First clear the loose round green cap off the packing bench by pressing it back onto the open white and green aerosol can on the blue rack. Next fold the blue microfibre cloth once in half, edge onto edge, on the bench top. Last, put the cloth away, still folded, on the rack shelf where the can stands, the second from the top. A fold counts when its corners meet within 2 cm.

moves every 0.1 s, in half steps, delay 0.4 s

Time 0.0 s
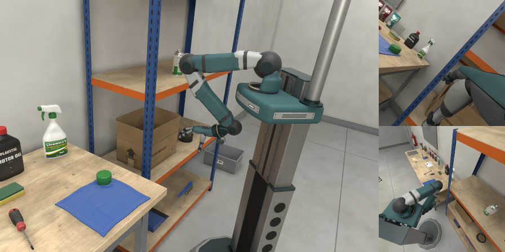C524 R520660557454588511417453529096t515488623i521606624m504606625e509564565

hold
R491498494499496499500
R479496485499492496500
R460492472500484494500
R440490461501478490500
R426488453501476487500
R420488447500476486500
R420490445500478486500
R421494446500480486500
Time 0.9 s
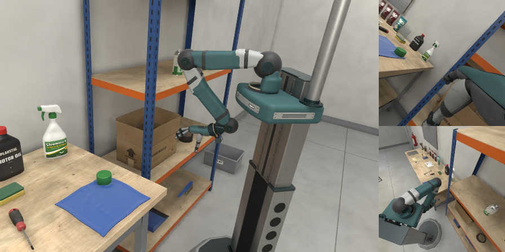C524 R515659554456590508414456524096t515488623i521606624m504606625e507558560

R420496447501482487500
R419498449501484487500
R417498450501486487500
R416496449501486487500
R417494447501486487500
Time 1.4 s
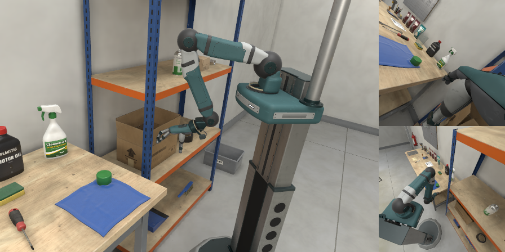C524 R493657539468595500405468504096t515488623i521606624m504606625e505535544

R417494445501488487500
R417496447501490487500
R417500450500492489500
R419508452501492490500
R419516452503492489500
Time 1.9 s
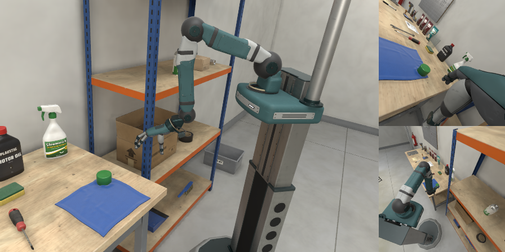C524 R471657526480598498403479490096t515488623i521606624m504606625e508523534

R420522453503494489500
R422526454501496490500
R429526459501496490500
R434524467501496493500
R444520474501496496500
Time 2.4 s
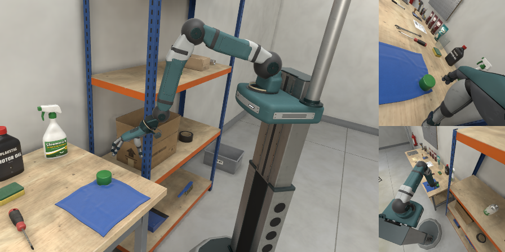C524 R451658514490599499402490483096t515488623i521606624m504606625e509525527

R459516479501498496500
R476510488
hold
R499500499
R500500500
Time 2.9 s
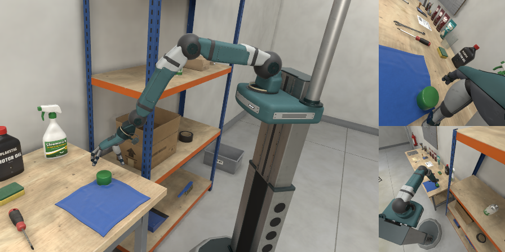C524 R433665504499600500402499479096t515488623i521606624m504606625e507538523

R500500500500500500500t500501500i500499500m500499500
R499506501t500504501i500495501m500495500
R494516503i500494501
R492530503t500505501m500495500
R492544500t500506501i500497500m500500501
R494550500t500510502i500495501m500499500
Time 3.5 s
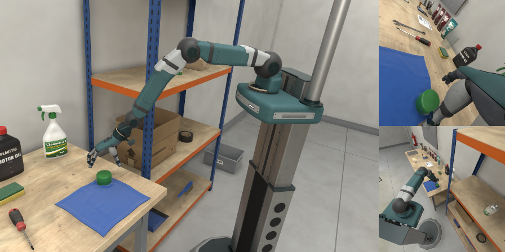C524 R430666502500600500402500479096t515488623i521606624m504606625e506541523

R497546500t499500500i500501500m500498500
R499538501t500498500i500502500
R500530503t500496499m500499500
R501518501
R500506500
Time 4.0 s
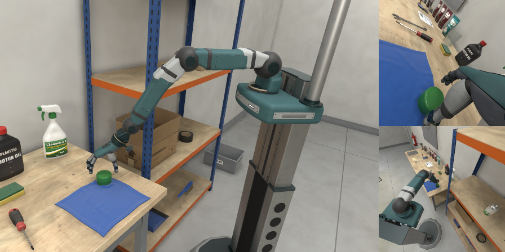C524 R428675502500600500402500479088t515497625i521598625m504602626e506551523

hold
hold
Rt500507500i500493500m500493500
R500502500499502499500t500512500i500488500m500488500
Rt500511500i500489500m500488500
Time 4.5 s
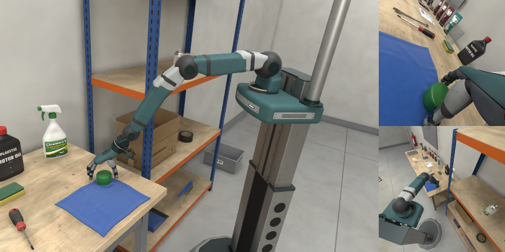C524 R428682503500600500402500479090t515495624i521599626m504599625e506558523

R500500500500500500500t500511500i500490500m500488500
Rt500501500i500500499m500499500
Rt500508500i500495500m500498500
Rt501519498i500489499m500495499
Rt502531495i499480498m500489498
Rt502529495i499481498m500489498
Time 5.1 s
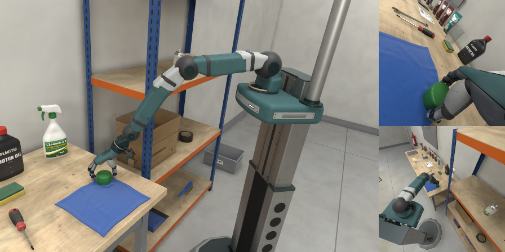C524 R428682503500600500402500480065t515507625i521587626m504586626e506558523

R500492500t502530494i499478497m500487498
R499474501t501529494i500479497
R503448503t501528495i500480498m501488498
R509420506t501526495i499482498m501489498
R519402510t501524496i499484498m501490498
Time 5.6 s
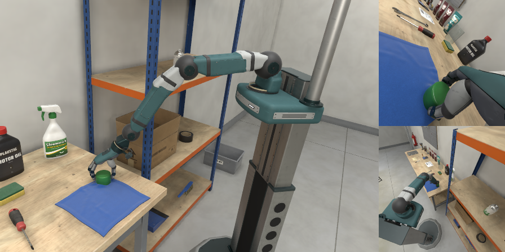C524 R428682502500600500402500479058t516511624i521584625m504585625e506558523

R530398515t501523497i499485499m500491499
R541402521500502497500t501522497i499486499
R551410528501504496500t501521497i499487499m500492499
R557416530501504496500t501520498
R563418533501504496500
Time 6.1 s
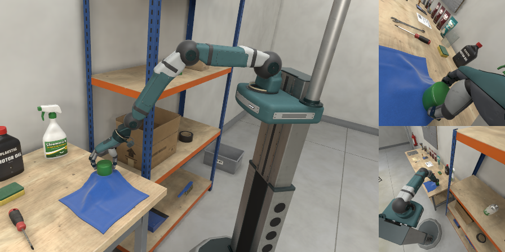C524 R429669503500600500402500480058t515511624i521584625m504584625e506541523

R564420534501504496500
R563418536500506494500t501522497i500486499
R561418537501506493500t501523497i500485499m501491499
R563420542501506493500
R566420547501508493500t501524497
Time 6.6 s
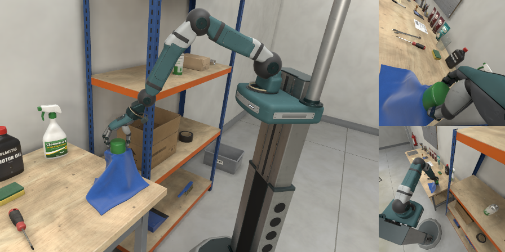C524 R442644510501600500402501482058t515510624i521584625m504584625e514513527

R566422547501508493500i499485498
R566424550501510493500
R566426553500512492500
R566428556500512492500
R566432558500512492500
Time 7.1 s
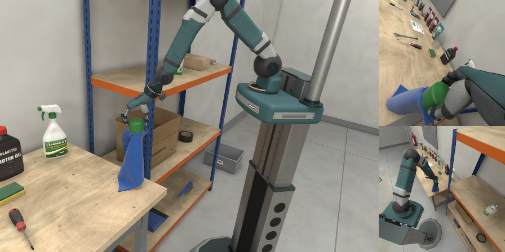C524 R460621521505600500401505488058t515510625i522583626m504584626e529490533

R566436561500516492500
R565436568500518492500
R563436576500520492500
R562440583500522492500
R559444585500526492500
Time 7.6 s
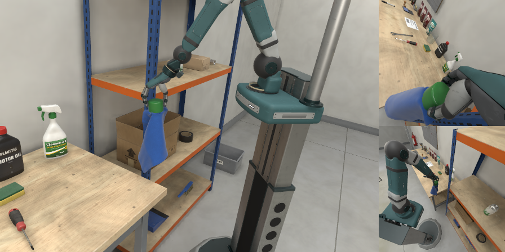C524 R478601535510599500401510498058t515510625i521583625m504584626e552473540

R555450590498528493500
R552452595500530494500
R548452600501530496500
R545452603500532497500
R541456604501532499500
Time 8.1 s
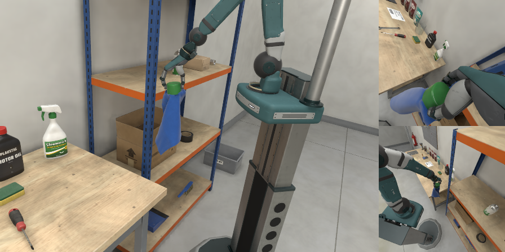C524 R495585553516599496403516518058t515510625i521583625m504584626e576466543

R538458610503532503500
R538458613504532504500
R537458614504532504500
R533464616506530506500
R526470617506528506500
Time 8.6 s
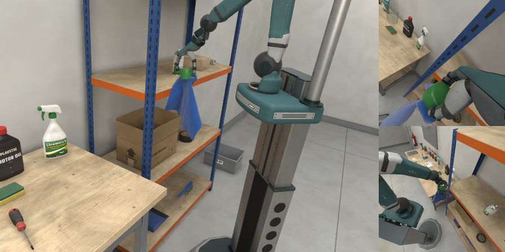C524 R506574574516598492411518542058t515510625i521583625m504584626e590465540

R523472614509526506500
R523474611509524506500
R521478613510522507500
R514480614510520507500
R502478616509516506500
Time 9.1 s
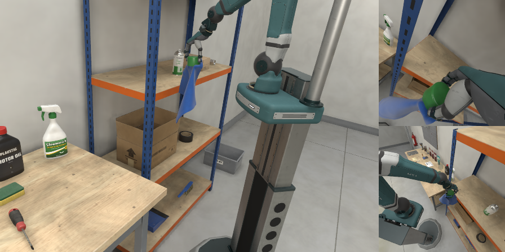C524 R514563604508599491427512568058t515510625i521583625m504584626e590465540

R490480616507512504500
R480484615506510503500
R476490611504508501500t502523497i499486499
R477494598504506501500
R481498582501506501500
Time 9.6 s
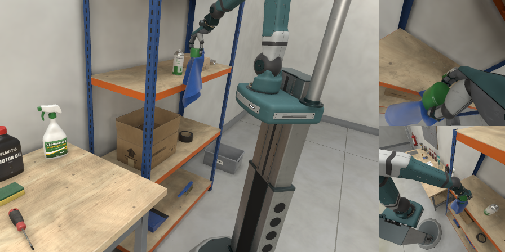C524 R516557633501600497441503581058t515510625i521583625m504584626e583465550

R485500564501504501500
R489502543
R495502520t501524496i499485498m500491498
hold
R503498500501500501500
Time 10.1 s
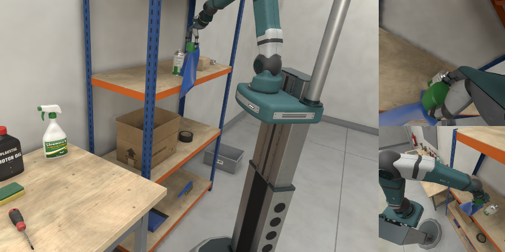C524 R510554657500600499446501584058t515510625i521583626m504584626e572471567

hold
R500500500
hold
Rt501523497
hold
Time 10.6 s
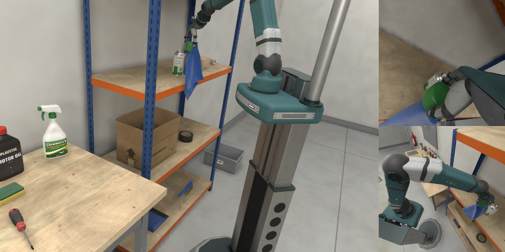C524 R508555665500600500448500585058t515510624i521583625m504583625e570473571

Rt501522497i500486499
Rm500492499
Ri499487499
hold
hold
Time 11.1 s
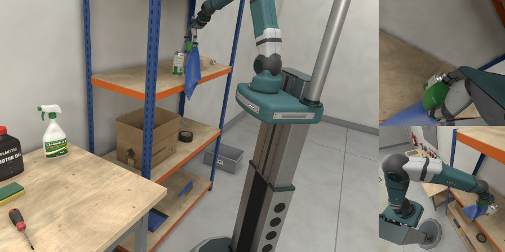C524 R508555665500600500448500585058t515510624i521583625m504583625e570473571

hold
hold
hold
hold
hold
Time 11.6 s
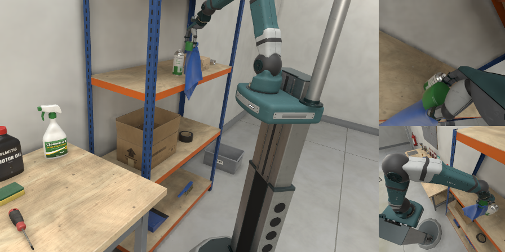C524 R508555665500600500448500585058t515510624i521583626m504583625e570473571

hold
hold
hold
hold
hold
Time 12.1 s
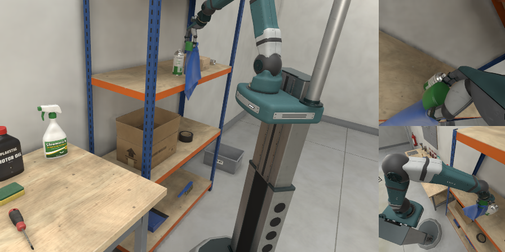C524 R508555665500600500448500585058t515510624i521583626m504583625e570473571

hold
hold
hold
hold
hold
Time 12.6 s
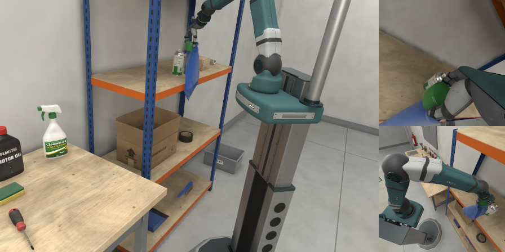C524 R508555665500600500448500585058t515510624i521583626m504583625e570473571

R507502482
R515504462500498500500
R523502436500496500500
R527502418499496499500
R527504406499494499500
R526506405497492497500
R520508402494492497500
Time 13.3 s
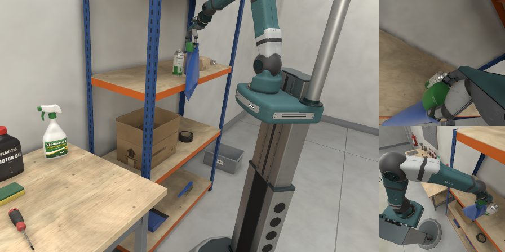C524 R509555663500600500447500585058t515510624i521583626m504583625e572471568

R514510402493490496500
R503516400491486494500
R493520401491482494500
R484524401491480494500
R482526401490480493500
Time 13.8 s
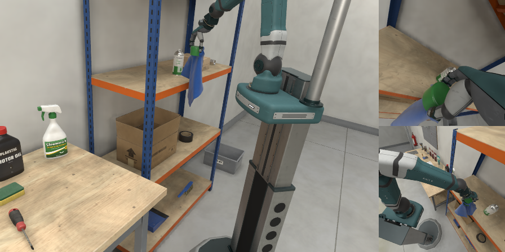C524 R517557637501600499442501582058t515510624i521583626m504583625e582466551

R477528400493478493500
R473530401493476493500
R470532401493474493500
R469536403494472494500
R468540401496472496500
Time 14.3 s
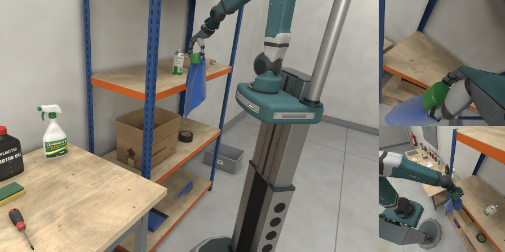C524 R516562611507600493430510571058t515510624i521583626m504583625e589465541

R465538399496472496500
R460534397497470497500
R459530396499468499500
R460526397497468500500
R462522396499468501500
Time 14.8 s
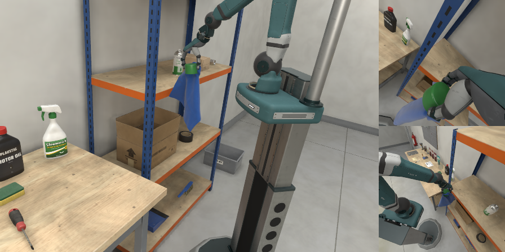C524 R511572587514599492416516552058t515510624i521583626m504583625e590465540

R463518394499468504500
R460514394500470506500
R456512396499470507500
R449510397499472507500
R443512400499474507500
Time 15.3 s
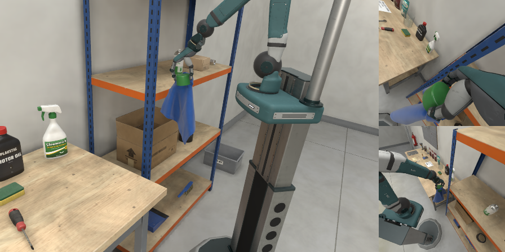C524 R502579562518598496405518525058t515510624i521583626m504583625e585465542

R442516402499474507500
R442516402499476507500
R444514406499478507500
R446516403497480509500
R448516402497482509500
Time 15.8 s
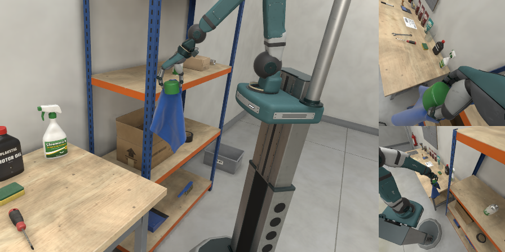C524 R490583537513599501401513499057t515510624i521583626m504583625e575466541

R445514405496482507500
R441512406497484506500
R442512407497486506500
R446514409497486506500
R448512410497486506500
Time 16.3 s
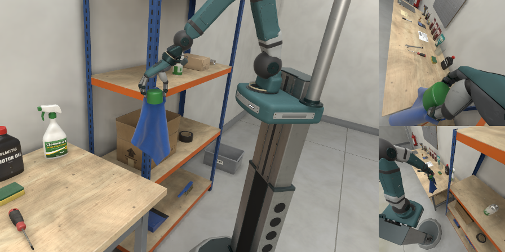C524 R475587514507600502402507479057t515510624i521583626m504583625e560470535

R446510409499486504500
R446508409499488504500
R446508409497488503500
R448510410497490503500
R451512410497490503500
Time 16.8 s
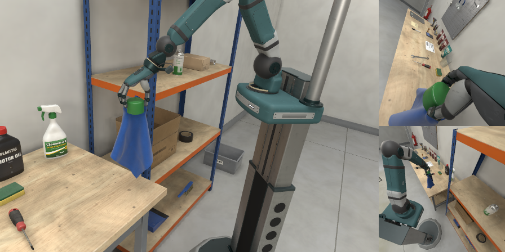C524 R460591491503600501406503466057t515510624i521583626m504583625e546478525

R455514417497492503500
R458514428497492503500
R467510445499494501500
R477504461499496501500
R488500478
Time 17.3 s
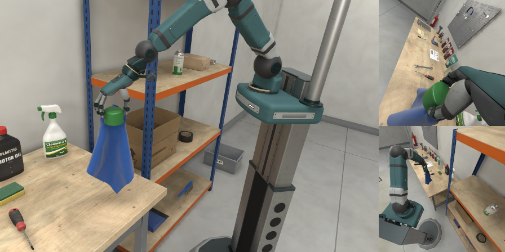C524 R446593467501600501410501456057t515510624i521583626m504583625e535489514

R497500492
hold
hold
hold
hold
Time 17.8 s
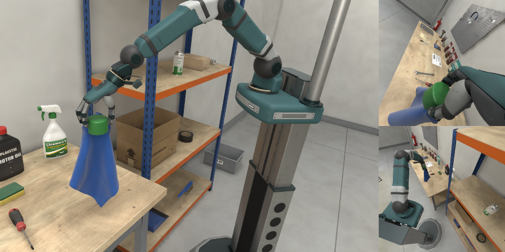C524 R439595454500600500412500452057t515510624i521583626m504583625e529499508

hold
hold
hold
hold
hold
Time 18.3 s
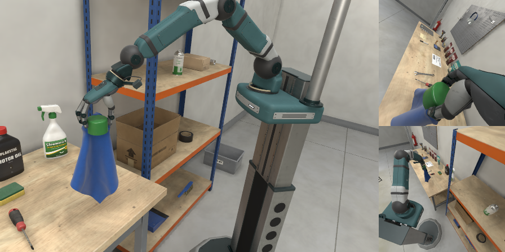C524 R439595454500600500412500452057t515510624i521583626m504583625e529499508

hold
hold
hold
hold
hold
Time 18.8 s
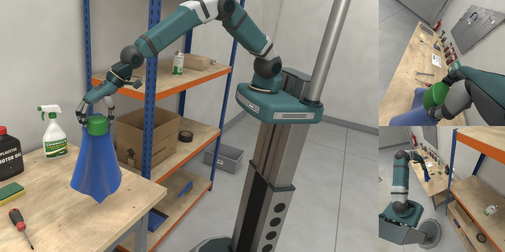C524 R439595454500600500412500452057t515510624i521583626m504583625e529499508

hold
hold
hold
hold
hold
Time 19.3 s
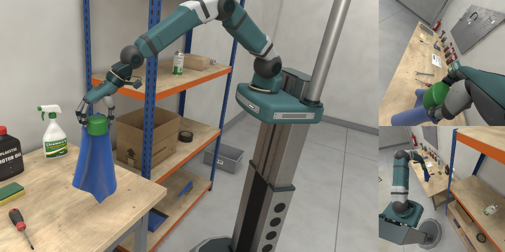C524 R439595454500600500412500452057t515510624i521583626m504583625e529499508

hold
hold
hold
hold
hold
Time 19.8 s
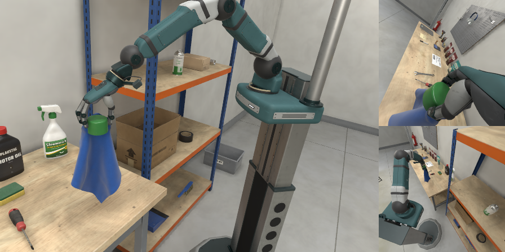C524 R439595454500600500412500452057t515510624i521583626m504583625e529499508

hold
hold
hold
hold
hold
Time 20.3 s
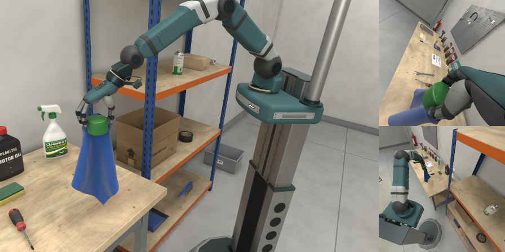C524 R439595454500600500412500452057t515510624i521583626m504583625e529499508

hold
hold
hold
hold
hold
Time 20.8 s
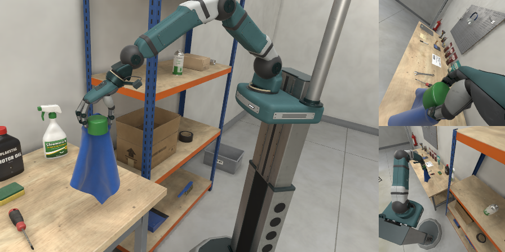C524 R439595454500600500412500452057t515510624i521583626m504583625e529499508

hold
hold
hold
hold
hold
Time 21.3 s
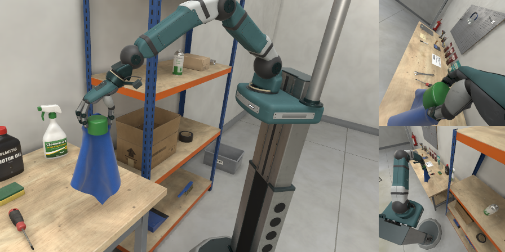C524 R439595454500600500412500452057t515510624i521583626m504583625e529499508

hold
hold
hold
hold
hold
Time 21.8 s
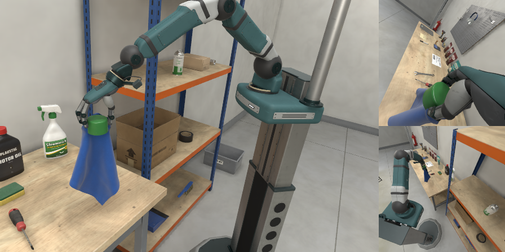C524 R439595454500600500412500452057t515510624i521583626m504583625e529499508

hold
hold
hold
hold
hold
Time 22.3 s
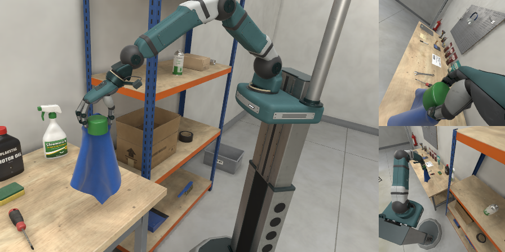C524 R439595454500600500412500452057t515510624i521583626m504583625e529499508

hold
hold
hold
hold
hold
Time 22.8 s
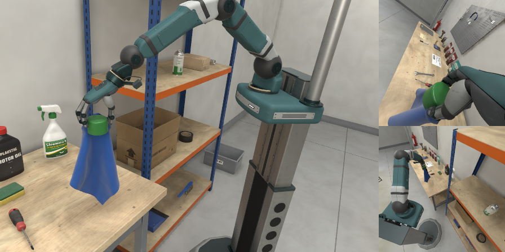C524 R439595454500600500412500452057t515510624i521583626m504583625e529499508

hold
hold
hold
hold
hold
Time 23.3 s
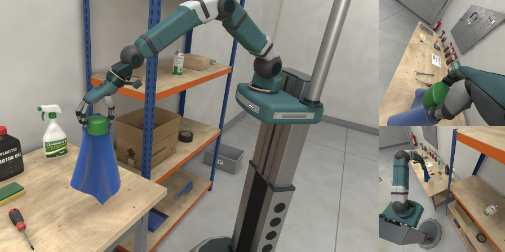C524 R439595454500600500412500452057t515510624i521583626m504583625e529499508

hold
hold
hold
hold
hold
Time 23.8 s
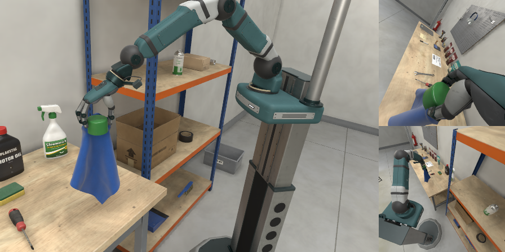C524 R439595454500600500412500452057t515510624i521583626m504583625e529499508

hold
hold
hold
hold
hold
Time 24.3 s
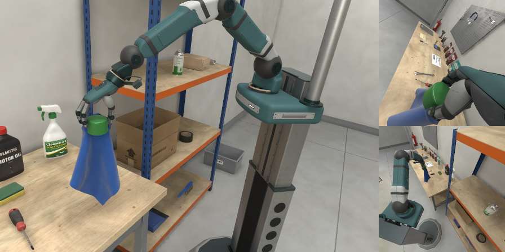C524 R439595454500600500412500452057t515510624i521583626m504583625e529499508

hold
hold
hold
hold
hold
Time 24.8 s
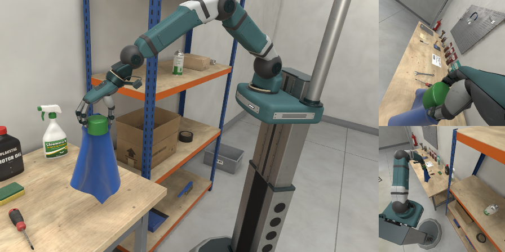C524 R439595454500600500412500452057t515510624i521583626m504583625e529499508

hold
hold
hold
hold
hold
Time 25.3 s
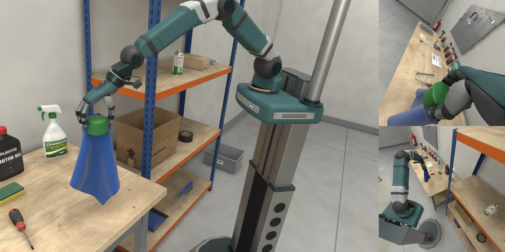C524 R439595454500600500412500452057t515510624i521583626m504583625e529499508

hold
hold
hold
hold
hold
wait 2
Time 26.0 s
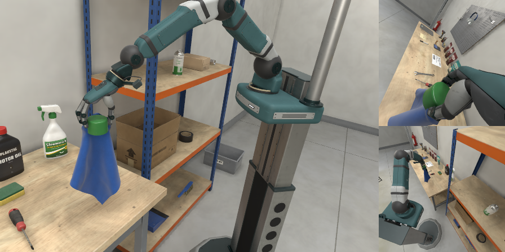C524 R439595454500600500412500452057t515510624i521583626m504583625e529499508

hold
hold
hold
hold
hold
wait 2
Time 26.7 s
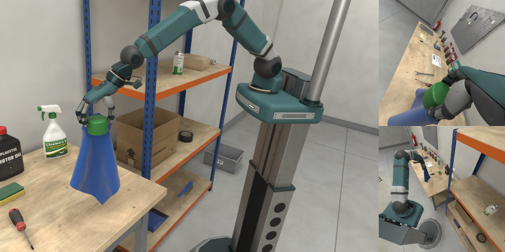C524 R439595454500600500412500452057t515510624i521583626m504583625e529499508

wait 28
R514506486500496500500
R531514471500492500500
R543528458500490500500
R547544451500490500500
R541570467500492500500
R528590485
R518602496
R513606498500498500500
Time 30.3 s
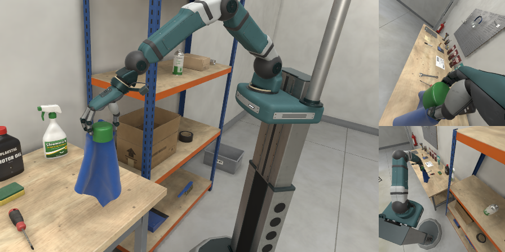C524 R445600448500600500415500447057t515510624i521583626m504583625e531499505

R508604497
R503600500500500500500
R490594521500504500500
R479586544499508501500
R475576563499512501500
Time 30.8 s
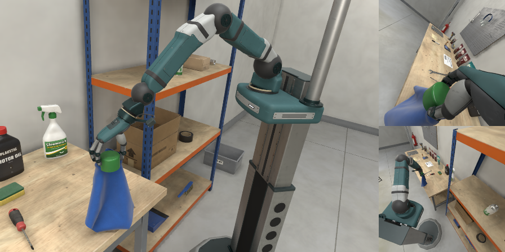C524 R451622445500600500417500444057t515511624i521583626m504583625e527509499

R474568575499514501500
R471560581500514500500
R470554585500516500500
R469552587500516500500
R467554588500516500500
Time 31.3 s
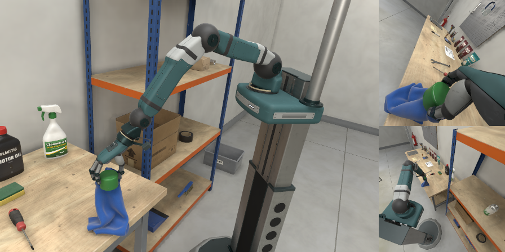C524 R447648454500600500413500450057t515511624i521583626m504583625e519526499

R467552588500516500500
R464546588500516503500
R464540591500516503500
R466536592500516500500
R463532590500516500500
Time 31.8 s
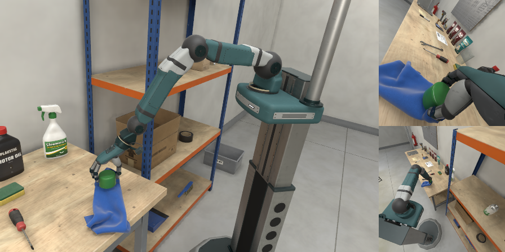C524 R439664476501600500407501463057t515511624i521583626m504583625e511537508

R462530585500516500500
R466528584500516500500
R473524580500514500500
R480516561500510503500
R485510544500506503500
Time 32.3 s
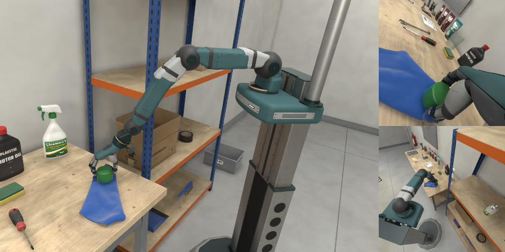C524 R430674499500600500403500477057t515511624i521583626m504583625e506548520

R490506524500504500500
hold
R499500504
R500498503501500501500
hold
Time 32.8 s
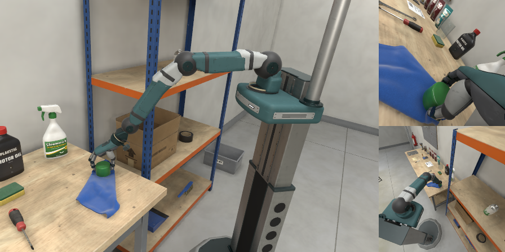C524 R424679515500600500401500487057t515511624i521583626m504583625e505556529

hold
R500500500500500500500
hold
hold
hold
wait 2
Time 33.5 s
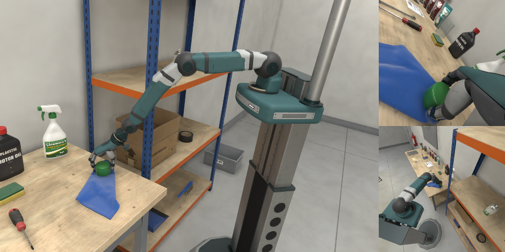C524 R424679516500600500401500487057t515511624i521583626m504583625e505556530

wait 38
Re500498500
R500498500e497498500
Re499496499
Re497498500
Re497498500
Re497498500
Re497498500
Re499498501
hold
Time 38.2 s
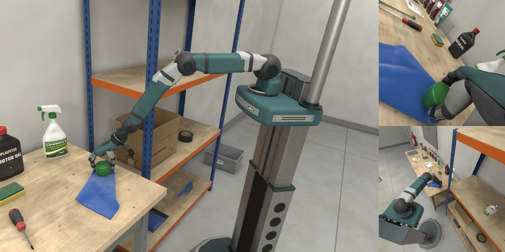C524 R424679516500600500401500487057t515511624i521583626m504583625e505556530

hold
hold
hold
hold
hold
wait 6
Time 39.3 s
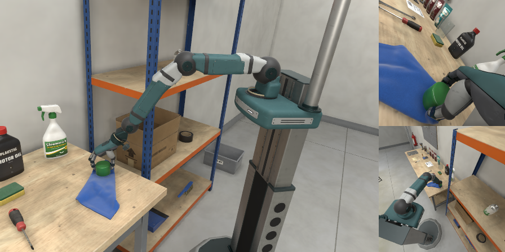C524 R424679516500600500401500487057t515511624i521583626m504583625e505556530

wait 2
R487500496
R472502492
R457502486500498500500
R449502484
R443502484500498500500
R447504485
R459504488
R472502492
R486500495
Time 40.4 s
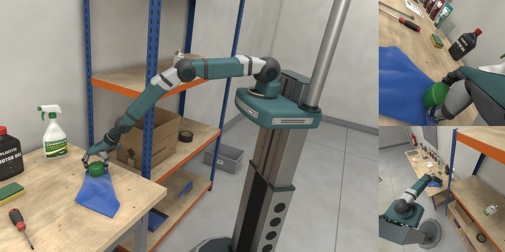C524 R415679513500600500401500487057t515511624i521583626m504583625e505564529

hold
hold
hold
R499502501t501518498i500489499m501493499
Rt500508500i500495500m500497500
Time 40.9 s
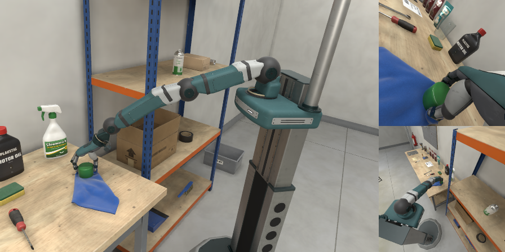C524 R406680510501600500401501486057t515511624i521583626m504583625e509583529

R500502500t500499500i500501500m500501500
Rt500497500i500503500m500503500
R500492500500498500500t500496500i500505500m500505500
R503478500t500487500i500513500m500514500
R506466500m500511500
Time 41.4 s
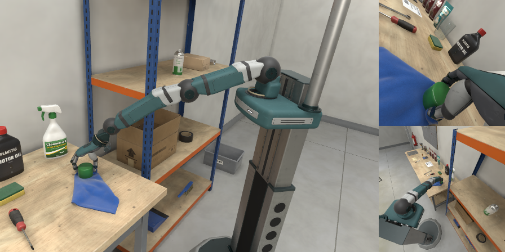C524 R406680510500600500401500486057t515510624i521583626m504583625e510584529

R508462500500500503500t500492500i500507500
R511464497500498506500t500499500
R515468493500498506500
R518478493499498504500
R515486496499500504500m500499500
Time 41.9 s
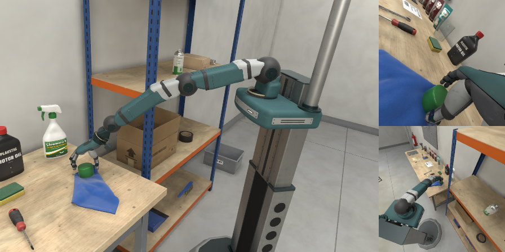C524 R406676510500600500401500485081t515498625i521595626m504595626e507575529

R510494498
hold
R500500500
hold
hold
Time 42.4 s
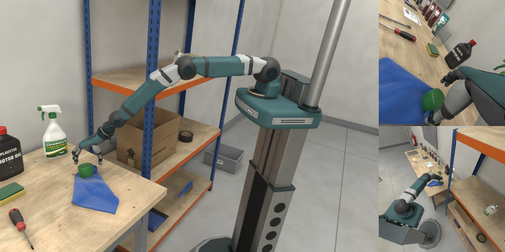C524 R410669509495600499401495484084t515497625i521596626m504597626e505559528

Ri500501500
Rt500494499i500508497m500504499
Rt497483495i500518492m500514495
Rt500473488i500527486m500525489
Rt503473484i500526484m500526486
Rt500482487
Rt500492493m501512492
Rt499497496
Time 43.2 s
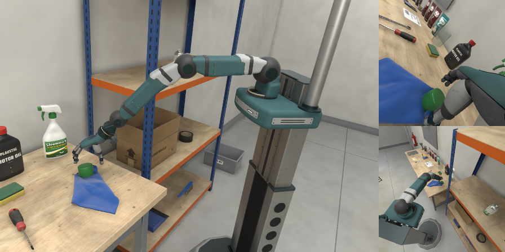C524 R410669509495600499401495484096t514491623i521604623m504601624e505558528

hold
R501500496500498500500t500505504i500491507m500491507
R510498481500496503500t500512509i500488510m500488510
R519496463499494504500t500512509i500488509m500488509
R529494444499492504500t500510506i500488508m500488508
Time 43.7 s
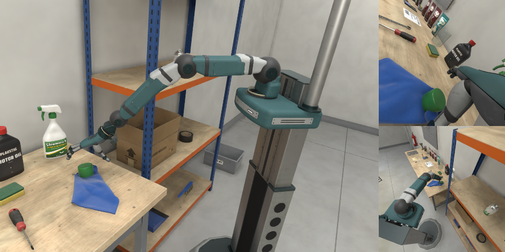C524 R410669509495600499401495484096t515464608i522629607m504629609e505558528

R534492430499488504500t500506504i500488508m500488508
R540496424499486504500i500489506m500488506
R543498422499486504500t500503502i500487505m500488503
R546502419497486506500t500504502i500485503m500488501
R544504417497486506500t500507504i500489500m500487500
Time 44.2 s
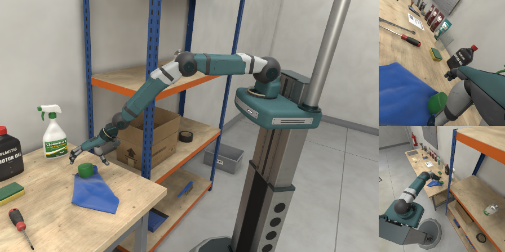C524 R414668502492600498402492480096t515476616i521616618m504617619e506555524

R546510416499486504500t500508504i500493499m500488500
R546514419499486504500t500512504i500499499m500495500
R546522422499486504500t500513503i500497500m500496501
R543530427499486504500t500510501m500498500
R537538439497488503500t500504501i500499500m500499500
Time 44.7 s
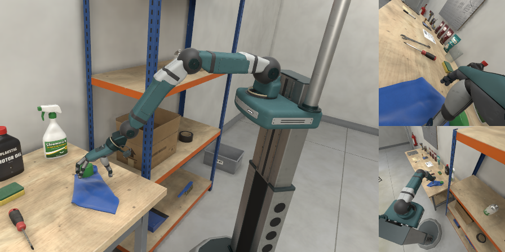C524 R424668483488599496406487469096t515482620i521596627m504599625e509550513

R529542453499492501500t500509501i500494500m500496499
R517536471t500504500i500499500m499500500
R507528484500498500500t500502499
Rt500500499
hold
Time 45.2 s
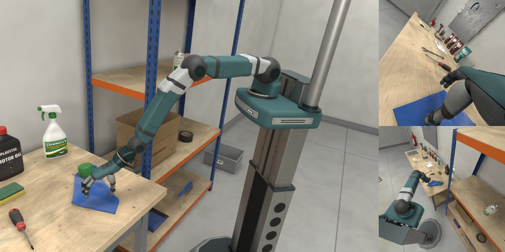C524 R436675462485599493412483456077t515498625i521590625m505590625e513555503

Rt500509501i500494500m500497500
R500500500t500502500i500499500m500499500
R500502500i500501500m501500500
R500506500i500504500
R499508501m500501500
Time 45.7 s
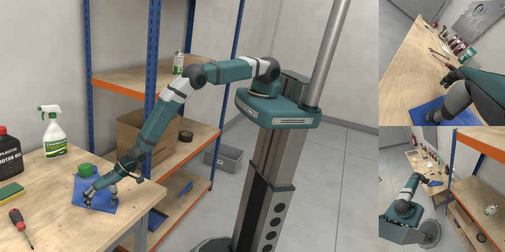C524 R438681458485599492413483454072t515502624i521589625m504589625e514561501

R500510500
R500510500
R500510500
R500508500
R500508500
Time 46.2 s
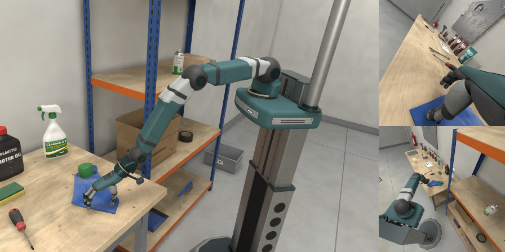C524 R438681458485599492413483454069t515504624i521589626m504589625e514562501

R500506500
R500506500
R499506499
R499508499
R500500500
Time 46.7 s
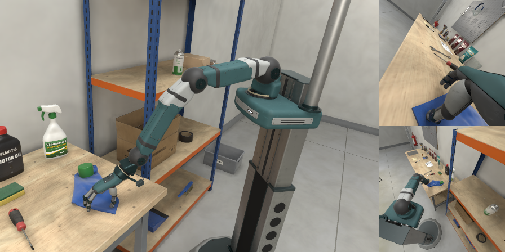C524 R438684458485599492413483454070t515504624i521589626m504589625e514565501

hold
Rt501501500
hold
hold
hold
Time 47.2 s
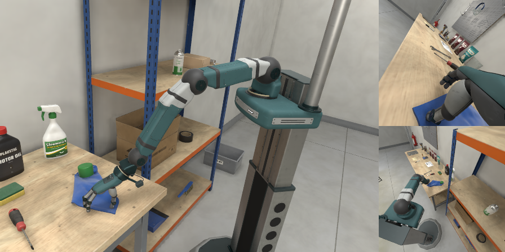C524 R438684457485599492413483454070t515504624i521589626m504589625e514566501

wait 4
Rt501501500
R500502500
hold
R500504500
hold
R507504507
R516504515
R524506527499502501500t500499501
R533508535
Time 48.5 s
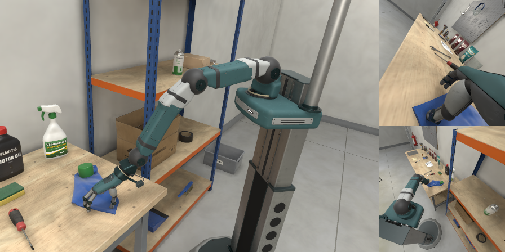C524 R438685457485599492413483454070t515504624i521589626m504589625e514566501

R536510541500504500500t499496500
R537512545500504500500t499493500
R539514546500504500500t498492499
R537514548500504500500t498490499
R536514549500504500500t498489499
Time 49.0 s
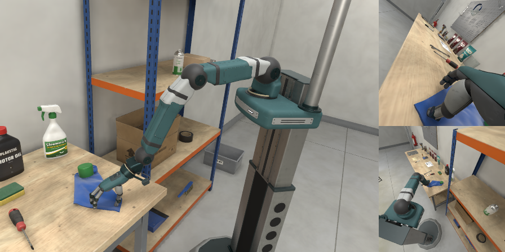C524 R443685463484598492412482456064t516510625i521589626m504589625e513562502

R535516550500506500500t497487499
R533516552500506500500t497487499
R533516552501506501500t496486499
R530516555501506501500t496485499
R530516555501506501500t495485499
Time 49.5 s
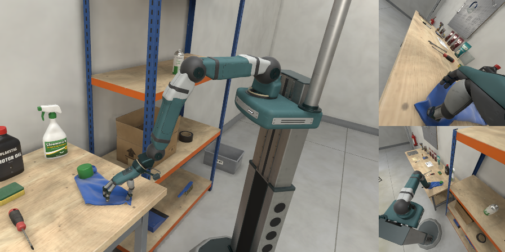C524 R451685473484598492410482459064t517510624i521589626m504589625e512556505

R529516556500508500500t495485499
R526516556500508500500t495486498
R525516552501508501500t495488498
R522514546500506503500t495490498
R517514537500504503500t495492498
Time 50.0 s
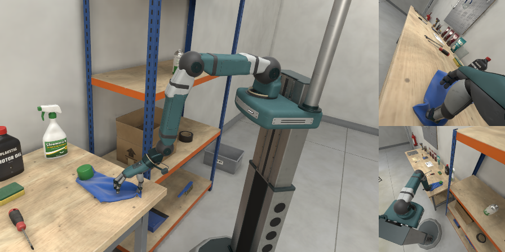C524 R459685487483598494408482465068t517505625i521589626m504589625e510552510

R512512528500504503500t495494499
R507512515t495496499
R504512507t495498499
Rt495500499
Rt495501499
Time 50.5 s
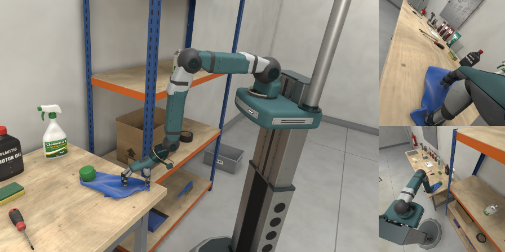C524 R463685498484599495406483471075t516499624i521589626m504589625e508550516

R501510501t495502500
R501496501t496503500
R496482501t496504500
R472472500496504504500t499504500
R449470504490510504500t503503501
R434478511486518503500
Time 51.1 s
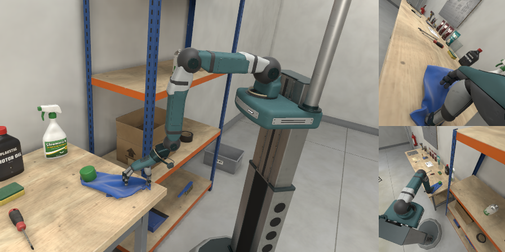C524 R464685500484599495405483473075t515499623i521589626m504589625e508550517

R425488517483522500500t503501501
R421496518480524500500
R425502517479524502500
R434504514479522502500
R444508512482520502500
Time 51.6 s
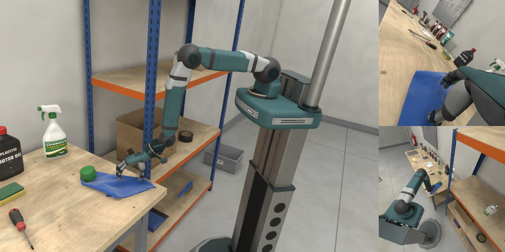C524 R455679501481598490404480481070t513504624i521589626m504589625e507547519

R456512508486514503500
R468514505490510502500
R482510504
hold
hold
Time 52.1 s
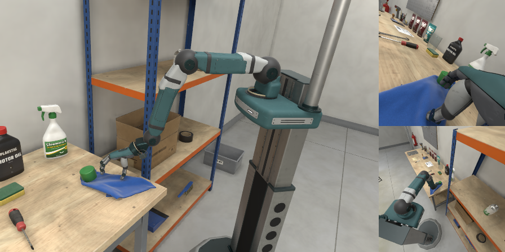C524 R436679504478595477402478505070t515504624i521589626m504589625e506554524

R500500500
hold
R500504500
R500506500
R500508500
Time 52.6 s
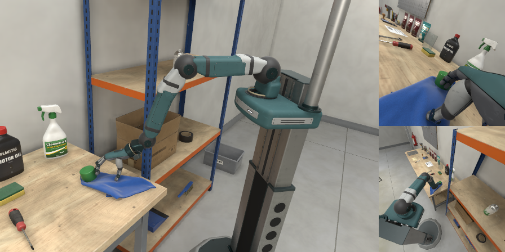C524 R431681504476594474403478510070t515504624i521589626m504589625e505558525

R500510500
R500510500
R501508501t501500500
R501510501
R500500500
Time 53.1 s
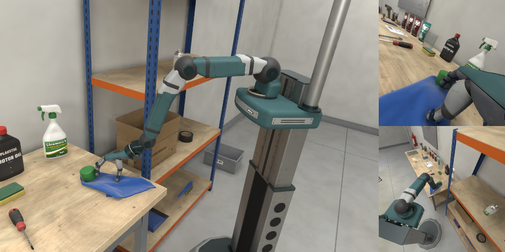C524 R431683504476594474403478510070t515504624i521589626m504589625e505559525

hold
hold
hold
hold
hold
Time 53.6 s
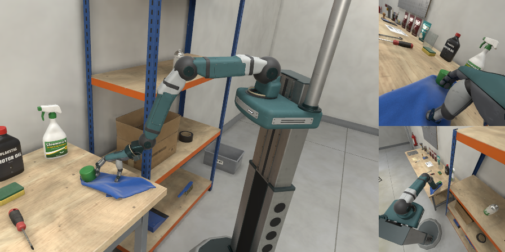C524 R431683504477594474403479510069t515505624i521589626m504589625e505560525

Rt500499500
R500504500
hold
R499504501
R499506501
hold
Rt499500500
hold
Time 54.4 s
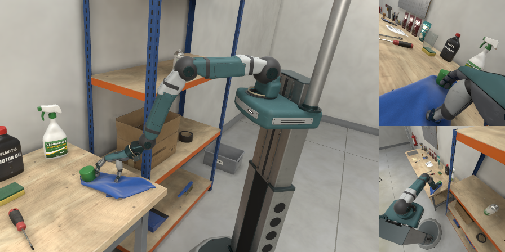C524 R431683504476594474403478510069t515505624i521589626m504589625e506560525

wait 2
R500506500t500488500i500511500m500511500
R500506500500500497500t500479497i500516499m500517500
R500506500501500493500t500477495m500514499
R499508501501500493500t499480493i500507498m500510499
R499506501500500494500t498485494m501507500
Rt498489495i500503499m501506500
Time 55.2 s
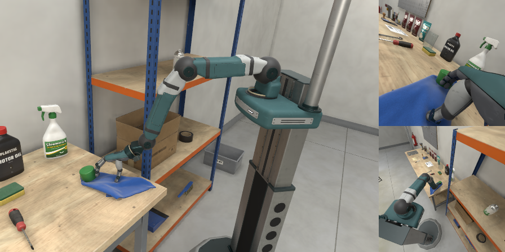C524 R431683504477594474403479510070t515504624i521590626m504589625e506560525

R500504500t498494497i500503499m500506500
R500504500500500500500t499498498
R499504499t500502500
Rt500503501
Rt500504502m500502499
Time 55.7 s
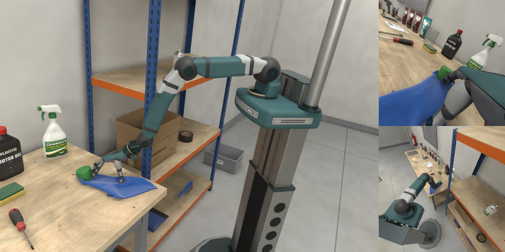C524 R431684504481595474402484511096t516483621i521603625m504606625e505559525

Rt499505502m500501499
Rt501505502
Rt503506502
Rt503506502m500499500
Rt502506502m500498501
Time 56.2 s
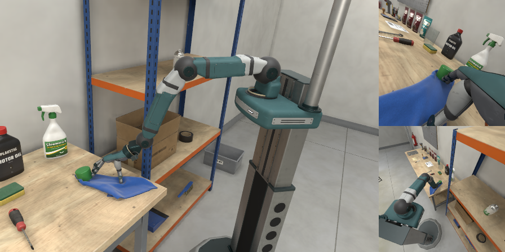C524 R431684504482595474402484511096t516483620i521606624m504608625e506560525

Rt500506501
Rt500506501
R499504501t499506501m500499500
R499508501t499506502
R499510501
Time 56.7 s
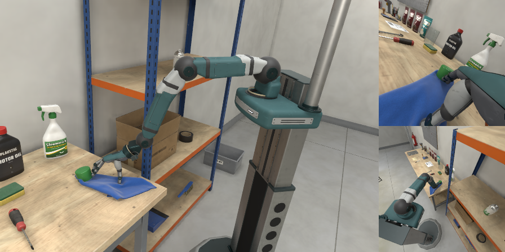C524 R431684503482595474402484511096t519488622i521606624m504608625e506560524

Rt498505501
R499510501t498503500
R497512503t498501499
R497512503t498500499
Rt498501500
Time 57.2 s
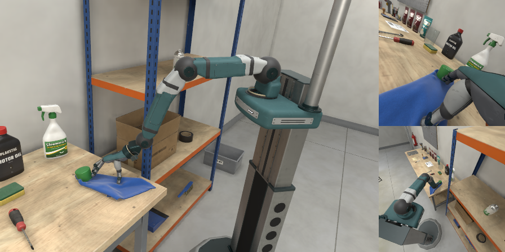C524 R431684503482595474402484511096t520492624i521606624m504606625e506560524

hold
R499512504
Rt498503501
hold
hold
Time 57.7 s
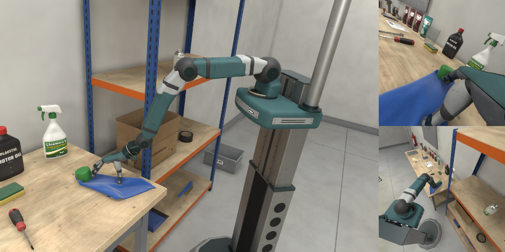C524 R431684503483595474402485510096t518491622i521606624m504606625e506560524

hold
R494514506t498493497i500510493m500511493
R485516504t497490496i500514491
R479516505t496491496i500514491m500510494
R479514505501500504500t497495497i500510493m500506497
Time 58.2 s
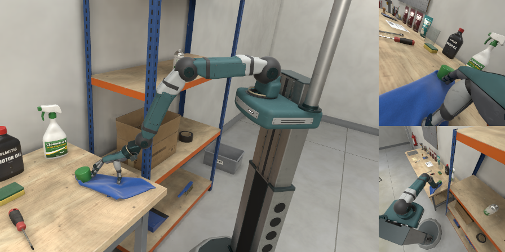C524 R431684503483595474402485511096t517491623i521606624m504606625e506560524

R483512506t497498499i500508495
R489510506t495501499
Rt493501499
R496512504
Rt495500499
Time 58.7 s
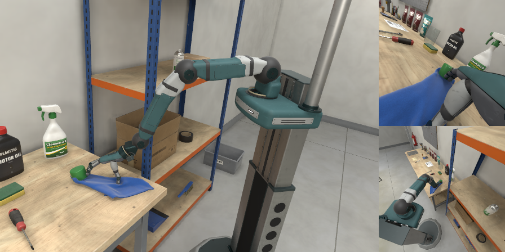C524 R427685502483595474402485510096t516479618i521617616m504618618e506563524

Ri499505498
Ri499505499
hold
Ri500503499m500499500
Rt495501500i500500501
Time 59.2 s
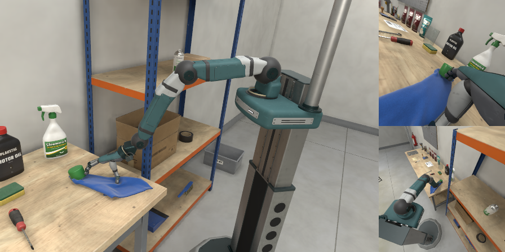C524 R426685503482595474402484511096t515480616i521619615m504619618e506564525

Ri500498501
R501510501t495501501i500497501
Ri501497501
Ri501498501
Ri501498501
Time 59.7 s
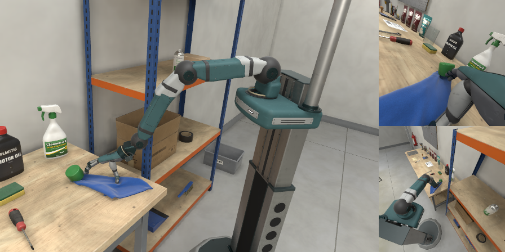C524 R426685503482595474402485511096t516479616i521623615m504618618e506564525

hold
hold
hold
Rt495498498i500504497m500504497
R496516499506494500500t495491490i500512490m500511491
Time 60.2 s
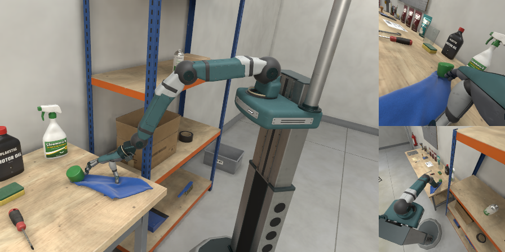C524 R426685503482595474402485511096t516479616i521618617m504618618e506564525

R489520494511490494500t496491490i500514488
R484520493514488491500i500514487m500508493
R486520495513488493500t505492491i500509491
R491516497508490497500t511495494i500503498
R499510499504494501500t514496495i500497504
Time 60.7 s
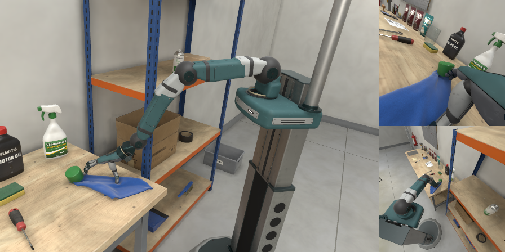C524 R425686502485596476401487508096t512479615i521624612m504625613e506564525

R500506497t513496494i500495505
R500508497t511495494i500496504
R500510500t509493493
R500512500t509492492
Rt507492492
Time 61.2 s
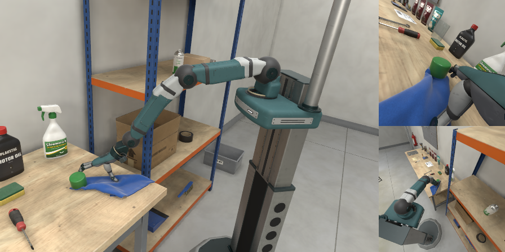C524 R423688501493598483400493501096t510471609i521634603m504630608e506568524

Rt505493492
Rt503494493
hold
Rt501495494
Rt500496495
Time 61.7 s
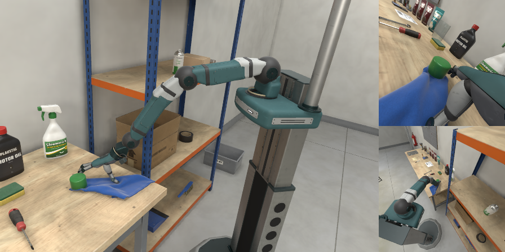C524 R423689501493598483400493500096t519465607i521630607m504630608e507569524

Rt499496495
R506504506t498497496
R513506507t498497497
R520508508t497498497
R526508511
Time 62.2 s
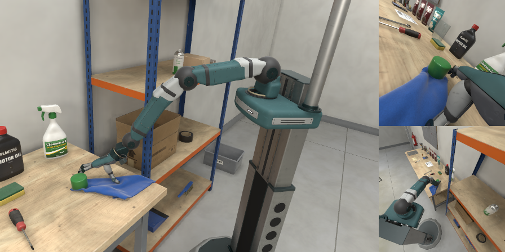C524 R423689501492598483400492500096t519462604i521630607m504630608e507569524

R527508512500500503500t497498497
R526510511t497498498
R521510510t497498498
R517510508500500503500
R511510506t496499499
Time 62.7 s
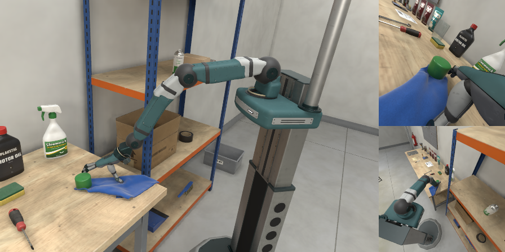C524 R427689503492598483400492501096t517462605i521630607m504630608e506567524

R506510503500500503500
hold
Rt496499500
R503508503t497503505i500494505m500496505
R504496504501498504500t498512510i500487510m500488510
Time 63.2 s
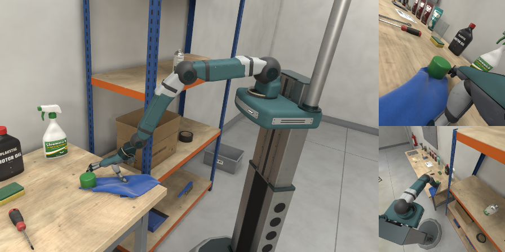C524 R430689504493598483400493502096t516462605i521630607m504630608e506564525

R504482504503496506500t498513511i500487510m500488510
R500462503507492507500t498513509i500488509m500487509
R494444500511488506500t499510507i500488508m500488508
R484432490513484501500t500507504i500489507m500488507
R471430481515480496500i500492504m500495503
R460440472517480494500t500504502m500496502
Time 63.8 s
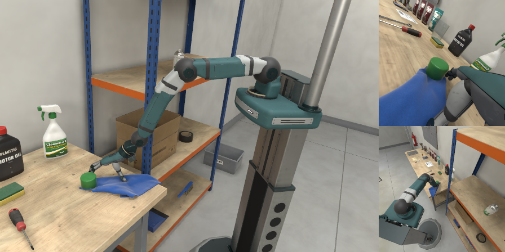C524 R431687505493598484400493501096t516468611i521620615m504621616e506561525

R453452468514482494500t500506503
R451464470508486494500t500505503i500501500m500499500
R454474472506492497500t500507502i500496502m500495501
R461486476503494497500t500503502i500502499m500499500
R470492479501496499500
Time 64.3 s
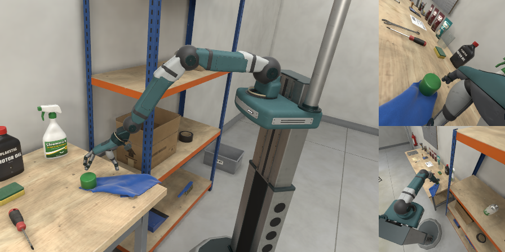C524 R424670501495600496402495483096t515481619i521604625m504608625e506549523

R483496486t500501501m500502500
hold
R500500500m500501500
hold
Rt500504501i500499500m500495500
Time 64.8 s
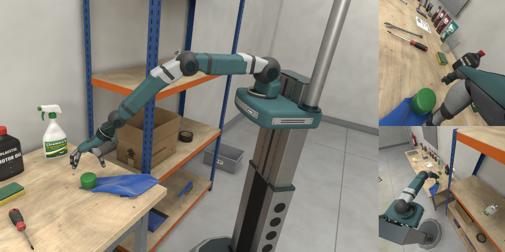C524 R415665495499600500403499476096t515487622i521601626m504605625e506554521

R503504494503494500500i500498500
R506510491506490500500
R507526487508486500500t500504501m500496500
R507540487510484501500
R504548493510486501500t500503500
R503548500t500502500i501507498m499500500
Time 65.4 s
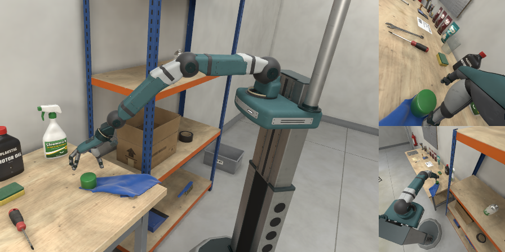C524 R414665494498600501403499475094t515491624i521597627m504603625e506555520

R501540504t500508501i500503499m500498500
R500530506t499500500i501504498m500499500
R500516503t500499500
hold
Ri500504498
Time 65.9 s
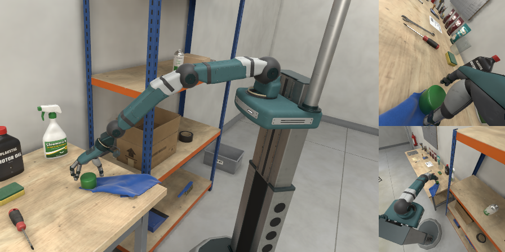C524 R415675492498600508407501464087t516495625i521596627m504599625e507565519

Ri500504498
Rt500504500i500502499m500496500
Rt500511500i500509498m500488500
Rm500488500
Rt500509500m500488500
Rt500509500m500495500
Rt500508500m500495500
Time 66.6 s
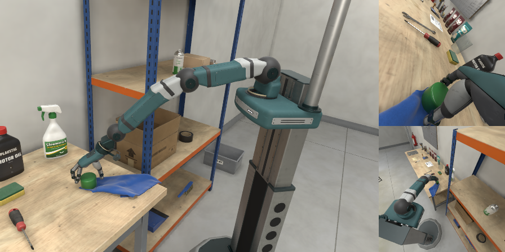C524 R415679493497600508407500464084t515497625i521595627m504597625e508570519

Rt500502500i500499501m500498500
Rt500512499i500491502m500493499
Rt501523497i500483503m500489498
Rt501527496i499483503m500488498
Rt500527495i499486501m501483497
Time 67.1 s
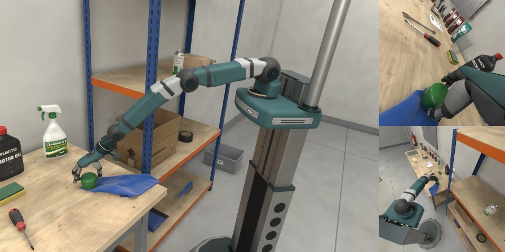C524 R415679493497600508407500464069t516509625i521602626m504585626e508570519

Ri500489499m501480496
Rt500526495
hold
hold
hold
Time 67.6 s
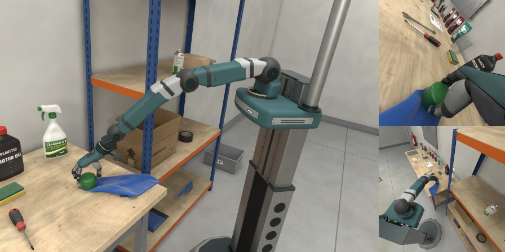C524 R415679493497600508407500464059t517514625i521588628m503586626e508570519

hold
R499492499t499527494
R500482497
R501470496500498500500
R500464494
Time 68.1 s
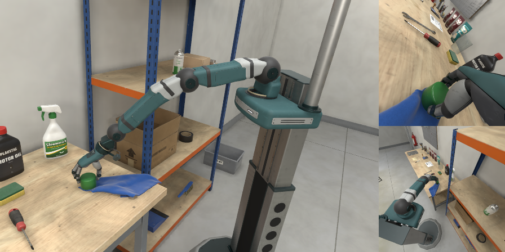C524 R415679493497600508407500464058t517513625i521587627m503586626e508570520

R500462494
R500466494t498526494
R501472496
R500480497
R501488499
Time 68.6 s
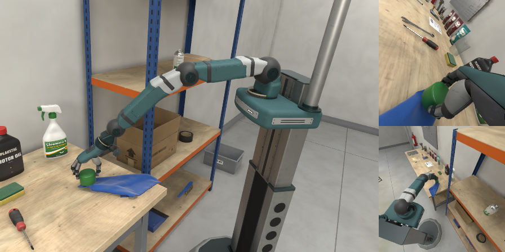C524 R415674492497600508407500464058t517513624i521587627m503586626e507564519

hold
R500500500
hold
hold
R501486504
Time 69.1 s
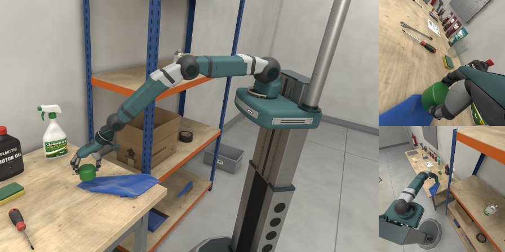C524 R415667491497600508407500463058t515513624i521586627m503586626e507557518

R504472510499504501500
R504460515497506500500
R506454520496508499500
R506450523494512497500
R509450528494514497500
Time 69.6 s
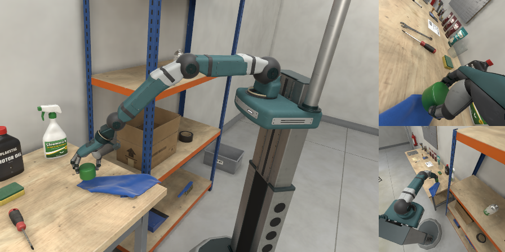C524 R415666491497600508407500463058t515513624i521586627m503586626e507556519

R513456532494512497500
R516464532494512497500
R513474524496510499500
R509484517499506499500
R504492510
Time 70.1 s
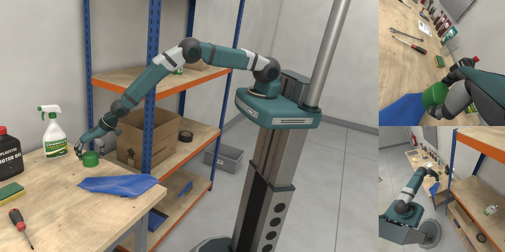C524 R418653497499600503404499473058t515513624i521586627m503586626e507541521

hold
hold
hold
R514488508499502499500
R533472518
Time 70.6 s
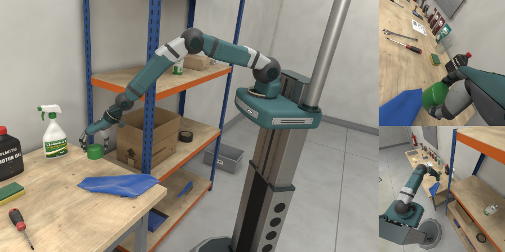C524 R420648502500600501402500479058t515513624i521586627m503586626e509533524

R553456526500504497500
R566448533500504497500
R571442539500506494500
R574440541500506494500
R576436543500506494500
R577434544500506494500
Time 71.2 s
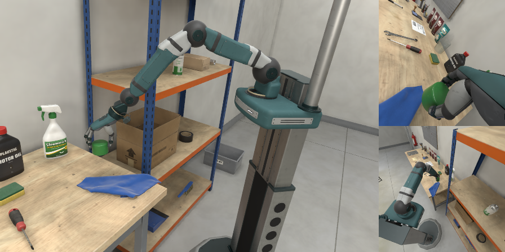C524 R427643505501600500402501481058t515513624i521586627m503586626e511524526

R580436547501508493500
R581440546501508493500t500526496i498492501m502480496
R577442547501508493500
R574442550501508493500
R576442551501510493500
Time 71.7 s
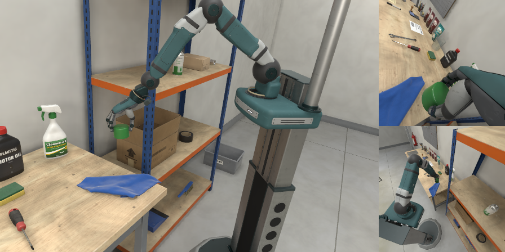C524 R446626516503600500401503486058t515513624i521586627m503586626e524501531

R578442551500510492500
R576442554500512492500
R573444560500514492500
R570446566500516492500
R569450570500518492500
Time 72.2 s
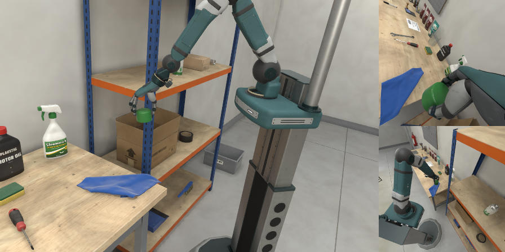C524 R468610528508600500400508494058t515513625i520586628m504585626e543484538

R566452575500520492500
R560452578500522492500
R555454587501526493500
R551454594500530494500
R548456600500530494500
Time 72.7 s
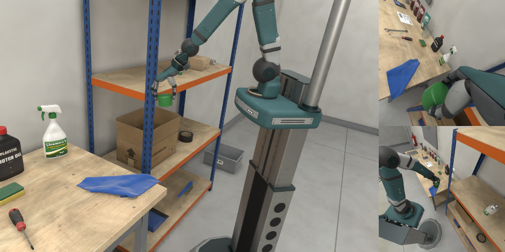C524 R485597542513599498401513506058t515513625i520586628m504585626e567473542

R545456603501530496500
R542456605501532499500
R541456607503532500500
R537458606503532503500
R533460607504530504500
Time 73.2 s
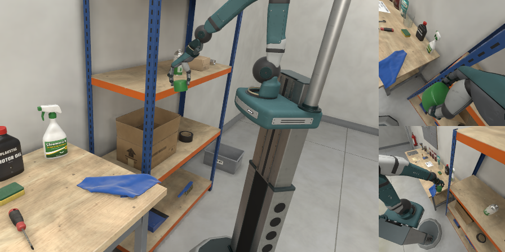C524 R500585562517598494406518529058t515513625i520586628m504585626e585470542

R527462613507528504500
R521460616507526504500t501527495i500492500m501481496
R519462613507526504500
R518464610506524506500
R517468606509522506500
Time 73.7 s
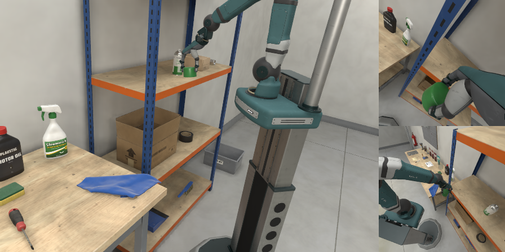C524 R511572590513599490420516557058t515513625i520586628m504585626e592470539

R514472606509520506500
R511474609509518506500
R506474614510516504500
R496476613509512503500
R486480612509508503500
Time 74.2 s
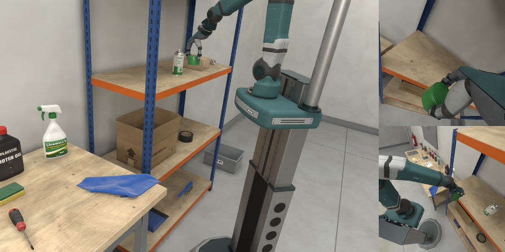C524 R514563617506600492434509574058t515513625i521586628m504585626e587470543

R479482611510504501500
R475486609511498500500
R472490606511496497500
R469494604510496498500
R466496601507498498500
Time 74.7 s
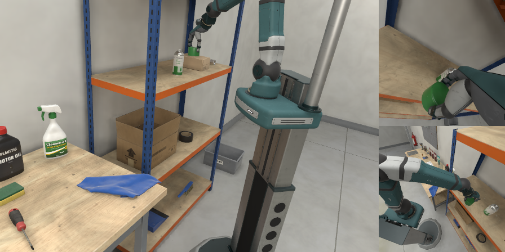C524 R513556646501600498443502582058t515513625i521586628m504585626e578472557

R463498598
R459498585
R456496571
R461496554
R472498537
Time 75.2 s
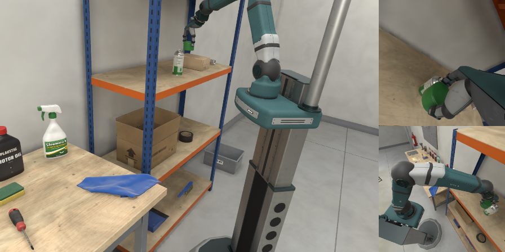C524 R505554673503600505442498581058t515513625i521586628m504585626e568481576

R486500520
hold
hold
hold
R496500504501502501500
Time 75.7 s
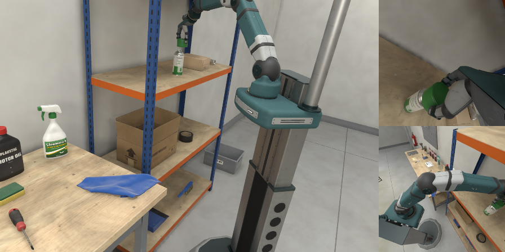C524 R495553691503600506442497581058t515513625i521586628m504585626e559493591

R493502510500504503500
R492508514500504506500
R490514516500504506500
R492520511500504503500
R494524506
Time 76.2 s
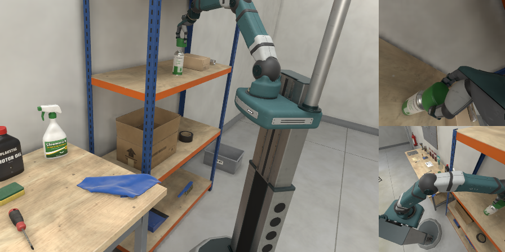C524 R494553691503600506442497581058t515513625i521586628m504585626e558494592

R499526501
R501522499
R501516499
R500512500
hold
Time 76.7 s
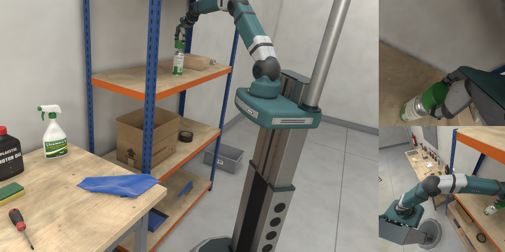C524 R492557695500600506445495583058t515513625i521586628m504585626e557498594

R500502500t502527495
hold
hold
R501502499
R501506499
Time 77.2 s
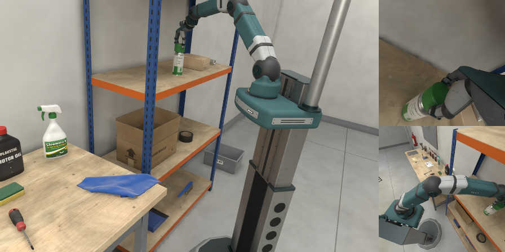C524 R492562695500600506445495583058t515513625i521586628m504585626e556498595

R500510497
R499510499
R499510499
R500510500500500500500
R500508500
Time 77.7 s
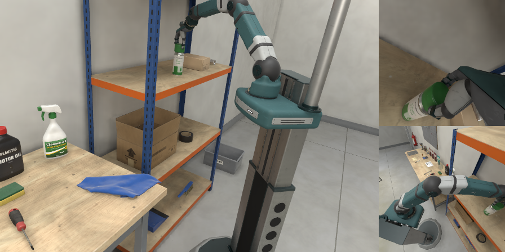C524 R492562695500600506445495583058t516513625i521586628m504585626e557498595

R499506499
R499506499
hold
R500504500
R500506500
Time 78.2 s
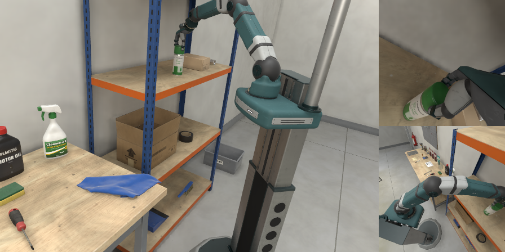C524 R492565695500600506445495583058t516513625i521586628m504585626e556498595

R499508499
R499508499
R499500501
R500500500
R499502499t500527495
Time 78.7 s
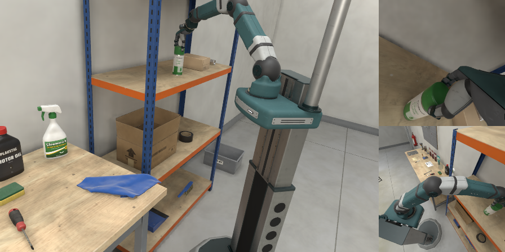C524 R492566694500600506445494583058t516513625i521586628m504585626e556498595

hold
hold
hold
hold
R500506500
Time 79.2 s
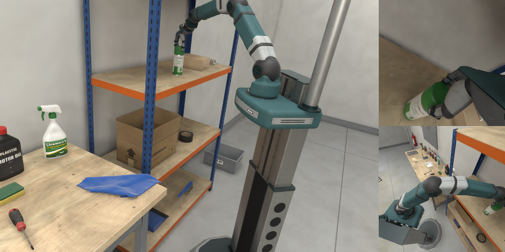C524 R492566694500600506445495583058t516513625i521586628m504585626e556498595

R499512499
R499516499
R499520499
R497522500
R497524500
R497526500
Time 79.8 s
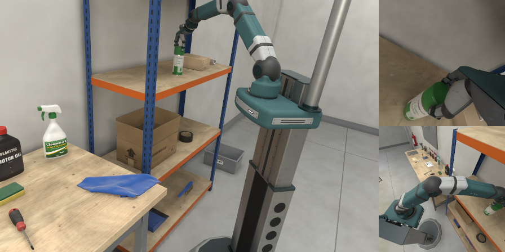C524 R492566694499600506445494583058t516513625i521586628m504585626e556498595

Rt502528495i500491500m500484498
R497528500
hold
R497530500
hold
hold
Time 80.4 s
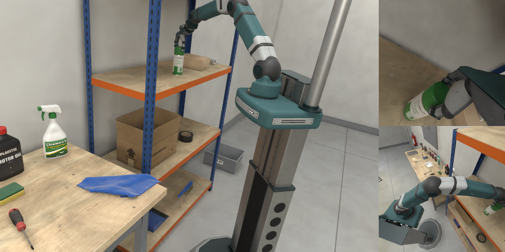C524 R492567694499600507445494583057t515513624i521586628m504586626e556499595

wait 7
R496532501
hold
hold
R497526500
R499522501
R499518501
R499516501
R499512501
R497510500
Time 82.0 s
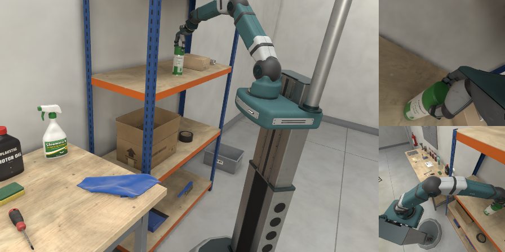C524 R492567694499600507445493583057t515514624i521587628m504587626e556499595

R497508500
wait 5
R499508501
hold
hold
R497504500
R497500500
R497496500
R499494501
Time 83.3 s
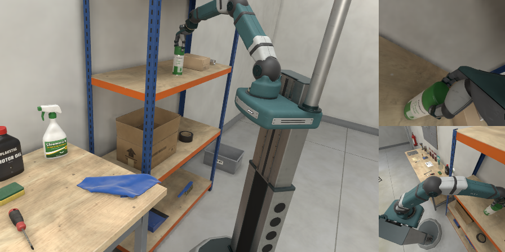C524 R492566694500600506445494583057t516514624i521587628m504586626e556498595

R499492501
hold
R501494499
hold
hold
Rt499527494m501483496
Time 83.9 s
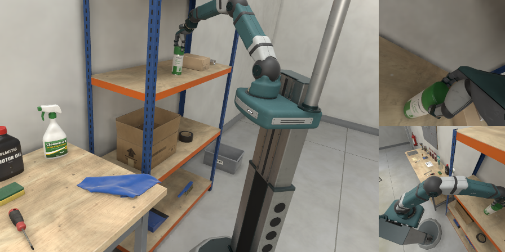C524 R492566694500600506445495583057t517514625i521587628m504586626e556498595

hold
hold
hold
hold
R501500499
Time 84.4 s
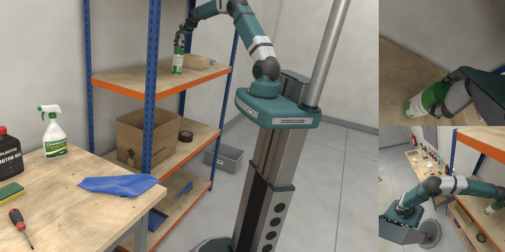C524 R492565694500600506445495583057t517514625i521587628m504586626e556498595

R501502499
R501504499
R501504499
hold
R500502500
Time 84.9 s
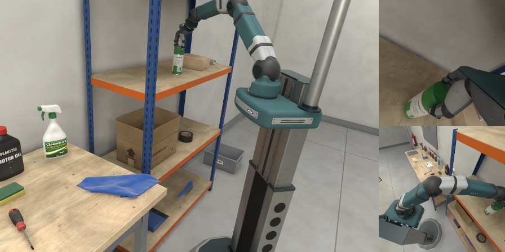C524 R492565694500600506445495583057t516514625i521587628m504586626e556498595

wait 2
R501502499
hold
Rt499520496i500492500m501487498
Rt500507499i500497500m500495500
Rt500499500i500501500m500501500
Rt500497500i500503501m500503500
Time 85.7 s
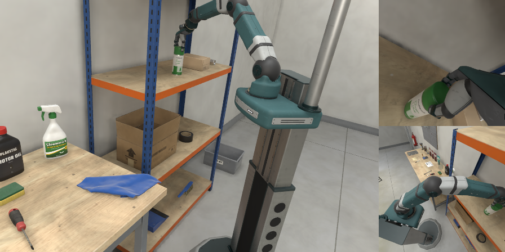C524 R492566694500600506445495583057t516515624i521587628m504587626e556498595

Rt500495500m500505500
Rt500480500i500517495m500515500
Ri499524490
Rt499485499i499525488m500508499
Ri500510495m500500499
Ri500497503
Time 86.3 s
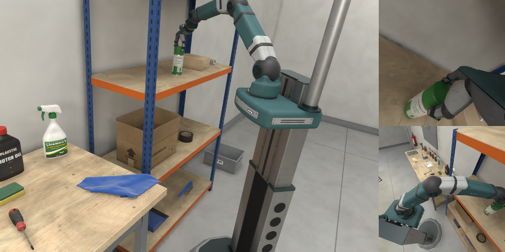C524 R492566694500600506445494583067t516510624i522593628m504592626e556498595

Ri500490506
Ri500489506
Ri500490504
hold
hold
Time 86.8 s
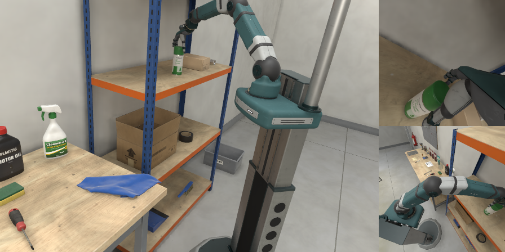C524 R492566694500600506445495583096t515492624i521614621m504601625e556498595

R500490500
R499480499
R499466499
R501460496
R508464489497504500500
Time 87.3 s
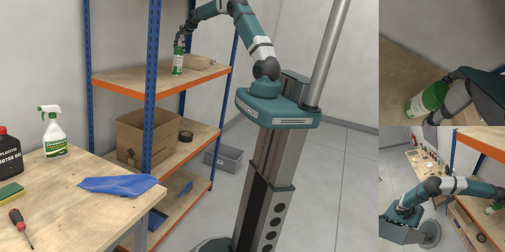C524 R492566694500600506445495583095t515492624i521602625m504601625e556498595

R514472480494506503500t500501500
R514480480496506501500
R513488484496504501500
R506494491
hold
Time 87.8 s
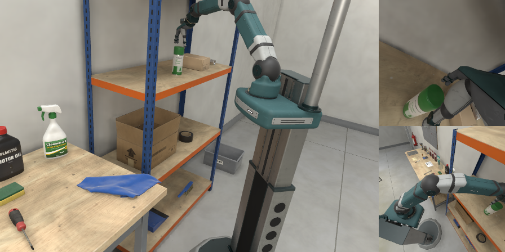C524 R493558693499600505446495584094t515492624i521602626m504601625e557496593

R500502500500500500500
hold
hold
R511498483t500508500i500497500m500494500
R522498460t500514500i500491499m500488500
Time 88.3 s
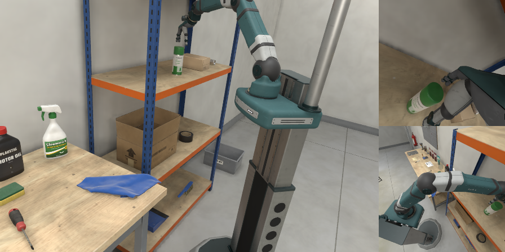C524 R495555690498600503449497586093t515493624i521602626m504601625e559493590

R536496434t500513500i500490499m500488500
R544498415499498499500t500513500i500490499m500488500
R541500403497496497500t500514500i500488500m500488500
R534504399497496497500t500513500i500486500m500488500
R530506395496494496500t500510500i500487500m500488500
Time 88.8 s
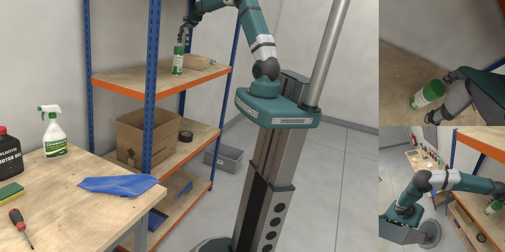C524 R498556684498600503449496586076t515503624i521595626m504593625e561489587

R530510392496492496500t500502500i500490500m500495500
R528512388493492496500t500501500i500496500m500495500
R522516385493492496500t500502500i500497500
R515518387491490494500t500504500i500498500
R510522390491486494500t500502500
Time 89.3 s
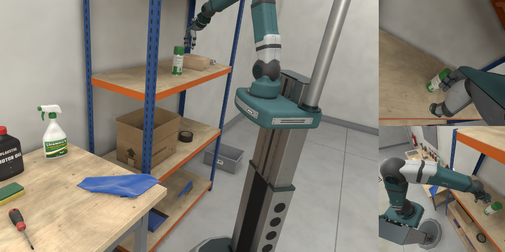C524 R507556661499600502446498584043t515519624i521578625m504577625e572476567

R501528392491484494500t500505499i500497499m500498499
R494532394491482494500t499500500i501500500m501500500
R489534394493480493500t500499500
R486536391493478493500m500501501
R482536390493476493500
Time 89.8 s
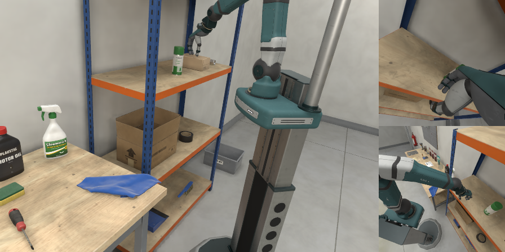C524 R514561628503600497437504577034t515522624i521571625m504572625e583471549

R477536389493474493500
R470538390493470493500
R465538390494470494500
R459542390494468494500
R456548390496468496500
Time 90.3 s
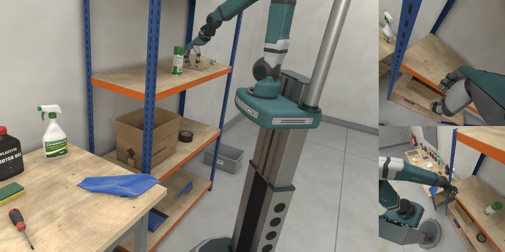C524 R512571600510599493423512563035t515522624i522571625m504572626e589470541

R456552393497468497500
R458552395497468500500
R453552396499468501500
R449554397499470504500
R449558400499472507500
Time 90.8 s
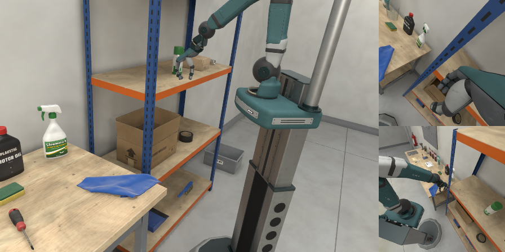C524 R504582574517598494409518538035t515522624i522571625m504572626e587470542

R452564400499472507500
R452564403499474507500
R451564405499476507500
R451566405499478507500
R453568404499478507500
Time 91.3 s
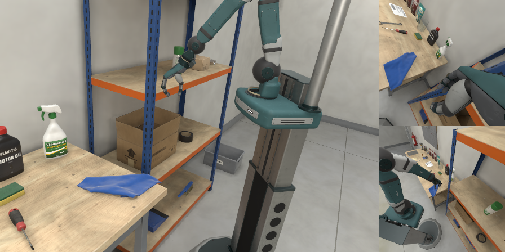C524 R493597549516599499402516512035t515522624i522571625m504572626e571472544

R456568404497478509500
R459566407497480509500
R461568411499482507500
R459570416497484506500
R458572420497484506500
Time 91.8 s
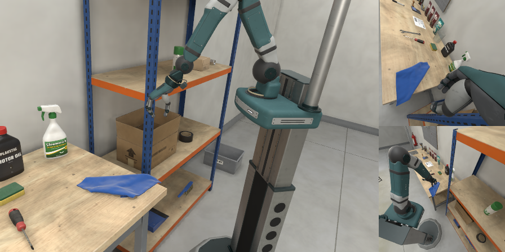C524 R480615526511599501401511490035t515522624i522571625m504572626e548481537

R459574421499486507500
R459578424497486506500
R459582427497488506500
R459586433497490506500
R460588438499490504500
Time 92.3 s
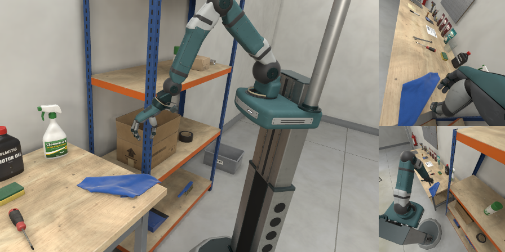C524 R470631507507600502403507476035t515522624i522571625m504572626e530496526

R462594441499492504500
R465596444499492504500
R470588451499494504500
R475578462497496503500
R483562472497498503500
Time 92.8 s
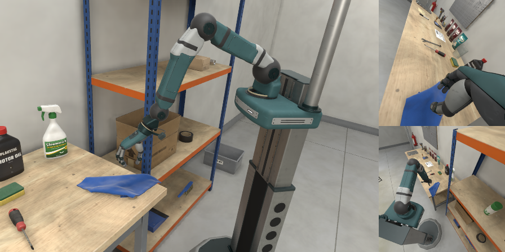C524 R458655488503600501407503464035t515522624i522571625m504572626e517518514

R487544479
R493524487500498503500
R499510496
hold
hold
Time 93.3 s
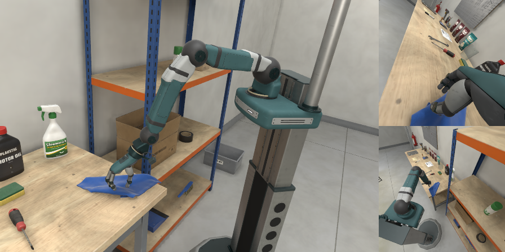C524 R452675477501600500408501461035t515522624i522571625m504572626e512541508

R501500499496504499500m500499499
R503502497493510499500t500505500i499498500m500498500
R503502497489514497500t500500501i500501500m500499500
R504504496487518496500t500504500i500498500m500499500
R504504496484520496500t500499500i500499500
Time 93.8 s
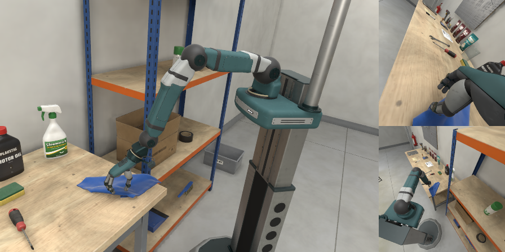C524 R451677476500600500408500460035t515522624i522571625m504572626e512545507

R504508496484522496500i500499500
R503514497484522496500
R504520499484520496500
R503526500489514497500
R501528501
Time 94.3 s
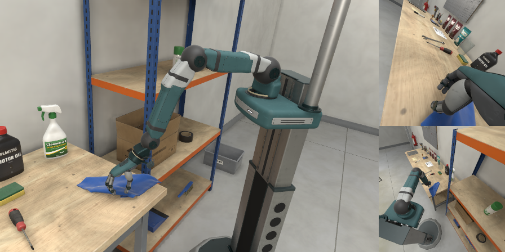C524 R452678475502599488403499475031t515524624i521570625m504570625e512546507

R501524504
R500516506
R499508510
R499502513503500500500
R500500517
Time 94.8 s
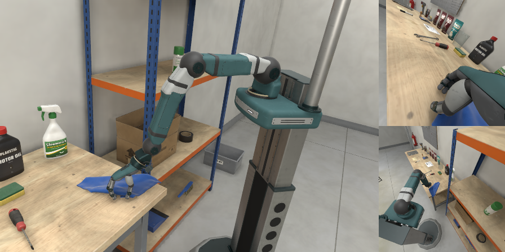C524 R453684474503598478401500487032t515523624i521570625m504570625e511552507

R502498521503500500500
R502500521503500500500
R499500518
R497502514501500501500
R497502511
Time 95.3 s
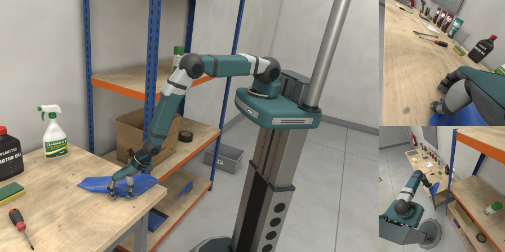C524 R453686478503598480401500487032t515523624i521570625m504570625e510553508

hold
R500500503501500499500
hold
hold
hold
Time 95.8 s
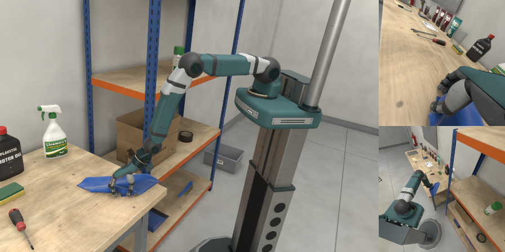C524 R453686481502598482401500487032t515523624i521570625m504570625e510553510

R499500504
R500500508501500501500
R500500511
R499500513501500501500
R499500513
R499500510
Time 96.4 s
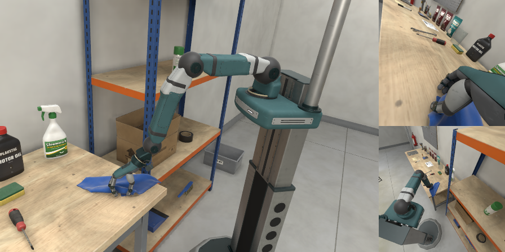C524 R453686482503598482401500487032t515523624i521570625m504570625e510553510

hold
hold
hold
R500498497500498500500
R500496494
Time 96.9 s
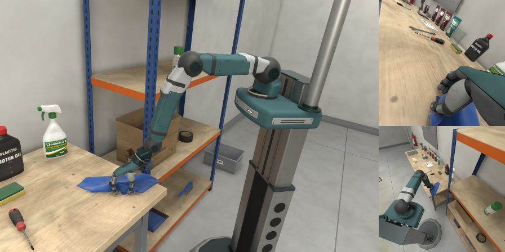C524 R453686485502599483401499487032t515523624i521570625m504570625e509552512

R500494497
R500494503500500500500
R499496513
R499496518503500500500
R497498520
R499500516
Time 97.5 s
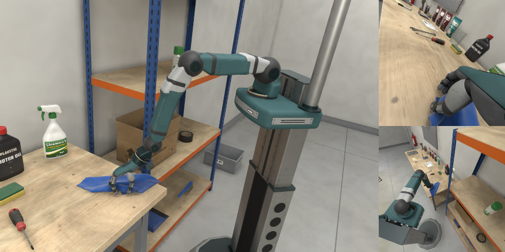C524 R453685484502599483401499487032t515523624i521570625m504570625e509552511

R500502511500502500500
hold
R500500500500500500500
hold
R500500500
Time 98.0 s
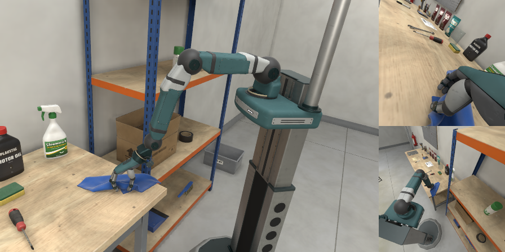C524 R452685489501599485401499487032t515523624i521570625m504570625e509551513

hold
R499500504
R499498507501498501500
R499500510503498503500
R497500511501498504500
R496502510
R497504506501500501500
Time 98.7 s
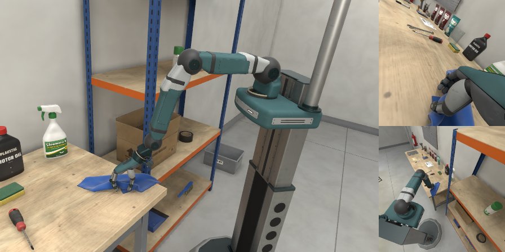C524 R452685489501599485401499487032t515523624i521570625m504570625e508551514

R499506501
R499506501
R500506500
R500506500
R500506500
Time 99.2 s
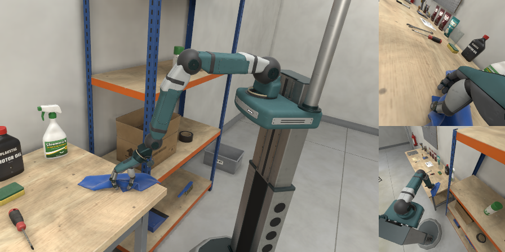C524 R451685491499599487401497486032t515523624i521570625m504570625e508551515

R500506500
R500506500
R500500500
hold
hold
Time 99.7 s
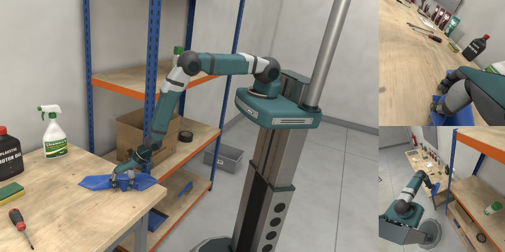C524 R451686491499599487401497486032t515523624i521570625m504570625e508553515

hold
Rt500501500
hold
R499498499499500501500
R499494499499500504500
R499490499499500507500t499500500
R496490499499498507500
R490494499500498506500
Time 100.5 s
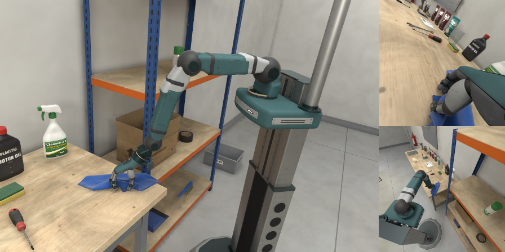C524 R451686491499599487401497486032t515523624i521570625m504570625e508552515

R489498500500498506500
R490500499500500506500t501500500
R493502499
R499506499
R500508500500500500500
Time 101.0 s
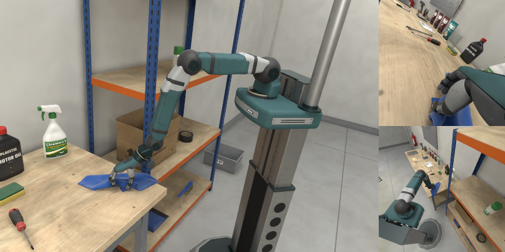C524 R450684491495599486401492485031t515524624i521570625m504570625e508552515

R499506499
hold
R500502500
R500504500t499499500
R500506500
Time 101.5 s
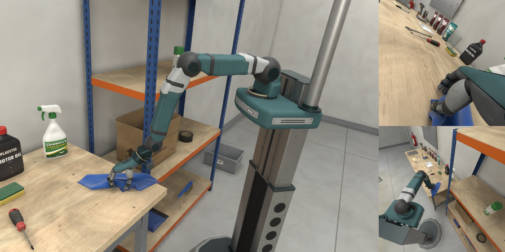C524 R448685491492599486402490485031t516524624i521570625m504570625e508554515

R500508500
R500500500
hold
hold
hold
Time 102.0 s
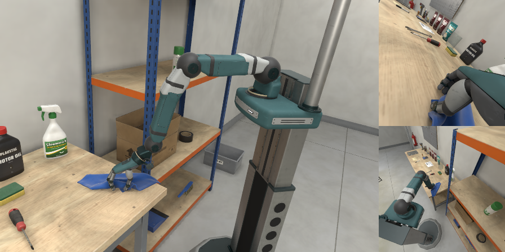C524 R448686491492599486402490485032t515523624i521570625m504570625e508554515

hold
hold
hold
hold
R500502500
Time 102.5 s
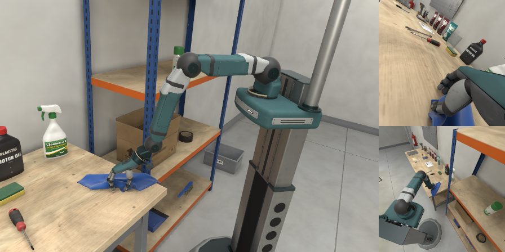C524 R448686490492599486402490485032t515523624i521570625m504570625e508554515

R500504500
hold
R500504494501498501500
R500504486501494501500t500500501
R500502475503492500500t501500501
R500502466504490501500
R499502460504488501500
R499502458504488501500t502499500
R501502459504488501500
R501500459504488504500t502499500
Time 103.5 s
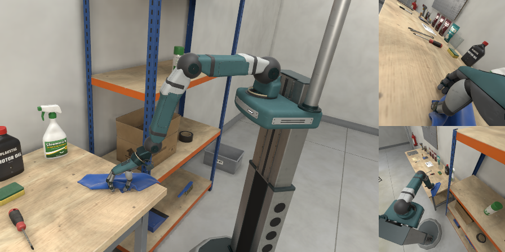C524 R448686488493599487402490481031t514524625i521570625m504570625e508555513

R499500460503488503500
R499502463504490501500
R501502473501492501500
R500500480501494501500
hold
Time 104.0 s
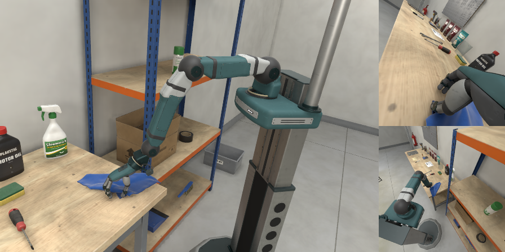C524 R448686479493599490405490471032t515523625i521570625m504570625e510556508

hold
Rt501500499
hold
hold
R500496500499502499500
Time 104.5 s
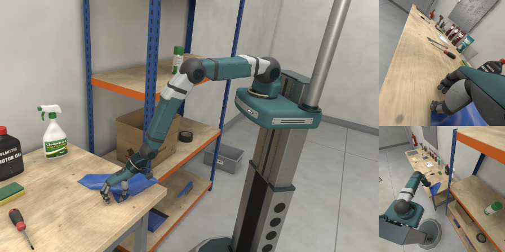C524 R448686471492599492408490463032t515523625i521570625m504570625e512557505

R501492501497504497500
R503490503497504497500t500500501
R503490506499504496500t499500500
R503494508498506493500t499500500
R504496510498508493500
R506496511498508493500
R506496511498506493500
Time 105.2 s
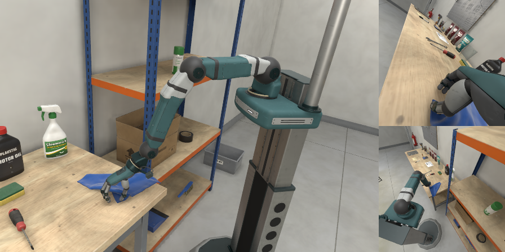C524 R448685471493599491407490466032t516523624i521570625m504570625e512555505

R506500508497508494500
R506504508497508494500
R506504508497508492500
R504504510497508492500
R504504510498508493500
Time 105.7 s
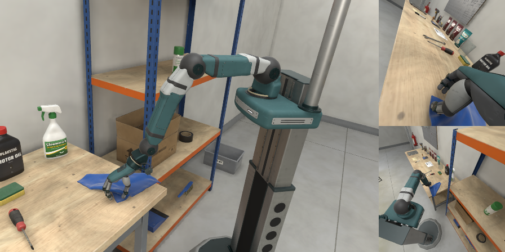C524 R450683474499599489404496471032t515523624i521570625m504570625e511553506

R507504510498508493500
R504506507498506493500
R501508504
R501508501
R500508500
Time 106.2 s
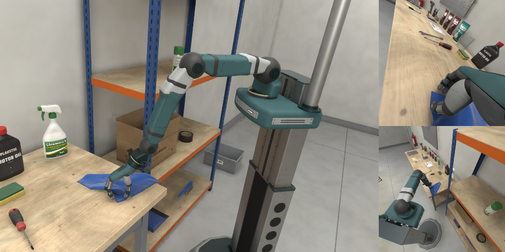C524 R451684476504599487402502479032t515523624i521570625m504570625e511552507

R500506500
R500506500t500503500i500499500
R500508500500500500500t500506499i500496499m500499500
R500500500
Rm500499501
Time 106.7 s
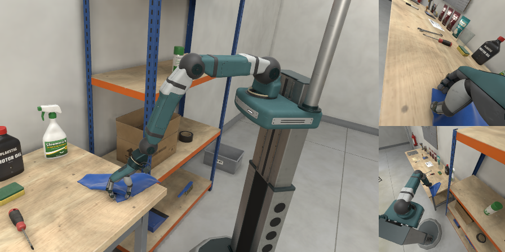C524 R452686477507599486402504481032t515523624i521570625m504570625e511554508

Rt500502500
Rt500502500i500499500m500499500
Rm500499500
Rt500502500i500498500m500498500
Rt500504499i500497500m500497500
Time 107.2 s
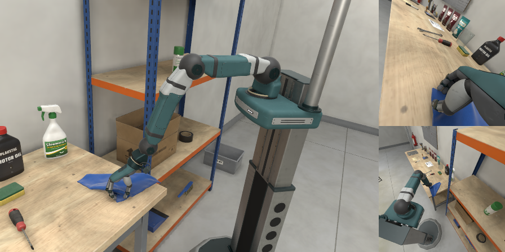C524 R452686477507599486402504481024t515528623i521566624m504568625e510554508

Rt501513496i499491498m500494499
R500502500t502523491i499485495m500491497
R500504500t502522492i499485495m500492497
Rm500494498
R500500500t499488506i501505503m500501503
Rt499489506i501504503m500502504
Rt499492505i501503503m500501503
Rt500500502i500499501m500498502
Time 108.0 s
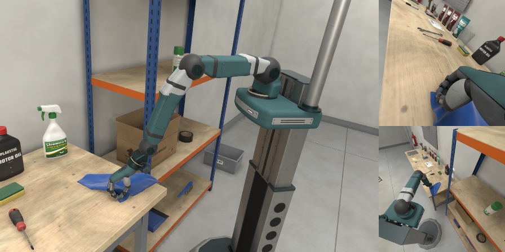C524 R452686477507599486402504481000t517545618i520555622m504560623e510554508

Rt500503501i500496500m500497501
Rt500504500i500495500m500497501
Rt500505500i500495500m500496500
Rt500505500i500495500m500496501
Rt500505500i500494500m500496501
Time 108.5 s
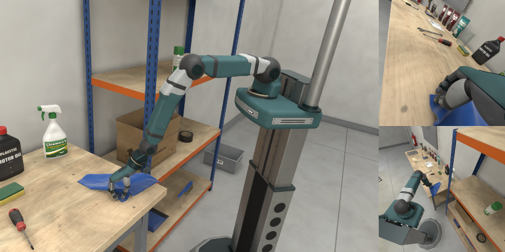C524 R452686477507599486402504481005t515538624i521559626m504557624e510554508

Ri500494499m500496500
Rt500505499i500493498m500496500
Rt501513495i499491496m500497498
Rt503524489i498484493m500494496
Rt504532484i497480490m501492494
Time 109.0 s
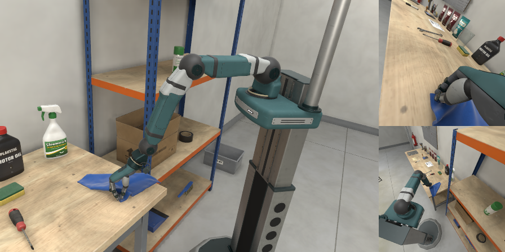C524 R452686477507599486402504481000t515542625i521553626m504550625e510554508

Rt505530485
Rm501493496
hold
hold
R500498500501498501500t502520491i498486494m498497498
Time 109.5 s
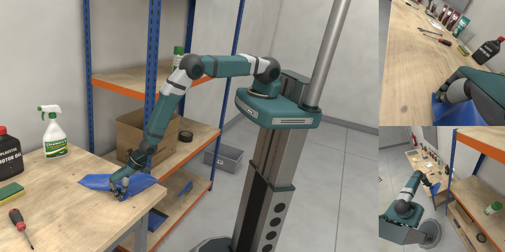C524 R452686477507599486402504481000t514546624i519552626m506547624e510554508

R500492500503494503500t501499498i500503499m497510501
R500488500506490506500t501486500i501515500m499518502
R499486501507488507500t501480501i501517500m499518502
R503488503509486508500t500480501i501514500m499513501
R504488504510484507500m499509500
R506490503510484507500
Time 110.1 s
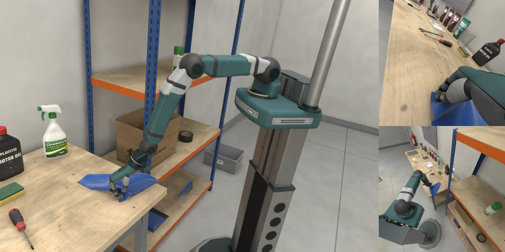C524 R452685477506599488402503479000t515545624i520554626m505551624e511553508

R506494503509486506500i500501500m500503500
R506498503507490504500
R506500503504492501500
R503500503503496500500
hold
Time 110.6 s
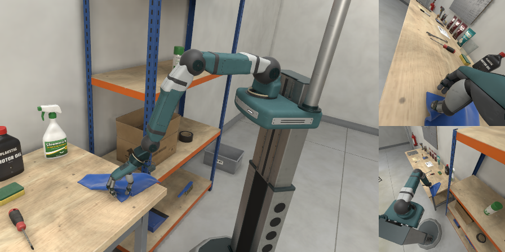C524 R453682478500600496406499465031t515524624i521570626m504570625e511550508

hold
hold
Rt500502500i500498500m500499500
R501504504t500507499i500495499m500498499
R502506507t500502500i500498500m500499500
R503508508500502500500t500508498i500495498m500497499
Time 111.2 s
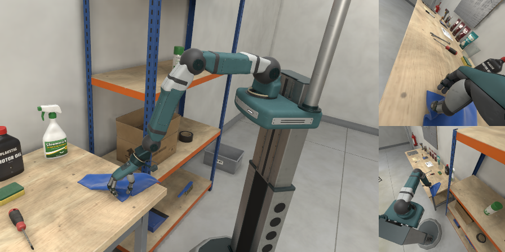C524 R453682479499600499408499461031t515524624i521570626m504570625e511549507

R504508507t499500500i500499500m500500501
R504510507t500506499i500496499m500498500
R503510506t501507498i500496499m500498499
R500508503t501507499i500495499m500497499
R499506501t500503500i500498500
R499504501t500498501i500501501
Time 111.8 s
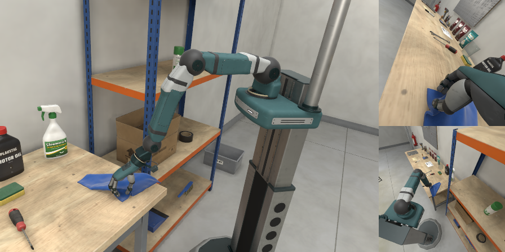C524 R454684480499600499408499462021t515530623i521565624m504568625e511550508

R500504500i500501501
R500504500t500497501i500501501m500500501
R500504500t500497501
R500504500
R501504499
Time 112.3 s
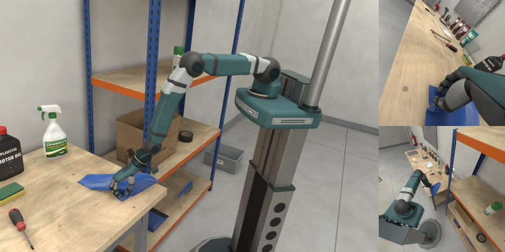C524 R454686481499600500408499462012t516536623i521561624m504565624e510552508

R503506500
R501508501
R500500500
hold
hold
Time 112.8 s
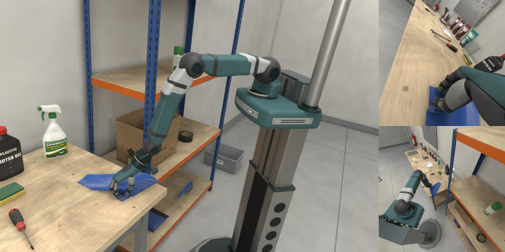C524 R454686481499600499408499462015t516533624i521561625m504565625e510553508

hold
hold
hold
hold
R501502501
R501504501t499498500i500501500
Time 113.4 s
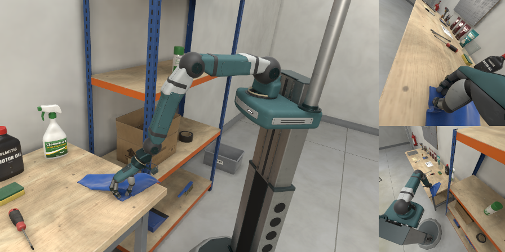C524 R454686481499600500408499462015t516533624i521561625m504565625e510552508

R501506501
hold
R500506500500500500500
Rt500498501
R501506501
hold
hold
Rt500501500i500500501m500499500
Rt500504499i500497500m500498500
R501508501t500507498i500496499m500497499
hold
Ri500497499
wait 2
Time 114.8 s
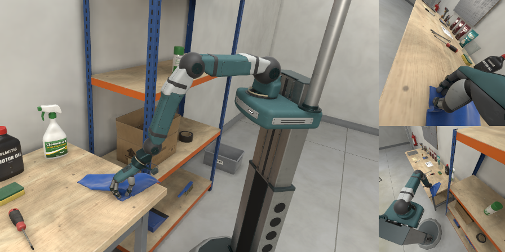C524 R454687481498600499408498462014t516533624i521561625m504564625e510553508

Rt500501500
Rm500499500
hold
R501508501t500501500i500499500
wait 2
Rt500501500i500499500
hold
Rm500499501
Rt500502500i500498500
R503506500t501506498i499495499m500497500
Rt502515494i499489496m500494498
Rt503521491i499486494m500492497
R501504501
Ri499488495m500496499
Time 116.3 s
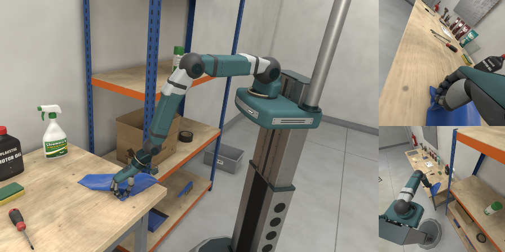C524 R454687481498600499408498462004t516540622i521557624m504561624e510553508

Rt503514493i499487494m500496499
Ri499486494
Rt504515493m500496499
R501506501i500485494
hold
R501504501t505516492m501496498
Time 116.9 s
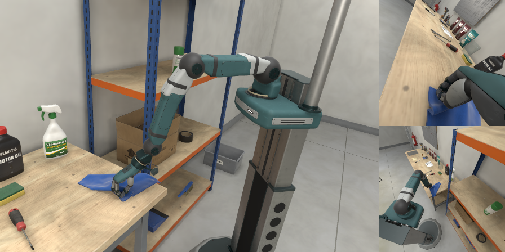C524 R454687481498600499408498462000t514549619i520553623m504553622e510553508

Ri502485493m501495498
hold
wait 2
R500498500
R500492500i501485493
R501486501
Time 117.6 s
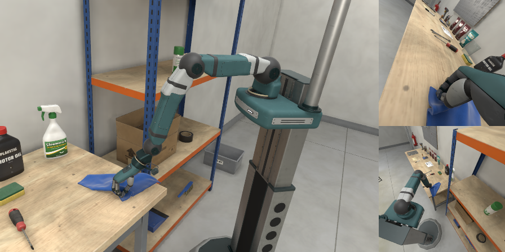C524 R454687481498600499408498462000t514549620i519552624m505552623e510553508

R501482501
R500500500t501493505i501500502m499499503
Rm499499502
Rt501496504i500498501m500498502
Rt500502501i500494499m500495500
Rt501505498i499494498m500498499
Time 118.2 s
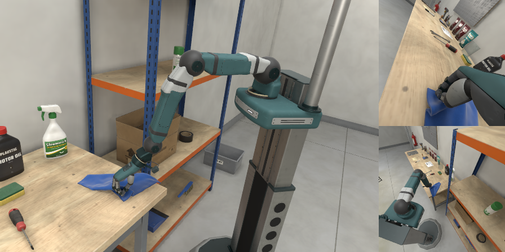C524 R454684481499600499408499462000t514550620i521551624m505552623e510550508

Rt502517493i499487495m500493497
Rt503528488i497480491m501489494
R501498501t503519493i498487495m501495497
R504494504t502495500i500506500m500511501
R509486508499502501500t502472502i501525502m500529503
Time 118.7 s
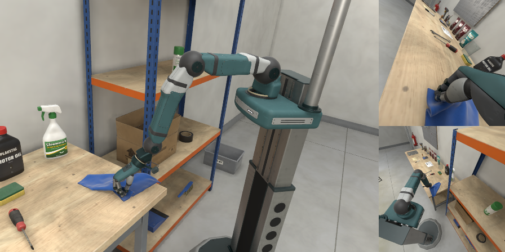C524 R454685481499600500408499462000t515544625i521551626m504550626e510551508

R510482513t503471501i501527500m500527500
R510482515i499520500m501519499
R509482514500500503500t500485499i499512499m501508498
R507486510
R504490507500502500500
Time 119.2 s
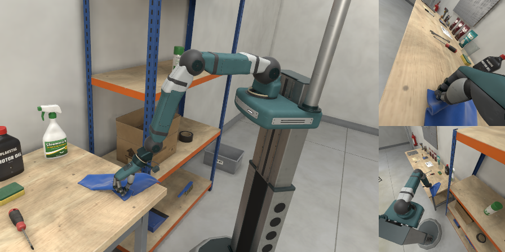C524 R455684482499600499407498462000t513547623i521552626m503554626e510549509

R503494506
R501498501
hold
hold
hold
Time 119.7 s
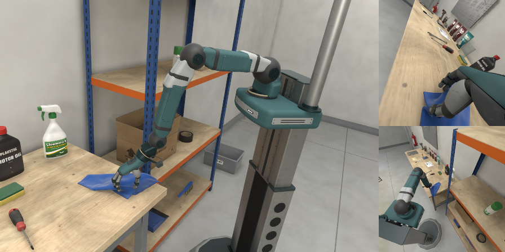C524 R457680485497600499407496463048t515516624i521579626m504579626e510545510

R499498499499500501500
R497498494499498504500
R497496492499498504500
R497496492499498504500
R496496490499500504500
R496496490497500506500
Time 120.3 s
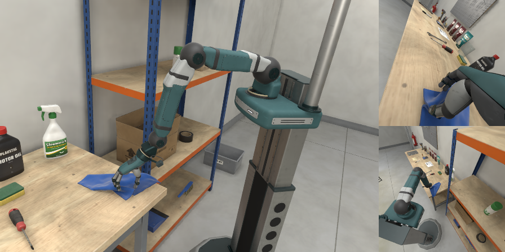C524 R457679485496600498407496464050t515514624i521579626m504580625e510544510

R496496490497498506500
R497498489499498504500
R496498490497498506500
R494500492497500506500
R493500493497500506500
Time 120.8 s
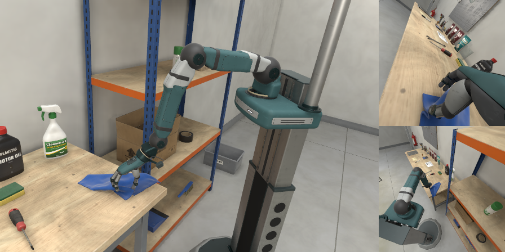C524 R456678482492600497408491462050t515514624i521579626m504580625e511545509

R491500492497500506500
R493500493499498507500
R491502494497498509500
R491502494496500507500
R491502494496500507500
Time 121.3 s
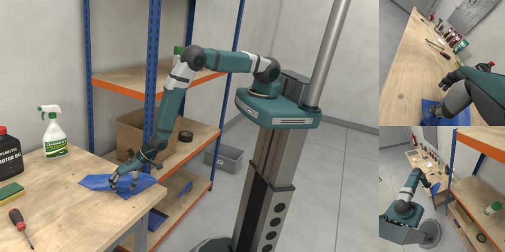C524 R454678480487599495409486462050t515514624i521579626m504580625e511546508

R491504494497500509500
R493506496497500509500
R493508496497500506500
R491508497497500506500
R491508497497500506500
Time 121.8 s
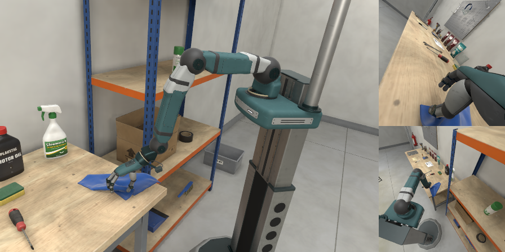C524 R452678478481598492410479462050t515514624i521579626m504580625e511549507

R496510499
R499512499499500501500
R499512499
R499512499
R500512500
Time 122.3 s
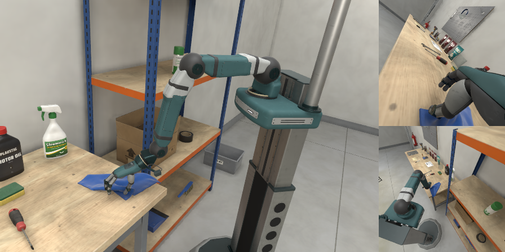C524 R449680477475596489412473462050t515514624i521579626m504580625e511553507

R500510500
R499510499
R500512500
R500500500
R500498500
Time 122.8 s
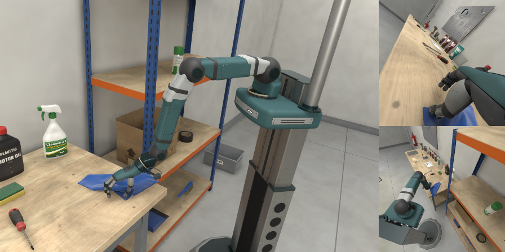C524 R449684477475596489412472462050t515514624i521579626m504580625e511557507

hold
hold
hold
hold
hold
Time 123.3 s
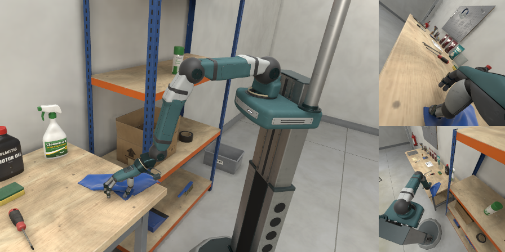C524 R449684476475596489412473462049t515515624i521579626m504580625e511557507

R500502500t501499500
R500504500
R500502494
R500500486500498500500
R500502475501496501500
R498502467501494501500
R495500462499494501500
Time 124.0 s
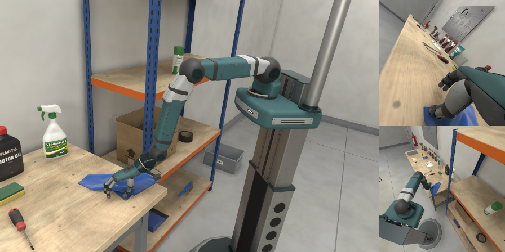C524 R449684476475596489412472462050t515515624i521579626m504580625e511558507

R494500460499494501500t501499501
R494498460499494501500
R492498462499494501500
R487496465499496501500t501499500
R481496465497496503500
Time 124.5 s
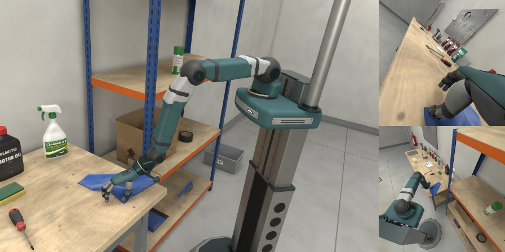C524 R449684470475596488413472459050t515514624i521579626m504580625e512559504

R478496468
R476496471499498504500t500501500
R473498474499498504500
R470500476499498504500
R470500479497500503500
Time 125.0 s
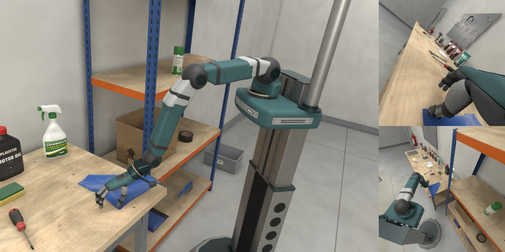C524 R445683460474596486416471455051t515513625i521579626m504580625e514561501

R473500485496500504500
R479500490
R486502495
R491500497499500501500
hold
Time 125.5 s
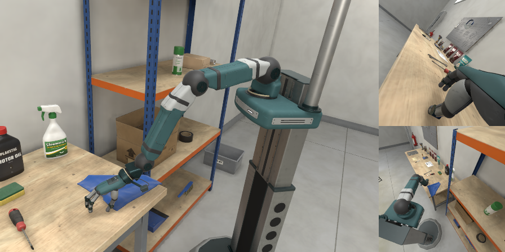C524 R439683453472595485417468454050t516514625i521579626m504580625e515567500

hold
hold
R504494504
R511486511500500503500
R519482521497500506500
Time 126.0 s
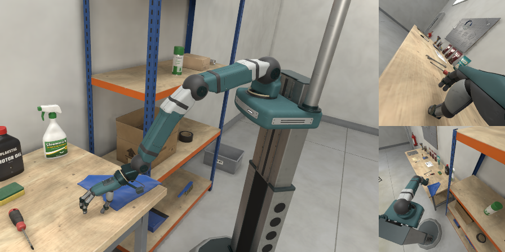C524 R434683451470594483418465455050t516514625i521579626m504580625e516571500

R527486529497502506500
R530492535497502506500
R530498535497502506500
R527506529497502503500
R523514525
R517516517500502500500
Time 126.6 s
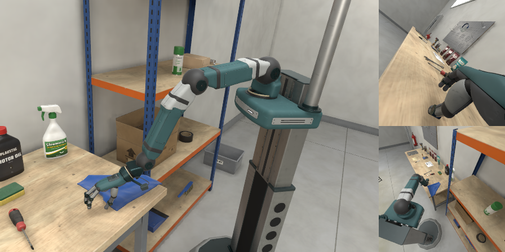C524 R437680454467593482419462456050t516514625i521579626m504580625e515565500

R510514510
R504510504
R501504501
hold
hold
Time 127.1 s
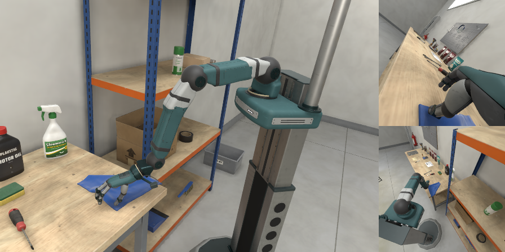C524 R445682462463591481419459458050t516514625i521579626m504580625e514563502

Rt499500499
hold
R500502500
R500504500
R499504499
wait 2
R497502500t500499501
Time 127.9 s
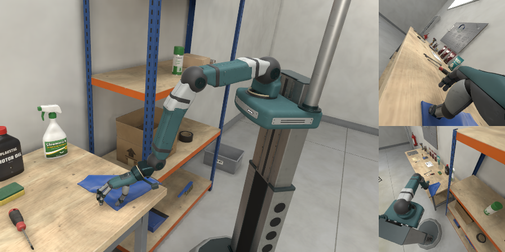C524 R445683463464591482419459458049t515515624i521579626m504580625e514564502

R497504500
R496504499t500498501
R493502496
R487502490
R484502487
R483500489500500500500t501499500
R483500489
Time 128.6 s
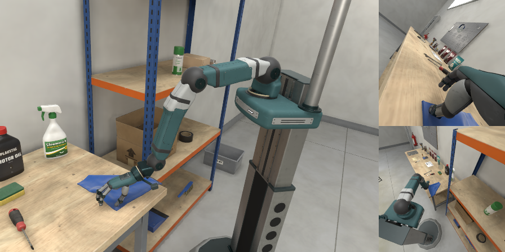C524 R445683463464591482419459458049t515515625i521579626m504580625e514565502

R483498489
R481498490
R480498492
R482498493
R480498492t500501500
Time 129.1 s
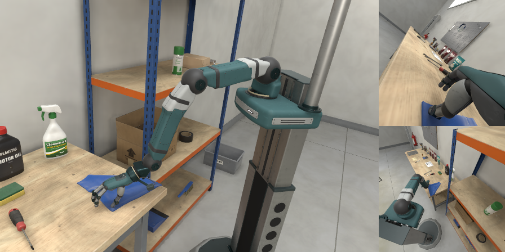C524 R441683460464592482419460458051t515513625i521579626m504580625e514566502

R479500490t500501499
R479502493
R479502493t500501500
R477502495
R477504495
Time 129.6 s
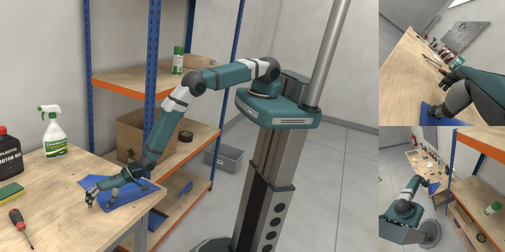C524 R437682458464592482419460458051t515513625i521579626m504580625e514569502

R477504495
R477502497500502500500
R480500500
R480498500
R479498499t499499500
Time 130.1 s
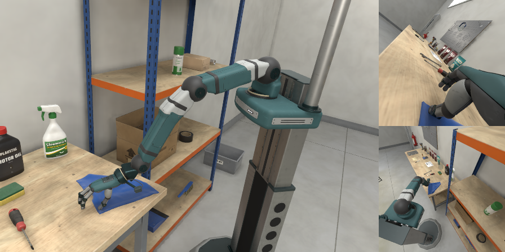C524 R431683456464592482419460458050t515514624i521579626m504580625e515574503

R479498499499502501500
R479498502
R479500505
R479502505500502500500
R477502506
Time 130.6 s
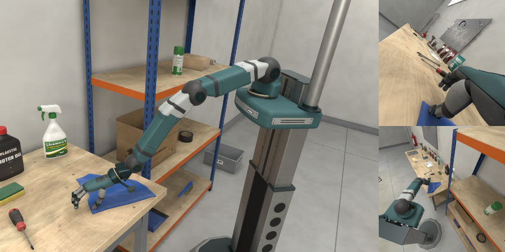C524 R424683455464592483418460459050t515515625i521579626m504580625e515578504

R479502507500502500500
R483504509
R487500507499502501500
R492500506
Rt500500499
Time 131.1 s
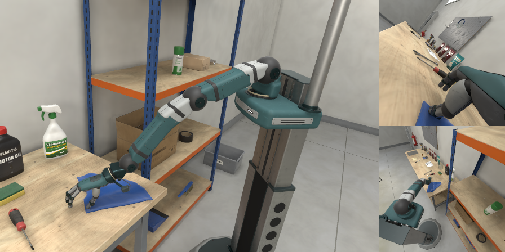C524 R419683456464592483417460461050t515514625i521579626m504580625e517585506

hold
hold
R503490503503498500500
R507480504507496498500t501500501
R511478506514492497500
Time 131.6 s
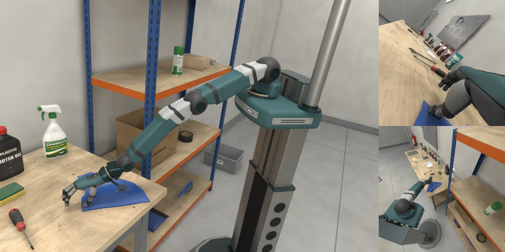C524 R416683457463591483417459462050t515514624i521579626m504580625e518588508

R517486508521488495500t500500501
R517494508524486498500
R516500507524484498500
R517502508525484497500
R516500510527482498500
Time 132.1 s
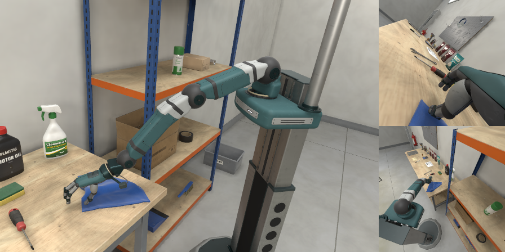C524 R417680458464592487418462457050t515514624i521579626m504580625e515580507

R516498510525482500500
R516498510524482501500
R514500508521482501500
R511502508518484501500
R509502508514488503500
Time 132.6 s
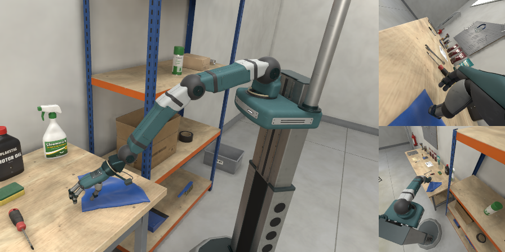C524 R422680461466594504425476438050t515514625i521579626m504580625e513572505

R506500506510492501500
hold
R500500500
hold
hold
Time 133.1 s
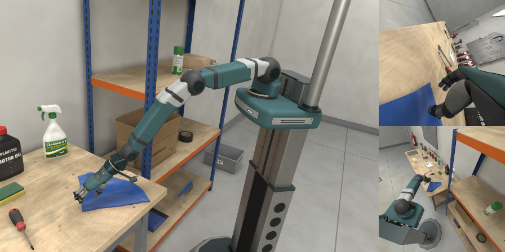C524 R425680464463591516436487425050t515514625i521579626m504580625e513567504

R504500501503498500500t500497500i500503500m500503500
R507502501504494501500
R508506500507492501500
R510512501508492500500
R508516500507494501500
R506518500504496501500
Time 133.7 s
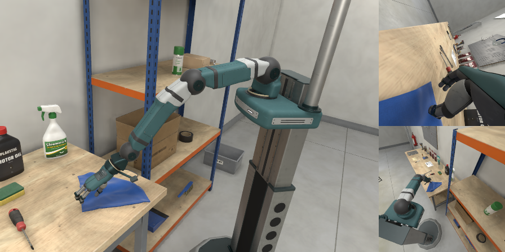C524 R426680464462591518437489423051t515514625i522580626m504580625e513567504

R504518501503498500500
R501516501
R500512500
R500508500
hold
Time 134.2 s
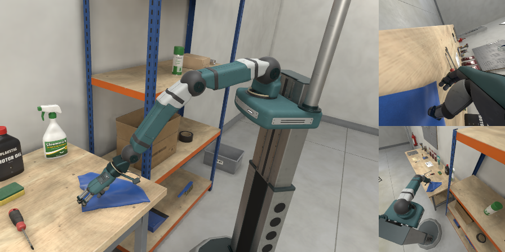C524 R428683465460589521442493419055t515512625i522582626m504582625e513569504

hold
hold
R500502500
R499504501
R499506501
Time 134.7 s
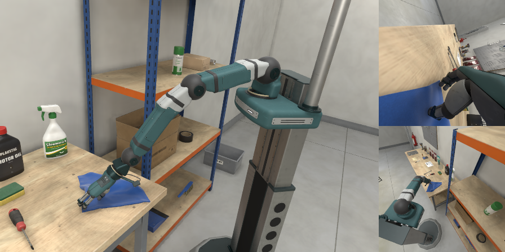C524 R428686465460589521442494418055t515512625i522582626m504582625e514572504

R499506501
hold
Ri499500500
hold
hold
Rt502499500
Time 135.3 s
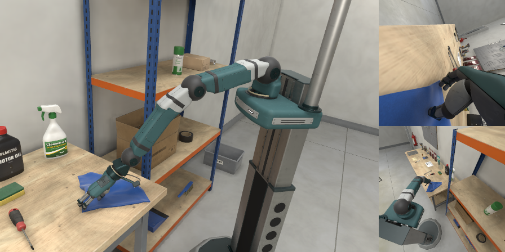C524 R427686465460589521442494418055t514512625i521582626m504582625e514573504

R497506500
Rt502499499i500500499
R500506500i501500499
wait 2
Rt502499501
R500506500500500497500
R500508500503500494500i500500501
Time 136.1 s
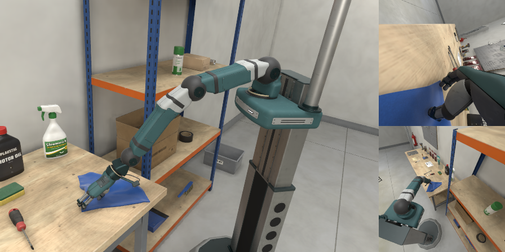C524 R427686465460589522442494419056t515511624i521582625m504582625e514573505

Rt502500501
hold
hold
hold
hold
hold
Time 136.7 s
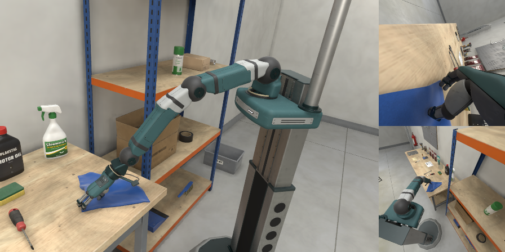C524 R427686465462590522442496418056t515511624i521582625m504582625e514574505

Rt503500500
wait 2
Rt501511500i500488500m500488500
hold
Rt500512500i500488500m500487500
R500510503t501509500i501494500m500494500
Rt501504500i501494500
Rt501504500
Rt501505499i500494499m500497499
Rt502515496i500488497m500493498
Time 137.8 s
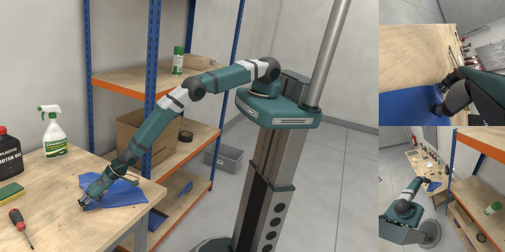C524 R427686465462590522442496418037t515520625i520574626m504571626e514574504

Rt502519494i500485496m500491497
Rt501512497i500490498m500495499
Rt500503500m500498500
Rt499497502i500501501
Rt499495502m500500501
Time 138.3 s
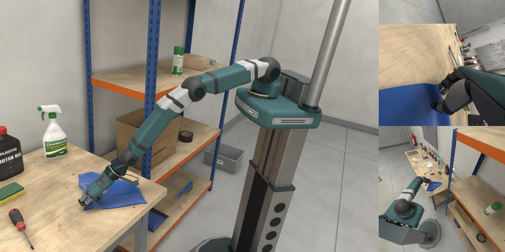C524 R427686465462590522442495419023t515528624i520568625m504565625e514574505

Rt500495502i501502501
Rt500496501m500499501
Rt500497501
hold
Rt500497501i500502501
hold
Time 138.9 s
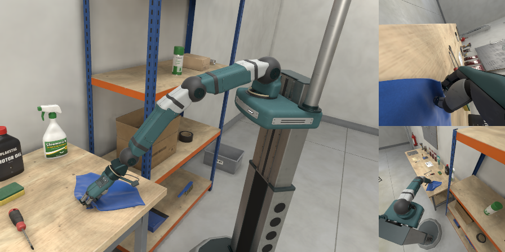C524 R427687465462590522442496418010t515535623i521560624m504560625e514574505

hold
hold
Ri501502501
hold
R503510503497500503500
R503512503494502509500
R503512503
R503510503
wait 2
Rt501503499i500499500m500498499
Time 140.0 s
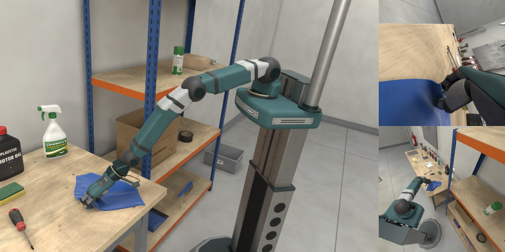C524 R427687465459589520442491419012t515532624i521560624m504559625e514574505

R503510500t502513496i500493498m500495498
R503508500t503523492i499487496m501492497
Rt503523490i499485494m501492497
R503508503t503520491i499486495
Rm500493497
Rt503520491i500485494
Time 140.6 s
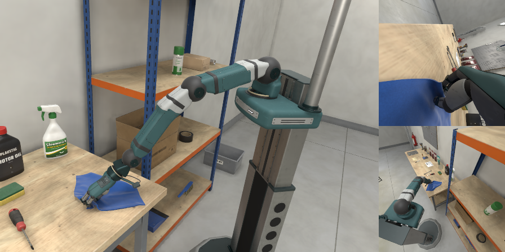C524 R427687465458589520442491419003t515539622i521558623m504556624e514574505

Rm500492497
Rt503521491i500484494
hold
Rm500492497
Rt503522490i500483493m500491496
hold
Rt503523489
hold
R501500504
R503488506
R500470506
R499454504
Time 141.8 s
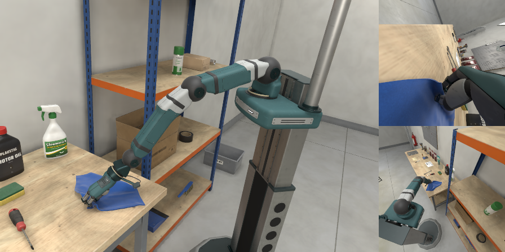C524 R427687465458589520442491419000t515540622i520556624m503553624e514574504

R502446507
R504444510500502500500
R507444513
R510444518
R512444522500502500500
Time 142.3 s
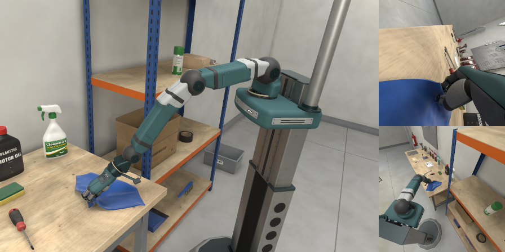C524 R428681465459589520442491419000t515540622i520556624m503553624e513566504

R513446524
R516446524501502499500
R516446524500502497500
R514448522500504497500
R516452521
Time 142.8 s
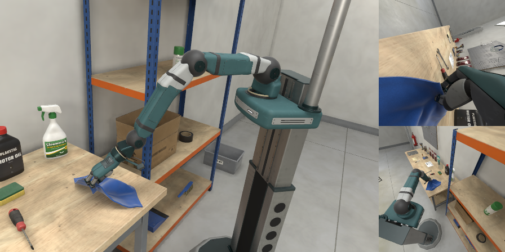C524 R430666469458589520441491420000t515540622i520556624m503553624e512548505

R516452521500502500500
R514450522
R514448525500502500500
R516450527
R517452525501502499500
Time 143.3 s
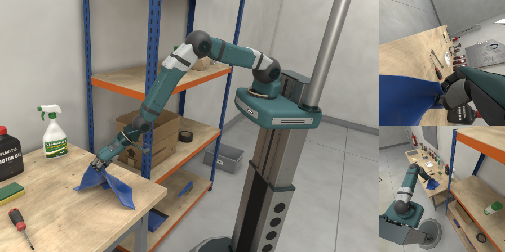C524 R435652475460589521439491421000t515540622i520556624m503553624e514532508

R517452525501502499500
R522452527500504500500
R524452527
R526452528
R526452531501504499500
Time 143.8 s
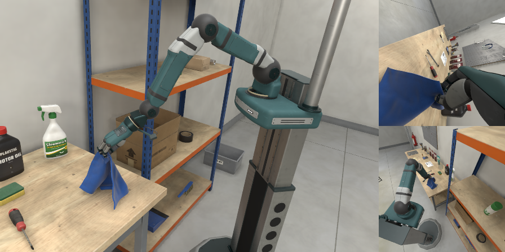C524 R439638481460589522438491422000t515540622i520556624m503553624e519518512

R526456531
R526458531500504500500
R526460531500504500500
R529462534501504499500
R532462534501504499500
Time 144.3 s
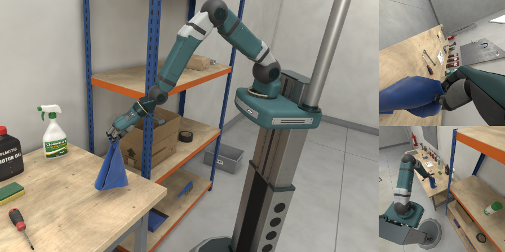C524 R446625488460589523436491424000t515540622i520556624m503553624e526504516

R533460535500504500500
R533460535500506500500
R532462534
R530468532501504499500
R527474529500504497500
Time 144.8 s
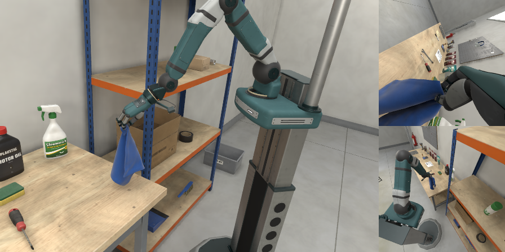C524 R453616495461589525433491426000t515540622i520556624m503553624e534493522

R523480525499504499500
R519486521500504500500
R512492514
hold
hold
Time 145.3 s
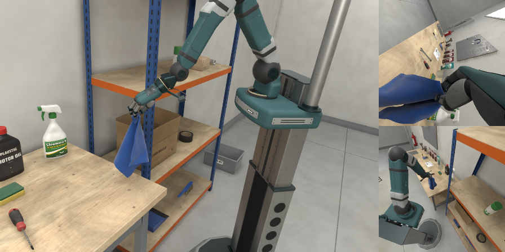C524 R462605504462589526430491429000t515540622i520555624m503553624e544484527

hold
hold
hold
hold
hold
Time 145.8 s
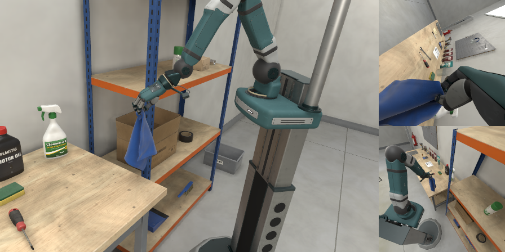C524 R465603507463589527429491430000t515540622i520555624m503553624e547482529

hold
hold
hold
hold
hold
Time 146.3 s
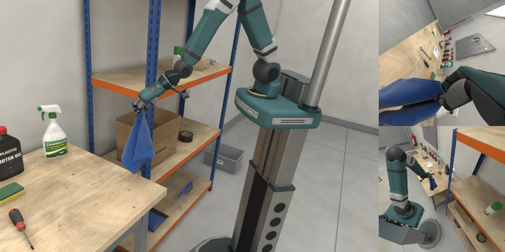C524 R465603507463589527429491430000t515540622i520555624m503553624e547482529

hold
hold
hold
hold
hold
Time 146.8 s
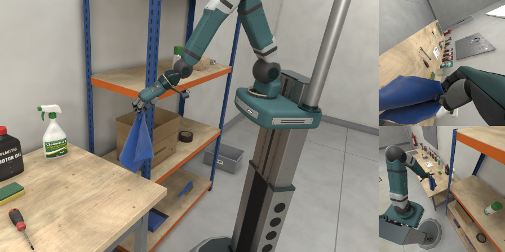C524 R465603507463589527429491430000t515540622i520555624m503553624e547482529

hold
hold
hold
hold
hold
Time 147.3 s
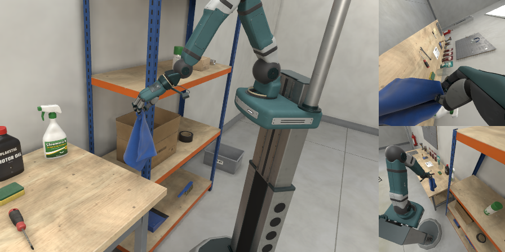C524 R465603507463589527429491430000t515540622i520555624m503553624e547482529

hold
hold
hold
hold
hold
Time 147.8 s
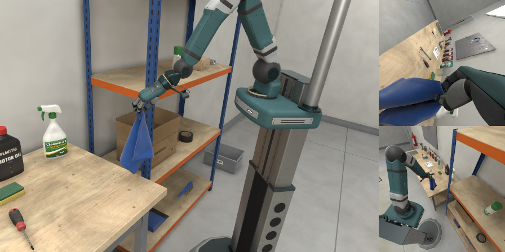C524 R465603507463589527429491430000t515540622i520555624m503553624e547482529

hold
hold
hold
hold
hold
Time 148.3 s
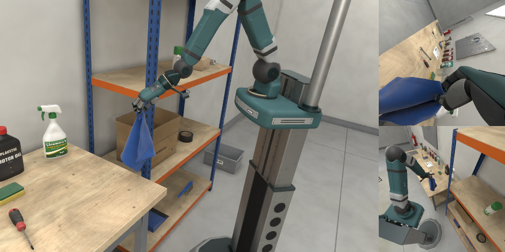C524 R465603507463589527429491430000t515540622i520555624m503553624e547482529

hold
hold
hold
hold
hold
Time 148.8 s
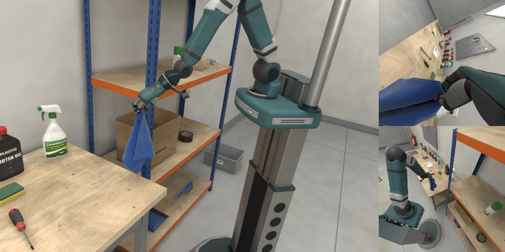C524 R465603507463589527429491430000t515540622i520555624m503553624e547482529

hold
hold
hold
hold
hold
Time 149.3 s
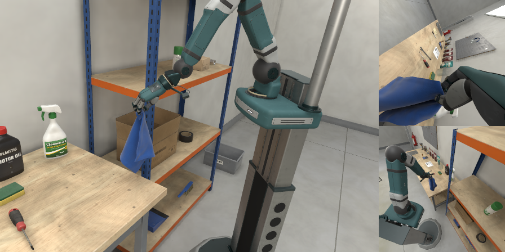C524 R465603507463589527429491430000t515540622i520555624m503553624e547482529

hold
hold
hold
hold
hold
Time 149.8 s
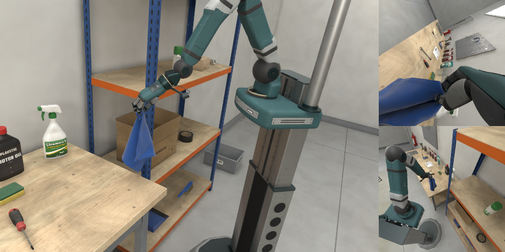C524 R465603507463589527429491430000t515540622i520555624m503553624e547482529

hold
hold
hold
hold
hold
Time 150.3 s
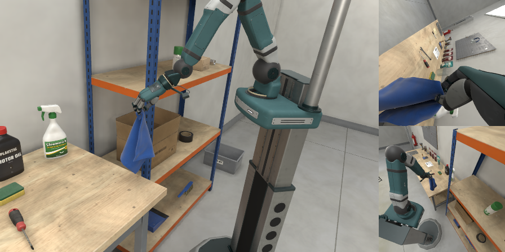C524 R465603507463589527429491430000t515540622i520555624m503553624e547482529

hold
hold
R504500501499502499500
R509498503497504497500
R513498504497504494500
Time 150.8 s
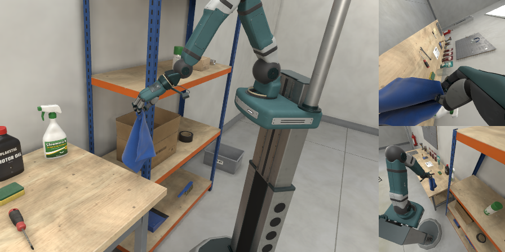C524 R465603507463589527429491430000t515540622i520555624m503553624e547482529

R516500504496506493500
R520500505494508494500
R521498507494508494500
R521498507494508492500
R518498507494508492500
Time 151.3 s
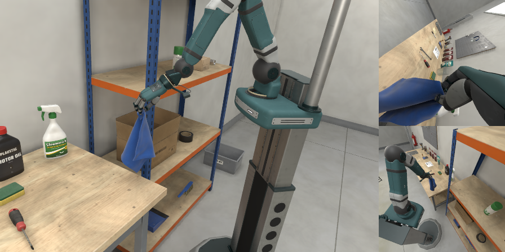C524 R467603508465590526427492432000t515540622i520555624m503553624e548482529

R517498505494508492500
R520498505494508492500
R520500505494508492500
R518500507494508492500
R517498505496508493500
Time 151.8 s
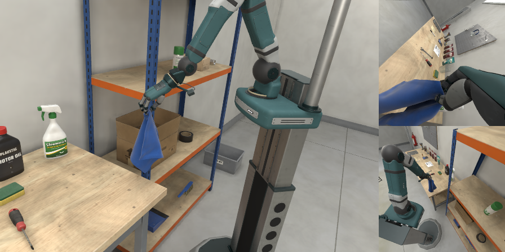C524 R472603509473593523422493438000t515540622i520555624m503553624e551480530

R518498507496508493500t504524489
R518500507496510493500
R518500507496510493500m501491496
R517500505496508493500i500483493
R516500504496508493500
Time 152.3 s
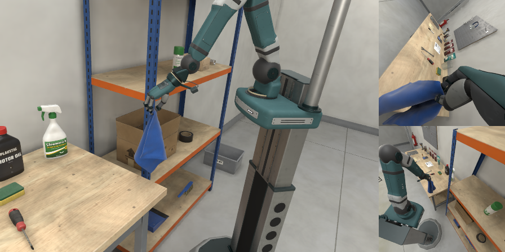C524 R478603510481596520417496444000t515540622i520555624m503553624e555478531

R513500504
R510498504497504497500t502525489i495484493
Rm501492496
hold
Rt502525488i497482492
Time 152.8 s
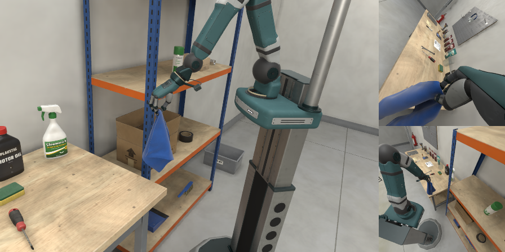C524 R483603511489598517413499451000t517540623i525554624m503552624e557477532

hold
hold
hold
hold
Rm502491496
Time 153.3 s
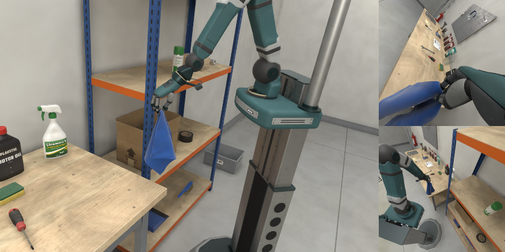C524 R484603512490598516412499452000t516541623i522555625m503552624e558476533

hold
Rm501491496
hold
hold
Rt503526488
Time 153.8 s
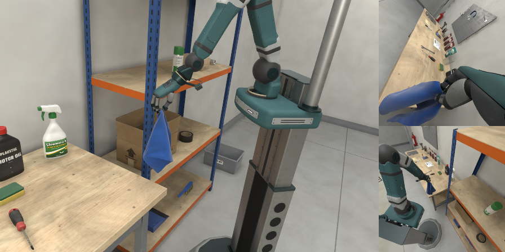C524 R484603512490598516412499452000t516541623i521555625m504552624e558476533

hold
hold
Ri499481491m501490495
hold
hold
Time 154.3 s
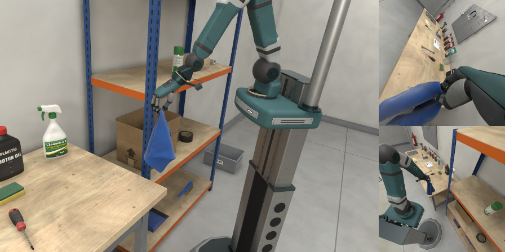C524 R484603512490598516412499452000t516541623i521555625m504552625e558476533

hold
hold
hold
hold
hold
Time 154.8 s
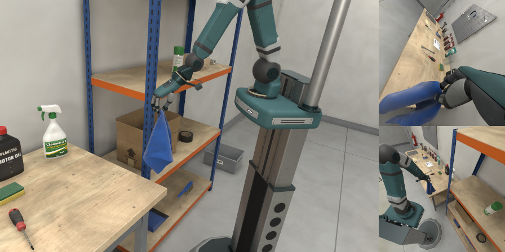C524 R484603512490598516412499452000t517541623i523555625m503552625e558476533

hold
hold
hold
hold
hold
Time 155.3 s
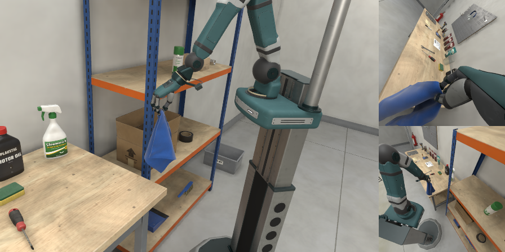C524 R484603512490598516412499452000t517541623i524555625m503552625e558476533

hold
hold
hold
hold
hold
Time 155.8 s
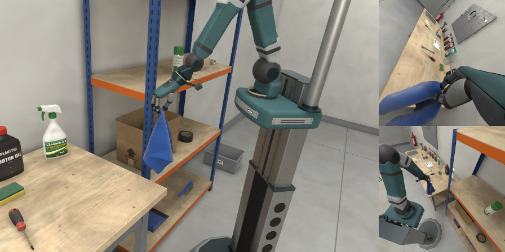C524 R484603512490598516412499452000t517541623i524555625m503552625e558476533

hold
hold
hold
hold
hold
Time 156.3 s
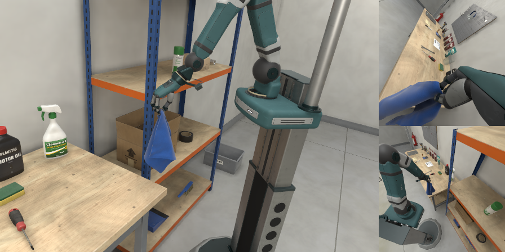C524 R484603512490598516412499452000t517541623i524555625m503552625e558476533

hold
hold
hold
hold
hold
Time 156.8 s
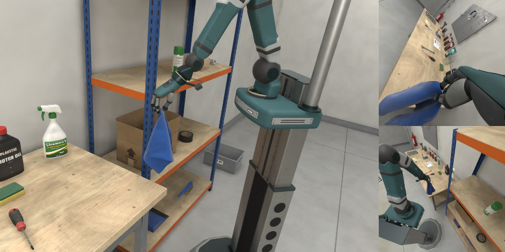C524 R484603512490598516412499452000t517541623i524555625m503552625e558476533

Ri496481492
hold
hold
Rt503527487i499481491
hold
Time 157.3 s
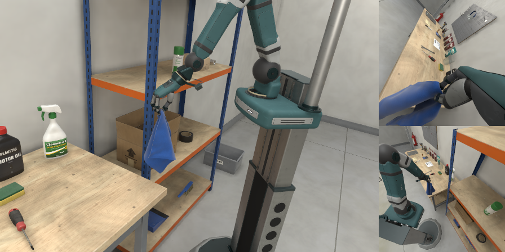C524 R484603512490598516412499452000t517541623i524555625m503552625e558476533

Rm502490495
hold
hold
hold
hold
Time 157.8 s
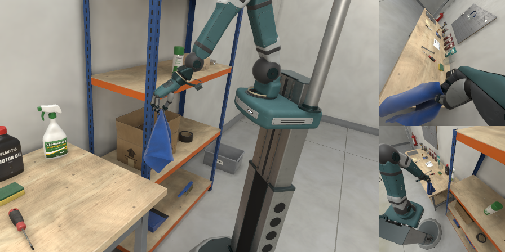C524 R484603512490598516412499452000t514540623i518555625m503552625e558476533

R497506494500498500500
R493510485
R488516475500496500500
R485520469500494500500
R483524466500494500500
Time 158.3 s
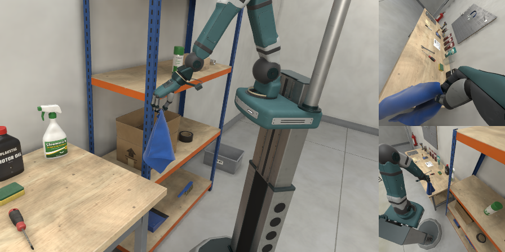C524 R484603512490598516412499452000t514540623i518555625m505552625e558476533

R483528466500494500500
R481528468500494500500
R480528469500494500500
R477528469499494501500
R476528471
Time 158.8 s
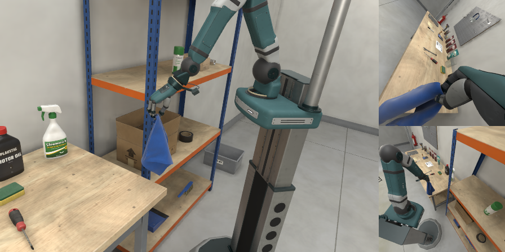C524 R481607507490598515414499449000t514540624i518555625m505552625e552480529

R474528472499496501500
R473526474
R473526474
R474528472499498501500
R474526475499498501500
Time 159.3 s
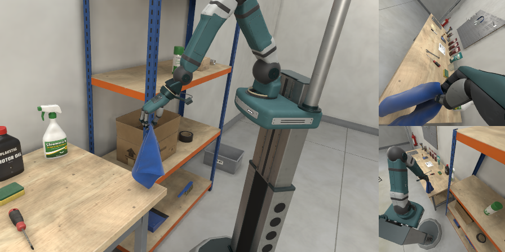C524 R475615498489598515417499445000t514540624i518555625m505552625e543486524

R473524479
R471524481499500501500
R469526481497500503500
R469524481497502503500
R469524483
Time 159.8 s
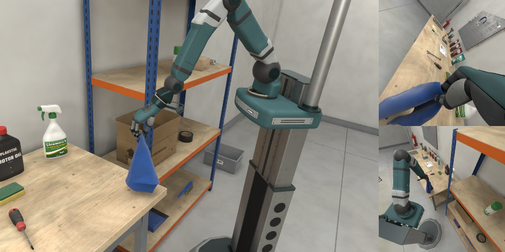C524 R468622491488598514418498443000t515540624i518555625m505552625e535494519

R472522486497502500500
R476520488496502501500
R480516489
R486512492499500501500
R494508497
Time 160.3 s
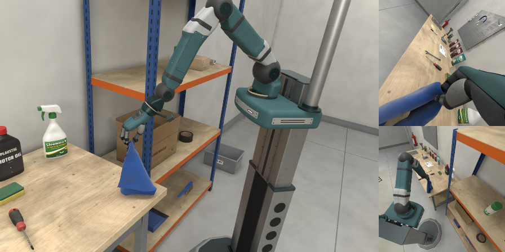C524 R459629486487598512418496443000t515540624i518555625m505552625e528502516

R497502500
hold
hold
hold
hold
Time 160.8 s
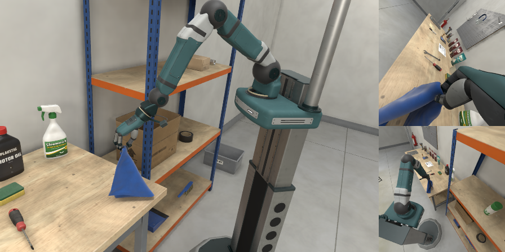C524 R454634483487599511417495445000t515540624i518555625m505552625e524507514

hold
hold
hold
hold
hold
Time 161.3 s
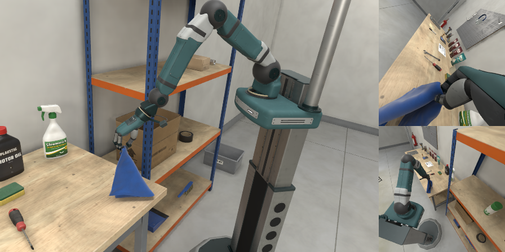C524 R454634483487599511417495445000t515540624i518555625m505552625e524507514

hold
hold
hold
hold
hold
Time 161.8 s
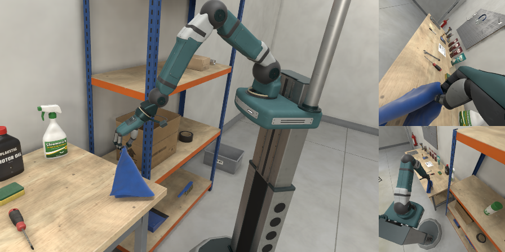C524 R454634483487599511417495445000t515540624i518555625m505552625e524507514

hold
hold
hold
hold
hold
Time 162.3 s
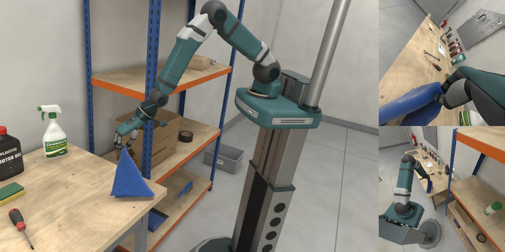C524 R454634483487599511417495445000t515540624i518555625m505552625e524507514

hold
hold
hold
hold
hold
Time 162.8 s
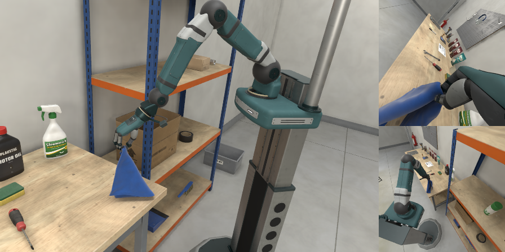C524 R454634483487599511417495445000t515540624i518555625m505552625e524507514

hold
hold
hold
R496504501497502500500
R489508503497504500500
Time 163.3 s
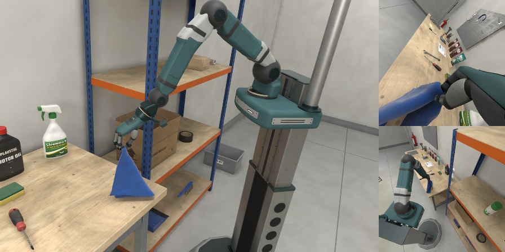C524 R454634483487599511417495445000t515540624i518555625m505552625e524507514

R480514506497506500500
R476518507496508499500
R473520507494510500500
R470520507494510500500
R470522507494510500500
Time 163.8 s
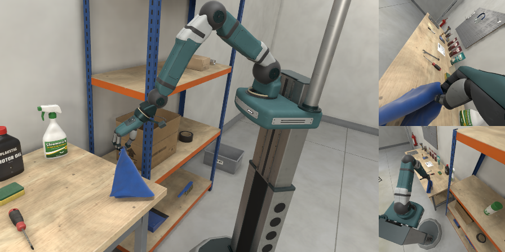C524 R453634483487599510416494446000t515540624i518555625m505552625e524508514

R472524509494510500500
R473524510493510502500
R473522510493510502500
R473520510493510502500
R473518507493510502500
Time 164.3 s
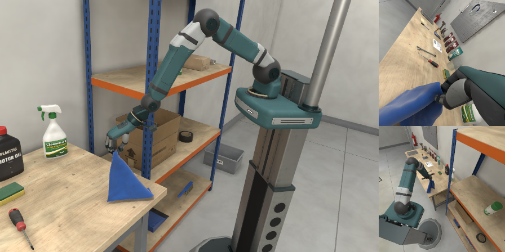C524 R445641485489599506411492455000t514540623i518555625m505552625e519515515

R475516506493510502500
R477518509493510502500
R480516509493510502500
R483514509494508503500
R487508507494506503500
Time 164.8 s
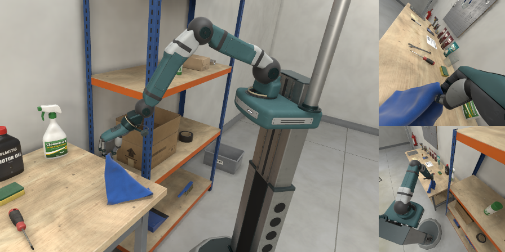C524 R438646487488599501408489463000t514540623i518555625m506552625e515522516

R490506504
R494502503499502501500
hold
hold
hold
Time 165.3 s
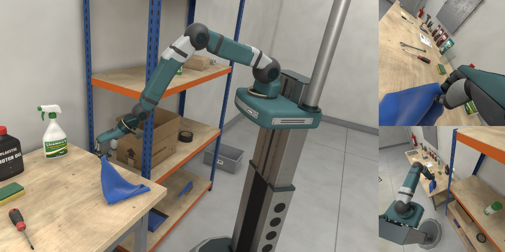C524 R433650489487599496405486471000t514540623i518555625m506552625e512528517

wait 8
R494502506500502500500
R487502513499504501500
R479502519497506503500
R475504523496508501500
R472506526496508501500
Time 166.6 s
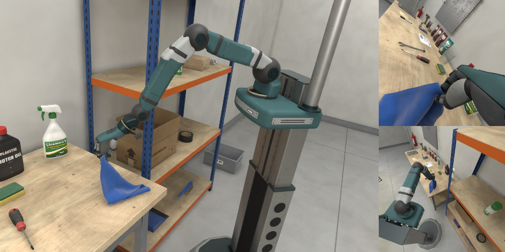C524 R433650489486599496405486472000t514540623i518555625m506552625e512528517

R471504527497508503500
R468504527496508504500
R466504526496508504500
R469502523496508504500
R475502523497506503500
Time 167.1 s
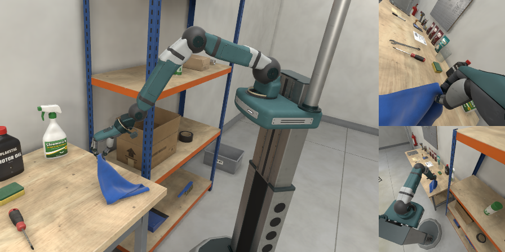C524 R427651494485599494404484477000t514540623i518555625m506553626e510531520

R482502519497506503500
R489502511
R496502507
hold
hold
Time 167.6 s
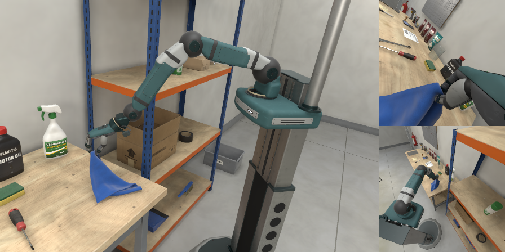C524 R420652500482598492403481484000t514540623i518555625m506553626e508536523

R500500500
hold
hold
hold
hold
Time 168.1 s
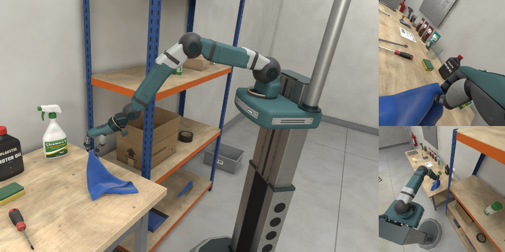C524 R417652502481598492403480486000t514540623i518555625m506553626e508537524

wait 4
R496506504499502501500
R489512509500502503500
R483520512500502506500
R479526513499504507500
R476532513497504509500
R475534514499504510500
R476536516499504510500
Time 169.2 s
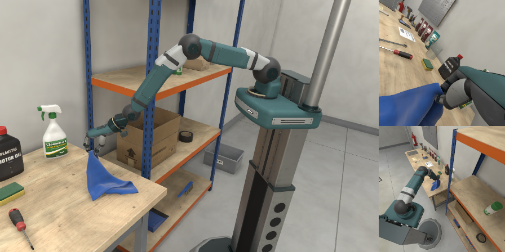C524 R416654502480598492403479487000t514540623i518555625m506553626e507539525

R476536516499504510500
R476538516499504510500
R476538516500502508500
R478538514499502507500
R479538513497502509500
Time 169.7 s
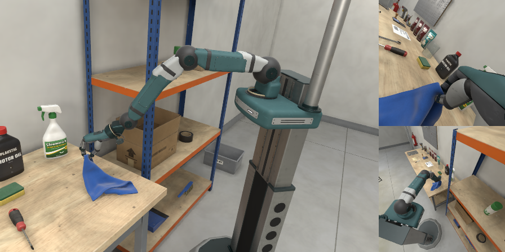C524 R410661506473596491404472490000t514540623i518555625m506553626e505551526

R480540512499502510500
R482538513499502510500
R485534513499502507500
R487530510499502507500
R490524507
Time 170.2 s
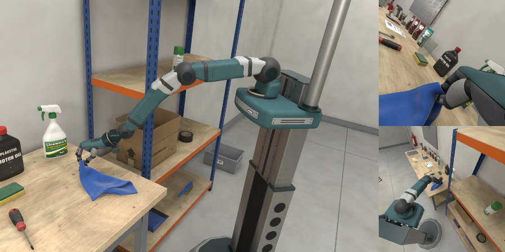C524 R403672509465593490407465493000t514540623i518555625m506553626e506568529

R492518506499502504500
hold
R499504501500500503500
hold
hold
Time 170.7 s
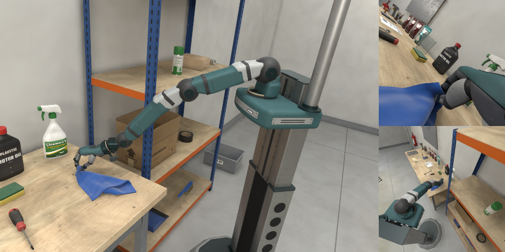C524 R399681512460591490409459494000t514540623i518555625m506553626e510585531

hold
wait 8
R500496500t504525489i502482492m499490495
R500494500t503508496i502495497m499503499
R500492500t502483501i503517501m499521500
R500492500t502471501i503523500m500525500
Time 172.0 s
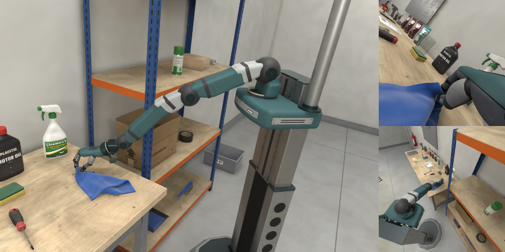C524 R398682512458590490410458495000t514540623i518555625m506553626e511588531

R500486500503498497500t501468501i502523500m500521499
R504480499504498496500t500481500i501516499m500514499
R508470497507496493500t500494500i501508500m500507500
R513462493510494493500i500503500
R517458486511492491500
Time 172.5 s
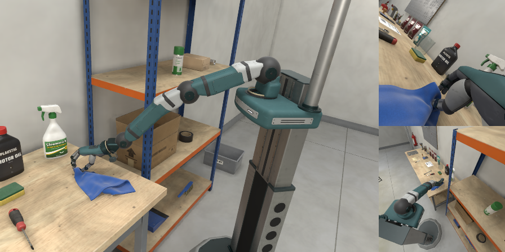C524 R398680512459590490409458494035t515522625i520572626m504573626e510586531

R522460480510492490500
R524466478508492491500
R522474477506492494500
R517480480504494496500
R513486484503496497500
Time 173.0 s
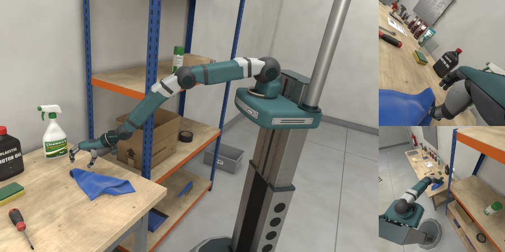C524 R402671510465593495408464486056t515511625i521582625m504583626e506570529

R506492491
hold
hold
R501498499
R501498499501500499500
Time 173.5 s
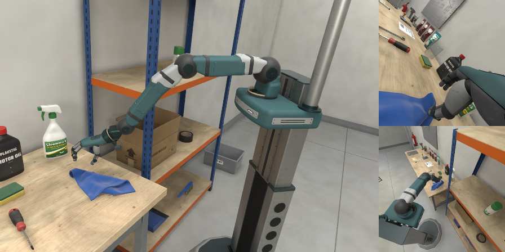C524 R407666506468595498407469480056t515511625i521582625m504583626e505558526

hold
R499500499500500500500e497500500
Re499500501
R500498500
hold
hold
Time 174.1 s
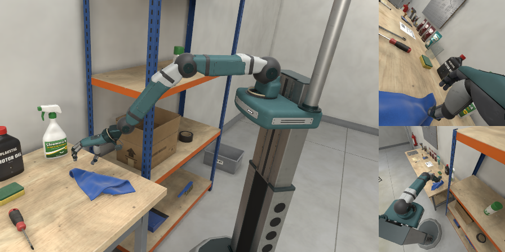C524 R407665505469595498407469479056t515511625i521582625m504583626e505557526

hold
hold
hold
hold
hold
hold
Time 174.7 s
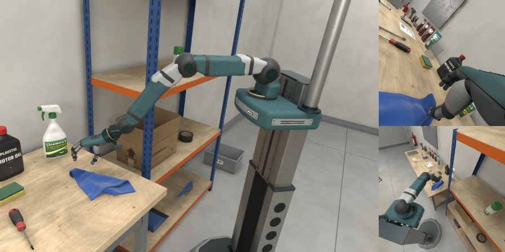C524 R407665505469595498407469479056t515511625i521582625m504583626e505557526

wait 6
R504492487500498500500
R508482472499496499500
R512468456497494500500
R516458446497492500500
R518456439497492500500
R518456436499492499500
R519456435499492499500
R518452436499492499500
R516454440499492499500
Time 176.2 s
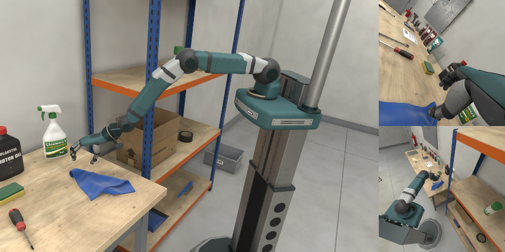C524 R409659497469595495408469476056t515511625i521582625m504583626e506550522

R513460446499494499500
R512472456499494499500
R509478467
R505488483499498499500
hold
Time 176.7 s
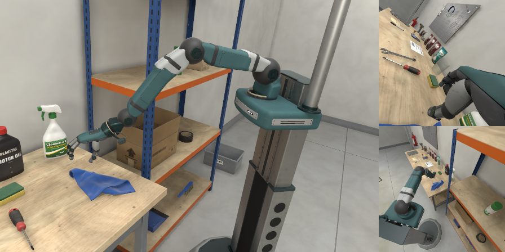C524 R414647480470595491410469470056t515511625i521582625m504583626e510540515

hold
hold
R501504499
R501512499e500512500
R500524500e500526500
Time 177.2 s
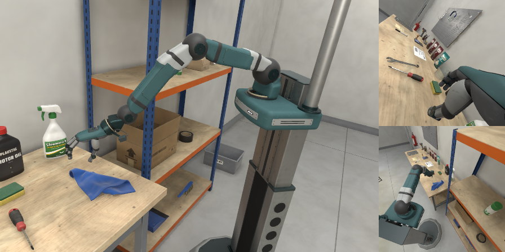C524 R416642473471595490411470467056t515511625i521582625m504583626e511536512

R499536501e500538500
R499546501e500546500
R500556500e497554500
R500552500e499550499
R500544500e500542500
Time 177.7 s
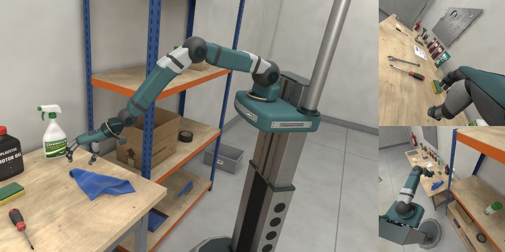C524 R416645473471595490411470467056t515511625i521582625m504583626e511539512

R501538501e500538500
R501538501e500538500
R500536500e500538500
R500540500e500542500
R500544500e500544500
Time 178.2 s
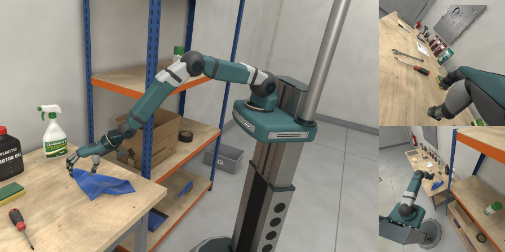C524 R416659473471595490411470467056t515511625i521582625m504583626e511552512

R500542500e500542500
R500540500e500540500
R500538500e500538500
R500536500e500536500
R500528500e501530501
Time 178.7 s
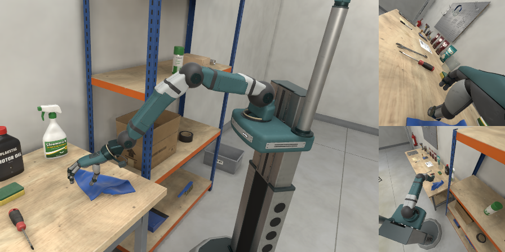C524 R416670473471595490411470467056t515511625i521582625m504583626e511563512

R501518501e503520500
hold
hold
hold
hold
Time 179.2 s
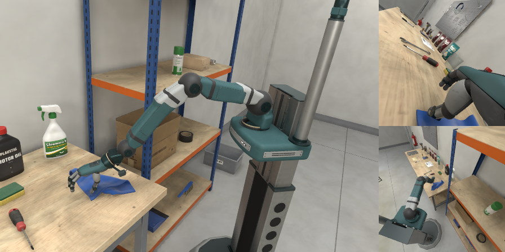C524 R416679473471595490411470467056t515511625i521582625m504583626e511573512

hold
R500502500
R500506500
R501510499
R504512499
R504512499499500501500
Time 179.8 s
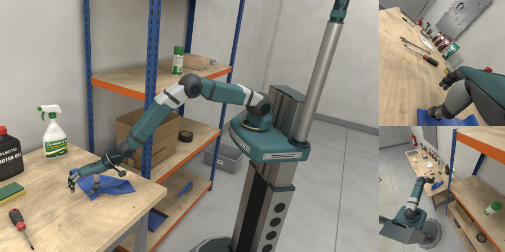C524 R416680473471595490411470467056t515511625i521582625m504583626e511573512

R503512500
R503508500
R503504500
R503502500
hold
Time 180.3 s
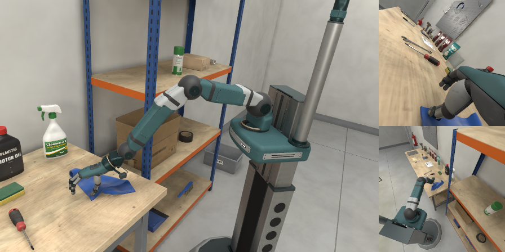C524 R417682473471595489411469467056t515511625i521582625m504583626e511575512

hold
hold
R500502500
hold
R499504499
R499504499
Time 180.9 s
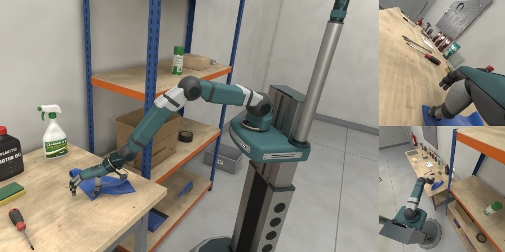C524 R417683473471595489411469467056t515511625i521582625m504583626e511576512

R500504500
hold
R499504499
R498504493500498500500
R500504486
R500504480500496500500
R498504476
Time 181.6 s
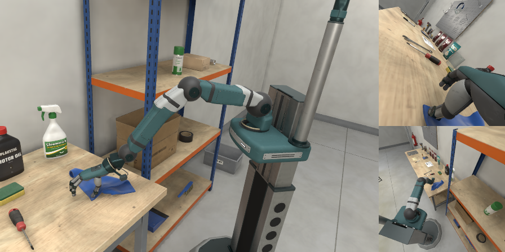C524 R417684473471595489411469467056t515512624i521582625m504583626e511576512

R498502473500496500500t502499500
R501502473500496500500
R500502475499496501500
R498502473499496501500
R500502472
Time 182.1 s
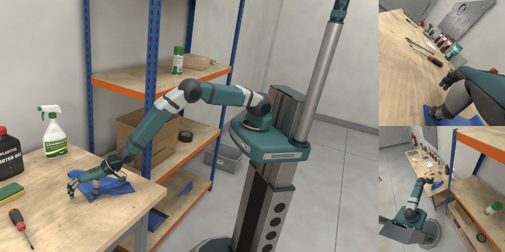C524 R417684468472595489411470465056t514512624i521582625m504583626e511578510

R501502473500496500500t502499500
R500502475500496500500
R500502475
R498502473499496501500
R498500473
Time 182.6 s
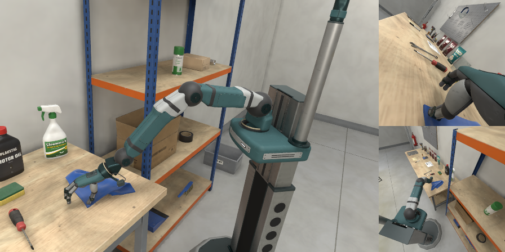C524 R417684462472595488413469462056t515511624i521582625m504583626e512580507

R498500473500496500500
R500502475500496500500
R500502477t501500500
R500500480499498501500
R500500486
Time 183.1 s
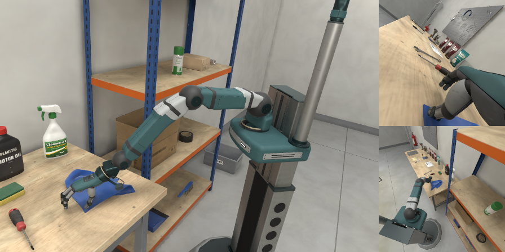C524 R416684454472595487414469459056t516511624i521582625m504583626e513583505

R500502492
R499502496500500500500
hold
hold
Rt500500501
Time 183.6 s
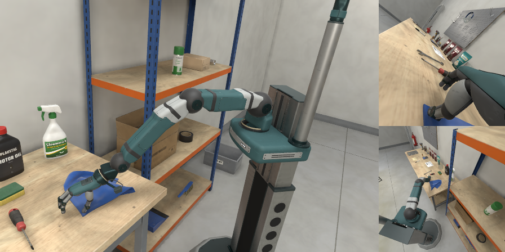C524 R416684449473595486415469457056t516511624i521582625m504583626e513585503

hold
hold
R500504500t500500499
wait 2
R499504501t500499500
R499504499
R498504493500498500500
R500504486
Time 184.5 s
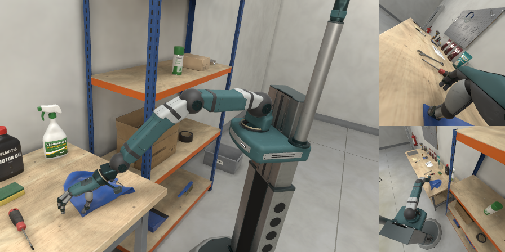C524 R416684449473595486415470457056t515512624i521582625m504583626e513586502

R500504480499498501500
R501504476500496503500
R502502475t501500501
R504502473499496501500
R505502472t502500501
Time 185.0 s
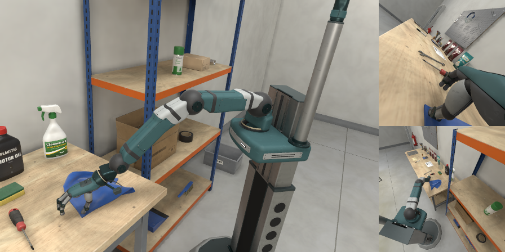C524 R416684447473595486415470456056t514511624i521582625m504583626e514587502

R505502472500496500500
R504504473500496500500
R507502473499496501500t502499500
R508502472t503498500
R507502473500496500500
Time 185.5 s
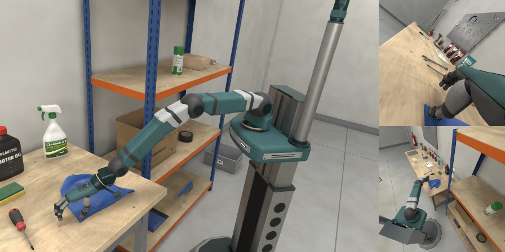C524 R417684440473595485417469453055t514512625i521582625m504583626e515589499

R508502474500496500500
R508504474
R510502473499496501500t502499499
R510502473
R511502474500496500500
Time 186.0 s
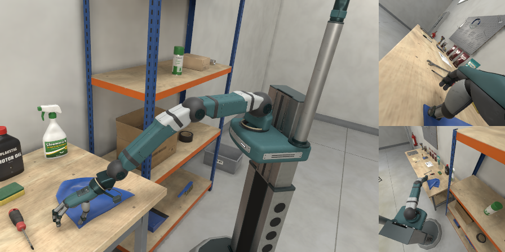C524 R419684433474595485419469450056t515511625i521582625m504583626e516592497

R510502476500496500500
R511502474
R512502476499496501500t500499501
R511502477
R508504483500498500500
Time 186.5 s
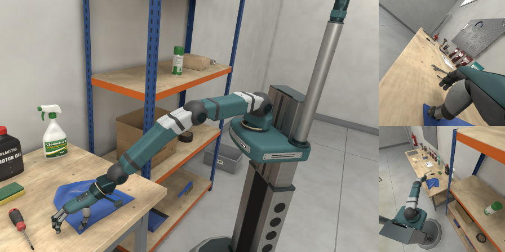C524 R421684427474595484420469448056t516511624i521582625m504583626e518594494

R506504489
R504504493
hold
hold
R501504499
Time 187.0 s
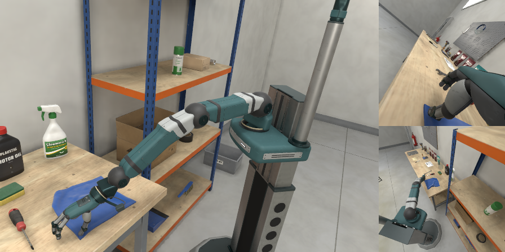C524 R424684421474595483422469445056t515512624i521582625m504583626e519596492

Rt502498500
R500494500
R500480506
R497464520499504501500t501498500
R496452541499506501500t499500500
R494454564500508500500t499501500
R490462579500510500500
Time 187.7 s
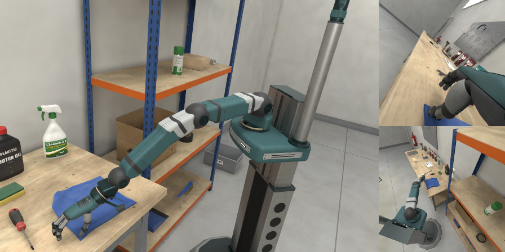C524 R425684421475595483422469445055t515512624i521582625m504583626e519595492

R488472586500512500500
R487480588501512499500
R489486589501512499500
R487492591501514499500
R487496594500514500500
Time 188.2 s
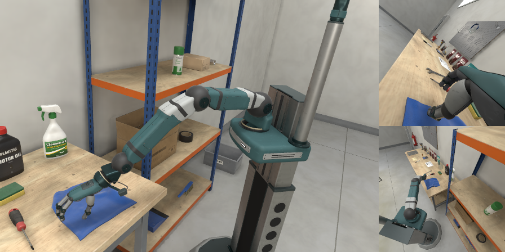C524 R423673433473595483420468450057t516511625i521582625m504583626e518578496

R487500596500514500500
R487502594501514499500
R489504589501514499500
R490508588500514500500
R494512589500514500500
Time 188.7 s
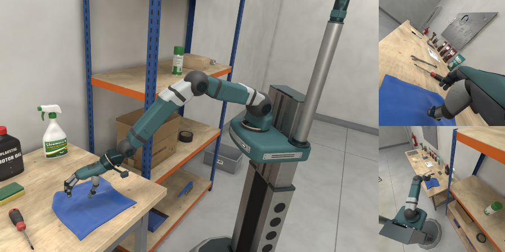C524 R420670457471595486414468460056t516511625i521582625m504583626e516567506

R494514592500514500500
R491520592501514499500
R491522584501512499500
R493522574501512501500
R494520561501510501500
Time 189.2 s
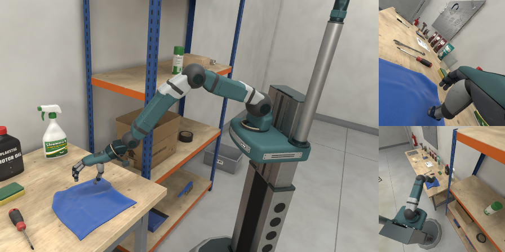C524 R418671481470595490410468471056t516511625i521582625m504583626e513564516

R496518547500508500500
R498510528
R499504513
hold
R500500503
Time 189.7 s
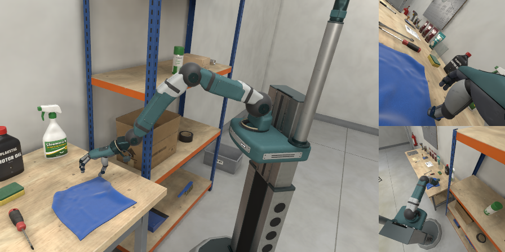C524 R416676500469595493407468481056t516511625i521582625m504583626e510565525

hold
hold
R499504499
R499508499
R499512499
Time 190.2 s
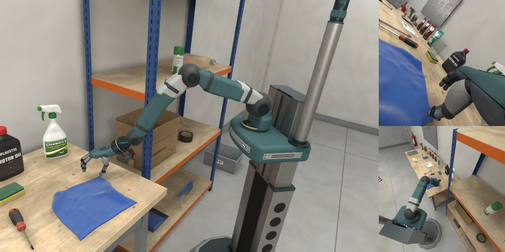C524 R416678505469595494407468483056t516511625i521582625m504583626e510566526

R499516499
R497518500501500499500
R496516499
R496512501
R499508501
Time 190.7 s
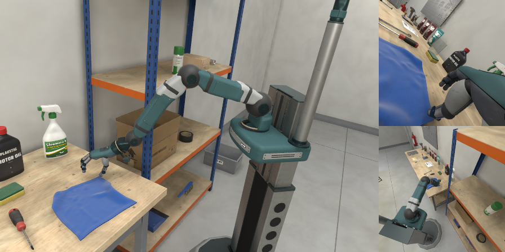C524 R415679505469595494407468483056t516511625i521582625m504583626e509568526

hold
hold
hold
R499502501t499500500
R499504501
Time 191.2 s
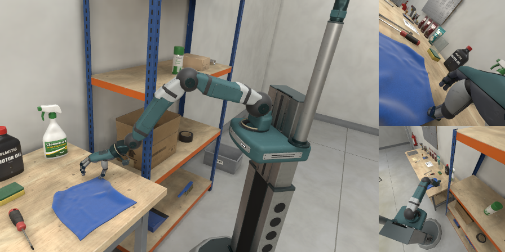C524 R415683505470595495406469483056t516511625i521582625m504583626e508571526

R497504500
R499504499
hold
R500504500
R497504503
R493504507500502500500
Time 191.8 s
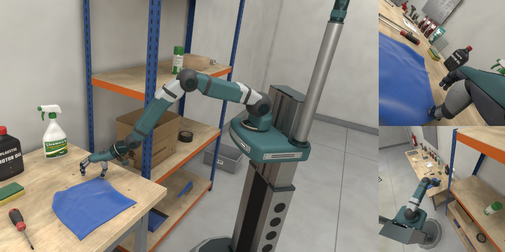C524 R414684505470595495406469483056t515511624i521582625m504583626e508572526

R490504513
R490504516500502500500
R490504519500504500500
R492504520
R492502523499504501500
R493504524
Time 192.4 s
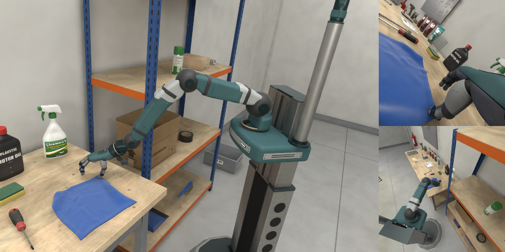C524 R413684507470595495406470484056t515512624i521582625m504583626e508572527

R496504524501504501500
R499504521t498498500
R499504521500502500500
R500504520500504500500
R502506516
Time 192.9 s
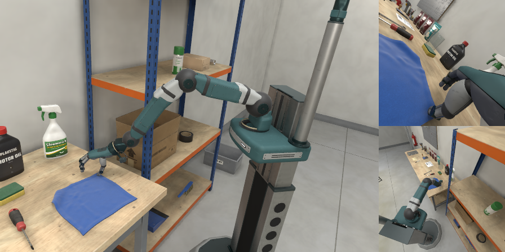C524 R411684512470595496406469487055t516512624i521582625m504583626e507573529

R503506511
Rt498497499
hold
Rt498496500
Rt498496500
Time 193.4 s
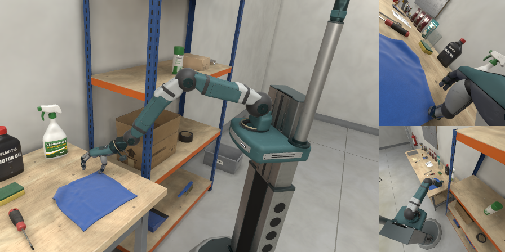C524 R411684517469595496405469490055t516513624i521582625m504583626e507573531

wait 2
R501506501
R506506503
R510506504t498496501
R516508507500500500500t499496501
R521508510t499495501
R526510511500502500500
R526512511t499492500
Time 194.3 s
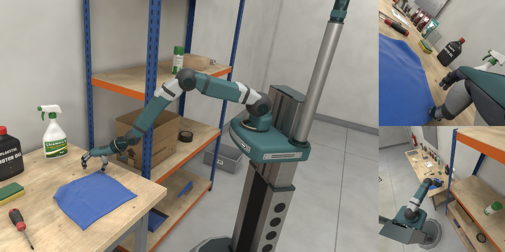C524 R412684518469595497405469490055t515512624i521582625m504583626e507572532

R527512510
R530514509t499490500
R530514509
R527514510t500487500
R527514510500502500500
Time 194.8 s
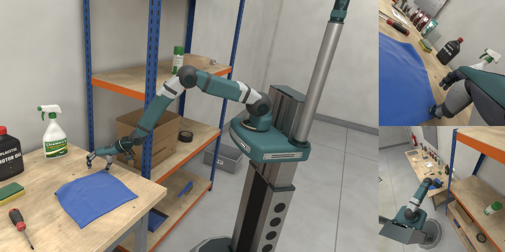C524 R416684520469595497405469491052t515515625i521582625m504583626e508570533

R530516509t500486500
R531516508t500484500
R531516508t499483500
R530516507t499482499
R531518505t499482499
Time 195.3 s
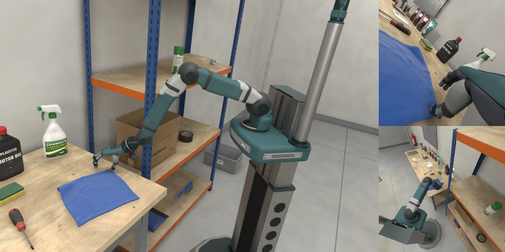C524 R423684522469595497405468492051t515516624i521582625m504583626e509566534

R533518507t499481499
R533518507t500480499
R533518504
R533518504t499480499
R530518504t500480499
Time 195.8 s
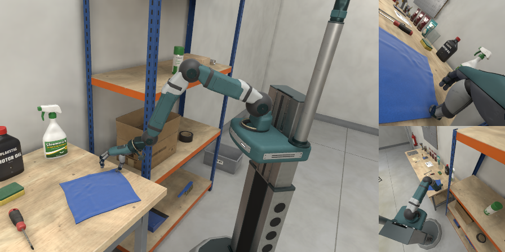C524 R430684524469595497405469492052t515516624i521582625m504583626e510564534

R527518504t500481499
R523518503t500483499
R518518501500500500500t500484499
R513516501t501486499
R508516500t501486499
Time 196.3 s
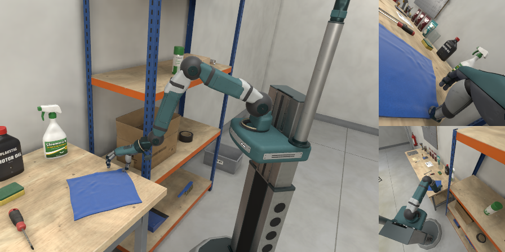C524 R437684525469595498405469492055t515513623i521582625m504583626e511561535

Rt501487499
Rt501489499
Rt502490500
Rt502491500
R503508500t502490500
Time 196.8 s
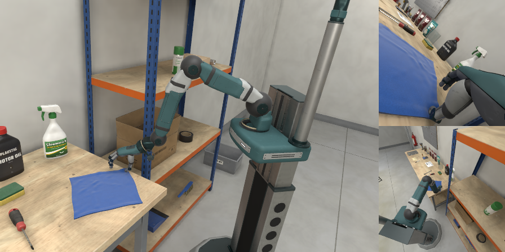C524 R439684525469595498405469492055t515513622i521582625m504583626e511560535

R501494499499500499500
R494476494499500496500
R481460482501496493500t501495500
R468452466503492491500t499504502
R460462450504490490500t498508502
R455474440504488490500
R457482433506486491500t499504501
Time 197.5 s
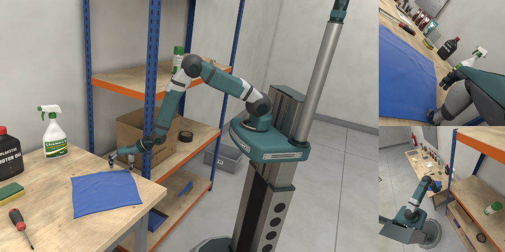C524 R439683525471596498405471493063t517505622i521582625m504583626e512558535

R461488431506484491500
R461492428506486491500
R459498427506486491500
R458504426506486491500
R458512426506486491500
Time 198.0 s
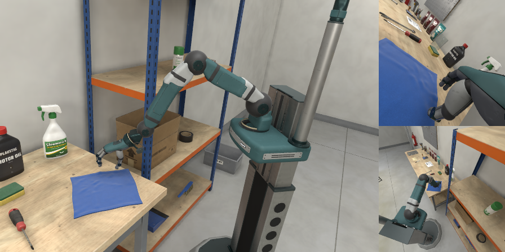C524 R429674512479598499404480482057t515511624i521582625m504583626e515554529

R461516428507486490500
R464520434507486490500
R469522440504488493500
R474520449504490496500
R481516462503492497500
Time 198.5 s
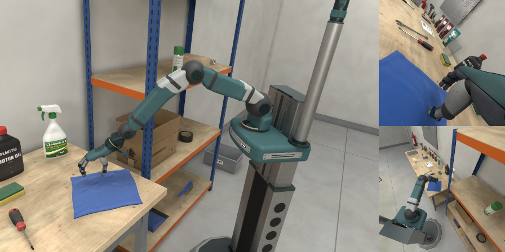C524 R420674495487599502405489469056t515511624i521582625m504583626e512564520

R487514476503496497500
R493508487
hold
hold
R499502496500502497500t500503500i500498500m500497499
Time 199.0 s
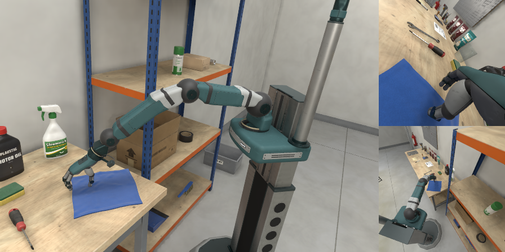C524 R411679478495600507409498458056t515511624i521582625m504583626e509580514

R496506493500502494500t500504500m500498499
R493512493500502494500t501513499i500492500m500495499
R494516494500502494500t500504500i500497500m500499500
R497516497t501513498i500491499m500495499
R499516499t499497501i500500501m500499501
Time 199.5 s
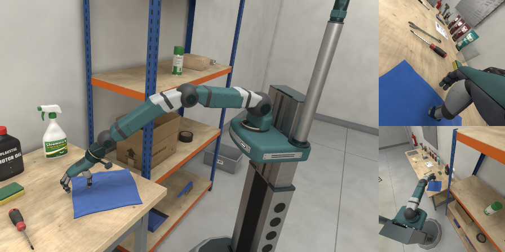C524 R410681477497600507409500458056t515511624i521582625m504582625e509584513

R500514500i500501501
R500510500t499493501
R500504500
R500502500
hold
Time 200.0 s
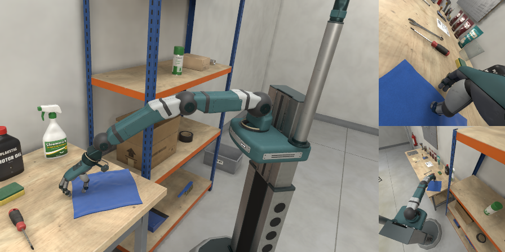C524 R409684475501600507409504459037t516523623i521574625m504577624e509592513

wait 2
R500504500
R500506503
R500508503
R501508501
hold
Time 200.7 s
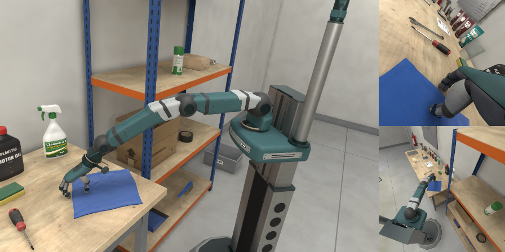C524 R409686475501600507409504459046t515516624i521577626m504578626e509594513

Ri500501499
Ri501501499
R501508501
hold
hold
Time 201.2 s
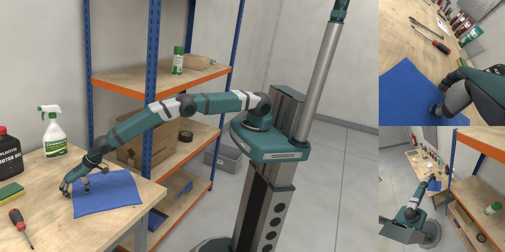C524 R409687475500600507409503459046t515516624i521577625m504578626e509594513

R500508500i500501501
hold
Rt500501500
R501508501
hold
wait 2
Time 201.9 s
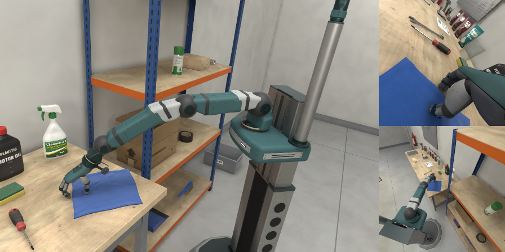C524 R409687475500600507409503459046t515516624i521577625m504578626e509595513

R501510501500500503500
R503512503497500506500
R503510503497500506500i501503501
Ri500501500
R500510500500500500500i500499500
hold
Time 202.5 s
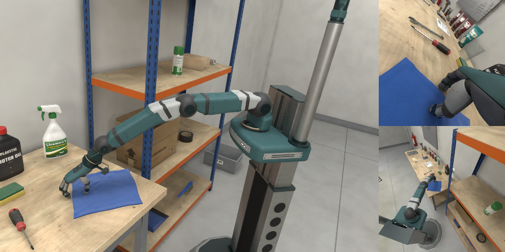C524 R409687475499600507409502459046t515516624i521576625m504578626e509594513

hold
Rt500506500i500493500m500494500
R500510500500500500500t500512500i500488500m500488500
R500508500i500492500
R499508501500500500500t501510499i500495499m500498499
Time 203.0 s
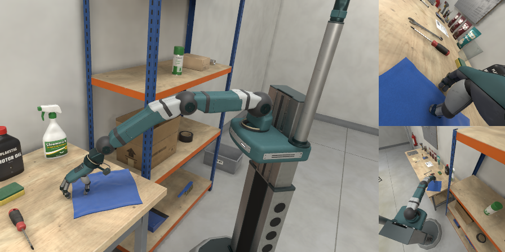C524 R409687475497600506409499459046t515516624i521578626m504578626e509592513

Rt502521495i499487496m500494498
R499508499t503529491i499481494m500492497
Rt503524492i499485495
Rt501511496i500492498m500494499
Rt501505499i500495499m500498500
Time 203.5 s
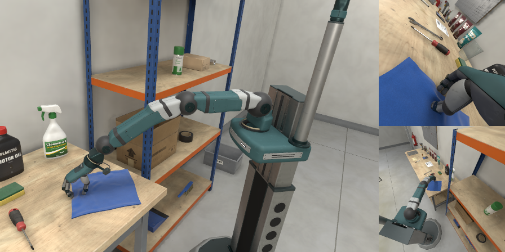C524 R409687476498600506409500459028t515524624i521568626m504567625e509592513

Rt500501500i500497500m500500501
Rt501504499i500495499m500499500
Rt502514495i499488496m500495499
R501504501t502519492i499485494m500492497
Rt502519492i499485494
Rt502520492i500484494m501494498
Rt503520491m501494498
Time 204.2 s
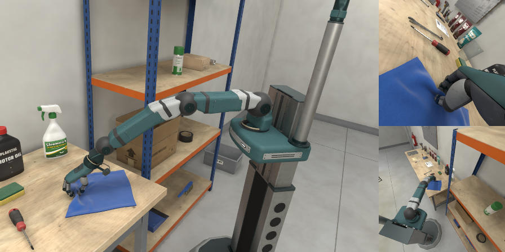C524 R409687476497600506409500459004t516540621i521558624m504560624e509592513

Rm501493498
Rt502521490i498482493
Rm500493497
Rt502522490m500493497
R501500501499502501500i502482492m500493497
R503492503496502507500t504523490i502481492m500493497
R506484503493502513500
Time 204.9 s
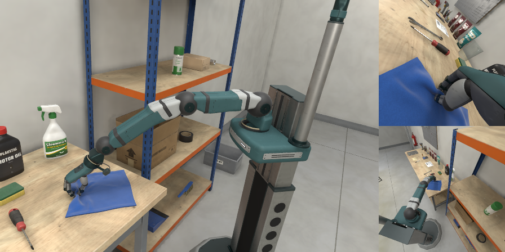C524 R409687476497600506409500459001t516540622i519557624m505556624e509592513

R510480504492502517500m500492497
R513482504492502520500
R511484506492500520500
R513486507493500521500t505524489
R516490507493500521500
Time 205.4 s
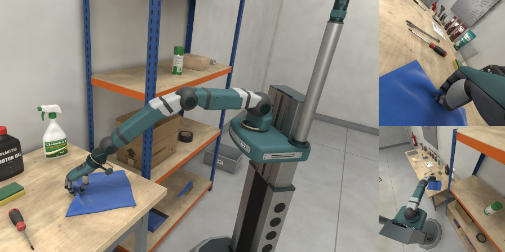C524 R409685476492600503408494461001t514540622i517557625m504556624e509587513

R517492508492500520500i503480492
R519492510492502520500
R524494512493500518500
R528496514495500517500m501492496
R531498514493500516500
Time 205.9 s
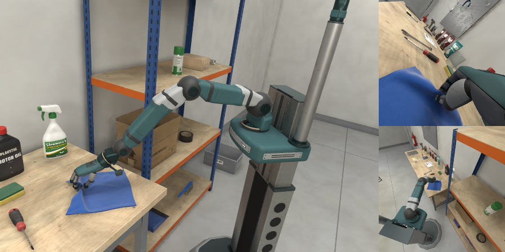C524 R413681477471596495412472463001t514540622i516557625m503555624e510576514

R530500515495502514500
R528498514496500510500
R528498514497500509500
R528500514497500506500
R530500515499500504500
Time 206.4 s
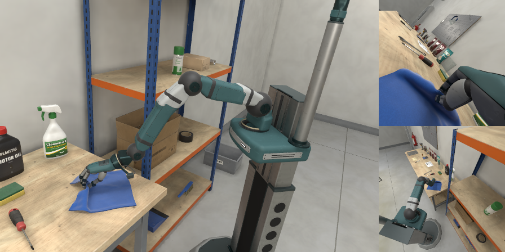C524 R419679480457590490417457465001t514540622i516557625m503555624e511572514

R530500515499500504500i503479491
R527500515499502504500
R524500512499500504500t504524489
R521500510m501492496
R518502507499500501500t503524489
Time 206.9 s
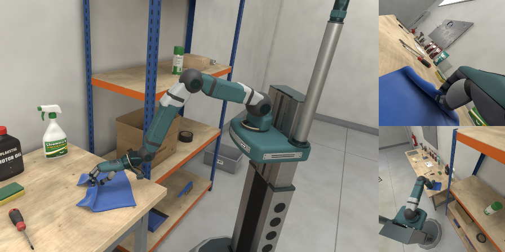C524 R427679484450586488420449467001t514540622i517557625m503555624e512569515

R514502505i495482492
hold
R501500501t503524489
Ri498480491m501491496
hold
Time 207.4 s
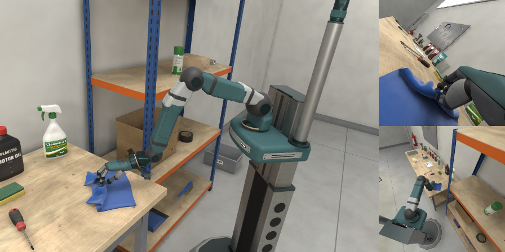C524 R433679487448584488422447468000t516541622i525555625m504555624e512567516

Rt504525489
hold
hold
R506500503500500503500t502525488
R511500506497500506500
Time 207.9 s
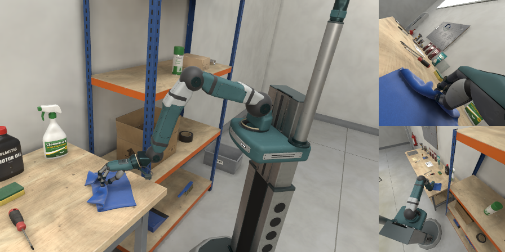C524 R433679487448584488422447468000t516541623i525554625m505555625e512567516

R516504510496502507500
R519506512496502510500
R521506512497500509500
R523504511497500509500
R523506511497500506500t502525488
R524506512497500506500m500490495
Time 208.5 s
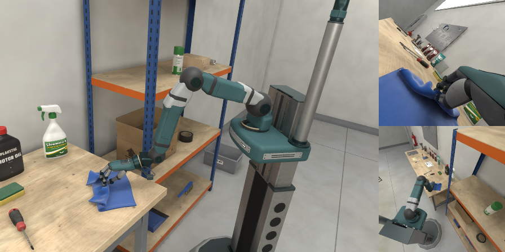C524 R435679488445583487423444469000t517541623i526554625m505555625e512568516

R524508512499500504500
R524506512499500504500
R521506510
R517506508
R513506507499500501500
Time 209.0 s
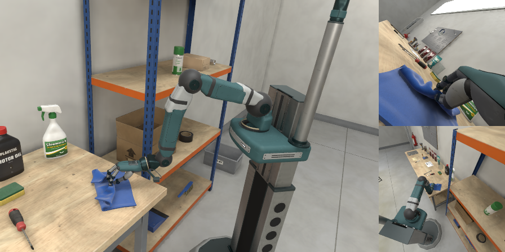C524 R441680491439578485427438472000t516541623i526554625m505555625e511570516

R510504507
R504502504500500500500
R501500501
hold
hold
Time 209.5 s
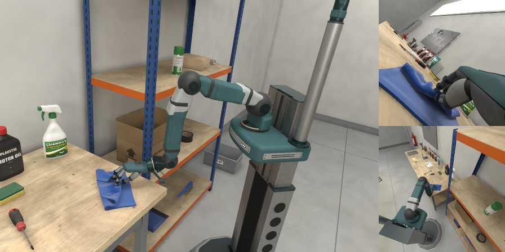C524 R446682494437576485428436473000t516541623i526554625m504555625e510572517

R499498499501500499500
R494496497503500497500
R491496494503498494500
R489496492504498490500
R486498492506498489500
R484500493507498487500
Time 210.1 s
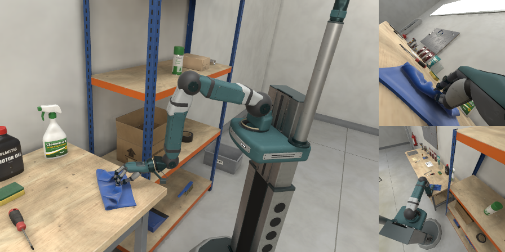C524 R447682494438577485428436473000t516541623i526554625m504555625e510572517

R487502493506500489500
R490504496504500490500
R494504497503500491500
R499504499503500494500
hold
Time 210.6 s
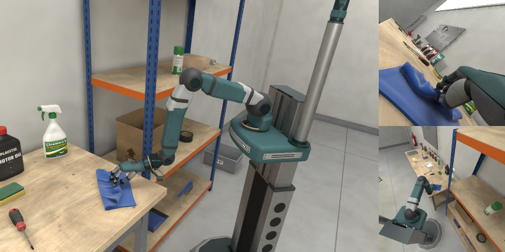C524 R444682493444582488424443469000t516541623i526554625m504555625e512568517

R499500499501500499500
hold
hold
R503500503500500497500
R504500504501500493500
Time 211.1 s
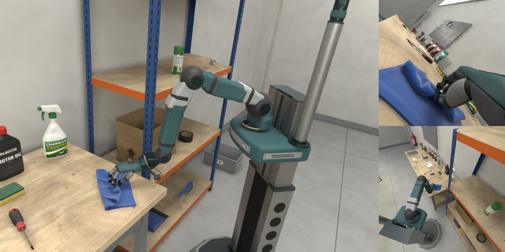C524 R443683492450586490420450467000t516541623i526553625m504555625e512566517

R507500504506500489500
R510502504505500486500
R511502506505500483500
R511500506505500483500
R511500503507500484500
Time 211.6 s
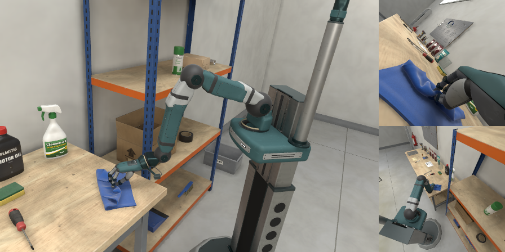C524 R443683492452587491419452467000t516541623i526553625m504555625e513565517

R508498500505498486500
R506498500504500487500t502526488
R504498501503500491500
hold
hold
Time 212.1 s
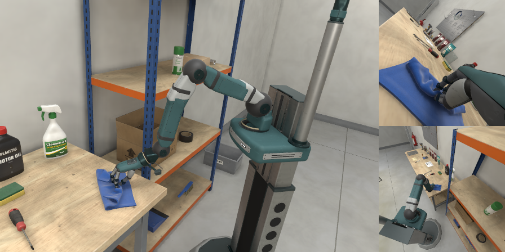C524 R446683493465594496413466464000t516541623i526553625m504554625e515560518

hold
R500498500t502522490i494485494m500493497
R499496499t500504497i495498498m500505500
R499496499t499483501i496517500m500516500
Rt499475501i497523500m500521500
R500498500t501473501i497522500m500519500
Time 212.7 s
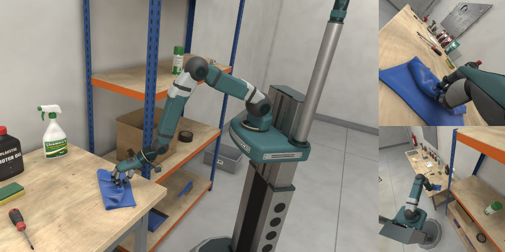C524 R448683494471596498411473463000t516541623i526553625m504554625e515558518

Rt500486500m500510500
Rt500496500i499504500
hold
hold
hold
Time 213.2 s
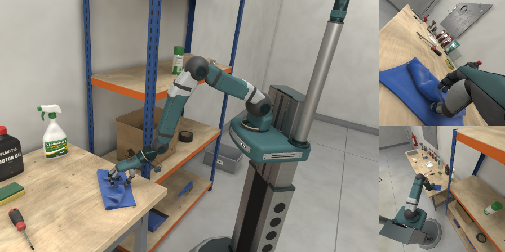C524 R447683493471596498411472463039t515520624i522574626m504574625e516557518

hold
hold
hold
hold
hold
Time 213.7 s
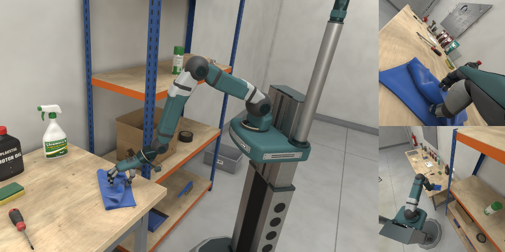C524 R447683493471596498411472463047t515516624i521578625m504578625e516557518

hold
R500500500500500497500
R501500501501500493500
R501500501501502487500
R503502500501502484500
R506502500501502484500
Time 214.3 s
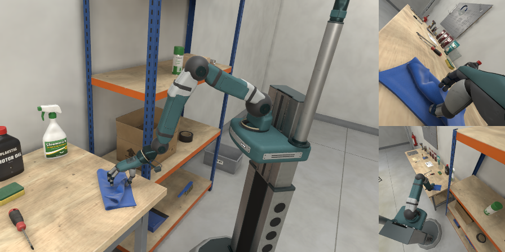C524 R447683493472596498411473463047t515516624i521578625m504578625e516557518

R508502500503502483500
R510502498501504482500
R510500498501504482500
R513500501501504484500
R516500501501504484500
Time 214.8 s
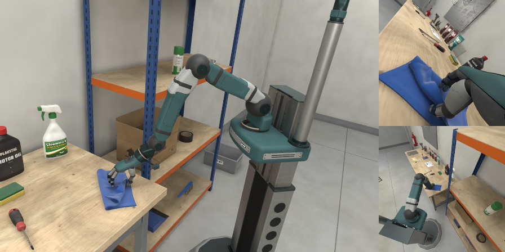C524 R449683494482598499408483465047t515516624i521578625m504578625e517555518

R517500500500504486500
R518498498500502489500
R520500497500502492500
R520500497500502492500
R518498496
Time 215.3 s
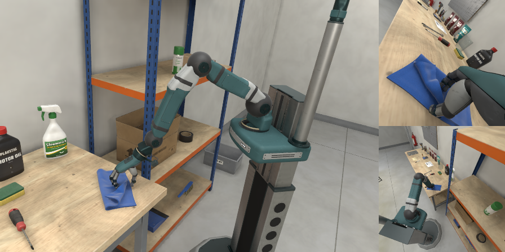C524 R452684494498600501405498468047t515516624i521578625m504578625e518553518

R518498496499500496500
R517498494
R517500494500500497500
R513500496500500497500
R507500496
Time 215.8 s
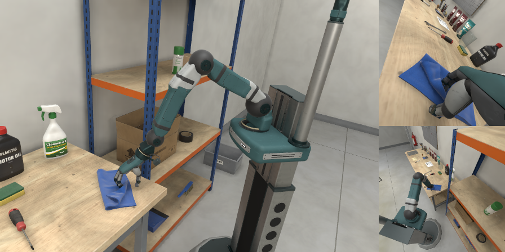C524 R458683493505600501405505470047t515516624i521578625m504578625e519551517

hold
R501500499
hold
hold
R503500500
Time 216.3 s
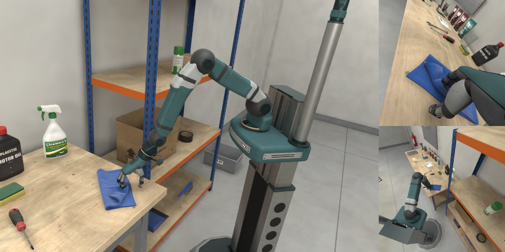C524 R461683492508600500405507470047t515516624i521578625m504578625e520550517

R507502498
R511504497500498500500
R515506496
R517504494500498500500
R518502493500496500500
R517502491
R515502493500498500500
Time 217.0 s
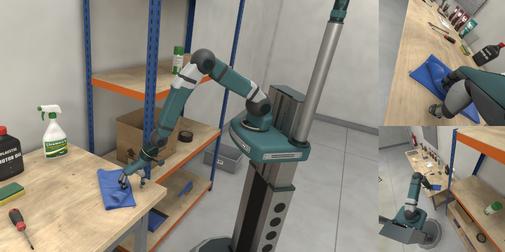C524 R463684491508600500405507469047t515516624i521578625m504578625e521549516

R514502491500498500500
R514500488500498500500
R514500488500498500500i500499500
R513502490
R510502493499500499500
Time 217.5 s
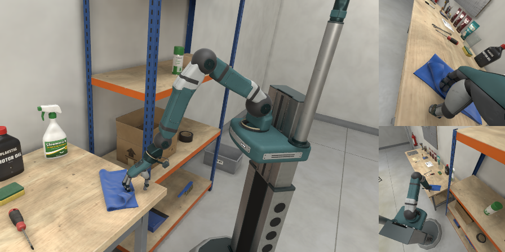C524 R468684489507600500406507467047t515516624i521578625m504578625e522549515

R507500493
R504500496m500500501
hold
hold
hold
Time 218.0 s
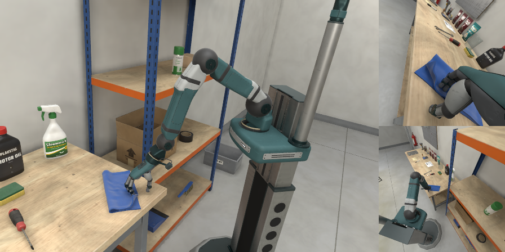C524 R471685487508600500406507466046t515516624i521577626m504578625e522548513

Ri501500500
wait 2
R500502497
hold
R501500499m500500499
hold
R500498500500498500500i499500499
R500492500501498501500
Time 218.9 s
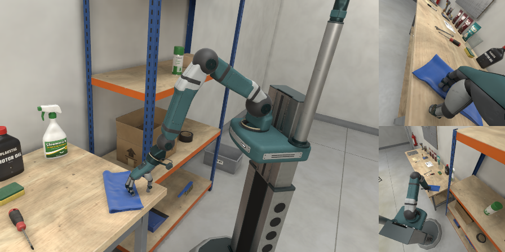C524 R471685486508600500406507466046t515516624i522577626m504578626e523548513

R501484499500498503500i499500500
R503478500500496506500
R503474500500496506500i500500501m500500501
R501470499500496506500
R501470499500496506500
R501474499500496506500
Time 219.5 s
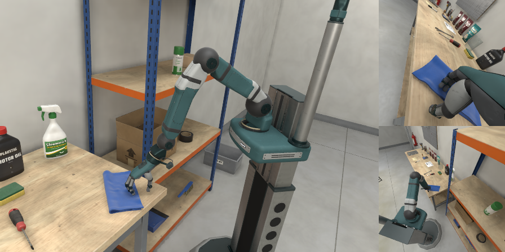C524 R471683486507600500407506464046t515516624i521577625m504577625e523547513

R501480499
R500486500500498503500
R500490500
hold
hold
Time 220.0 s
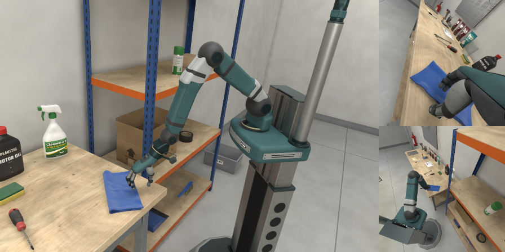C524 R471676486501600500408501461046t515516624i521577626m504577626e527542514

hold
R489500509499502501500
R478500517499506504500
R464500526497508509500
R452502532497510511500
R447500538496510513500
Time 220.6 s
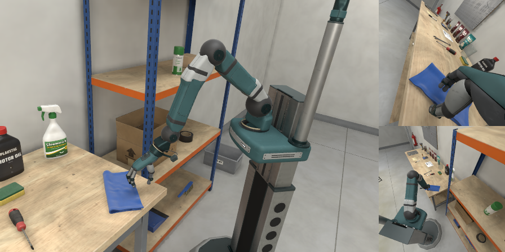C524 R472673486500600500408500460046t515516624i521577626m504577626e528540514

R445498539496512513500
R445500542496512513500
R444504540497510514500
R447506540497510514500
R447508543497510514500
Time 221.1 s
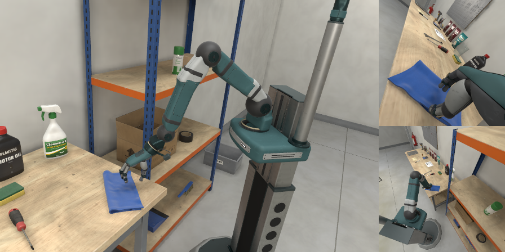C524 R461674492492600498406492467046t515516624i521577626m504577626e525543518

R447508543496510516500
R450512543497510514500
R459524536497508511500
R471536527499506510500
R480534520499504507500
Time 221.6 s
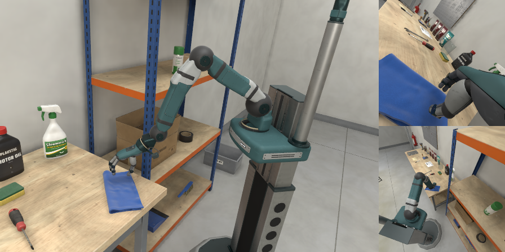C524 R446674503480598496405479477046t515516624i521577626m504577626e519549524

R487524513
R493512507
hold
hold
hold
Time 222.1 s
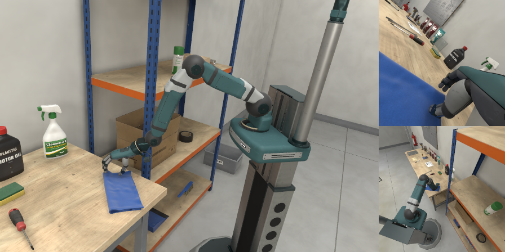C524 R436681511470595495406470484046t515516624i521577626m504577626e513559528

hold
R501500501499500501500t500501500
R501504499
R503508497
R500506497
R499504499
hold
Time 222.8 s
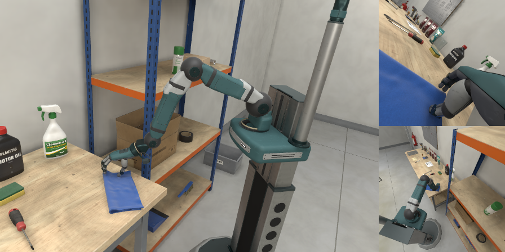C524 R435683512470595495406469484046t515516624i521577626m504577626e512560528

R500504500
Rt501499501
hold
R496504499
R490504499t501498500
R484502499
R480502500
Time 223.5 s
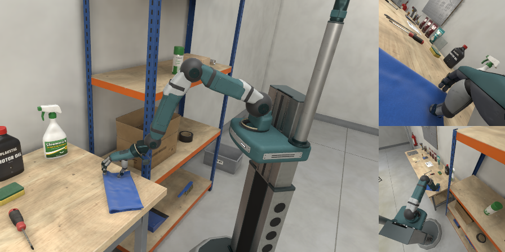C524 R435684511469595495406469484045t515517624i521577626m504577626e511561528

R479502499
R479500499
R477500497
R476500496t500501500
R477498495t500501499
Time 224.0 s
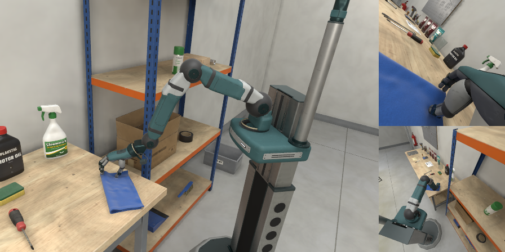C524 R432683511470595495406469484047t515515625i521577626m504577626e511562528

R477498495
R479498493t500501499
R479498493
R479500493
R477502492t499500501
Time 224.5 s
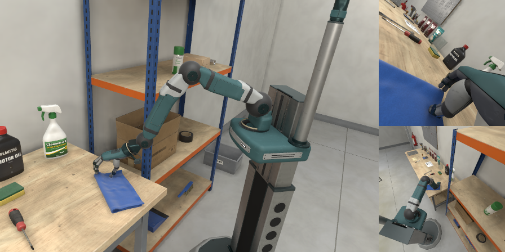C524 R426683510470595495406469484046t516516624i521577626m504577626e510564528

R479504490
R479504490500498500500
R480504489
R483502492
R487500493
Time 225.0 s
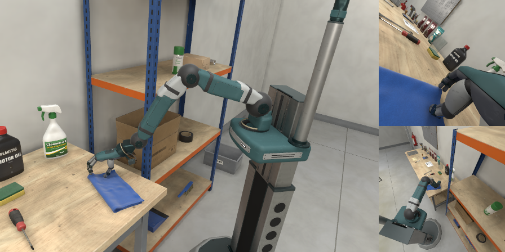C524 R420683508470595495406469484046t515516624i521577626m504577626e509567527

R491500494t501500500
hold
hold
hold
hold
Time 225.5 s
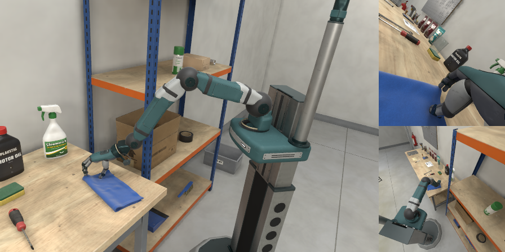C524 R416683506470595495406469483046t514516625i521577626m504577626e508570526

R499502501
R497504500t501501500
R493502496
R490502490501498501500
R487502487t501500500
R484500485499498501500
R484500482
R484500482500498500500
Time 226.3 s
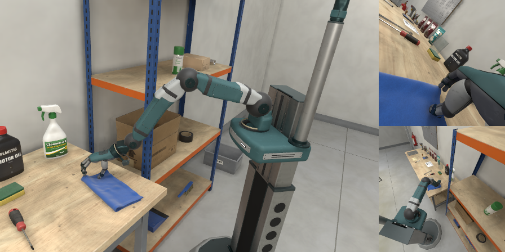C524 R414683505470595494406469483046t515517625i521577626m504577626e508571526

R486500480
R487498479500498503500
R487500479500498503500
R490500479500496500500
R491500477
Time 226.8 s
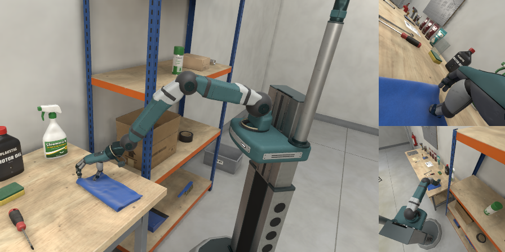C524 R410683501470595494407469481046t515517624i521577626m504577626e508574524

R491500477500498500500
R491500477499496501500
R494500477
R495502476500496500500
R494502475500496500500
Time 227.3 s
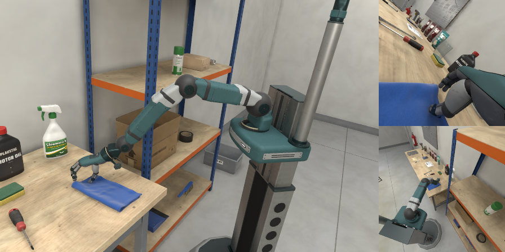C524 R408683495469595493407469479046t515517624i521577626m504577626e508577522

R494502475
R497502477500496500500t500499500
R498500476
R500502475500496500500t501499500
R500502475
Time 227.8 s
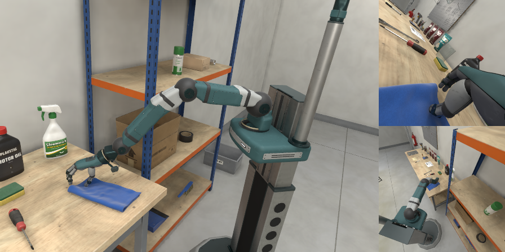C524 R406683488469595492408468476046t515517624i521577626m504577626e508580519

R498502476499496501500
R501502476
R504502476500496500500
R507502476500496500500
R507504476500496500500
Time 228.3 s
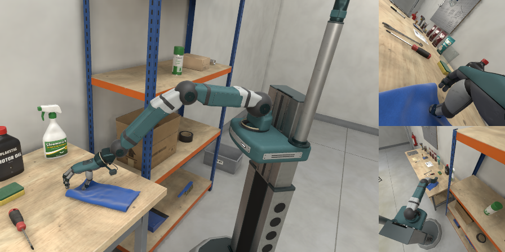C524 R405683482470595491409469473046t515516624i521577626m504577626e508582517

R505504477500496500500
R505504477t501499500
R507504476499496501500
R507504476
R507504476500496500500t501498500
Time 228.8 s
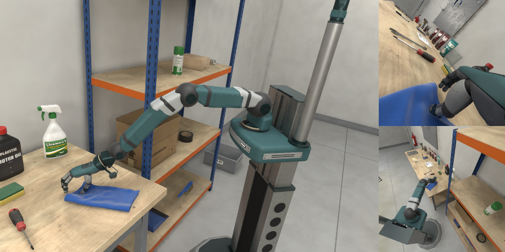C524 R407684476470595490410469469045t515517624i521577626m504577626e509583514

R507504476500496500500t501497500
R507504476500496500500
R507504476
R507504476500496500500
R508504477t502497501
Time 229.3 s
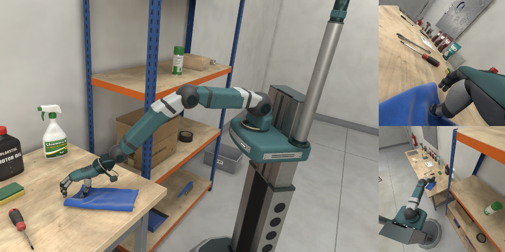C524 R408684469470595489411468466045t515517624i521577626m504577626e510584511

R508504477500498500500
R508504477500498500500
R510506479500498500500
R508506483499498501500t503497501
R506506489
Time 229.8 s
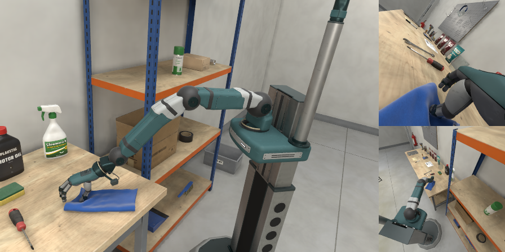C524 R410684463471595489412469463045t514517624i521577626m504577626e511585509

R503506491
R501506496500500500500t504497500
hold
hold
hold
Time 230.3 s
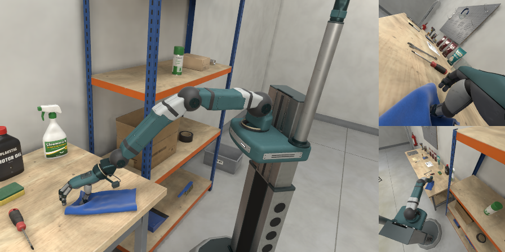C524 R412684459471595487413468462046t514516625i521577626m504577626e511585507

R500500500t501501500i500498500m500499500
R499494501500500497500t500507499i500494499m500497499
R497486500503500494500t500503500i500497500m500498500
R496476501503502491500t500509499i500494499m500496499
R496480501504502487500t499499500i500501500m500499500
R497490503507500484500
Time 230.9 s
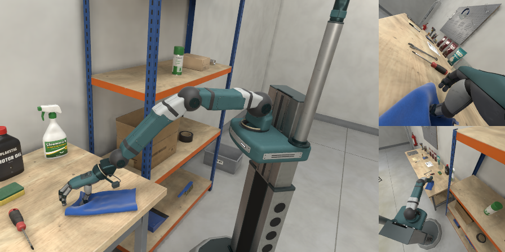C524 R412683458471595488413469461045t516517624i521576626m504577626e512585506

R499496504508500480500
R500498508508502480500
R502498510508502483500
R502498510505500486500
R502498507506500489500
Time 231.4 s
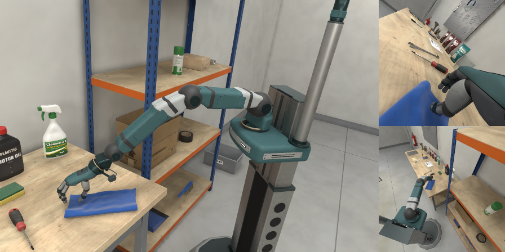C524 R412680459482598492410480461038t515521624i521573625m504574625e512583507

R502498507503500491500
hold
hold
R500500500500500500500
hold
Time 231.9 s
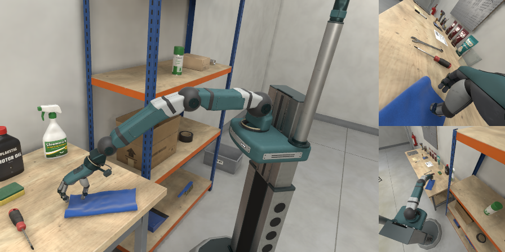C524 R413679461496600498408495461039t515520624i521574625m504574625e511585507

hold
R497502500
R494504500
R490506499500500503500
R487506499499500504500
R487510499499500504500
R490512499499500504500
R493514499
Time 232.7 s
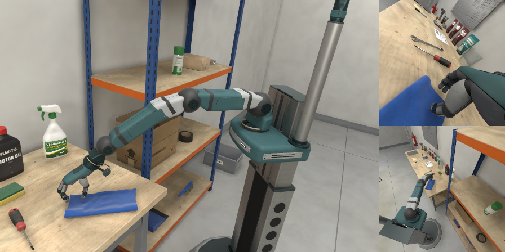C524 R412680462497600499408497461039t515520624i521574625m504574625e511587508

R497514500499500501500
R497512500499500501500
R500508500499500501500
hold
hold
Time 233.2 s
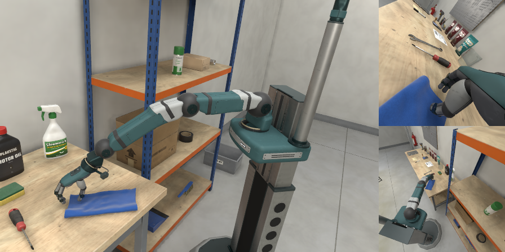C524 R409683461494600498408493461039t515520624i521574625m504574625e511592508

R500500500
R500502500
R500504500
R499504501
R499506501
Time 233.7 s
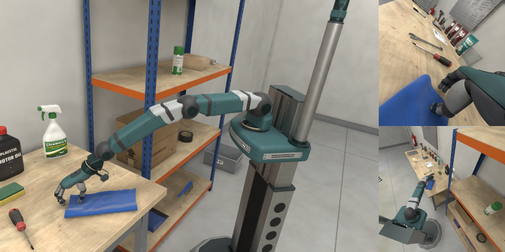C524 R409684461493600497408492461039t515520624i521574625m504574625e511594508

hold
R499504499
Rt500499501
R500504500
R503506500
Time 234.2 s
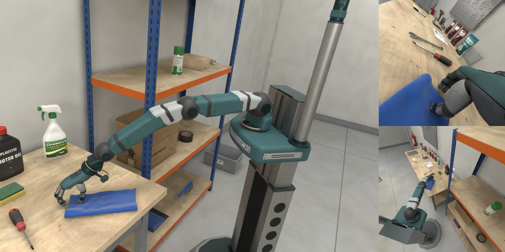C524 R409685461493600497408492461039t515520624i521574625m504574625e510595508

R506506503500500497500
R507506504501500496500
R510508504503500494500t501498500
R511506506503500494500
R513506504503500494500
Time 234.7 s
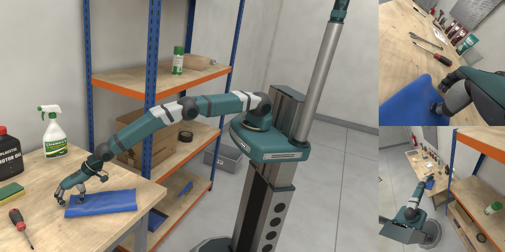C524 R409685461493600497408492461039t515520625i521574625m504574625e511595508

R511506506501500493500t501496500
R513506504503500491500t500496500
R511506506504500493500t500495500
R510506504503500494500t500496501
R507506504501500496500t500496501
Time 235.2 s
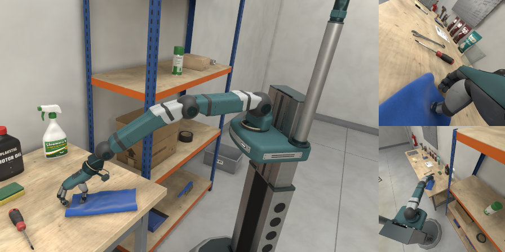C524 R412686462498600499408498461037t515521624i521574625m504574625e510594508

R506504503
R504504501
hold
Rt500498500
hold
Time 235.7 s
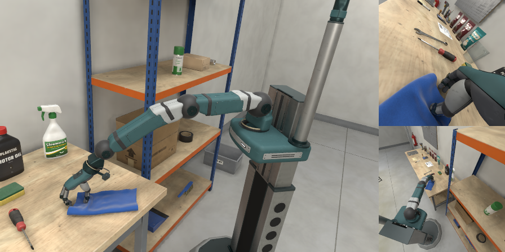C524 R414686463503600501408503462040t515519624i521574625m504574625e510593508

R501506501501500499500
R501508501501500496500
R501508501503500494500t500499500
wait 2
R501508501
Ri501500500
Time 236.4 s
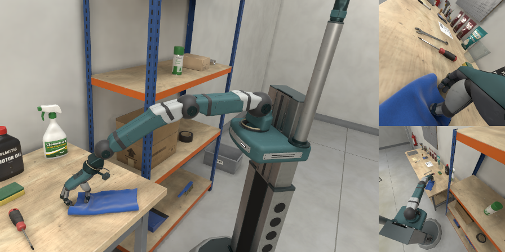C524 R414686463505600502408505462040t515519624i521574625m504574625e510594508

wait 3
R500508500500500497500t499510500i500491500m500490500
R500508500503500494500t500507500i499496500m500498500
R501508501503500494500t501518496i499489498m500495498
Rt503528491i499483495m500492497
Rt503528490i499482494m500490497
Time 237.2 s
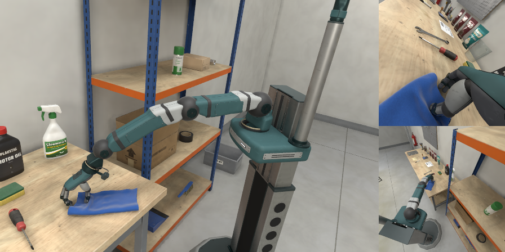C524 R414687464506600503408507462040t516519624i521574625m504574625e510596508

Rt502519493i500487496m500492498
R500504500t501513495m500495499
Rt501511497i500491498
Rt500508498i500492498m500497500
Rt500505499i500494499m500498501
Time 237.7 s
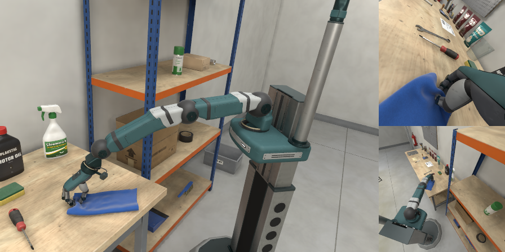C524 R415687464509600504408510462006t517540620i520560623m504562623e511599508

Rt500503500i500494499
Rt499500501i499496500m500499501
Rt499498501i499498500m500500501
Rt500507498i499492498m500497499
R501506501t501517493i499486494m500493497
Rt502522490i499483493m501492496
hold
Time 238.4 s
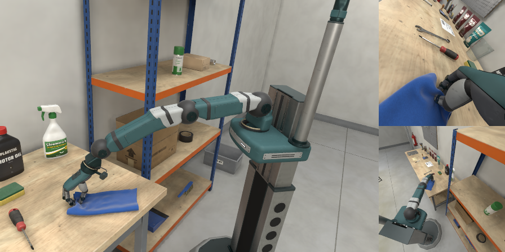C524 R414687464509600504408509462006t516539622i521560625m504560624e511599508

hold
Rt502521491m500493498
Ri501483494
Rt502522490i501483493
Ri500482493m500493497
Rt502523490i499482493m500492497
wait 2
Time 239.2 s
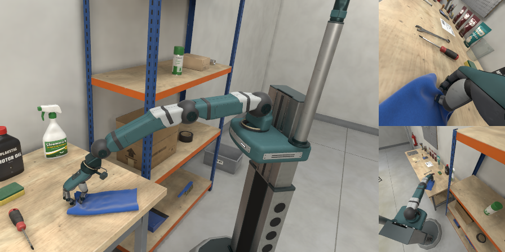C524 R414687464509600504408510462003t516540622i520559624m504557624e511599508

Rt502524489i497482492m501492496
R503506500
R503502500500500500500
R501496501499500501500i499481492
R501488501499500504500
R503482503499498504500
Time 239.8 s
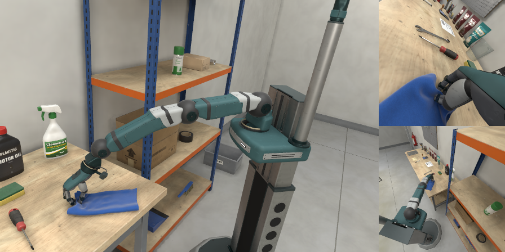C524 R414687464509600503408509462002t517540623i523557625m504556624e511599508

R504478501497500506500
R504476501497500506500t504525489
R504476501497500506500
R506476503497500506500
R506478503499500507500m500491497
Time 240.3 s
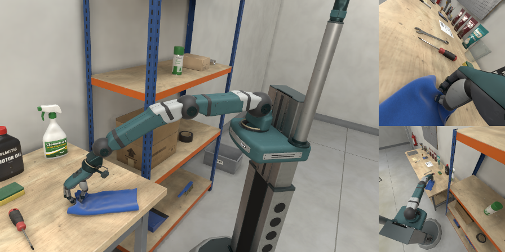C524 R415684464506600503408507461001t515540623i519557625m504556624e510593508

R506478503499500507500m500491496
R506480503497500506500i501480491
R506482503497500506500t504525488
R504486501
R503488503500500503500t502525488i491485493
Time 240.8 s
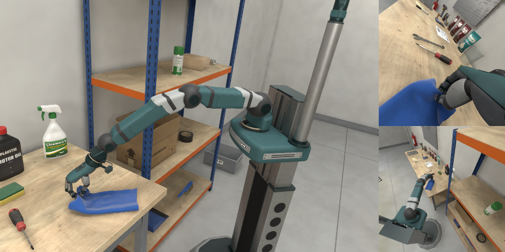C524 R416678464500600500408500461001t515540623i519558625m504556624e511581508

R501494501i491486494m501492497
Ri492484493
R501500499500500500500i497482492
Ri497482492m501491496
R500498500t505525488i497481492
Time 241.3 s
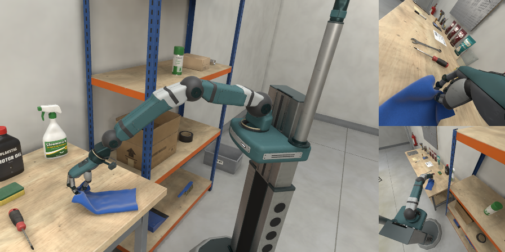C524 R417674465496600499408496461000t516542623i528554624m504554624e512575509

Ri493483493
Ri491486494m501490495
Ri492485493
Ri497483492m501489495
Ri499482491
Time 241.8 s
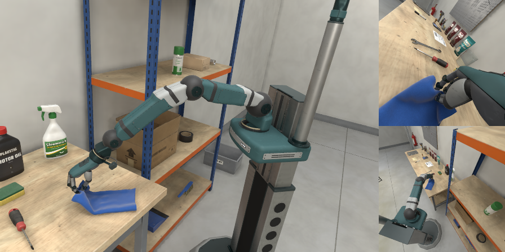C524 R417674465496600498408495461000t515542623i529552624m504555625e513574509

hold
hold
Rt508525488i496484492
hold
Ri494487493
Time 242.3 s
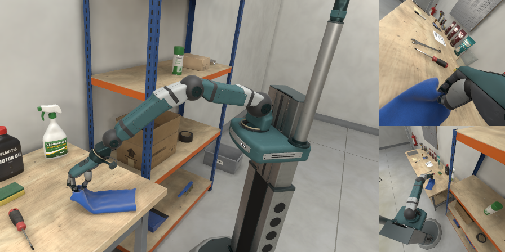C524 R417673465496600498408495461000t509542622i519554625m504557626e513574509

Ri493490495
Ri495488494
Rt510524489i499485493
Ri497486493
hold
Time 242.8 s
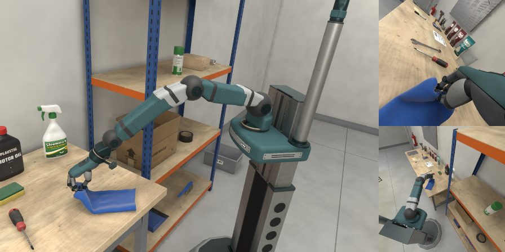C524 R417673465496600498408495461000t510543622i525549623m505556626e513574509

hold
Rt509524489i494489495
Ri494491496
Ri496489495m500487494
Ri500486493m501486493
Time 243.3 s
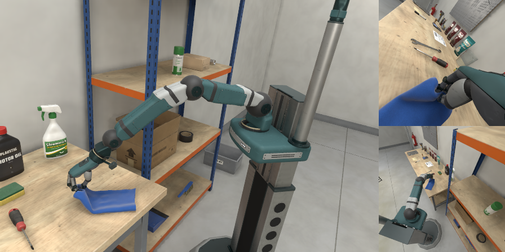C524 R417673465496600498408495461000t509544622i525548623m505557626e513574509

Ri498487493
Rt511524489i496490494
Ri499488493
hold
Ri500487493
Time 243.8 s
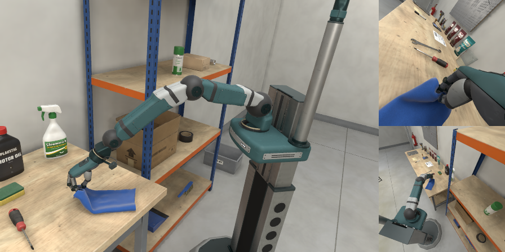C524 R417673465496600498408495461000t507544622i524546623m504558627e513574509

hold
R503492500
R507482501
R513470504
R520460508499500501500
R523454508
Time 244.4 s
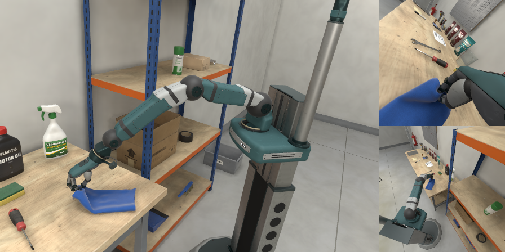C524 R417673465496600498408495461000t506545621i521548623m505558627e513574509

R526454508
R527456507
R526454508
R528454511500500497500
R533454512501500496500
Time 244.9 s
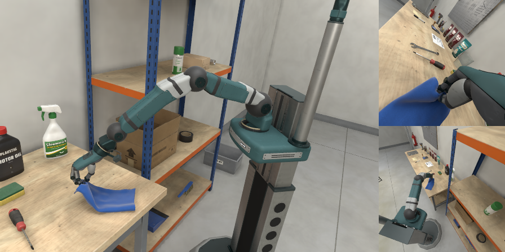C524 R421665466494600498408494461000t506545621i522548623m505558627e515564510

R534456511
R535458509501498496500
R535464509503498494500
R533472507503500494500
R526480505501500496500
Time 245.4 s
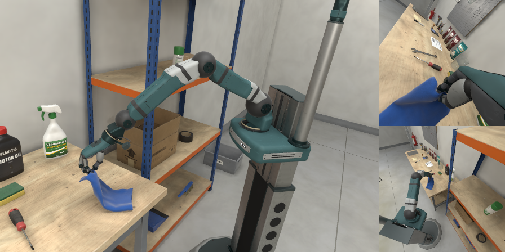C524 R428653469496600498408495461000t506545621i522548623m505558627e522550512

R518486504501500496500i498488494
R511492503
hold
Ri499487493
hold
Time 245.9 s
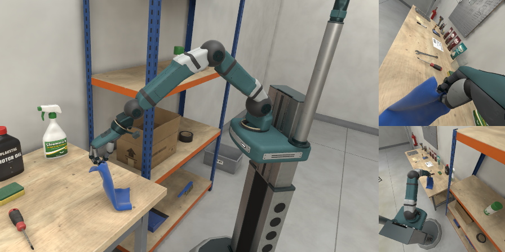C524 R437644471499600499408499461000t506545621i522548623m505558627e528540514

hold
hold
hold
hold
hold
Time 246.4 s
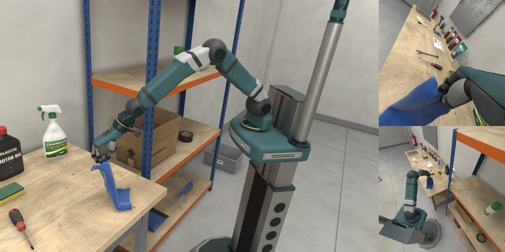C524 R439643471500600500408500461000t506545621i520548623m505558627e529539515

R500494500
R500482500e500484500
R500470500e500470500
R500460500e500460500
R501454501e501456501
R500446500e504452501
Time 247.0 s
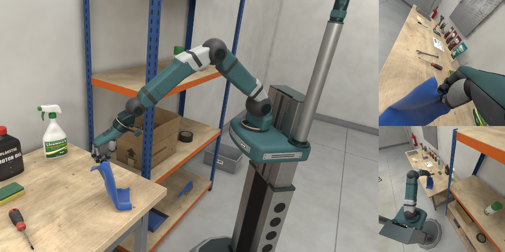C524 R439643471500600500408500461000t506545621i520548623m505558627e529539515

R500452500e501454501
R500454500e500456500
R500456500e500456500
R500456500e500456500
R500456500e500456500
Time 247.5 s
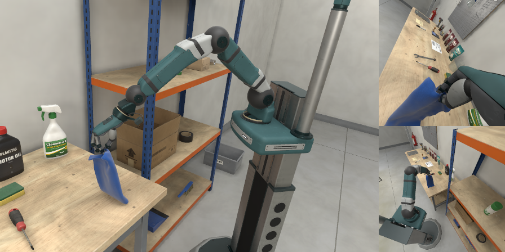C524 R439630471500600500408500461000t506545621i520548623m505558627e530528515

R500458500e500458500
R500458500e500458500
R500458500e500458500
R500458500e500458500
R500460500e500458500
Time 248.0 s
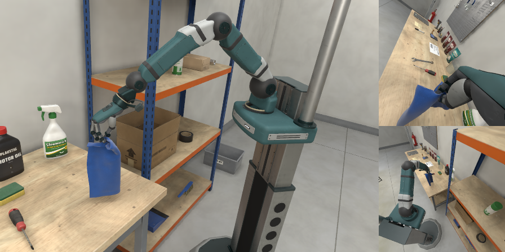C524 R439618471500600500408500461000t506545621i520548623m505558627e530516515

R500458500e500458500
R500458500e500458500
R500456500e500458500
R500460500e500458500
R500470500e496462499
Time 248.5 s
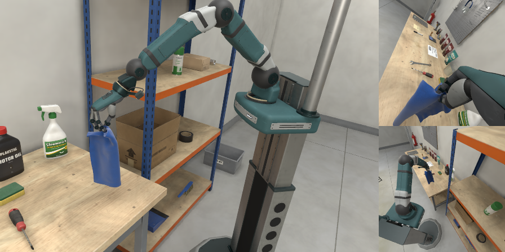C524 R439607471500600500408500461000t506545621i520548623m505558627e530505515

R500482500
R500492500
hold
hold
hold
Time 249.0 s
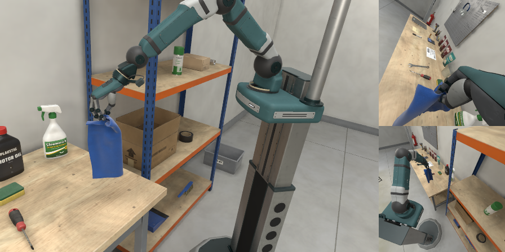C524 R439598471500600500408500461000t506545621i520548623m505558627e529494515

hold
hold
hold
hold
hold
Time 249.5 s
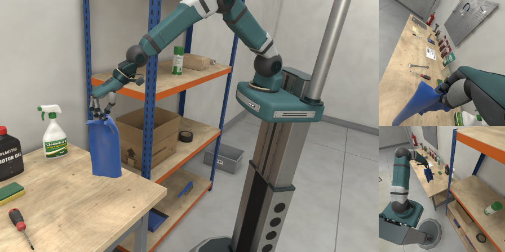C524 R439597471500600500408500461000t506545621i520548623m505558627e529493515

hold
hold
hold
hold
hold
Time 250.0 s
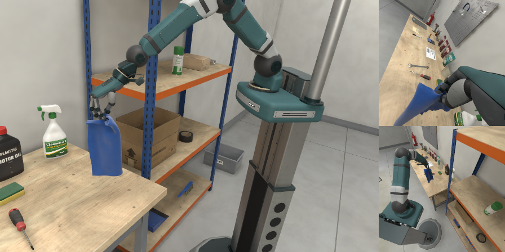C524 R439597471500600500408500461000t506545621i520548623m505558627e529493515

hold
hold
hold
hold
hold
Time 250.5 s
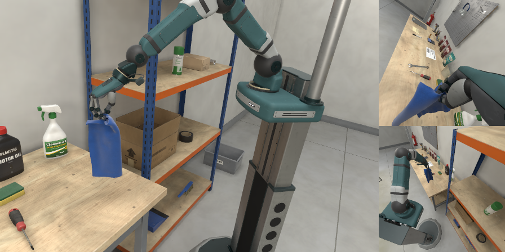C524 R439597471500600500408500461000t506545621i520548623m505558627e529493515

hold
hold
hold
hold
hold
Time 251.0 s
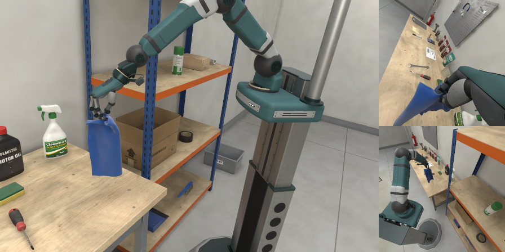C524 R439597471500600500408500461000t506545621i520548623m505558627e530493515

hold
hold
hold
hold
hold
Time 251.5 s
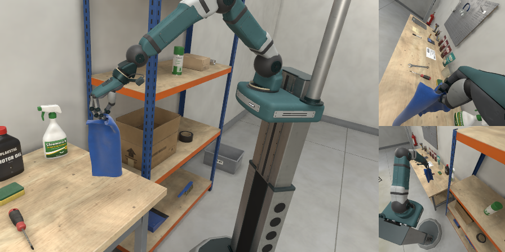C524 R439597471500600500408500461000t506545621i520548623m505558627e530493515

hold
hold
hold
R511498511
R523496522500502500500
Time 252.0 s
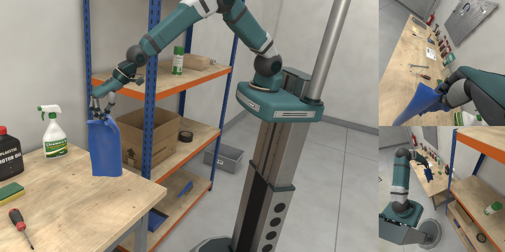C524 R439597471500600500408500461000t506545621i520548623m505558627e530493515

R534494533
R544496543501504499500
R550498552501504499500
R552498556501506499500
R552496556500506497500
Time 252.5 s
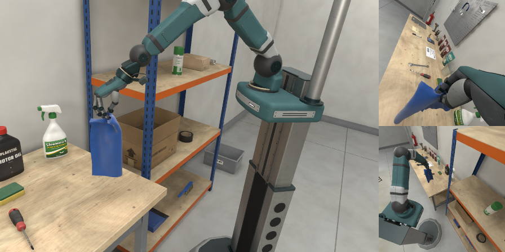C524 R442597475500600500408500462000t506545621i520548623m505558627e531491516

R550496554500508497500
R547496557500508497500
R545496560501508499500
R542494563501508499500
R538492567501510499500
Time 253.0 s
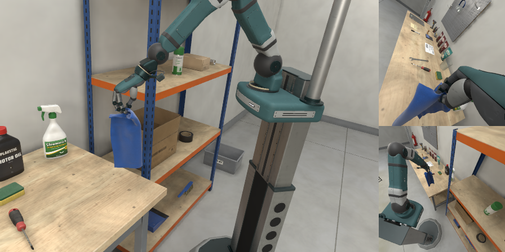C524 R455596488501600500406501466000t506545621i520548623m505558627e539482522

R536492569500512497500
R535496570500514497500
R534496572501514499500
R532494570501514499500
R532494570501514499500
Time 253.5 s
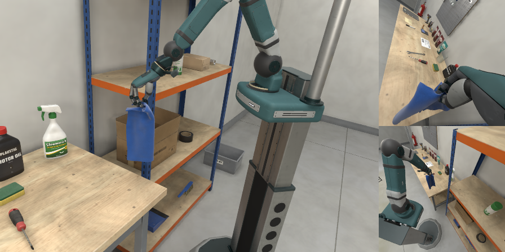C524 R467594505501600500403501475000t506545621i520548623m505558627e548475529

R532496573501516499500
R531496572501516499500
R531494572501516499500
R532494570500518497500
R534496572500518497500
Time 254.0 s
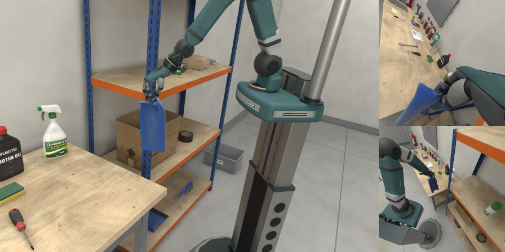C524 R476593523502600500401502488000t506545621i520547623m505558627e556470536

R535496573501518499500
R532494573501520499500
R535494573500520497500
R535494573500520497500
R534490574501522499500
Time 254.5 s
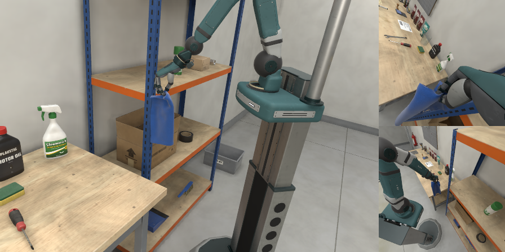C524 R485592541503600500400503504000t505545621i520547623m505558627e563467541

R534490574501522499500
R534492574501522499500
R534496574501522499500
R532496576501522499500
R532494576500522500500i499489494
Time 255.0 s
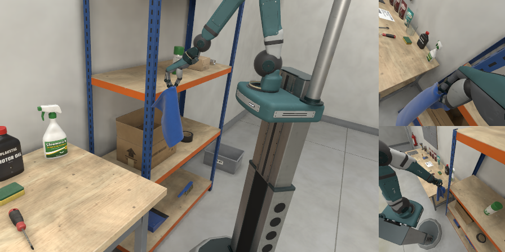C524 R494590559504600499403505523000t505545621i520547623m505558627e571465545

R532492576501524501500
R532492576501524501500
R531492575503522503500
R528492575503522503500
R524492579503522503500
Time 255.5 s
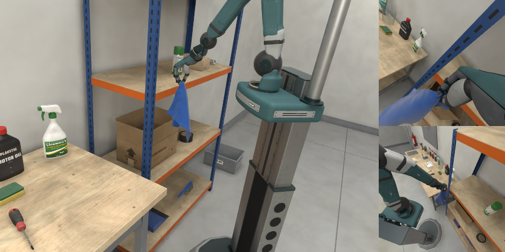C524 R502588577504600498410505543000t505545621i521546622m505558627e576464547

R520494583504520501500
R517496583503520500500
R514496583501518501500
R510498582504518501500i498491495
R508500581504516501500
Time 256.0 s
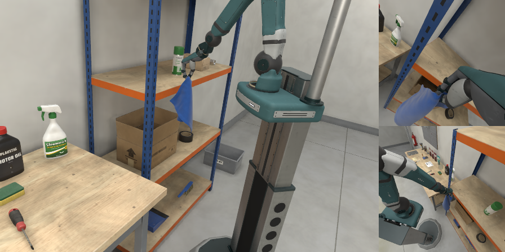C524 R509586596501600498420502560000t505546621i522545622m505559627e578464549

R504498576504514501500
R500496566503510503500
R501496551501508501500
R503496534501506501500
R504498518
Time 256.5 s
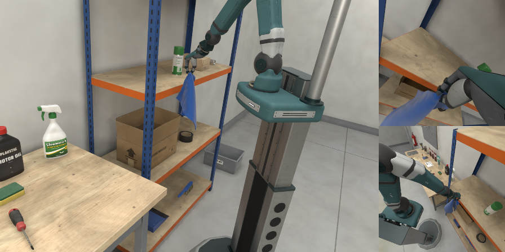C524 R511586617500600500431500572000t505546621i521545622m505559627e574466556

hold
hold
hold
hold
hold
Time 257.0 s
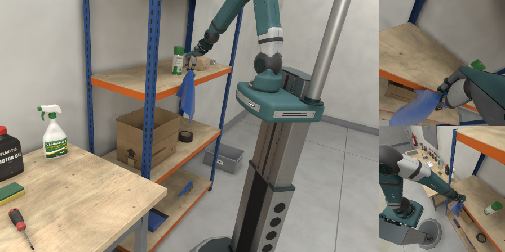C524 R511585626499600501435499576000t505546621i521545622m505559627e571468561

R501498501500500500500
hold
hold
hold
hold
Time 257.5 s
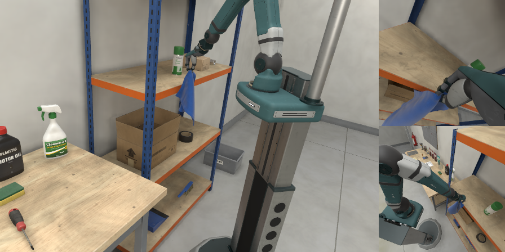C524 R511585626499600501435498576000t505546621i521545622m505559627e571468562

hold
hold
hold
hold
hold
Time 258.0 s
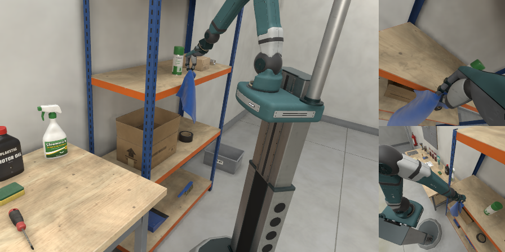C524 R511585627499600501435498576000t505546621i521545622m505559627e572468561

hold
hold
hold
hold
hold
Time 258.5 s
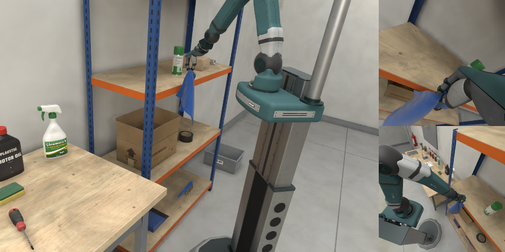C524 R511585627499600501435498576000t505546621i521545622m505559627e571468561

hold
hold
hold
hold
hold
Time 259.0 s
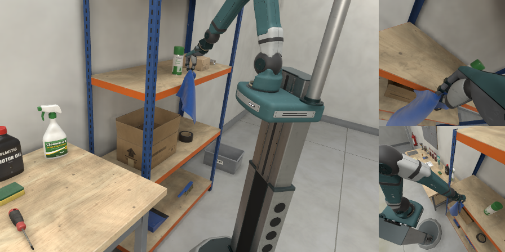C524 R511585627499600501435498576000t505546621i521545622m505559627e571468561

hold
hold
hold
hold
hold
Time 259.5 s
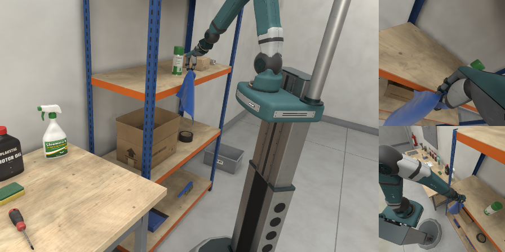C524 R511585627499600501435498576000t505546621i521545622m505559627e571468561

hold
hold
hold
hold
hold
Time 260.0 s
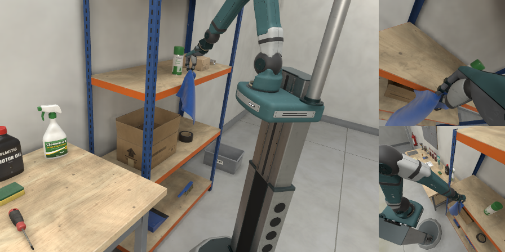C524 R511585627499600501435498576000t505546621i521545622m505559627e571468561

hold
hold
hold
hold
hold
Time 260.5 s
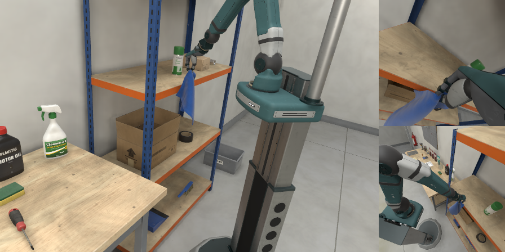C524 R511585627499600501435498576000t505546621i521545622m505559627e571468561

hold
hold
hold
hold
hold
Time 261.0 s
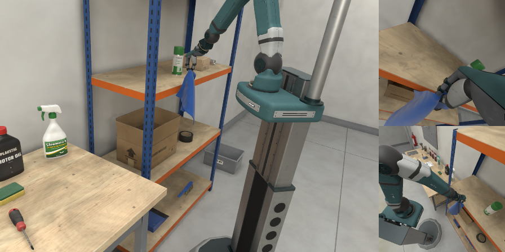C524 R511585627499600501435498576000t505546621i521545622m505559627e571468561

hold
hold
hold
hold
hold
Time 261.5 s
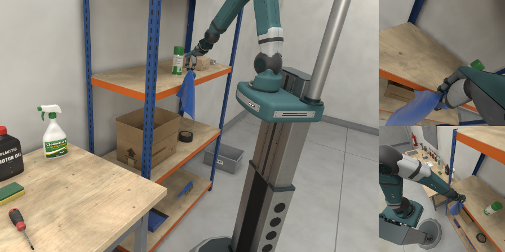C524 R511585627499600501435498576000t505546621i521545622m505559627e571468561

hold
hold
hold
hold
hold
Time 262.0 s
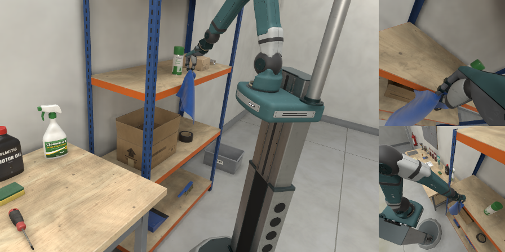C524 R511585627499600501435498576000t505546621i521545622m505559627e571468561

hold
hold
hold
hold
hold
hold
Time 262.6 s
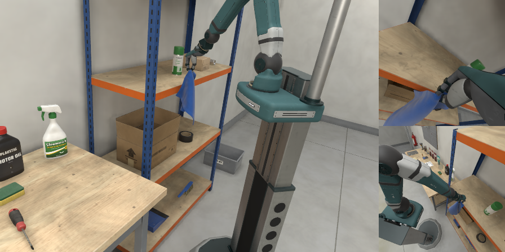C524 R511585627499600501435498576000t505546621i521545622m505559627e571468561

hold
hold
hold
hold
R498502487500498500500
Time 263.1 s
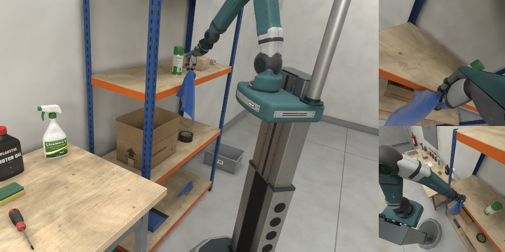C524 R511585627499600501435498576000t505546621i521545622m505559627e571468561

R497502472500496500500
R498504456499492499500
R498506445499490499500
R495506436499488499500
R491506432499486499500
R488508429497484497500
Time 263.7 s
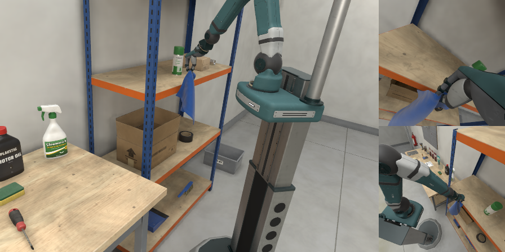C524 R511585623499600501433498574000t505546621i521545622m505559627e572467560

R486510428497484497500
R483510428497484500500
R482512427497482500500
R481514428497482497500
R478516431497482497500
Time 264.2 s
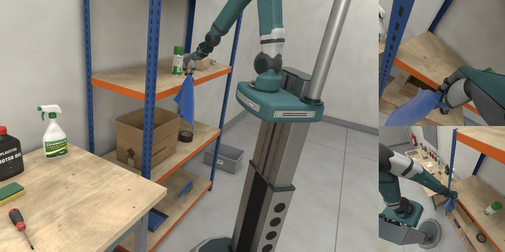C524 R510587607501600500425500566000t505546621i521545622m505559627e574466554

R474520432499480499500
R474522432499480499500
R474526435497482497500
R477530438499482499500
R479534438499482499500
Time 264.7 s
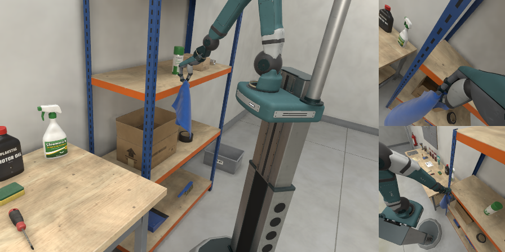C524 R506591589502600499415503553000t505546621i521545622m505559627e573465551

R486536437499484499500
R489540439497484500500
R491544444499484499500
R492550448499486499500
R495552451500486500500
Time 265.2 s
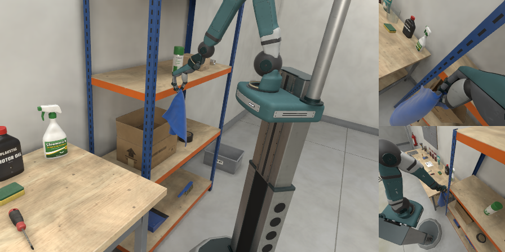C524 R500599572505600499407505536000t505546621i521546622m505559627e565467551

R499554455500488500500
R502554458500488500500
R504554459500488500500
R504554459500488500500
R508556457500488500500
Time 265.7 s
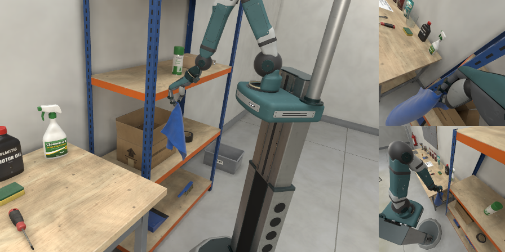C524 R498612559506600499403506523000t505545621i521546622m505559627e551473550

R511558457500488500500
R511556457499488501500
R511556457499488501500
R514556460499488501500
R516556460499488501500
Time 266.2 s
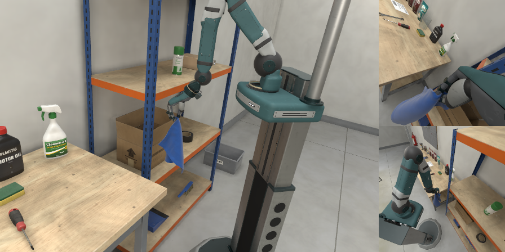C524 R500627548507600500401507512000t506545621i521546622m505559627e534484548

R519558460499488501500
R521558462500488503500
R522556460500488503500
R519552457500486503500
R518548453500484503500
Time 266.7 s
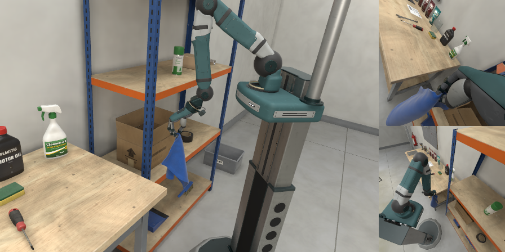C524 R503643538506600500400506501000t506545621i521546622m505558627e520499542

R518546450499484504500
R519544449497484503500
R522542449499482501500
R525540446499480501500
R528538446497480503500
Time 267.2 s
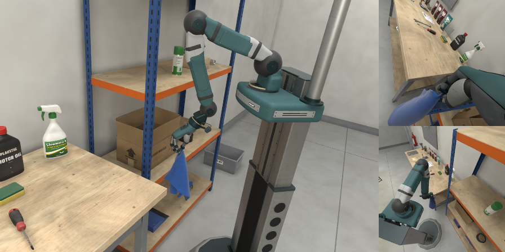C524 R508657527503600501401503488000t506545621i521546622m505558627e510517533

R528534449497480503500i498489494
R523528456500482503500
R518522467499486501500
R515516476499490501500i497490495
R508508486
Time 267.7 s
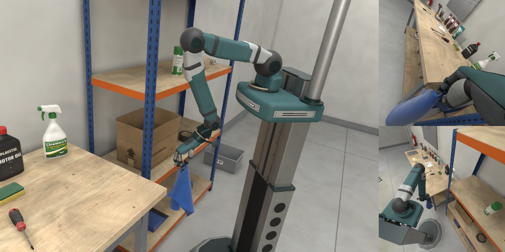C524 R515668514501600500404501471000t506545621i521546623m505558627e509532518

hold
Ri498489494
hold
hold
hold
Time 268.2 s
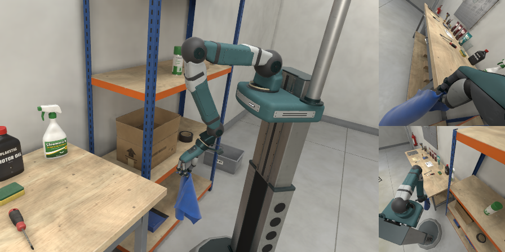C524 R518673507499600500407499462000t506546621i521547623m505558627e511539509

hold
R499498499
hold
hold
R501500499
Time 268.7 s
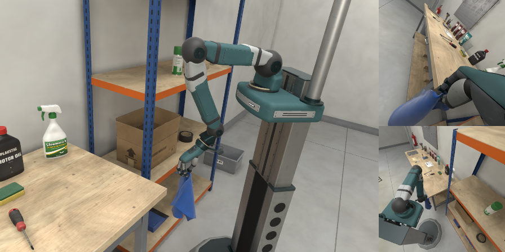C524 R518673507499600499407499462000t506546621i521547623m505558627e511539508

hold
hold
hold
hold
hold
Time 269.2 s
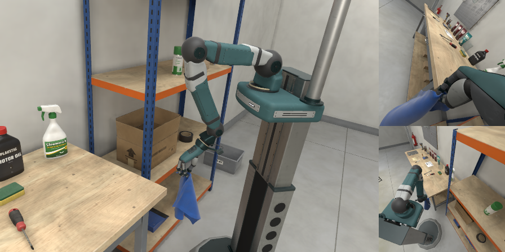C524 R518672507499600499407499462000t506546621i521547623m505558627e511539508

hold
hold
hold
hold
hold
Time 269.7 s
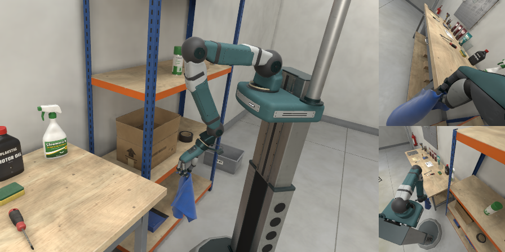C524 R518672507499600499407499462000t506546621i521547623m505558627e511539508

hold
hold
hold
hold
hold
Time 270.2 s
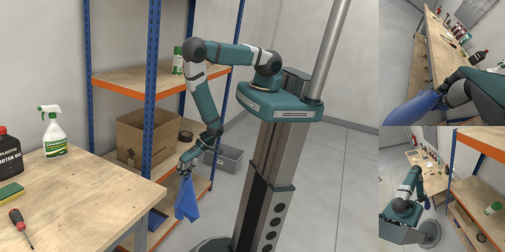C524 R518672507499600499407499462000t506546621i521547623m505558627e511539508

hold
hold
hold
hold
hold
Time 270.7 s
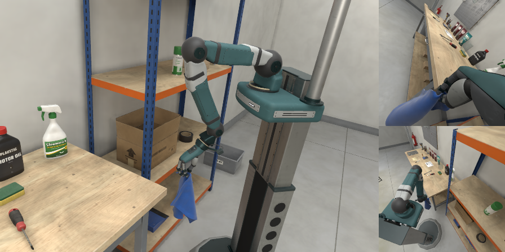C524 R518672507499600499407499462000t506546621i521547623m505558627e511539508

hold
hold
hold
hold
hold
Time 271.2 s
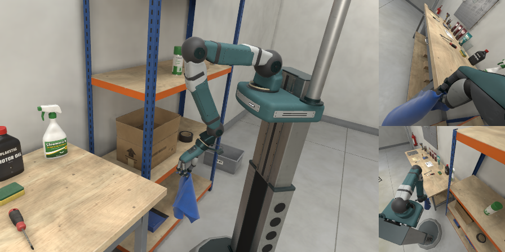C524 R518672507499600499407499462000t506546621i521547623m505558627e511539508

hold
hold
hold
hold
hold
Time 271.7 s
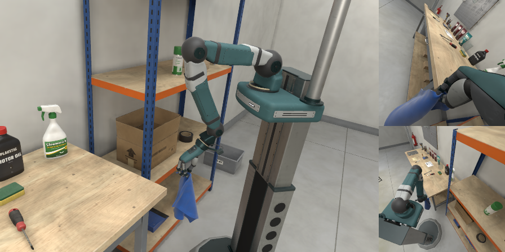C524 R518672507499600499407499462000t506546621i521547623m505558627e511539508

hold
hold
hold
hold
hold
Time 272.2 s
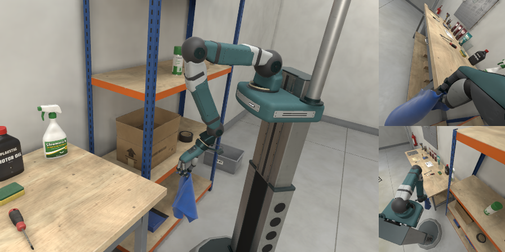C524 R518672507499600499407499462000t506546621i521547623m505558627e511539508

hold
hold
hold
hold
hold
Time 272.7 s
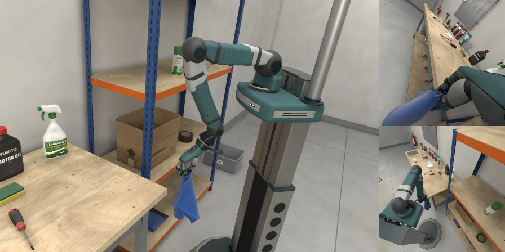C524 R518672507499600499407499462000t506546621i521547623m505558627e511539508

hold
hold
hold
hold
hold
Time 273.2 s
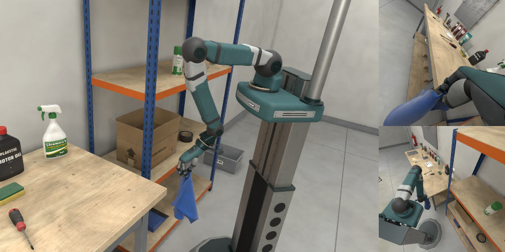C524 R518672507499600499407499462000t506546621i521547623m505558627e511539508

hold
hold
hold
hold
hold
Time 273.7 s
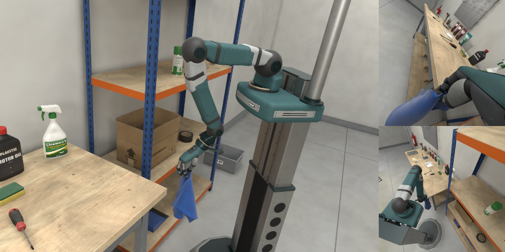C524 R518672507499600499407499462000t506546621i521547623m505558627e511539508

hold
hold
hold
hold
hold
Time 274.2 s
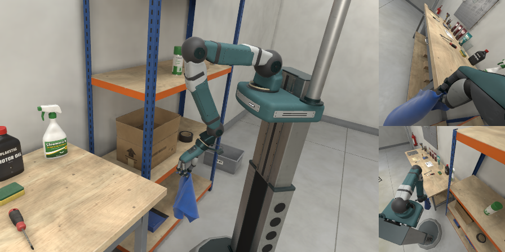C524 R518672507499600499407499462000t506546621i521547623m505558627e511539508

hold
hold
hold
hold
hold
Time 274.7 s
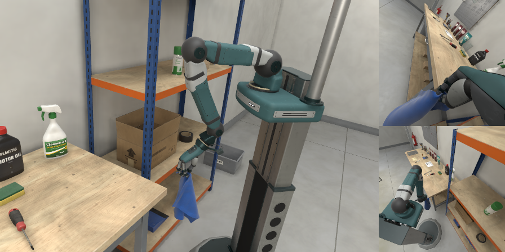C524 R518672507499600499407499462000t506546621i521547623m505558627e511539508

hold
hold
hold
hold
hold
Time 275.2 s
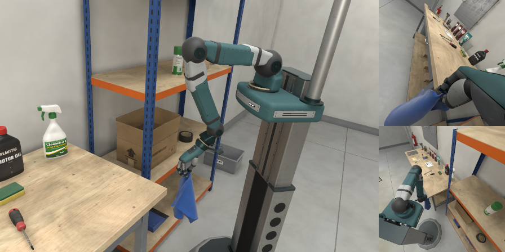C524 R518672507499600499407499462000t506546621i521547623m505558627e511539508

hold
hold
hold
hold
hold
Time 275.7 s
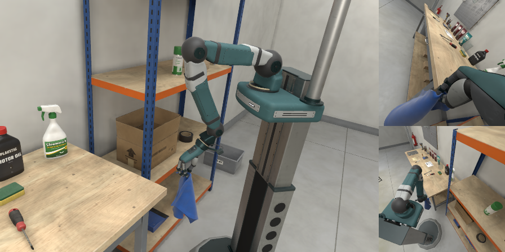C524 R518672507499600499407499462000t506546621i521547623m505558627e511539508

hold
hold
hold
hold
hold
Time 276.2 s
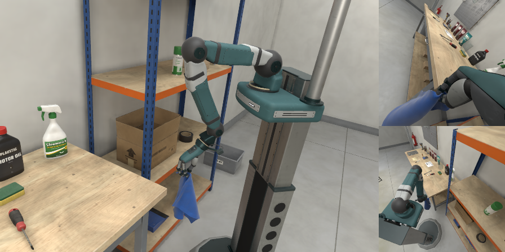C524 R518672507499600499407499462000t506546621i521547623m505558627e511539508

hold
hold
hold
hold
hold
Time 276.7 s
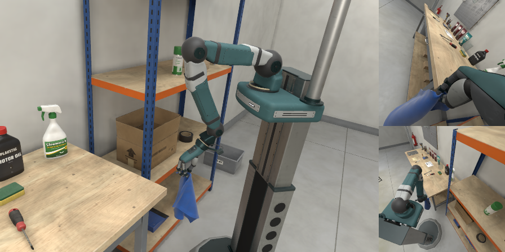C524 R518672507499600499407499462000t506546621i521547623m505558627e511539508

hold
hold
hold
hold
hold
hold
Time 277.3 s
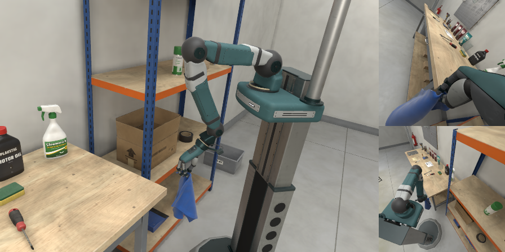C524 R518672507499600499407499462000t506546621i521547623m505558627e511539508

hold
hold
hold
hold
hold
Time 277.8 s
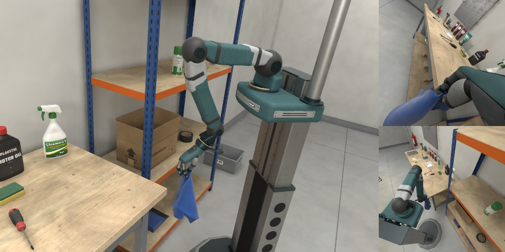C524 R518672507499600499407499462000t506546621i521547623m505558627e511539508

hold
R489500494
R474500489
R462502485
R454504481
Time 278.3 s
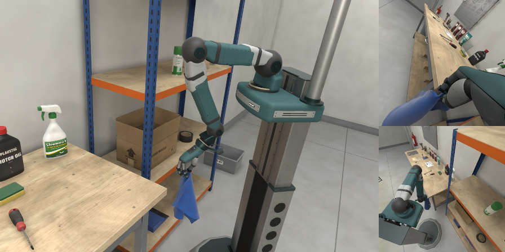C524 R518672507499600499407499462000t506546621i521547623m505558627e511539508

R449504478
R445502477
R445502480500500503500
R447504482
R446504484500502503500
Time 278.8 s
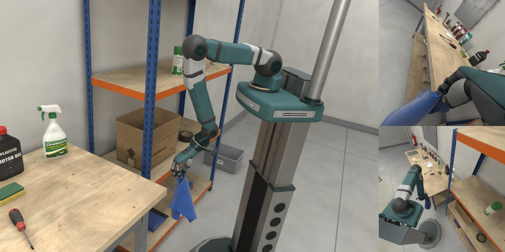C524 R511673504499600499407499462000t506546621i521547623m505558627e511537508

R443502481499502504500
R443502481
R445502482499500504500
R445500482499502504500
R445500485
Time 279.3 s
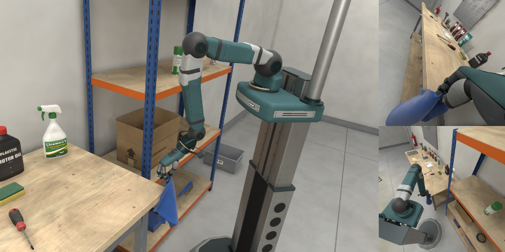C524 R496674499498600499407498462000t506546621i521547623m505558627e511535509

R443500487499502504500
R442500488
R448500488499502504500
R456498491
R466498492
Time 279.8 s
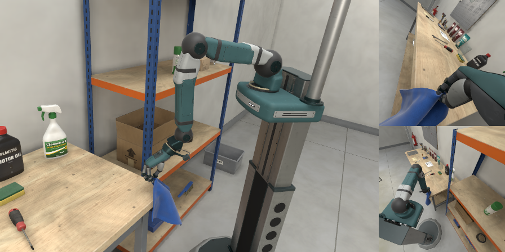C524 R481675494495600498407495464000t506546621i521547623m505558627e511535510

R474500495
R486500497499500501500
R496500499
hold
hold
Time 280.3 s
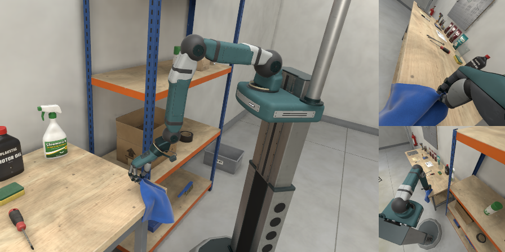C524 R468675491493600497407492465000t506546621i521547623m505558627e510537511

hold
hold
hold
hold
hold
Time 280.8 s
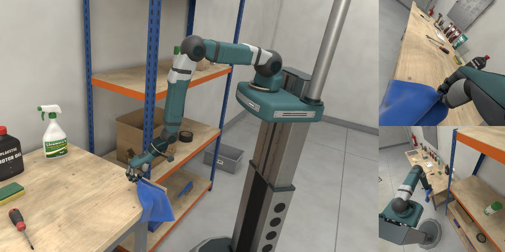C524 R466675490492600497407492465000t506546621i521547623m505558627e510538511

hold
hold
hold
hold
R500500500500500500500
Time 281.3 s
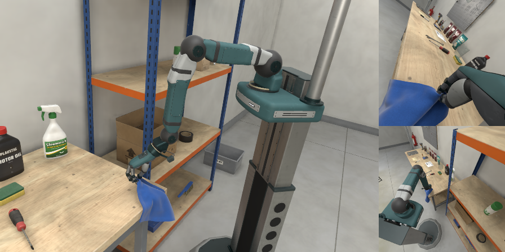C524 R466675490492600497407492465000t506546621i521547623m505558627e510538511

hold
hold
hold
hold
hold
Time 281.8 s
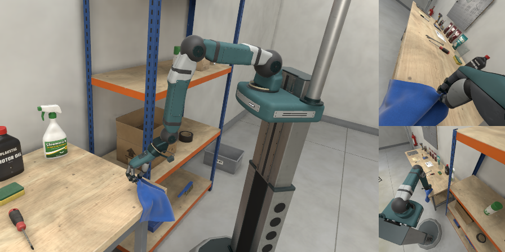C524 R466675490492600497407492465000t506546621i521547623m505558627e510538511

hold
hold
hold
hold
hold
hold
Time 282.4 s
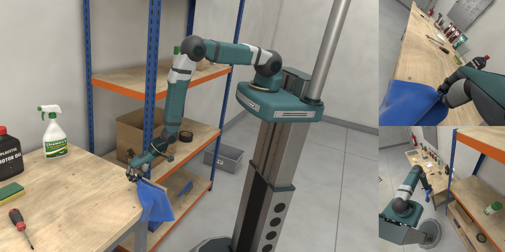C524 R466675490492600497407492465000t506546621i521547623m505558627e510538511

R489500500
R476500502499502501500
R460500501499502504500
R449502501499502504500
R442502502499504504500
R441500504499504504500
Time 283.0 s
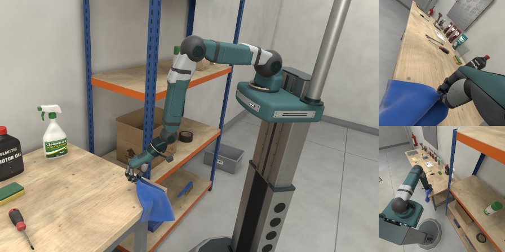C524 R465675490492600497407492465000t506546621i521547623m505558627e510538511

R441498504499504504500
R439498502497504506500
R441500501499504507500
R439498502499502507500
R442500502499504507500
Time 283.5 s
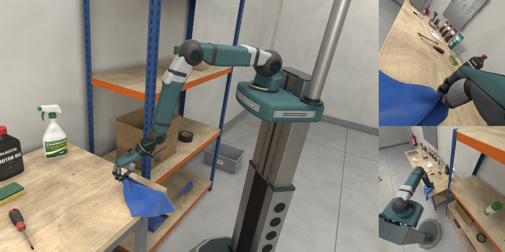C524 R450675491488599496406488469000t506546621i521547623m505559627e509542514

R442500502497504506500
R445502502499504507500
R445502502497502509500
R445502502497502509500
R443502504497502509500
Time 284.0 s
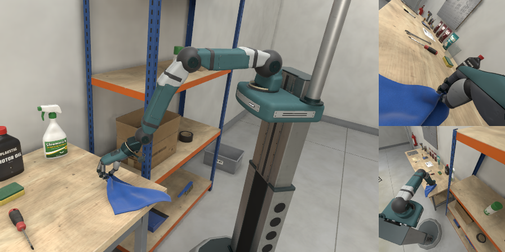C524 R434675491483598495406483472000t506546621i520547623m505559627e507549516

R443502504497502509500
R445502502497502509500
R448504502497502509500
R453506502497502509500
R466504503499502507500
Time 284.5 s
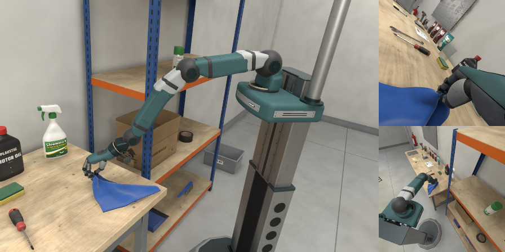C524 R418676491477597494406476475000t506546621i520547623m505559627e508560519

R477502503
R487502502499500504500
hold
hold
hold
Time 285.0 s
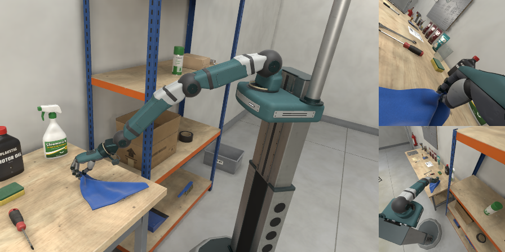C524 R406677492471595493407470477000t505546621i520547623m505559627e511575521

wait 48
R500504500
R501508501t511514494i500496497m500490495
R501508501500500500500t510493501i500513502m500505498
R499506501t510474503i500525503m500511498
Rt510469504m500517499
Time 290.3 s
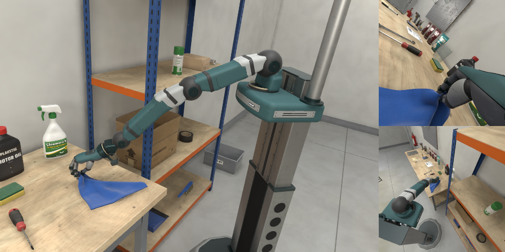C524 R405677492469595493408469477000t505546621i520547623m505559627e512579522

Rt507471502i500525501m500516500
Rt501488500i500512500m500509500
Rt500497500i500505500
Rt499502500
hold
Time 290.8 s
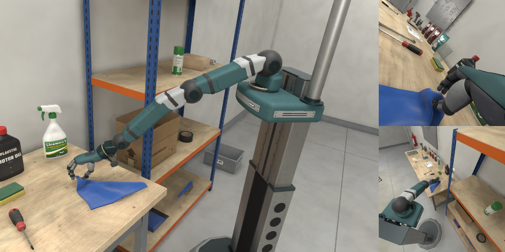C524 R405679492469595493408469477033t515522624i521569626m504572625e513582522

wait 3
R503482500
R506460500
R507436496
R513422490500498497500
R520410483
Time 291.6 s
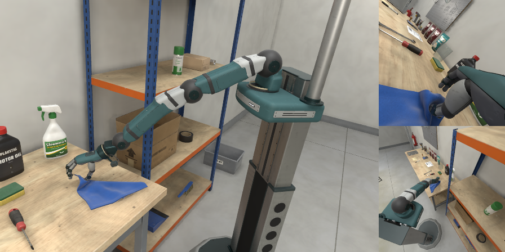C524 R405679492470595493408469477046t515516624i521577626m504578625e513582522

R528408477499496499500
R532414470500494500500
R533420463500492500500
R532426456500492500500
R533430451500490500500
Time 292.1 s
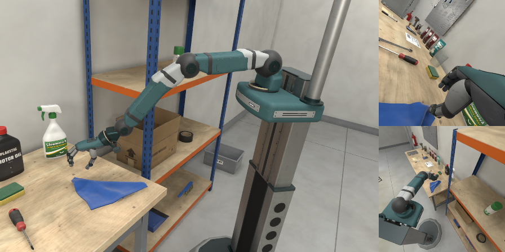C524 R408662490470595492408469476046t515516624i521577626m504578625e507555519

R536434443500490500500
R540436439500488500500
R539444440500490500500
R533454446499490501500
R525468457499492501500
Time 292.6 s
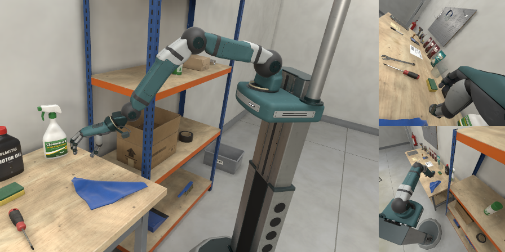C524 R418639478469595490411467469046t515516624i521577626m504578625e510531514

R517478469500494500500
R508488483
hold
hold
hold
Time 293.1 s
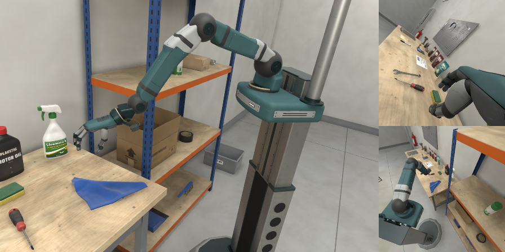C524 R426626465469594486414466462046t515516624i521577626m504578625e516518509

R500504500
R500510500
R500520500e499520499
R500530500e500530500
R500538500e500540500
R500546500e500546500
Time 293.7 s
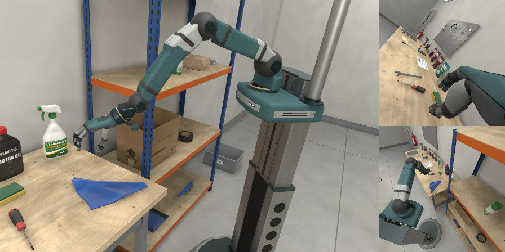C524 R427626463469594486414466461046t515516624i521577626m504578625e517517508

R500554500e497554500
R500552500e497552500
R500546500e500546500
R500544500e500546500
R500544500e500546500
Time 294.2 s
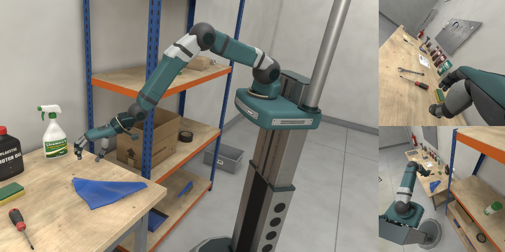C524 R427636464469594486414467461046t515516624i521577626m504578625e516526508

R500544500e500544500
R500544500e500544500
R500544500e500544500
R501544501e500544500
R500544500e500544500
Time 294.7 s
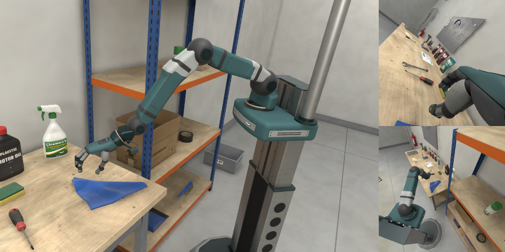C524 R427649463469594486414466461046t515516624i521577626m504578625e516539508

R499542501e500544500
R500544500e500546500
R500546500e500546500
R500544500e500544500
R500542500e500542500
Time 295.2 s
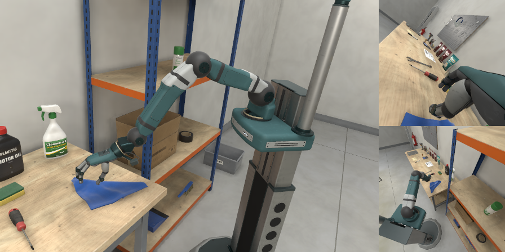C524 R427660463469594486414466461046t515516624i521577626m504578625e516551508

R500540500e500542500
R500540500e500542500
R501536501e501538501
R500528500e503530503
R500516500
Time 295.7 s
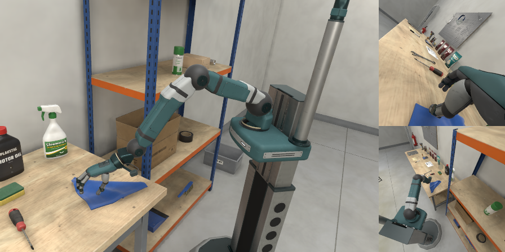C524 R427673463469594486414466461046t515516624i521577626m504578625e516563508

R500506500
hold
hold
hold
R501504501
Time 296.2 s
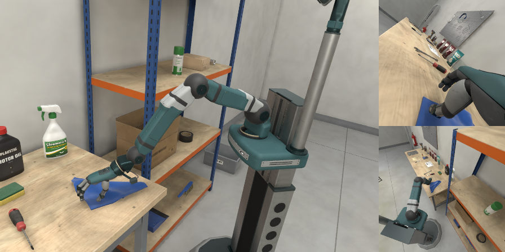C524 R427680463469594486414466461046t515516624i521577626m504578625e517572508

R501508501499500501500
R500510500
R499512499
R500510497
R500508497
hold
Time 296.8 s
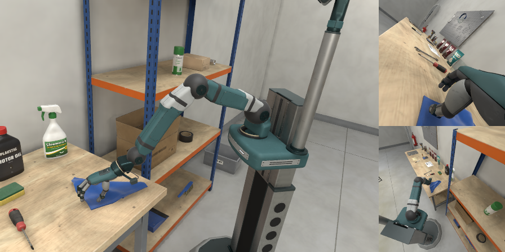C524 R427681464469594486414466462046t515516624i521577626m504578625e516572508

hold
hold
hold
hold
hold
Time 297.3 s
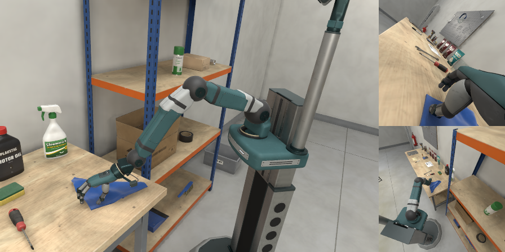C524 R427683463469594486414466462046t515516624i521577626m504578625e516574507

hold
R499502501
R499504501
hold
R499504499
hold
R500504500
R499504499
R497504494
R494504489501498501500
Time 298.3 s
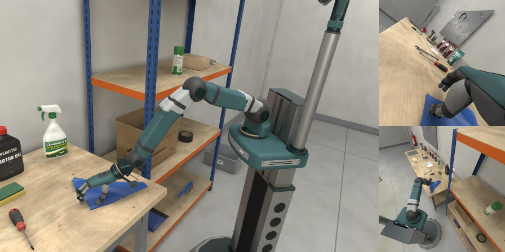C524 R427684463469594486414466462046t515516624i521577626m504578625e516575507

R490502485
R488502480500498500500t500499501
R490502479500498500500
R490500479
R488500478499498501500t501499500
R488500478499498501500t502499500
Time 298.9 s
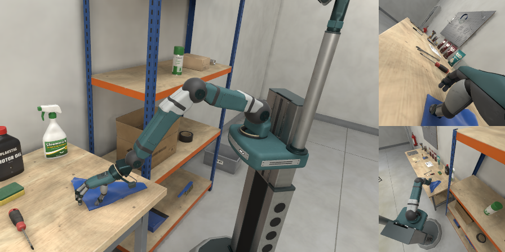C524 R425684461469594486415466460046t515517624i521577626m504578625e515576507

R490500479500498500500
R490498479500498500500t502500500
R488498478
R488500478499498501500
R490500479501498501500
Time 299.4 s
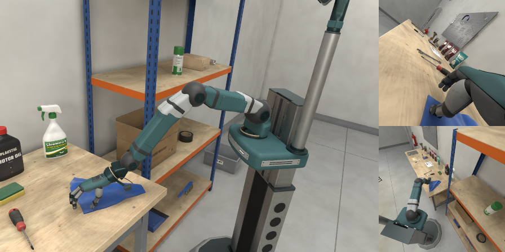C524 R423684455469594485416466459046t514516625i521577626m504578625e515579505

R490500479501498501500
R490502479500498500500t500500499
R490502476
R490502476499498501500t499500500
R490502476
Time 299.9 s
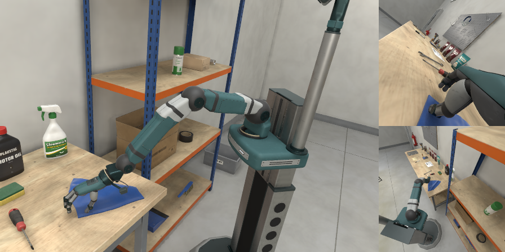C524 R420683450469594485417466457046t516516625i521577626m504578625e515583503

R488502478500498500500
R490502479500498500500
R490500479500498500500
R491500477t501500500
R491500477500498500500
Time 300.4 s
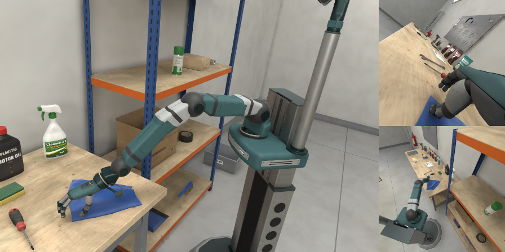C524 R417684443470594484418465455046t515516624i521577626m504578625e515589501

R491498477
R491500477499498501500
R490500479
R491502480501498501500
R493502485t501501500
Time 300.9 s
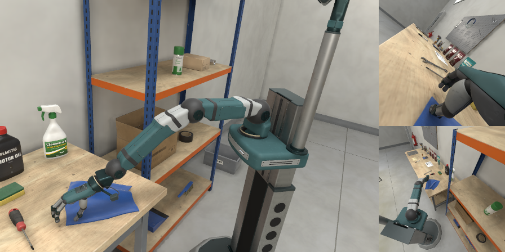C524 R414683438471594483418466454046t515516624i521577626m504578625e515594499

R494504489
R497504492499500501500
Rt501500500
R499502499500500500500
hold
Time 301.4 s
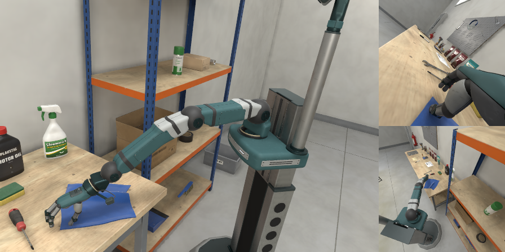C524 R412684432470594483419466452046t515516624i521577626m504578625e516602497

Rt501499500
R500494503t501499500
R499480504
R504466513499502501500
R510456527497504500500t499499500
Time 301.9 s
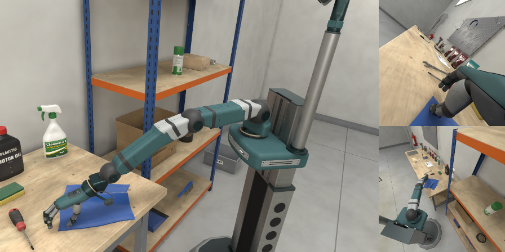C524 R412684431470594483419466452045t515517624i521577626m504578625e516604497

R519456544499504499500
R526470559501506499500t499500500
R528482569501506499500
R524484570501508499500
R522488569501508499500
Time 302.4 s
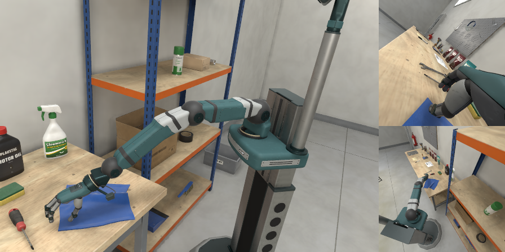C524 R413678434470594482419465453046t516516624i521577626m504578625e516594498

R526492570503508497500
R526498570503508497500
R526500570501508499500
R524502570500508497500
R525502569500508497500
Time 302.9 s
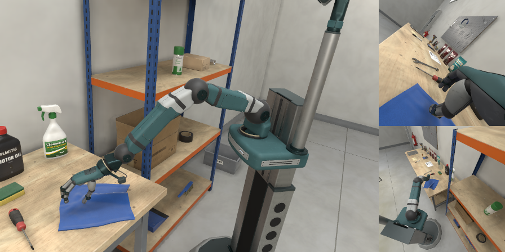C524 R419672451469594484416465458046t515516624i521577626m504578625e517574505

R526504570501508499500
R528508572501508499500
R526514570501510496500
R525520569501510496500
R522528561501508499500
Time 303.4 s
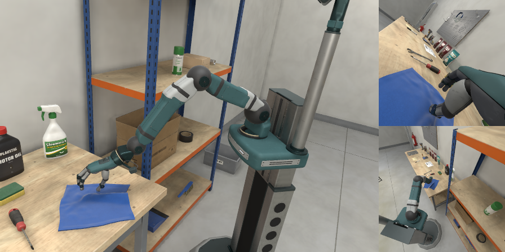C524 R426672470469594487413467465046t515516624i521577626m504578625e519564512

R519538544500506500500
R515542528
R506540514501502499500
R502528507
hold
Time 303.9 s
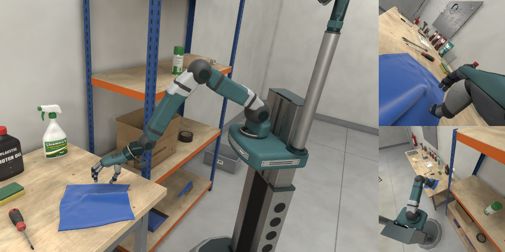C524 R434676488470595490409468472046t515516624i521577626m504578625e518560518

hold
hold
Rt500499500
R500502500
R500502500
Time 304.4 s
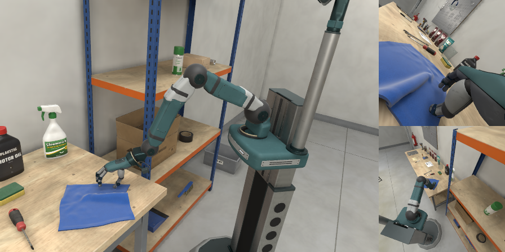C524 R436684492470595491409469473045t515517624i521577626m504578625e516565519

hold
R497504500
hold
R500502500t500499501
R500504503
R500504506
R499504513500502500500t499498500
R497504517499504501500
R499504521499504501500
R500506523500504500500t497496500
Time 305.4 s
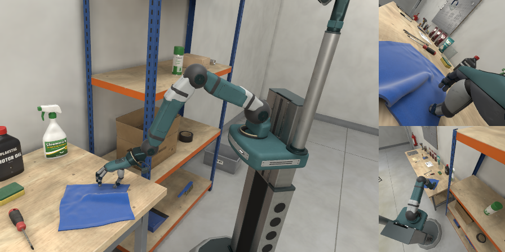C524 R435684492470595491409469473045t516517625i521577626m504578625e516565519

R500506523
R500506525500504500500
R500506525500504500500t497495500
R499506524500504500500
R499506524t497494500
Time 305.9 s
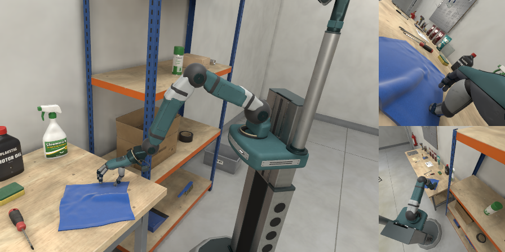C524 R435684497470595492408469477044t516518624i521577626m504578625e515565521

R500506525500504500500
R500506525500504500500
R500506525500504500500t496494500
R502508524
R502508524501504501500
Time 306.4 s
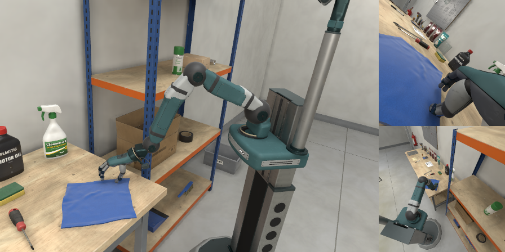C524 R435684503470595493407469480045t516517624i521577626m504578625e515564524

R500506525
R500506525500504500500
R500508523500504500500
R502508521
R502506518500502500500
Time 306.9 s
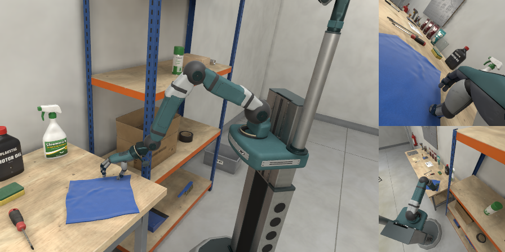C524 R435684509469595494406469484046t515516624i521577626m504578625e514564527

R500506514500502500500
R502508510
Rt498496501
hold
hold
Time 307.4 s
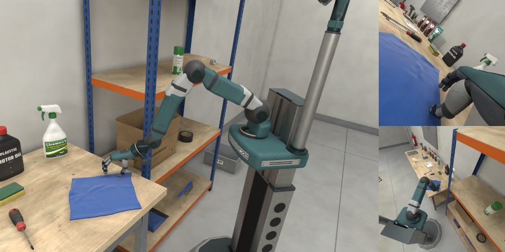C524 R435684514469595495406469486046t515516624i521577626m504578625e514563529

R500494500t500501500i500498500m500499500
R500480497501498499500t501508498i500494499m500497499
R488466486503496494500t501504499i500498500m500499500
R477458472503494491500t501511498i500494499m500496499
R468466458501494490500t500500501i500499500m500500501
R462476447501492490500t500505500i500495500m500498500
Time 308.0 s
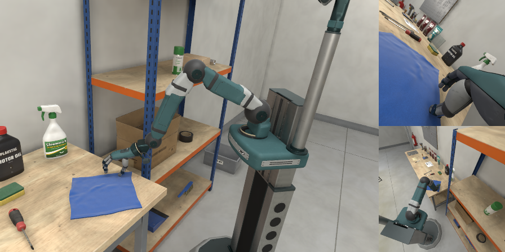C524 R435684515470595495406469487046t514516625i521577626m504578625e514562530

R458482440501492490500t500495501i500503501m500500501
R458486437501492493500
R458490440501492493500
R457492444503492491500
R457500444503492489500
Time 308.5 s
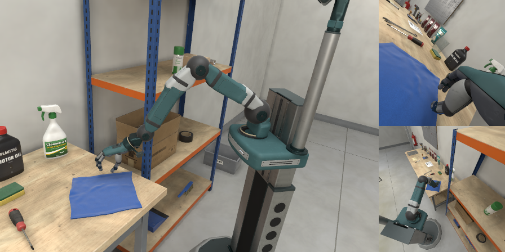C524 R429675506477597496405477481035t515523624i521571625m504575625e517558527

R457508441503494489500
R457518441503494489500
R458526445503494489500
R463528452503494489500
R470528459504496490500
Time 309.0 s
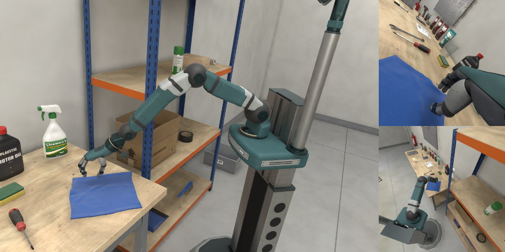C524 R418673491486599497405486474039t515520624i521574626m504574626e515566521

R477524469501496493500
R481518479501498496500
hold
R497502497
hold
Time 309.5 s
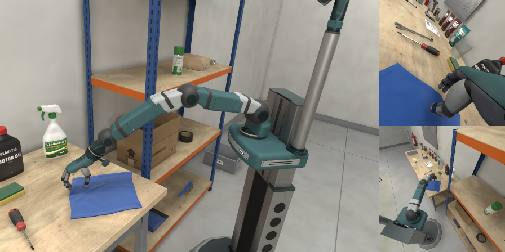C524 R409679478497600499405497469039t515520624i521574626m504574626e509587515

hold
R499502499
R497506500
R497510500
R497512500
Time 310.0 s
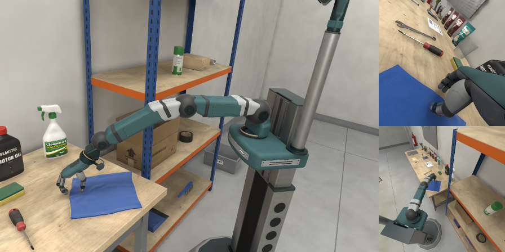C524 R406682475500600500405501468039t515520624i521574626m504574626e509595513

R499514499
R500512497
R500508497
R499504499
hold
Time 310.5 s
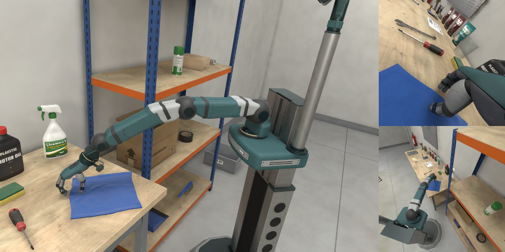C524 R405684475500600500405500468039t515520624i521574626m504574626e508598513

hold
hold
R500502500
R500504500
R500506500
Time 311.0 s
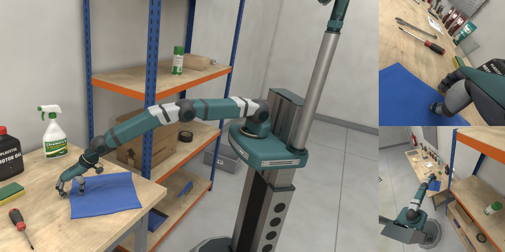C524 R405686474500600500405500468039t515520624i521574626m504574626e508600513

R500508500
hold
R500508500
hold
hold
hold
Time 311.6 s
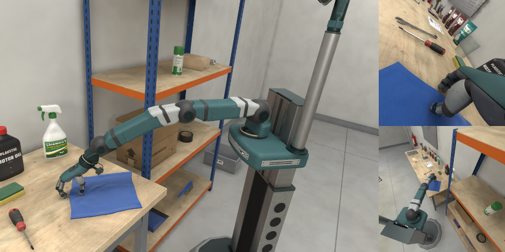C524 R405687474500600500405500468040t515519624i521574626m504574626e508601513

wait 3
R500508500500500497500t500505500i500494499m500494499
R499510501501500496500i500494500m500494500
R499508501501500496500t500505500i500494500
Rt500505500i500495500m500495500
Rt500505500i500495500m500495500
R501510501t500505500
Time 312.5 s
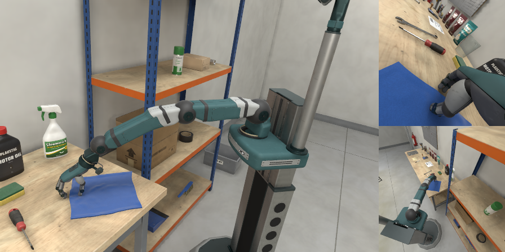C524 R405687474501600500405501468038t515520624i521573626m504573626e508602513

Rt500505500
Rt500503499i500497499
Rt501507498i500494498m500497499
Rt501511498i500492498m500496499
Rt501511498i500493499
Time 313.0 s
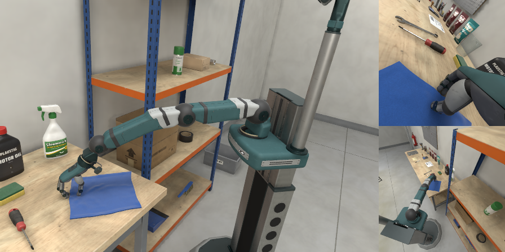C524 R405687474503600501405503468026t515524625i521566626m504565625e508605513

R500508500
Rt500504499m500498500
Rt500500501i500500501
Rt500498501
Rt500503500i500498500m500498500
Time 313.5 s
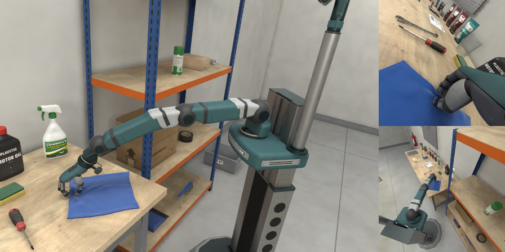C524 R405687474503600501405503468011t516533623i521558624m504561625e508605513

Rt501507498i500495498m500496499
R500506500t501508498i500494498
Rm500497499
R499504501
Rm500498500
Rt501507498
Ri499495498
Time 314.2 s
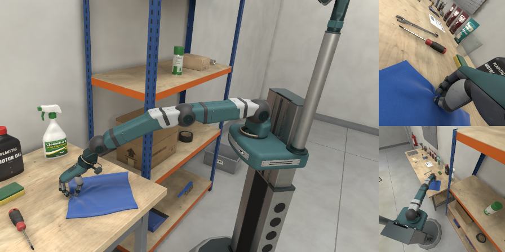C524 R405687474503600501405503468004t516537623i521555624m505557624e508605513

Rm500498499
R500506500
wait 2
R499502501499500504500
R500498503497500509500
R503494503495500514500
R506490503493500518500
R509488503493500521500
R509490503493500521500
R509492503493500521500
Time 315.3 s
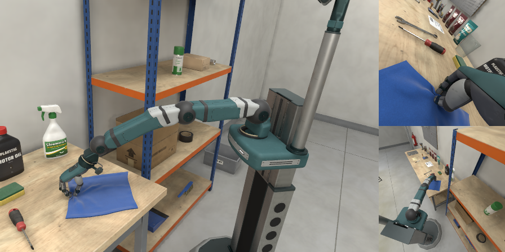C524 R405687474501600500405501468002t516537623i520555624m504555624e508601513

R510494504493500521500
R513496504493500521500
R514496505493500521500
R516496507492500523500
R517498508492500523500
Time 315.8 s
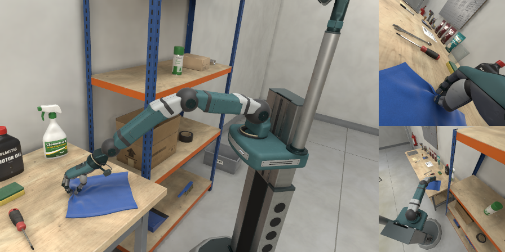C524 R406684475481598494407480468002t516538623i520555624m504555624e510587514

R519498510493500521500
R520498508493500521500
R524498510493500521500
R527500510493500521500
R528500511493500518500
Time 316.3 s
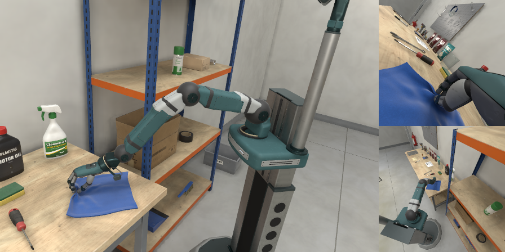C524 R409683476462591487413459471002t516538623i520555624m504555624e511582514

R531502511495500514500
R531502511496500510500
R530500512497500509500
R531500514499500507500
R531500514497500506500
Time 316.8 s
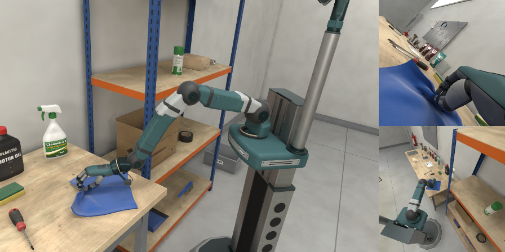C524 R415682479445581482423442474001t516538622i520555624m504555624e511581514

R531500514497500506500
R530502512499500504500
R527502510
R521500507499500501500
R516500507
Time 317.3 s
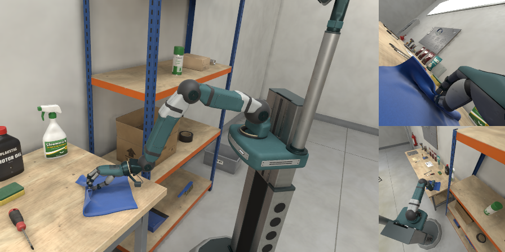C524 R424681482439576480428435476001t516538622i520555624m504555624e511580515

R513502507
R507500504
hold
hold
hold
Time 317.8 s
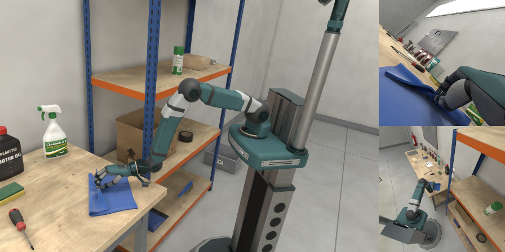C524 R430681484437574479429433477001t516538622i520555624m504555624e511578515

R506500503
R513500504
R518502507
R521502510
R526502511
R528502511500500500500
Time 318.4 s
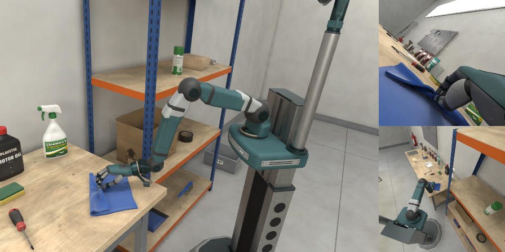C524 R431681485437574479429433477001t516538622i520555624m504555624e511578515

R530500512
R528500514
R528504511
R528506508
R530506509
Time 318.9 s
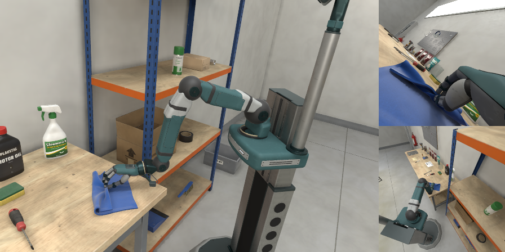C524 R437682487437574479429433477001t516538622i520555624m504555624e512576516

R527506512500500497500
R526504511501500496500
R523502508
R517502505500500497500
R513504504500500497500
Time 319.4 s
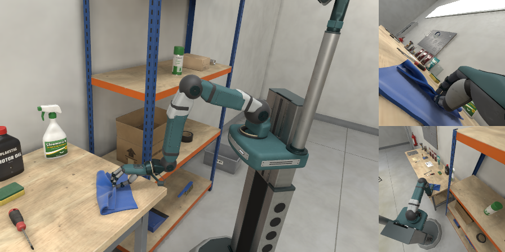C524 R445683490436574480429433477001t516538622i520555624m504555624e512575516

hold
hold
hold
hold
R499494501
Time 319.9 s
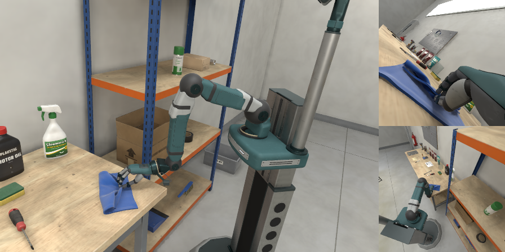C524 R451684493439576480427435477001t516538622i520555624m504555624e512574516

R496488501
R493482499
R491478497
R489476497
R489478497
R487480496
R484480496
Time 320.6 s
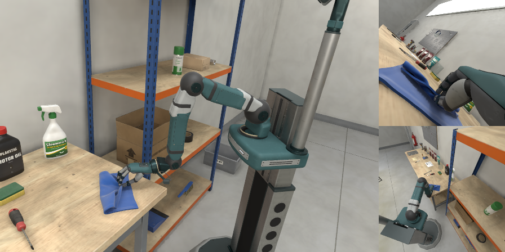C524 R450682493439576480427436477001t516538622i520555624m504555624e513572516

R483480495
R482482493
R483484492
R486486492
R489490494
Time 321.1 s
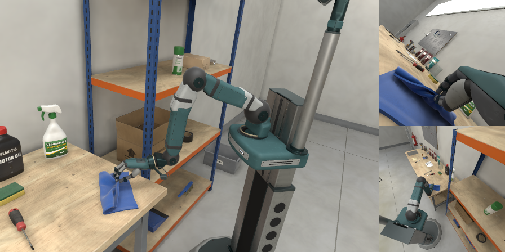C524 R447676491439577480427436477001t516538622i520555624m504555624e515567517

R491494497
R494496497
hold
R500498500
hold
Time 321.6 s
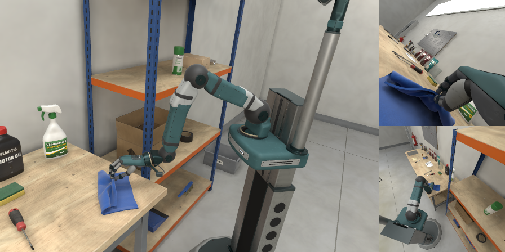C524 R443672490439577480427436477001t516538622i520555624m504555624e516565517

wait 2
R506502503
R511502506
R517502508
R524502510
R527502512501500499500
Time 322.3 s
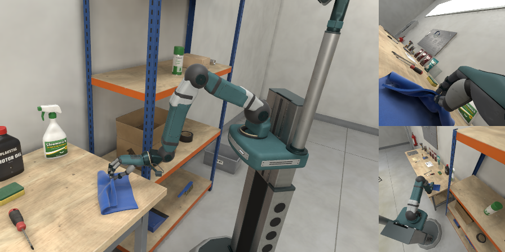C524 R442672489439577480427436477001t516538622i520555624m504555624e516564517

R528502514
R524504512
R521504510500500500500
R518504507
R514502505
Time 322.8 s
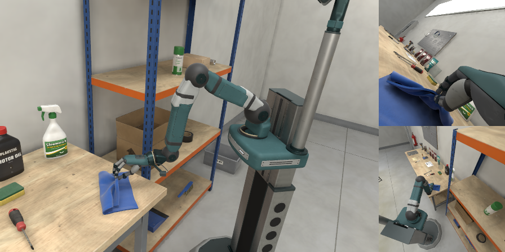C524 R447672492439577481427436477001t516538622i520555624m504555624e517563518

hold
R501500501
hold
hold
R506500503500500500500
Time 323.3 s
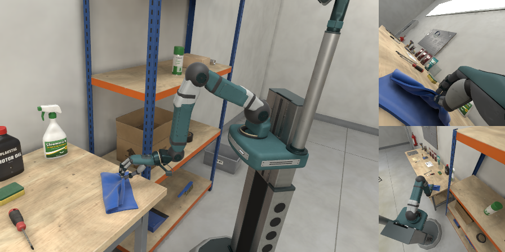C524 R453673494439577481427436477001t516538622i520555624m504555624e517563518

R511498506
R517498505
R520500505
R523500508
R523500508499500501500
R523498508
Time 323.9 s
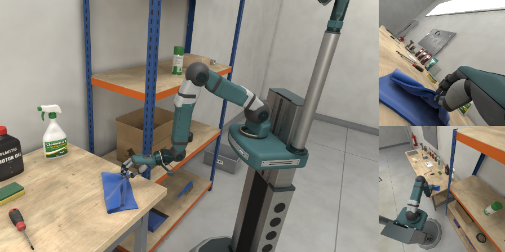C524 R454673495439577481427436477001t516538622i520555624m504555624e517563518

R520500505
R514500505
R509500503
R503498503
hold
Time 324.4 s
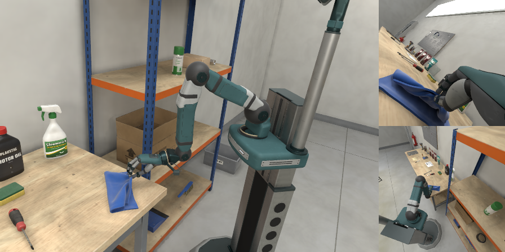C524 R461672497438576481427435477001t516538622i520555624m504555624e517562518

hold
hold
R503504500
R506510503500500497500
R510514504
R513518504500500497500
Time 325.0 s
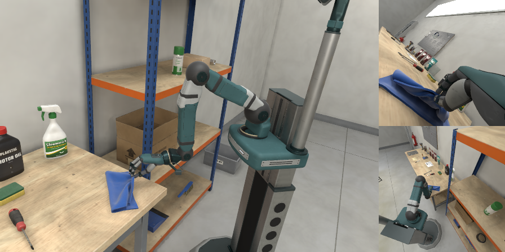C524 R462672497438576481427436477001t516538622i520555624m504555624e517562518

R510520504501500496500
R506522503503500494500
R501524501501500493500
R500524500501500493500
R500522500501500493500
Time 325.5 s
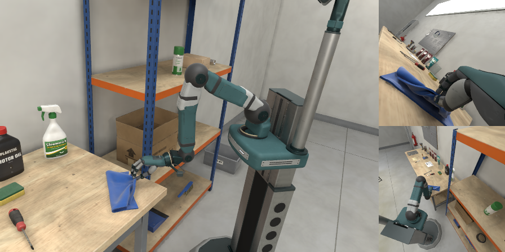C524 R464676498440578481426437477001t516538622i520555624m504555624e516564518

R499518501501500493500
R499512501503500494500
R500508500501500496500
R500504500
hold
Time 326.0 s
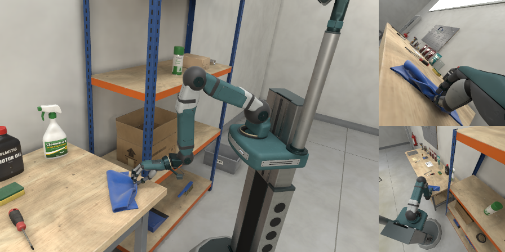C524 R465682498445582483422442476001t516538622i520555624m504555624e515567518

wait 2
R496496499499500504500
R491494497497500509500
R484494493497500511500
R477494489497498514500
R473496488497498511500
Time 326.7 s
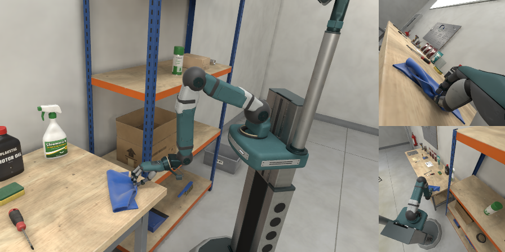C524 R465684498447583483421444476001t516538622i520555624m504555624e515568518

R470498488497500509500
R467500488497500506500
R467500488499500504500
R469500486
R469500486
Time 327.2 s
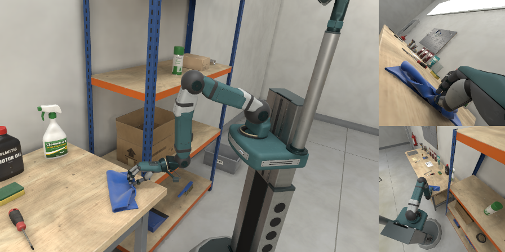C524 R460682496439577481427436477001t516538622i520555624m504555624e513571517

R466500486
R466500486500500500500
R467498485
R467498485
R466498486
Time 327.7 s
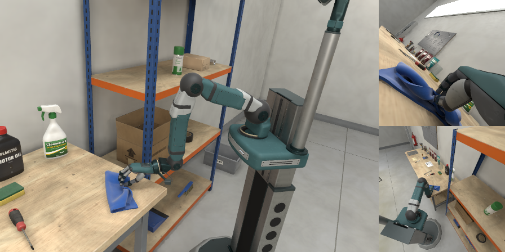C524 R451682493437575480429434477001t516538622i520555624m504555624e513574516

R467500488501500501500
R472502489
R477502489500500500500
R483500492
R486500495
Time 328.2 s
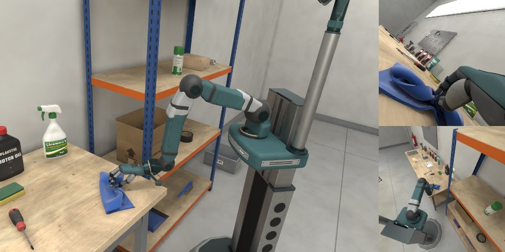C524 R442682489437575479429434477001t516538622i520555624m504555624e512575516

hold
R497500500
hold
hold
R500494500
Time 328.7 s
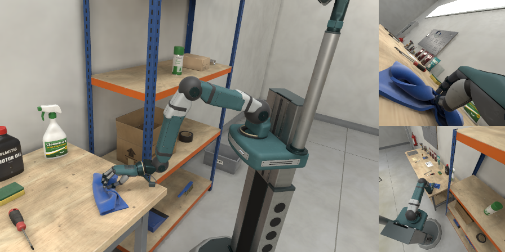C524 R436682486437575479429434476001t516538622i520555624m504555624e512577515

R499488499
R499480499
R497476500500500497500
R493472499501500496500
R487472496501500496500
R483476495501500493500
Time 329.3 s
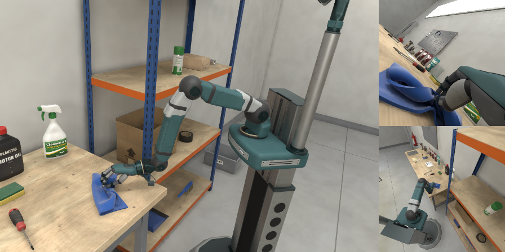C524 R435680486437575479429433476001t516538622i520555624m504555624e512576515

R480480495503500491500
R479484493503500491500
R479488493501500493500
R476490490501500493500
R473490490503500491500
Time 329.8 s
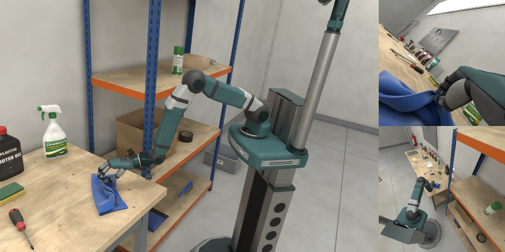C524 R432674485440578480426437476001t516538622i520555624m504555624e514569516

R473494490503500491500
R474496489503500491500
R477496489504500493500
R479494490504500493500
R484496493503500494500
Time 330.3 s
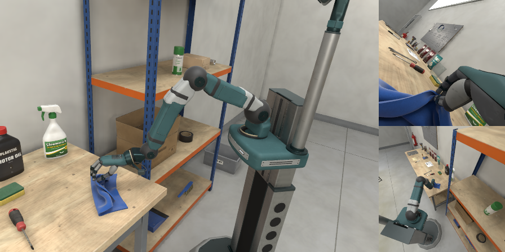C524 R426671483446582482422443475001t516538622i520555624m504555624e516567516

R489498497501500496500
hold
hold
R500500500
hold
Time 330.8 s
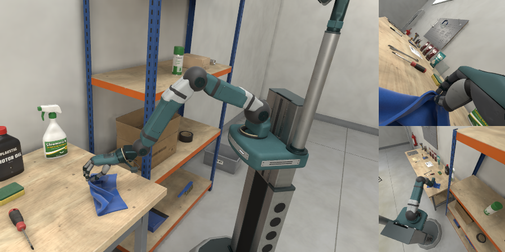C524 R421671481452586484418449473001t516538622i520555624m504555624e515567516

hold
R491502497
R483504495
R476506490500500497500
R467510488
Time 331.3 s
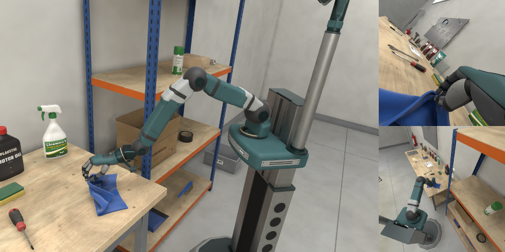C524 R420671481452586484418450473001t516538622i520555624m504555624e515567516

R463512486500500497500
R462514485503500497500
R462514485503500497500
R466516486500500497500
R464520485500500497500
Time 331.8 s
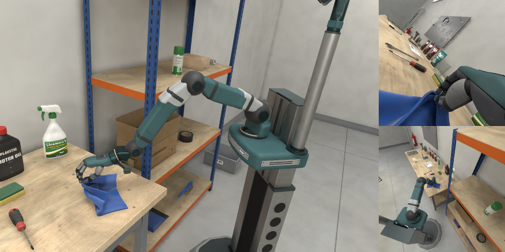C524 R414672478454587484417451473001t516538622i520555624m504555624e514571516

R462522485
R463524486503500497500
R467524491501500496500
R469520492501500496500
R472518492501500496500
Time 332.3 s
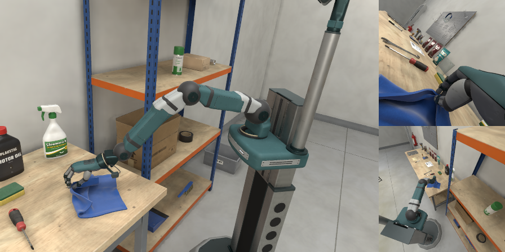C524 R404677474457589485416454472001t516538622i520555624m504555624e511582514

R477514495501500496500
R486510497
R493506499
R497502500500500500500
R500500500
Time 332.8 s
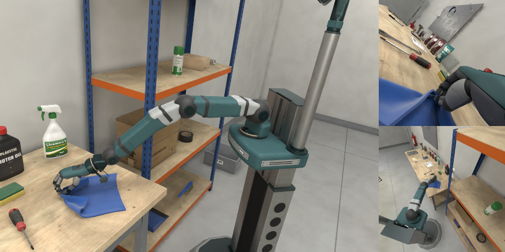C524 R396683472460591487414458471001t516538622i520554624m504555624e509596513

hold
hold
hold
R500496500t500505499i500496499
R500490500t500499500i501502500m500505501
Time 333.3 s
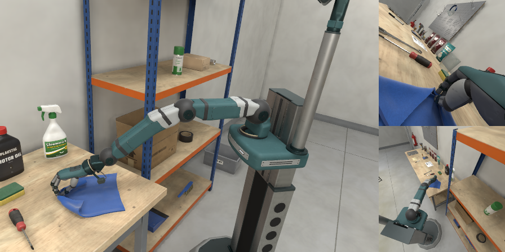C524 R394684471461591487413459471001t516538622i520554624m504555624e508600514

R500488500t500490501i501511501m500511501
R500490500t499486501i500514501m500514501
R500492500i500512501
R500492500t500493501
hold
hold
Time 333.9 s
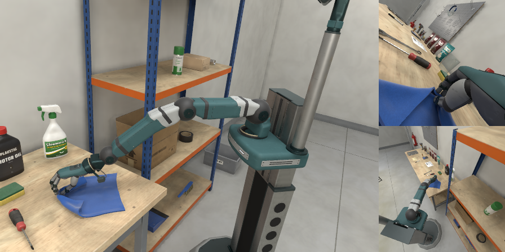C524 R394682471461591487413459471012t516534623i521560625m504561625e508598514

hold
hold
hold
R506494503501500499500
R510490507501500496500
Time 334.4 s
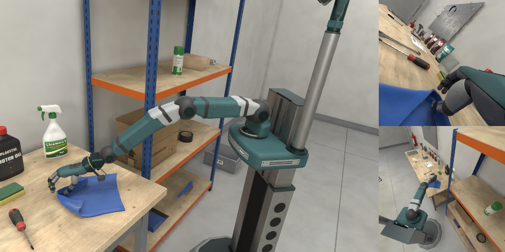C524 R394681471461591487414459471030t515524624i521569625m504569625e508597514

R516482507501500496500
R518478507501500493500
R520478505501500493500
R518480507503500494500
R514484505503500494500
R509488506
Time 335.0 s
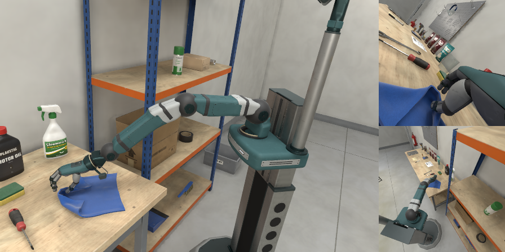C524 R396680472463592488413461471030t515524624i521569625m504569625e509592514

R504494504
hold
R500500500
hold
hold
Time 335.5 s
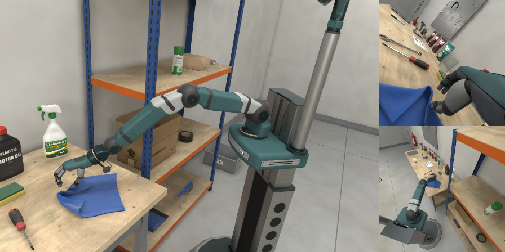C524 R401675474467594489411466470030t515524624i521569625m504569625e510584514

R504502499
R508504497
R513508496
R515512496500498500500
R514516497
R513520498
R508524497
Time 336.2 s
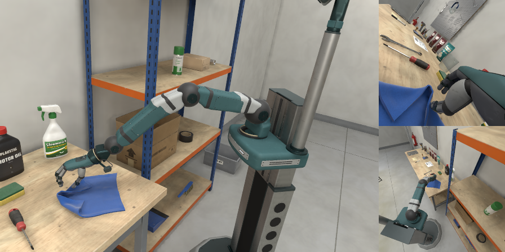C524 R402675474468594489411466470030t515524624i521569625m504569625e510583514

R504526499
R503526503
R499520507
R496512513500502500500
R493504518
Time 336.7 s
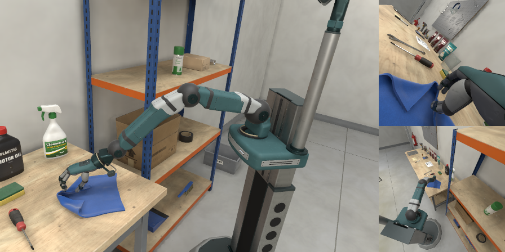C524 R405679473468594489411466469030t515524624i521569625m504569625e510584513

R490500521500504500500
R489498523
R488500524500504500500
R486500523500504500500
R488500521500504500500
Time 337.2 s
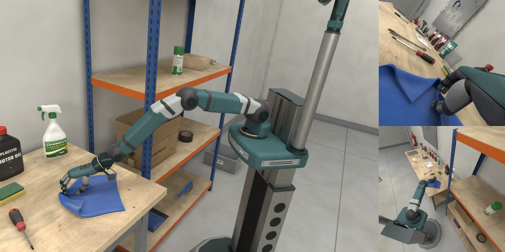C524 R404684475468594489411466470030t515524624i521569625m504569625e510587514

R488500521
R488500521500504500500t499501500
R486500520
R485500519500504500500
R485502519
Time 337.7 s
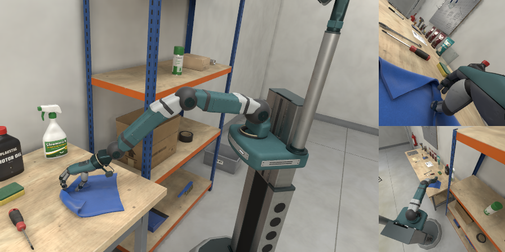C524 R401684481467594490410466473030t516524624i521569625m504569625e509588517

R482500519500502500500
R480498517500502500500
R480500517500502500500
R482500516500502500500
R480498514500502500500
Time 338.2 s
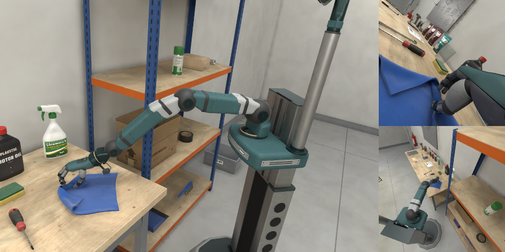C524 R397684486467594491409466476029t515525624i521569625m504569625e507591519

R480498514500502500500
R480500517499504501500
R480498517
R482498516500502500500
R480498514500502500500
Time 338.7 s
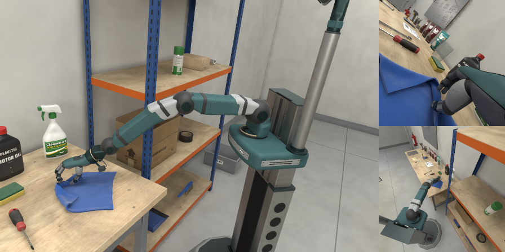C524 R392684490468594492408467478029t515525624i521569625m504569625e506595521

R480498514500502500500
R480496512500502500500
R483496512
R486494512
R489496509500502500500
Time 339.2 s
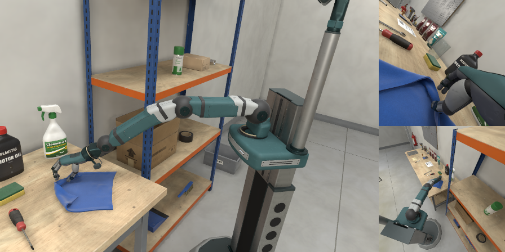C524 R388683494467594493408466481029t515525624i521569625m504569625e506601523

R490496507
hold
hold
hold
hold
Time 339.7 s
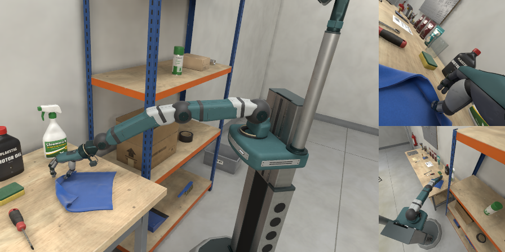C524 R383682497467594494407467482029t515525624i521569625m504569625e506607525

R496488501500500503500
R493476504499500504500
R504462504499500504500
R520456500
R542458494500498500500
R558470492
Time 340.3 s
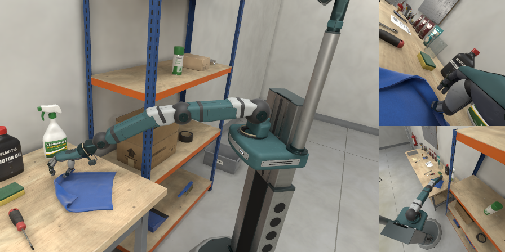C524 R382680498466594494408465483029t515525624i521569625m504569625e506608525

R566480492501496499500
R565488491
R566494489500496497500
R568500488501496496500
R566504486501496496500
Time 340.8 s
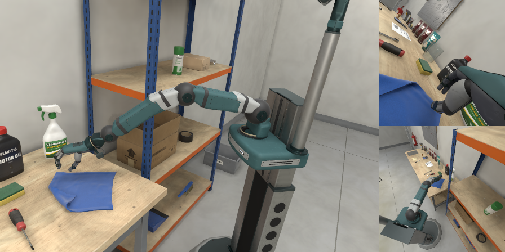C524 R391671497464593493409464482029t515525624i521569625m504569625e507586524

R565508485500496494500
R563514484500496494500
R562516485501496496500
R559520485501494496500
R556524488
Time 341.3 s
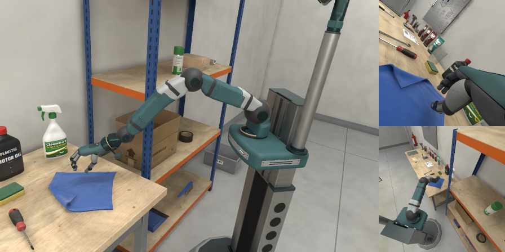C524 R409670494466594492409465478029t515525624i521569625m504569625e512570523

R548530491500496497500
R540536494
R525534497
R514526497
R506514500
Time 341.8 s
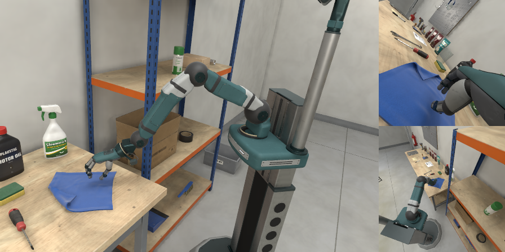C524 R425675491469595491409468475029t515525624i521569625m504569625e516563521

hold
hold
hold
R500500494500498500500
R501500487
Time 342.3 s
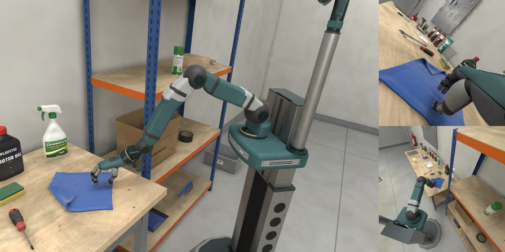C524 R430682490470595491409469474029t515525624i521569625m504569625e515566519

R503502480500496500500
R504502473500496500500
R504502470500494500500
R504500470500494500500
R505502474
R505506477500496500500
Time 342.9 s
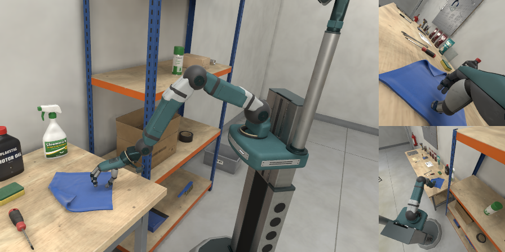C524 R430682487470595491409469472029t515525624i521569625m504569625e515566518

R504508484
R501508490
R501504496
hold
hold
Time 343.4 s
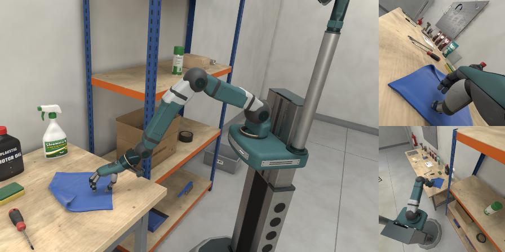C524 R431683481471595490410469468029t515525624i521569625m504569625e516567515

hold
R500502500
hold
R499504499
R499504499
R499504499
R499504501t501499500
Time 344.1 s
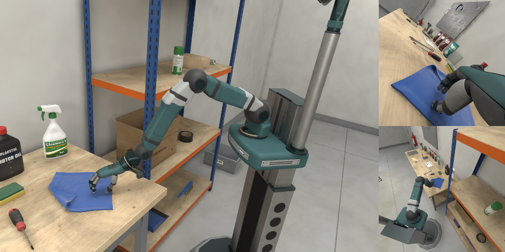C524 R432684480471595489411469468029t515525624i521569625m504569625e516568514

R501504501
R506504500
R513504501
R520504503500498500500
R523506503t500497501
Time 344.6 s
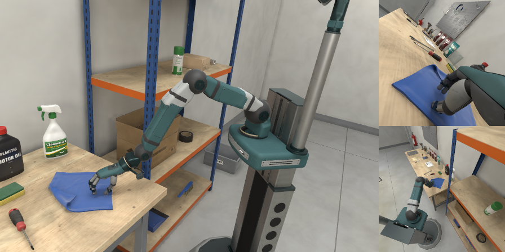C524 R431685480471595489411469468029t515525624i521569625m504569625e515569514

R524508504t500496501
R527510504t500495501
R527510504t500493501
R527510504500498500500t501491501
R527510504t501489502
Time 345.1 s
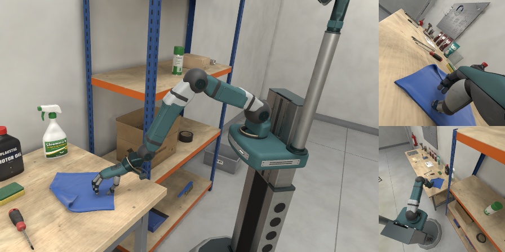C524 R435685480471595489411469467027t515527624i521569625m504569625e516568514

R527512504t500488502
R530512504t500487502
R530514504t500485502
R530514504501498499500t500484502
R530514504t501482503
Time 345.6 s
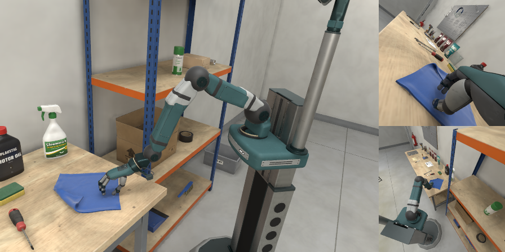C524 R441686481470595489411468466024t515530623i521569625m504569625e517566514

R530514504t501481503
R531516505t501480503
R531516505t501479503
R531516505t501477503
R531518505501498499500t501476503
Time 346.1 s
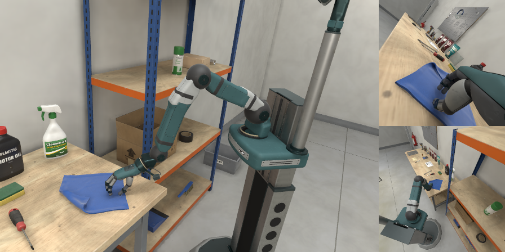C524 R448686482470595489412468465023t515531623i521569625m504569625e518563513

R530518507t501475502
R528518505t501475502
R524518504t501474502
R521518504t501473502
R516516504t501472502
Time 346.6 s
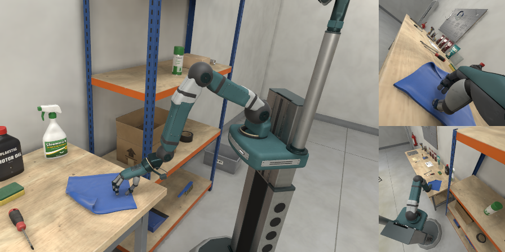C524 R454685483470595488412468465024t515530623i521569625m504569625e520561513

hold
Rt501473501
hold
Rt501474500
hold
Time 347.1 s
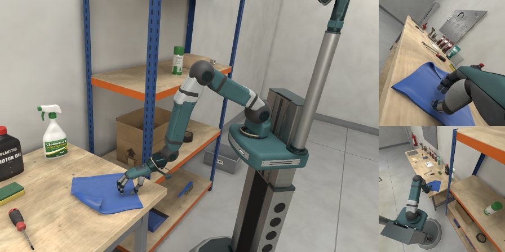C524 R459685484470595488412468464027t515527624i521569625m504569625e521560513

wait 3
R506514503500500500500t501467498i500508500m500508500
R507504501t501465497
R508496497497500503500t501466496
R507492493497498506500t500475496
R498492482497496509500t502487497
R488494472496496510500t501500499
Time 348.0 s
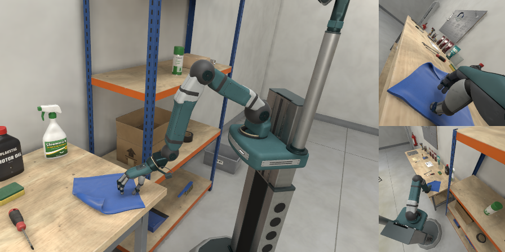C524 R459685484470595488412468464034t516521625i521571625m504571625e521559513

R484498468496496510500t501509501
R481500468496496507500t500514501
R480498466497496506500t500514500
R480496466497496506500t500511500
R480496466497496506500t499512501
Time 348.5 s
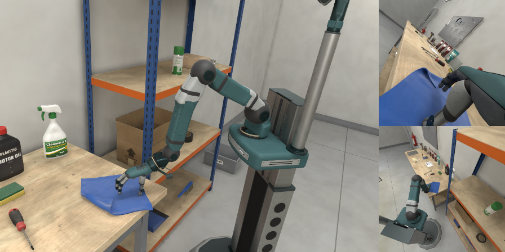C524 R458682479466593485415462463070t517492622i521577625m504577625e522559512

R478498468499496504500t499510502
R476498468499496504500t499507502
R476500468
R477504469497498503500
R476508471497498503500
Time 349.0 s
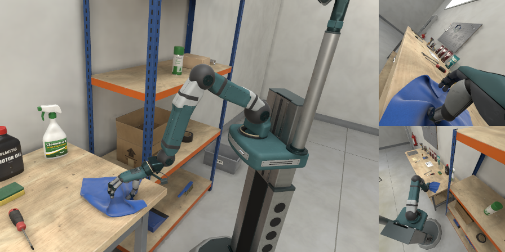C524 R453681471462591482418458461053t516509623i521577625m504577625e521562508

R474514475
R473516476500498503500
R470516479
R469516483
R467516488t500497500
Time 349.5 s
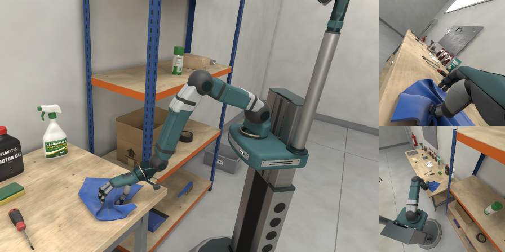C524 R446682463460589479421455459046t515516625i521577625m504577625e520567505

R470514491t500495500
R474512492499502501500t500493500
R480510495t500492501
R489510497t500492501
Rt500492501
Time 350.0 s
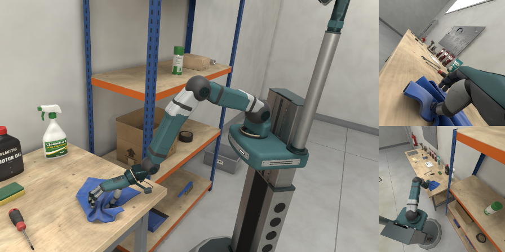C524 R438683458459589479421454459041t515521624i521577625m504577625e518573504

R497512500t500492501
hold
R499512501500500500500t500491502
hold
hold
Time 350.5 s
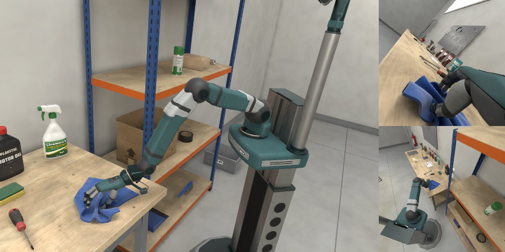C524 R434683456459589479421454459043t515519623i521577625m504577625e517575504

Rt499490501
hold
R500514500
R504512501501500499500t499489500
R509512503
R514510503503498497500
R520510503503498494500
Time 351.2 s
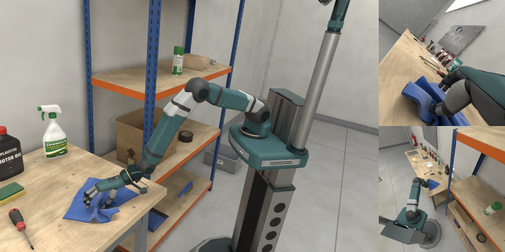C524 R434683456459589479421454460044t515518625i521577625m504577625e517574504

R521512504504500493500t500490500
R520512505504500493500
R520512505503498494500t501490500
R523512505503498494500t501489500
R523514505503500494500
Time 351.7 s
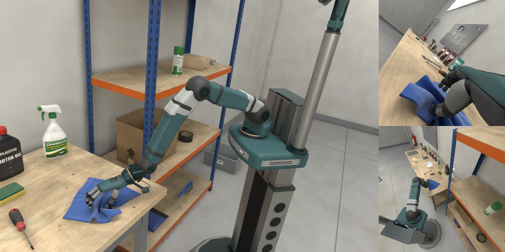C524 R437683457462590480420457458045t514517625i521577625m504577625e518573504

R521514507503500494500t502489500
R520514508503500494500
R521514510503500494500
R523514511t502487501
R521514512503500497500
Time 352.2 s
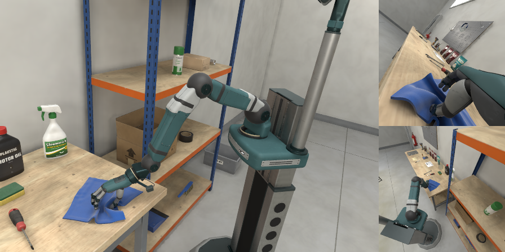C524 R442684458467593482418462456044t514518624i521577625m504577625e520570504

R521516512503500497500t501486501
R521514512501500496500
R521514512501500496500t500484500
R520514514t500483500
R520516514501500499500
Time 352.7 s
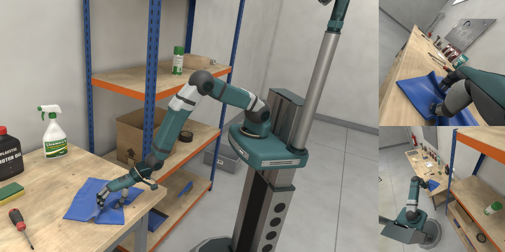C524 R447684460470594484417466455043t516519624i521577625m504577625e521567504

R520516517t499483500
R520514517501502499500
R520514517
R516514515t498483501
R514516514501500499500t498483501
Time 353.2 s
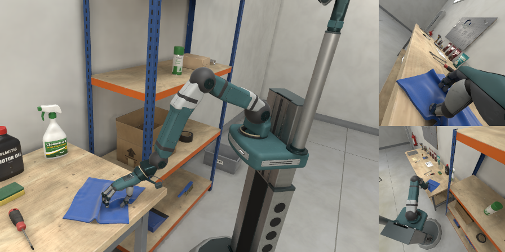C524 R451684463471595485417468455044t516518624i521577625m504577625e522565505

R513514513
R511514511t498484500
hold
Rt498485499
Rt497485499
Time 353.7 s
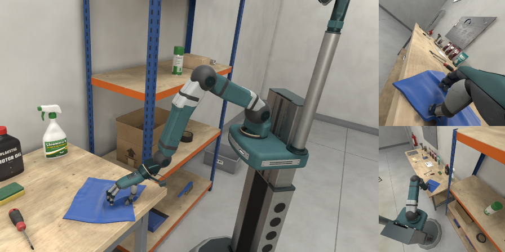C524 R454684466472595485416468456045t516517624i521577625m504577625e522563506

hold
R504514504500500500500
R504506504
R503494503t497487500
R503480500
R503470500t499496500
R501468501t501506500
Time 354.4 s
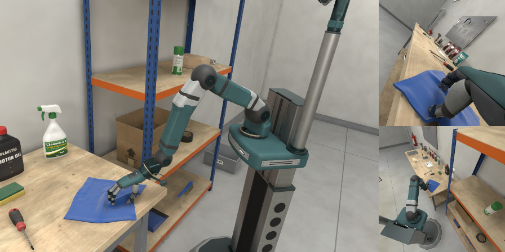C524 R455684467472595486416469456048t515514624i521577625m504577625e522562506

R501474501t502512500
R500484508500502500500t502512500
R500494520500504500500
R502500535500506500500
R503500548500508500500
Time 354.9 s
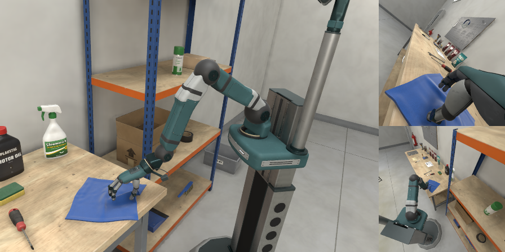C524 R456678467472595486416469456056t513506624i521577625m504577625e525557507

R506500556500510500500
R504502562500512500500
R504502565500512500500
R505502566501512499500
R504500562501510499500
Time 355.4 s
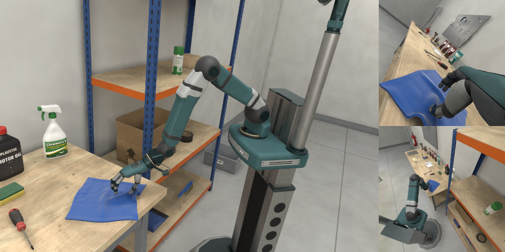C524 R456676475471595487414469460046t515516624i521577625m504577625e525554511

R504502554500510500500
R503504545500508500500
R500502534500506500500
R500502520
R500500508
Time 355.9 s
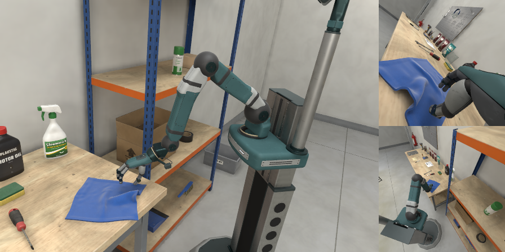C524 R457677492471595490410469469046t515516624i521577625m504577625e524552518

hold
R500500503500500500500
hold
R496502501
R492502500
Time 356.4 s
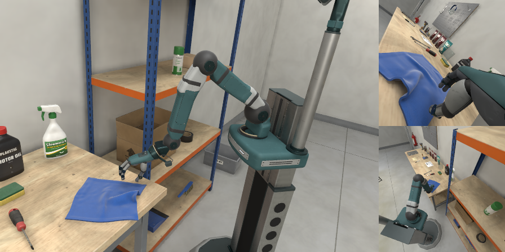C524 R458677498470595491409469473046t515516624i521577625m504577625e523552521

R486506500
R479510502500502500500
R476512502
R476512502500502500500
R480514503
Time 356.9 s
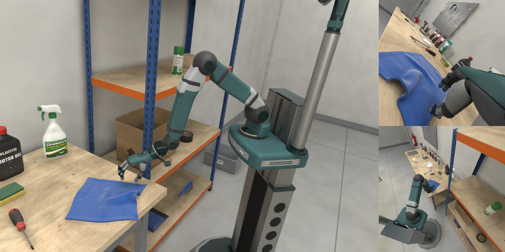C524 R457677498470595491409469473046t515516624i521577625m504577625e523552521

R484514502
R489514500
R493512499
R497506500
R500504500
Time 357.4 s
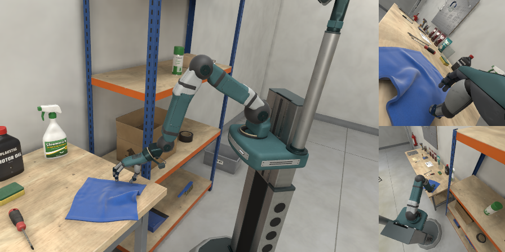C524 R451681498470595492408469474046t515516624i521577625m504577625e520556521

hold
R500500500
hold
hold
R499502501
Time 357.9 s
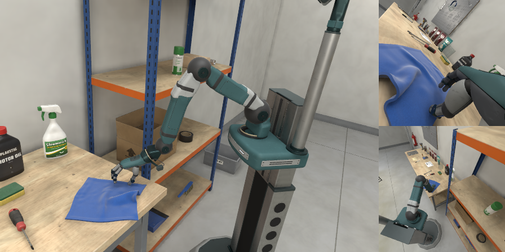C524 R450683498470595492408469474046t515516624i521577625m504577625e518559521

R499504501
R500504500
R499504499
hold
R497504503
R496504507500502500500
R496502513
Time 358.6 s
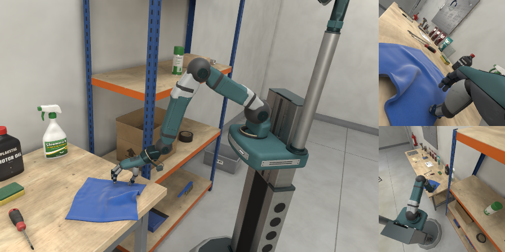C524 R449684498470595492408469474046t515516624i521577625m504577625e518559521

R493502518500504500500
R492502520499504501500
R490502521499506501500
R489502523500506500500
R489502523
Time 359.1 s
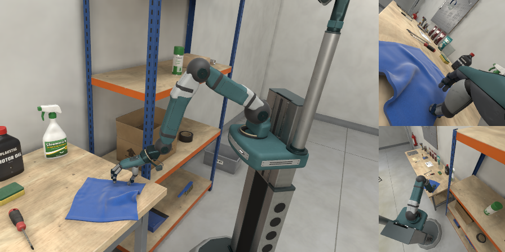C524 R449684500470595493408470475045t516517624i521577625m504577625e518560522

R489502523500504500500t499498500
R488502521500504500500
R488502521500504500500
R488502521500504500500t498498500
R485502521500504500500
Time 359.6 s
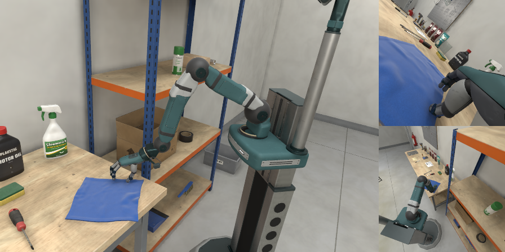C524 R446684505470595493407470480045t516517624i521577625m504577625e517560524

R483500520501504501500
R482500519500504503500
R483502517
R482500516500504500500
R480500514
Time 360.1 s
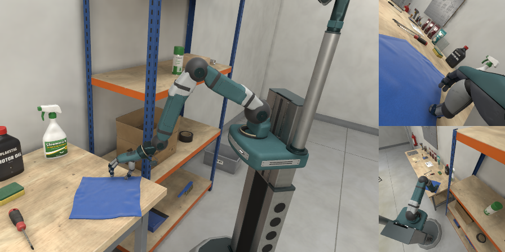C524 R443684511470595494406470484046t515516624i521577625m504577625e516560527

R482500513500502500500
R483500512500502500500
R486500509
R489500506t499500501
hold
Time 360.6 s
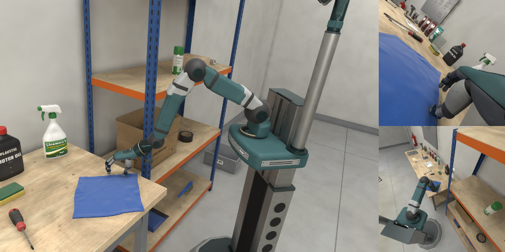C524 R438684514470595495406470486046t515515624i521577625m504577625e515562530

R497500503t500501500
R499500501499500501500t500501500
hold
hold
R500492500500500500500t500504500i500497500m500497500
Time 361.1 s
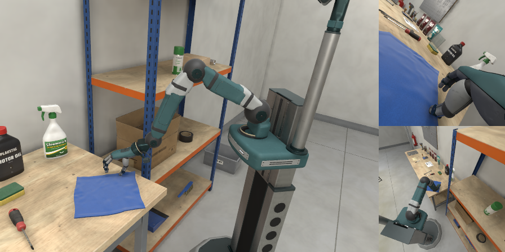C524 R435684516470595496405470487047t514515625i521577625m504577625e514562531

R499482501t501506499i500490500m500490500
R499476501i500495500m500495500
R500476500t500505500i500495500m500495500
R500478500i500497500m500497500
R499482499t500503500
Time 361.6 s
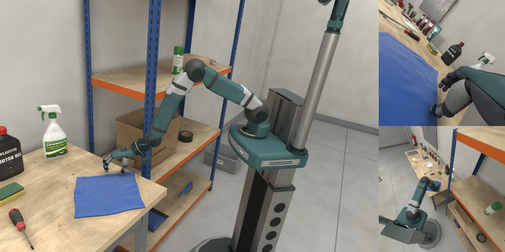C524 R435683516470595496406469488043t515518625i521576625m504576625e515562531

R494488492501498499500t500501500i500499500m499500500
R488488480501496496500t501505499i500496499m500498500
R478488465501494493500t500502500i500499500m500499500
R471486452501492493500t500503500i500498500
R467488445503492491500t500499500i500501500
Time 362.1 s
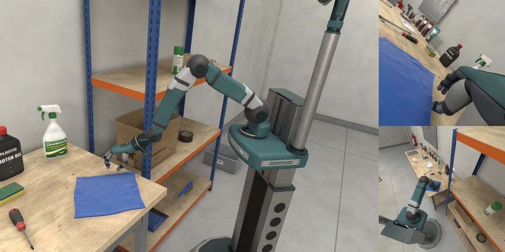C524 R435677516470595496406469488029t515524624i521568625m504568625e517558531

R464488443501492490500t499500500i500501500
R464490440503492489500t500499500
R464494437503490489500
R464498440503492489500
R464502443503492489500
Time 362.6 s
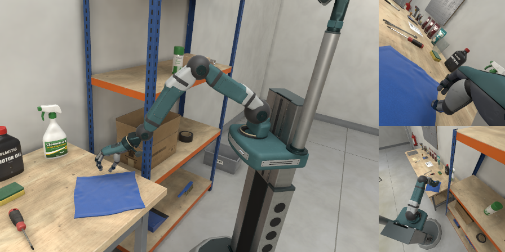C524 R428674505477597496405476481025t515526624i521566625m504567625e518558527

R465510444501492490500
R467520442501494490500
R468526447503494491500
R471526458503494491500
R480522469503496494500
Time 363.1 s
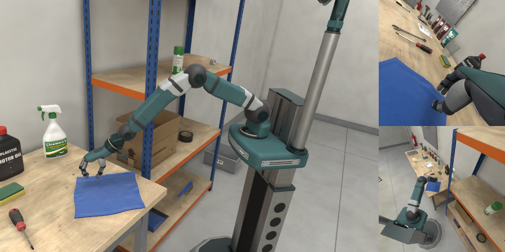C524 R419674489488599497405488473026t515526624i521567625m504567625e515565521

R487516479501498496500
R493508487
hold
hold
hold
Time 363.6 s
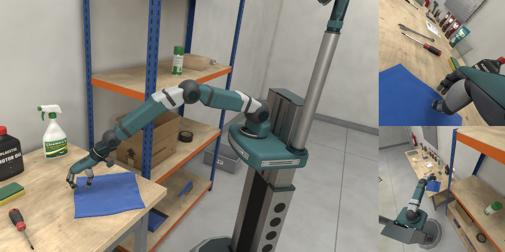C524 R412680478496600499405496468026t515526624i521567625m504567625e511580515

R500502500
R500508500
R500514500501500499500
R500516497
R500516497500500497500
R500512497
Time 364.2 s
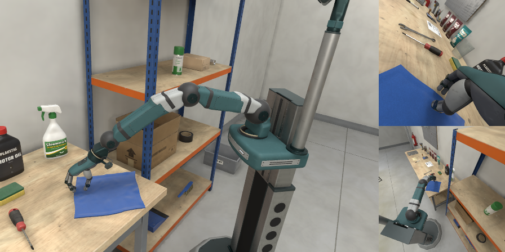C524 R411681477497600499405497468026t515526624i521567625m504567625e510583514

R499510499501500499500
R500508500
R500504500
R500500500500500500500
hold
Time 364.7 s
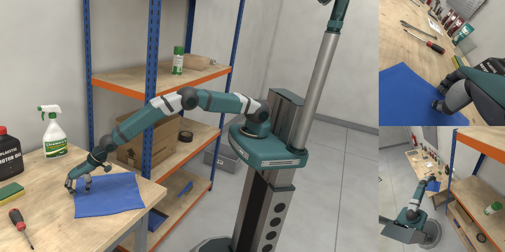C524 R411685476499600499405498468026t515526624i521567625m504567625e510587514

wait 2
R500502500
R500506500
R500508500
R500508500
R500508500t500501500m500501500
hold
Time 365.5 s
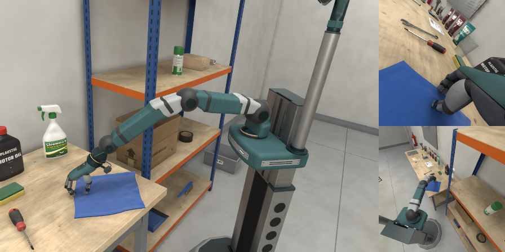C524 R411686476499600500405499468026t515526624i521567625m504567625e509588514

R501508501
hold
Rm500501501
R500510500
hold
Ri500501501
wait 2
Rt500505500i500494500m500495500
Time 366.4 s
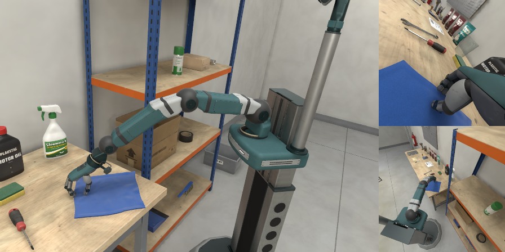C524 R411686476499600500405499468026t515526624i521567625m504567625e509589514

R500510500500500497500
R500508500501500496500m500495500
R501510501501500496500t500505500i500497499m500497500
Rt500502499i500497499m500499499
R501508501t501507498i500494498m500498499
R501508501t501512497i500491498m500496499
Rt501512497i500492498
hold
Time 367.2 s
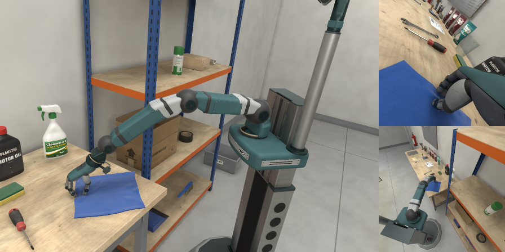C524 R411686476500600500405500468017t515530624i521561626m504562625e509590514

Ri499496499m500498500
Rt500503499i499498499m500499500
hold
Rt500506499i500496499m500498500
hold
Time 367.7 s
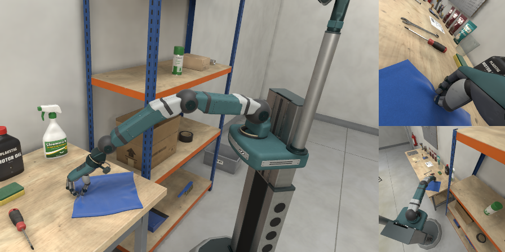C524 R411687476501600500405501468003t516538623i521554624m504557624e509590514

Ri500495499
Rt500507498i500494499m500498500
Ri500494498m500497499
R501504501t500508497i500494498
hold
Ri499494498
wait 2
R501500501500500503500
R503494503499500507500
R506486503496500513500
R509482503495500517500
R510484504493500521500
R510488504493500521500
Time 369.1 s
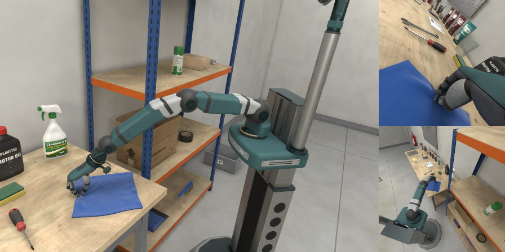C524 R411686477500600500405500468001t515538623i521553625m504554624e509589514

R509490503493500521500
R509494503493500521500
R511494503493500521500
R513494504492500520500t501508498
R517494505492500520500
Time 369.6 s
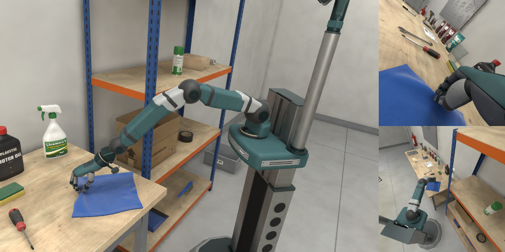C524 R413682477482598494407481468001t515538623i520554625m504554624e511580514

R520496508493500521500
R523496508493500521500i500493498m500498500
R527498510493500521500i500492497
R526498511493500518500t501508497
R523498511496500516500m500498499
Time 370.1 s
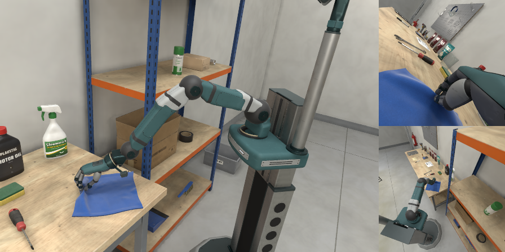C524 R416680478463592488413461471000t515539623i521554625m504554624e512576515

R517498508497500511500i499492497
R513500504497500509500
R507500501
hold
hold
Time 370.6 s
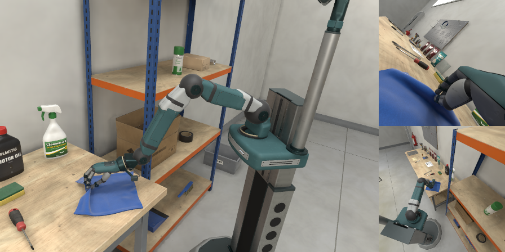C524 R421679481449584483420446473000t516539623i521554625m504554624e513575515

hold
R506502503499500501500
R513500507
R521498510499500504500
R526496511497500506500
R528500511496500507500
R530500512496500507500
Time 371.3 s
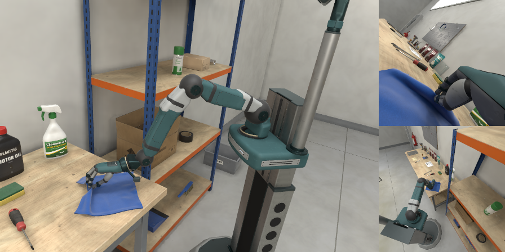C524 R423679481446582482422443474000t515539623i521554625m504553624e513575515

R531502514497500506500
R531500514499500507500
R531500511499500507500
R530500509497500506500
R528500511499500504500
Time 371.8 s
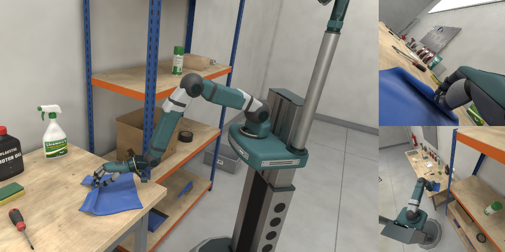C524 R430679484441578480425438476000t515539623i521554625m504554624e513573515

R527502512499500504500
R521500510499500504500
R514502505
R507500501
hold
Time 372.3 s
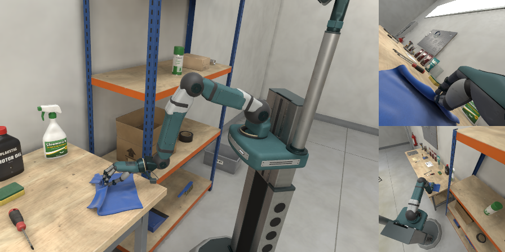C524 R438678487437575479429434477000t515539623i521554625m504554624e513573516

R500500500
hold
hold
R506502503499500504500
R511502506497500506500
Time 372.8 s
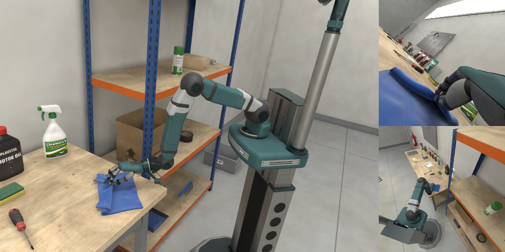C524 R441678488436573479430432477000t515539623i521554625m504554624e513573516

R517504508499500507500
R521506510497500509500
R524506510497500509500
R526506508497500509500
R524504510499500507500
R524504510497500506500
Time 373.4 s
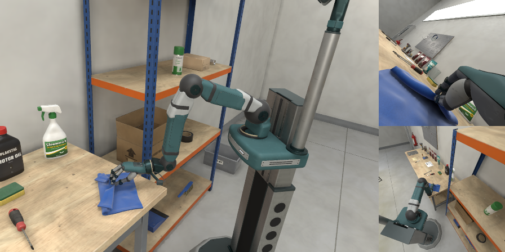C524 R444679490432570478433429478000t515539623i521554625m504554624e512575516

R524506510499500504500
R527508510500500503500
R524506510500500503500
R521504507
R517504505499500501500
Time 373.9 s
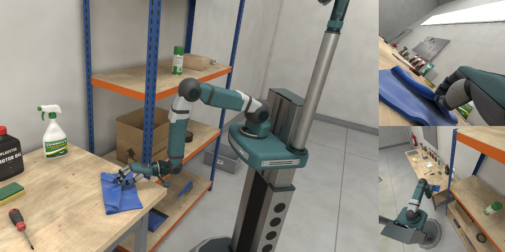C524 R450680492428566477437425480000t515539623i521554625m504554624e511578516

R513504504
hold
R501502501
hold
hold
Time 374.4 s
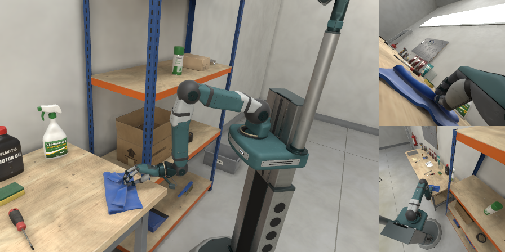C524 R456681494427564477439423480000t515539623i521554625m504554624e511581515

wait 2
R504498501
R507498504
R510500504
R510500504
R507500504
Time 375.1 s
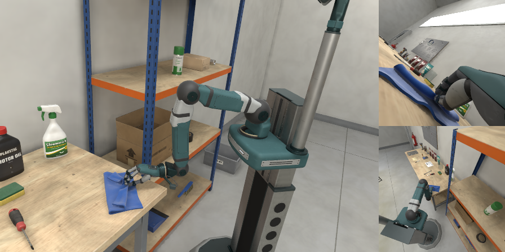C524 R457682494427564477439423480000t515539623i521554625m504554624e510581515

hold
R500500500
hold
hold
hold
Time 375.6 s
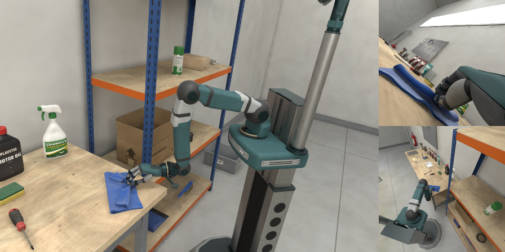C524 R459682495427564477439423480000t515539623i521554625m504554624e510581516

R500492500t501506498i500495498m500501500
R500484500t500495500i500506500m500510501
R501482501t500482501i500518500m500519501
R501482501t500478501i500522500
R503484503t500482501m500514500
R504486501
R504490501m500504500
hold
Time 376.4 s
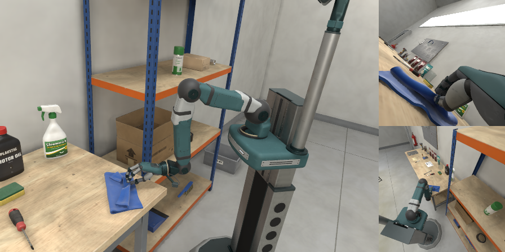C524 R459679495427564477439423480011t515535623i521559625m504562625e511579516

hold
hold
hold
hold
R500494500501500493500t500493500i500508500m500508500
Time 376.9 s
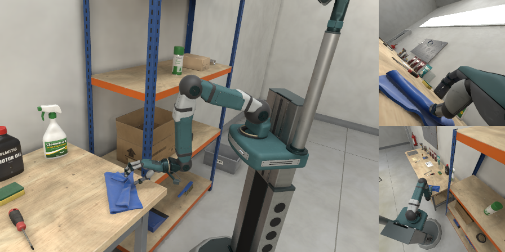C524 R460676495427564477439423480045t515517624i521577625m504576625e512576516

R497488500504500484500
R497478500507500479500i500506500
R496474499510500473500t500497500
R494476497509500470500
R493482499509500467500
R491490497511500466500
R489494497511500466500
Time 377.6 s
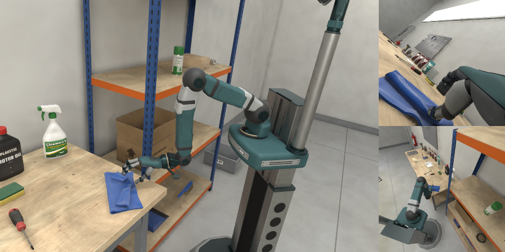C524 R459673495435573479430432478059t515510624i521584625m504584625e515568517

R487500496509500467500
R486502495509500467500
R486506495511500466500
R486506495511500466500
R490510496511500466500
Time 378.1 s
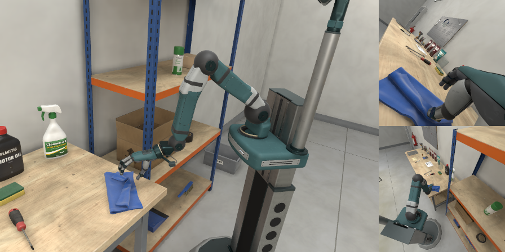C524 R458671495460591487414458473060t515509624i521584625m504584625e524551520

R491512497509500467500
R493514496509500467500
R494518497511500469500
R496526499509500470500
R497530500508500474500
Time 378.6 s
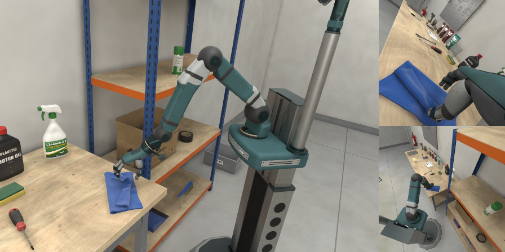C524 R456674494489599496405489470060t515509624i521584625m504584625e527547521

R497528500505500480500
R497520500504500487500
R500512500501500493500
R500504500
R500500500500500500500
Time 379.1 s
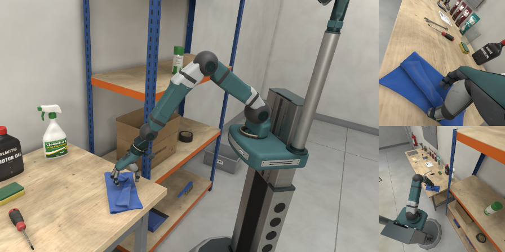C524 R456680494516599505406516470060t515509624i521584625m504584625e524552520

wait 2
R503502500
R506502503500498500500
R510502504
R513502507
R513502507
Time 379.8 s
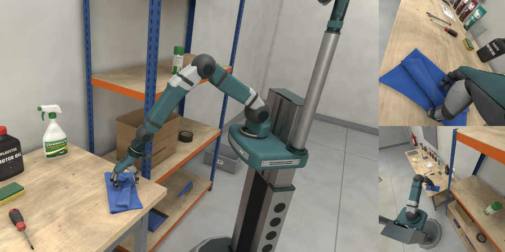C524 R456682493520598506407521471060t515509624i521584625m504584625e522555519

R513502507500500500500
R514500505
R514498505
R517498505
R517498505
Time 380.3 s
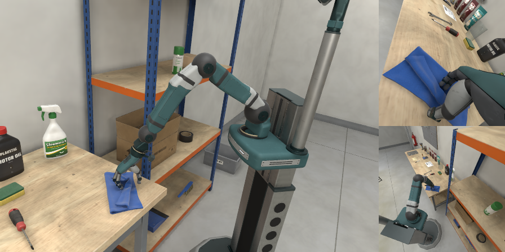C524 R458683495520598506407521470060t515509624i521584625m504584625e522554519

R514498505
R511500506
R510500504
R509500503
hold
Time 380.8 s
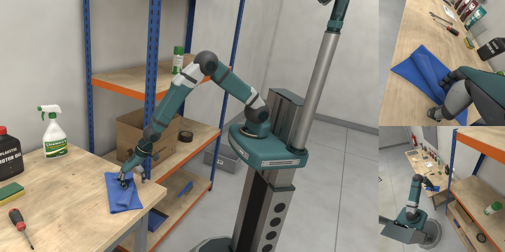C524 R463682496520598506407521470060t515509624i521584625m504584625e524551520

hold
hold
R503498503
R507498504
R511498503
R516498504
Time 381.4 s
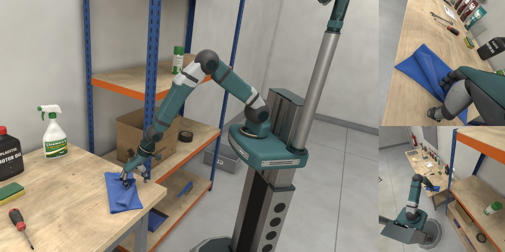C524 R465682497520598506407521470060t515509624i521584625m504584625e525550520

R518498507
R520498508
R518498507
R518498507
R516498507
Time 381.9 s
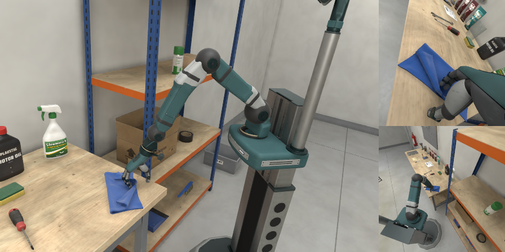C524 R467682498520598506407521470060t515509624i521584625m504584625e526549520

R516498507500500500500
R513498504
R509498503
hold
hold
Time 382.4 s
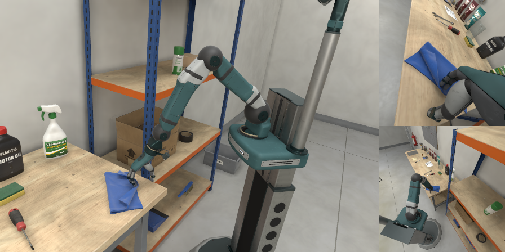C524 R472681500520598506407521470060t515509624i521584625m504584625e527547521

hold
R494490500499502504500t500506500i500495500m500495500
R487480502496502510500
R479470505495502517500t500506500i500495500m500495500
R468466508493504521500t500501500i500499500m500499500
R456476513493506524500t500505500i500497500m500499500
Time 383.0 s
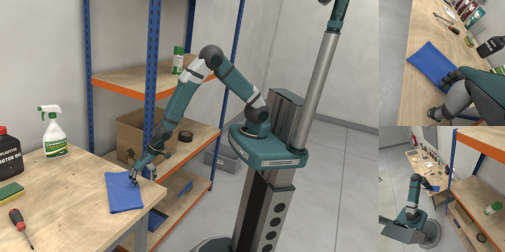C524 R474681500520598506407521470060t515509624i521584625m504584625e528546521

R448488516493506524500t500502500i500498500m500498500
R444498521495506523500t500503500i500497500
R445502522495506520500t500499500i500499500m501500500
R444504523496508518500m500499500
R444504523496508518500t500499500
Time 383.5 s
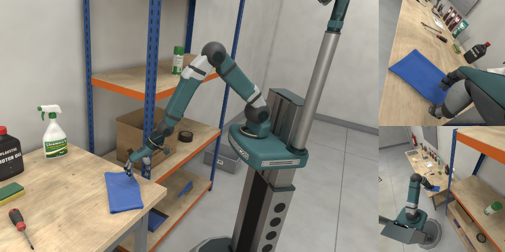C524 R464674502502600500404502474047t515516624i521578625m504579625e530543524

R447502526496508518500
R452502529497506520500
R458506526497506520500
R465514522497506517500
R473518516497504511500
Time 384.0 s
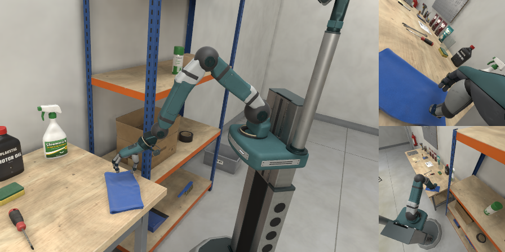C524 R449675508484599496403484480045t515516624i521576625m504577625e524549527

R483516512500502508500
R492510506500502506500
R497504503
hold
R501498501500500500500
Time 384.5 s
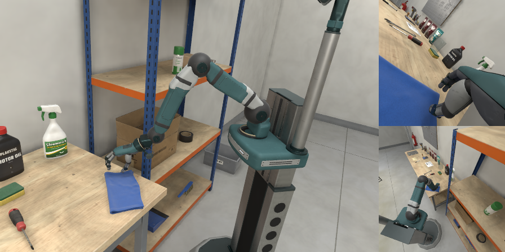C524 R439677513471596495406470485045t515516624i521576625m504577625e519556529

R501500501
R500504500
R500508500
R500512500
R501516501
R501516501
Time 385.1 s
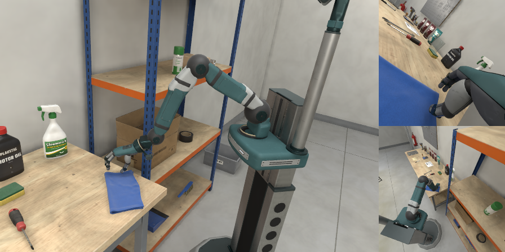C524 R438678514469595495406469486045t515516624i521576625m504577625e517557530

R500514500
R499510501
R500508503
hold
R501502501
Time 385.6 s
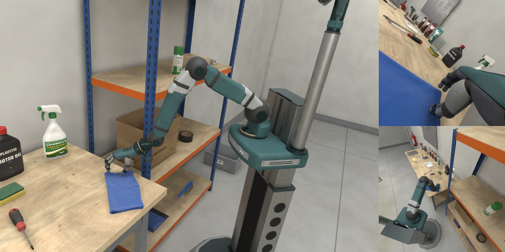C524 R438682514469595495406469486045t515516624i521576625m504577625e516560529

hold
Rt499500500
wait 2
R500502500
hold
R499504501
hold
R497502500
R492502500500500500500
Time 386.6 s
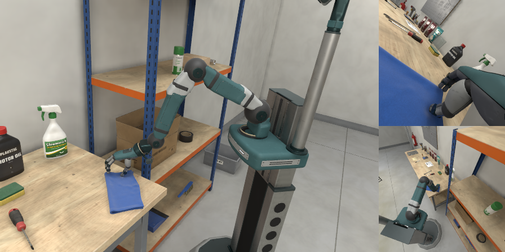C524 R438683514469595495406469486044t515517624i521576625m504577625e515561529

R484502502
R477502503
R470500505500502500500t499499501
R466498503
R463498501
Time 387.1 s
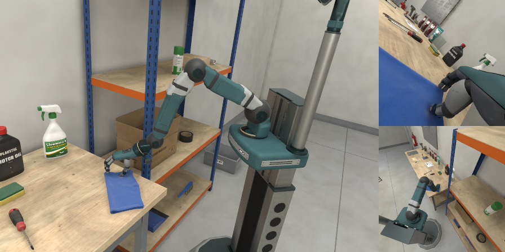C524 R437684514470595495406469486044t515517624i521576625m504577625e515562530

R463496498
R465496496
R466496495t500501499
R465498493
R466498492
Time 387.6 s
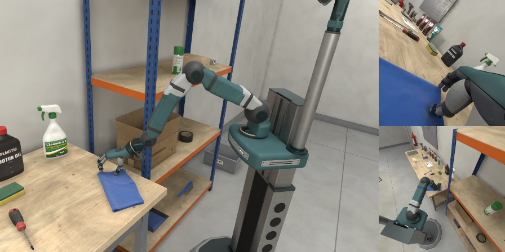C524 R429683515470595496406470487046t514516625i521576625m504577625e514564530

R465500491t501500500
R466504489500498500500
R466504486
R469504481500498500500
R473504476500496500500
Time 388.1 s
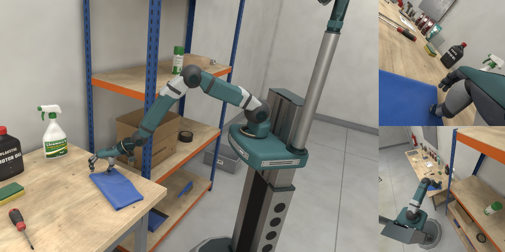C524 R419682513470595496406469487045t515517624i521576625m504577625e512568530

R477504472
R480500469499496501500t500501500
R483498469500496503500
R485500466501494501500
R490500465500494500500
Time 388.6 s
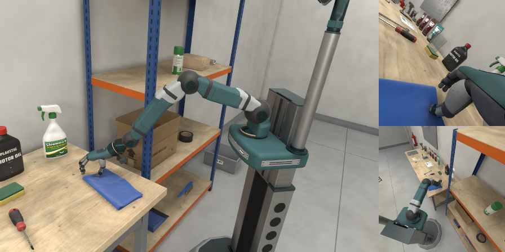C524 R412683509471595495406470485045t515516624i521576625m504577625e510574528

R490498465
R492500465499496501500
R495502465500494500500
R497500463500494500500
R498502462500494500500
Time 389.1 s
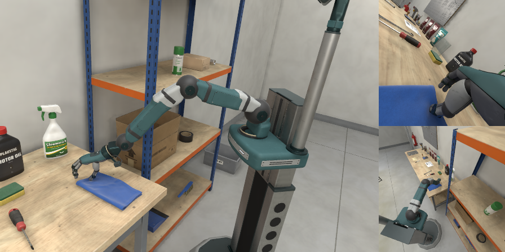C524 R407683500470595494407470480044t515517624i521576625m504577625e509578524

R501502462
R504502465499496501500
R507502465499494501500t501499500
R508502463500494500500
R508502463500494500500
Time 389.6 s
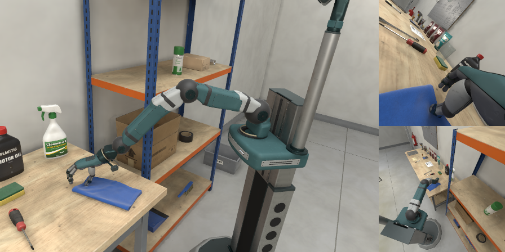C524 R406683489471595493408470476044t515517624i521576625m504577625e509581520

R508502463500494500500
R509504465500494500500t502498500
R509504465
R509502465500496500500
R508504463500494500500
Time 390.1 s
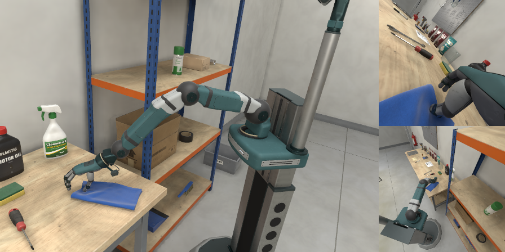C524 R408684480471595491409470471044t514518624i521576625m504577625e510583516

R509504465500494500500
R509504465
R509504467499496501500t502498501
R507504470499496501500
R505504477500496500500
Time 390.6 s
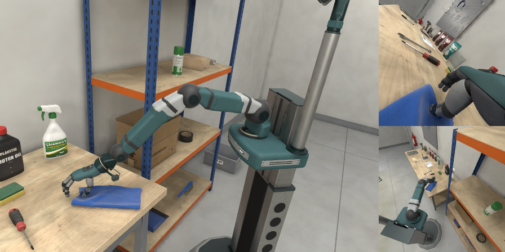C524 R410684470472595490411470466044t515517624i521576625m504577625e511584512

R504504484
R503504491t502497500
hold
hold
hold
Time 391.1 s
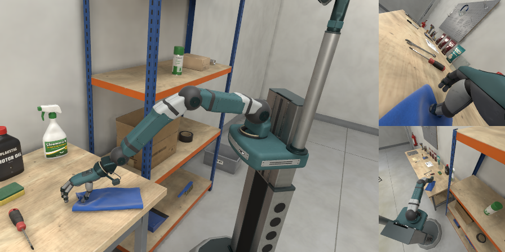C524 R412684463472595489412470463044t515517625i521576625m504577625e512585509

R500494500
R500484500
R500478500
R500476500t499500500
R500476500t499501500
R500480500t499502500
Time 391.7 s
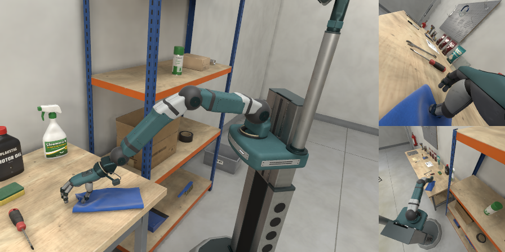C524 R412683462472595489412470463045t516517624i521576625m504577625e512584508

R503488503503500494500
R504492507504500487500t499501500
R507496510507502482500
R510500510510502476500
R511504508511500474500
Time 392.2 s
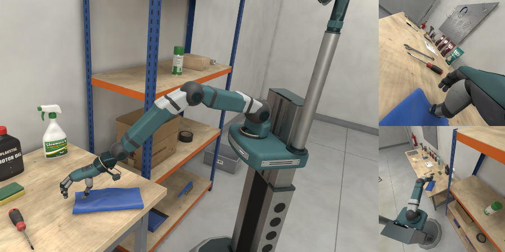C524 R413677462473595489412470463045t516516624i521576625m504577625e513580509

R510510507510500476500
R507514507508500480500
R504512504505500486500
R503508503
hold
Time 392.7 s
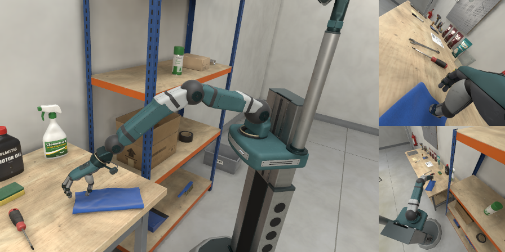C524 R416678465491600496408491462045t515517624i521576625m504577625e513579509

hold
hold
R514496505t500496500i500504500m500504500
R531494511499502499500
R548492519
R563492525499504499500
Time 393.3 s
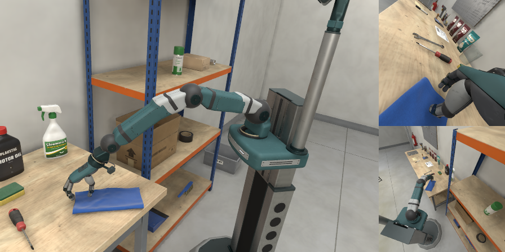C524 R417680466500600500407500462045t515517624i521576625m504577625e513582509

R574494527497504497500
R578494526497504497500
R578496526497504497500
R575498529497504497500
R574502530497504497500
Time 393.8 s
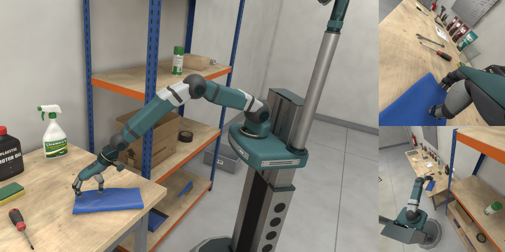C524 R425679468500600499407500463052t515513624i521580625m504581625e516571510

R574506530497504497500
R568508525
R560510519499502499500
R541518512
R524524507
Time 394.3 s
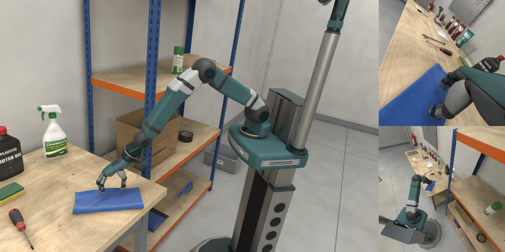C524 R445677476501600496406499467052t515513624i521580625m504581625e523556513

R510518504
hold
hold
hold
R500504500
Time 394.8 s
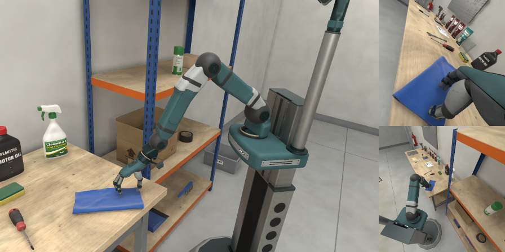C524 R460681481501600494405499469052t515513624i521580625m504581625e525552514

R501510499
R501514499501500499500
R501514499
R500512500
R500510500
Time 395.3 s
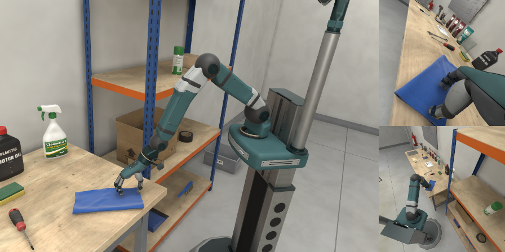C524 R461682482502600494405500469052t515513624i521580625m504581625e525553514

hold
hold
Ri500501500
R500504500
hold
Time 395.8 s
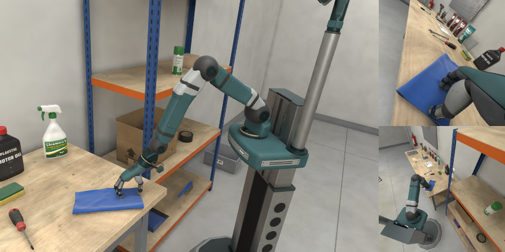C524 R461686481503600494405501469052t515513624i521580625m504581625e524555513

hold
Rm500501501
R500506500
hold
R501504501
hold
Ri500501500
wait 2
Rt500512500i500488500m500488500
hold
Rt500512500i500488500m500487500
Rt500506500m500494500
Ri500495500m500496500
Rt500504500
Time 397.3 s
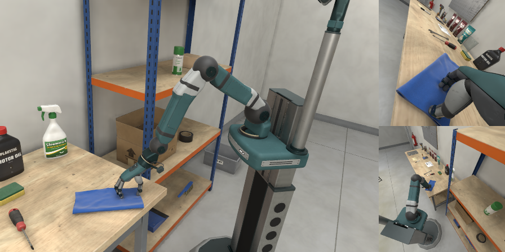C524 R461686481502600494405500469044t515517625i521576626m504576626e524555513

Rt500503499
Rt500508498i500495498m500497499
Rt501510497i500493498m500496499
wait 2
Rt500502500
Rt500501500i500499500
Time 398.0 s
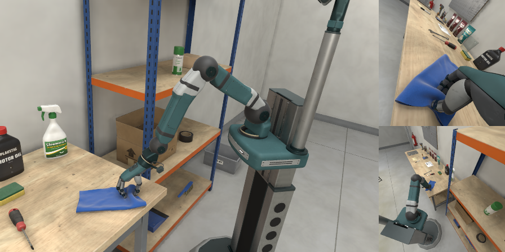C524 R461686482502600494405500469024t515526624i521566626m504566625e524555513

Rt500504499i499497499m500498500
R500504500t500505499i499495499
Rt500506499m500498500
Rm500498500
Ri500495499m500498500
Rt500506499
Rm500497500
Ri500495499
Rt500507498i500494499
Rm500497499
Rt500508498i500494498
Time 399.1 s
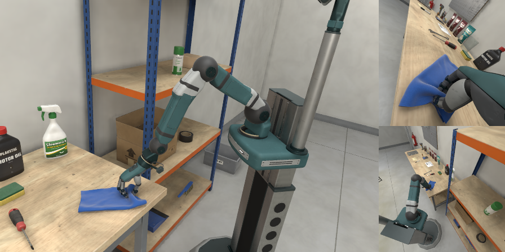C524 R461686482502600494405500469009t516536623i521559625m504560624e523556513

R503500500i500494498m500497499
R501494501
R500486500
R499474499i499493498m500496499
R497466497501498501500
R494464497t500508497
R494464497503498500500t500509497
R494464497503498500500
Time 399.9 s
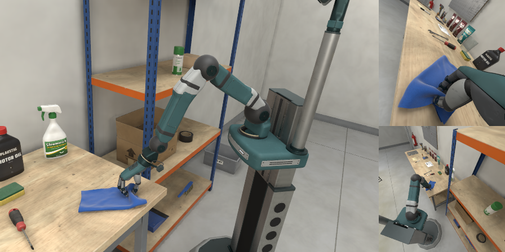C524 R461684482502600494405501469007t516536623i521558625m504559624e524554513

R494462497503498500500
R494462497501496501500
R493464499501496501500
R491468497503498500500
R493476499503498500500
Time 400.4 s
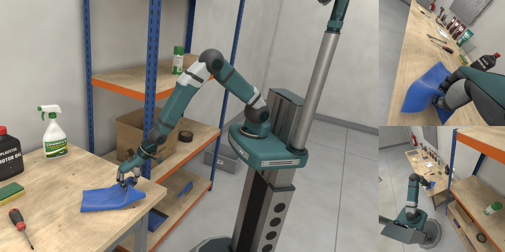C524 R460674481502600496406501467007t516536623i520558625m504558624e528548515

R496482499
R499488499
hold
hold
hold
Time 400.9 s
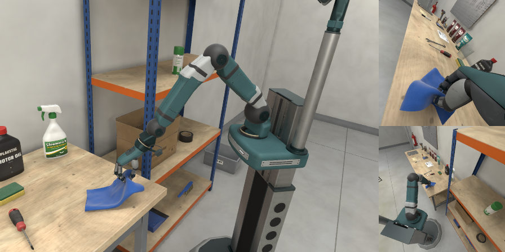C524 R458666481501600498407501464007t516536623i520558625m504558624e532544516

hold
R501496501
R501488501e501490501
R500476500e501478501
R500466500e500466500
R500458500e500458500
R500450500e503452500
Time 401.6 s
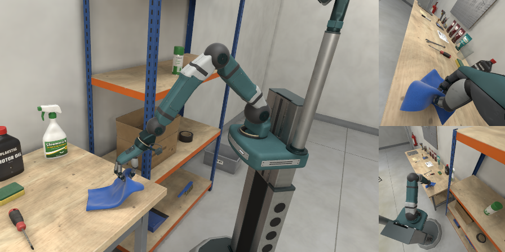C524 R458665480501600498407501464007t516536623i520558625m504558624e533543517

R500446500e506450503
R500452500e504454501
R500458500e500458500
R500458500e500458500
R500460500e500458500
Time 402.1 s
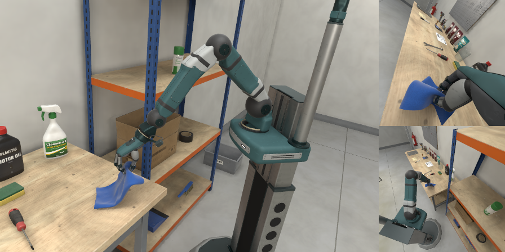C524 R458655480501600498407500464007t516536623i520558625m504558624e533533517

R500460500e500460500
R500460500e500460500
R500458500e500458500
R500456500e500456500
R500456500e500456500
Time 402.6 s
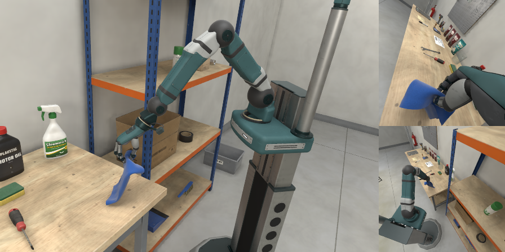C524 R458642480501600498407501464007t516536623i520558625m504558624e534522517

R500458500e500458500
R500458500e500458500
R500460500e500458500
R500460500e500458500
R500460500e500458500
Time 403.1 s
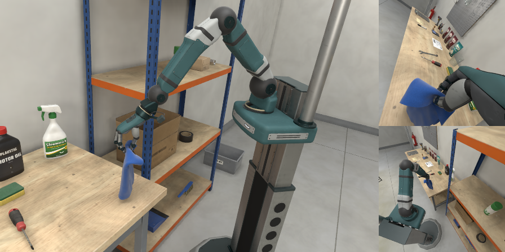C524 R457631480501600498407501464007t516536623i520558625m504558624e534510517

R500458500e500458500
R501460501e500458500
R503462500e499460499
R500468500e494464497
R500478500e494474497
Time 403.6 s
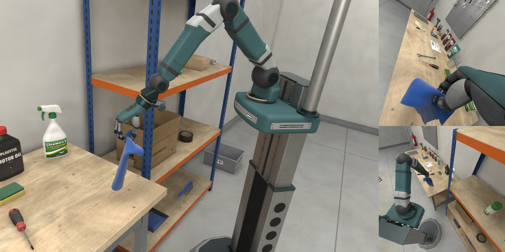C524 R457620480501600498407501464007t516536623i520558625m504558624e534499517

R500490500
hold
hold
hold
hold
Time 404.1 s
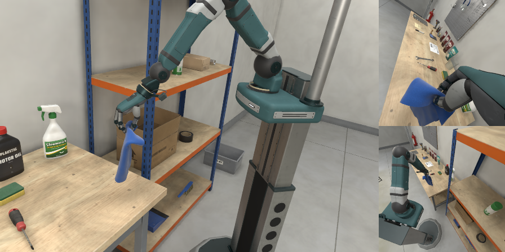C524 R458611481502600498407501464007t516536623i520558625m504558624e533489517

hold
hold
hold
hold
hold
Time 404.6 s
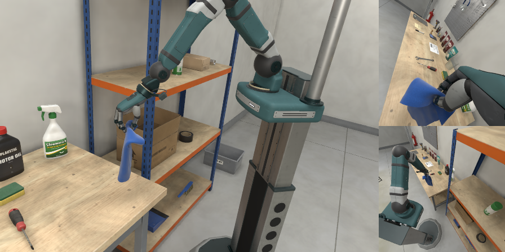C524 R458611481501600498407501464007t516536623i520558625m504558624e533489517

hold
hold
hold
hold
hold
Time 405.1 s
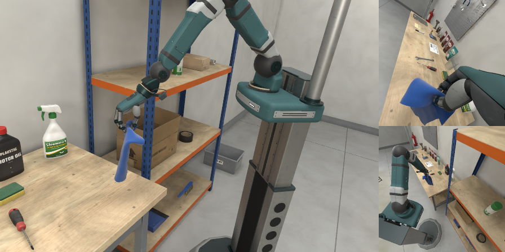C524 R458611481501600498407501464007t516536623i520558625m504558624e533489517

hold
hold
hold
hold
hold
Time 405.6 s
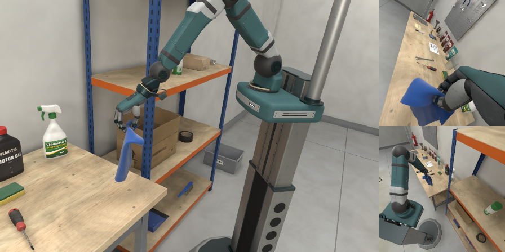C524 R458611481501600498407501464007t516536623i520558625m504558624e533489517

hold
hold
hold
hold
hold
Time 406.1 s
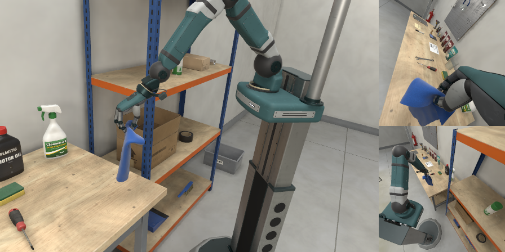C524 R458611481501600498407501464007t516536623i520558625m504558624e533489517

hold
hold
hold
hold
hold
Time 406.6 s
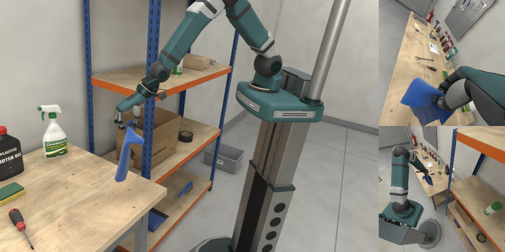C524 R458611481501600498407501464007t516536623i520558625m504558624e533489517

hold
hold
hold
hold
hold
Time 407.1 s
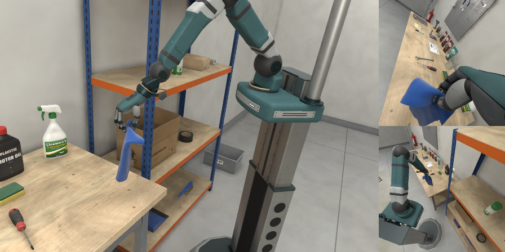C524 R458611481501600498407501464007t516536623i520558625m504558624e533489517

hold
hold
hold
hold
hold
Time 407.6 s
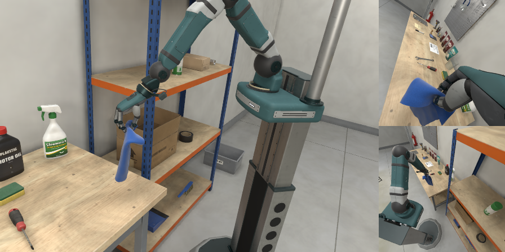C524 R458611481501600498407501464007t516536623i520558625m504558624e533489517

hold
hold
hold
hold
hold
R503492514
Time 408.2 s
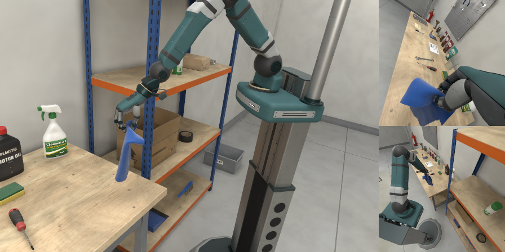C524 R458611481501600498407501464007t516536623i520558625m504558624e533489517

R506486531501502501500
R511478549503506500500
R512474562503508500500
R515472571503508500500
R517474572503510500500
R522474572501512499500
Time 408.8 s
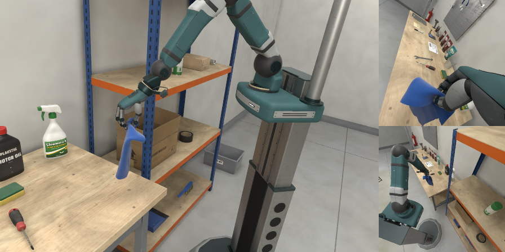C524 R459609485501600499406500465007t516536623i520558625m504558624e534487518

R526476573501512499500
R528478575501512499500
R529478573501512499500
R532478570501514499500
R536478569500514497500
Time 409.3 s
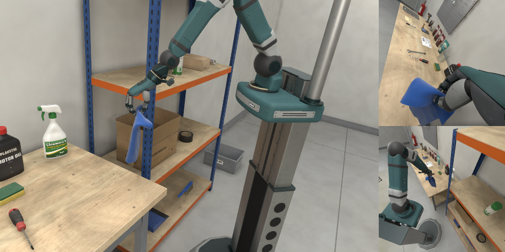C524 R463602501501600500404501473007t516536623i520558625m504558624e541480527

R541480567500514497500
R541482567500514497500
R541484570500516497500
R542486572501516499500
R539486574501518499500
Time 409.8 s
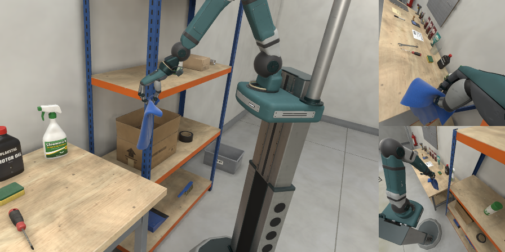C524 R473596521502600500401502487007t515536623i520558625m504558624e551473535

R539486577501520499500
R541488579500520497500
R541490579501520496500
R536492580501522499500
R532492579501522499500
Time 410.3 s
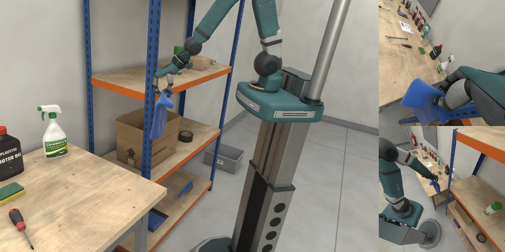C524 R484592539503600500400503502007t515536623i520557625m504558624e562468541

R531492577501522499500
R532492576500522497500
R532492576501522499500
R534492577501522499500
R531492577501524501500
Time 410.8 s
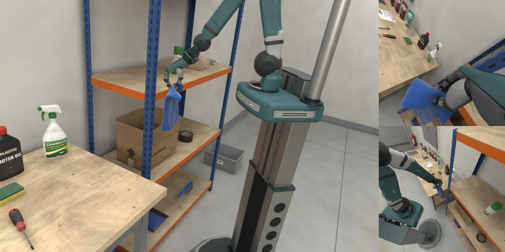C524 R493589558504600499403504522007t514536623i520557625m504558624e571465544

R525490577501524501500
R529488576501522501500
R534488574503522500500
R532492576503522503500
R525494580503522503500
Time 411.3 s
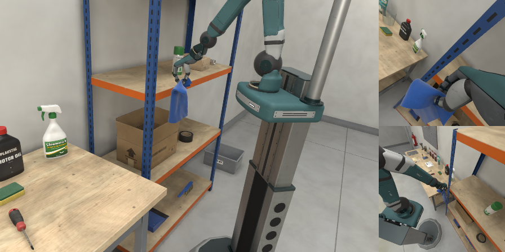C524 R501587577504600498409504542007t514536623i520557625m504558624e577464546

R520496583503522503500
R517498586504520501500
R513500588504518501500
R507500588503518503500
R505500581503516503500
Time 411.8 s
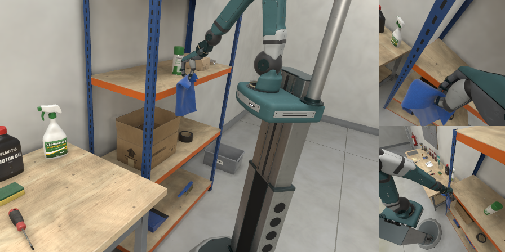C524 R508585596501600498420502560006t514536623i520557625m504558624e579464548

R505500572504512501500
R505500555503508500500
R505498538501506501500
R503498520501504501500
hold
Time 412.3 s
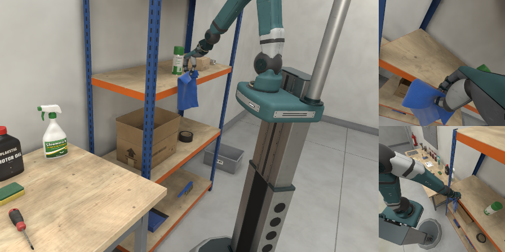C524 R510585617499600500430499572006t513536623i521557625m504558625e574466556

hold
R501500501
hold
hold
hold
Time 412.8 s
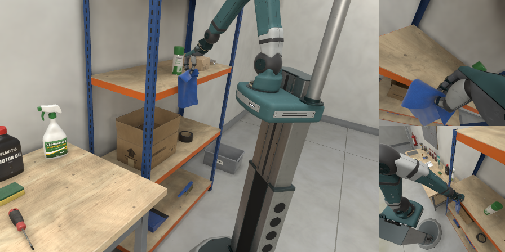C524 R510585623499600501433498574006t513536623i521557625m504558625e572467560

hold
hold
hold
hold
hold
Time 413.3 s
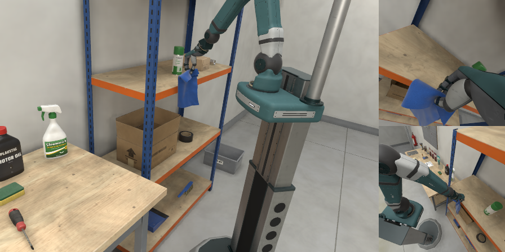C524 R510585623499600502433498574006t513536623i521557625m504558625e572467560

hold
hold
hold
hold
hold
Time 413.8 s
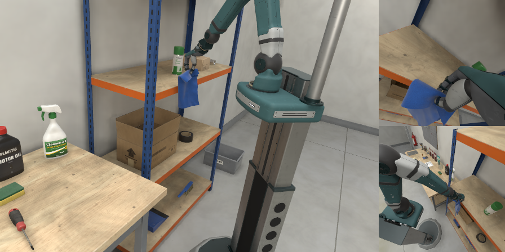C524 R510585623499600502433498574006t513536623i521557625m504558625e572467560

hold
hold
hold
hold
hold
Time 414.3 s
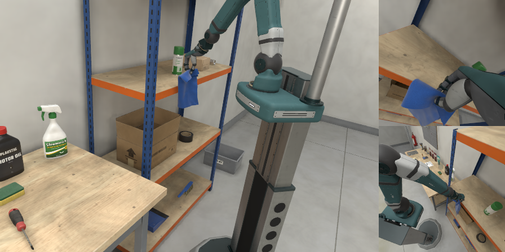C524 R510585623499600502433498574006t513536623i521557625m504558625e572467560

hold
hold
hold
hold
hold
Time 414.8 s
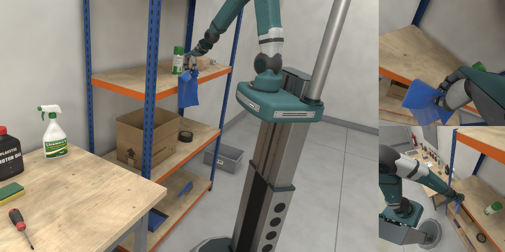C524 R510585623499600502433498574006t513536623i521557625m504558625e572467560

R493502507
R482506513
R471510522501498501500
R464512526
R459510530501498501500
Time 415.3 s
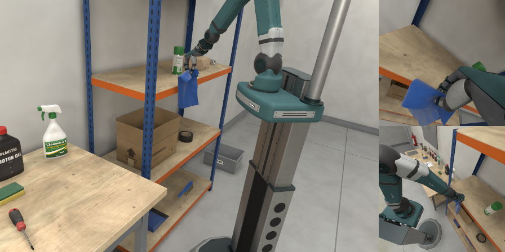C524 R510585623499600502433498574006t513536623i521557625m504558625e572467560

R455510532503498503500
R454510530503496503500
R454510528503496503500
R452510526503496503500
R451512525503496503500
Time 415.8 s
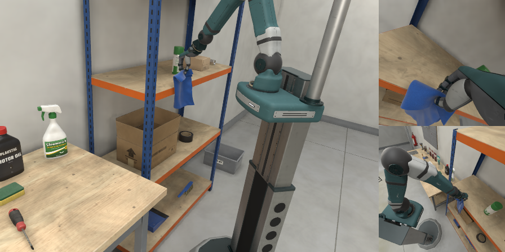C524 R501587630498600502432497573006t513536623i521557625m504558625e566470566

R449514523503496503500
R448514522504496504500
R449512520504496504500
R451512516504496504500
R449512512503496506500i500493498
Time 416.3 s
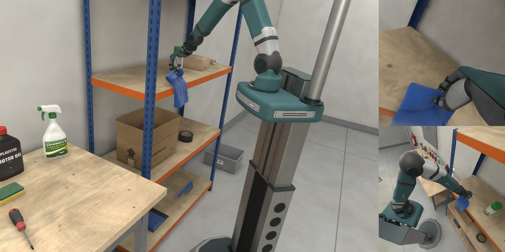C524 R488590637496600504429494571006t513536623i521557625m504558625e558476573

R448514511503496506500
R446514515504496504500
R445514516503496503500m500496499
R445512513503496503500
R446510512504496504500
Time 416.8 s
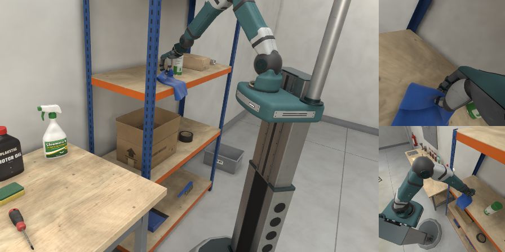C524 R476594642493600507427490568006t514536623i521557625m504558625e549483578

R446506512504496504500t502509497
R445506511503496503500
R444506512503496503500
R444506515503496503500
R446506518
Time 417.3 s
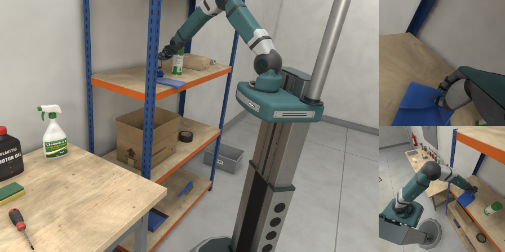C524 R460597646490599509424486564006t514536623i521557625m504558625e541491582

R449508518501498501500
R454508516503498503500
R459506513
R468504510
R477502509501500501500
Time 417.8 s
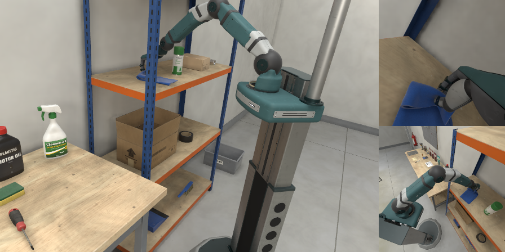C524 R446599650488599510423484561006t514536623i521557625m504558625e534501585

R489502503
hold
R500500500500500500500
hold
hold
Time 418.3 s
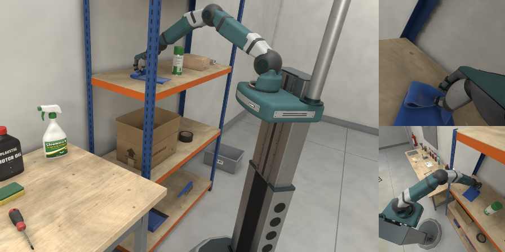C524 R436600654486599510422483560006t514536623i521557625m504558625e529510587

hold
Rt502509498
R500498500t502502500i500500499m500502500
R500494503t501488501i500512500m500513500
R500490503t501479501i500520500m500519500
R503488500501500501500t501478501i500520500m501518500
R507486496503500503500t500485500
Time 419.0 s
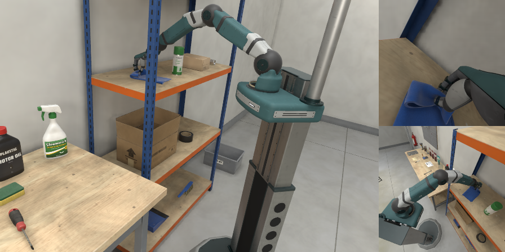C524 R436600654487599510422483560006t514536623i521557625m504558625e529510587

R511480494504500504500t500494500i500505500
R511476494503500506500t500499500m500501500
R511476494503500506500
R510476493503500506500i500499500
R507482493
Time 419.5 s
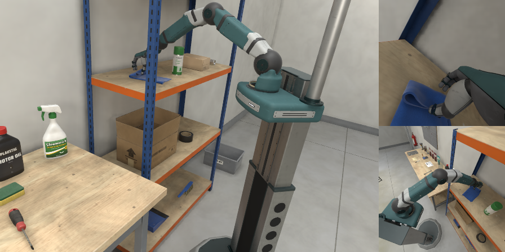C524 R437597654485598512422481560050t515514624i521579625m504579626e530508587

R504488496501500501500
R501494499501500501500
R500498500
hold
hold
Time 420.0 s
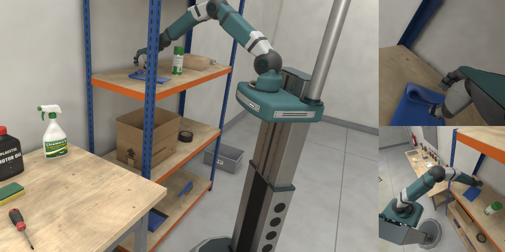C524 R439592652481597515423476559050t515514625i521579625m504579626e533502584

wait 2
R500504500503500503500t500491500i500510500m500509500
R500508500504500507500t500490500m500510500
R500512503506500508500
R500516506506500508500
R499520507506500506500
R496520507504500504500
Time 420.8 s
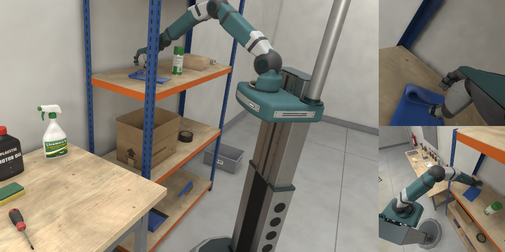C524 R439591652480597516423474559053t515513625i521581626m504581626e533501584

R493520507
R492518506
R490516504501500501500
R486512503
R483508503
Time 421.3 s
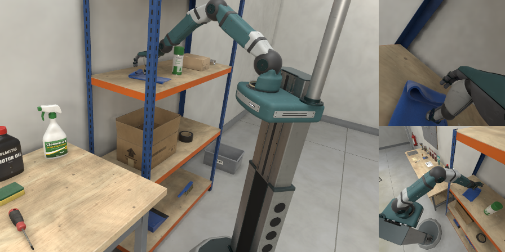C524 R438596654474594520425467558070t515504625i521589625m504589626e532504585

R483508503500500500500
R482504504
R482504504500498500500t500501500
R480504506
R479502507
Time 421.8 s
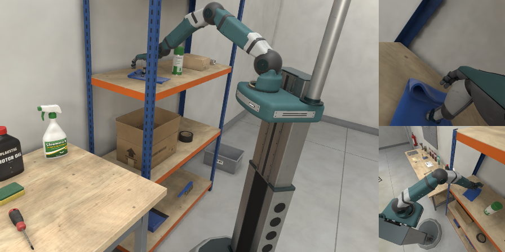C524 R435599655473594521425466557070t515504625i521589625m504589626e530508587

R477502506t501501500
R479502505
R480502506
R482502504501498501500
R486500503t501500500
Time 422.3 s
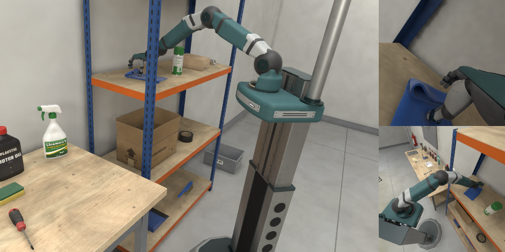C524 R430600656473594520425467557070t515504624i521589625m504589626e527513587

R490500502
hold
hold
hold
R499496501t500505500i500490500m500495500
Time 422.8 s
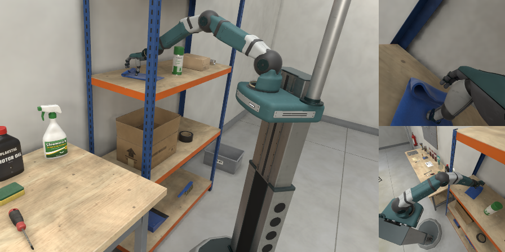C524 R425599658473594520424466556069t515505624i521589625m504589625e526517588

R499492501
R496492501t500505500i500496500m500495500
R494496500501500501500t500505500i500498500m500495500
R490500499503500503500t500505500i500499500m500495500
R487502499501500504500t500501500i500499500m500499500
R483502500501500504500t500504500i500496500m500499500
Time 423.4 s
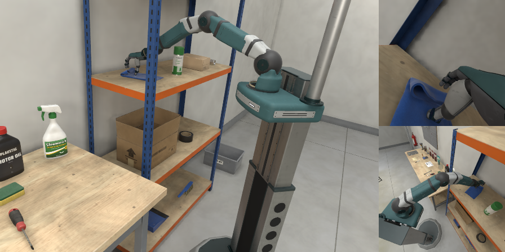C524 R425599658473594520424466556061t515508624i521582626m504586626e525517588

R483500503503498503500t500502500i500499500m500499500
R483500503503498503500t500504500i500497500m500498500
R483500503503498503500t500501500i500501500
R485498504
R485498504501500504500t500499500
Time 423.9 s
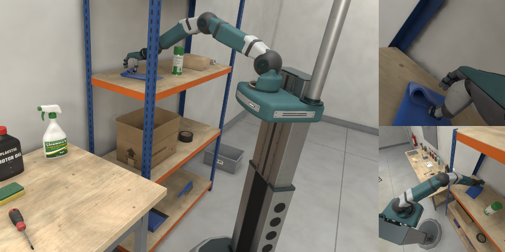C524 R422599658470593521425463555053t515512624i521580626m504581626e524519588

R486498503
R487498504
R492500503501500501500
R494500503
R496498501
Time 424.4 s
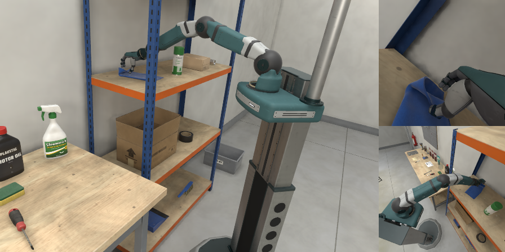C524 R417598659468592523425461553049t515515624i521579626m504580626e523524588

hold
hold
hold
R510488498500500497500
R520474497499500496500
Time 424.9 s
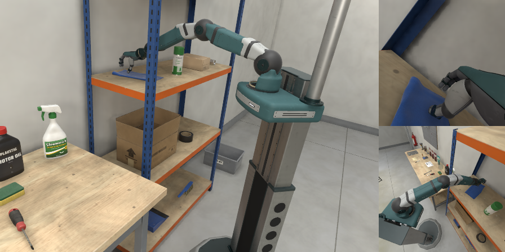C524 R415598660467591523426459553050t515514624i521579626m504580626e522527588

R535458495497502494500
R551454494494504492500
R564456492494504492500
R571464491494504492500
R573470491493506490500
R576474490491506492500
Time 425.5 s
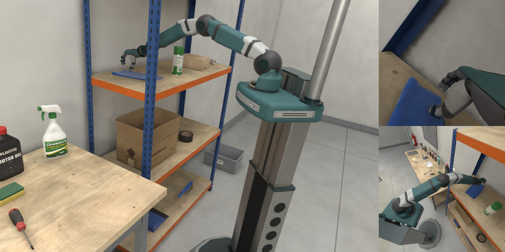C524 R419593659469592523425462554050t515514624i521579626m504580626e524519588

R578478489493506490500
R579478488493506490500
R579480485491506492500
R576484482491506492500
R566488481494504492500
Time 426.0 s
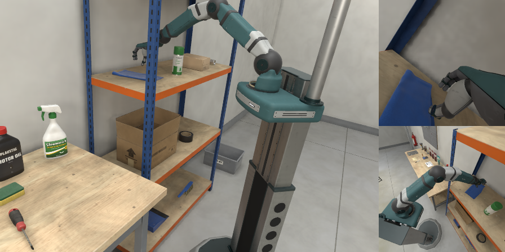C524 R438584657477595519425470559050t515514624i521579626m504580626e534500584

R558490484494504492500
R546494487494504494500
R534498491496502496500
R518500496
hold
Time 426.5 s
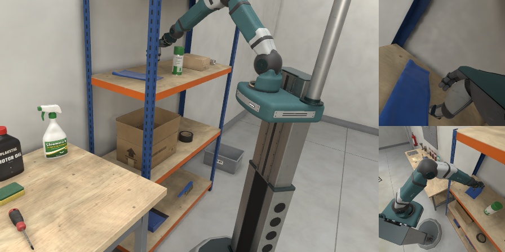C524 R458579652484598514427479564050t515514624i521579626m504580626e545487579

R501500501
hold
R500500500500500500500
hold
R507498496t500488500i500512500m500512500
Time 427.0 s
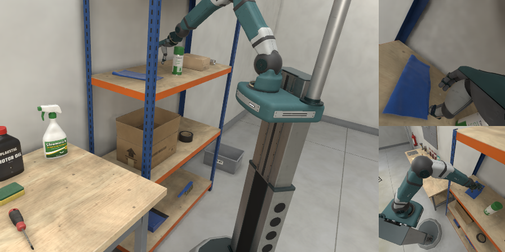C524 R465579649487598512427483566050t515514624i521579626m504580626e549483577

R521496487497502497500t500480500i500518500m500520500
R541492475496502496500i500516500
R559486465496504496500i500510499
R572486458494504494500
R576490454493504493500i500502500
R574492449493504493500
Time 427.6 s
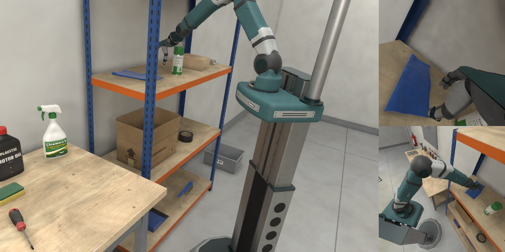C524 R467578648488599511427484567069t515505625i521589626m504590626e551481576

R571492447493502493500
R574492444493502493500
R580492441493504493500
R577494444493504493500
R567496448494502494500
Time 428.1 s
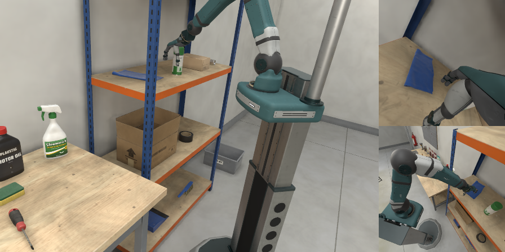C524 R486576637493599507429490570090t515494624i521599625m504599626e562472567

R552498458494502494500
R536498468
R521498481497500497500
R510498493
hold
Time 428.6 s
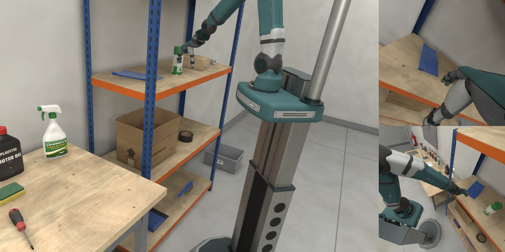C524 R504574623497600502431497572090t515494624i521599626m504599626e576465554

hold
hold
hold
hold
hold
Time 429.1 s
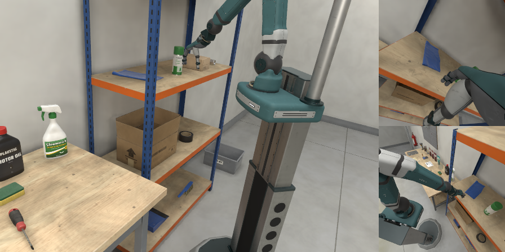C524 R511573617499600500431500573090t515494624i521599626m504599626e580464550

hold
hold
hold
hold
hold
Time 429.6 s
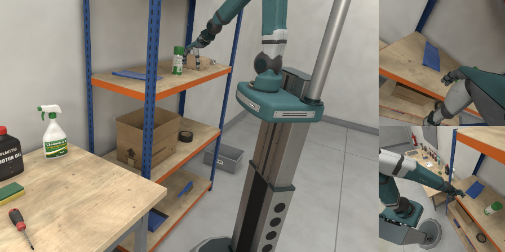C524 R511573617500600500431500573090t515494624i521599626m504599626e580464550

hold
hold
hold
hold
hold
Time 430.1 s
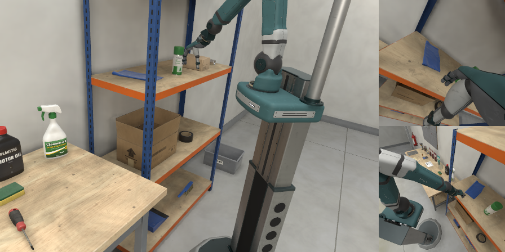C524 R511573617500600500431500573090t515494624i521599626m504599626e580464550

done
